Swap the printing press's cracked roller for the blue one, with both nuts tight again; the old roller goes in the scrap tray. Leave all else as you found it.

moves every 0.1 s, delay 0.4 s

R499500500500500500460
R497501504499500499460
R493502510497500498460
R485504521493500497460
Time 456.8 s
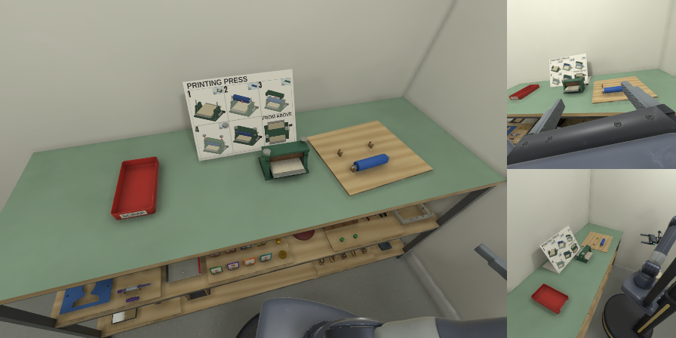C548 R623608302461507592591487540110e590540251

R478507531490500495460
R473508538487500494500
R471509541486500493500
R470509542486500493500
R470509542485500493500
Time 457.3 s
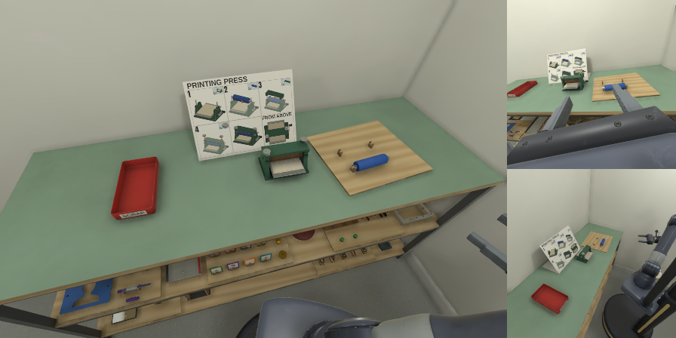C548 R618609309461515591590487541073e587538253

R471509541485500493500
R471509542485500493500
R471509542486500493500
R471509542486499492500
R471509542485499493500
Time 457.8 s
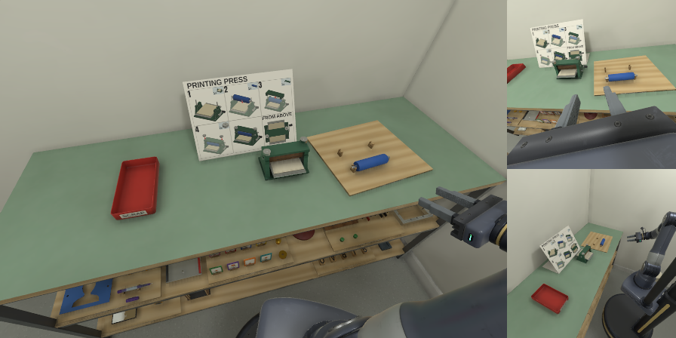C548 R603614332464543583589487545047e569531261

R472508542485500493500
R472508542486500493500
R472507541486500493500
R472507542486500493500
R472507542486499493500
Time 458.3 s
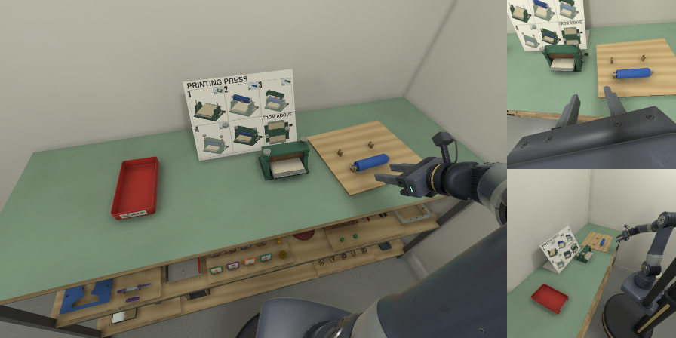C548 R587619355470568567586489549047e558529266

R472507540486499493500
R472507541486500493500
R472507541486500494500
R473507540486499494500
R472509540486499493500
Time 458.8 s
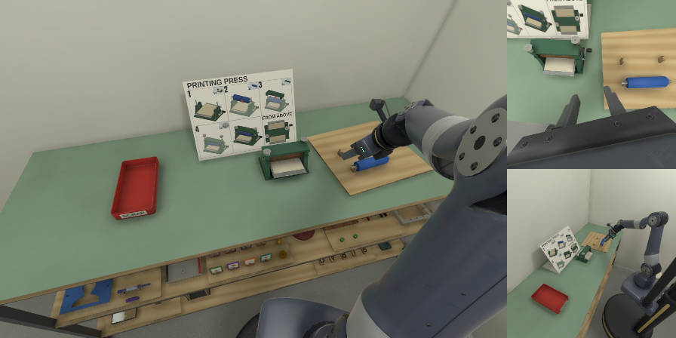C548 R571624378480587545584492553047e555532280

R473511539486500493500
R476512535486500494500
R480513530487499494500
R487511519491499496500
R493509509495500498500
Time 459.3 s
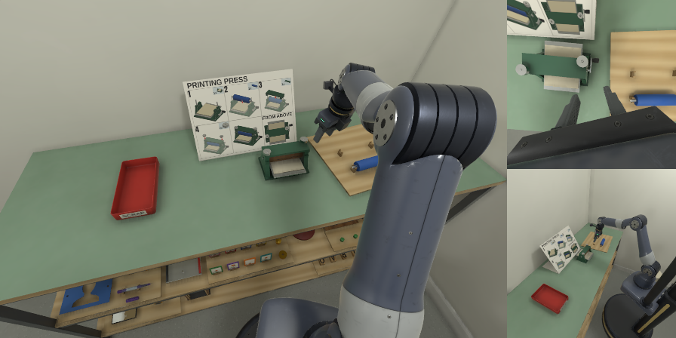C548 R562627402492598519583496556047e557543307

R498505503498500499500
R500502500
R500500499500500500500
hold
hold
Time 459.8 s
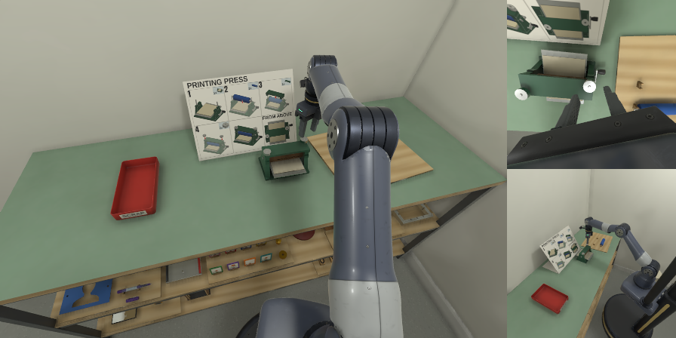C548 R554634413500600500583500556047e552565328

hold
R501499499
hold
R502499498
hold
R501498499
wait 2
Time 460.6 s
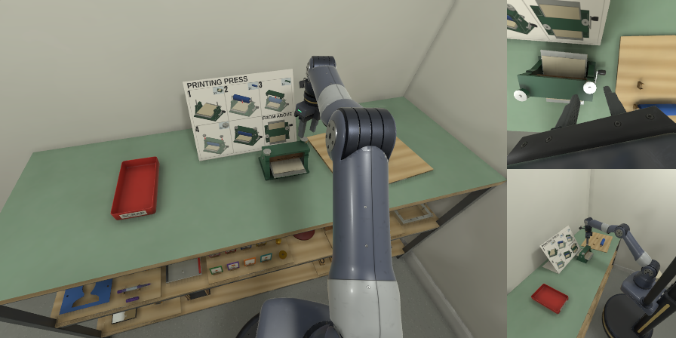C548 R554634414500600500583500556047e552566329

R499505499500500500493
R497511499
R497517499
R498518500500499500500
R499516500
R499511499
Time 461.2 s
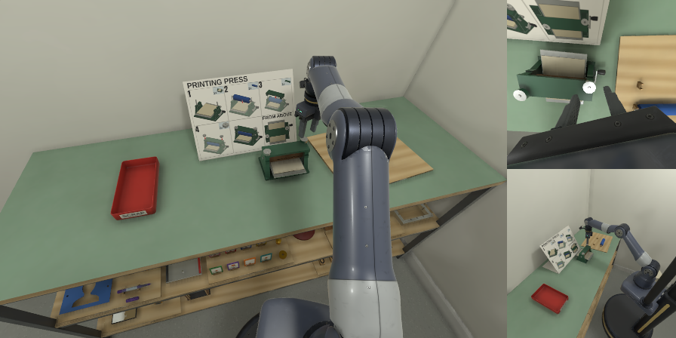C548 R554635414500600500583500556043e552566329

R500505498
hold
hold
R501499499500500500479
hold
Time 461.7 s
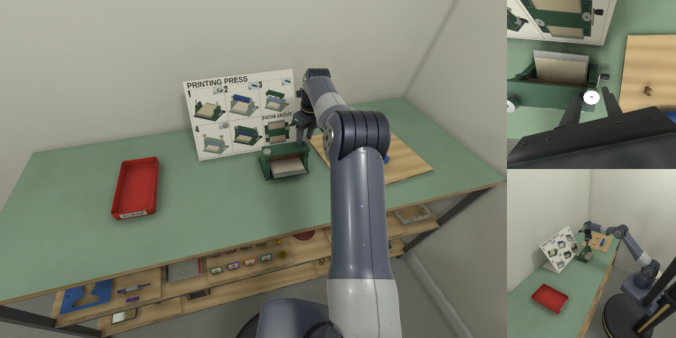C548 R553644414500600500582500557040e551568331

hold
hold
hold
hold
R500499499500500500491
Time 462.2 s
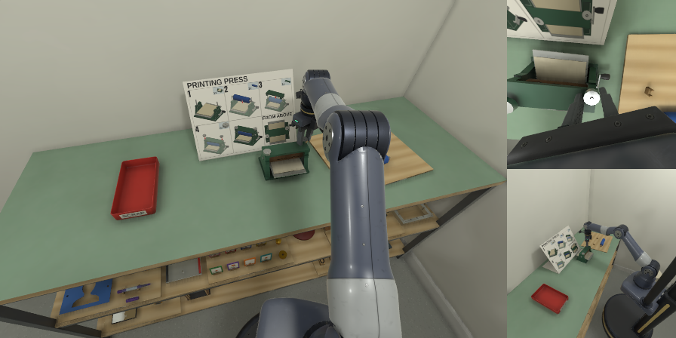C548 R553644414500600500582500557027e551568331

R500499499500498500500
R500499499500489500500
R500499499500476501500
R500499499500462501500
R500498499500451501500
R499498499500447501500
R499498499500446501500
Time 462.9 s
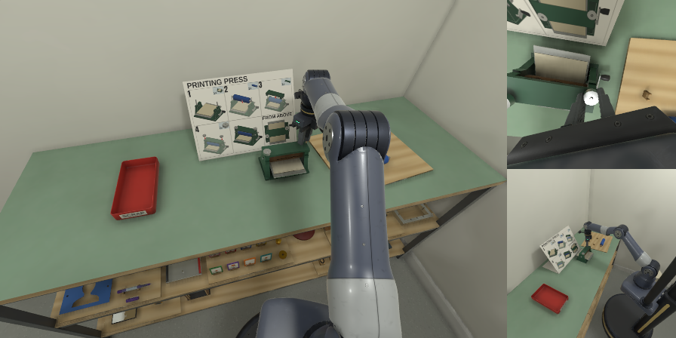C548 R553644414500600500575500566025e551568331

R499498499499445501500
R499498498499445501500
R499498498499445501500
R500498498499445501500
R500499498499445501500
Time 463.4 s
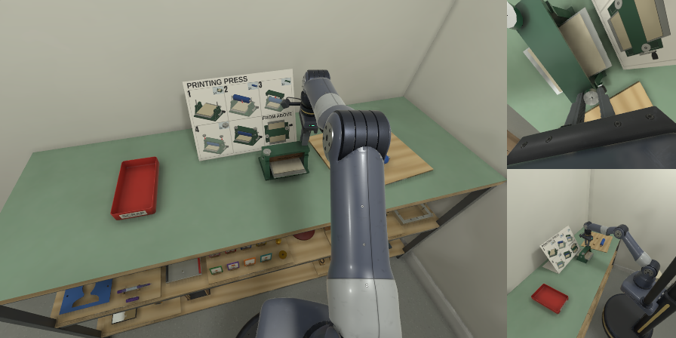C548 R553644414500600500490500600025e551568331

R500499498499446501500
R500499498499446501500
R500499498499445501500
R500498498499446501500
R500498498500445501500
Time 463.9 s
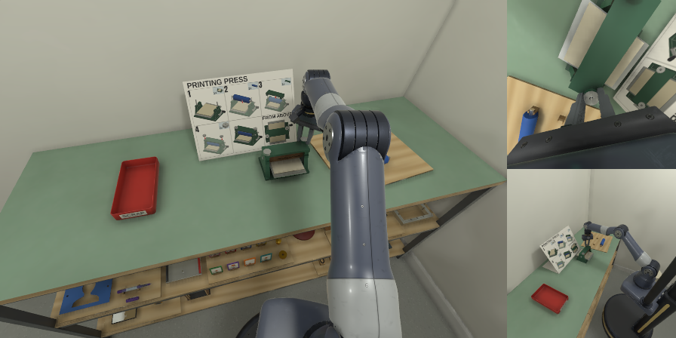C548 R553644414500600500409500542025e551568331

R500499498500445501500
R500499498500446501500
R500499498499445501500
R500499498499446501500
R501499498500446501500
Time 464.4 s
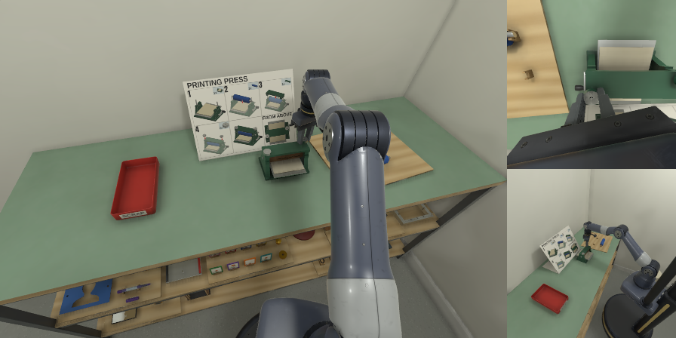C548 R553644414500600500417500443025e551568331

R501499498500446501500
R501499498499447500500
R501499499499446500500
R501499499500445500500
R501499499500448501500
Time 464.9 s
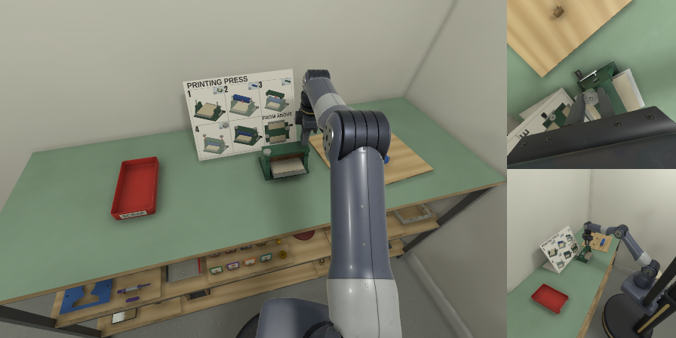C548 R553644414500600500507500400025e551568331

R500499499500457501500
R500499499500468500500
R500499499500482500500
hold
hold
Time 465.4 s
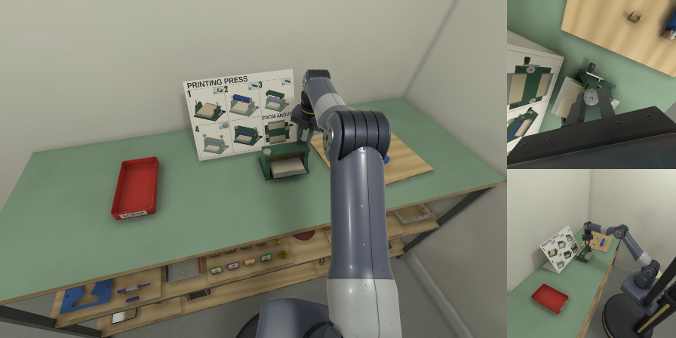C548 R553644414500600500587500451025e551568331

R500499499500500500510
R500499499500500500509
hold
R501499499
R501499499500503500500
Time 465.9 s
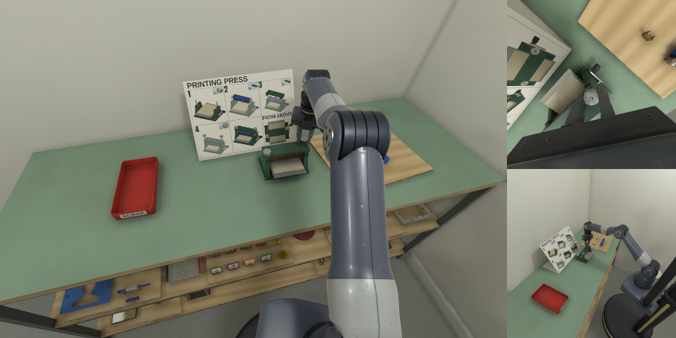C548 R553644414500600500596500472025e551568331

R501499499500514500500
R501499499500527500500
R501499499500540500500
R500499499500550500500
R500499498500555500500
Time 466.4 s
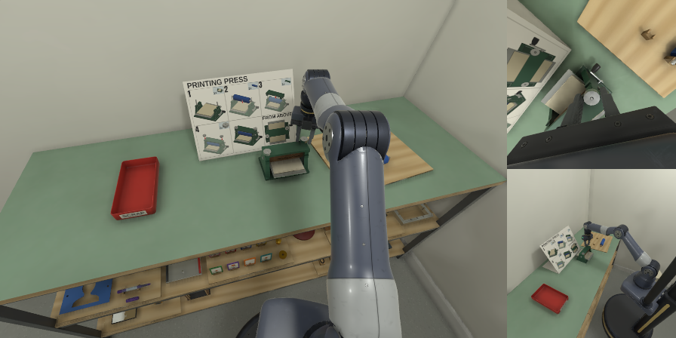C548 R553644414500600500595500468034e551568331

R500499498500555499500
R501499499500555499500
R501499499500555500500
R501499499500555500500
R500499499500555499500
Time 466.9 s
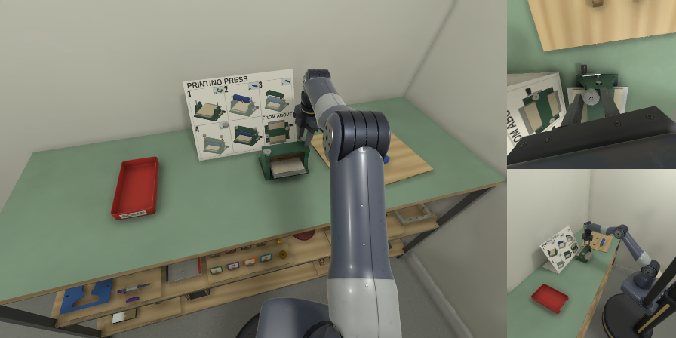C548 R553644414500600500538500407034e551568331

R500499499500554499500
R500499499500554500500
R501499499501556500500
R501499499500555499500
R501499499500555500500
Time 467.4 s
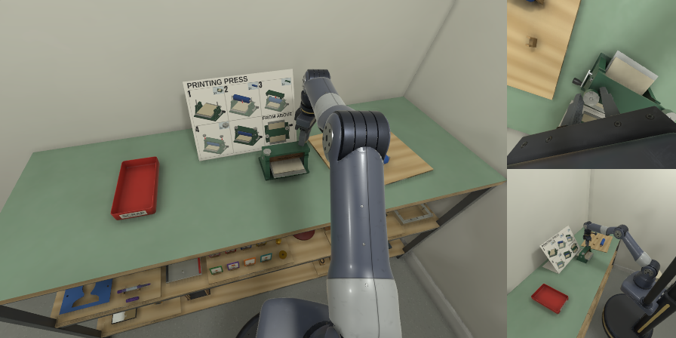C548 R553644414500600499439500421034e551569331

R500500499500555500500
R500499498500555500500
R500499499500554499500
R501499499500554499500
R501499499501554500500
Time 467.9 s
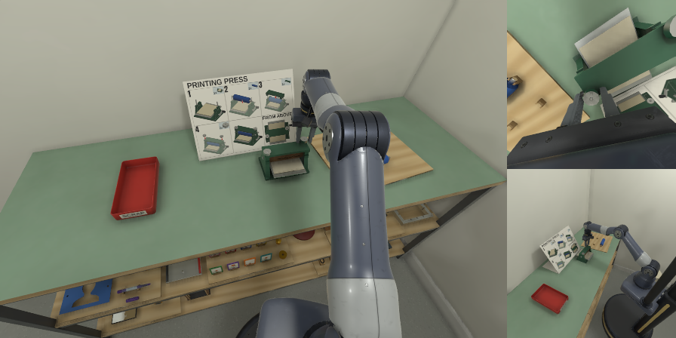C548 R553644414500600500401500514034e551569331

R501499499501554500500
R500499499500555500500
R500500499500555500500
R501499499500556499500
R501499499500555499500
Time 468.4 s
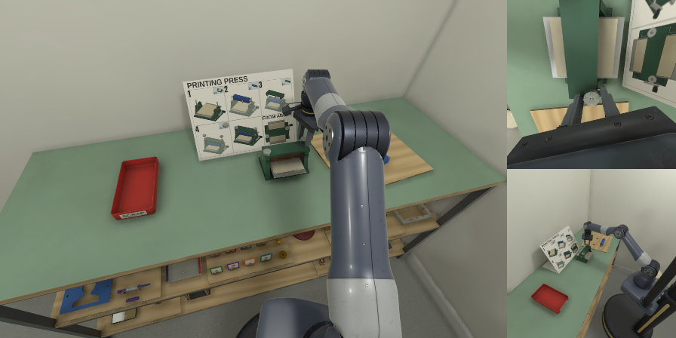C548 R553644414500600500461500592034e551568331

R500499499500553500500
R500499498501545500500
R501499498501534499500
R500499499500519500500
hold
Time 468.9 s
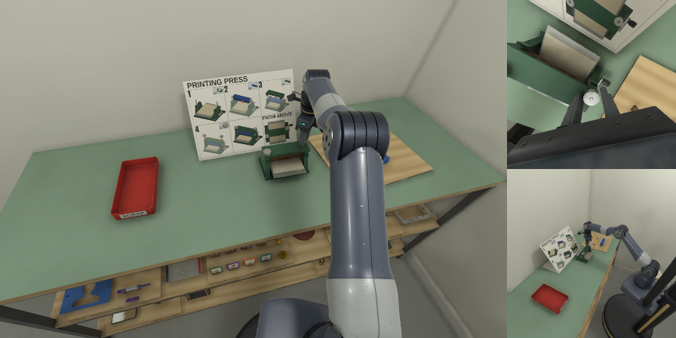C548 R553644414500600499560501580034e551569331

R501499499500501500500
R501499499500500500485
hold
hold
hold
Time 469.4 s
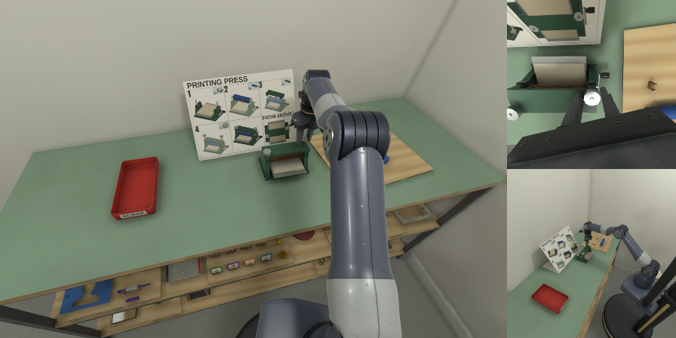C548 R553644414500600499588501548034e551568331

R500499499500498500500
R500499499500488500500
R500499499500476500490
R500499499500463500500
R500499499500453501500
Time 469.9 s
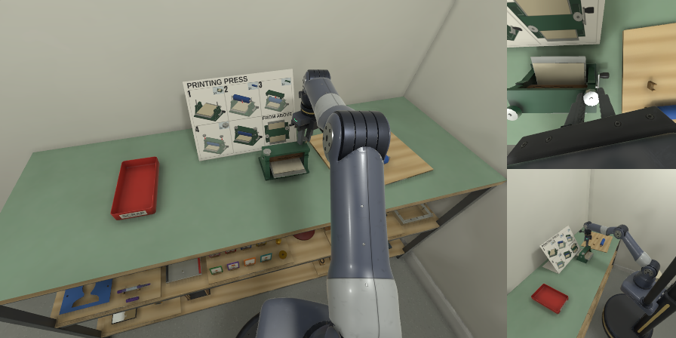C548 R553644414500600499588500548025e551569331

R500499499500448501500
R500498498500448501500
R500498498500448501500
R500498498500449501500
R500498498499449501500
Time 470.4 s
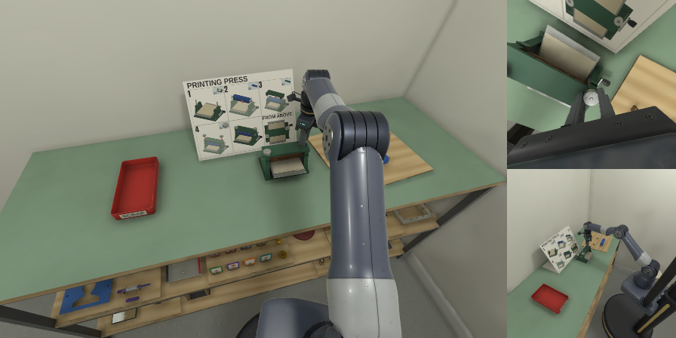C548 R553644414500600500543500590025e551569331

R500499498499448501500
R500498498499448501500
R500498498499447501500
R500498498499448501500
R500498498499449501500
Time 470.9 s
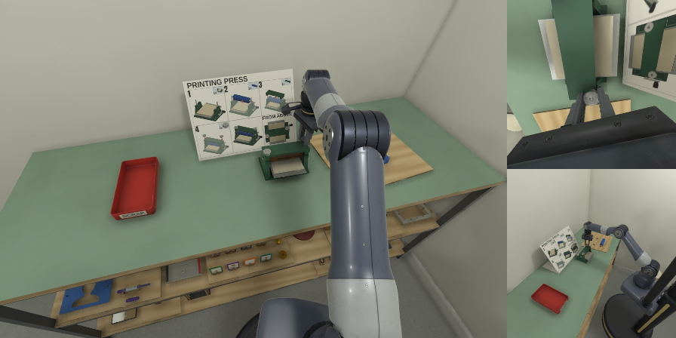C548 R553644414501600500449500586025e551568330

R500498498499449501500
R500498498499448501500
R500498498500448501500
R500498498500448501500
R500499498500448501500
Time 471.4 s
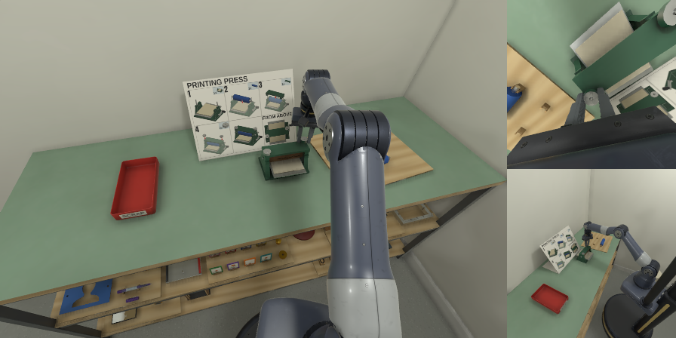C548 R553644414500600500400500505025e551568331

R500499498499449501500
R500499498499448501500
R501499498500449501500
R501499498499449501500
R501498498499448500500
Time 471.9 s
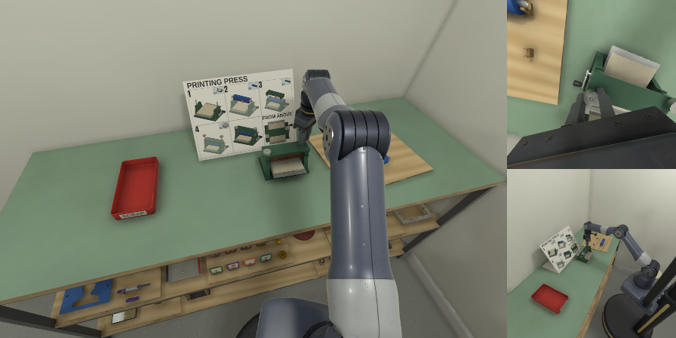C548 R553644414500600500441500419025e551568330

R501499498500449500500
R501499498500449501500
R500499498499448500500
R500499498499450500500
R500499498500458500500
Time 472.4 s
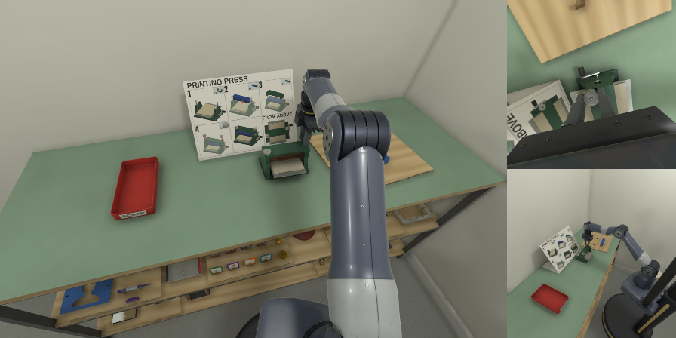C548 R553644414500600500535500406025e551568331

R501499499500470500510
R501499499499484500509
hold
R500499499500499500500
hold
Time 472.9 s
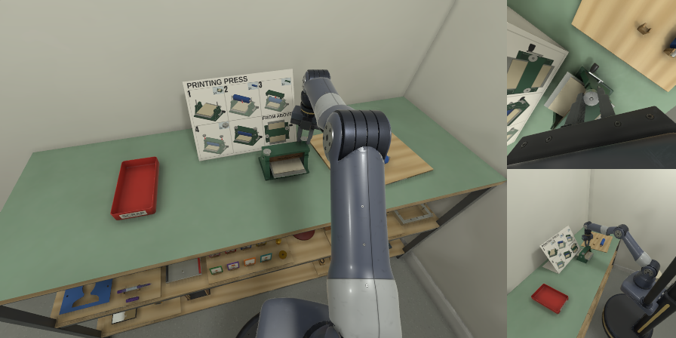C548 R553644414500600500594500467025e551568330

hold
hold
R501499499500514500500
R501499499500529500500
R501499499500542500500
R500499499500550500500
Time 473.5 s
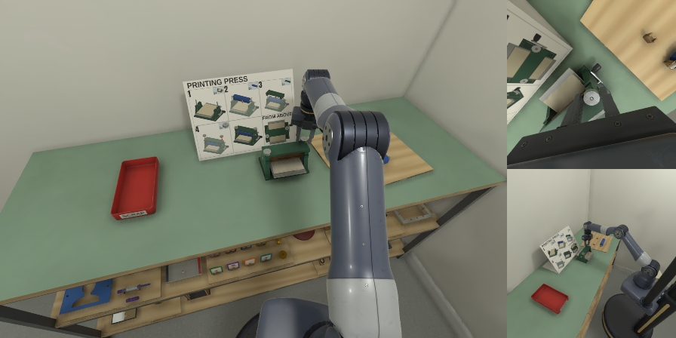C548 R553644414500600499597500475034e551569331

R500499498500553499500
R500499498500556499500
R500499499501555500500
R501499499501555500500
R501499499500555499500
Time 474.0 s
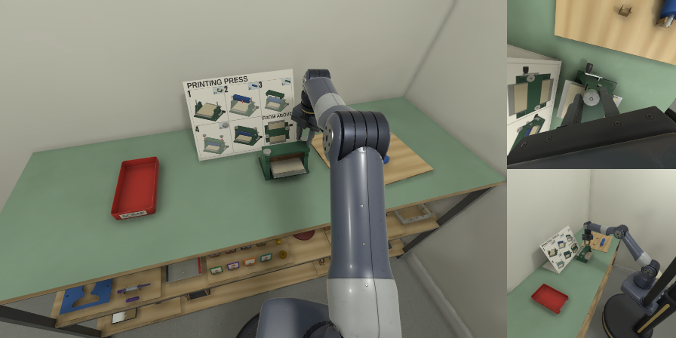C548 R553644414500600499567500426034e551569331

R501499499500555499500
R500500499500555500500
R500499499500554500500
R501499499500556500500
R501499499500555500500
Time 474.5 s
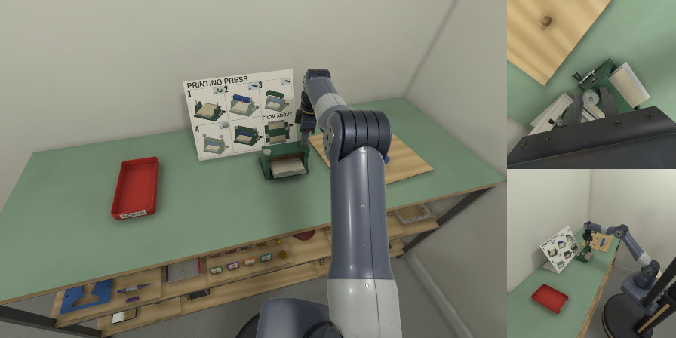C548 R553644414500600500470500405034e551568331

R501499499500554500500
R500499499500555499500
R500499499500554499500
R500499499501554500500
R501499499501555500500
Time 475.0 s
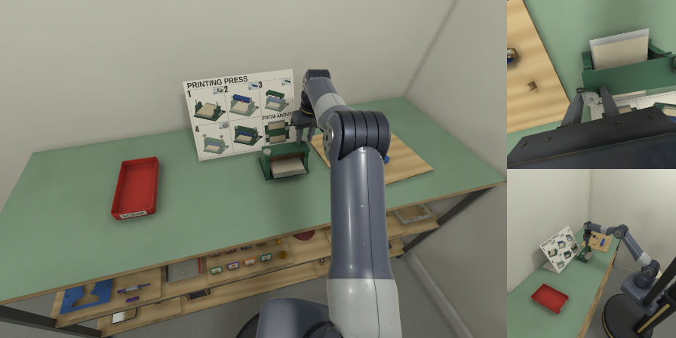C548 R553644414500600500402500479034e551568331

R501499498500556500500
R500499499500554500500
R500499499500554499500
R500499499500555499500
R501499499500554500500
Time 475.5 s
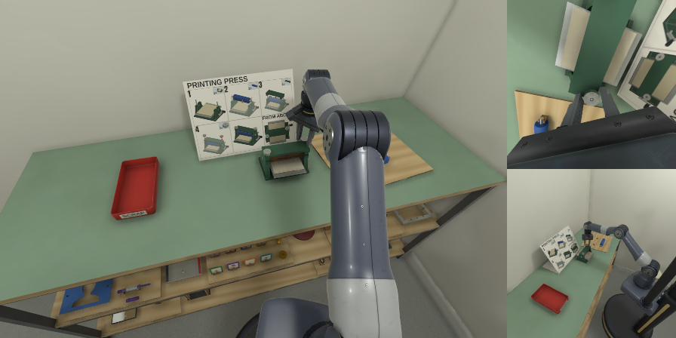C548 R553644414500600500433500574034e551568331

R501499499501555500500
R501499499501554500500
R500499499500545500500
R500500499500534500500
R500500499500519499500
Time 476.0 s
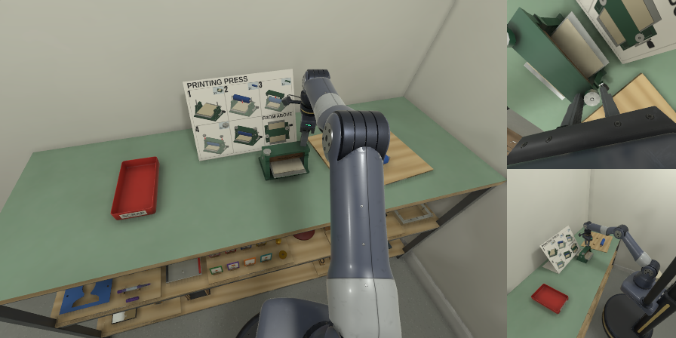C548 R553644414500600499529501596034e551569331

hold
hold
R501499499500500500485
hold
hold
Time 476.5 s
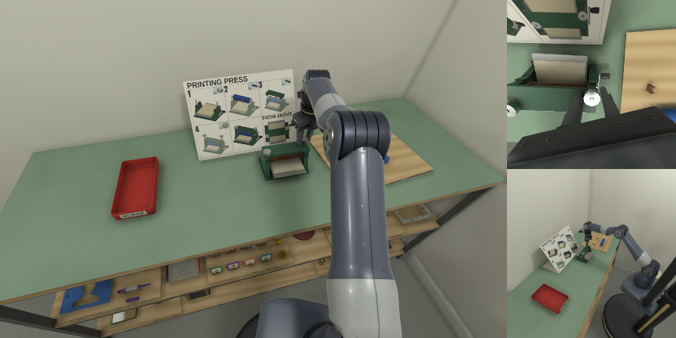C548 R553644414500600500586500551034e551568331

hold
R500499498500497501500
R500499498500486501500
R500498498500472500490
R500498498500459501500
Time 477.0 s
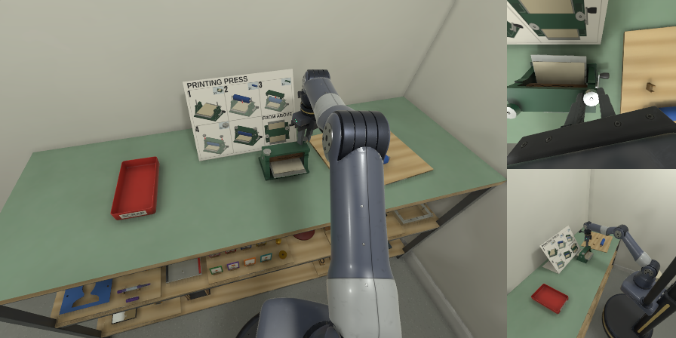C548 R553644414500600499586500550025e551569331

R500499498500449501500
R500498498500446501500
R500498498500445501500
R500498498500444501500
R500498498499445501500
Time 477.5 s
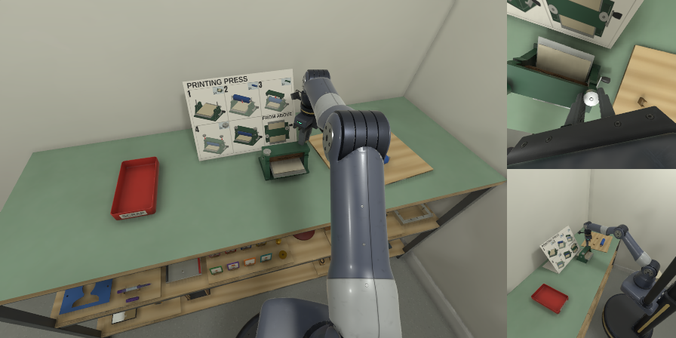C548 R553644414500600500561500580025e551568331

R500498498499444501500
R500499498499444501500
R500499498499446501500
R500498498499446501500
R500498498499445501500
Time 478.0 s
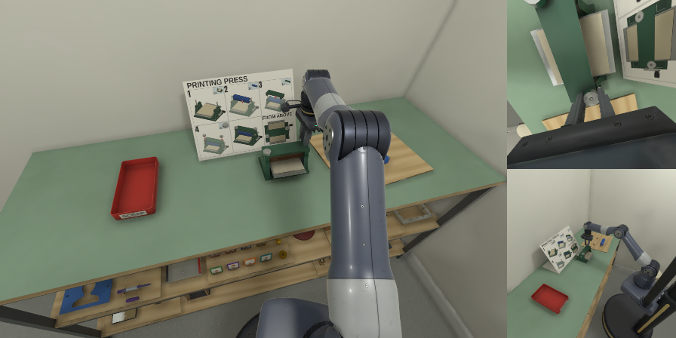C548 R553644414500600500463500593025e551568330

R500498498500445501500
R500498498500444501500
R500499498500444500500
R500499498500444500500
R500498498499445501500
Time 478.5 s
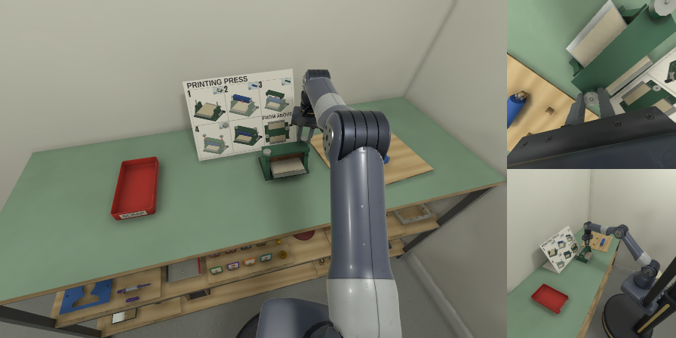C548 R553644414500600500401500515025e551568331

R500498498499446501500
R500498498499445501500
R500499498499445500500
R500499498500444501500
R500499498499445501500
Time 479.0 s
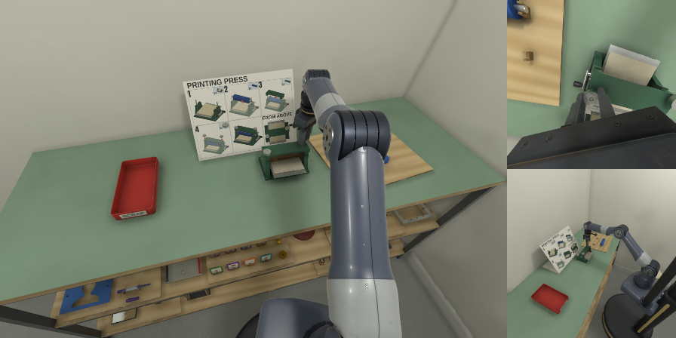C548 R553644414500600500437500422025e551568331

R500499498499445500500
R500499498500445501500
R500499498500447501500
R500499498499454500500
R500499498499466500510
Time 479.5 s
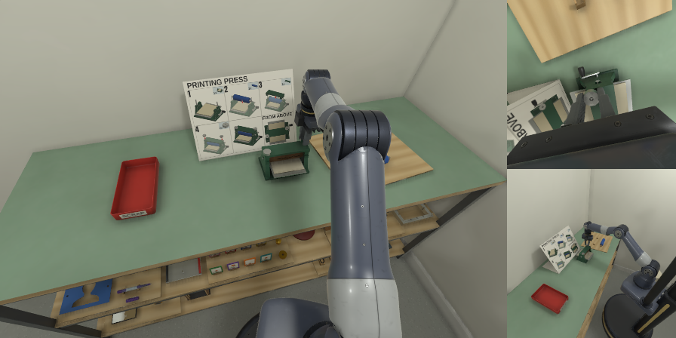C548 R553644414500600500536500407025e551568331

R500499498500480500509
hold
R501499499
hold
hold
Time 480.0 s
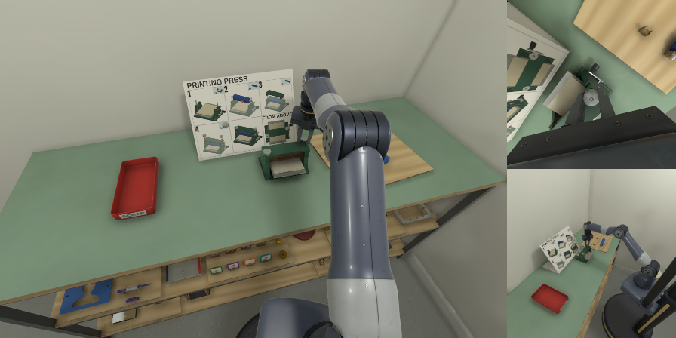C548 R553644414500600500595500469026e551568331

hold
R500499499500514500500
R500499499500529500500
R501499499500541500500
R501499499500550500500
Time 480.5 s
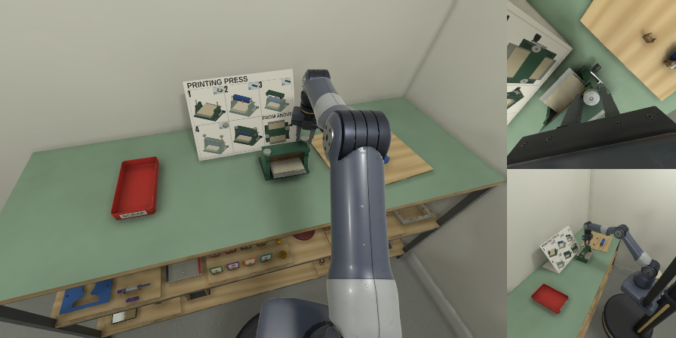C548 R553644414500600500597500475034e551568330

R500499499500554500500
R500499499500555500500
R501499499500556499500
R501499499500555499500
R500499499500555500500
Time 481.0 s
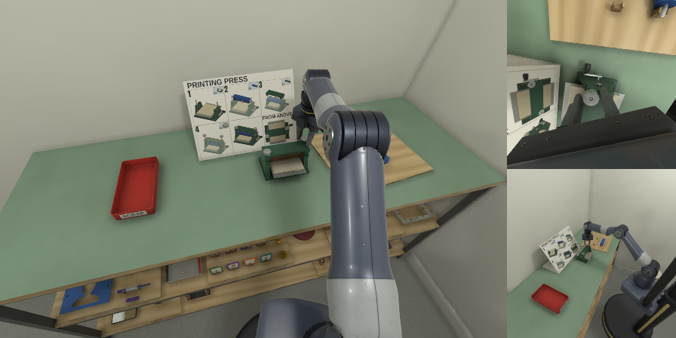C548 R553644414500600500559500419034e551568331

R500499498500555500500
R501499498500554499500
R501499499500554499500
R500499499501555500500
R500499499501555500500
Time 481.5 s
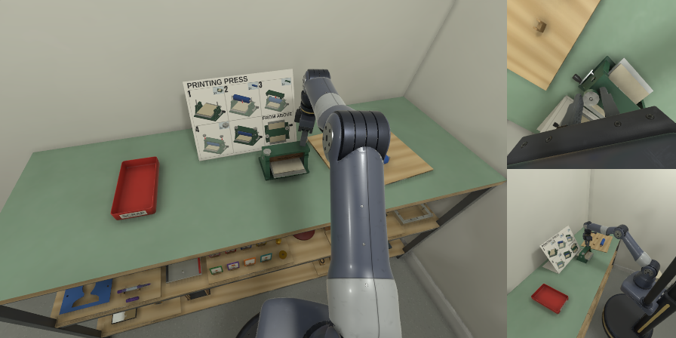C548 R553644414500600499459499409034e551569331

R501499499500555500500
R501500499500555500500
R501499499500554500500
R500498499500555499500
R500499499500555499500
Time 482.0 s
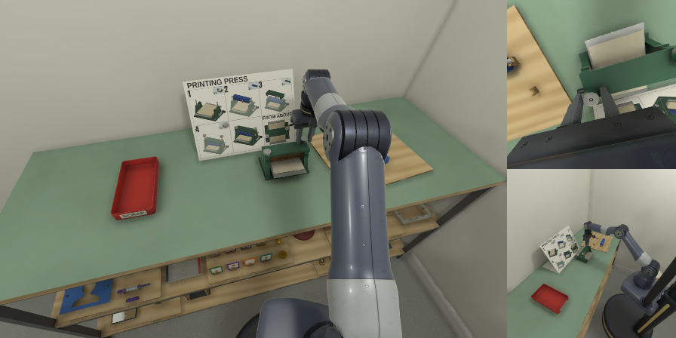C548 R553644414500600500401500489034e551568330

R500499499500555500500
R501499499500555500500
R501499499500555500500
R501499499501555499500
R501499499501556499500
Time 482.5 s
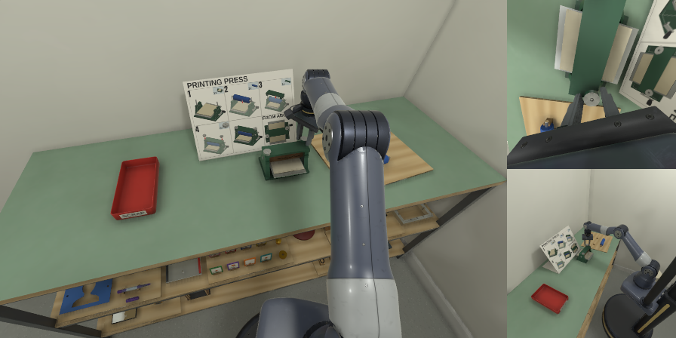C548 R553644414500600499440501580034e551568331

R500499499500555500500
R500500499500554500500
R500500499500545500500
R500499499500534500500
R501498499500519499500
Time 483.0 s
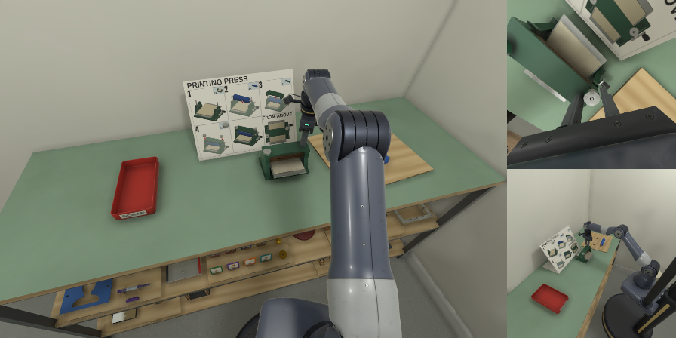C548 R553644414500600500539500592034e551568331

hold
hold
R500499499501500500485
hold
hold
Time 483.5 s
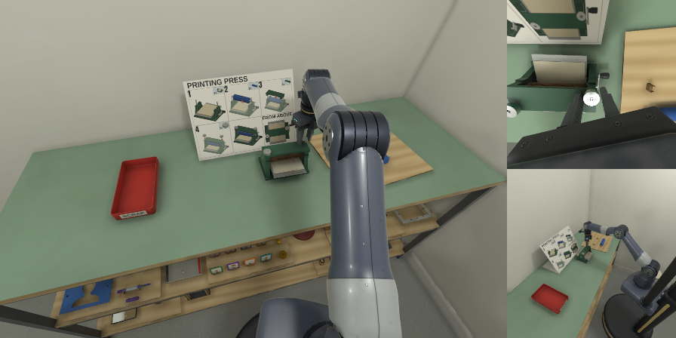C548 R553644414500600499586500551034e551569331

hold
R500500498500497501500
R500499498500486501500
R500499498499472500490
R500499498499458500500
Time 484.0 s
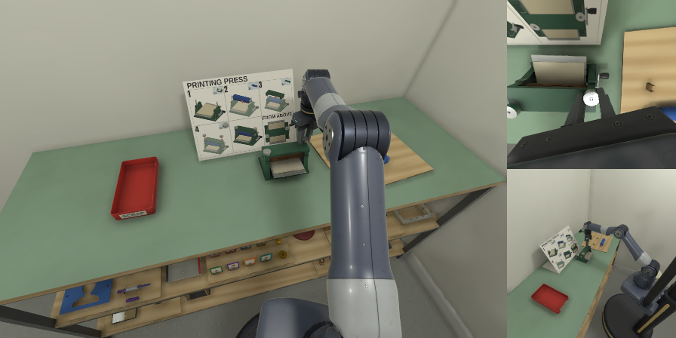C548 R553644414500600500586500550025e551568331

R500499498500450501500
R500499498499445501500
R500499498499444501500
R500499498499445501500
R500499498499445501500
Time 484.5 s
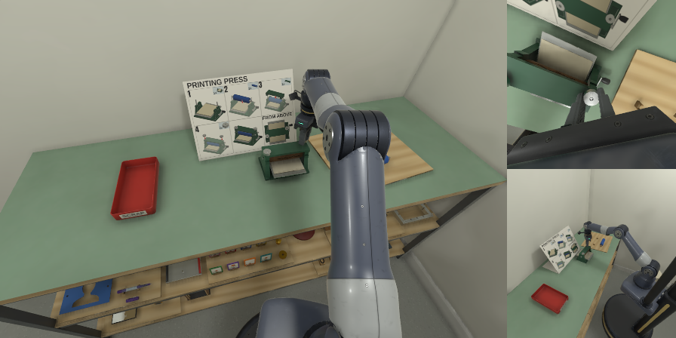C548 R553644414500600500553500585025e551568331

R500499498499444501500
R500499498499444501500
R500499498499444501500
R500499498499446500500
R500499498499445500500
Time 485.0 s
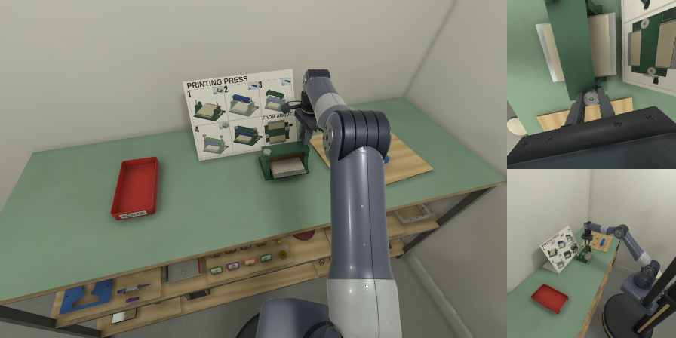C548 R553644414500600500454500589025e551568330

R500499498499445501500
R500499498499446501500
R500499498499445500500
R500499498500445501500
R500499498500445501500
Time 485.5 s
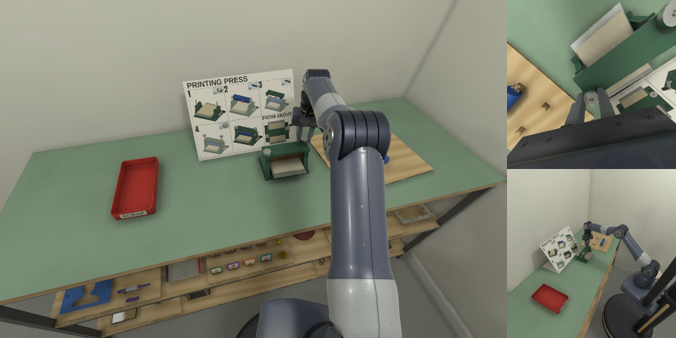C548 R553644414500600500400500504025e551568331

R500499498499445500500
R500499498499444500500
R500499498499445501500
R501499498499446501500
R501499498499444501500
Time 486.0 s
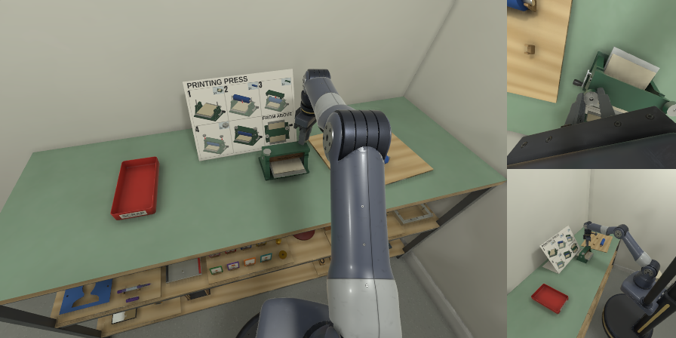C548 R553644414500600500446500416025e551568330

R501499498499445501500
R500499498500446500500
R500499498500446500500
R500499498499455501500
R500499498500465501510
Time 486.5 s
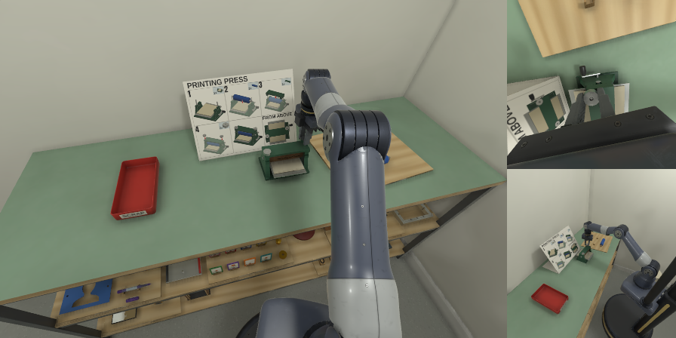C548 R553644414500600500546500411025e551568331

R500500498500481500509
R501499499500493500500
hold
hold
hold
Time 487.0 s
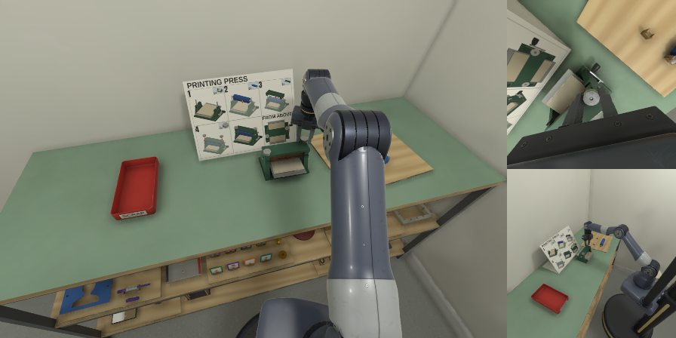C548 R553644414500600500596500473034e551568330

R500499499500514500500
R500499499500529500500
R500499499500542500500
R501499499500551499500
R501499499500554499500
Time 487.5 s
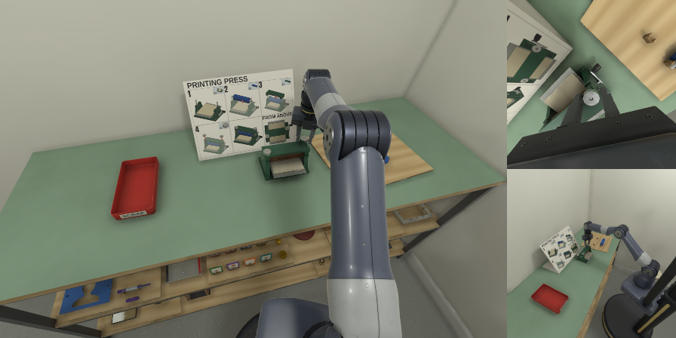C548 R553644414500600500596500473034e551568331

R500499499500555500500
R500499499500555500500
R501499499500554499500
R501499499500555499500
R500499498500554500500
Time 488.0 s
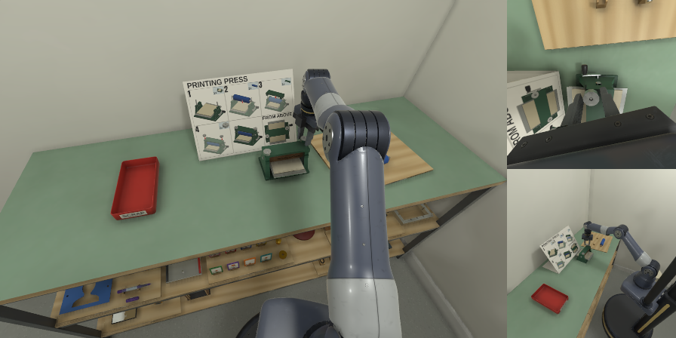C548 R553644414500600500540500409034e551568331

R500499498501556500500
R501499499501556499500
R501499499500554500500
R500500499500555500500
R501499499500555500500
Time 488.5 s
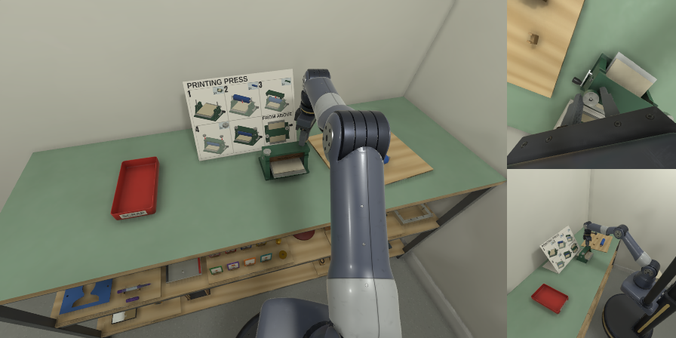C548 R553644414500600499441499419034e551568331

R500499499500554500500
R501499499500555500500
R500499499500555499500
R501499499500555499500
R500499499500555500500
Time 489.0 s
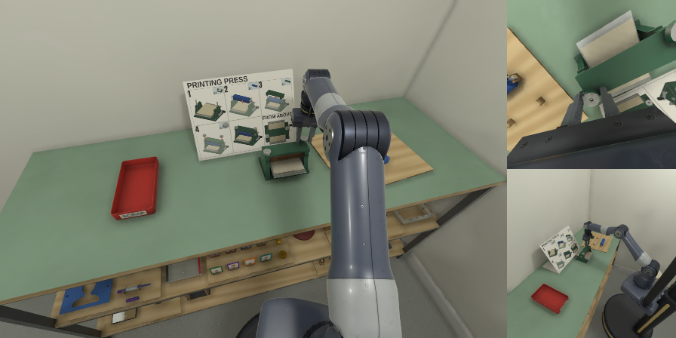C548 R553644414500600500400500509034e551568331

R501499499501554500500
R501499499501554499500
R500499499500555500500
R500499499500555500500
R501499499500554499500
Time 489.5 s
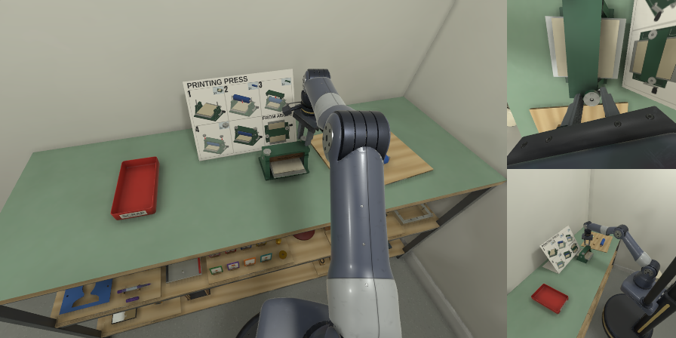C548 R553644414500600499458501591034e551569331

R501499499500554499500
R500499499501546500500
R500499499501534500500
R501499499500519500500
hold
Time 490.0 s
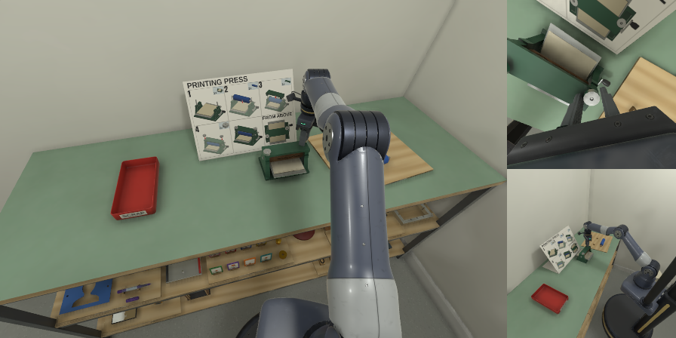C548 R553644414500600499557501582034e551569331

hold
R500499498500500500485
hold
hold
hold
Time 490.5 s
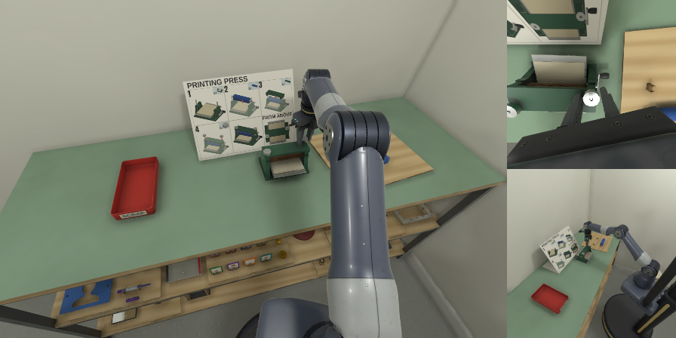C548 R553644414500600499586500551034e551569331

R500499499500498500500
R500499499500488500500
R500499499500476500500
R500498499500462501492
R500498499500452501500
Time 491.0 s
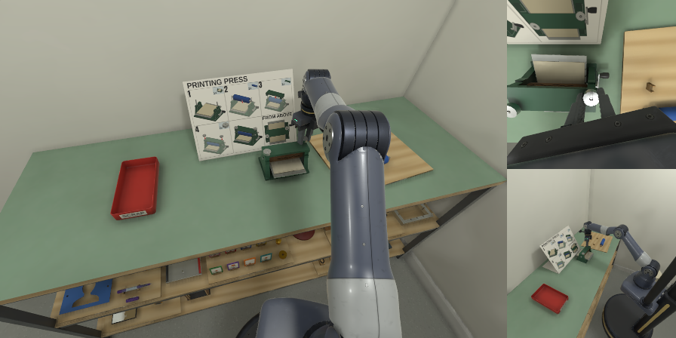C548 R553644414500600499586500551025e551568331

R500498499500446501500
R500498499500446501500
R499498498500446501500
R499498498500446501500
R499497498499445501500
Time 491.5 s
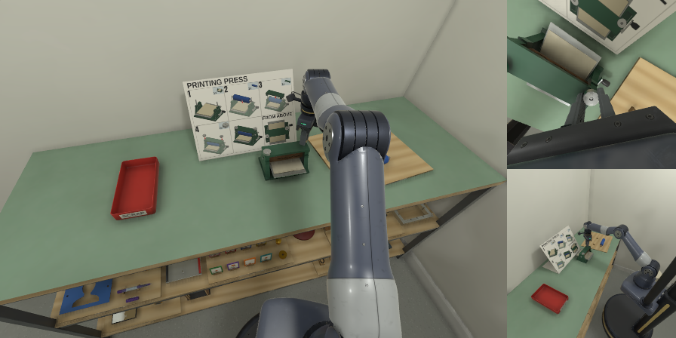C548 R553644414500600500538500592025e551568331

R500497498499446501500
R500497498499447501500
R500497497499446501500
R500497497499446501500
R500497497499446501500
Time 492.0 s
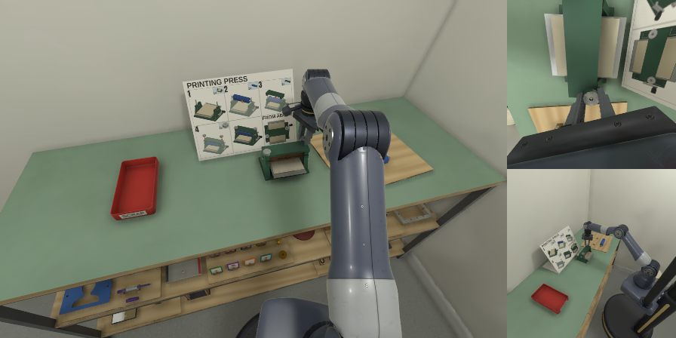C548 R553644414501600500440500580025e551568330

R500496497499445501500
R500496497499447501500
R500496498499447501500
R500496498499448501500
R501496498500457500500
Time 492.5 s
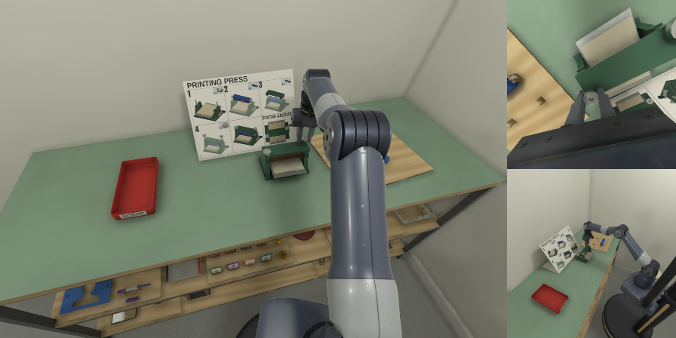C548 R553644414500600500400500490025e551568330

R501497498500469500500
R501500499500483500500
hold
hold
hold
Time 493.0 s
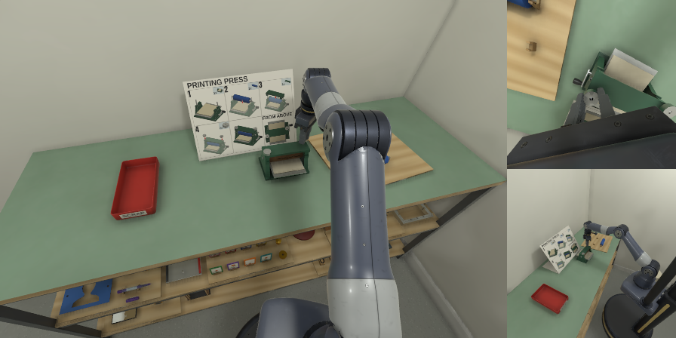C548 R553643414500600500446500416025e551568330

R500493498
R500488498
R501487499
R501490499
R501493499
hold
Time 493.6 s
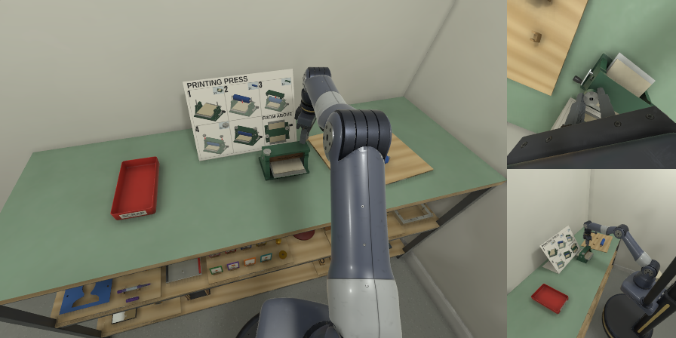C548 R553641414500600500454500411025e551568330

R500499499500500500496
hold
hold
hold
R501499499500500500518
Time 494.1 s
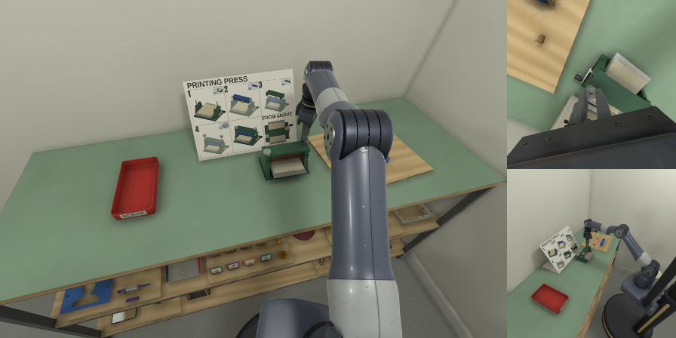C548 R553638414500600500454500411017e551567330

hold
hold
hold
R500500499
R500505499
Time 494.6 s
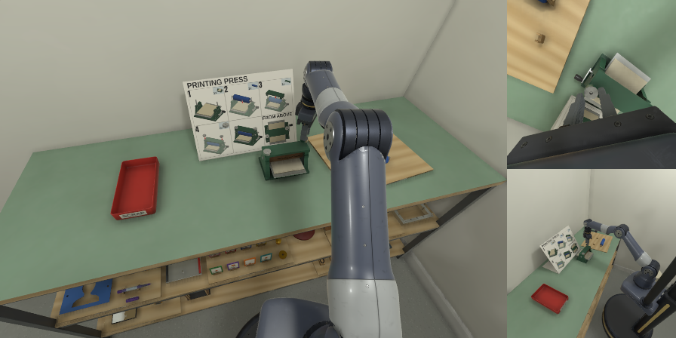C548 R553638414500600500454500411033e551567330

R500510498
R500511498
R500509499
R501505499
R501501499
hold
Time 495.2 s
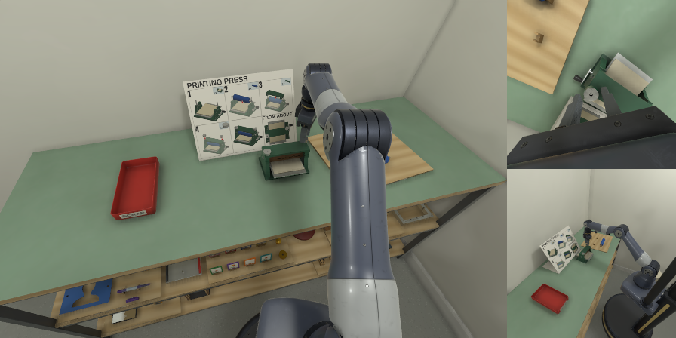C548 R553641414500600500454500411037e551568330

R500499499501500500482
hold
hold
hold
hold
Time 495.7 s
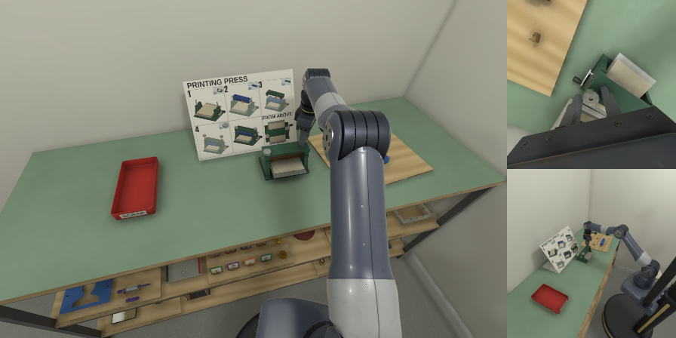C548 R553643414500600500454500411037e551568331

hold
R500499498500488501490
R500498498499475501500
R500498498499463500500
R500498499500455500500
R500498499500458500500
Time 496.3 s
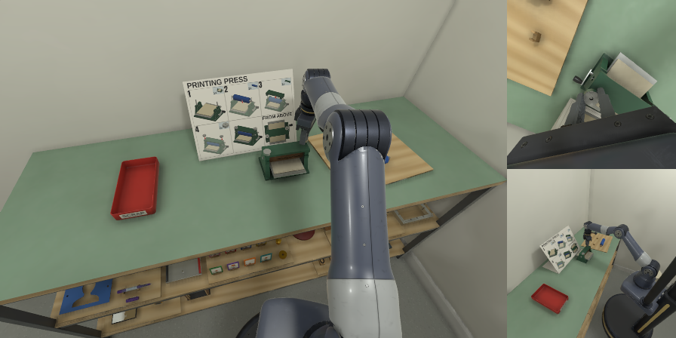C548 R553643414500600500454501411025e551568330

R500497499500468500500
R500497499500482500500
R501497499500495501490
hold
R501497499500500500500
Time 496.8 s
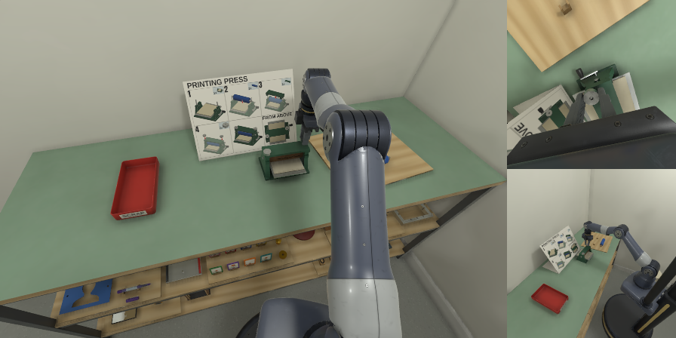C548 R553643414500600500515500401026e551568330

hold
hold
hold
hold
R500493499
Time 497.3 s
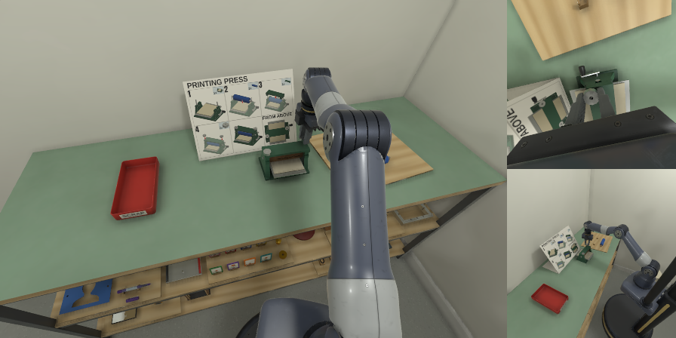C548 R553643414500600500530500405025e551568330

R500488499
R500487499
R501490498
R501493499
hold
hold
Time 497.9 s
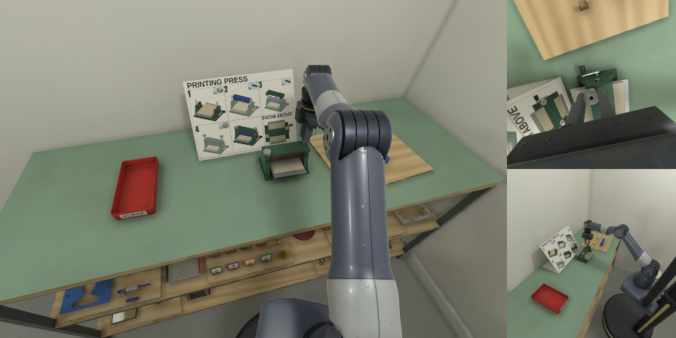C548 R553640414500600500530500405025e551568330

hold
R493499497501503500500
R484499495501506500500
R471498493500510500500
R463499491500513500500
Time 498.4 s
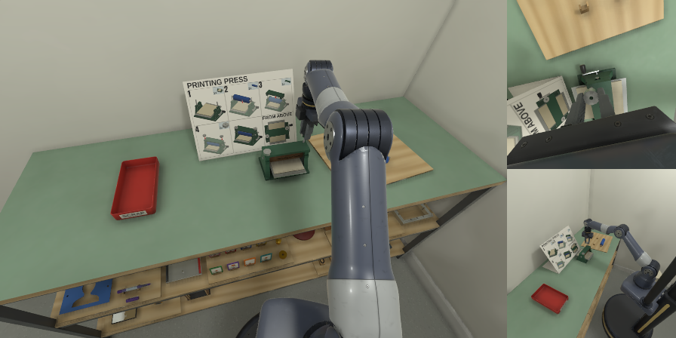C548 R553638414500600500530500405025e551567330

R458499490500514500500
R456499490500515500500
R456499490500516500500
R458499491500515500500
R457499490500515501500
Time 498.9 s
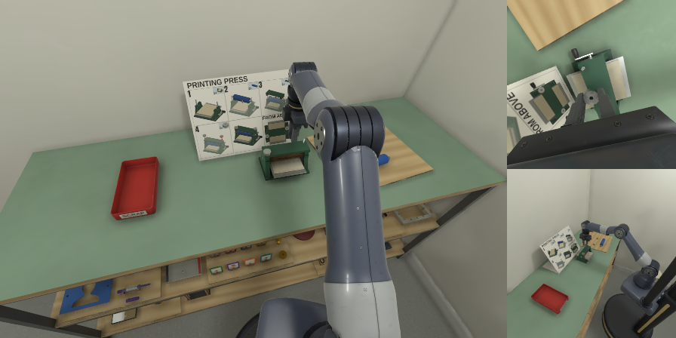C548 R539638411500600500514500401025e546564328

R457499490500515501500
R457499490500515500500
R457501490500516500500
R461508491500517500500
R466516492500518500500
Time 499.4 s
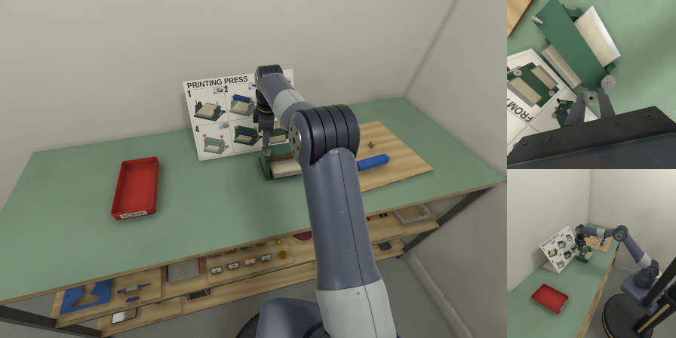C548 R515638406500600500484500401025e534563325

R474526494500519501500
R481532495501519501500
R487538496501518500500
R493541497500517500500
R497537498500514500500
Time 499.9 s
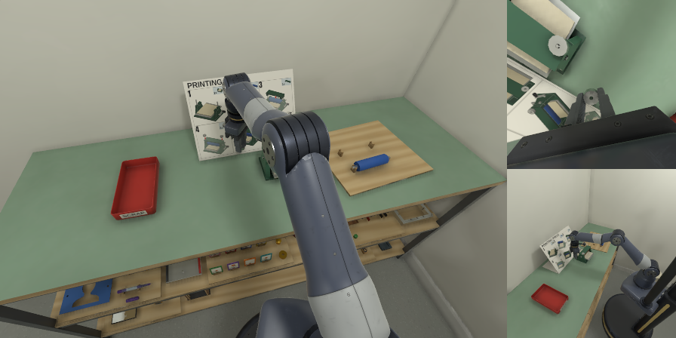C548 R494643402500600499454500411025e523566325

R500529498500510500500
R501519499501506501500
R501511499501502501515
R500504499
hold
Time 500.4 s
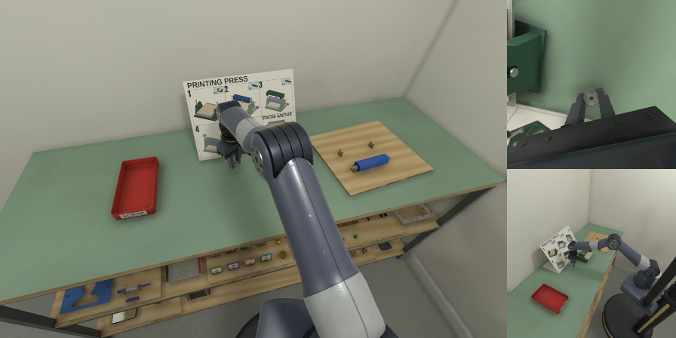C548 R488664401500600500429500430025e519574328

R501499499
hold
hold
hold
R500491499
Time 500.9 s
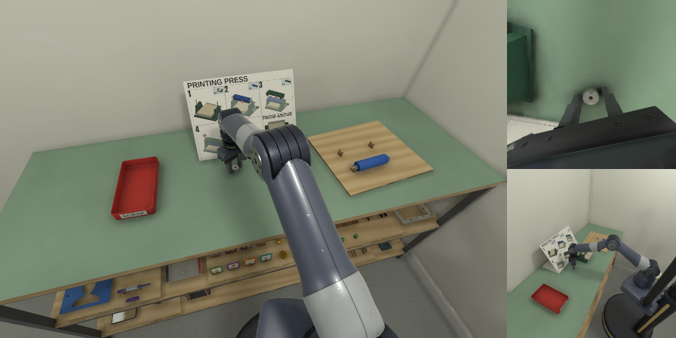C548 R488669401500600500426500432040e518576329

R500484499500502500500
R501480499500508500500
R501479499500513500500
R502478499500517500500
R502477499500519500500
R504478499500519500500
R504479499500518500500
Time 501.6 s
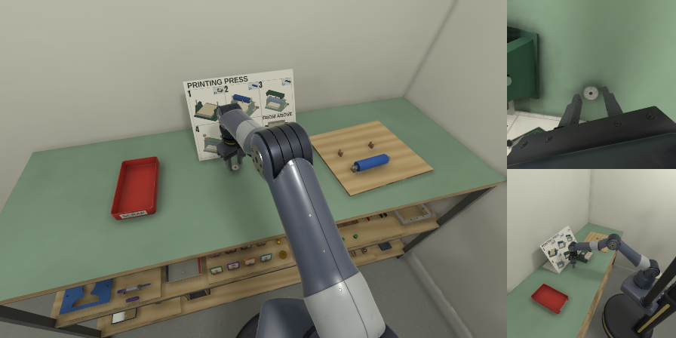C548 R488664401500600500423500437040e519574328

R505480498500518500500
R505481498500519500500
R507481498500519500500
R508482499500519500500
R509484498500519500500
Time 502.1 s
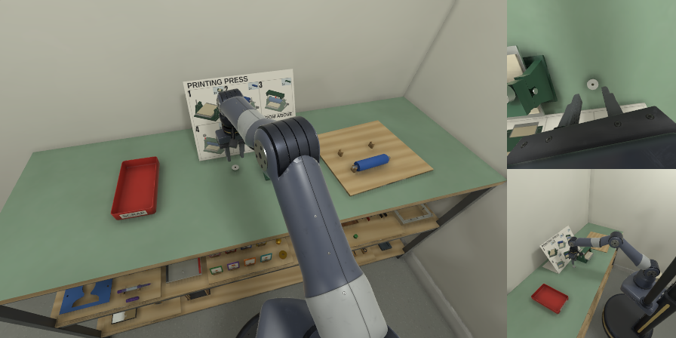C548 R489652401500600500406500466040e520569325

R510485498500518500504
R512486498500518500500
R513487498500518500500
R514489497500519500500
R516492497500519500500
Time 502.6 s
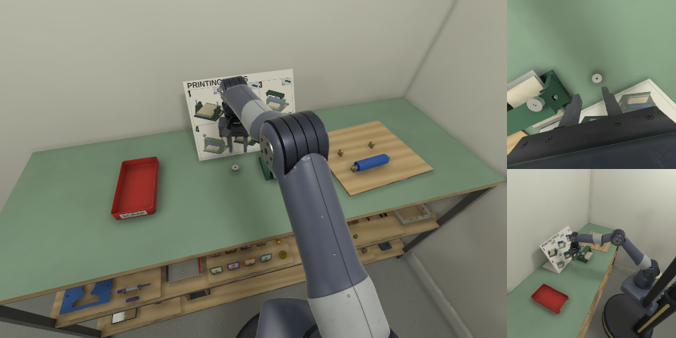C548 R493643401500600500400500502040e523564323

R518494497500518500500
R520495497500518500500
R522496496500519500500
R523498496500519500500
R523500497500518500500
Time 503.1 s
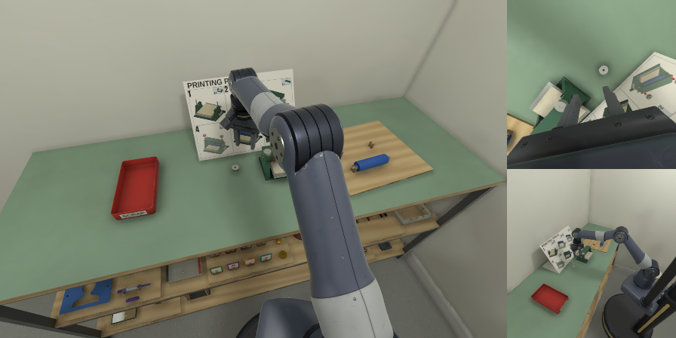C548 R500637400500600500407500537044e527560321

R523500497500518500500
R520501496500516499500
R514502497500513499500
R508503498500509500500
R504503499500506500500
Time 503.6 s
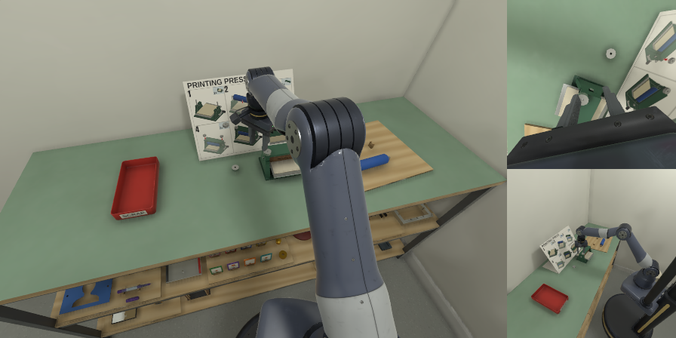C548 R512636399500600500426500567044e533556319

R502501499
hold
hold
hold
hold
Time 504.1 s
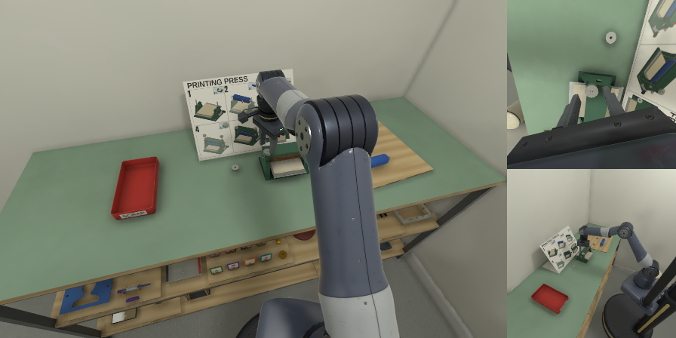C548 R518637398500600500443500582044e535554319

R501503499501501501496
R501507498
R501510498
R500512499
R500511499
R500507499
R501503499
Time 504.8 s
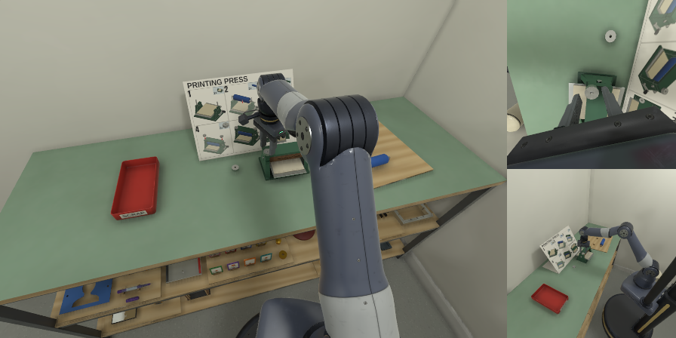C548 R518640398499600500444499583040e536554319

hold
hold
R501499499500500500479
hold
hold
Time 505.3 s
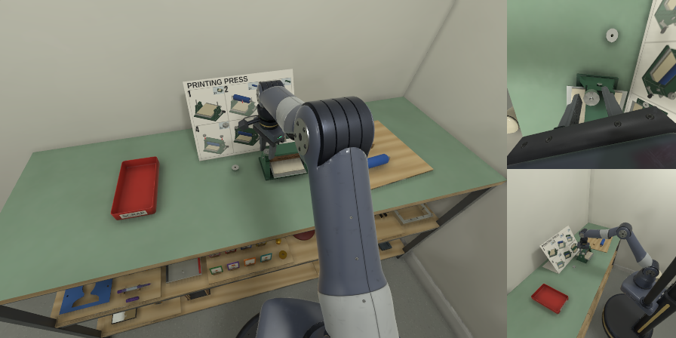C548 R518644398499600500444499583040e535556320

hold
hold
hold
hold
R500499498500500500492
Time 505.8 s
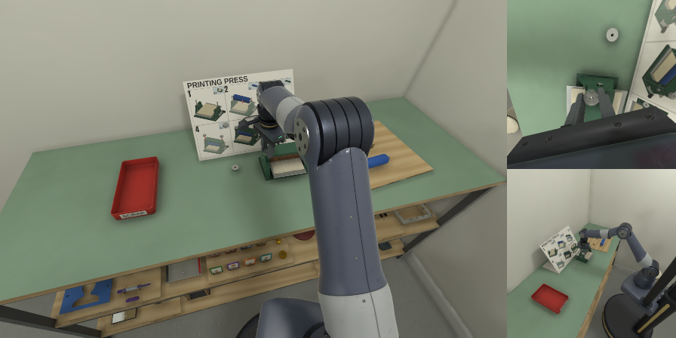C548 R518644398500600500444500583025e535556320

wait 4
R501499498500489500500
R501499498500475500500
R500499498500462500500
R500499498500451500500
R500499498500446500500
R500499498500447500500
R500499498500447500500
R500499498500446500500
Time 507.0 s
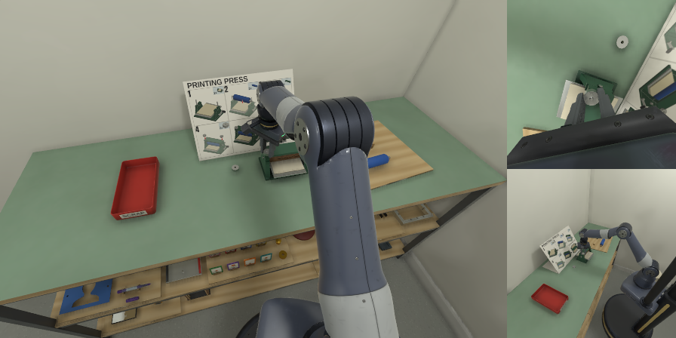C548 R518644398500600500420500560025e535556320

R501499498500445500500
R501499498500447500500
R501499498500447500500
R500499498500447500500
R500499498500446500500
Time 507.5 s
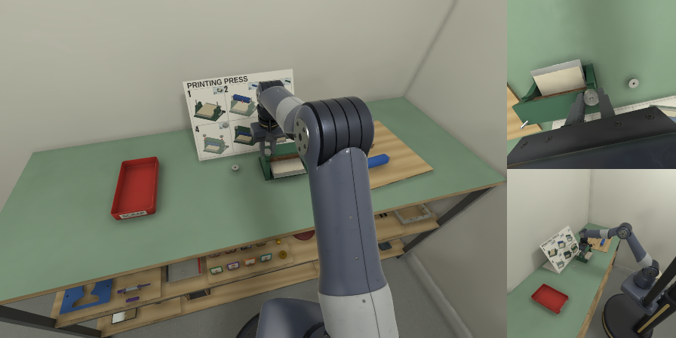C548 R518644398500600500407500463025e535556320

R500499498500446500500
R500499498500446500500
R501499498500446500500
R501499498500447500500
R501499498500447500500
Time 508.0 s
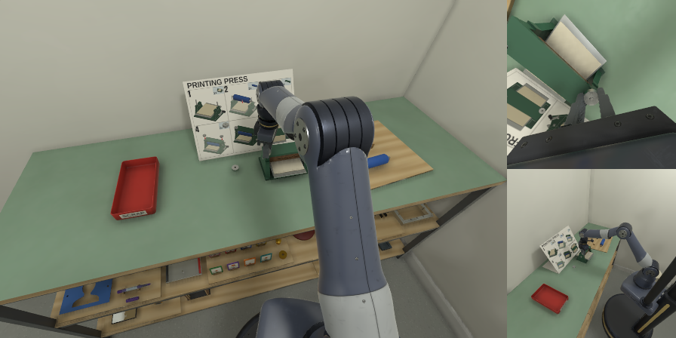C548 R518644398500600500482500402025e535556320

R500499498500446500500
R500499498500448500500
R500499498500457500500
R500499499500469500500
R501499499500483500500
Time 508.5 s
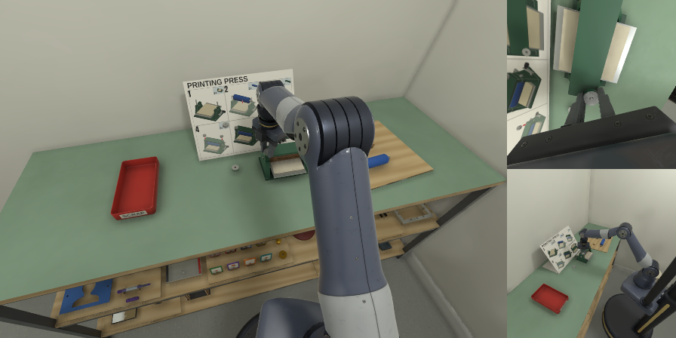C548 R518644398500600501574501432025e535556320

hold
R501499498500499500500
hold
R500499498500500500510
R500499498500500500509
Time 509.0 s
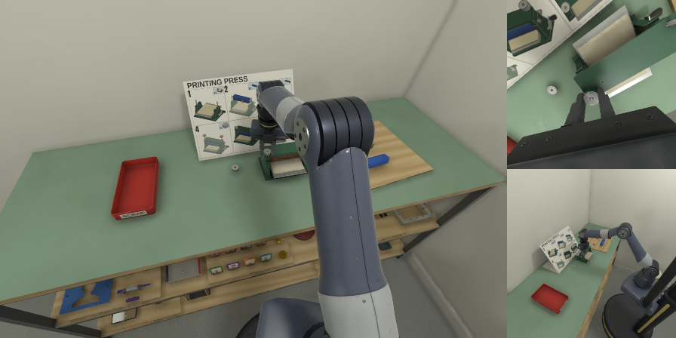C548 R518644398500600501600500494025e535556320

hold
hold
R501498499500502500500
R501498499500513500500
R501499499500527500500
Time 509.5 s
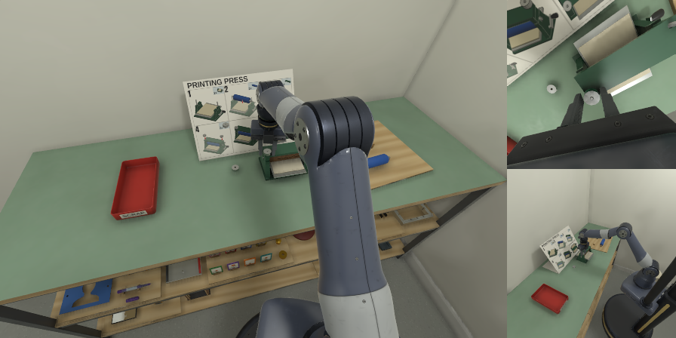C548 R518644398500600500600500495034e535556320

R501500499500541500500
R501499499500550500500
R501499499500554500500
R501499499500556500500
R501499499500555500500
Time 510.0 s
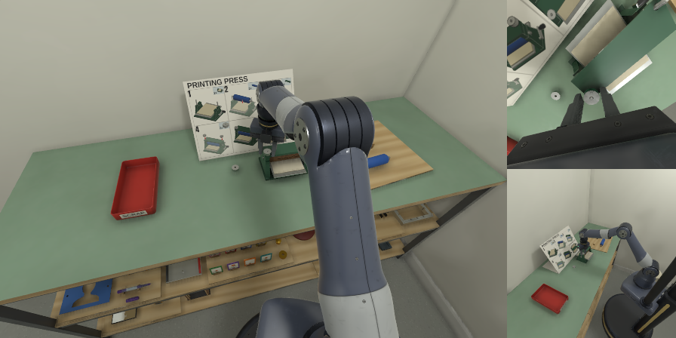C548 R518644398500600500594500466034e535556320

R501499499500555500500
R500499499500555500500
R500499499500555500500
R501499499500555500500
R501499499500555500500
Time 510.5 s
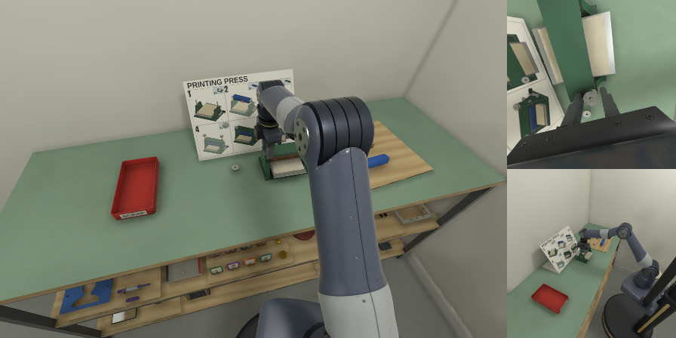C548 R518644398500600500520500402034e535556320

R501499499500554500500
R501499498500555500500
R501499498500555500500
R500499499500555500500
R500499499500554500500
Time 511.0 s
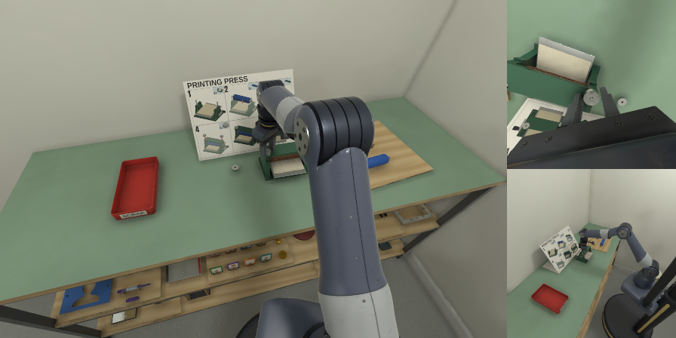C548 R518644398500600500425500434034e535556320

R501499499500555500500
R501499499500554500500
R501499499500555500500
R501500499500556500500
R501499499501555500500
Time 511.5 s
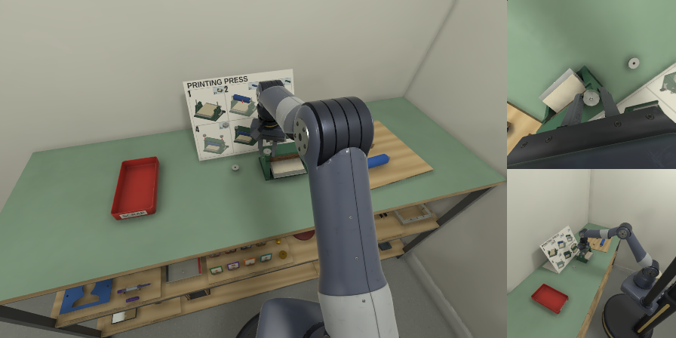C548 R518644398500600500405500531034e535556320

R501499499501555500500
R500499499500554500500
R500499499500554500500
R501499499500552500500
R501499498500546500500
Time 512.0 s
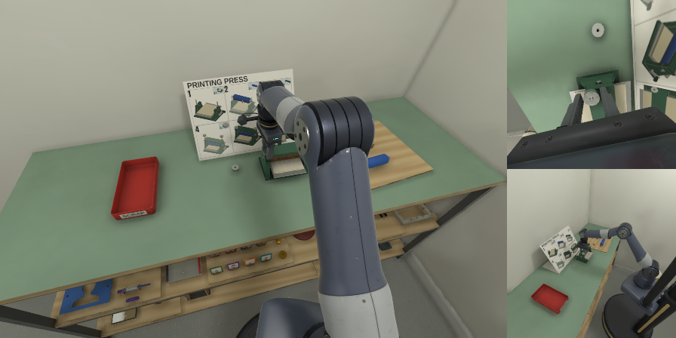C548 R518644398500600501480499598034e535556320

R501499499500535500500
R500499499500519500500
hold
hold
R501499499501500500485
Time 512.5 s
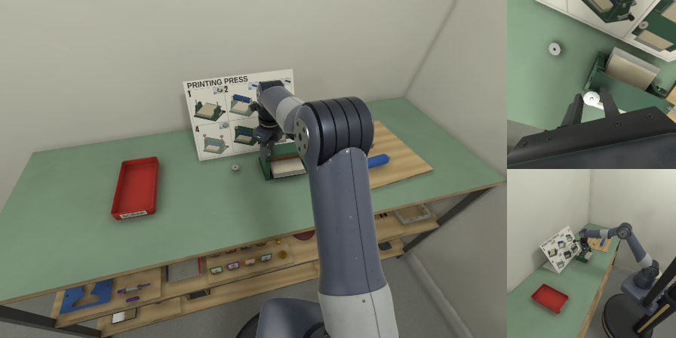C548 R518644398500600500566500575034e535556320

hold
hold
hold
R501499498500498500500
R501499498500488500500
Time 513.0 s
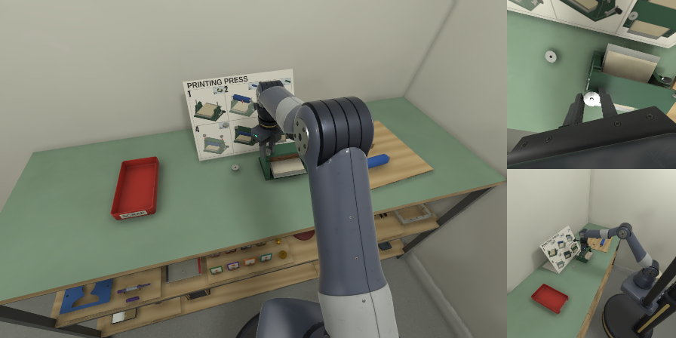C548 R518644398500600501574500567026e535556320

R501499498500476500492
R501499498500463500500
R501499498500454500500
R501499498500449500500
R501499498500447500500
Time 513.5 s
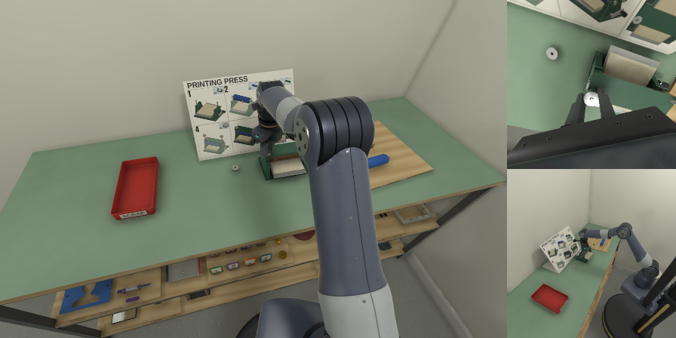C548 R518644398500600501565500576025e535556320

R501499499500449500500
R501499499500448500500
R501499499500447500500
R501499499500447500500
R501499499500449500500
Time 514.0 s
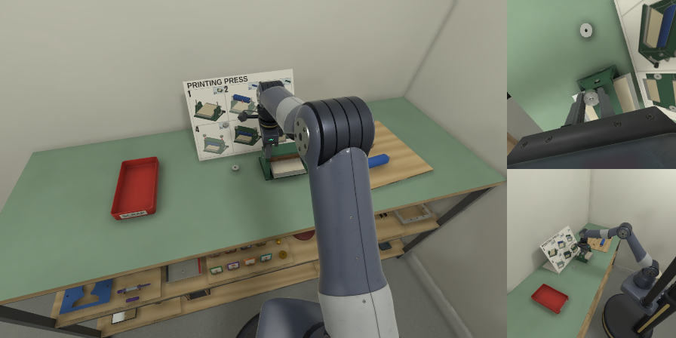C548 R518644398500600501482499598025e535556320

R501499499500449500500
R501499499500448500500
R501499499500448500500
R501499499500448500500
R500498499500448500500
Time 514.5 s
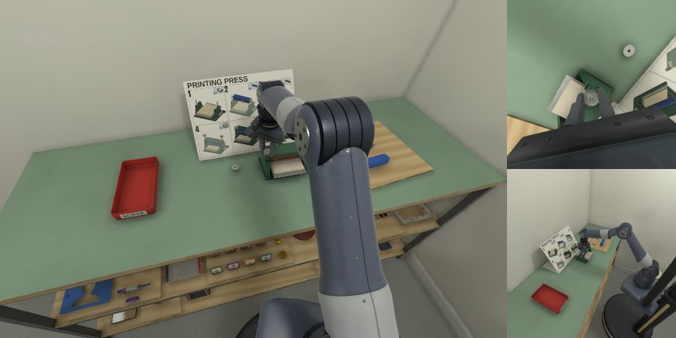C548 R518644398499600500408499539025e535556320

R500499499500448500500
R500499499500448500500
R500499499500447500500
R500499499500449500500
R500499499500449500500
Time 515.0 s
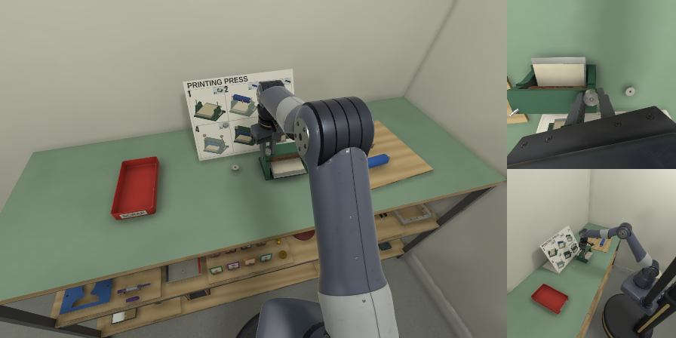C548 R518644398500600500416500445025e535556320

R500499499500448500500
R500499499500449500500
R500499499500449501500
R500499498500448501500
R500499498500448500500
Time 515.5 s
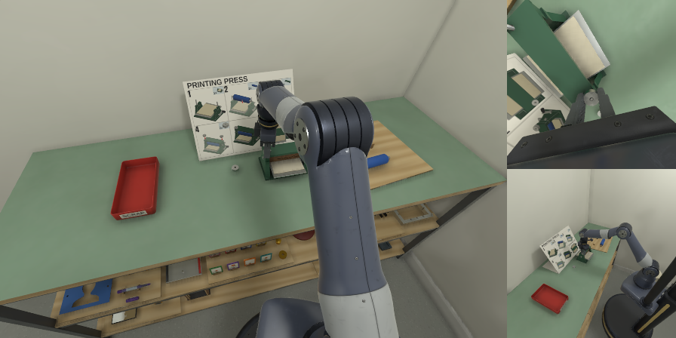C548 R518644398500600500500500400025e535556320

R500499498500448500500
R500499498500450501500
R500499498500458501500
R500499498500470500510
R500499498500484500509
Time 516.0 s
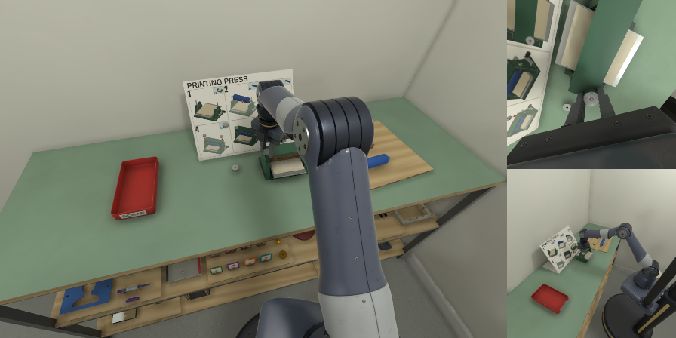C548 R518644398500600500583500444025e535556320

R500499498500495501500
hold
hold
hold
R501499499500513500500
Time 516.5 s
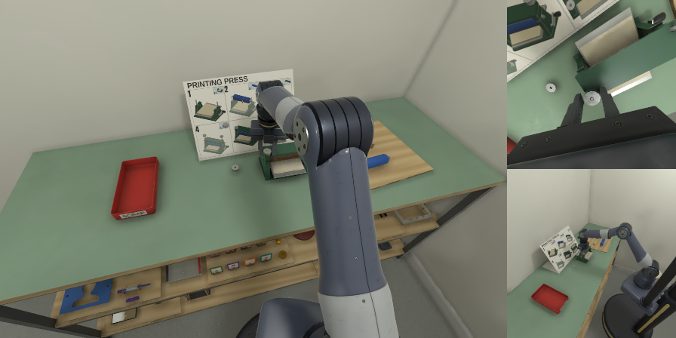C548 R518644398500600500600500499034e535556320

R501499499500529500500
R501499499500542500500
R501499499500550500500
R501499499500554500500
R501499499500554500500
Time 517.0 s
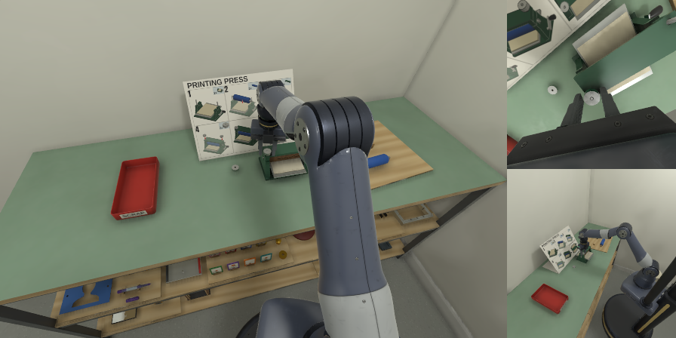C548 R518644398499600500599501485034e535556320

R501499499500555500500
R501499499500554500500
R501499499500554500500
R500499499500555500500
R500499498500555500500
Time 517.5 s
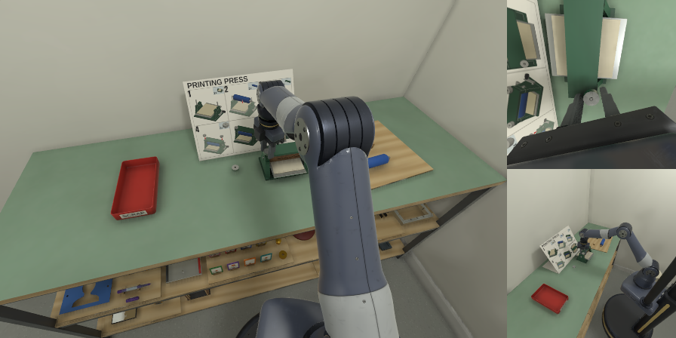C548 R518644398499600500543501410034e535556320

R501499498500555500500
R501498499500555500500
R501498499500556500500
R501499499500555500500
R501500499500555500500
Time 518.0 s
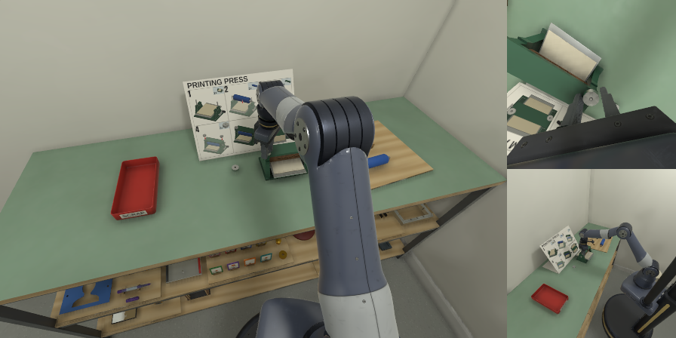C548 R518644398500600501445500417034e535556320

R501499499500555501500
R500499499500554501500
R501499499500554500500
R501499499500555500500
R501499499500555500500
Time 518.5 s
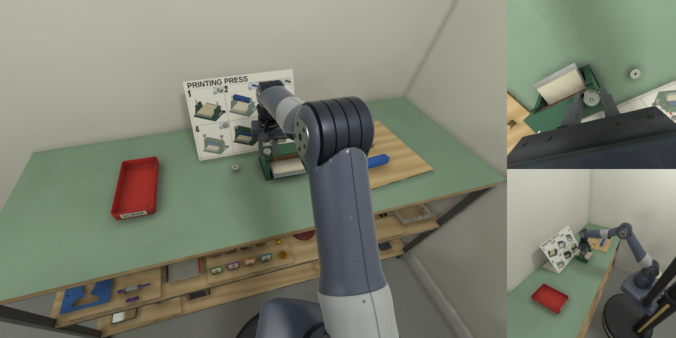C548 R518644398500600500400500507034e535556320

R500499499500556500500
R500499499500556500500
R501499498500555500500
R501499498500555500500
R501499499500554500500
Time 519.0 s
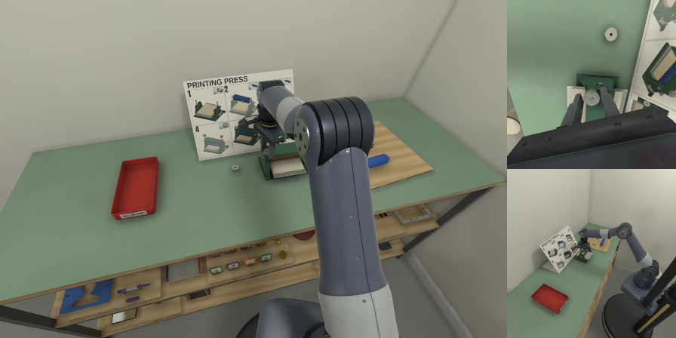C548 R518644398500600500455500589034e535556320

R501499499500545500500
R501499499500535500500
R500499499501520500500
hold
hold
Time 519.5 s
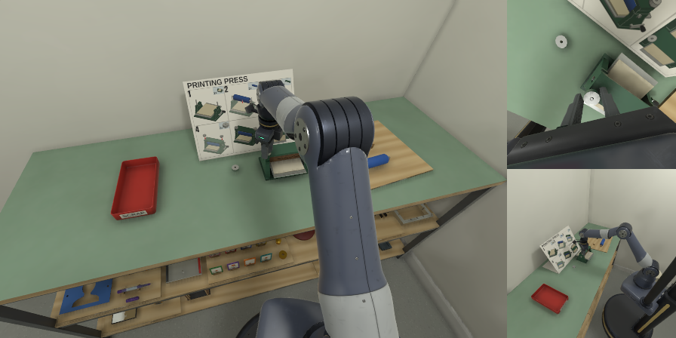C548 R518644398499600500552500585034e535556320

R501499499500500500485
hold
hold
hold
R501499498500497500500
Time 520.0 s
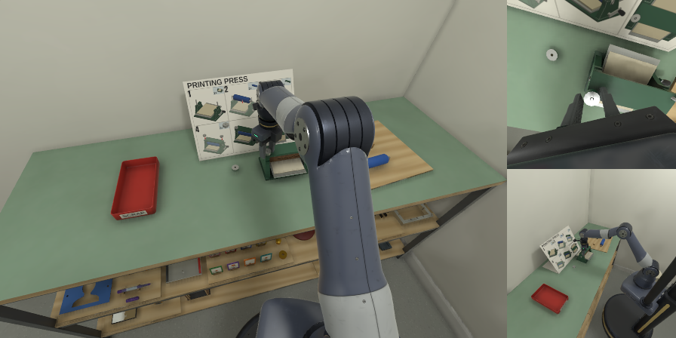C548 R518644398499600501572500570034e535556320

R501499498500486500500
R501499498500473500490
R501499498500459500500
R501499498500450500500
R501499498500445500500
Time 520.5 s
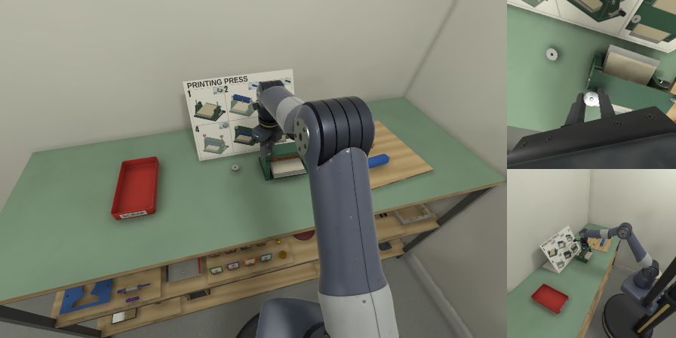C548 R518644398500600501569500573025e535556320

R501499498500444500500
R501499499500446500500
R501499499500445500500
R501499499500444500500
R501499499500444500500
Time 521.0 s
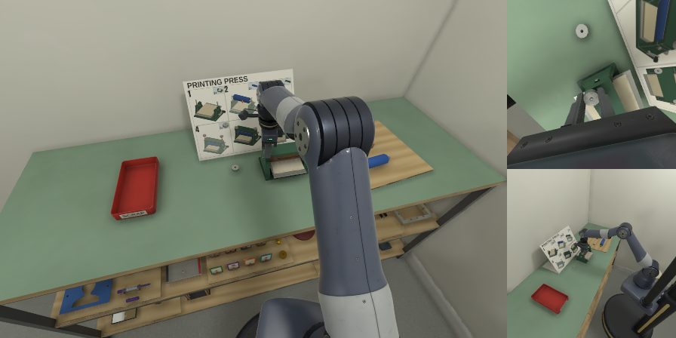C548 R518644398499600500490500600025e535556320

R501499499500445500500
R501499499500444500500
R501499499500446500500
R501499499500445500500
R501499499500446500500
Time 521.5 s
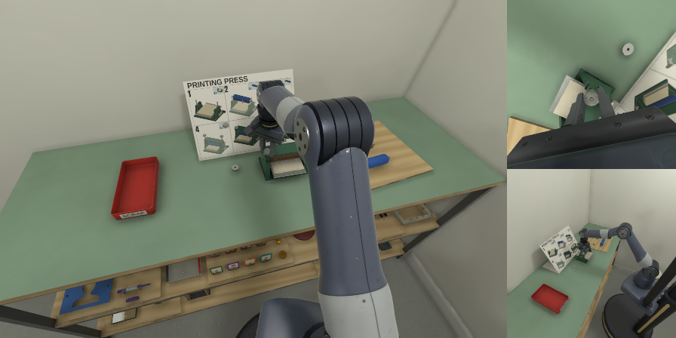C548 R518644398500600500409500541025e535556320

R501499499500445500500
R501499499500445500500
R501499499500446500500
R501499499500445500500
R501499498500445500500
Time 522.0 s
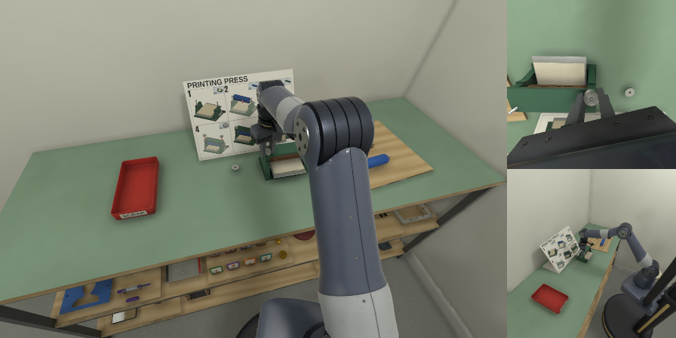C548 R518644398500600500419500442025e535556320

R501499498500444500500
R501499498500446500500
R501499498500446500500
R501499498500445500500
R501499498500445500500
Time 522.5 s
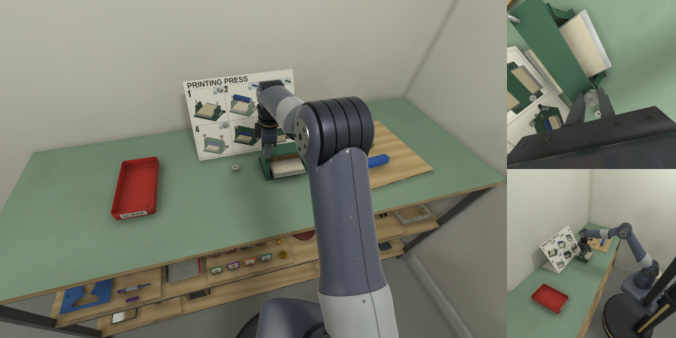C548 R518644398500600500509500400025e535556320

R501499498500446500500
R501499498500455500500
R501499498500466500510
R501499498500480500509
hold
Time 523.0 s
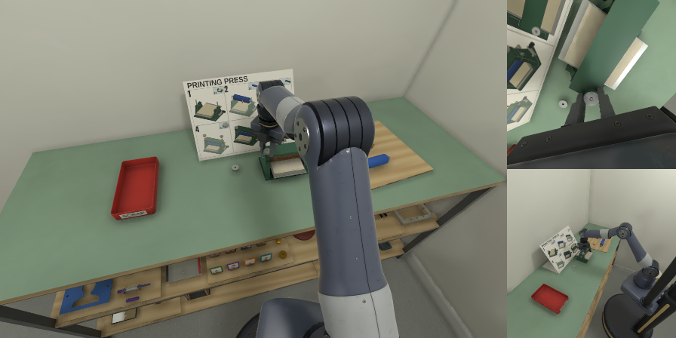C548 R518644398500600501591500458025e535556320

hold
hold
hold
R500499499500514500500
R500499499500529500500
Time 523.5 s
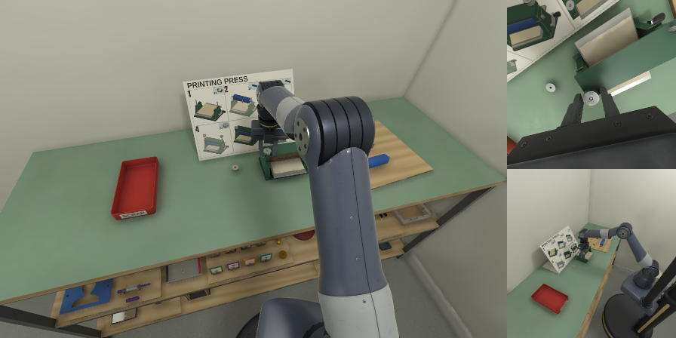C548 R518644398500600501600500498034e535556320

R501499499500541500500
R501499499500550500500
R501499499500554501500
R501499499500556500500
R501499499500555500500
R500499499500555500500
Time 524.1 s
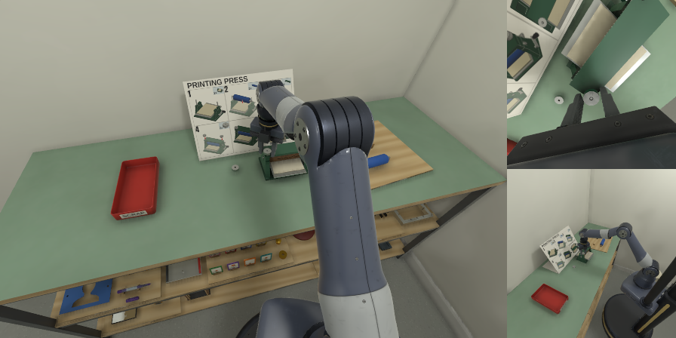C548 R518644398500600500588500453034e535556320

R501499499500555500500
R501499499500556500500
R501499499500555500500
R500499499500555500500
R500499498500555500500
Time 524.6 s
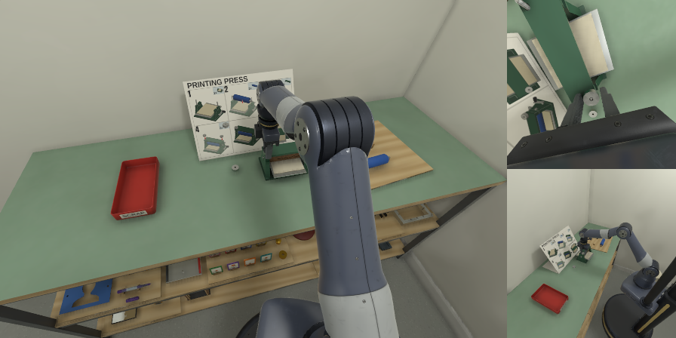C548 R518644398500600500503500400034e535556320

R501499498500554500500
R501499499500555500500
R501499499500555500500
R501499499500554500500
R501499499500554500500
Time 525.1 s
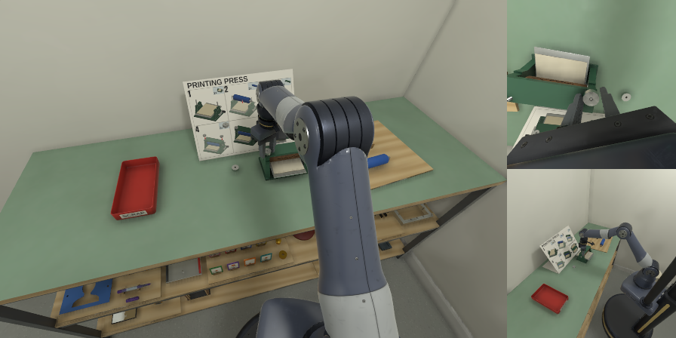C548 R518644398500600500415500447034e535556320

R501499499500555500500
R501499499501555500500
R501499499501554500500
R500499498500556501500
R500499499500555501500
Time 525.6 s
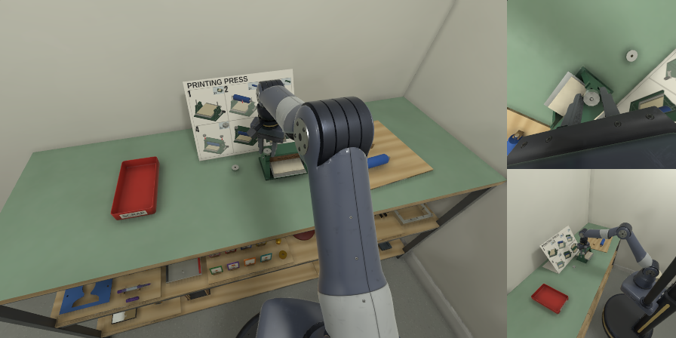C548 R518644398500600500412500547034e535556320

R501499499500554500500
R501499499500554500500
R501499499500553500500
R501499499500545500500
R500499499500534500500
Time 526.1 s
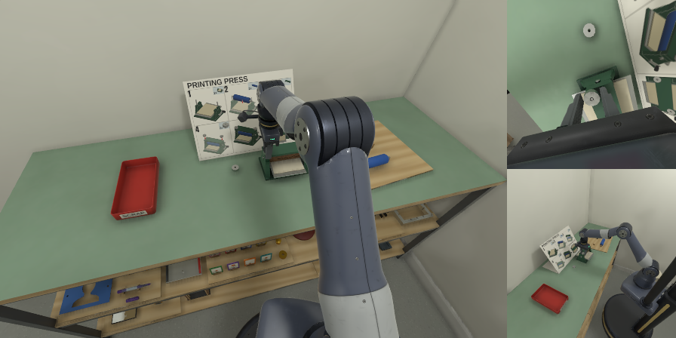C548 R518644398499600500497500600034e535556320

R500499499500519500500
R501499499500507500500
hold
R501499498500499500485
hold
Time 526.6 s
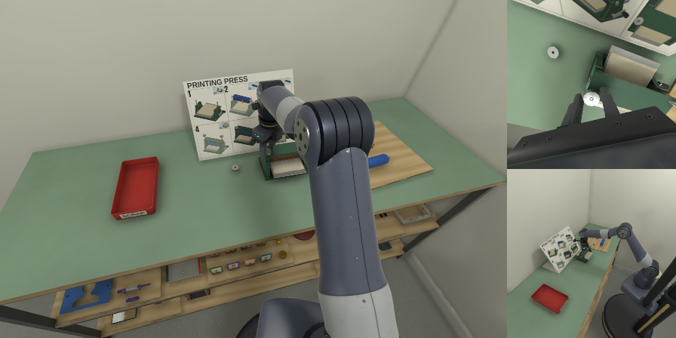C548 R518644398499600500570500571034e535556320

hold
hold
R500499499500498500500
R500499499500487500500
R500499499501473500490
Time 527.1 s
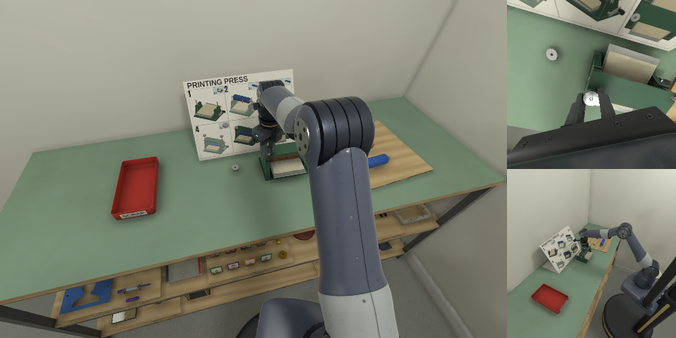C548 R518644398499600500572500570025e535556320

R500499499501459500500
R500499499500449500500
R500499499500446500500
R500499499500445500500
R500499498500444500500
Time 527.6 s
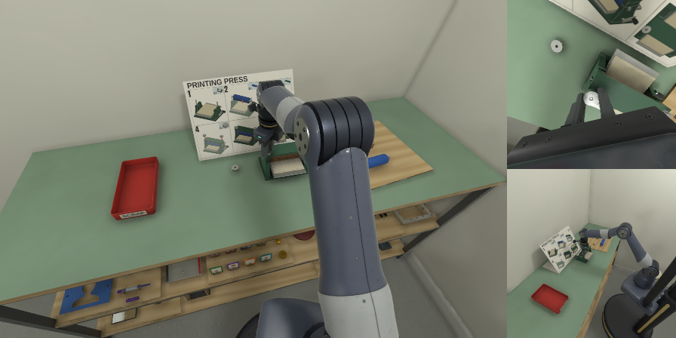C548 R518644398500600500549500587025e535556320

R500499498500445501500
R500499498500445501500
R500499498500445500500
R500499498500445500500
R500499498500445501500
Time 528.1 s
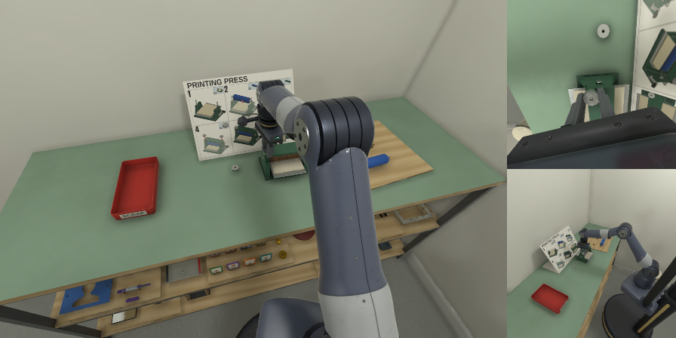C548 R518644398500600500450500587025e535556320

R500499498500445500500
R501499498500445500500
R501499498500446501500
R501499498500445500500
R501499498500445500500
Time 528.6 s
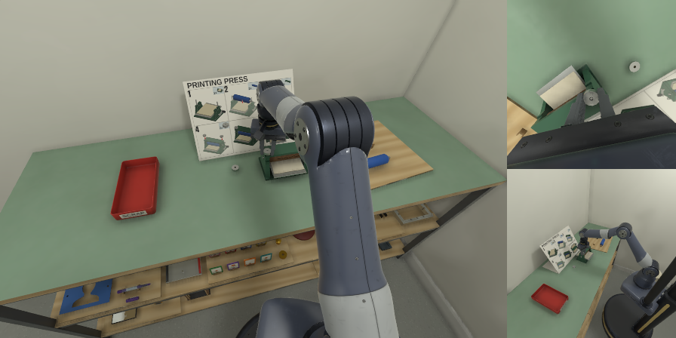C548 R518644398500600500400500501025e535556320

R501499498500445500500
R501499498500446500500
R501499498500445500500
R501499498500445500500
R501499498500446500500
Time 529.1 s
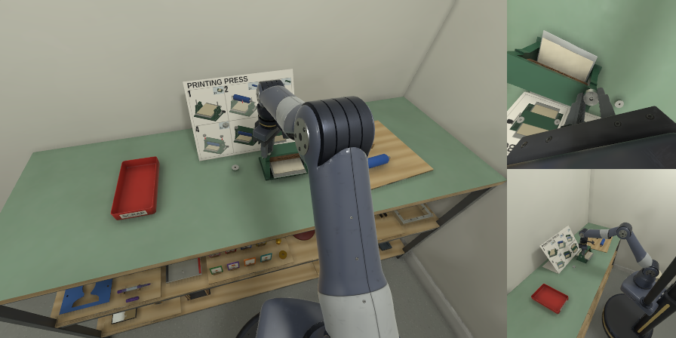C548 R518644398500600501449500414025e535556320

R501499499500445500500
R501499499500445500500
R501499499500445500500
R501499499500447500500
R501499499500455500500
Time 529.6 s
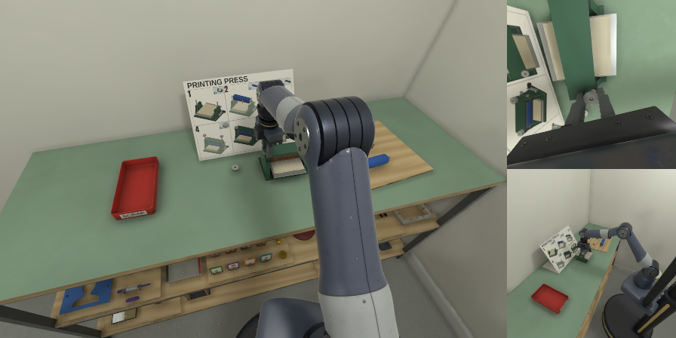C548 R518644398500600500548501412025e535556320

R501499499500465500510
R501499499500481500509
hold
hold
hold
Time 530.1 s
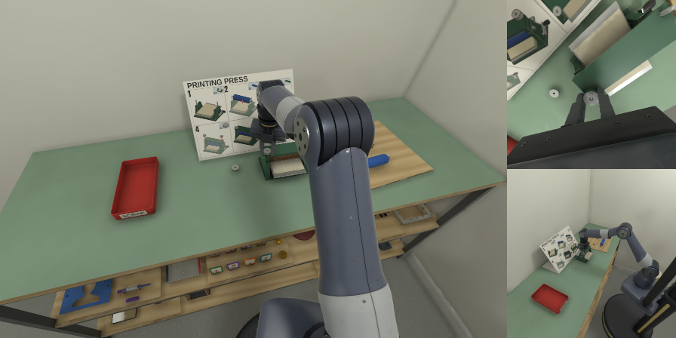C548 R518644398500600500599500488025e535556320

hold
R501499499500513500500
R501499499500529500500
R501499499500542500500
R500499499500550500500
R500499499500554500500
R501499498500555500500
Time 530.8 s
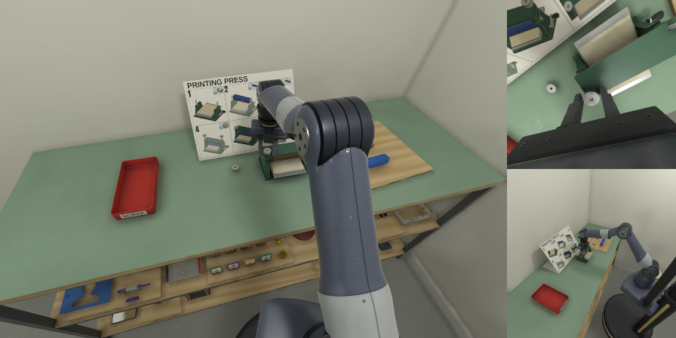C548 R518644398500600500600500491034e535556320

R501499498500555500500
R501499499500555500500
R500499499500554500500
R501499499500555500500
R501499499500555500500
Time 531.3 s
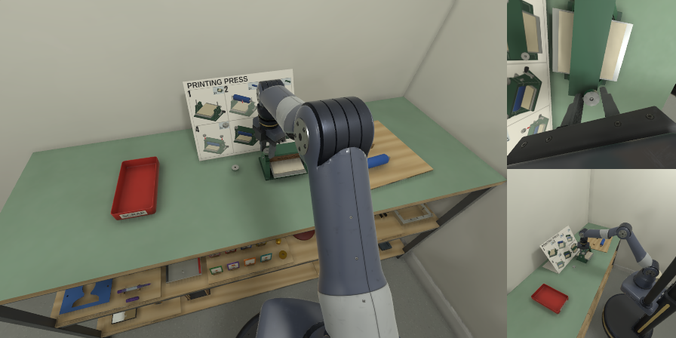C548 R518644398500600500553500415034e535556320

R501499499500554500500
R501499499500554500500
R501499499500554500500
R500499499500554500500
R500499499500554500500
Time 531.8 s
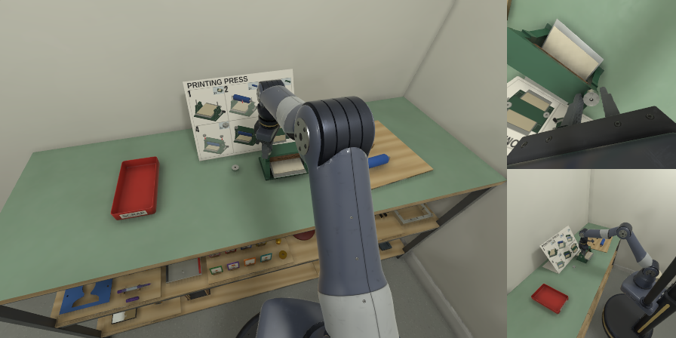C548 R518644398499600500452500412034e535556320

R501499498500554500500
R501499498500555500500
R501499499500555500500
R501499499500555500500
R501499499500555500500
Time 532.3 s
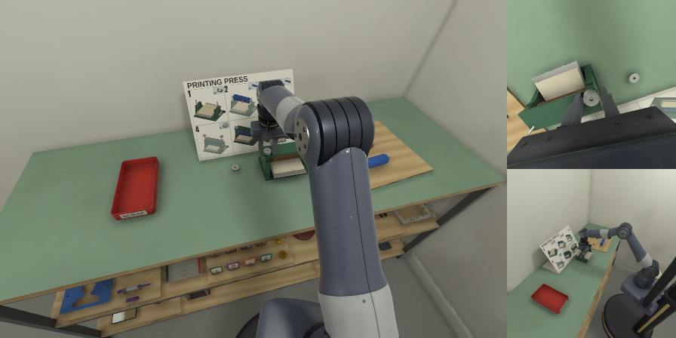C548 R518644398500600500400500496034e535556320

R501499499500555500500
R500499499500556500500
R500499499500554500500
R501499499501554500500
R501499499501553500500
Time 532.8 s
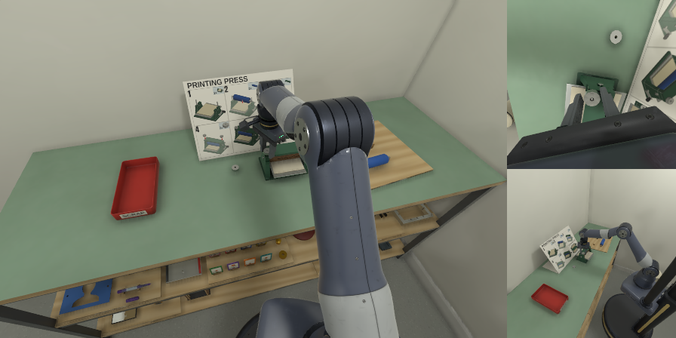C548 R518644398500600500446500584034e535556320

R501498498500546500500
R501499499500536500500
R501499499500519500500
hold
hold
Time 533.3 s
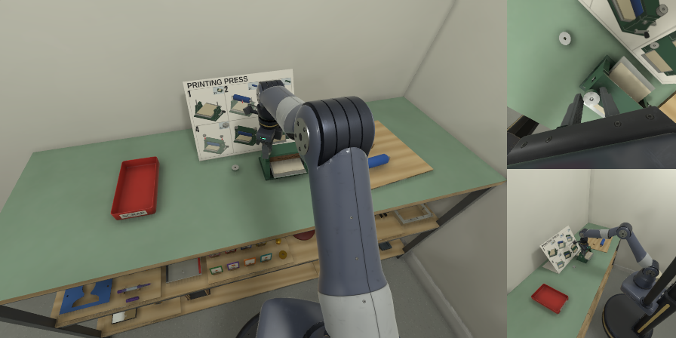C548 R518644398500600501544500590034e535556320

R500499499500499500485
hold
hold
hold
R501499498500498500500
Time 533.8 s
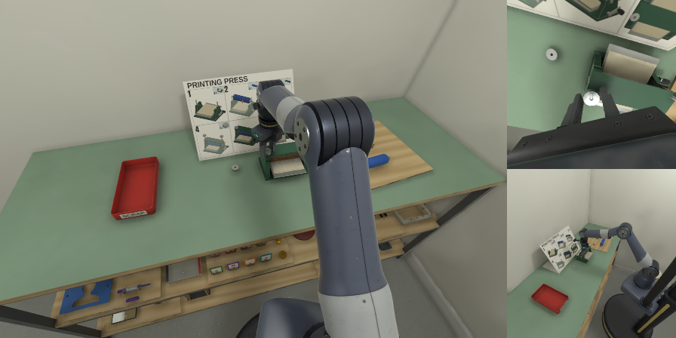C548 R518644398500600500572500569034e535556320

R501499498500488500500
R501499498500476500490
R501499498500461501500
R501499498500450501500
R501498498500447500500
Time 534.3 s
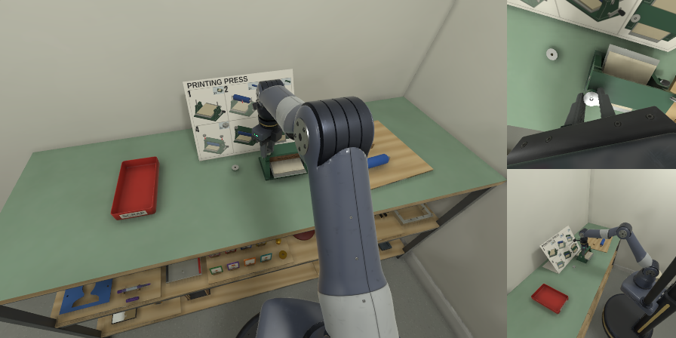C548 R518644398500600500571500571025e535556320

R501498498500446500500
R501498498500444500500
R501498498500445500500
R501498498500445501500
R501498498500445500500
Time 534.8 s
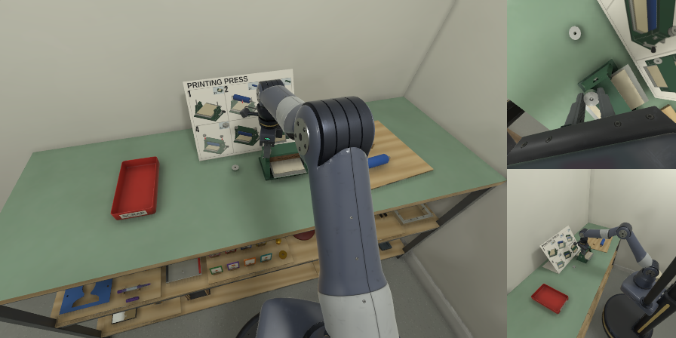C548 R518644398500600500504500600025e535556320

R501498498500444500500
R501498498500446500500
R501497498500445500500
R501497498500445500500
R501497498500446500500
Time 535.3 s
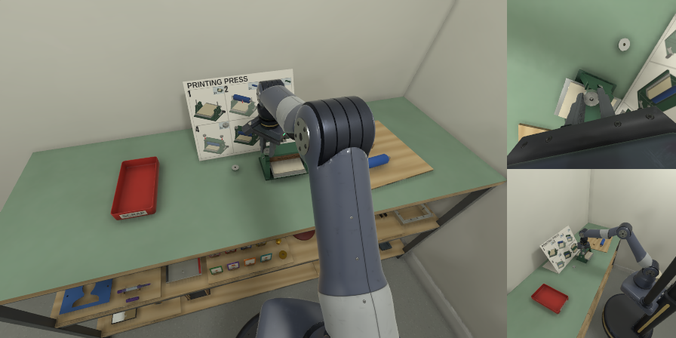C548 R518644398500600500415500553025e535556319

R501497498500445500500
R501497498500444500500
R501497498500445500500
R501497498500446500500
R501497498500445500500
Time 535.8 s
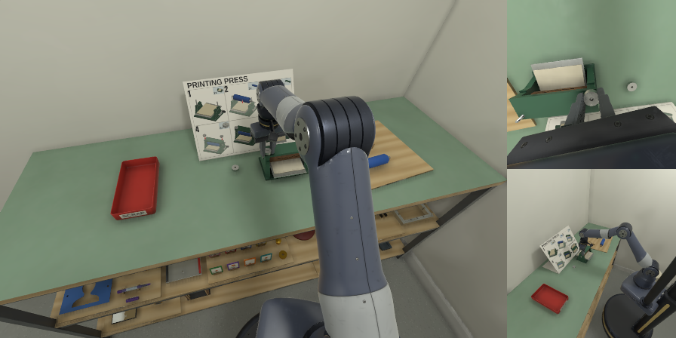C548 R518644398500600500411500454025e535555319

R501496498500444500500
R501496498500446500500
R501496498500445500500
R501496498500447500500
R501496498500456500500
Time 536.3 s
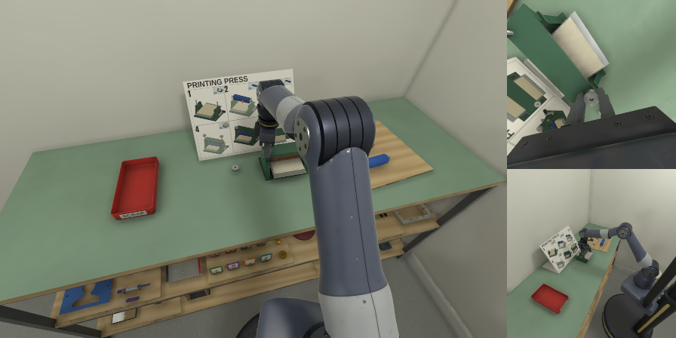C548 R518644398500600501496500400025e535555319

R501497499500468500500
R501499499500483500500
hold
hold
R500493499500500500500
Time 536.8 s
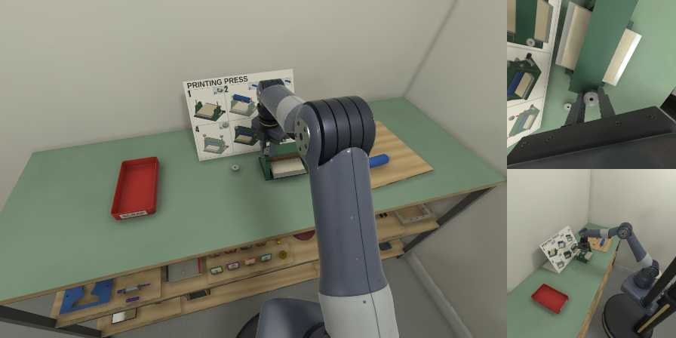C548 R518643398500600501580501440025e535555319

R500488499
R501487498
R501488499
R501492499
hold
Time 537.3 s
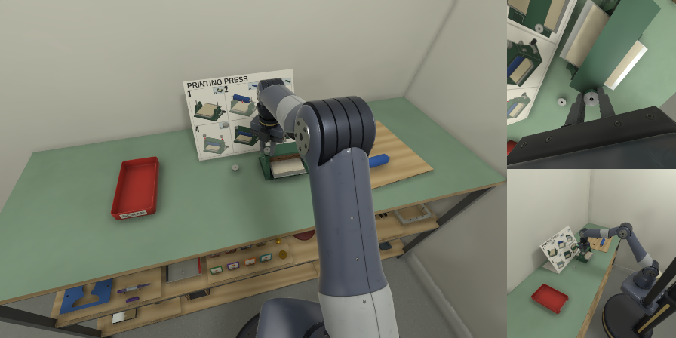C548 R518642398500600500588500453025e535555319

hold
hold
R494499499500501500500
R485499498500502500500
R473499497500503500500
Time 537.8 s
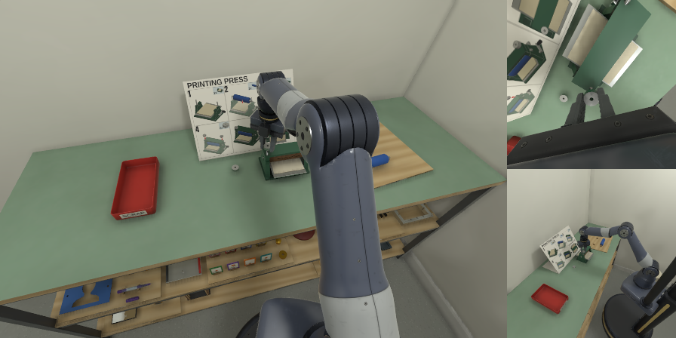C548 R518638398500600500588500453025e535554318

R464498497500505501500
R459498497500506500500
R459499496500506500500
R458499496501506500500
R459500497501506501500
R460506497500506501500
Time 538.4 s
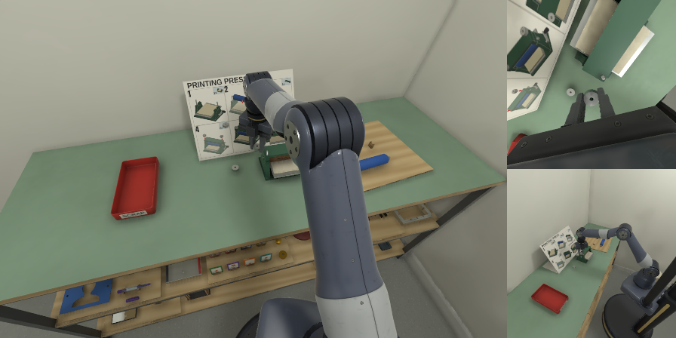C548 R507638397500600500586500449025e530556319

R462514497500507500500
R468527497500508500500
R476537498500508501500
R484544498500508501500
R492543498501507500500
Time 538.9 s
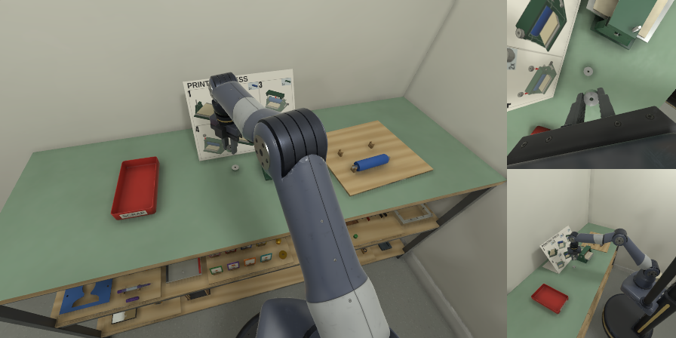C548 R484639396500600500579500439025e519563320

R497537499501506500500
R500527499500504501500
R501517499500502501500
R501511499500501500515
R501504499
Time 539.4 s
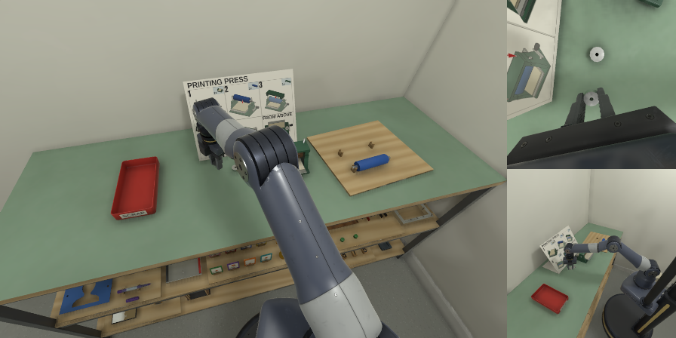C548 R472660395500600500569500428025e511574324

hold
hold
hold
hold
R500492499
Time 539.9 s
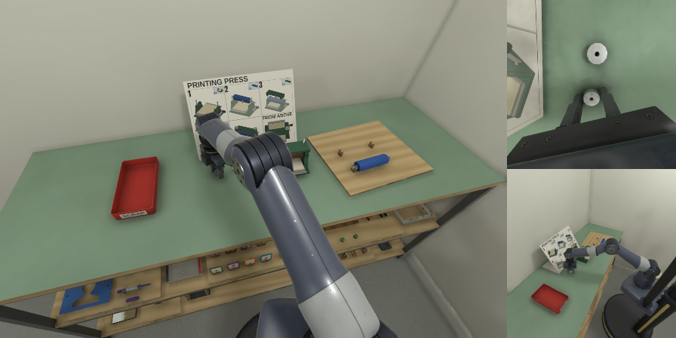C548 R472669395499600500566500425040e510579326

R501483499
R502468499501503500500
R504457500501506500500
R509451500500508500500
R516451501499510500500
R527457503500510500500
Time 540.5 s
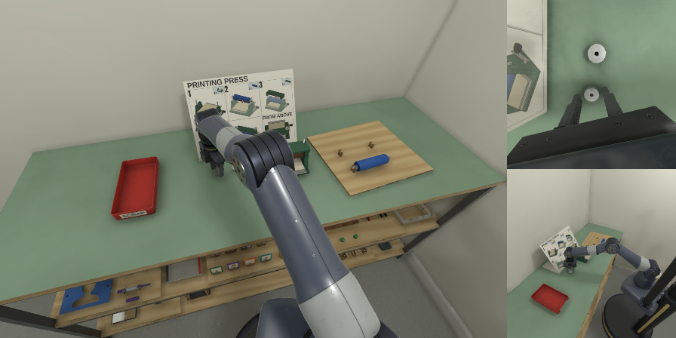C548 R472664395499600500566500425040e510577325

R538465506500510500532
R546480507500510500500
R550493507500509500500
R553498507500508500500
R554499508500508500500
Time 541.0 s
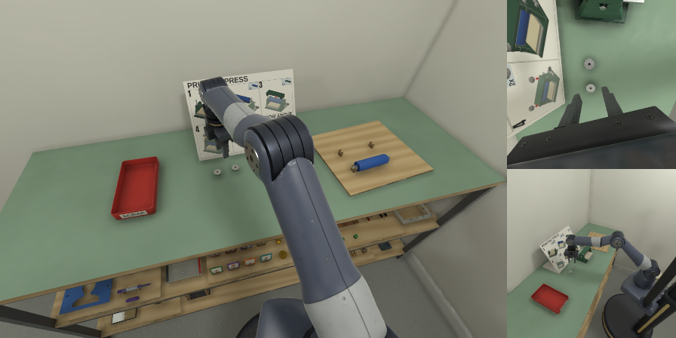C548 R481640397499600501552501415041e516566321

R553499508500508500500
R554499508500508500500
R552499508500507499500
R551500508500507499500
R546501507500507500500
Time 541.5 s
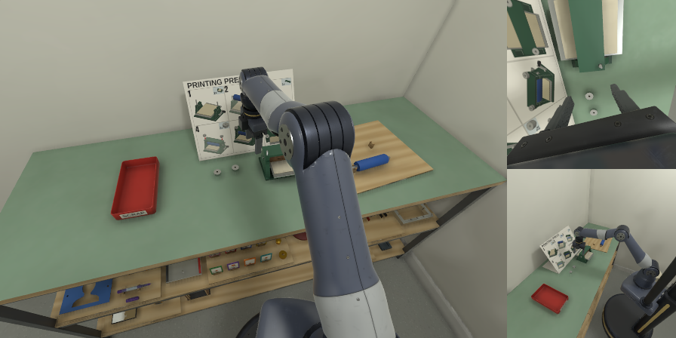C548 R509637402499600501537501407072e530559321

R538503505500506500500
R523505502500504499500
R511506500500503499500
R504505499
R502502499
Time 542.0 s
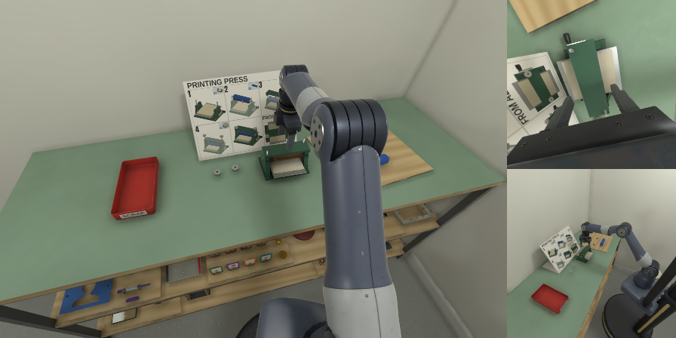C548 R536637406499600500524501403072e542558323

hold
hold
R501504499500500500492
R501510499
R502515499
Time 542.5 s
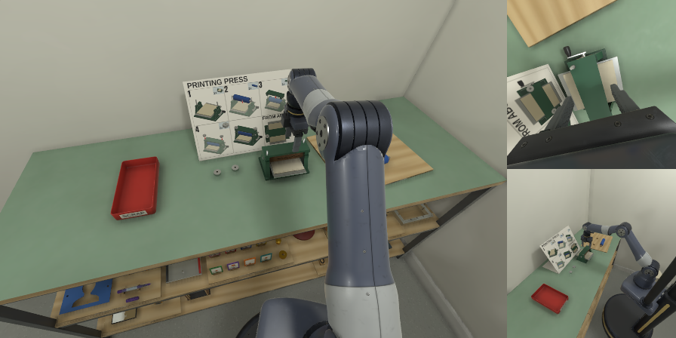C548 R541640407500600500520500402072e545560324

R502516499
R501513499
R500509499
hold
hold
R501499499500500500479
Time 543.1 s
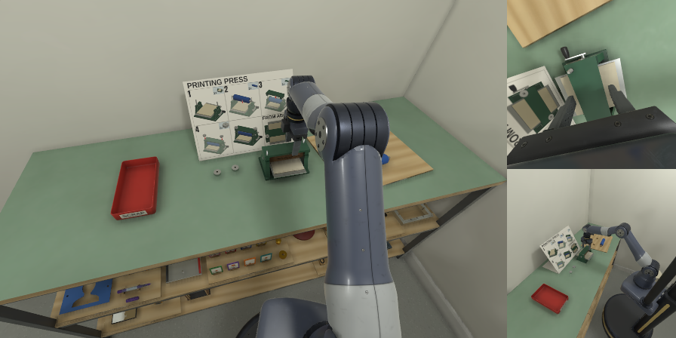C548 R541646407500600500520500402064e545562326

hold
hold
hold
hold
hold
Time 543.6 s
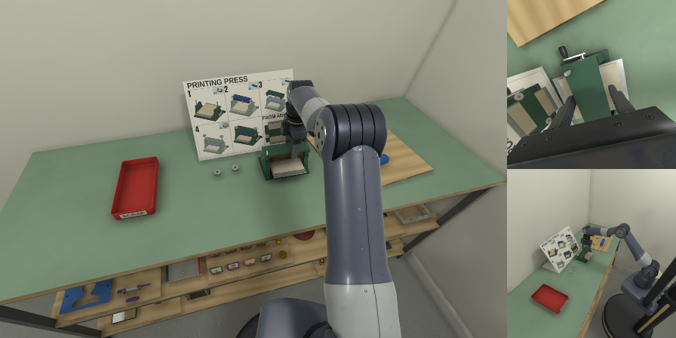C548 R541649407500600500520500402063e545562327

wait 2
R500493499
R500486499
R500480499
R501477499
R501475499501500501500
R501476497
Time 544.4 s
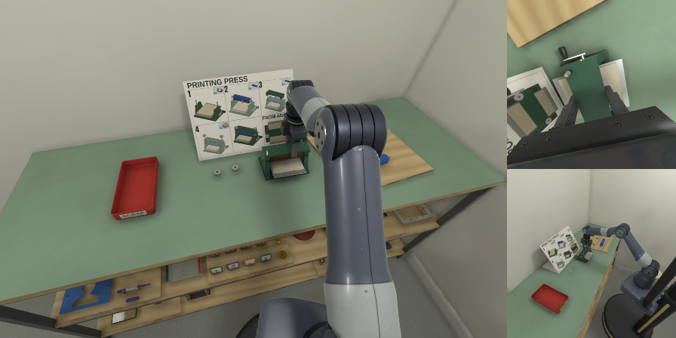C548 R541648407500600500520500402051e545562326

R503479485
R506483472
R509489459
R510497450
R510509451
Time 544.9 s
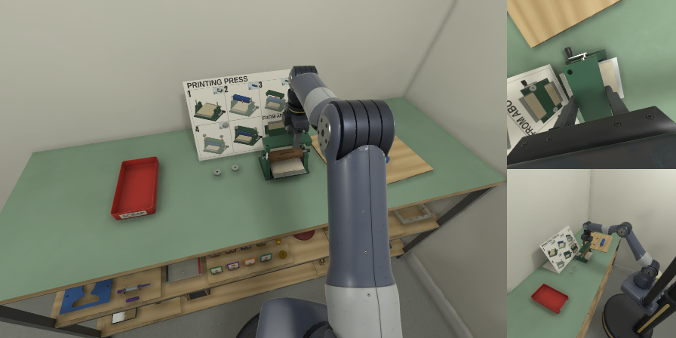C548 R541637406500600501520501402051e546558323

R510520455
R508533464
R505542475499500500500
R502546485
R501546490
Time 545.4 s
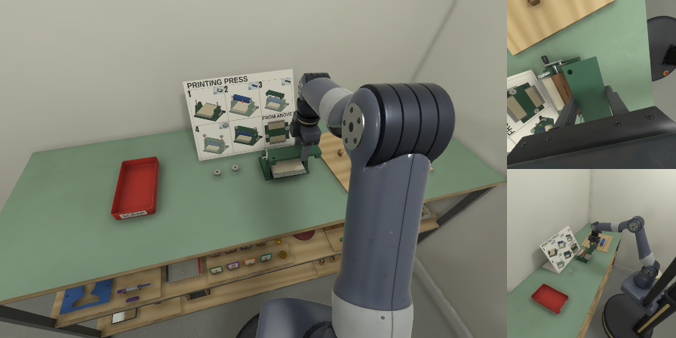C548 R545634385500600501520501402051e548542307

R501537495
R501527497
R501517499
R500511499500500500517
R500504499
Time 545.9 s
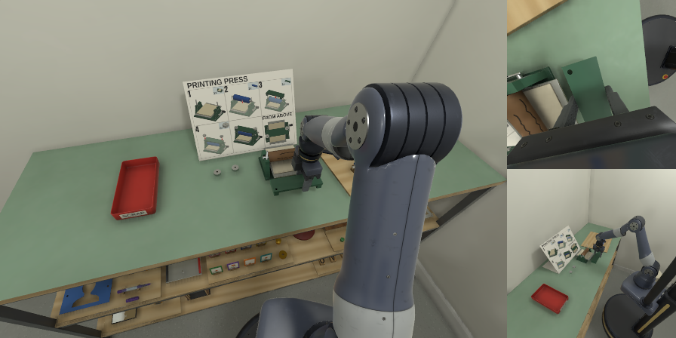C548 R547658373500600500520500402051e549544308

hold
hold
hold
hold
R500492499
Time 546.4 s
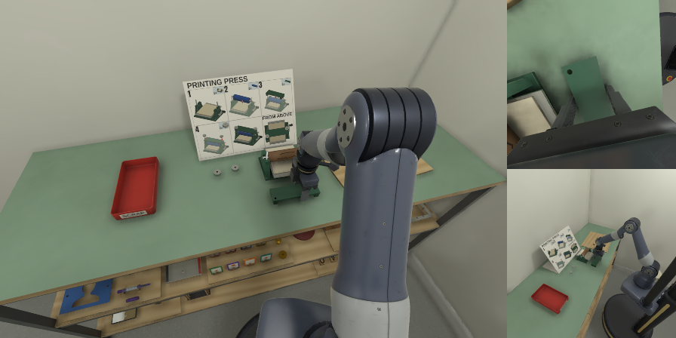C548 R548668373500600500520500402061e548548314

R500483500501500501500
R500469503505500501500
R499457507508500502500
R495454518511500502500
R491459531512500502485
R487471542512500503500
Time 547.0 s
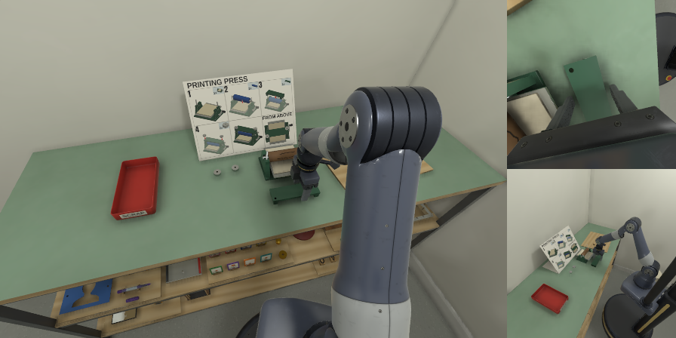C548 R547664373500600500520501402068e549546312

R485484548512500503500
R487497545510500502500
R489505538509500502500
R493509524507500502500
R497509509504500501500
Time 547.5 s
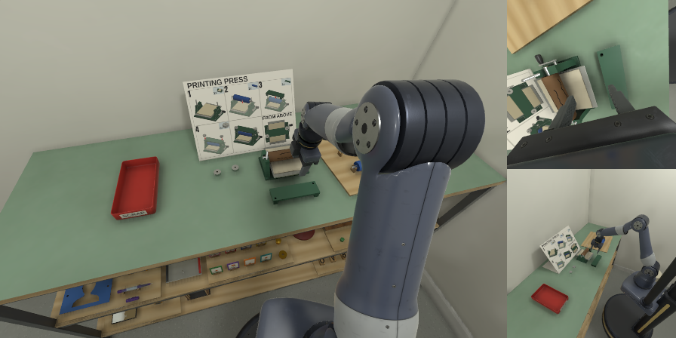C548 R544643387496598520520520404059e548540303

R500506502
hold
R501500499
hold
hold
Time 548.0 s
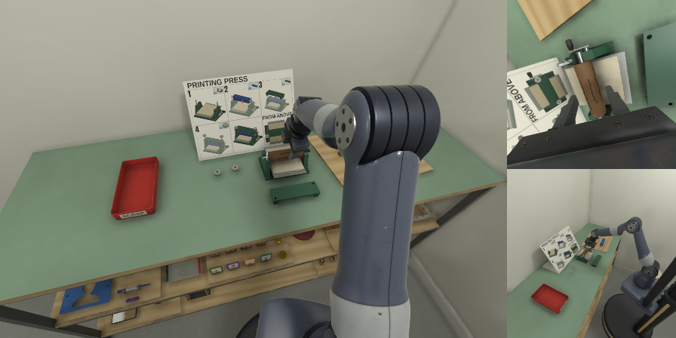C548 R539645403493594533519534408053e546546311

R500505502500500500496
R499511504
R499515506
R499516506
R499514505
R499510503
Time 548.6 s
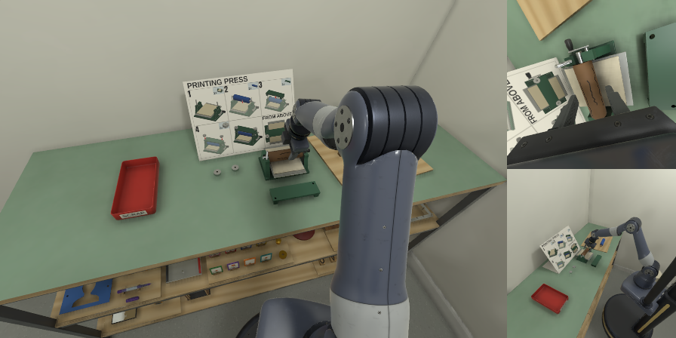C548 R539647404493594533519534408051e546547312

R500504501
R501501499
hold
R501499499501500500481
hold
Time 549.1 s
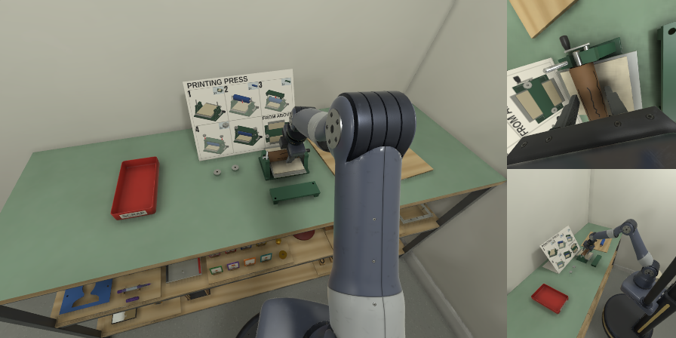C548 R538655407493594533519534408049e546552317

hold
hold
hold
hold
R500492498
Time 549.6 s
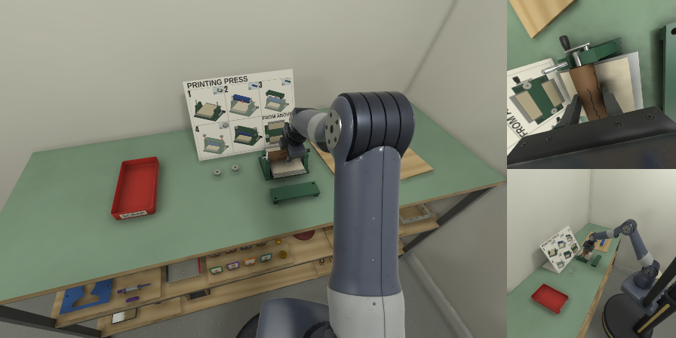C548 R538655407493594534519535408039e546552317

R500485498
R501479499
R501474499
R501465499
R499457500501501501500
R494454500503505505500
R488455499505510510500
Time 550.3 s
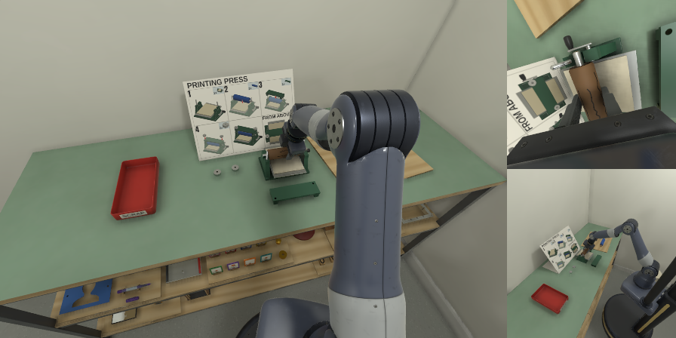C548 R538650407493594534519534408039e546550315

R478463498506512512500
R468471497507512513500
R457479496507512514500
R452485495506511514500
R447489494506511514500
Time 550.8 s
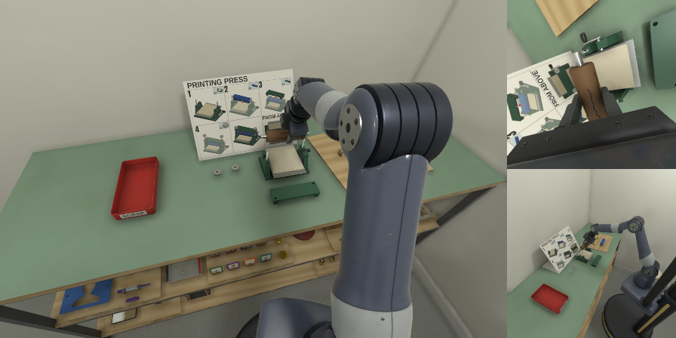C548 R535629407489592538509539408039e546542306

R447490494506511515500
R446490494505511515500
R447490494504510515500
R445489493504509516500
R448490494504509516500
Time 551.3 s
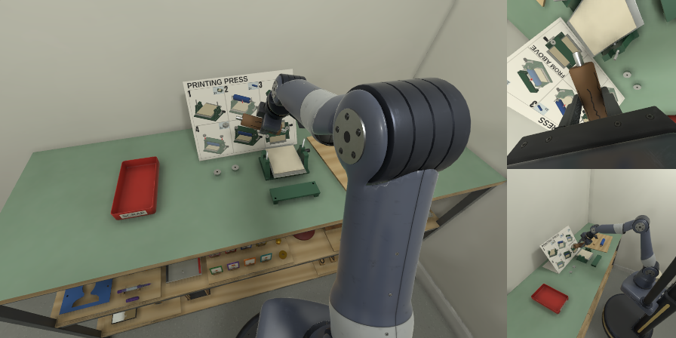C548 R511619406477582553478548415039e540537298

R454491494504508514500
R461492495503506512500
R473494496502504509500
R484496497502502506500
R493497498501501503500
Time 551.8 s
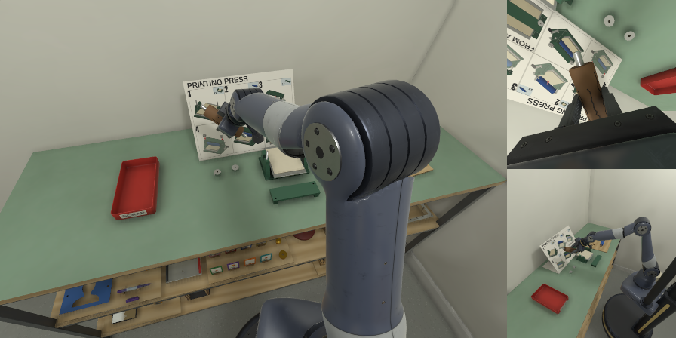C548 R481614403466569564448543426039e532537295

hold
R501498499
hold
B500501500
B504509500
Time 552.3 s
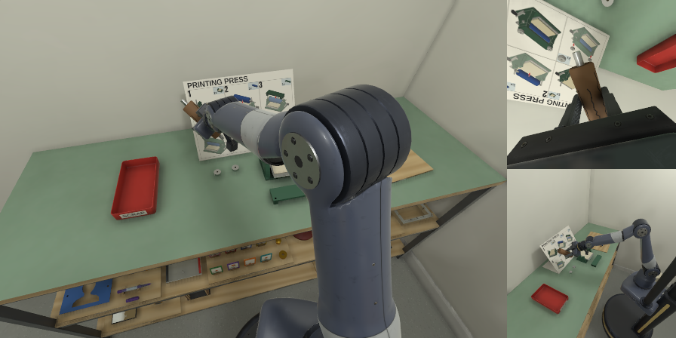C548 R467612402462561569437538432039e527538294

B509520500
B512528501
B510524501
B506512500
hold
hold
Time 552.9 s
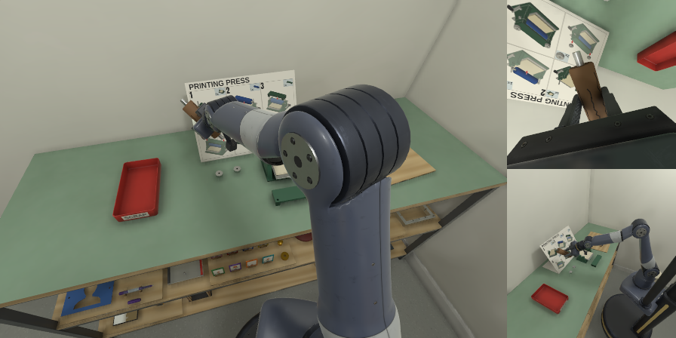C548 R466612403462561569437538432039e525538296

hold
hold
hold
hold
R496500495498501501500
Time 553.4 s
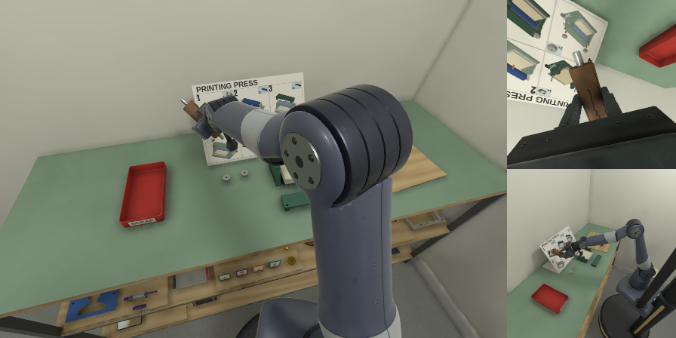C549 R462611399462561569437538432039e520537291

R488502491495502502500
R477504485492504502500
R468505479489506503500
R462507475486507503500
R461508474485507503500
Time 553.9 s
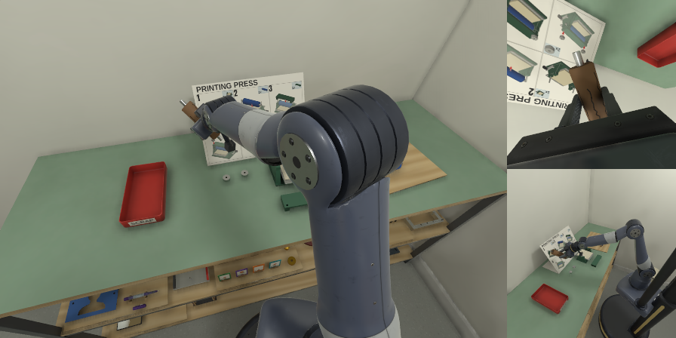C549 R460612398463563568436535432039e520538291

R460508473485508504500
R459508473485509503500
R459509473485509502500
R461510474485509502500
R465512476485510502500
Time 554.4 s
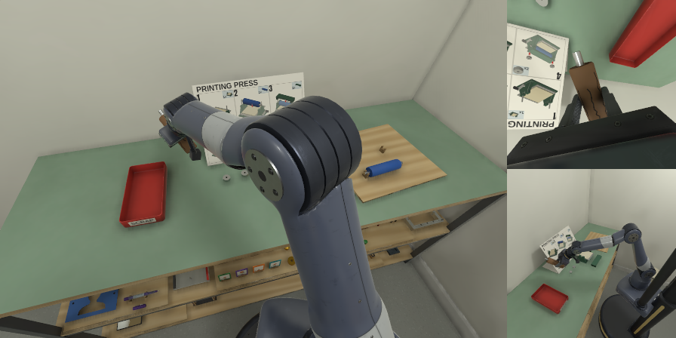C549 R440616387467576555426515435039e511541292

R468516478486510502500
R472521480486510501500
R476525482485510500500
R482529486486510499500
R487532489487510499500
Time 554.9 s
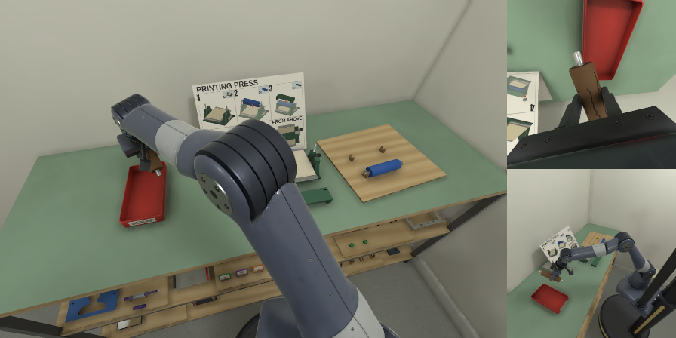C549 R419623373472589537415495448039e497550294

R492531492489509499500
R496527494490508499500
R499519497493506500500
R501511498497503500500
R501504499499501500500
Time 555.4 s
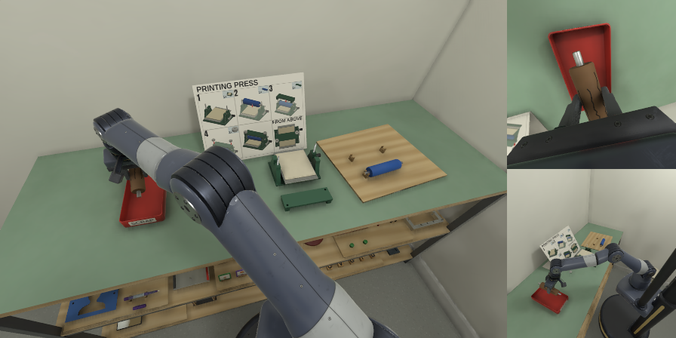C549 R408640365479596516406485469039e485566300

R501501499
hold
R501498499500500500500
hold
hold
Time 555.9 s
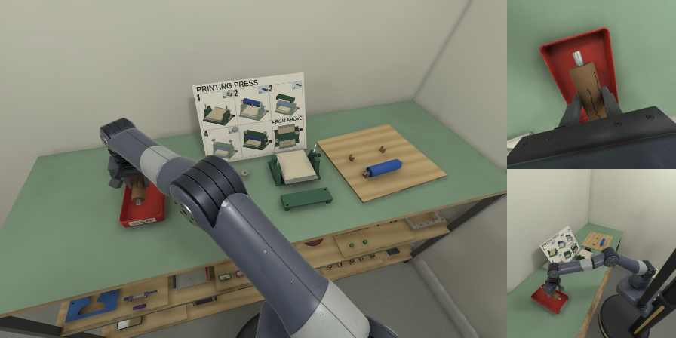C549 R407648364481598509404483477039e481575304

R500504498500501500500
R499511497
R498519496500501500500
R499523497
R500521498
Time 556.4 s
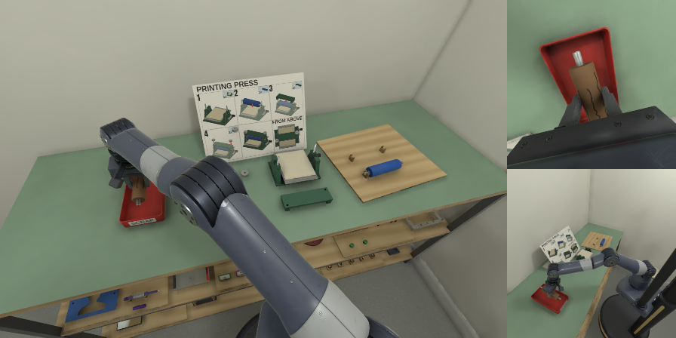C549 R407649364481598509404483477039e481575304

R501515499
R501511500
R501509501
R500506501
R500506501500500501513
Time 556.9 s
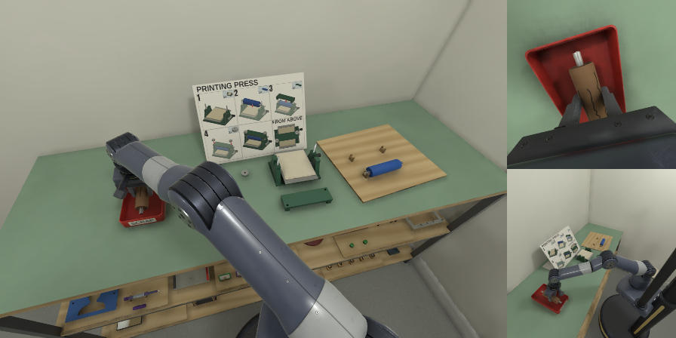C549 R406660363481598509404483479039e479579304

hold
hold
R501499499
hold
hold
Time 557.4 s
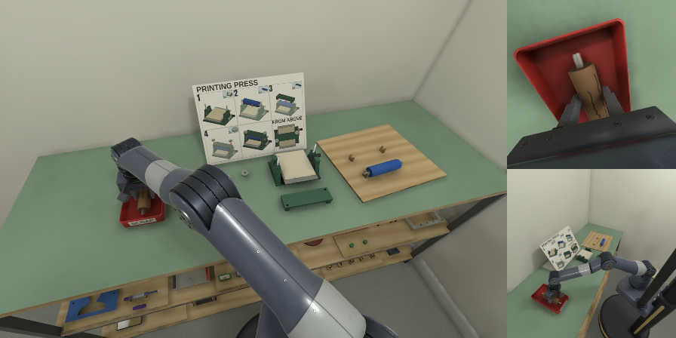C549 R406665364480598508404483479047e479582306

hold
hold
R503492499
R505482498
R507468497503499500500
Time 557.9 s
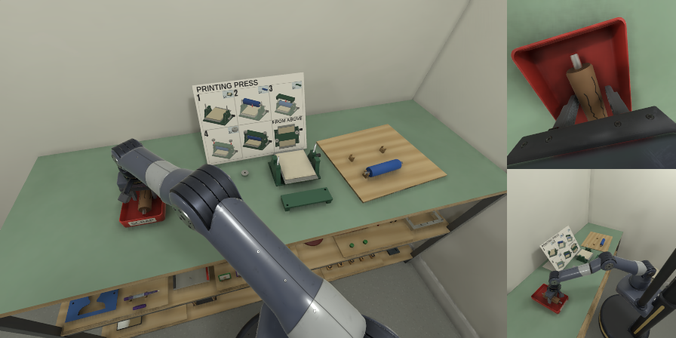C549 R406665364480598509404483479052e479582306

R510458497505497499500
R515450499509494498500
R521450503512492498500
R527451507513491498500
R533455512514490497500
R539464517513491496500
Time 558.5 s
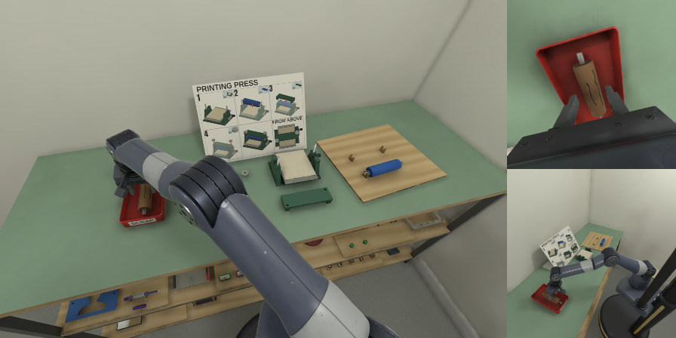C549 R409652363481597512404484476052e482572302

R543471520513492496506
R546477524513492496500
R547483525512492495500
R549486526511493495500
R549487525511494495500
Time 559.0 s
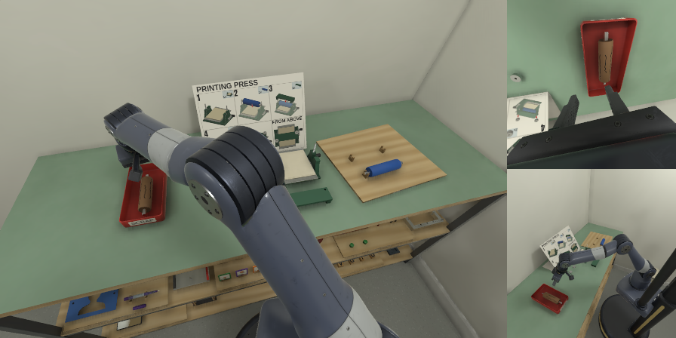C549 R424628369482593532409497458052e495551294

R549487526512493495500
R549486527512493495500
R549486526511494495500
R550486526511494494500
R548486526512494494500
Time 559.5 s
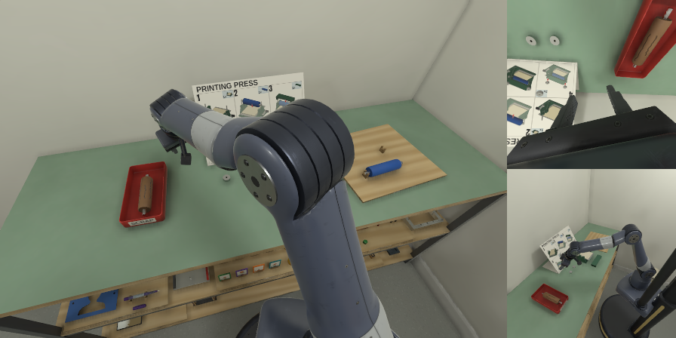C549 R450619382484585550417516446058e510541290

R548486526512494494500
R550486526512495494500
R548486525511495494500
R550486524511495493500
R550488522510496492500
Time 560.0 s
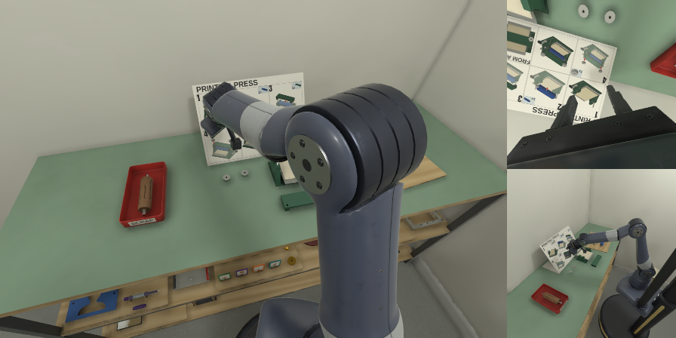C549 R476611397485574566427536442058e522536289

R552491517508496492500
R553495512506495492500
R557499505503494492500
R557503498500494491500
R554507491497494491500
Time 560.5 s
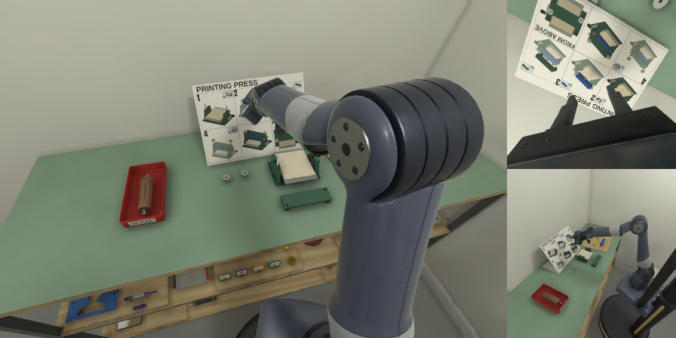C549 R504604411486561578439557445058e532534290

R554510487495494492500
R554511484494494492500
R552511484494494492500
R552512484494493492500
R554512484494493493500
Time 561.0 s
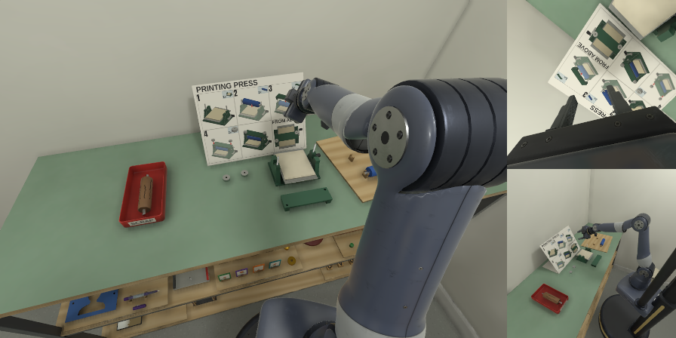C549 R533605412487561578455567441058e542533289

R554512484494493493500
R553512484494493493500
R552511485494493493500
R552511485494493493500
R553511484494493494500
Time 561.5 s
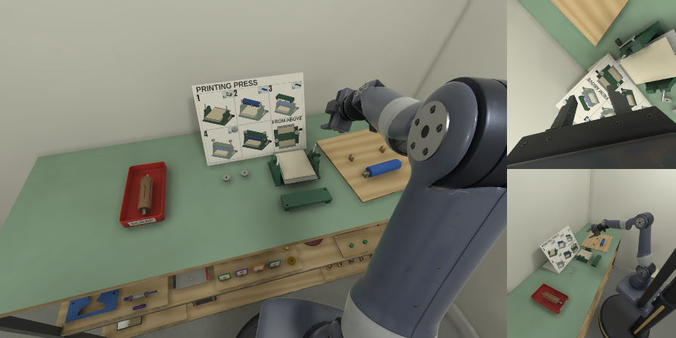C549 R562612404487571569472565429058e552533289

R552512484494493494500
R552512484493493494500
R552513485493492494500
R551518487493491494500
R547525490493490494500
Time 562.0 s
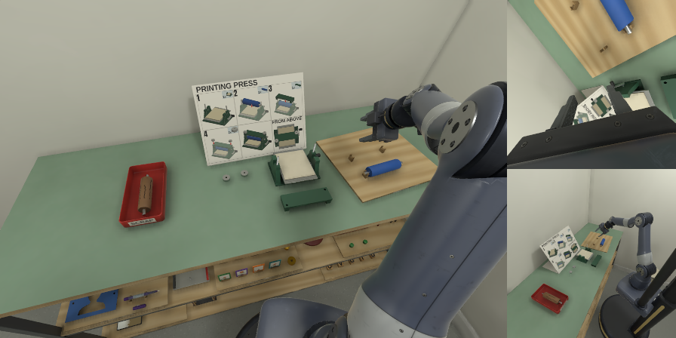C549 R591618395487580559491558419058e563537292

R539535495492489494500
R529542500492489494500
R516542505493491495500
R506537507495493496500
R501526506497495497500
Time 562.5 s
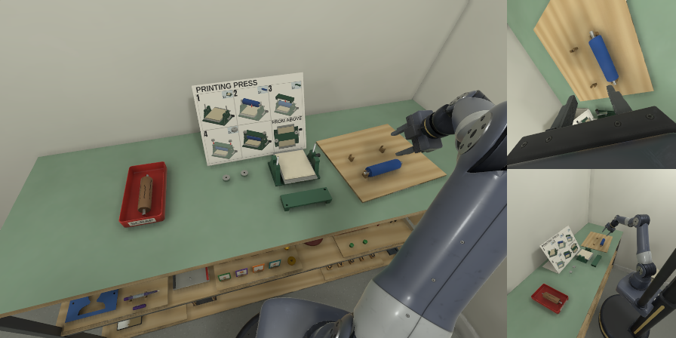C549 R619628388488588546511547412058e578547298

R499515504498497498500
R499506501
R499502500
hold
hold
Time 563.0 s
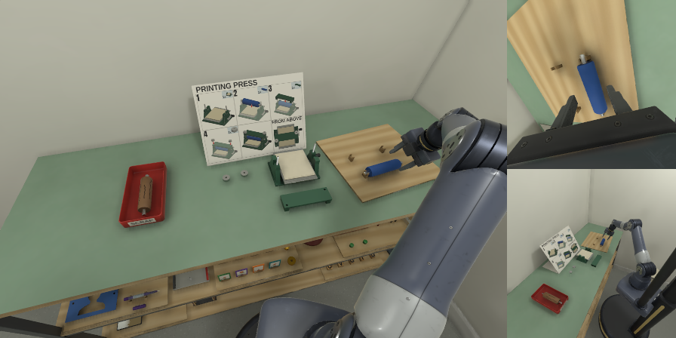C549 R628648393488594533530535411058e588560311

hold
hold
R498499499
hold
hold
hold
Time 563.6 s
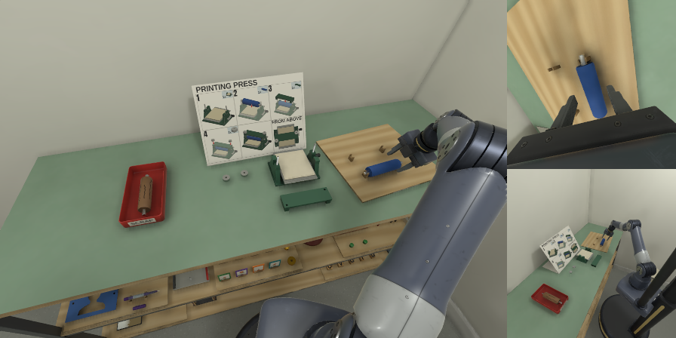C549 R627650393488594532531534411058e588562312

R498503500500500500491
R496508501
R494514503
R494516503
R495516504
R497516504
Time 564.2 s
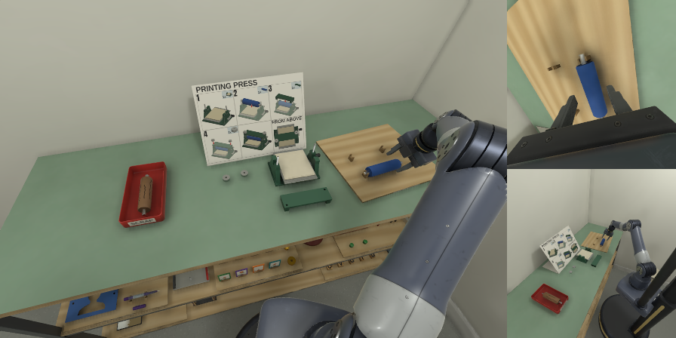C549 R627651393489594532531534411054e587562312

R498512504
R499507502
R499503500
hold
hold
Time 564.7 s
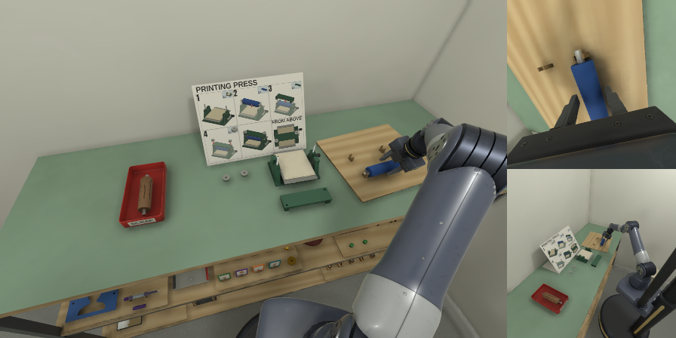C549 R624660393489594532530534411049e587567313

R500499500501500500481
hold
hold
hold
hold
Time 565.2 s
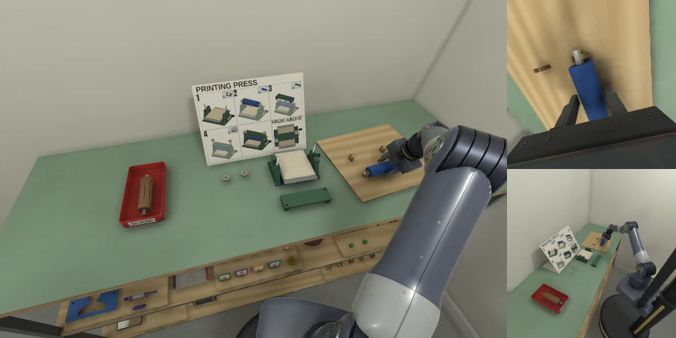C549 R624662397488594532531534411049e588567316

hold
R500492499
R500484499
R499476499
R499471499501501499500
R498462501506502496500
R495457503511502494500
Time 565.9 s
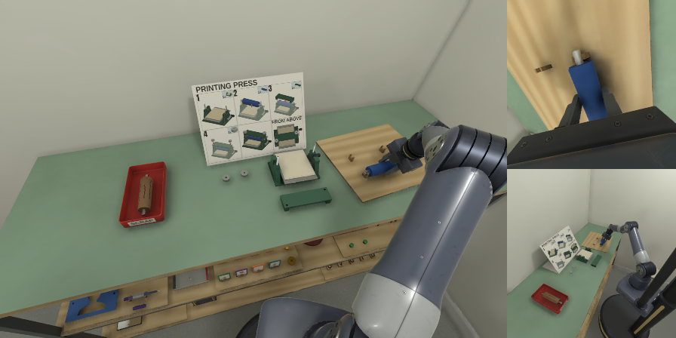C549 R624660397488594532531534411039e588567316

R488454504514503492500
R481456505515504492500
R471460507516504492500
R463469509515503492500
R456476509515503492500
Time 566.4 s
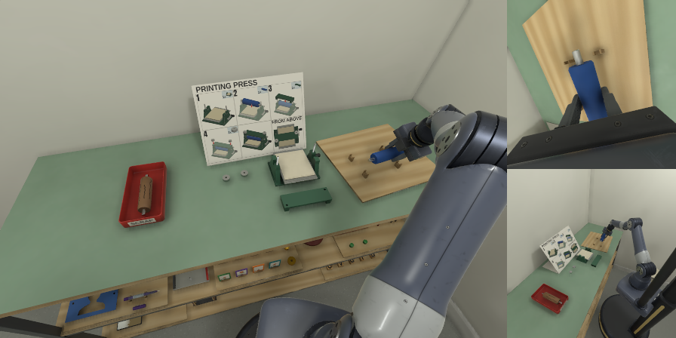C549 R622642398496590543531542415039e583556309

R452483508514503493500
R449487506510503495500
R448490504506502498500
R446492502502501501500
R447495499497500503500
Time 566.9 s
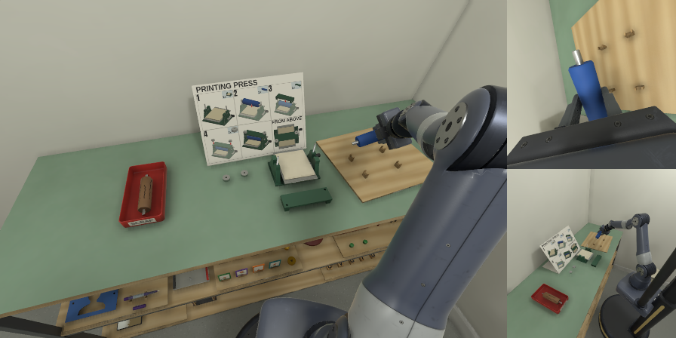C549 R604625400514573567532560427039e565540296

R446497496492500506500
R446498494489500508500
R447499492486499509500
R450503491484499510500
R454509491484499510500
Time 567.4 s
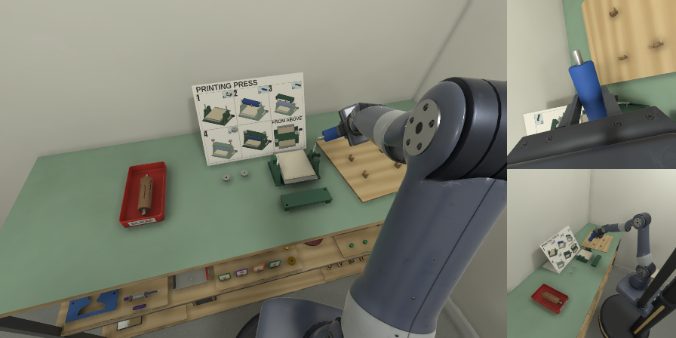C549 R574622402516571569531563428039e552535292

R461515492485499510500
R473520493486500509500
R484523495488500508500
R492519497493500505500
R498512498497500502500
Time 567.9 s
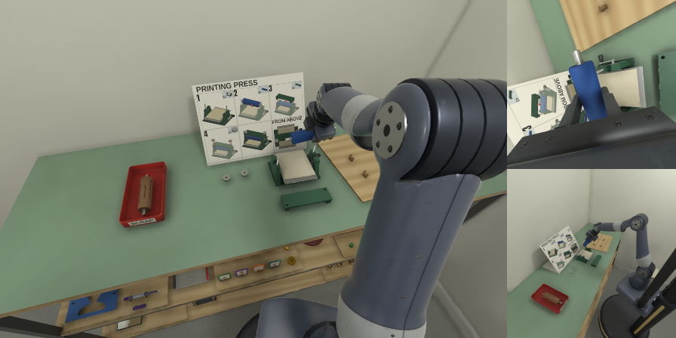C549 R547625399502588547522545414039e544536294

R500505498
R501502499
hold
hold
hold
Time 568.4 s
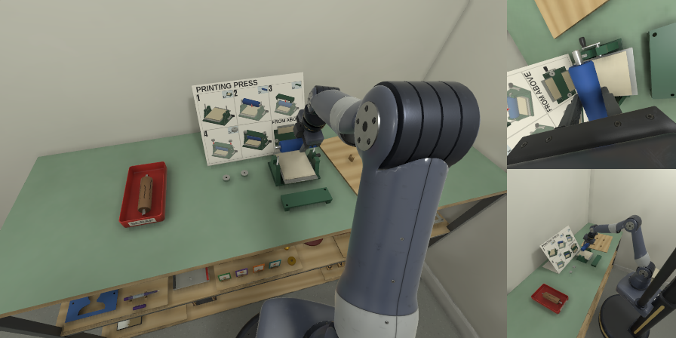C549 R541635397493594533519534408039e543540302

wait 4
R501498498
hold
hold
hold
R500504499500500503500
R500511498499500505500
R500516498499500506500
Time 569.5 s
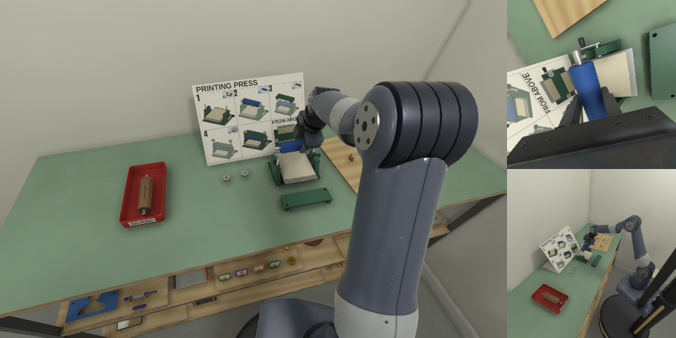C549 R541635397493594533519534408039e543541302

R500518499499500506500
R500516499499500505500
R500512498
R502509498
R503507499
R503508499
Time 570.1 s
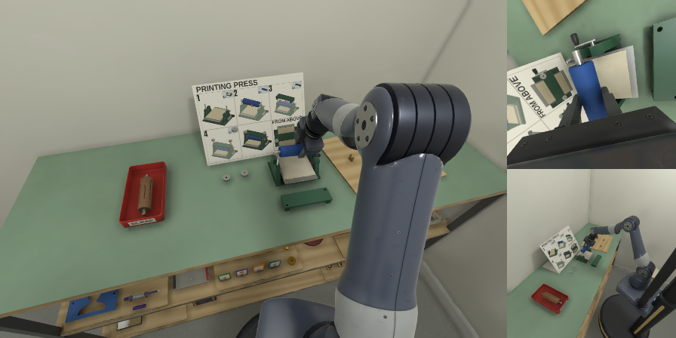C549 R540642397486594532516534407039e545543306

R502509499501500498500
R502509499501500495500
R501509499501500493500
R501509499502500494500
R500508499501500497500
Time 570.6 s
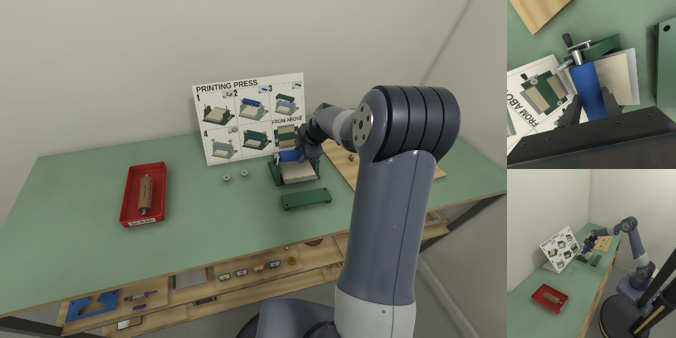C549 R541649397483594531515534407039e546546309

hold
R501500498500500500500
R501498498
hold
R501499498500500500510
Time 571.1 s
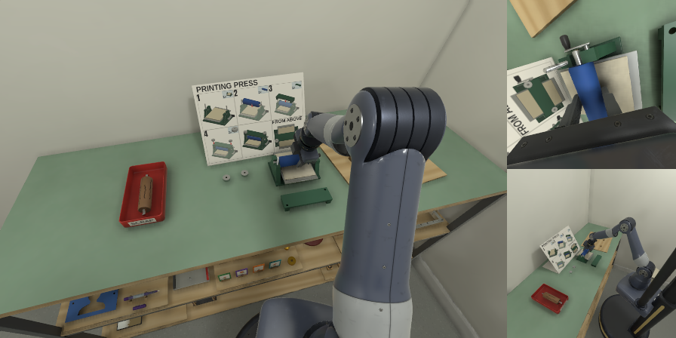C549 R541654397493594533518534408039e544547310

hold
hold
R500499499
hold
hold
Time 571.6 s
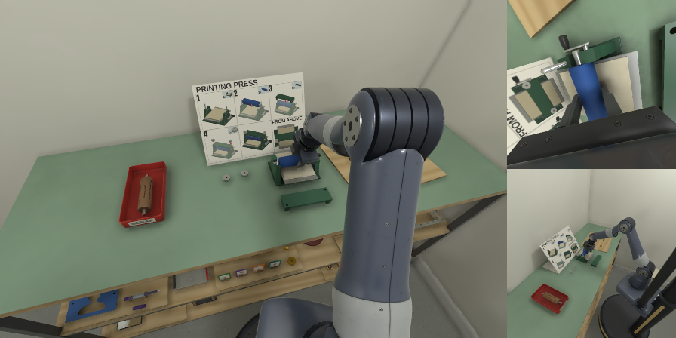C549 R541654397493594533518534408043e544547310

R501493497
R502485493
R504474485498500499500
R506470475494500498500
R511479462491500498500
R515493450489500498523
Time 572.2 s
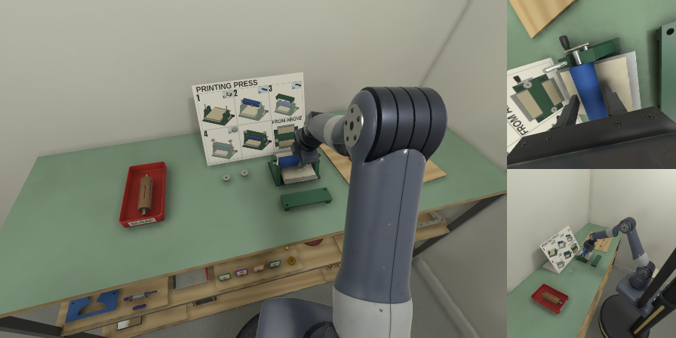C549 R541652396493594533518534408049e544546310

R517508448487500497500
R516518450486500497500
R512527463488500498500
R508530476490500498500
R504524487492500498500
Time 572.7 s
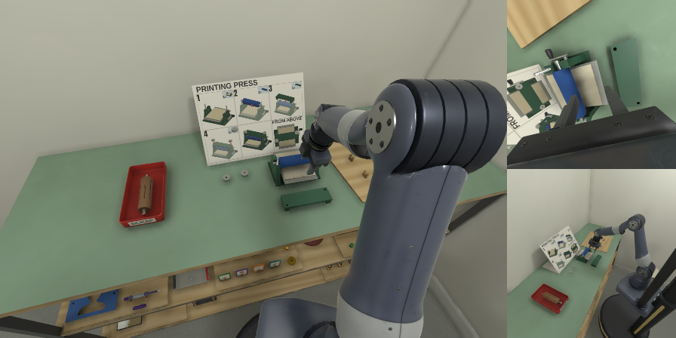C549 R546643378496598520519520404055e545538298

R501514494
R500507498498500499500
hold
hold
R501500499
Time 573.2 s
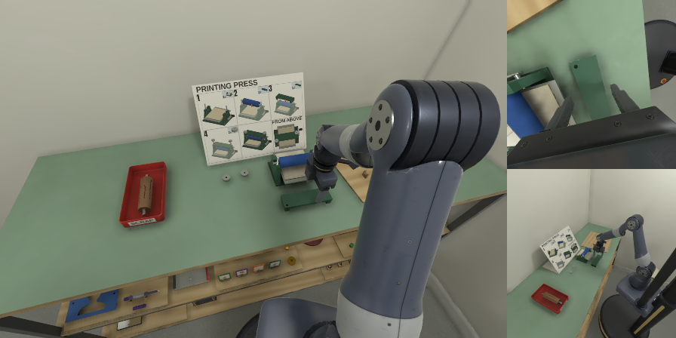C549 R550657363500600501520501402072e546539300

hold
hold
R500504499500500500492
R501509499
R501514499
R501516499
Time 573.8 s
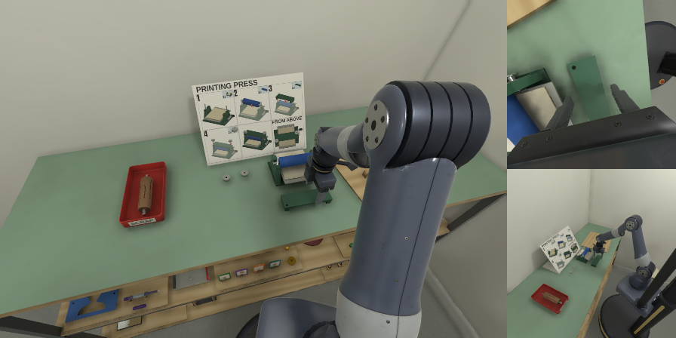C549 R550658363500600500520500402072e546541302

R500514499
R500509499
hold
hold
R500499499501501500479
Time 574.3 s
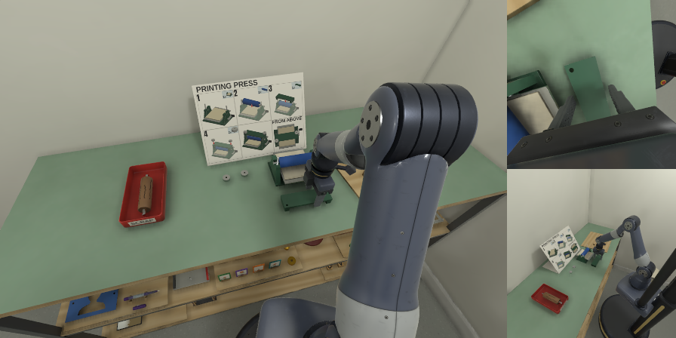C549 R551664363500600500520500402064e546543305

hold
R501499499500500500500
hold
hold
hold
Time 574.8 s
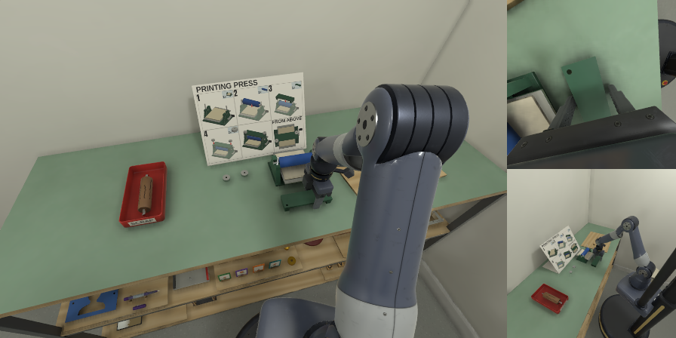C549 R550667363500600500519500402062e546544307

R500493500
R500485500
R500473500
R500462501
R499455504
R498452507
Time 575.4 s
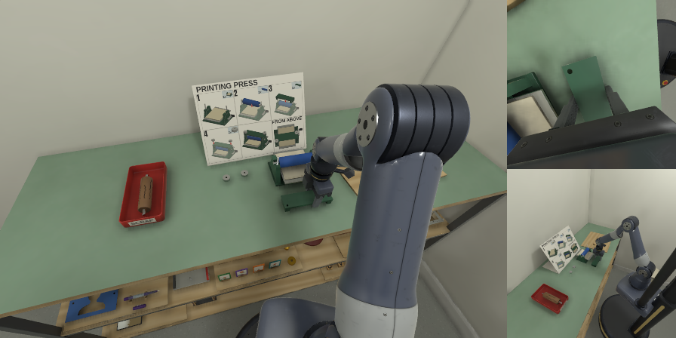C549 R550666363500600500519500402051e546544306

R496454512
R494457519
R491465529
R488476537
R487488542
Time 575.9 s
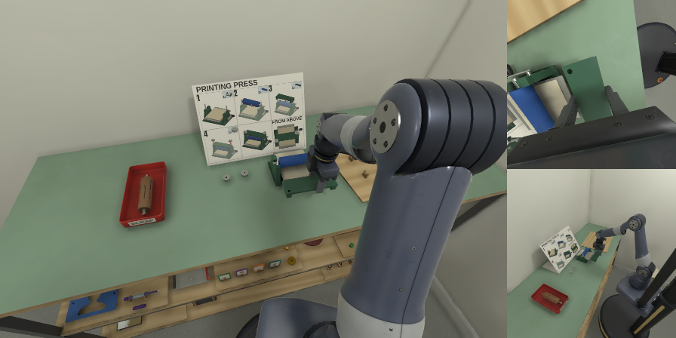C549 R550646365501600500519500402051e545537296

R487496543
R487499538
R490500530
R494502519
R498504508
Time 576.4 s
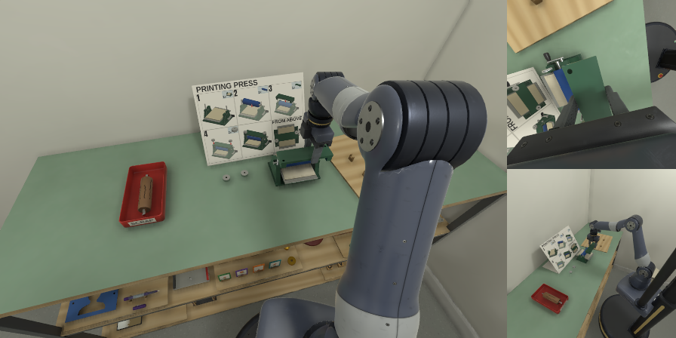C549 R545630382501600500519499402051e543541303

R499502502
R500500500
hold
R501499499
hold
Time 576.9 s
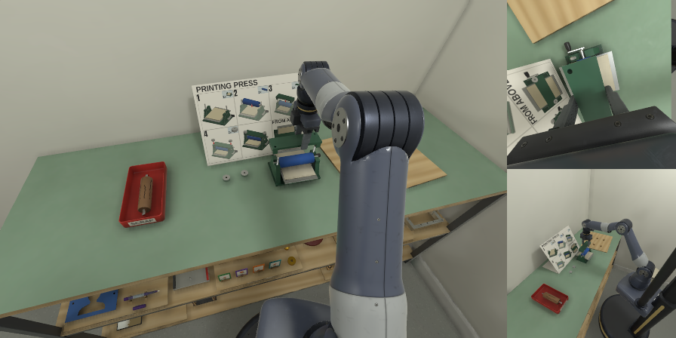C549 R540631396501600500519500402051e541550314

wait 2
R506501500
R510505501
R510508501
R508509500
R505509500
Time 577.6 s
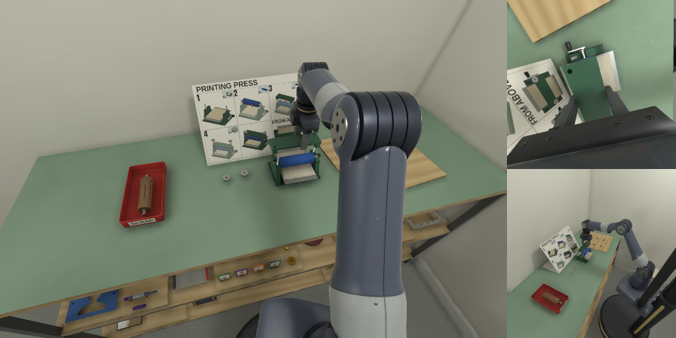C549 R540632396500600500519500402051e541551314

R502509499
R500508499
R500507499
hold
hold
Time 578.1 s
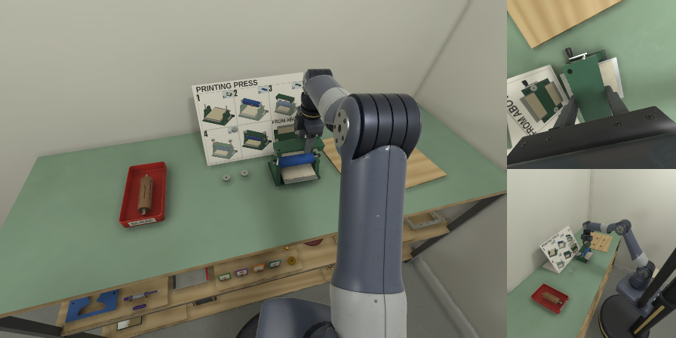C549 R544637397500600500519500402051e543553316

hold
R501503498
R501508499
R500512499
R500513499
R500511498
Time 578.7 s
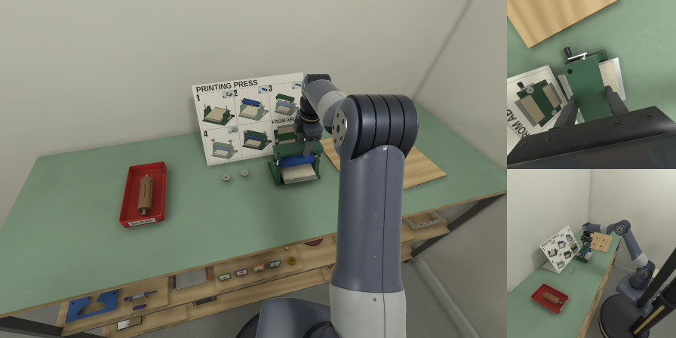C549 R544640397500600500519500402051e543554317

R501509498500500500517
hold
hold
hold
hold
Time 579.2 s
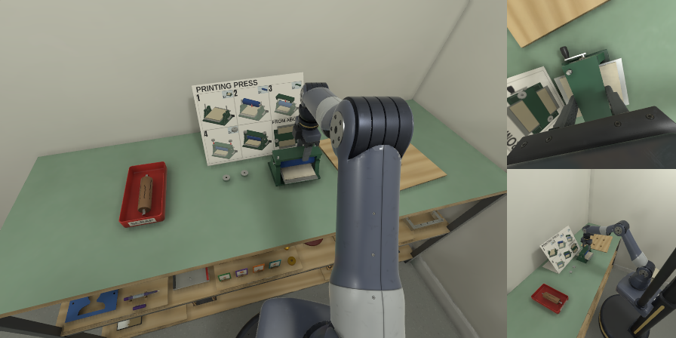C549 R544647397500600500519500402051e543555319

hold
R500493499
R499485499500499500500
R492474498500496500500
R482469497500492500500
R467476495500491500500
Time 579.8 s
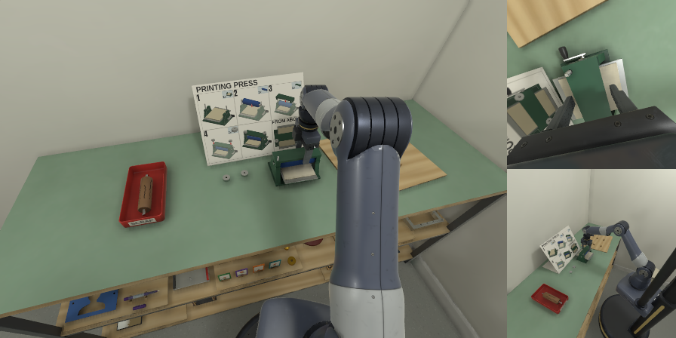C549 R544648397501600500519500402068e543556319

R455488494500490500473
R451496493500491500500
R451498493500491501500
R450499493500491501500
R450502493500491500500
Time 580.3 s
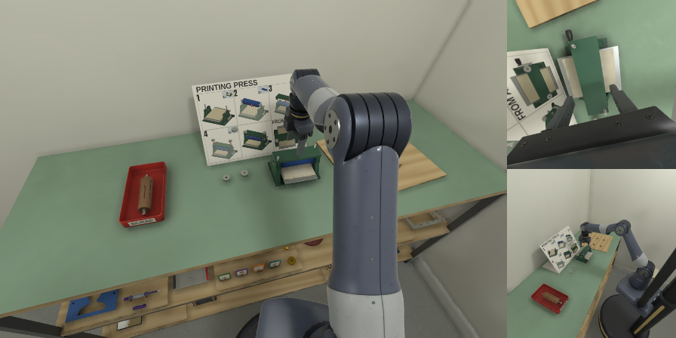C549 R533636396501600500531500405068e539552316

R454510493500491500500
R457520493500489501500
R468532495500489501500
R479540496500489501500
R488541497500491501500
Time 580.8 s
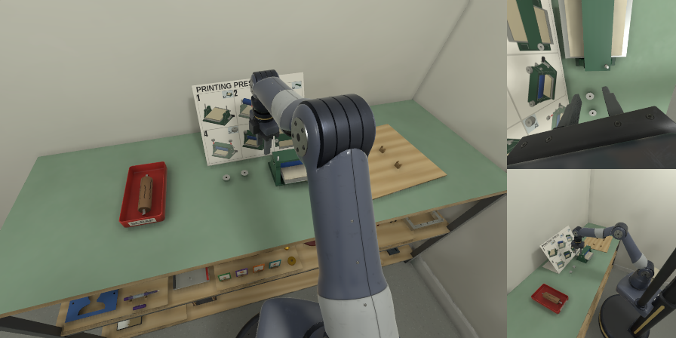C549 R505636393501600500547500412041e527553314

R494533498501493501500
R498523499501495500500
R500512499
R501505499500499500500
R501502499
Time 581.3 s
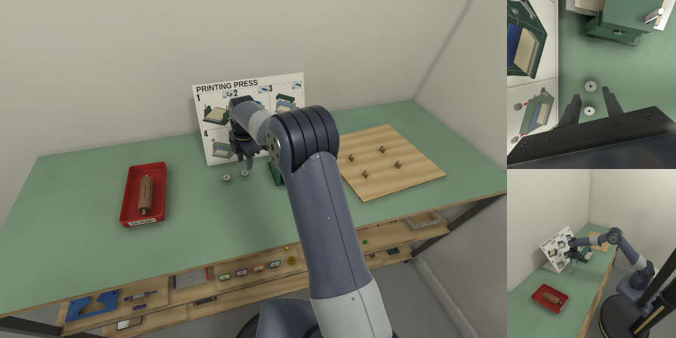C549 R492656391500600500563500422041e518560318

R501500499
hold
hold
hold
R501503499
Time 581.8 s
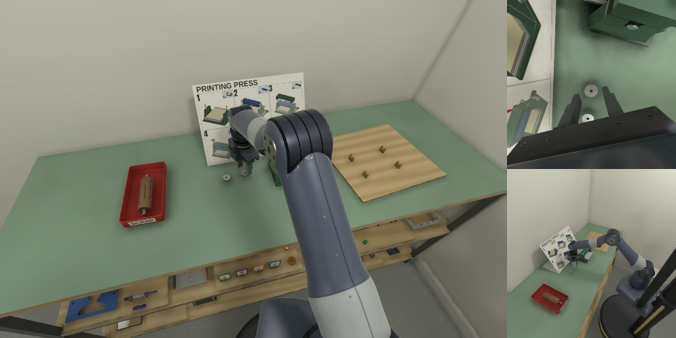C549 R491661392500600500566500425041e517563320

R501507499
R501512499
R501514500
R501512499
R501507499
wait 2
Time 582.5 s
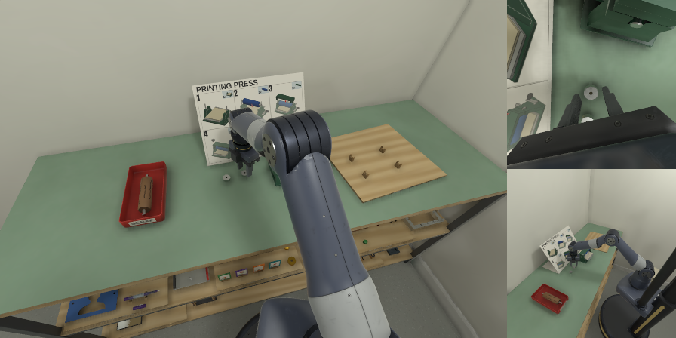C549 R491664392500600500566500425041e517565321

R500499499500500500478
hold
hold
R501499499
hold
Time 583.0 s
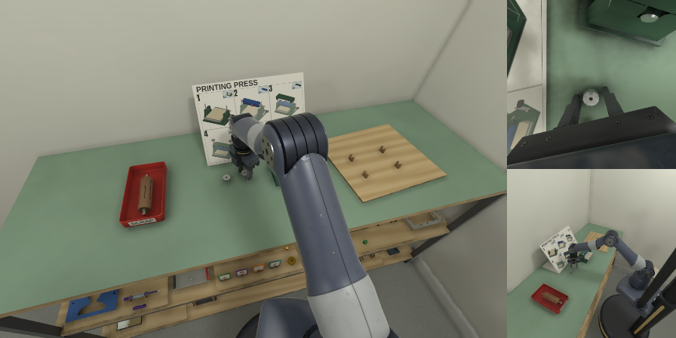C549 R492668392500600500566500424041e516567322

hold
hold
R501499499500500500490
hold
hold
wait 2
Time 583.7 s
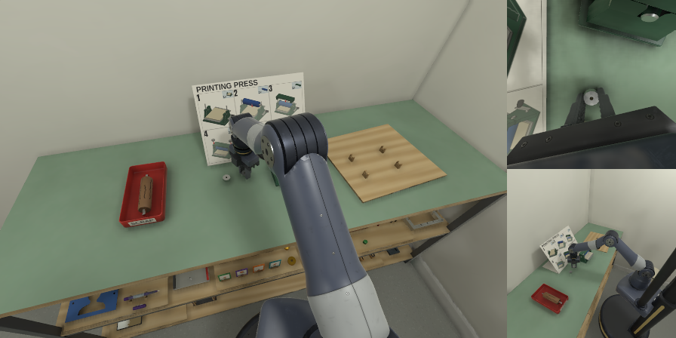C549 R492668392500600500566500424025e516567323

R500492499
R501484499
R501472499501498501500
R502463500500497501500
R503459500500496500500
R505458500500495500500
R508458500500494500500
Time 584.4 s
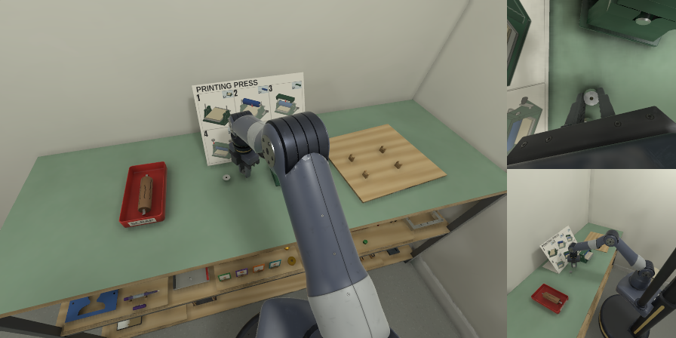C549 R492665391500600500566500425025e517565322

R512458502500494500500
R519462503500494500500
R525467504500494500500
R532475505499494500500
R537486506499494500500
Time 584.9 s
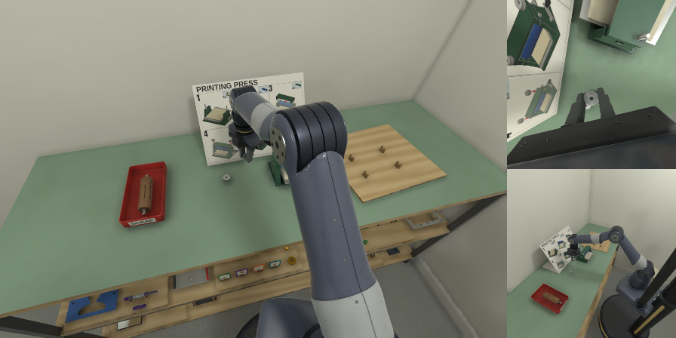C549 R494644392500600500572501431025e520557316

R542493507500494500500
R543497508501495500500
R543499508500495499500
R542499507500495499500
R543499507500495500500
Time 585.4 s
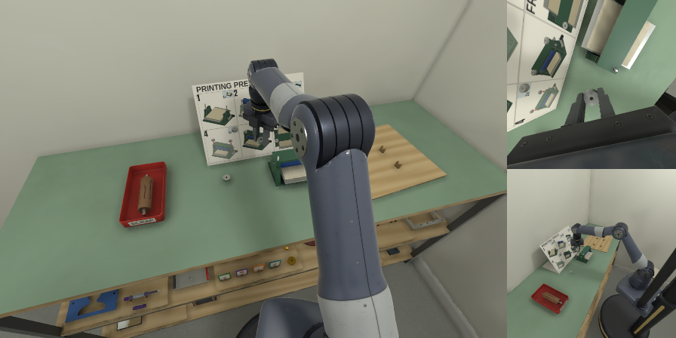C549 R508629395500600499579500439025e528552314

R542499507500495500500
R542500508500495500500
R542499508501495500500
R539499506501496500500
R535500505500496500500
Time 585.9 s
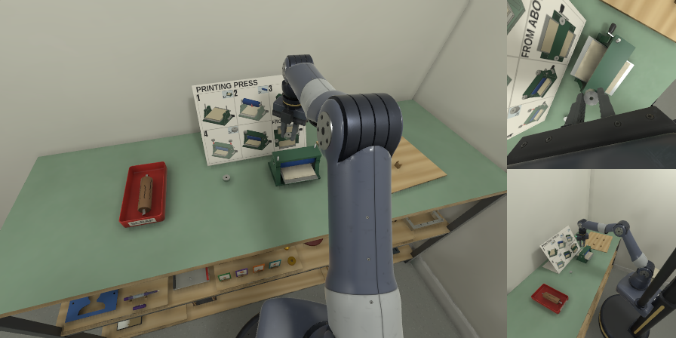C549 R532628399500600500585500448025e538553316

R523503503500497500500
R511505501
R504503500500499499500
R502501500
hold
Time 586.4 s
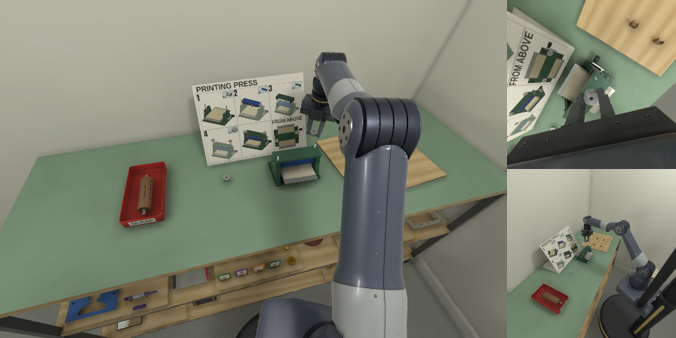C549 R553628403500600500590500456025e547557320

hold
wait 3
R500506498
R500514498
R500517498
R500516498501500501500
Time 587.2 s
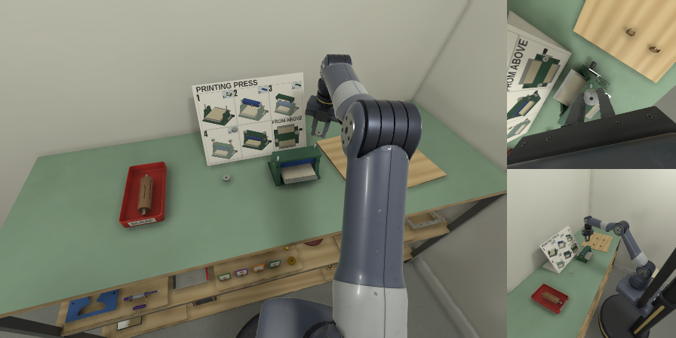C549 R556630404500600500590500457025e549558321

R500515499
R500513499
R500511499
R500509498
R501505498
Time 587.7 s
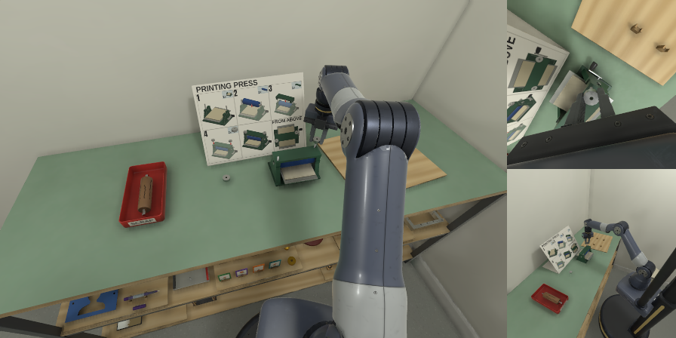C549 R556638404500600500590500457025e549559321

hold
hold
R500501498500512500500
R500501498500525500500
R500501498500538500500
R500501498500548500500
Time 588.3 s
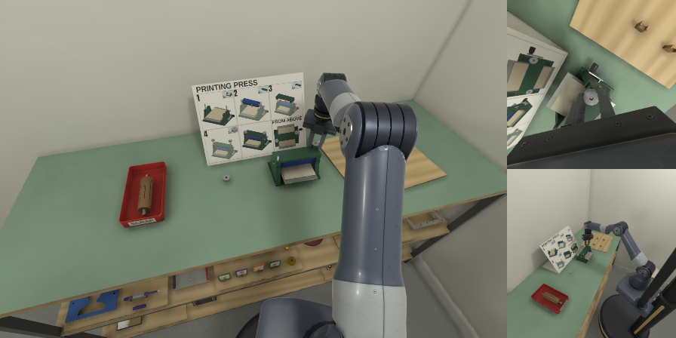C549 R556643404500600501590501457025e549560322

R500501498500552500500
R500501498499554500500
R500501498500553500500
R500501498500554500500
R500501498499555500500
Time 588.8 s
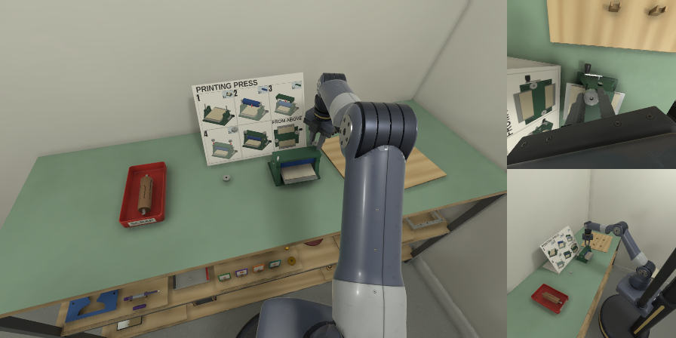C549 R556643404500600501556501417025e549560322

R500501498500554500500
R500501498500553500500
R500501498500554500500
R501501498500554500500
R501501498500553500500
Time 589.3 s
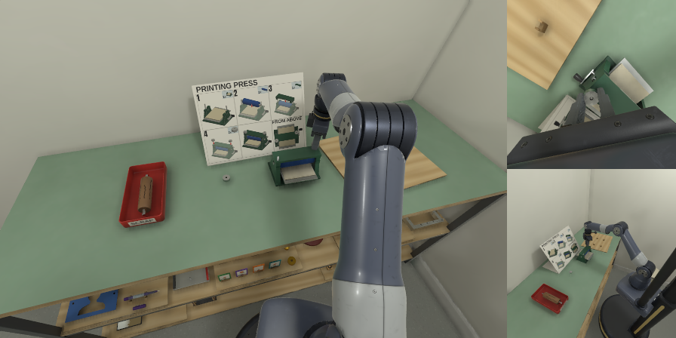C549 R556643404500600500459500409025e549560323

R501501498500553500500
R500501498500553500500
R500501498500554500500
R500501498500555500500
R501501498500554500500
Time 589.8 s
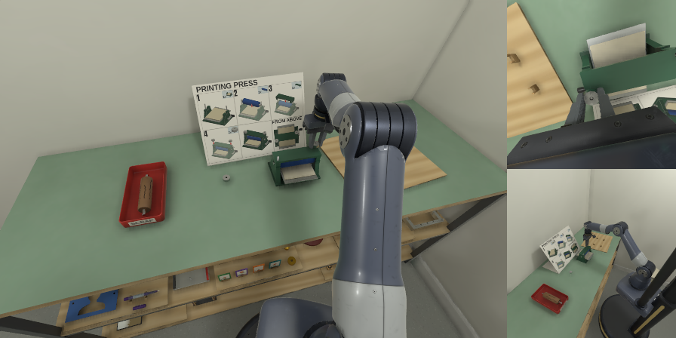C549 R556643404500600501401500486025e549560322

R501501498500554500500
R501501498500555500500
R501500498500554500500
R500501498500554500500
R500501498500554500500
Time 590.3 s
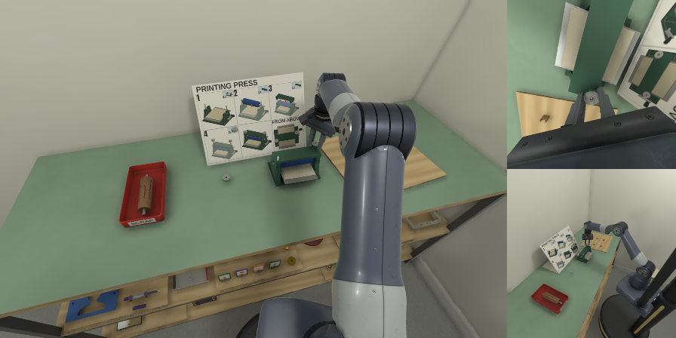C549 R556643404500600500434500575025e549560323

R500500498500554500500
R501500498500554500500
R501500498500553500500
R501500498500551500500
R500500498500542500500
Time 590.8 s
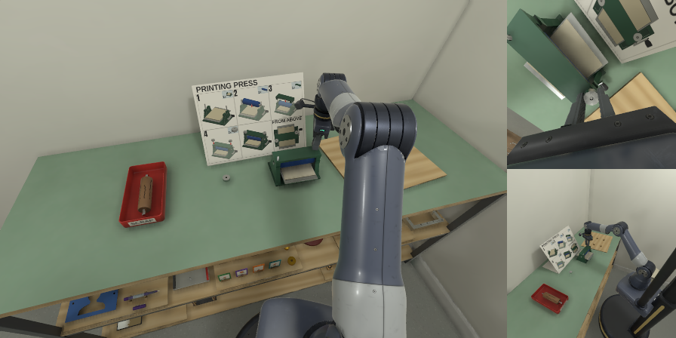C549 R556643404500600500530500595025e549561323

R500500498500531500500
R501500498500518500500
hold
hold
R501500498500500500510
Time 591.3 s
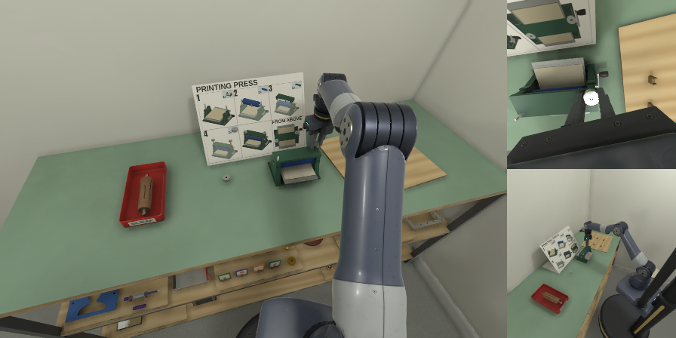C549 R556643404499600500595500532025e549560322

R501500498500500500509
hold
R500499499
R500499499500498500500
R500499499500487500500
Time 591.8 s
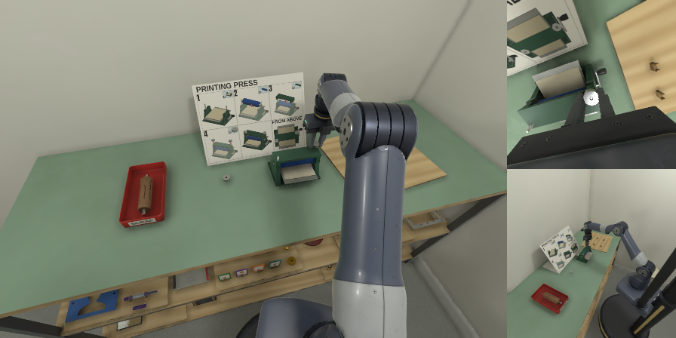C549 R556643404499600500599500517027e549560322

R501499499500473500500
R501499499500459500500
R500499499500449500500
R500499499500445500500
R500499499500446500500
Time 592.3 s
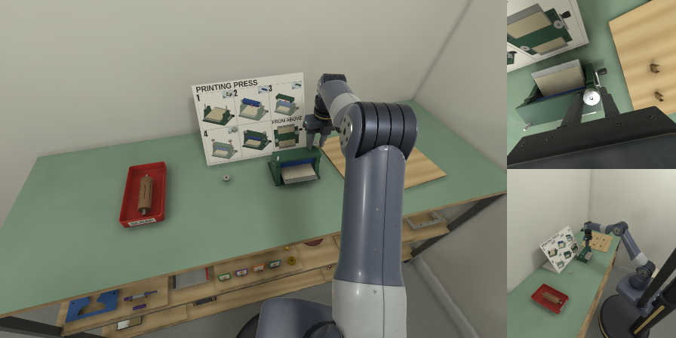C549 R556643404500600500597500525034e549560322

R501499499500445500500
R500499499500445501500
R500499499500445501500
R501500499500446500500
R501500499500446500500
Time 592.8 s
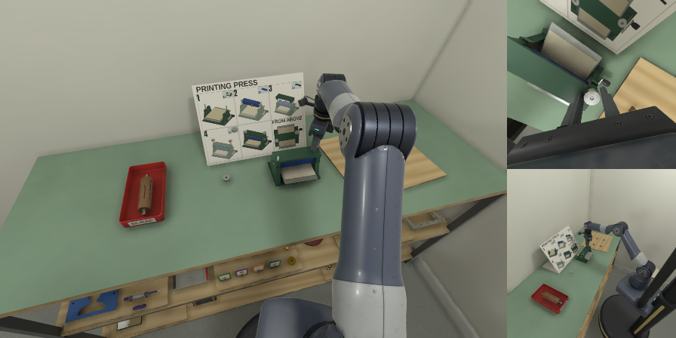C549 R556643404500600500539500592034e549560323

R500499499500445500500
R500499499500445500500
R500499499500445501500
R501499499500444501500
R501499499500446500500
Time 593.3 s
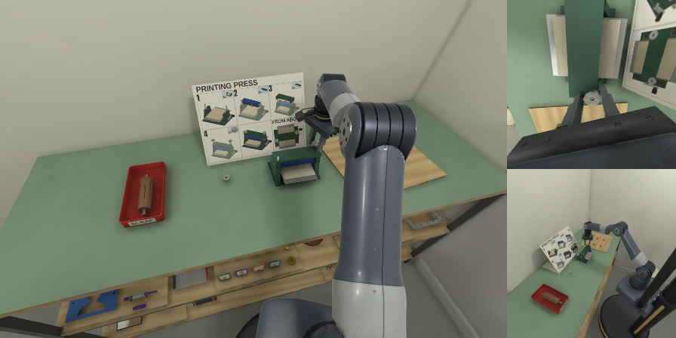C549 R556643404500600500440500580034e549560323

R500499499500446500500
R500499499500445500500
R501499499500445500500
R500499499500445500500
R500499499500444501500
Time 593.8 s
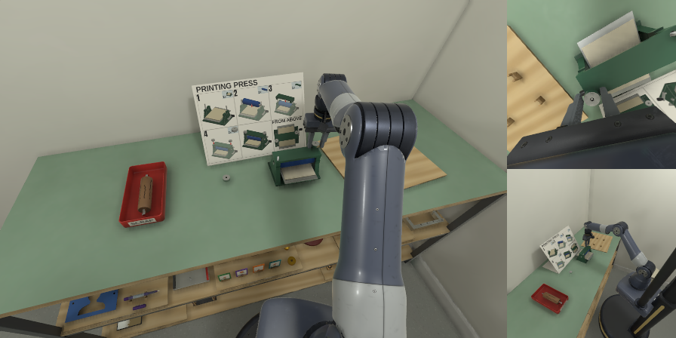C549 R556643404500600500401500488034e549560323

R500499499500444501500
R501499499501446500500
R501499499501445500500
R500499499500445500500
R500500499500447500500
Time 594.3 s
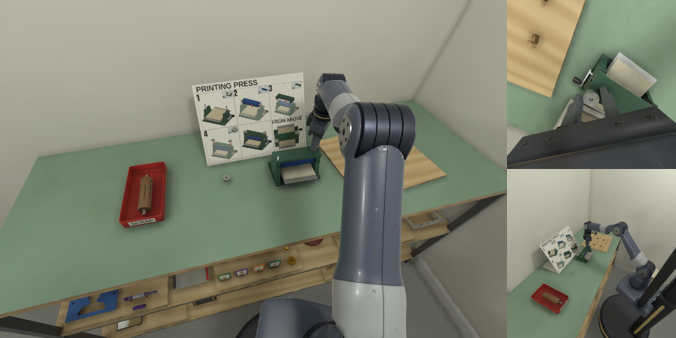C549 R556643404500600500461500408034e549561323

R500500499500455500500
R501499499500465500500
R501499499500481500500
hold
hold
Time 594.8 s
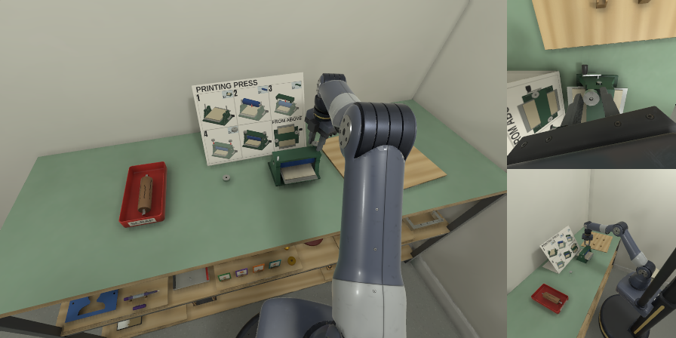C549 R556643404500600500558500419034e549561323

R500499499500500500485
hold
hold
hold
R501499498501502500500
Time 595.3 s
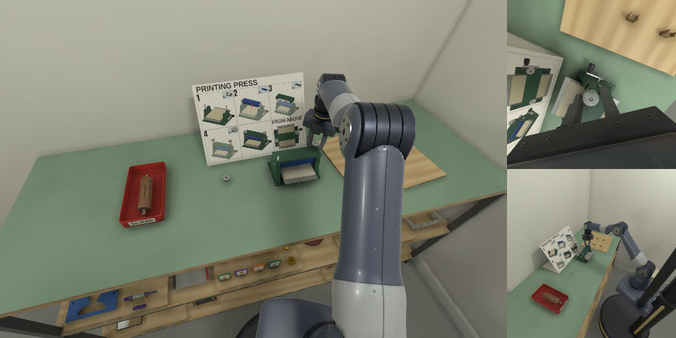C549 R556643404500600500582500442034e549561323

R501499498501512500500
R501499498500524500490
R501499498500537500500
R501499498500547500500
R501499498500551500500
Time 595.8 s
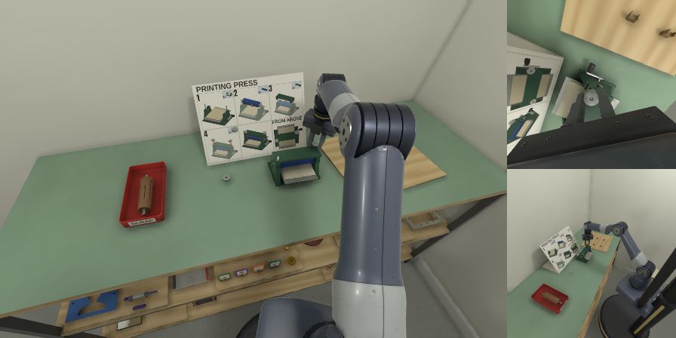C549 R556643404500600500581500442025e549560323

R501499498500552500500
R501499498500552500500
R501499498500553500500
R501499498500552500500
R501499498500553500500
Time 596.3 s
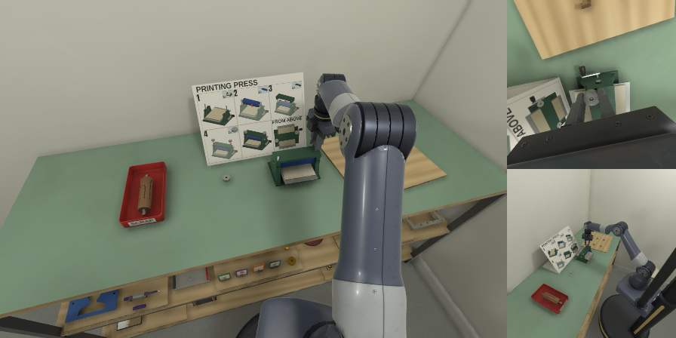C549 R556643404500600500523500403025e549560322

R501499498500553500500
R501499498500553500500
R501499498500553500500
R501499498500552500500
R501499498500553500500
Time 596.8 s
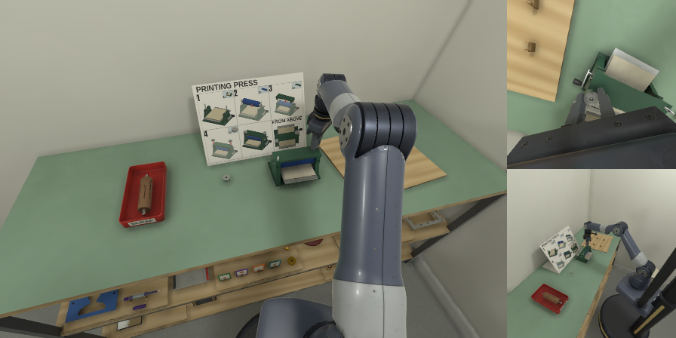C549 R556643404500600500432500427025e549560322

R501499498500552500500
R501499498500553500500
R501499498499552500500
R501499498499552500500
R501499498500553500500
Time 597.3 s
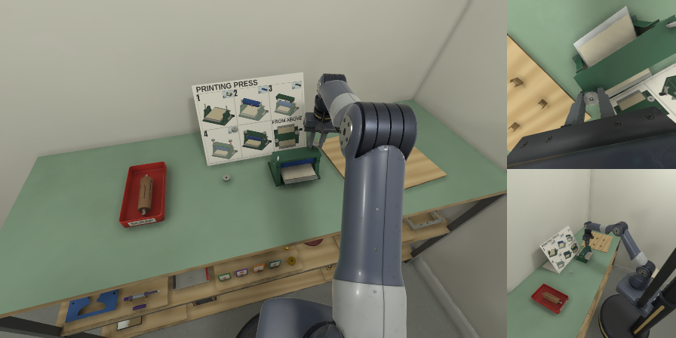C549 R556643404500600501401499516025e549560322

R501499498500552500500
R501499498499552500500
R501499498499553500500
R501499498500553500500
R501499498500551500500
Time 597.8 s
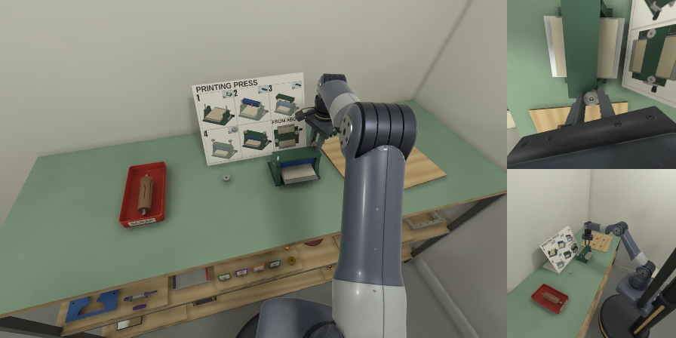C549 R556643404499600501460499592025e549560322

R501499498499552500500
R501499498499552500500
R501499498499550500500
R501499498499542500500
R501499498499531500510
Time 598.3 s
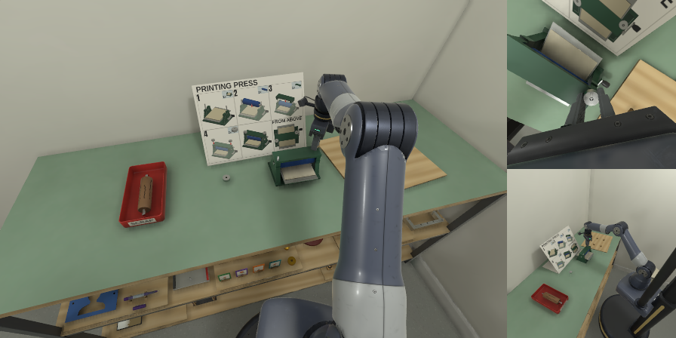C549 R556643404499600501554500584025e549560322

R501499498500516500509
R500499499500505500500
R500499499
hold
hold
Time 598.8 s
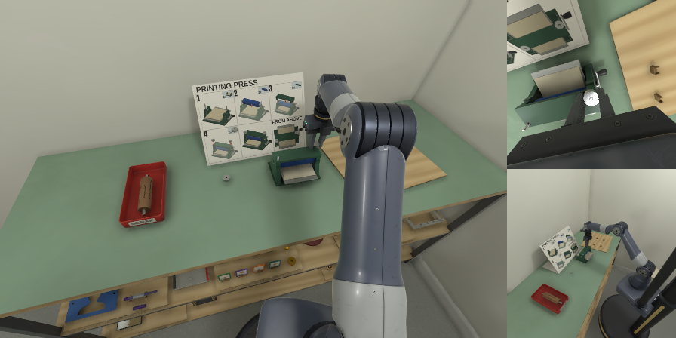C549 R556643404500600500598500518027e549560322

hold
R500499499500487500500
R500499499500471500500
R500499499500459500500
R501499499500450500500
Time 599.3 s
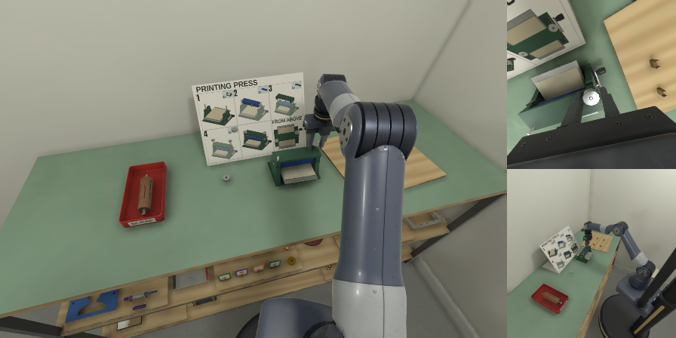C549 R556643404500600500599500513034e549560322

R501499499500446500500
R500499499500445500500
R500500499500444501500
R500500499500445501500
R501499499500446500500
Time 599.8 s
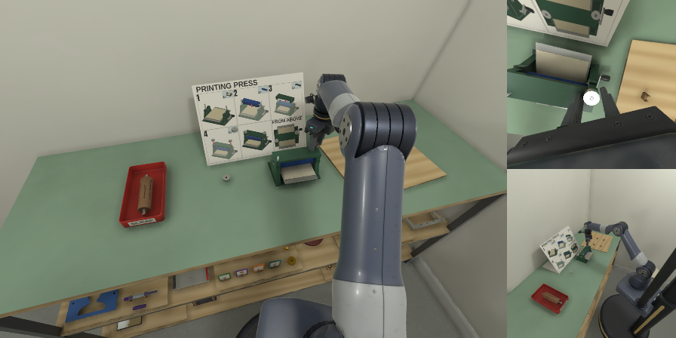C549 R556643404500600500568500573034e549560323

R501498499500445500500
R500499499500445500500
R500500499500445500500
R500499499500445500500
R501499499500446501500
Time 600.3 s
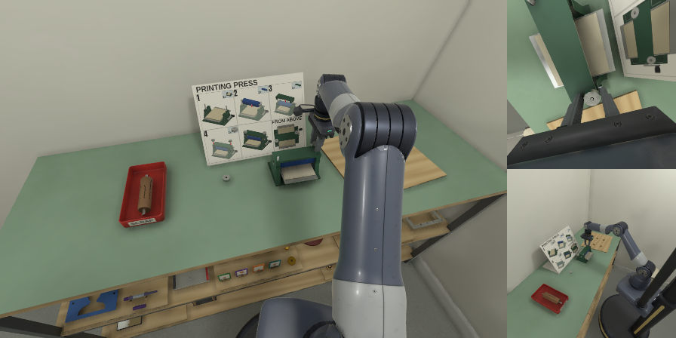C549 R556643404500600500471500596034e549560323

R501499499500446501500
R501499499500446500500
R500499499500446500500
R500499499500445500500
R500499499500445500500
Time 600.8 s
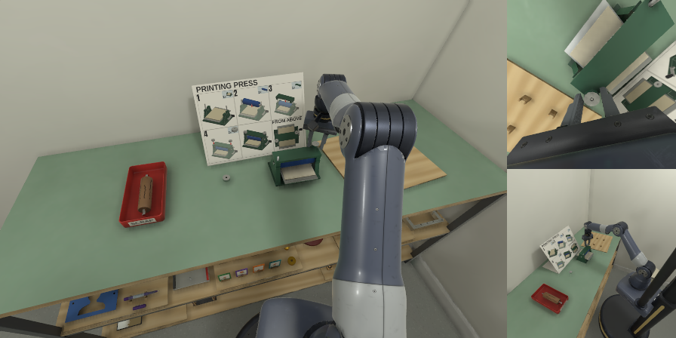C549 R556643404499600500403499522034e549561323

R500499499500445500500
R500500499500445500500
R501500499500445500500
R501499498500445501500
R500499498500446501500
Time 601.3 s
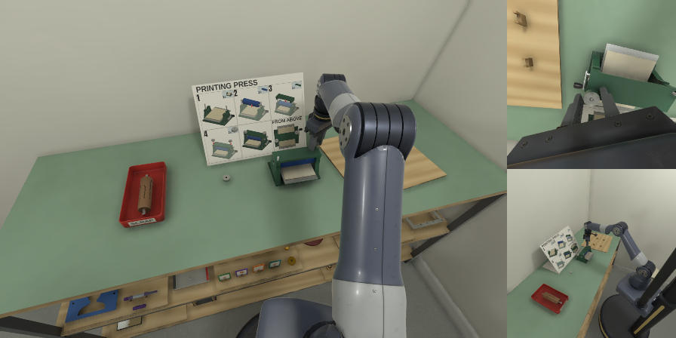C549 R556643404500600500431500428034e549561323

R500499499501445500500
R500499499501447500500
R501499499500454500500
R501499499500466500500
R500499499500481500500
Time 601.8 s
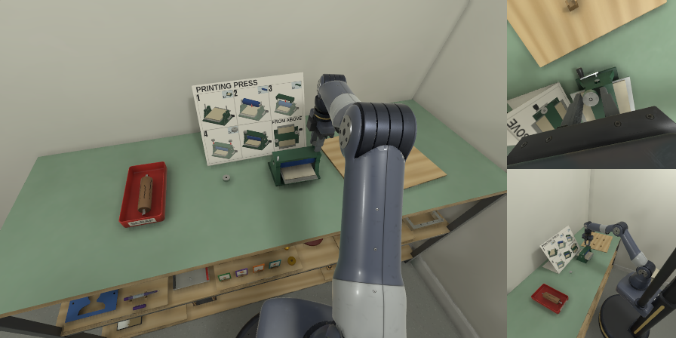C549 R556644404500600500527500404034e549561323

R500499499500493500500
hold
R501499499500501500485
hold
hold
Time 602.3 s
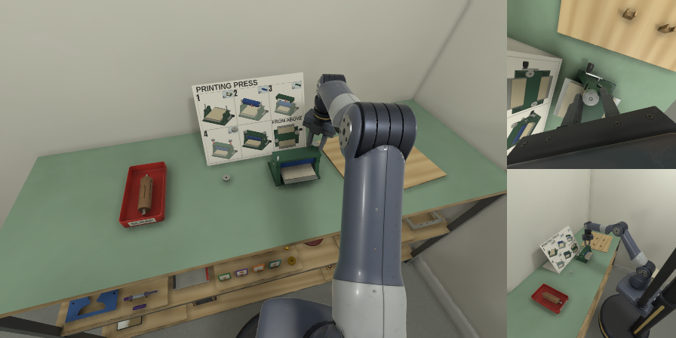C549 R556643404500600500579500439034e549560323

hold
R501499499500502500500
R501499499500513500500
R501499499500527500490
R501499499500541500500
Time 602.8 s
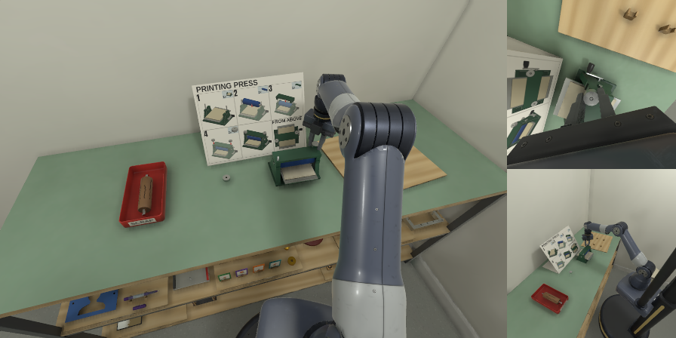C549 R556643404500600500579500439025e549561323

R501499499500551500500
R501499498500554500500
R501499498500555500500
R501499498500555499500
R501499498500554499500
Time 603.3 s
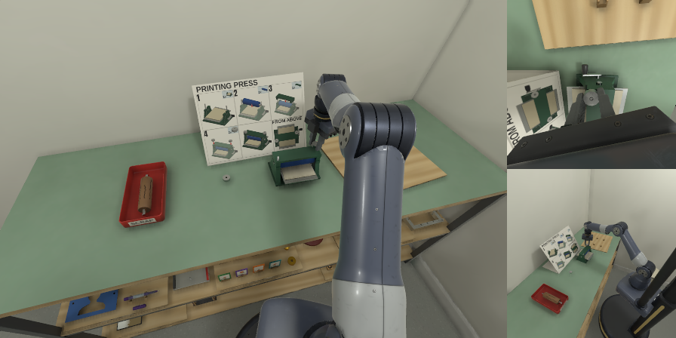C549 R556643404500600500542500409025e549561323

R501499498500554500500
R501499498500556500500
R501499498500556500500
R501499498500554500500
R501499498500555500500
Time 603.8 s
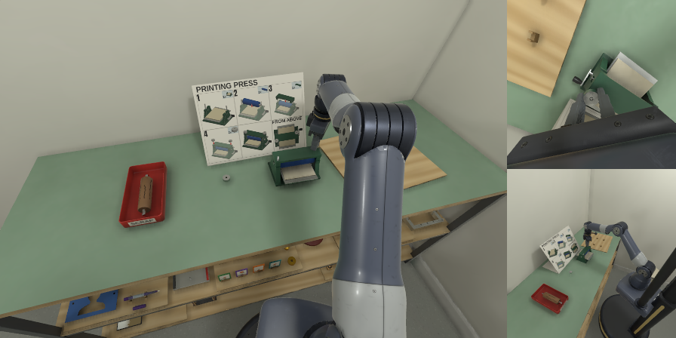C549 R556644404500600500443500418025e549561323

R501499498500555500500
R501499498500555500500
R501499498499554500500
R500499498499555500500
R500499498500556500500
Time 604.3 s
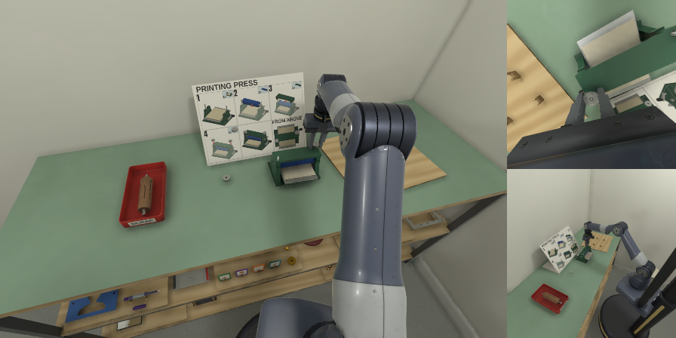C549 R556644404499600501400499508025e549561322

R500499498500555500500
R500499498500555500500
R500499498499555500500
R500499498499554500500
R500499498499554500500
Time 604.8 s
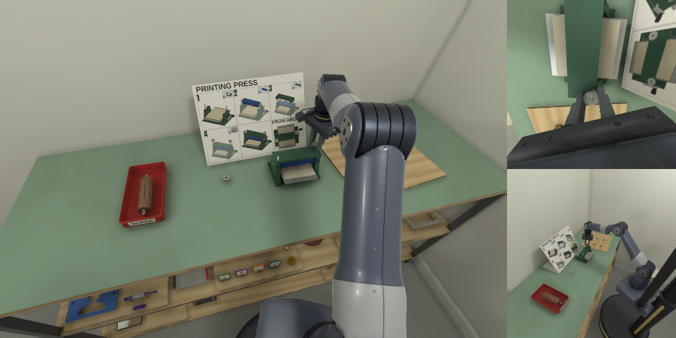C549 R556644404499600501457499590025e549560322

R500499498499555500500
R500499498499556500500
R500499498499553500500
R500499499499545500500
R500499499500534500510
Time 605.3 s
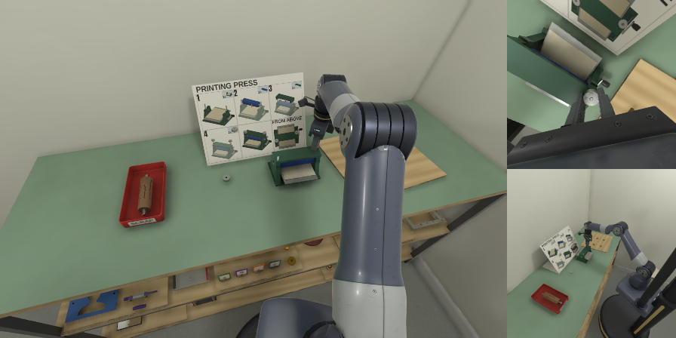C549 R556644404500600501556500583025e549560322

R500499499500520500509
hold
R501500499
hold
hold
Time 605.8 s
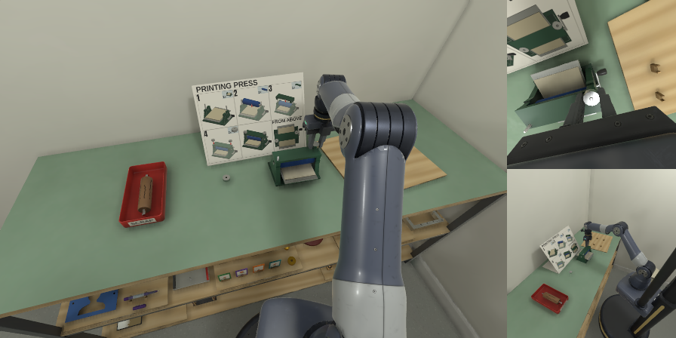C549 R556644404500600501599500516032e549560323

hold
R500499499500486500500
R500499499500471500500
R500499499500458500500
R500499499500450500500
R501499499500447500500
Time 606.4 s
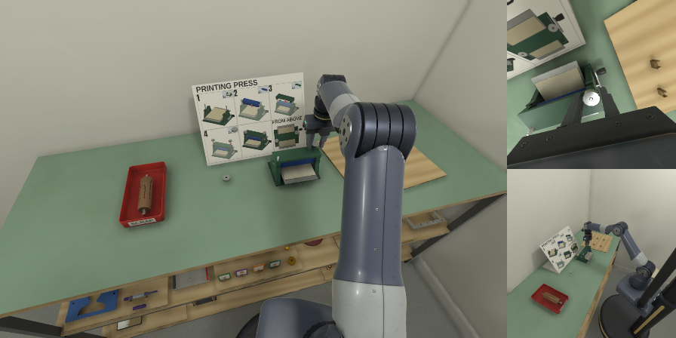C549 R556644404500600500599500516034e549561323

R501499499500446501500
R501499499500444501500
R500499498500446500500
R500499498500445500500
R500499499500446500500
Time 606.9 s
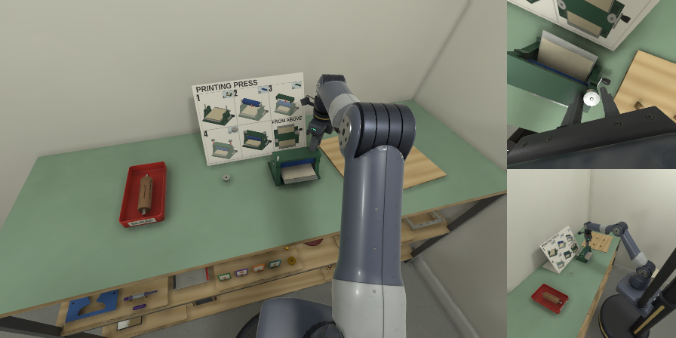C549 R556644404500600500551500586034e549561323

R501499499500446500500
R500499499500446501500
R500499499500445501500
R501500499500444500500
R501499499500445500500
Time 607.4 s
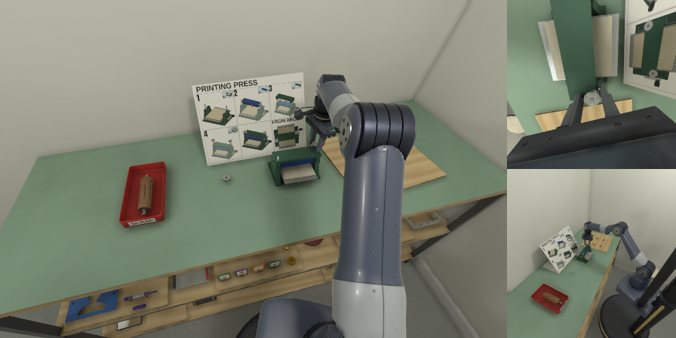C549 R556644404500600500452500588034e549561323

R500499499500446500500
R500499499500446500500
R500499499500444500500
R501499499500444501500
R501499499500445501500
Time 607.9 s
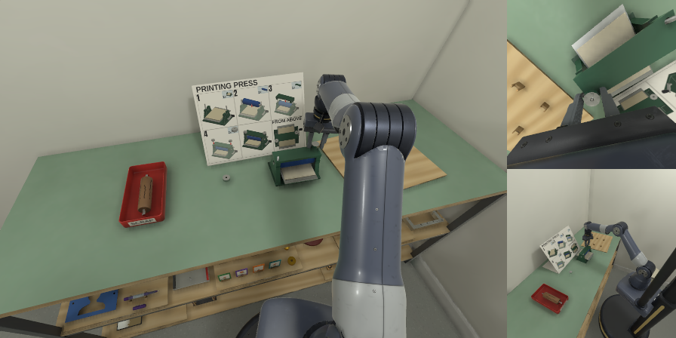C549 R556644404500600500400500503034e549561323

R501499499500446500500
R500499499500446500500
R500500499500445500500
R500500499501446500500
R500499499501445500500
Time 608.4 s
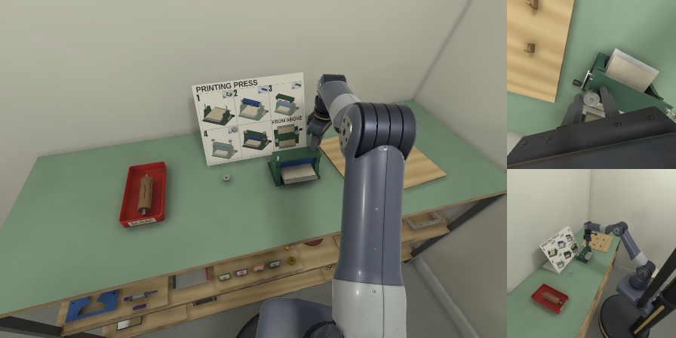C549 R556644404500600500448500415034e549561323

R500498499500446500500
R501499499500455500500
R501500499500466501500
R501499499500481500500
R500499499500494500500
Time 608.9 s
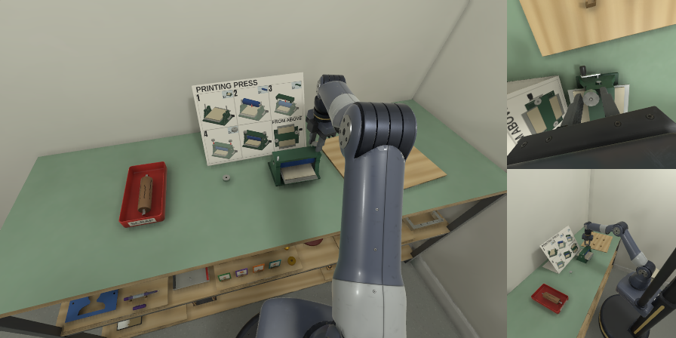C549 R556644404500600500547500412034e549560323

hold
R501499499500500500485
R501499499
hold
hold
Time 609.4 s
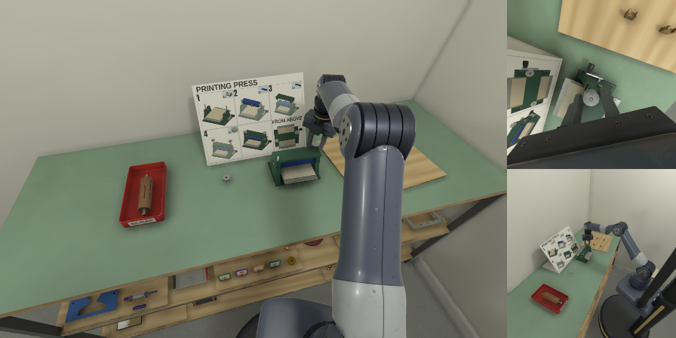C549 R556644404500600500580500439034e549561323

R501499498500502500500
R501499498500514500500
R501499498500528500490
R501499498500541500500
R501499498500550500500
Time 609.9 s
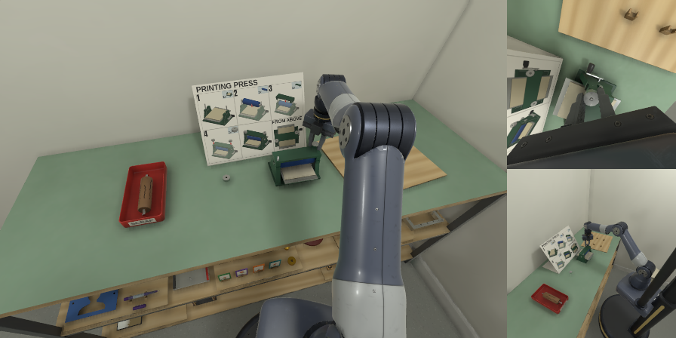C549 R556644404500600500579500439025e549561323

R501499498500554500500
R501499498500555500500
R501499498500556500500
R501499498500556500500
R501499498500556500500
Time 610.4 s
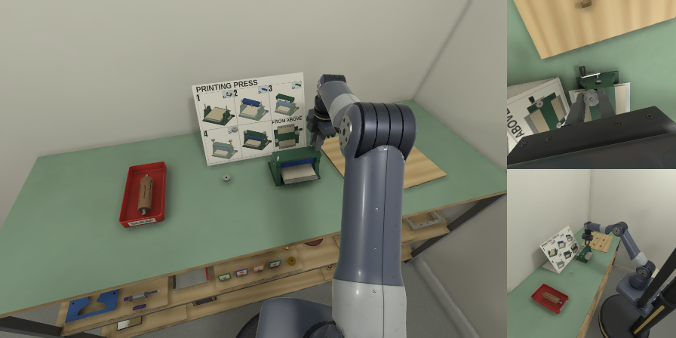C549 R556644404500600500523500403025e549561323

R501499498500556500500
R501499498500557500500
R501499498499556500500
R501499498499555500500
R501499498500555500500
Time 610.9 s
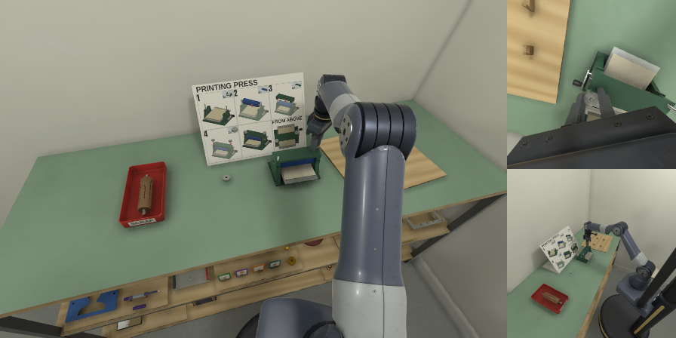C549 R556644404499600501428500430025e549560322

R501499498500555500500
R501499498499555500500
R501499498499556500500
R501499498500556500500
R501499498500555499500
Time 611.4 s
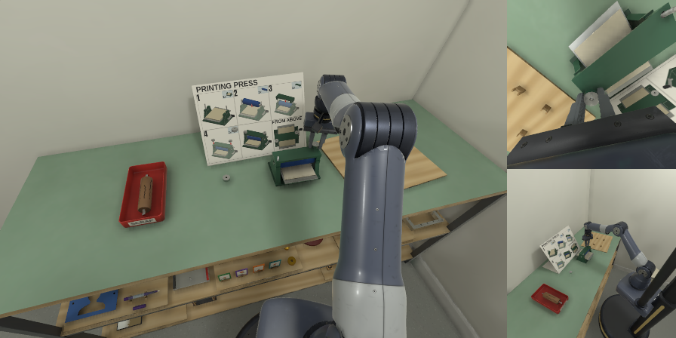C549 R556644404500600501404499528025e549560322

R501499498500556499500
R501499498500556500500
R501499498500555500500
R501499498500556500500
R501499498500556500500
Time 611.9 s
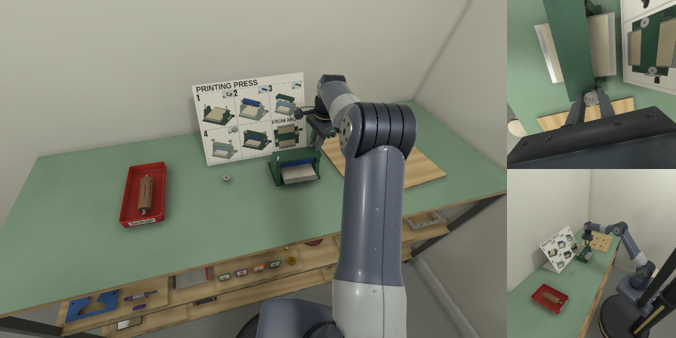C549 R556644404500600500476499597025e549561323

R501499498500556500500
R501499498500554500500
R501499498500545500500
R501499498499535500510
R501499498499520500509
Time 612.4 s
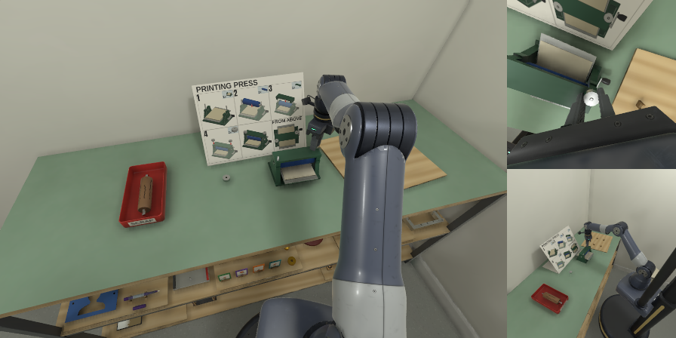C549 R556644404500600501572500570025e549560322

hold
hold
hold
hold
R500499499501486500500
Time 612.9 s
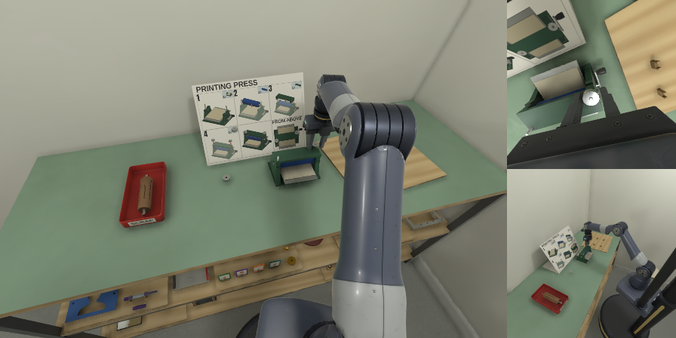C549 R556644404500600500599500514034e549561323

R500499499501471500500
R500499499500459500500
R500500499500450500500
R500500499500446500500
R501499499500446500500
R501499499500445501500
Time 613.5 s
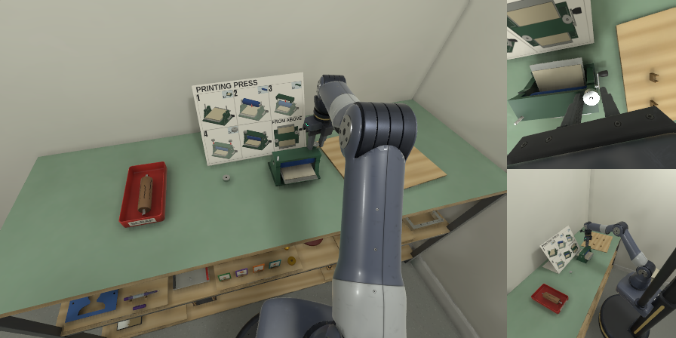C549 R556644404500600500591500542034e549560323

R501499499500446501500
R500499499500444500500
R500499499500445500500
R500499499500445500500
R501499499500445500500
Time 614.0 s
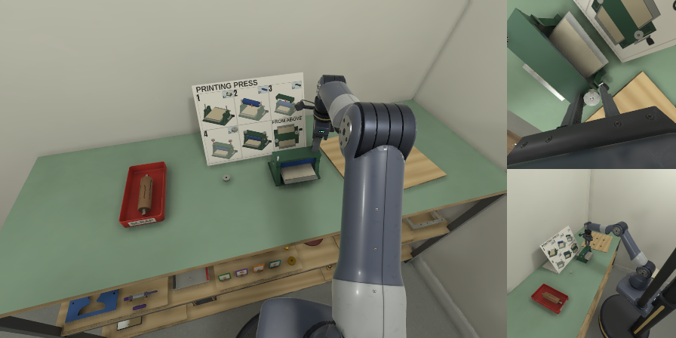C549 R556644404500600500512500599034e549561323

R500499499500444500500
R500499499500445501500
R500499499500446501500
R501499499500446500500
R501499499500446500500
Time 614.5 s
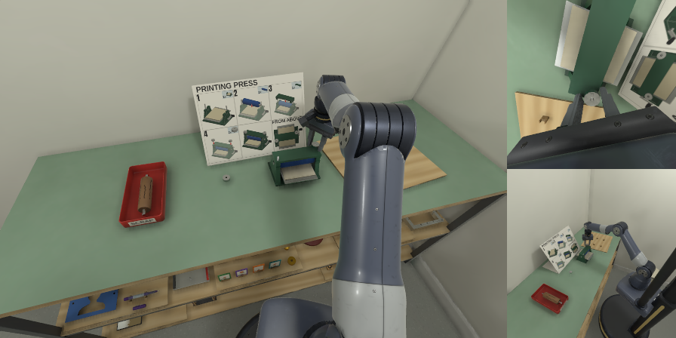C549 R556644404500600500420500560034e549561323

R500499499500446500500
R500499499500446500500
R500499499500446500500
R501499499500444500500
R501499499500445500500
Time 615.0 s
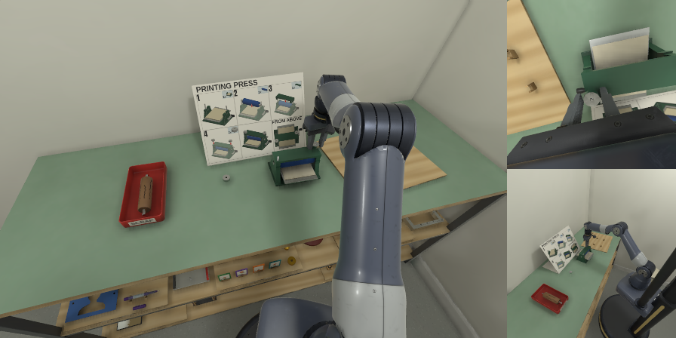C549 R556644404500600500408500461034e549561323

R501499499500446501500
R500499499500446501500
R500500499500445500500
R500499499501446500500
R500499498501454500500
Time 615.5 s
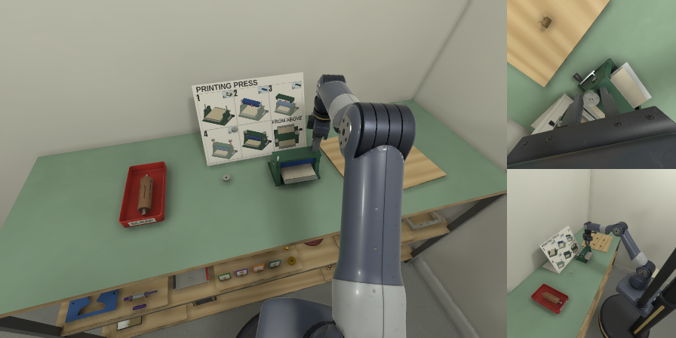C549 R556644404500600500487500401034e549561323

R501499499500466500500
R501499499500481500500
R501499499500494500500
hold
R500500499500500500485
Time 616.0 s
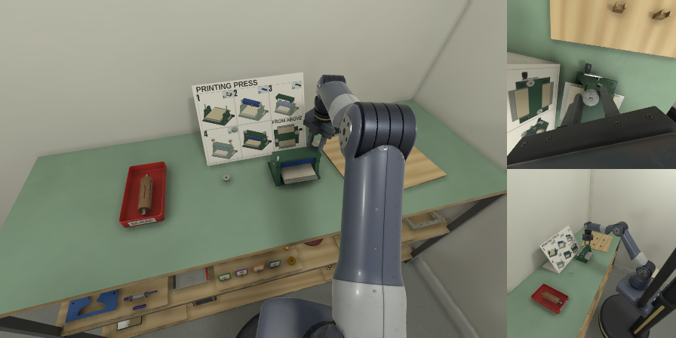C549 R556644404500600500573500431034e549560323

hold
R500499499
hold
R501499499500502500500
R501499499500512500500
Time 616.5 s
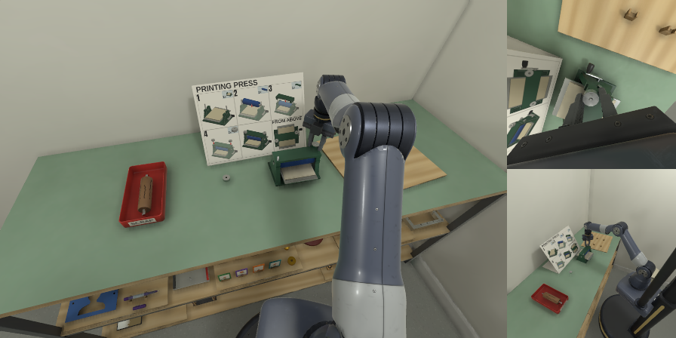C549 R556644404500600500580500440026e549561323

R501499499500524500490
R501499499500537500500
R501499499500546500500
R501499498500550500500
R501499498500551500500
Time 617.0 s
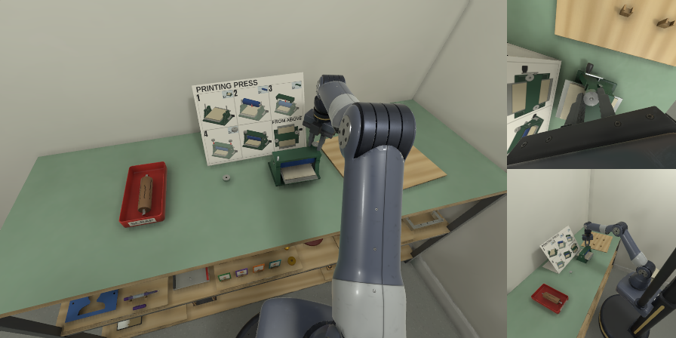C549 R556644404500600500571500430025e549561323

R501499498500551500500
R501499498500552500500
R501499498500552499500
R501499498500551499500
R501499498500552500500
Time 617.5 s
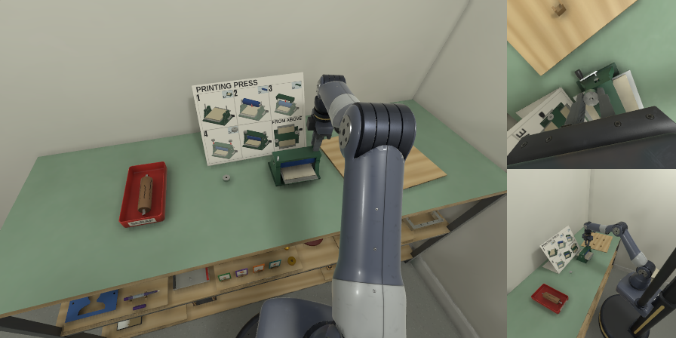C549 R556644404500600500491500400025e549561323

R501499498500551500500
R501499498500552500500
R501499498500552500500
R501499498500551500500
R501499498500552500500
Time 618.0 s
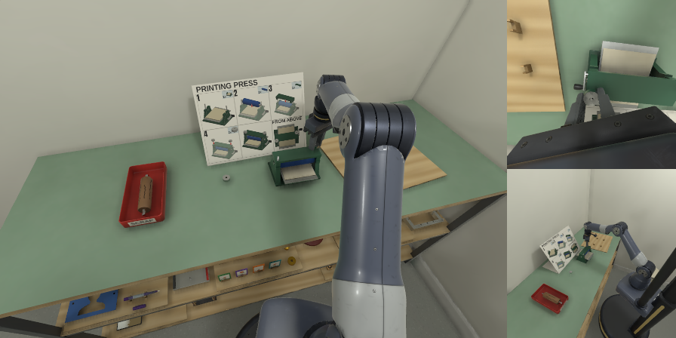C549 R556644404500600500412500452025e549561323

R501499498500551500500
R501499498500550500500
R501499498500542500500
R500499498500531500500
R500499498500518500500
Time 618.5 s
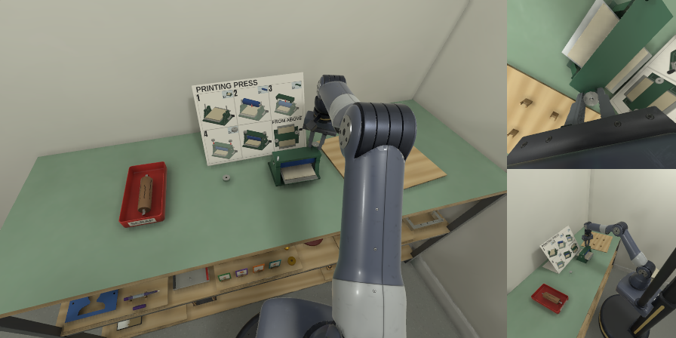C549 R556644404500600500411499546025e549561323

hold
hold
R501499498499502500515
hold
R500499499500501500500
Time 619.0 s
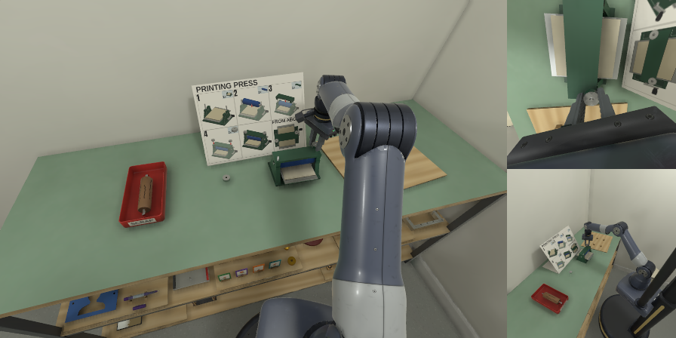C549 R556644404500600501449499586025e549561323

hold
hold
hold
R501492499
R500485499500499500500
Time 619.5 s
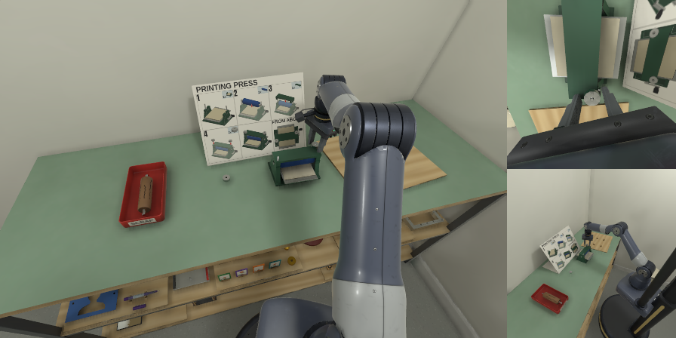C549 R556644404500600500450500587040e549561323

R494480497500493500500
R486481495500487500500
R476487493500484500500
R467493491500482500500
R462498490500482500500
R461499490500482500500
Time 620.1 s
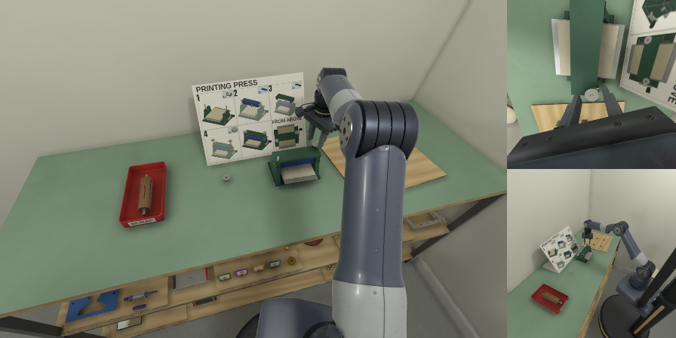C549 R554638403500600500445500583040e548559322

R461499490500482501500
R462499490500482501500
R461499490500482500500
R461499490500482500500
R461499490500482500500
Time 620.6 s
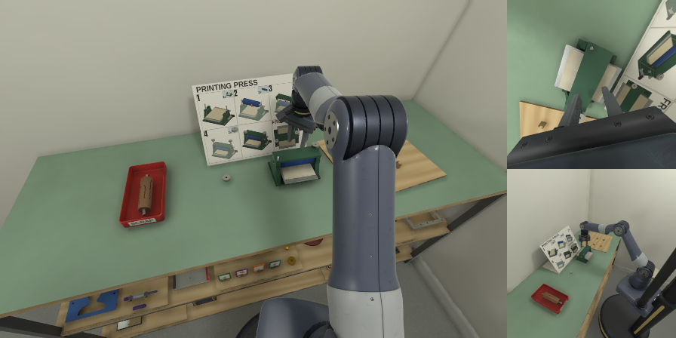C549 R535636399500600500420500560040e540554318

R461499490500482501500
R462499490500482501500
R462499490500482500500
R462499490500482500500
R462499490500482500500
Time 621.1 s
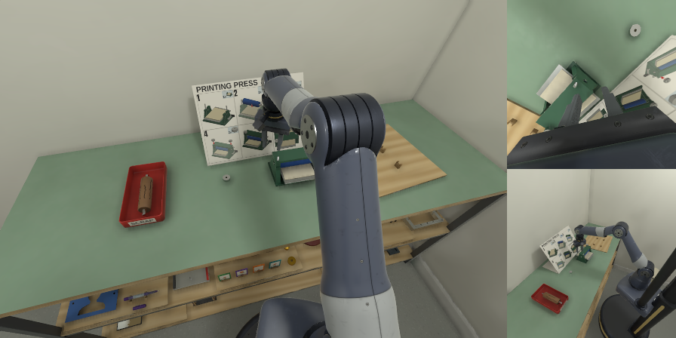C549 R513636395500600500404500529040e530552315

R464501490500482501500
R467504491500482501500
R472510492500482500500
R477515494500483500500
R482519495500483501500
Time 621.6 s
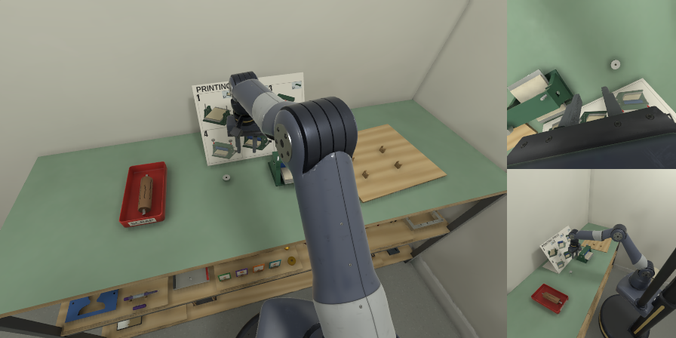C549 R492636390500600500400500495040e521553313

R485523496500482501500
R489528496500482500500
R492531497500482500500
R496528498500484500500
R498524498501487501500
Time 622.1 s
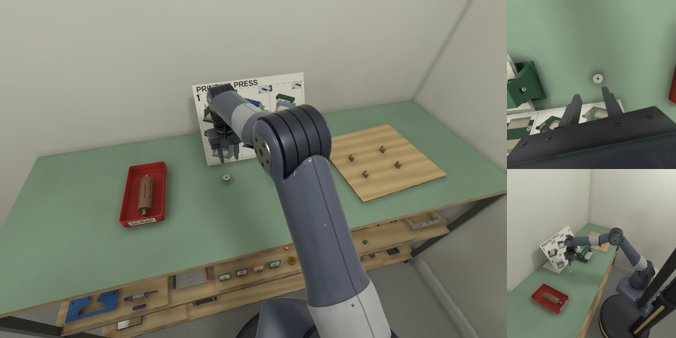C549 R478643387500600500408500462040e513557314

R500517498501492501500
R501509499500496500500
R501504500500498500500
R500502500500499500500
hold
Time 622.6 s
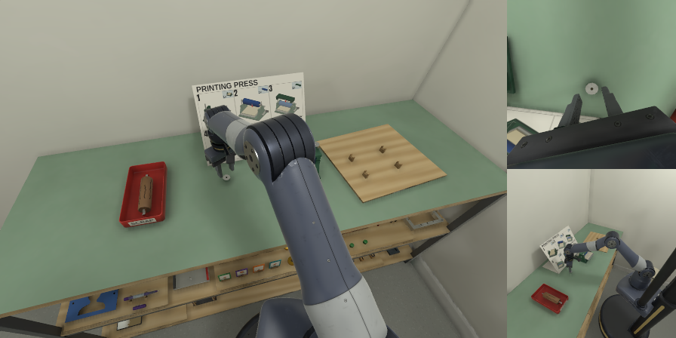C549 R475659386500600500423500436040e509563317

hold
hold
R501502498
R500507498
R500512498500499500500
R500514499
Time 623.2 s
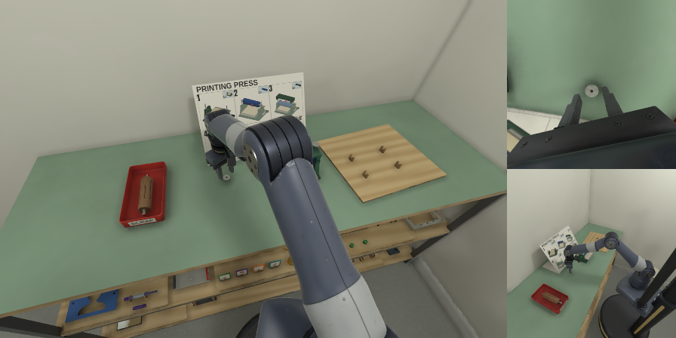C549 R475661386500600500425500434040e509565318

R501512499
R501508499
hold
R500500499
R500499499500500500479
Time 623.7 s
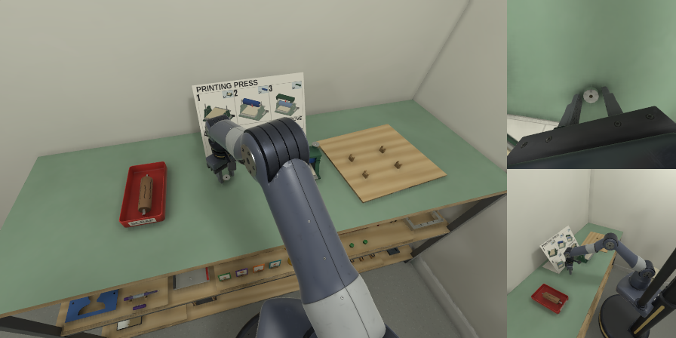C549 R474667386500600500425500433040e508567319

hold
hold
hold
hold
hold
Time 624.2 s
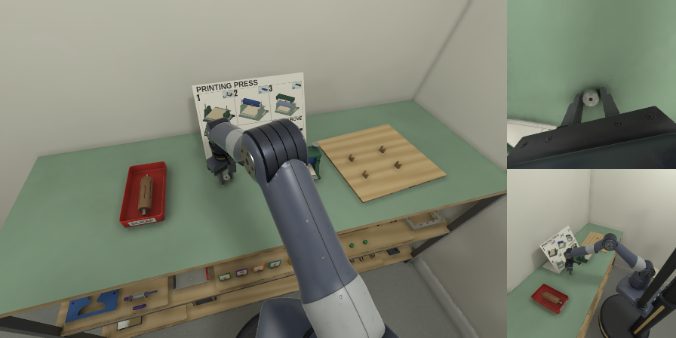C549 R474669386500600500425500433029e507568320

R501492499501500500490
R501483499501499500500
R501473499500495500500
R502466499499489500500
R503460500500485500500
R505459499500483500500
R507462499500482500500
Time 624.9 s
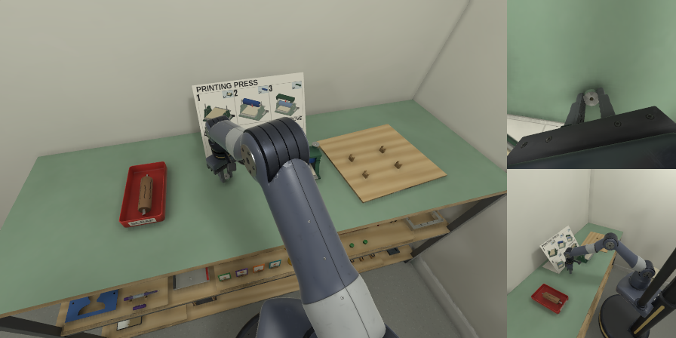C549 R474665386500600501426500433025e508566318

R509462500500481500500
R512466500500481500500
R515470500500482500500
R520474500500482500500
R524479500500482500500
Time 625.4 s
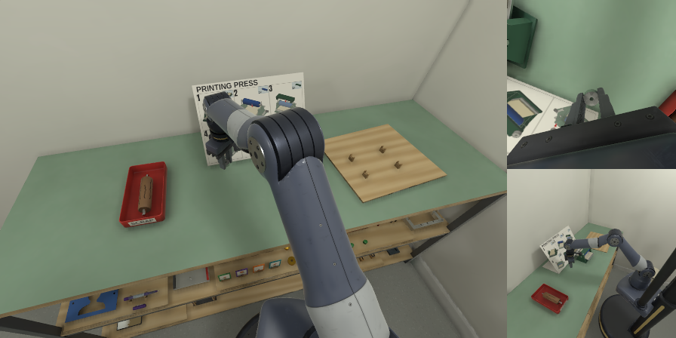C549 R476645386500600500447500415025e511558314

R531486501499482500500
R538492501500482500500
R541497501500482500500
R544498501500482500500
R545499502500482500500
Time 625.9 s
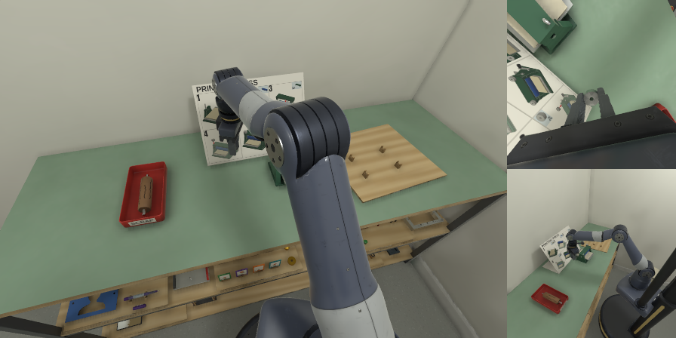C549 R485630386500600500480500402025e518551310

R544499502500482500500
R537500501500484500500
R531501500500486499500
R519503500500491499500
R508504499500495500500
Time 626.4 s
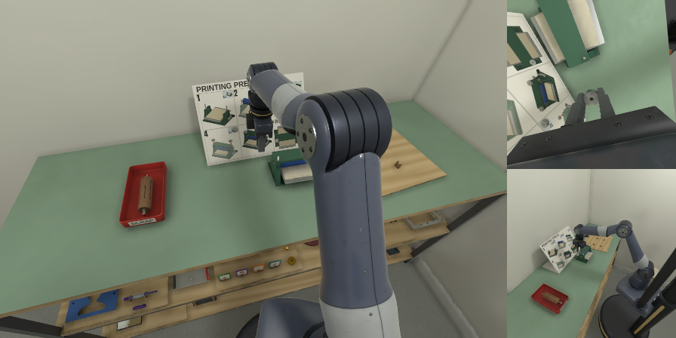C549 R508628388499600500515500401025e528547308

R503503499
R502500499501499500500
hold
R500499499
hold
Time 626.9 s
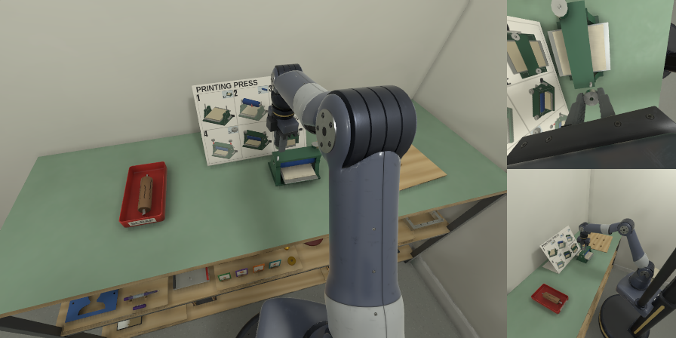C549 R521630388500600500536500407025e533546308

hold
hold
R501504499
R501509499
R500514499
R499516499
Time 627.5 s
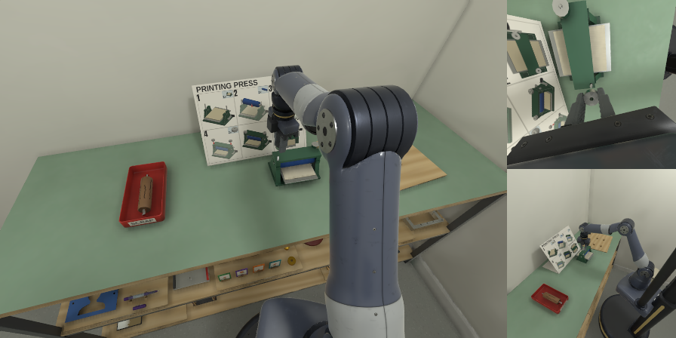C549 R521630388500600500537500407025e534546308

R500514499
R501511499
R501510499
R500509499
R500508499
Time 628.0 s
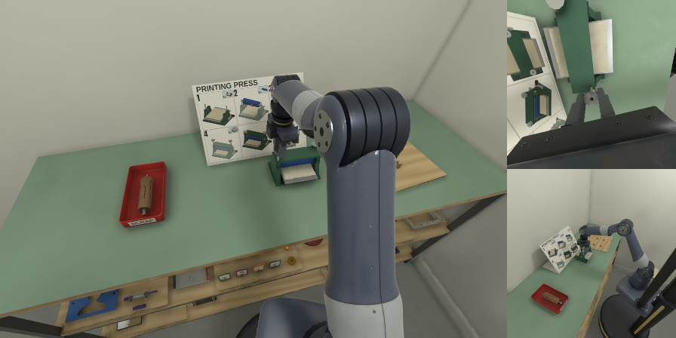C549 R521637388500600500537500407025e533547310

R501507499
hold
hold
R500501498500513500500
R500501498500529500500
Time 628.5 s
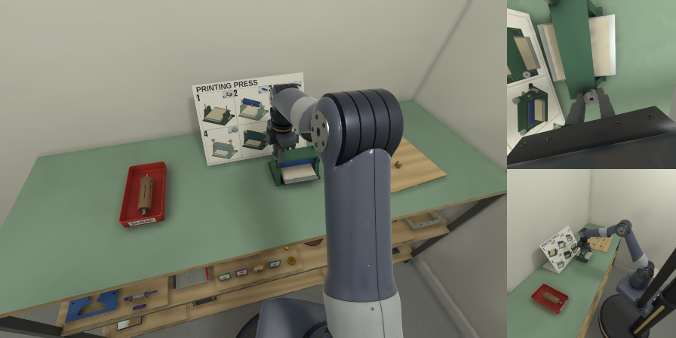C549 R521643388500600500537500407025e533549311

R500501498500542501500
R500501498500551500500
R500501499500555500500
R500501499500555500500
R500500499500555500500
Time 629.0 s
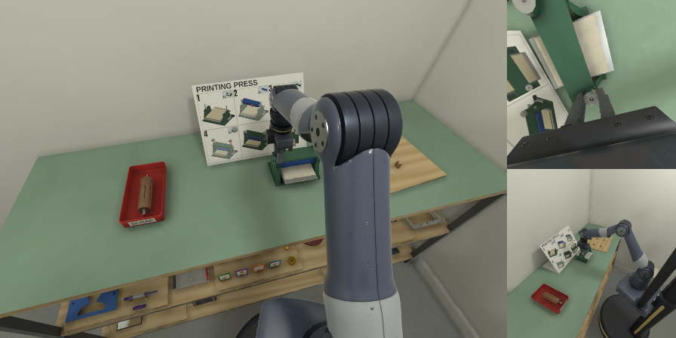C549 R521643388500600500509500400025e533549312

R500500499500555500500
R500500499500555500500
R501500499500555500500
R501500499500555500500
R501500499500554500500
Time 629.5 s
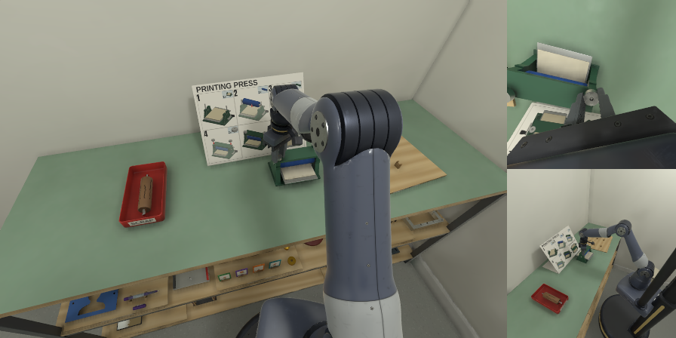C549 R521643388500600500419500441025e533549312

R501500499500556499500
R501500499500556499500
R501500499500555499500
R501500499500554499500
R501500499500556499500
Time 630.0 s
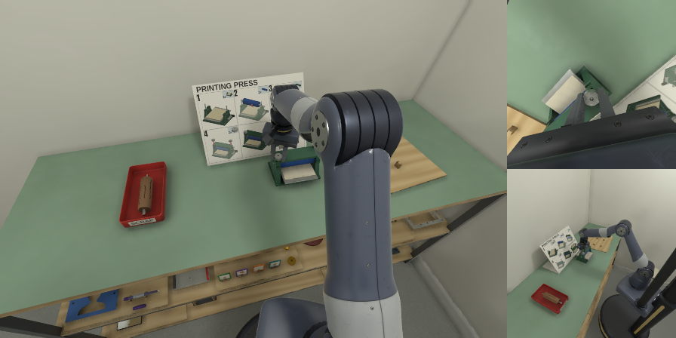C549 R521643388499600500408500540025e533549312

R501500498500556499500
R501499498500555499500
R501499498500555500500
R501499498500554500500
R501499498500553499500
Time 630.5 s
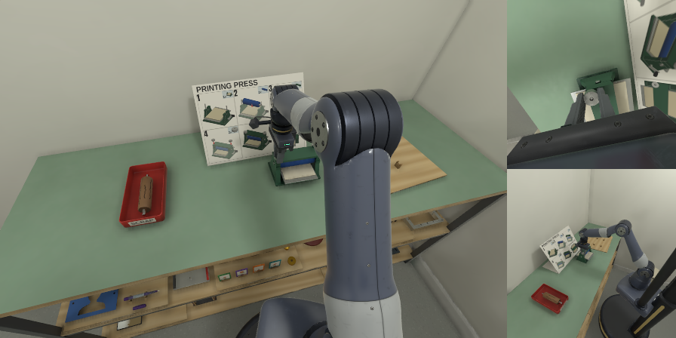C549 R521643389500600500489500599025e533549312

R501499498500545500500
R501499498500535500500
R501499498500520500500
R501499498500507500500
hold
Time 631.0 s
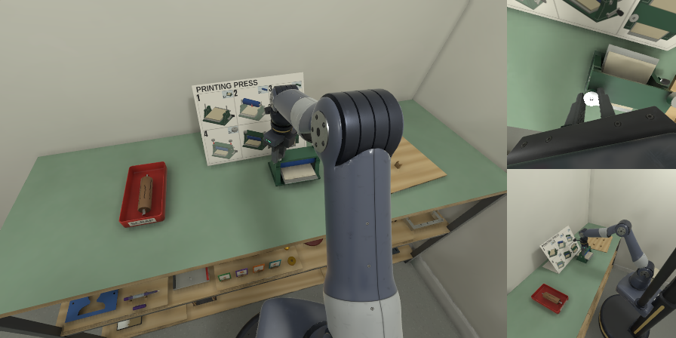C549 R521643388500600500578500562025e533549312

hold
R501499498499499500510
R501499498499499500509
hold
hold
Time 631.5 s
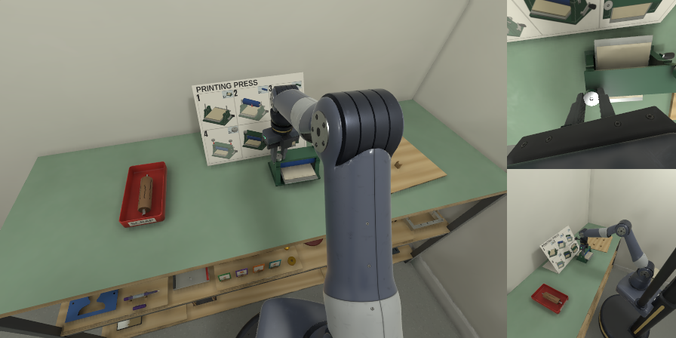C549 R521643388500600501592500540025e533549312

R500499499501498500500
R500499499501486500500
R501499499500472500500
R501499499500460500500
R501499499500450500500
R500499499500446500500
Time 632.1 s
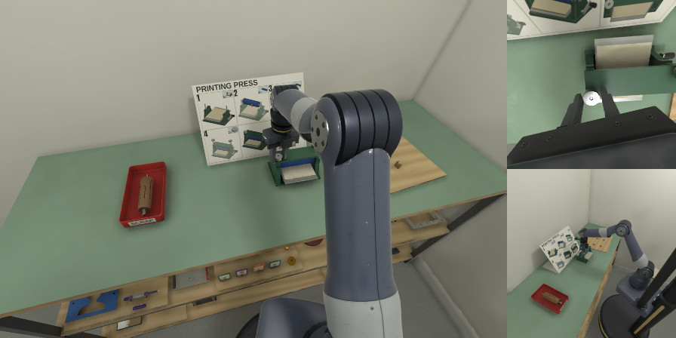C549 R521643388500600500591500542034e533549312

R500499499500445500500
R501499499500445501500
R501499499500445501500
R501499499500446500500
R501499499500445500500
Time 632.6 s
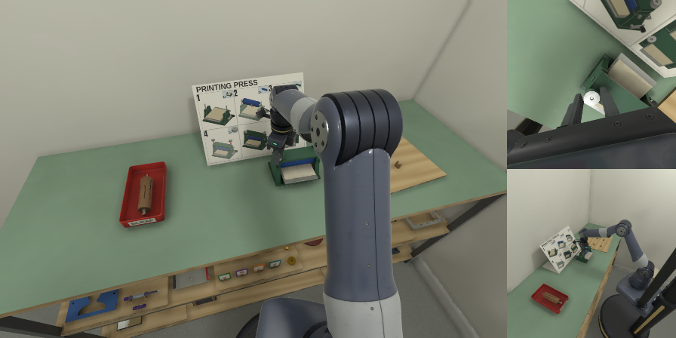C549 R521643388500600500535500594034e533549312

R501499499500445500500
R501500499500445500500
R500499499500445500500
R500499499500445500500
R501499499500445500500
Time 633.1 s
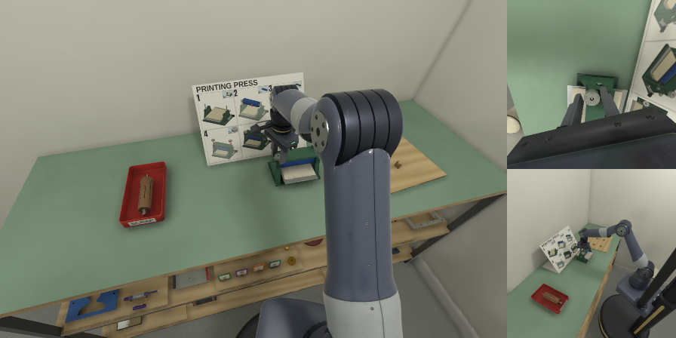C549 R521643388500600500437500577034e533549312

R501499499499445500500
R501499499499446500500
R501499499500445501500
R501499498500446501500
R501499499500445500500
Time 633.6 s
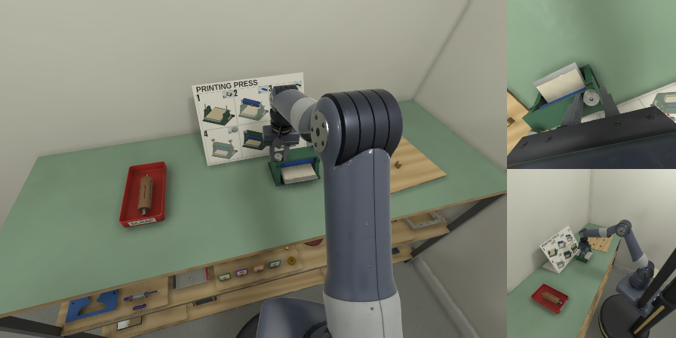C549 R521643388500600500401500484034e533549312

R500500499500445500500
R500500499500445500500
R501499499500444501500
R501499499500445501500
R501499499501445500500
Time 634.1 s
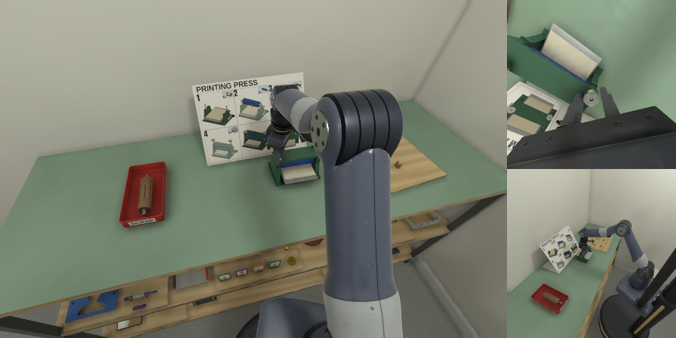C549 R521643388500600500464500407034e533549312

R500499499501447500500
R500499499500456500500
R501499499500466500500
R501499499500480500500
hold
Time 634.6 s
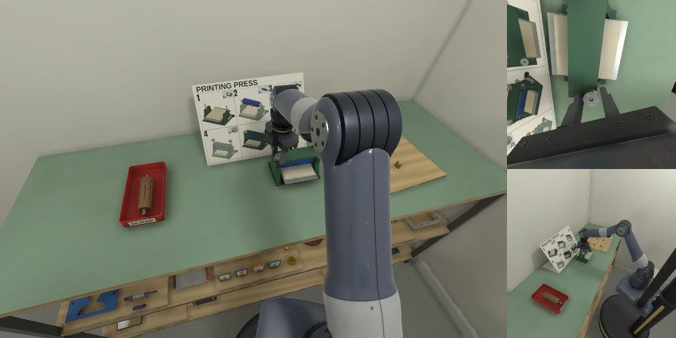C549 R521643388500600500563500423034e533549312

hold
R501499499500500500485
hold
hold
hold
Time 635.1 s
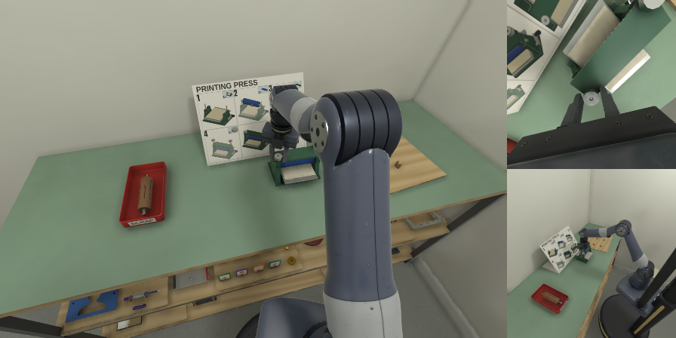C549 R521643388500600500593500464034e533549312

R501499498500502501500
R501499498500512500500
R501499498500524500490
R501499498500537500500
R501499498500547500500
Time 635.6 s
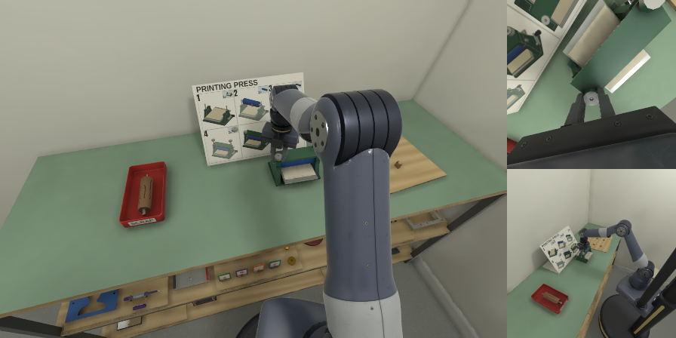C549 R521643388500600500594500465025e533549312

R501499498500552500500
R501499498500553500500
R501499498500551499500
R501499498500552499500
R501499498500553500500
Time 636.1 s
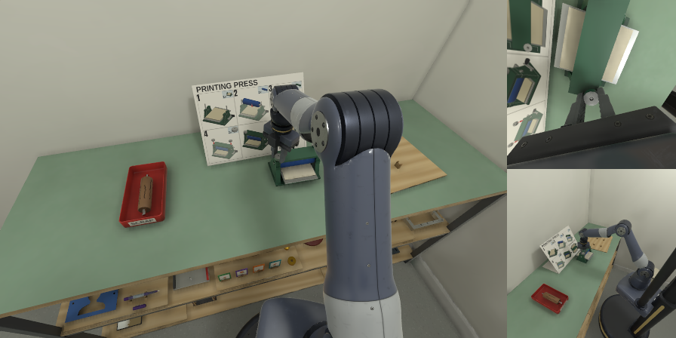C549 R521643388500600500563500422025e533549312

R501499498500552500500
R501499498500552500500
R501499498500552500500
R501499498500551499500
R501499498500551500500
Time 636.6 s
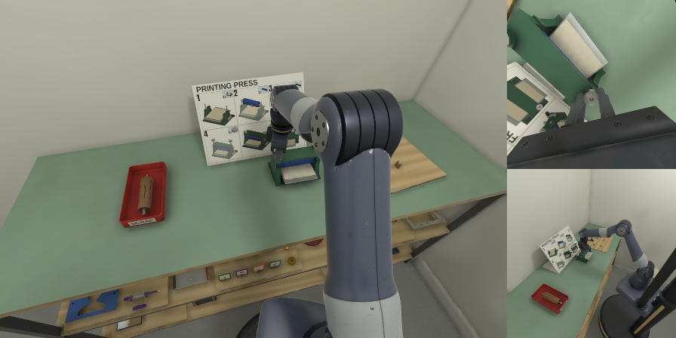C549 R521643388500600500469500405025e533549312

R501499498500552500500
R501499498500552500500
R501499498500551500500
R501499498500552500500
R501499498500551500500
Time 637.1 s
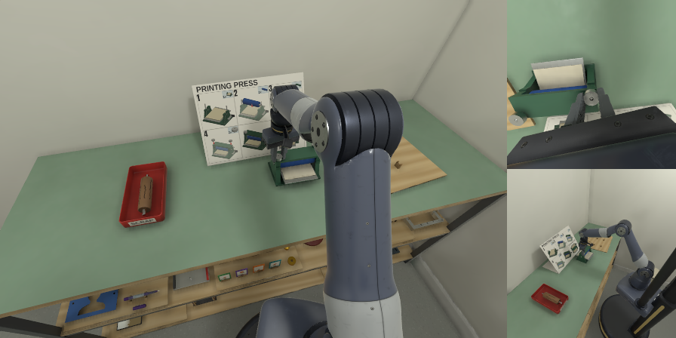C549 R521643388499600500404500472025e533549312

R501499498499553500500
R501499498499552500500
R501499498500552499500
R501499498500551499500
R501499498500551500500
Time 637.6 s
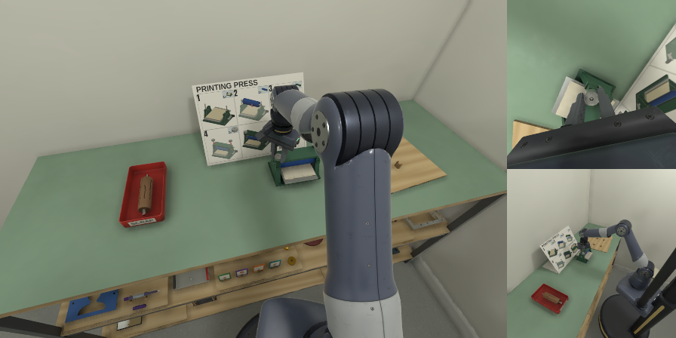C549 R521643388500600500424499564025e533549312

R501499498500553500500
R501499498500552500500
R501499498500551500500
R501499498499550500500
R501499498500541500500
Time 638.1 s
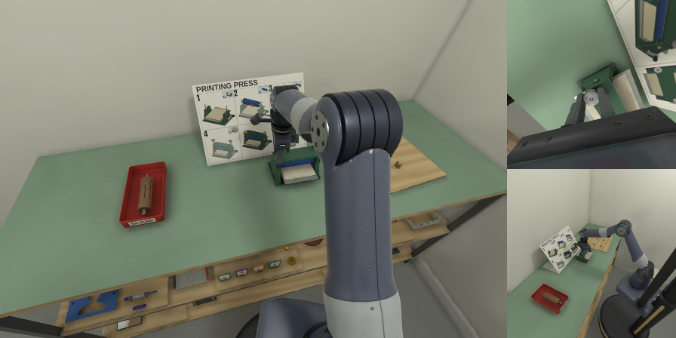C549 R521643388500600500511500599025e533549312

R501499498500530500510
R501499498499516500509
R501499498500506500500
hold
hold
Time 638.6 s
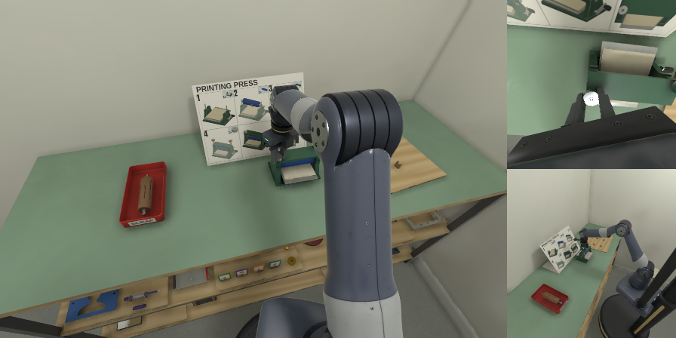C549 R521643388500600501586500551025e533549312

hold
R500499499500486500500
R500499499500471500500
R501499499500458500500
R501499499500450500500
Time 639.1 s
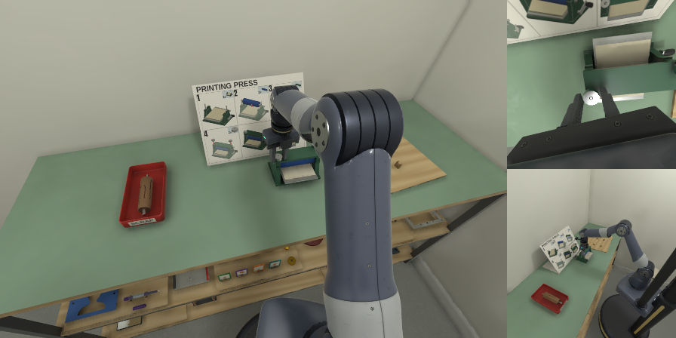C549 R521643388500600500593500537034e533549312

R501499499500445500500
R501500499500445500500
R501500499500445500500
R500499499500445501500
R500499499500445501500
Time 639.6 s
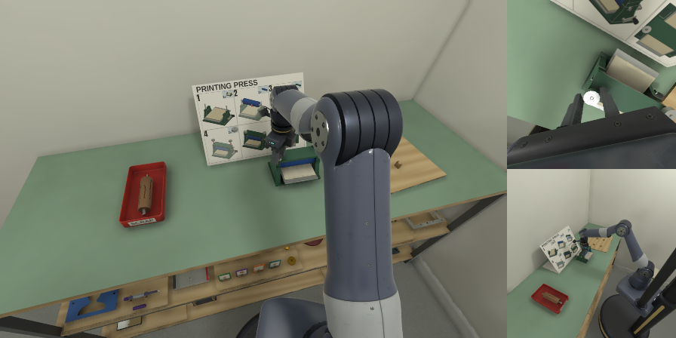C549 R521643388500600500548500588034e533549312

R501499499500445500500
R501499499500445500500
R501499499500445500500
R501499499500445500500
R500499499500446500500
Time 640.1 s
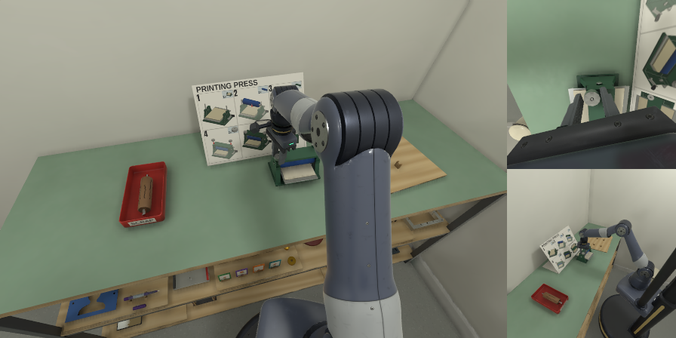C549 R521643388500600500448500585034e533549312

R500499499500445500500
R501499499500444500500
R501499499500446500500
R501499499500446500500
R501499499499445500500
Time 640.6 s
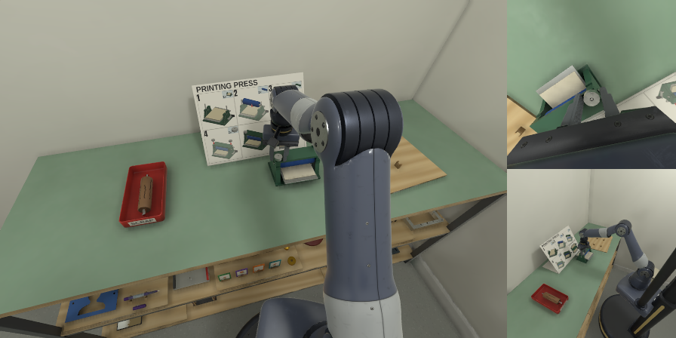C549 R521643388500600500400500498034e533549312

R501499499499445500500
R501500499500445501500
R500500499500445501500
R500499499500446500500
R500499499501445500500
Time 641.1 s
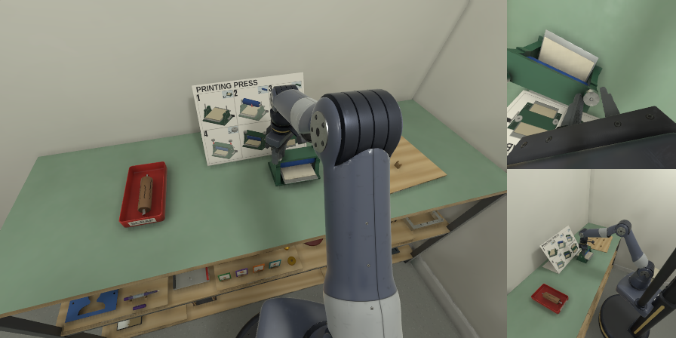C549 R521643388500600500451500413034e533549312

R501499499501446501500
R501499498500447500500
R501499499500455500500
R500499499500465500500
R501499499500481500500
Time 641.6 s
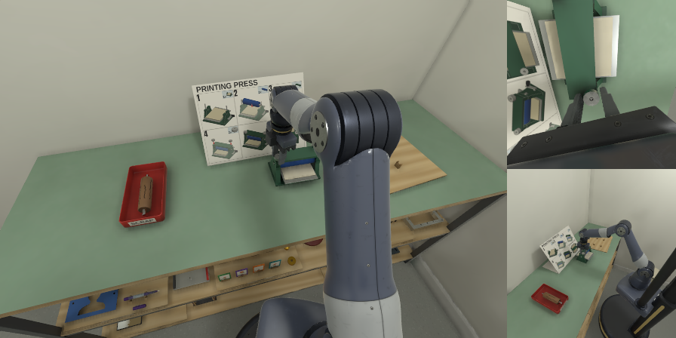C549 R521643388500600500551500414034e533549312

R501499499500493500500
R501499499
R501499499500500500485
hold
hold
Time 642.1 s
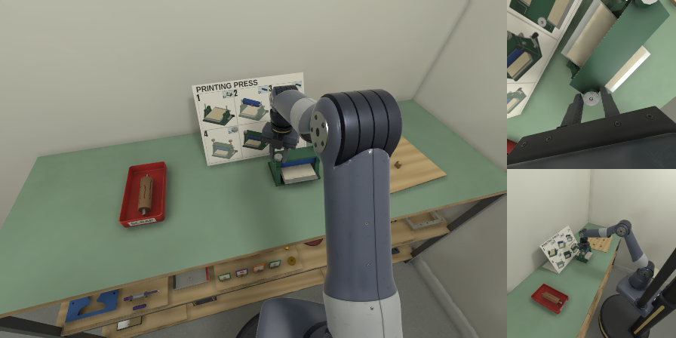C549 R521643388500600500592500461034e533549312

hold
R501499498500503500500
R501499498500514500500
R501499498500528500490
R501499498500541500500
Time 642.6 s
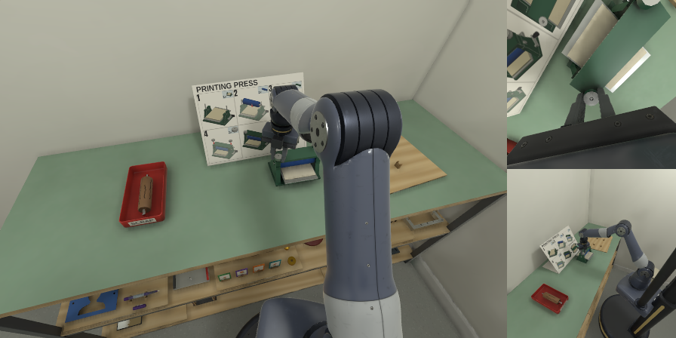C549 R521643388500600500592500461025e533549312

R501499498500550500500
R501499498500554500500
R501499498500556500500
R501499498500556499500
R501499498500556499500
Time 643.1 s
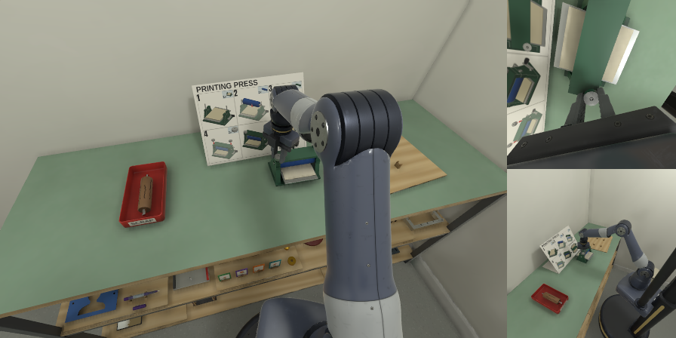C549 R521643388500600500564500423025e533549312

R501499498500556500500
R501499498500555500500
R501499498500556499500
R501499498500556499500
R501499498500555499500
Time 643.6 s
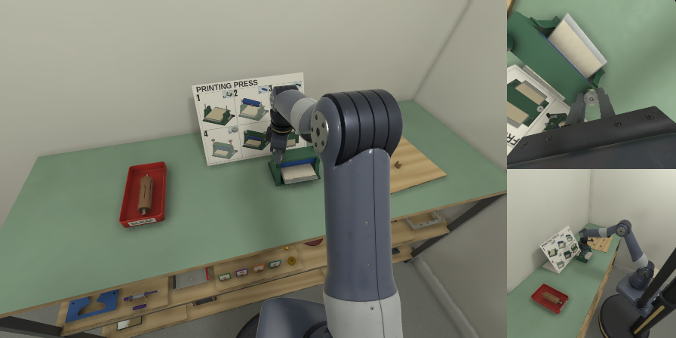C549 R521643388500600500466500406025e533549312

R501499498500556500500
R501499498500555500500
R501499498500556499500
R501499498500554499500
R501499498500554500500
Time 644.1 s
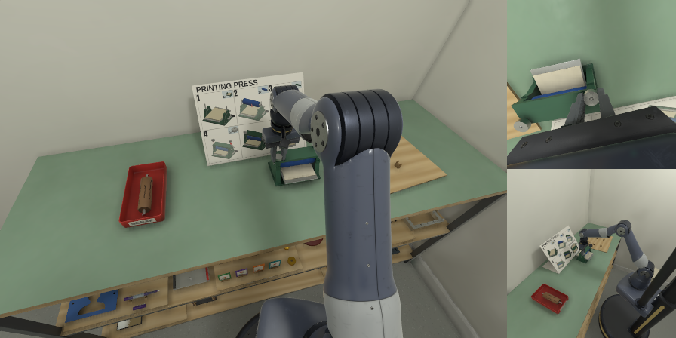C549 R521643388500600500402500482025e533549312

R501499498500555500500
R501499498500555500500
R501499498500555500500
R501499498500555500500
R501499498499555500500
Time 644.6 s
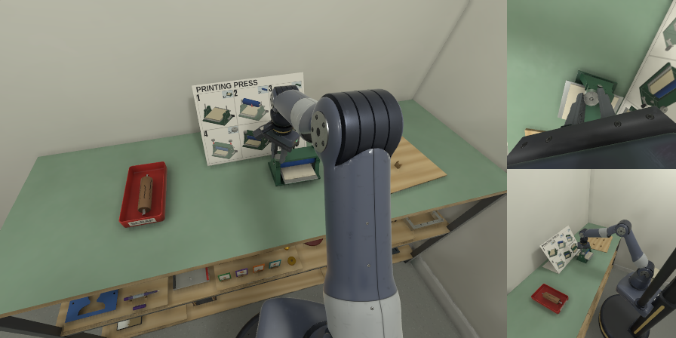C549 R521643388500600500435499576025e533549312

R501499498499554500500
R501499498500555500500
R501499498500554500500
R501499498499546500500
R501499498499536500510
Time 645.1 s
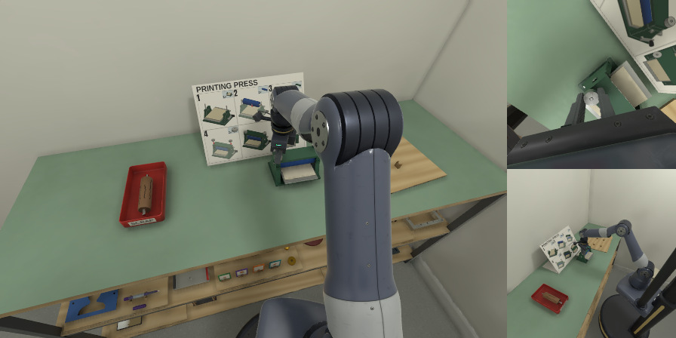C549 R521643388500600500533500594025e533549312

R501499498500520500509
hold
hold
hold
hold
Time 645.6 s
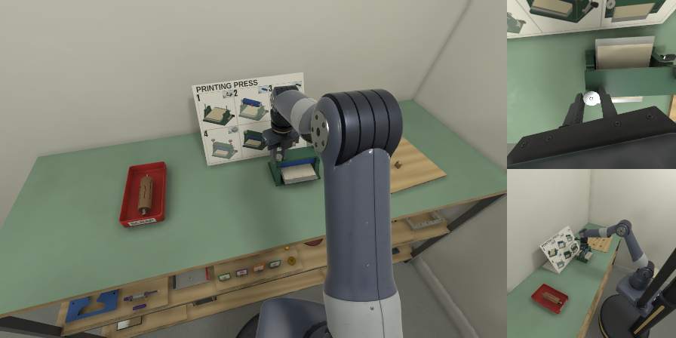C549 R521644388500600500592500539034e533549312

R500499499500486500500
R500499499500471500500
R501499499500459500500
R501499499500450500500
R501499499500445500500
R500499499500445500500
R501499499500445500500
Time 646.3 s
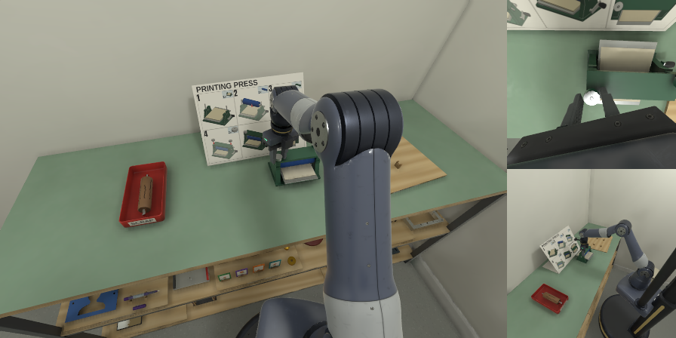C549 R521643388500600500583500556034e533549312

R501499499500445501500
R501499499500446501500
R501499499500446500500
R500499499500444500500
R500500499500446500500
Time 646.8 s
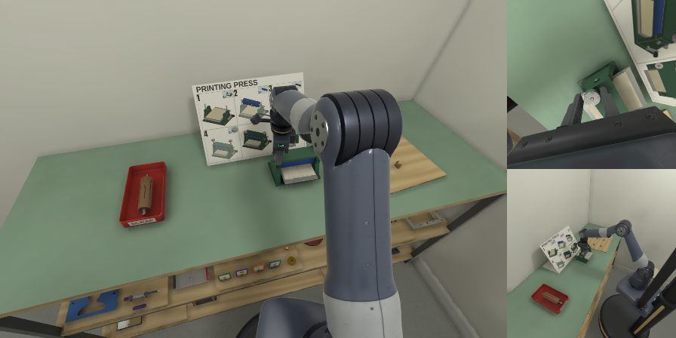C549 R521643388500600500497500600034e533549312

R501500499500446500500
R501499499500445500500
R501499499500446500500
R501499499500446500500
R501499499500445500500
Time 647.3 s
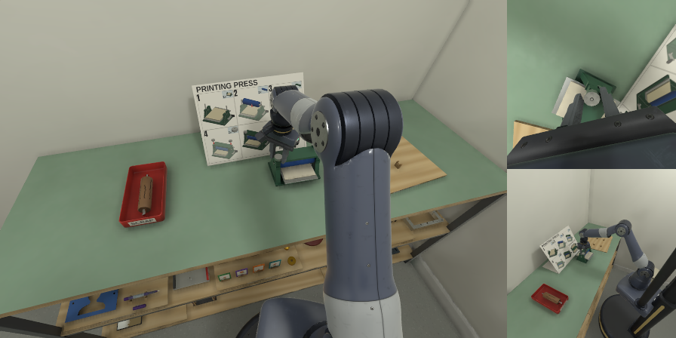C549 R521644388500600500413500549034e533549312

R500499499500445500500
R500499499500445500500
R501499499500445500500
R501499499500446500500
R501499499500445500500
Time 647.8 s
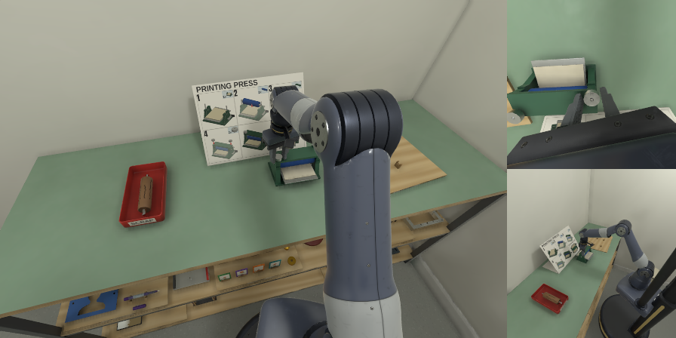C549 R521644388500600500414500449034e533549312

R500499499500446500500
R501499499500445500500
R501499499500446500500
R501499499500446500500
R500499499500454500500
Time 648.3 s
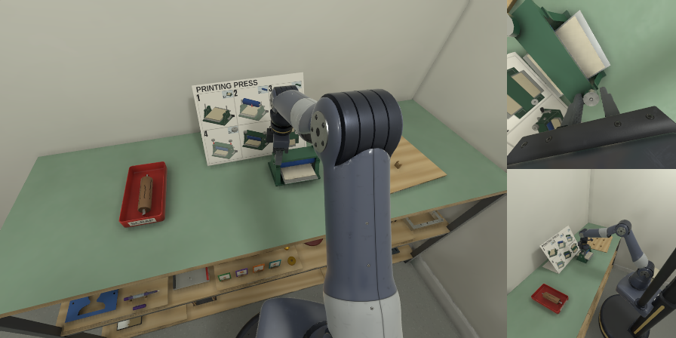C549 R521644388500600500502500400034e533549312

R500499499500466501500
R501499498500480501500
R501499498500494500500
R501499499
R501499499500500500485
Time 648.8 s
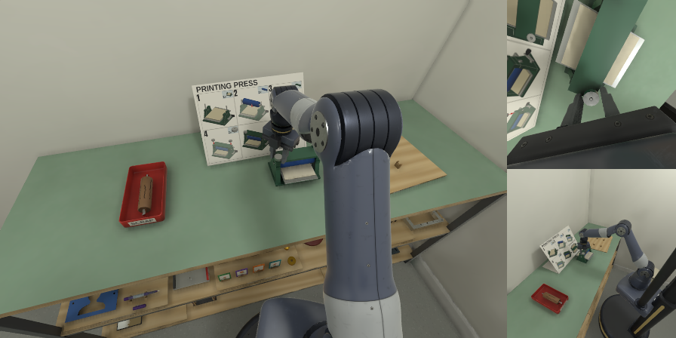C549 R521644388500600500584500445034e533549312

R501499499
hold
hold
R501499499500503500500
R501499499500514500500
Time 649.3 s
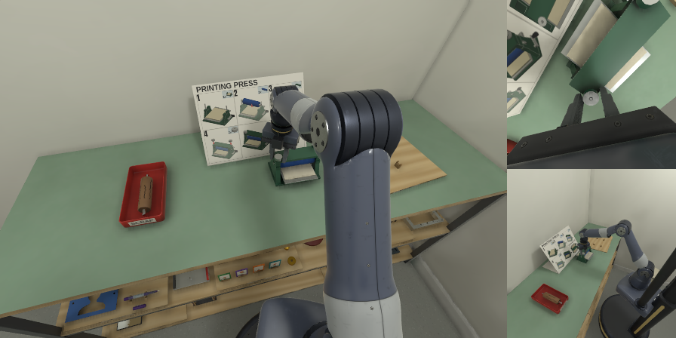C549 R521643388500600500592500461029e533549312

R501499499500528500490
R501499499500541500500
R501499499500550500500
R501499499500553500500
R502499499500555499500
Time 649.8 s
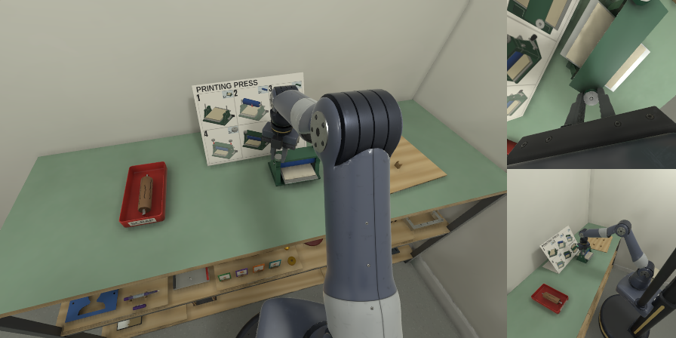C549 R521643388500600500588500453025e533549312

R502499499500555499500
R502499498500555499500
R502499498500555499500
R502499498500555500500
R502499498500556500500
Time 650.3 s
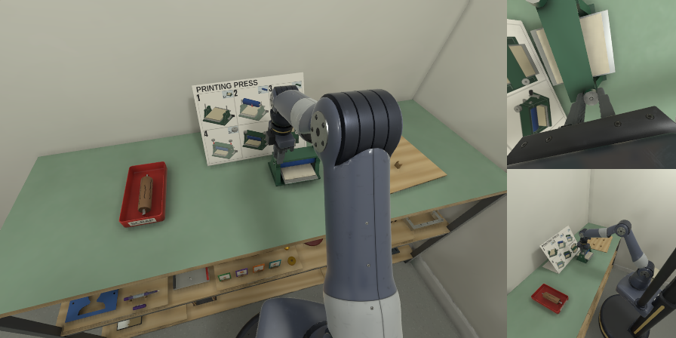C549 R521644388499600500516500401025e533549312

R501499498500555499500
R501499498500554499500
R501499498500554500500
R501499498500555500500
R501499498500555500500
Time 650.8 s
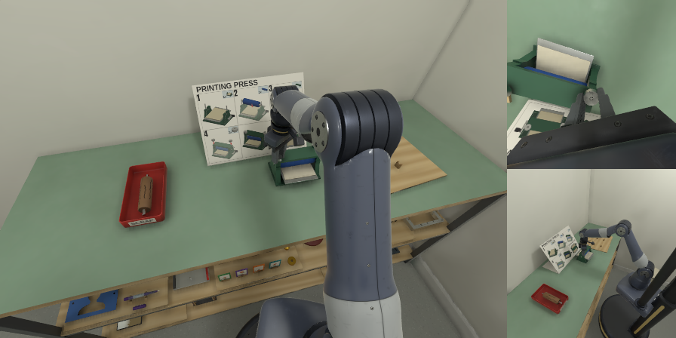C549 R521644388499600500423500437025e533549312

R501499498500555500500
R501499498500555500500
R501499498500554500500
R501499498500555500500
R501499498500554500500
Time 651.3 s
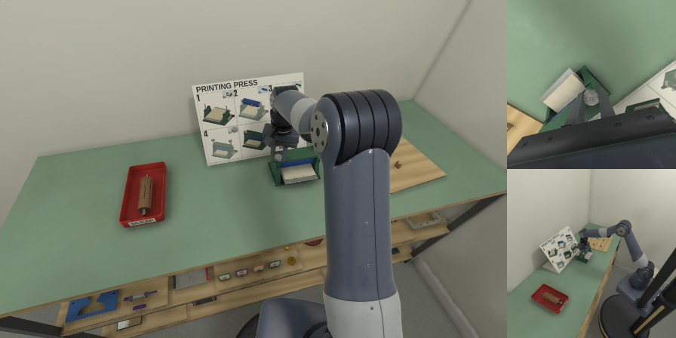C549 R521644388500600500406500535025e533549312

R500499498500556500500
R500499498500555500500
R500499498500554500500
R500499498500555500500
R500499499500554500500
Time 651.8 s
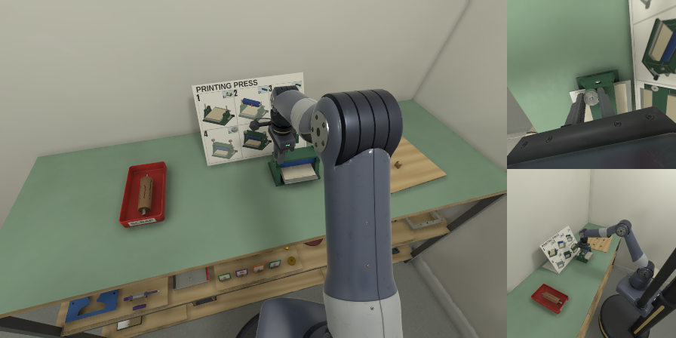C549 R521644388500600500483500598025e533549312

R501499499499546500500
R501499499499535500510
R501499499500519500509
R501499499500507500500
hold
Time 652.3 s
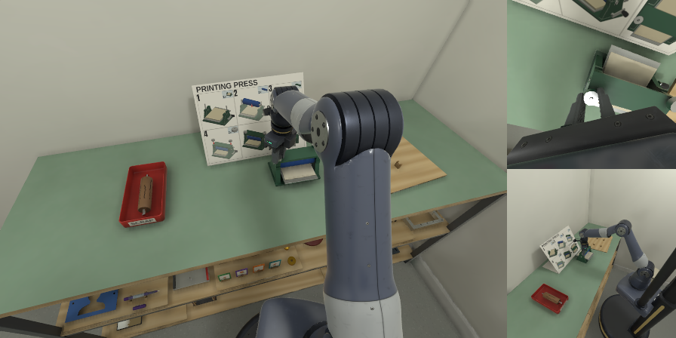C549 R521644388500600500575500566025e533549312

hold
hold
R500499499500486500500
R500499499500471500500
R500499499500459500500
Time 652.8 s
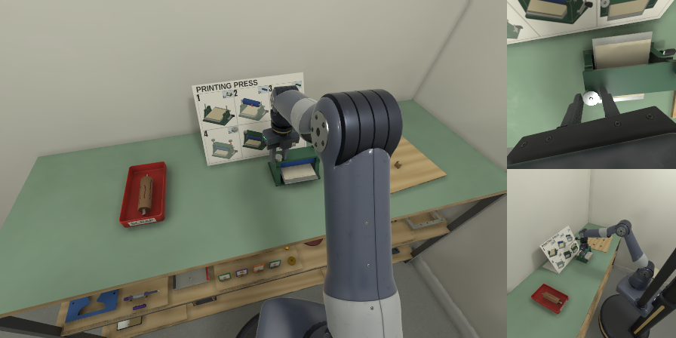C549 R521644388500600500593500537034e533549312

R501499499500449500500
R501500499500445501500
R501500499500445501500
R501499499500445500500
R501498498500445500500
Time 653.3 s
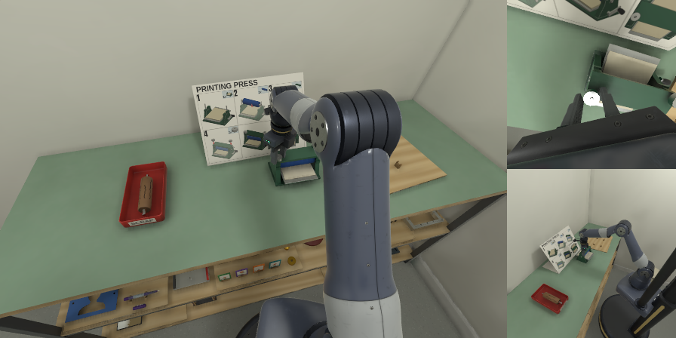C549 R521644388500600500565500576034e533549312

R500499498500445501500
R501499499500445501500
R501499499500444500500
R501499499500446500500
R500499499500446500500
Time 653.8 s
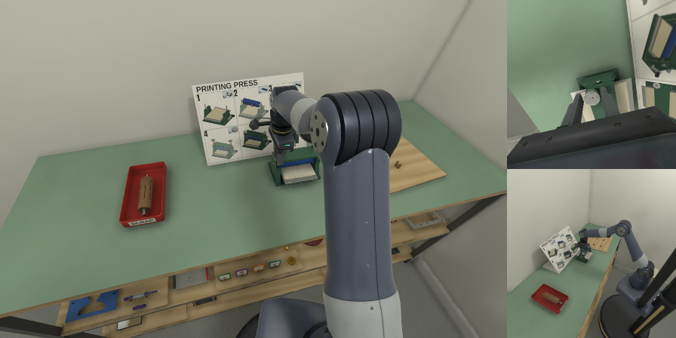C549 R521644388500600500468500595034e533549312

R501499499500445500500
R501500499500445500500
R501499499500445501500
R500499499500446501500
R500499499500444500500
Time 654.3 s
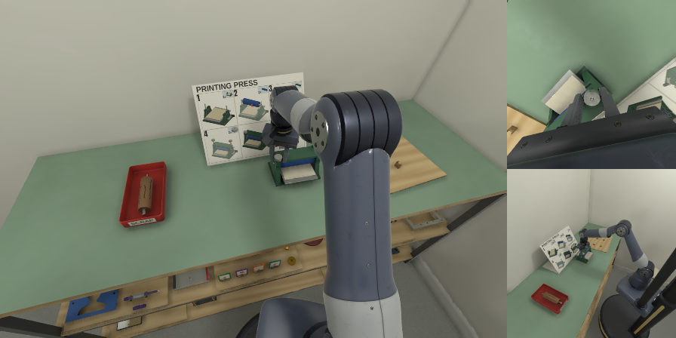C549 R521644388500600500402500520034e533549312

R500499499500444500500
R501499499500446500500
R501499499500446500500
R501499499500446500500
R501499499500445500500
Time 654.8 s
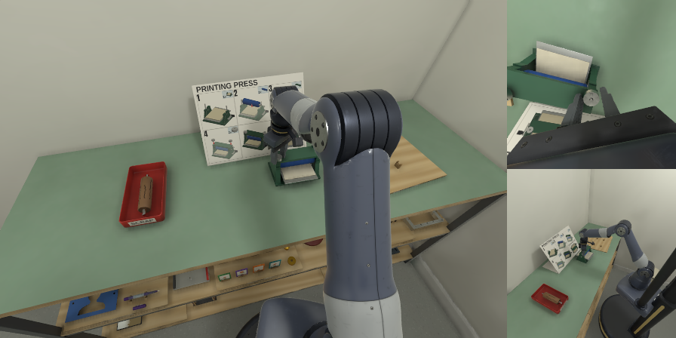C549 R521644388500600500434500425034e533549312

R501500499500444501500
R501499499500445501500
R501499499500446500500
R500499499500454500500
R500499499500465500500
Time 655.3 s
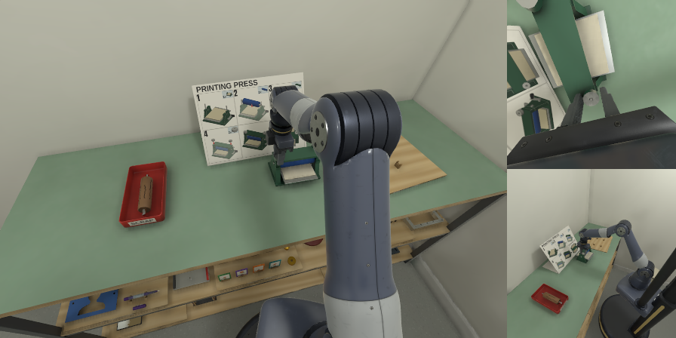C549 R521644388500600500531500405034e533549312

R501499499500481500500
hold
R501499499501499501500
R501499499501500501485
hold
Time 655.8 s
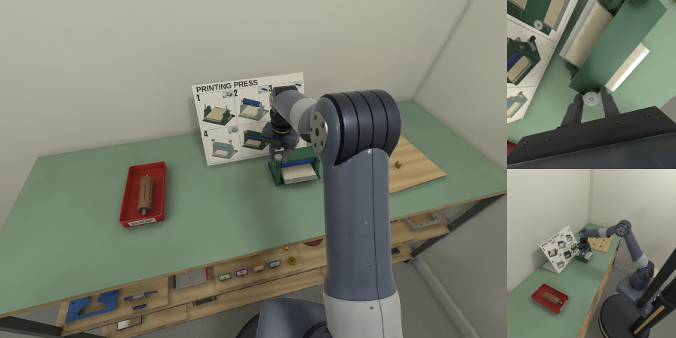C549 R521644388500600500591500459034e533549312

hold
hold
R501499498500502500500
R501499498500512500500
R501499498500524500492
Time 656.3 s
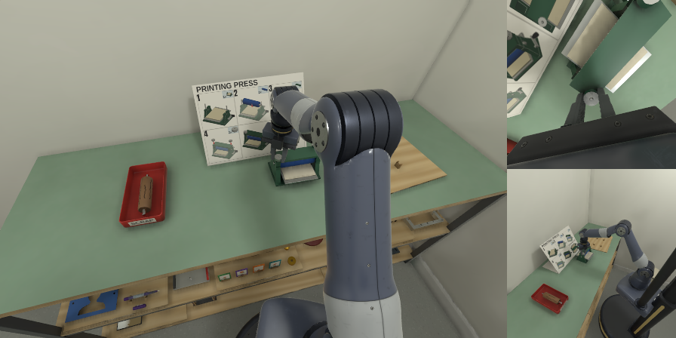C549 R521644388499600500592501461025e533549312

R501499498500538499500
R501499498500549499500
R501499498500553500500
R501499498499555500500
R501499498499555500500
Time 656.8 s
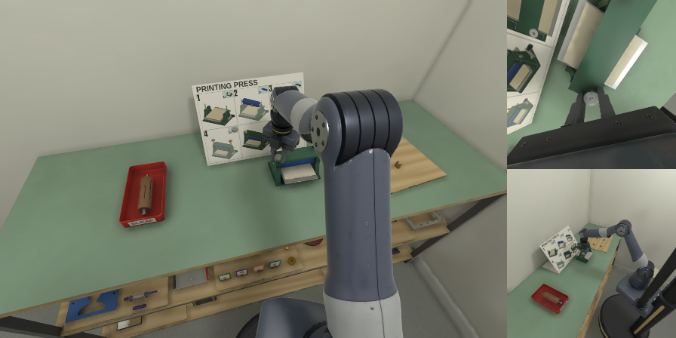C549 R521644388500600500579501438025e533549312

R501499498500554500500
R501499498500554500500
R501499498500554500500
R501499498500554500500
R501499498500554500500
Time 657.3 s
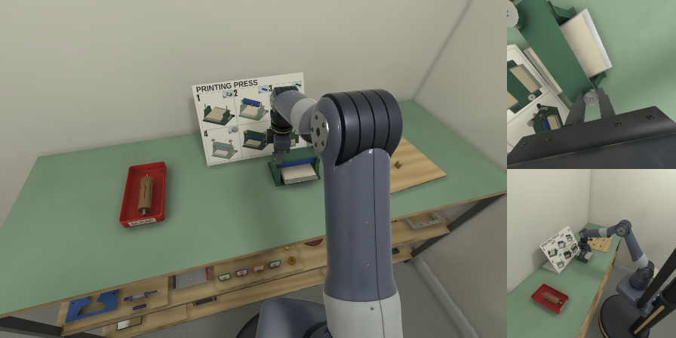C549 R521644388500600500490500401025e533549312

R501499498500554500500
R501499498500553500500
R501499498500554500500
R501499498500554500500
R501499498500554500500
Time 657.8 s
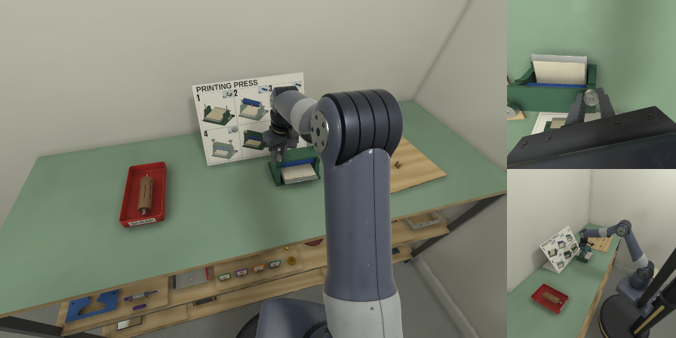C549 R521644388500600500409500458025e533549312

R501499498500555500500
R501499498500554500500
R501499498500554500500
R501499498500554500500
R501499498500552500500
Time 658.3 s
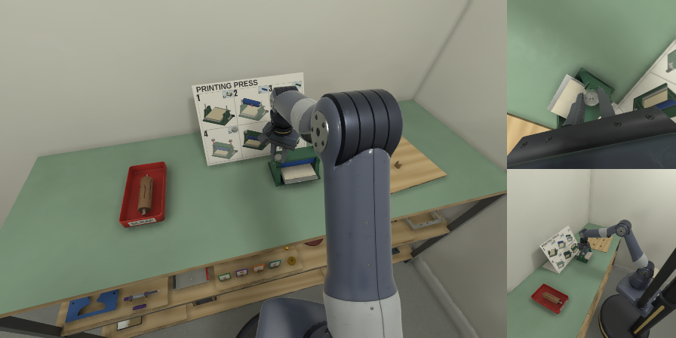C549 R521644388500600500417500556025e533549312

R501499498500544500500
R501499498500532500500
R501499498500518500500
hold
hold
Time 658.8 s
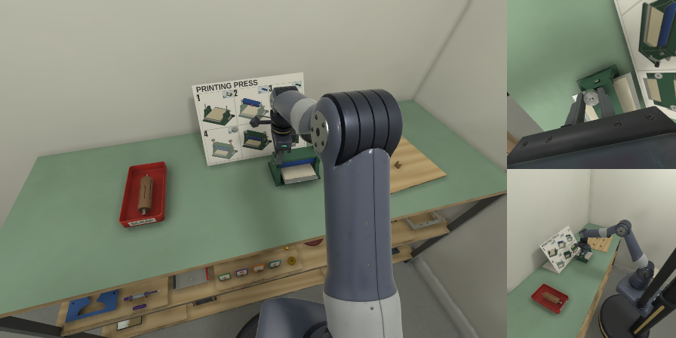C549 R521644388500600500501500600025e533549312

R501499498499501500515
hold
R501499499500501500500
hold
hold
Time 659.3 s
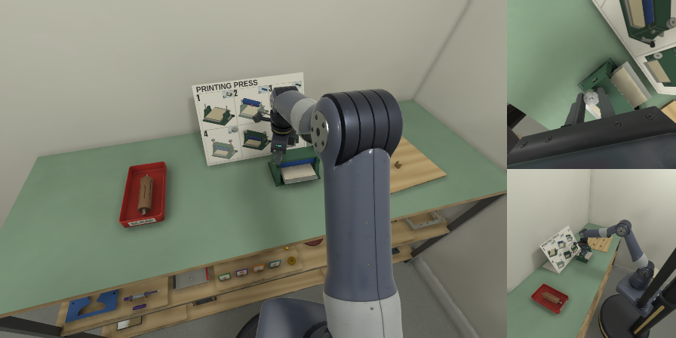C549 R521644388500600500522500598025e533549312

hold
R500492499
R500484499501500500500
R500477500507500501500
R501473500513500502540
R501471499517500503500
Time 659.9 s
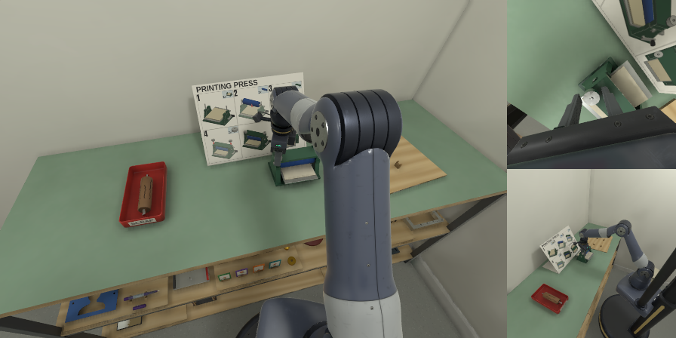C549 R521644388500600500523500597040e533549312

R501473497518500503500
R501473494518500503500
R502473492519500503500
R503474489519500503500
R503474486519500503500
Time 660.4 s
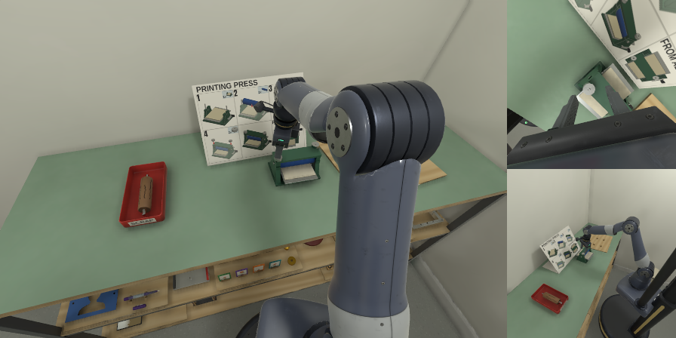C549 R521631389497598520524481595058e535541301

R503475484518500503500
R503476483518500503500
R503479485517500503500
R502482487514500503500
R502487491509500502500
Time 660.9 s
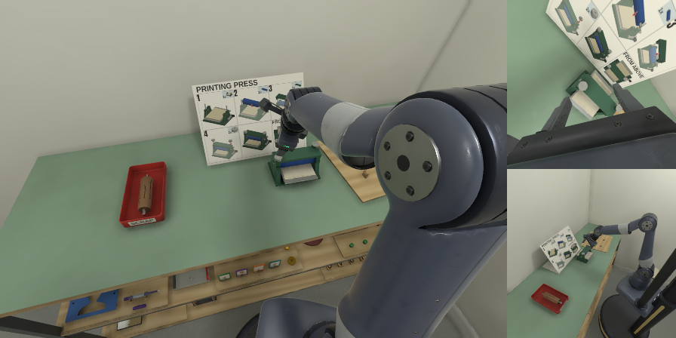C549 R522616383492584553525450583080e538529280

R502493495505499501500
R501497498
R501498499501500500500
hold
hold
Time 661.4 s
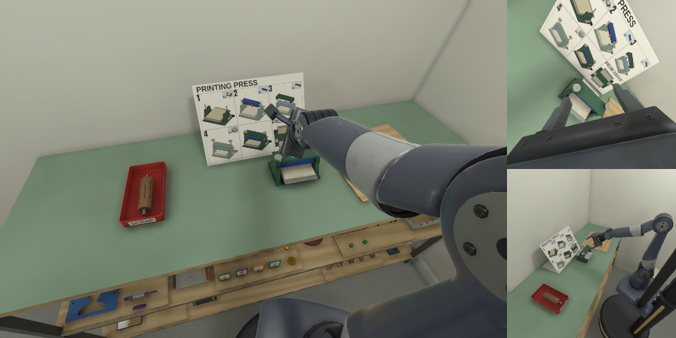C549 R523607377489568572528432568080e541525262

R500500499
hold
hold
hold
hold
R501500500
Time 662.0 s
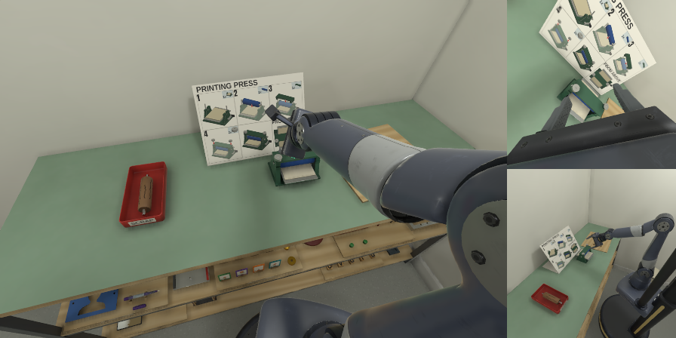C549 R523606377489567573528431567080e541525261

hold
hold
hold
hold
hold
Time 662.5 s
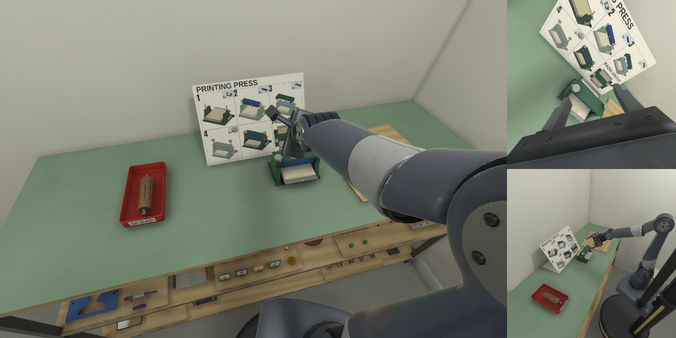C549 R523607377489567573528431567080e541525261

hold
hold
hold
hold
hold
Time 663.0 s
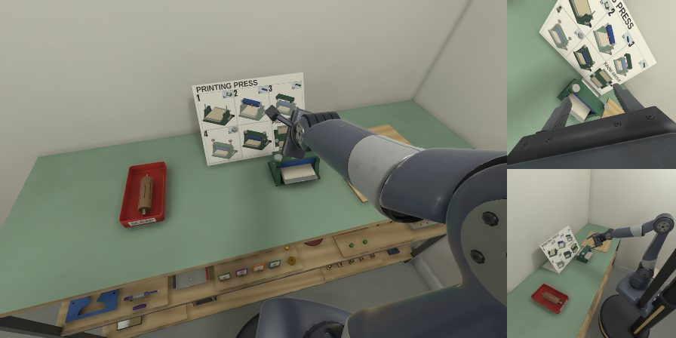C549 R523607377489567573528431567080e541525261

done
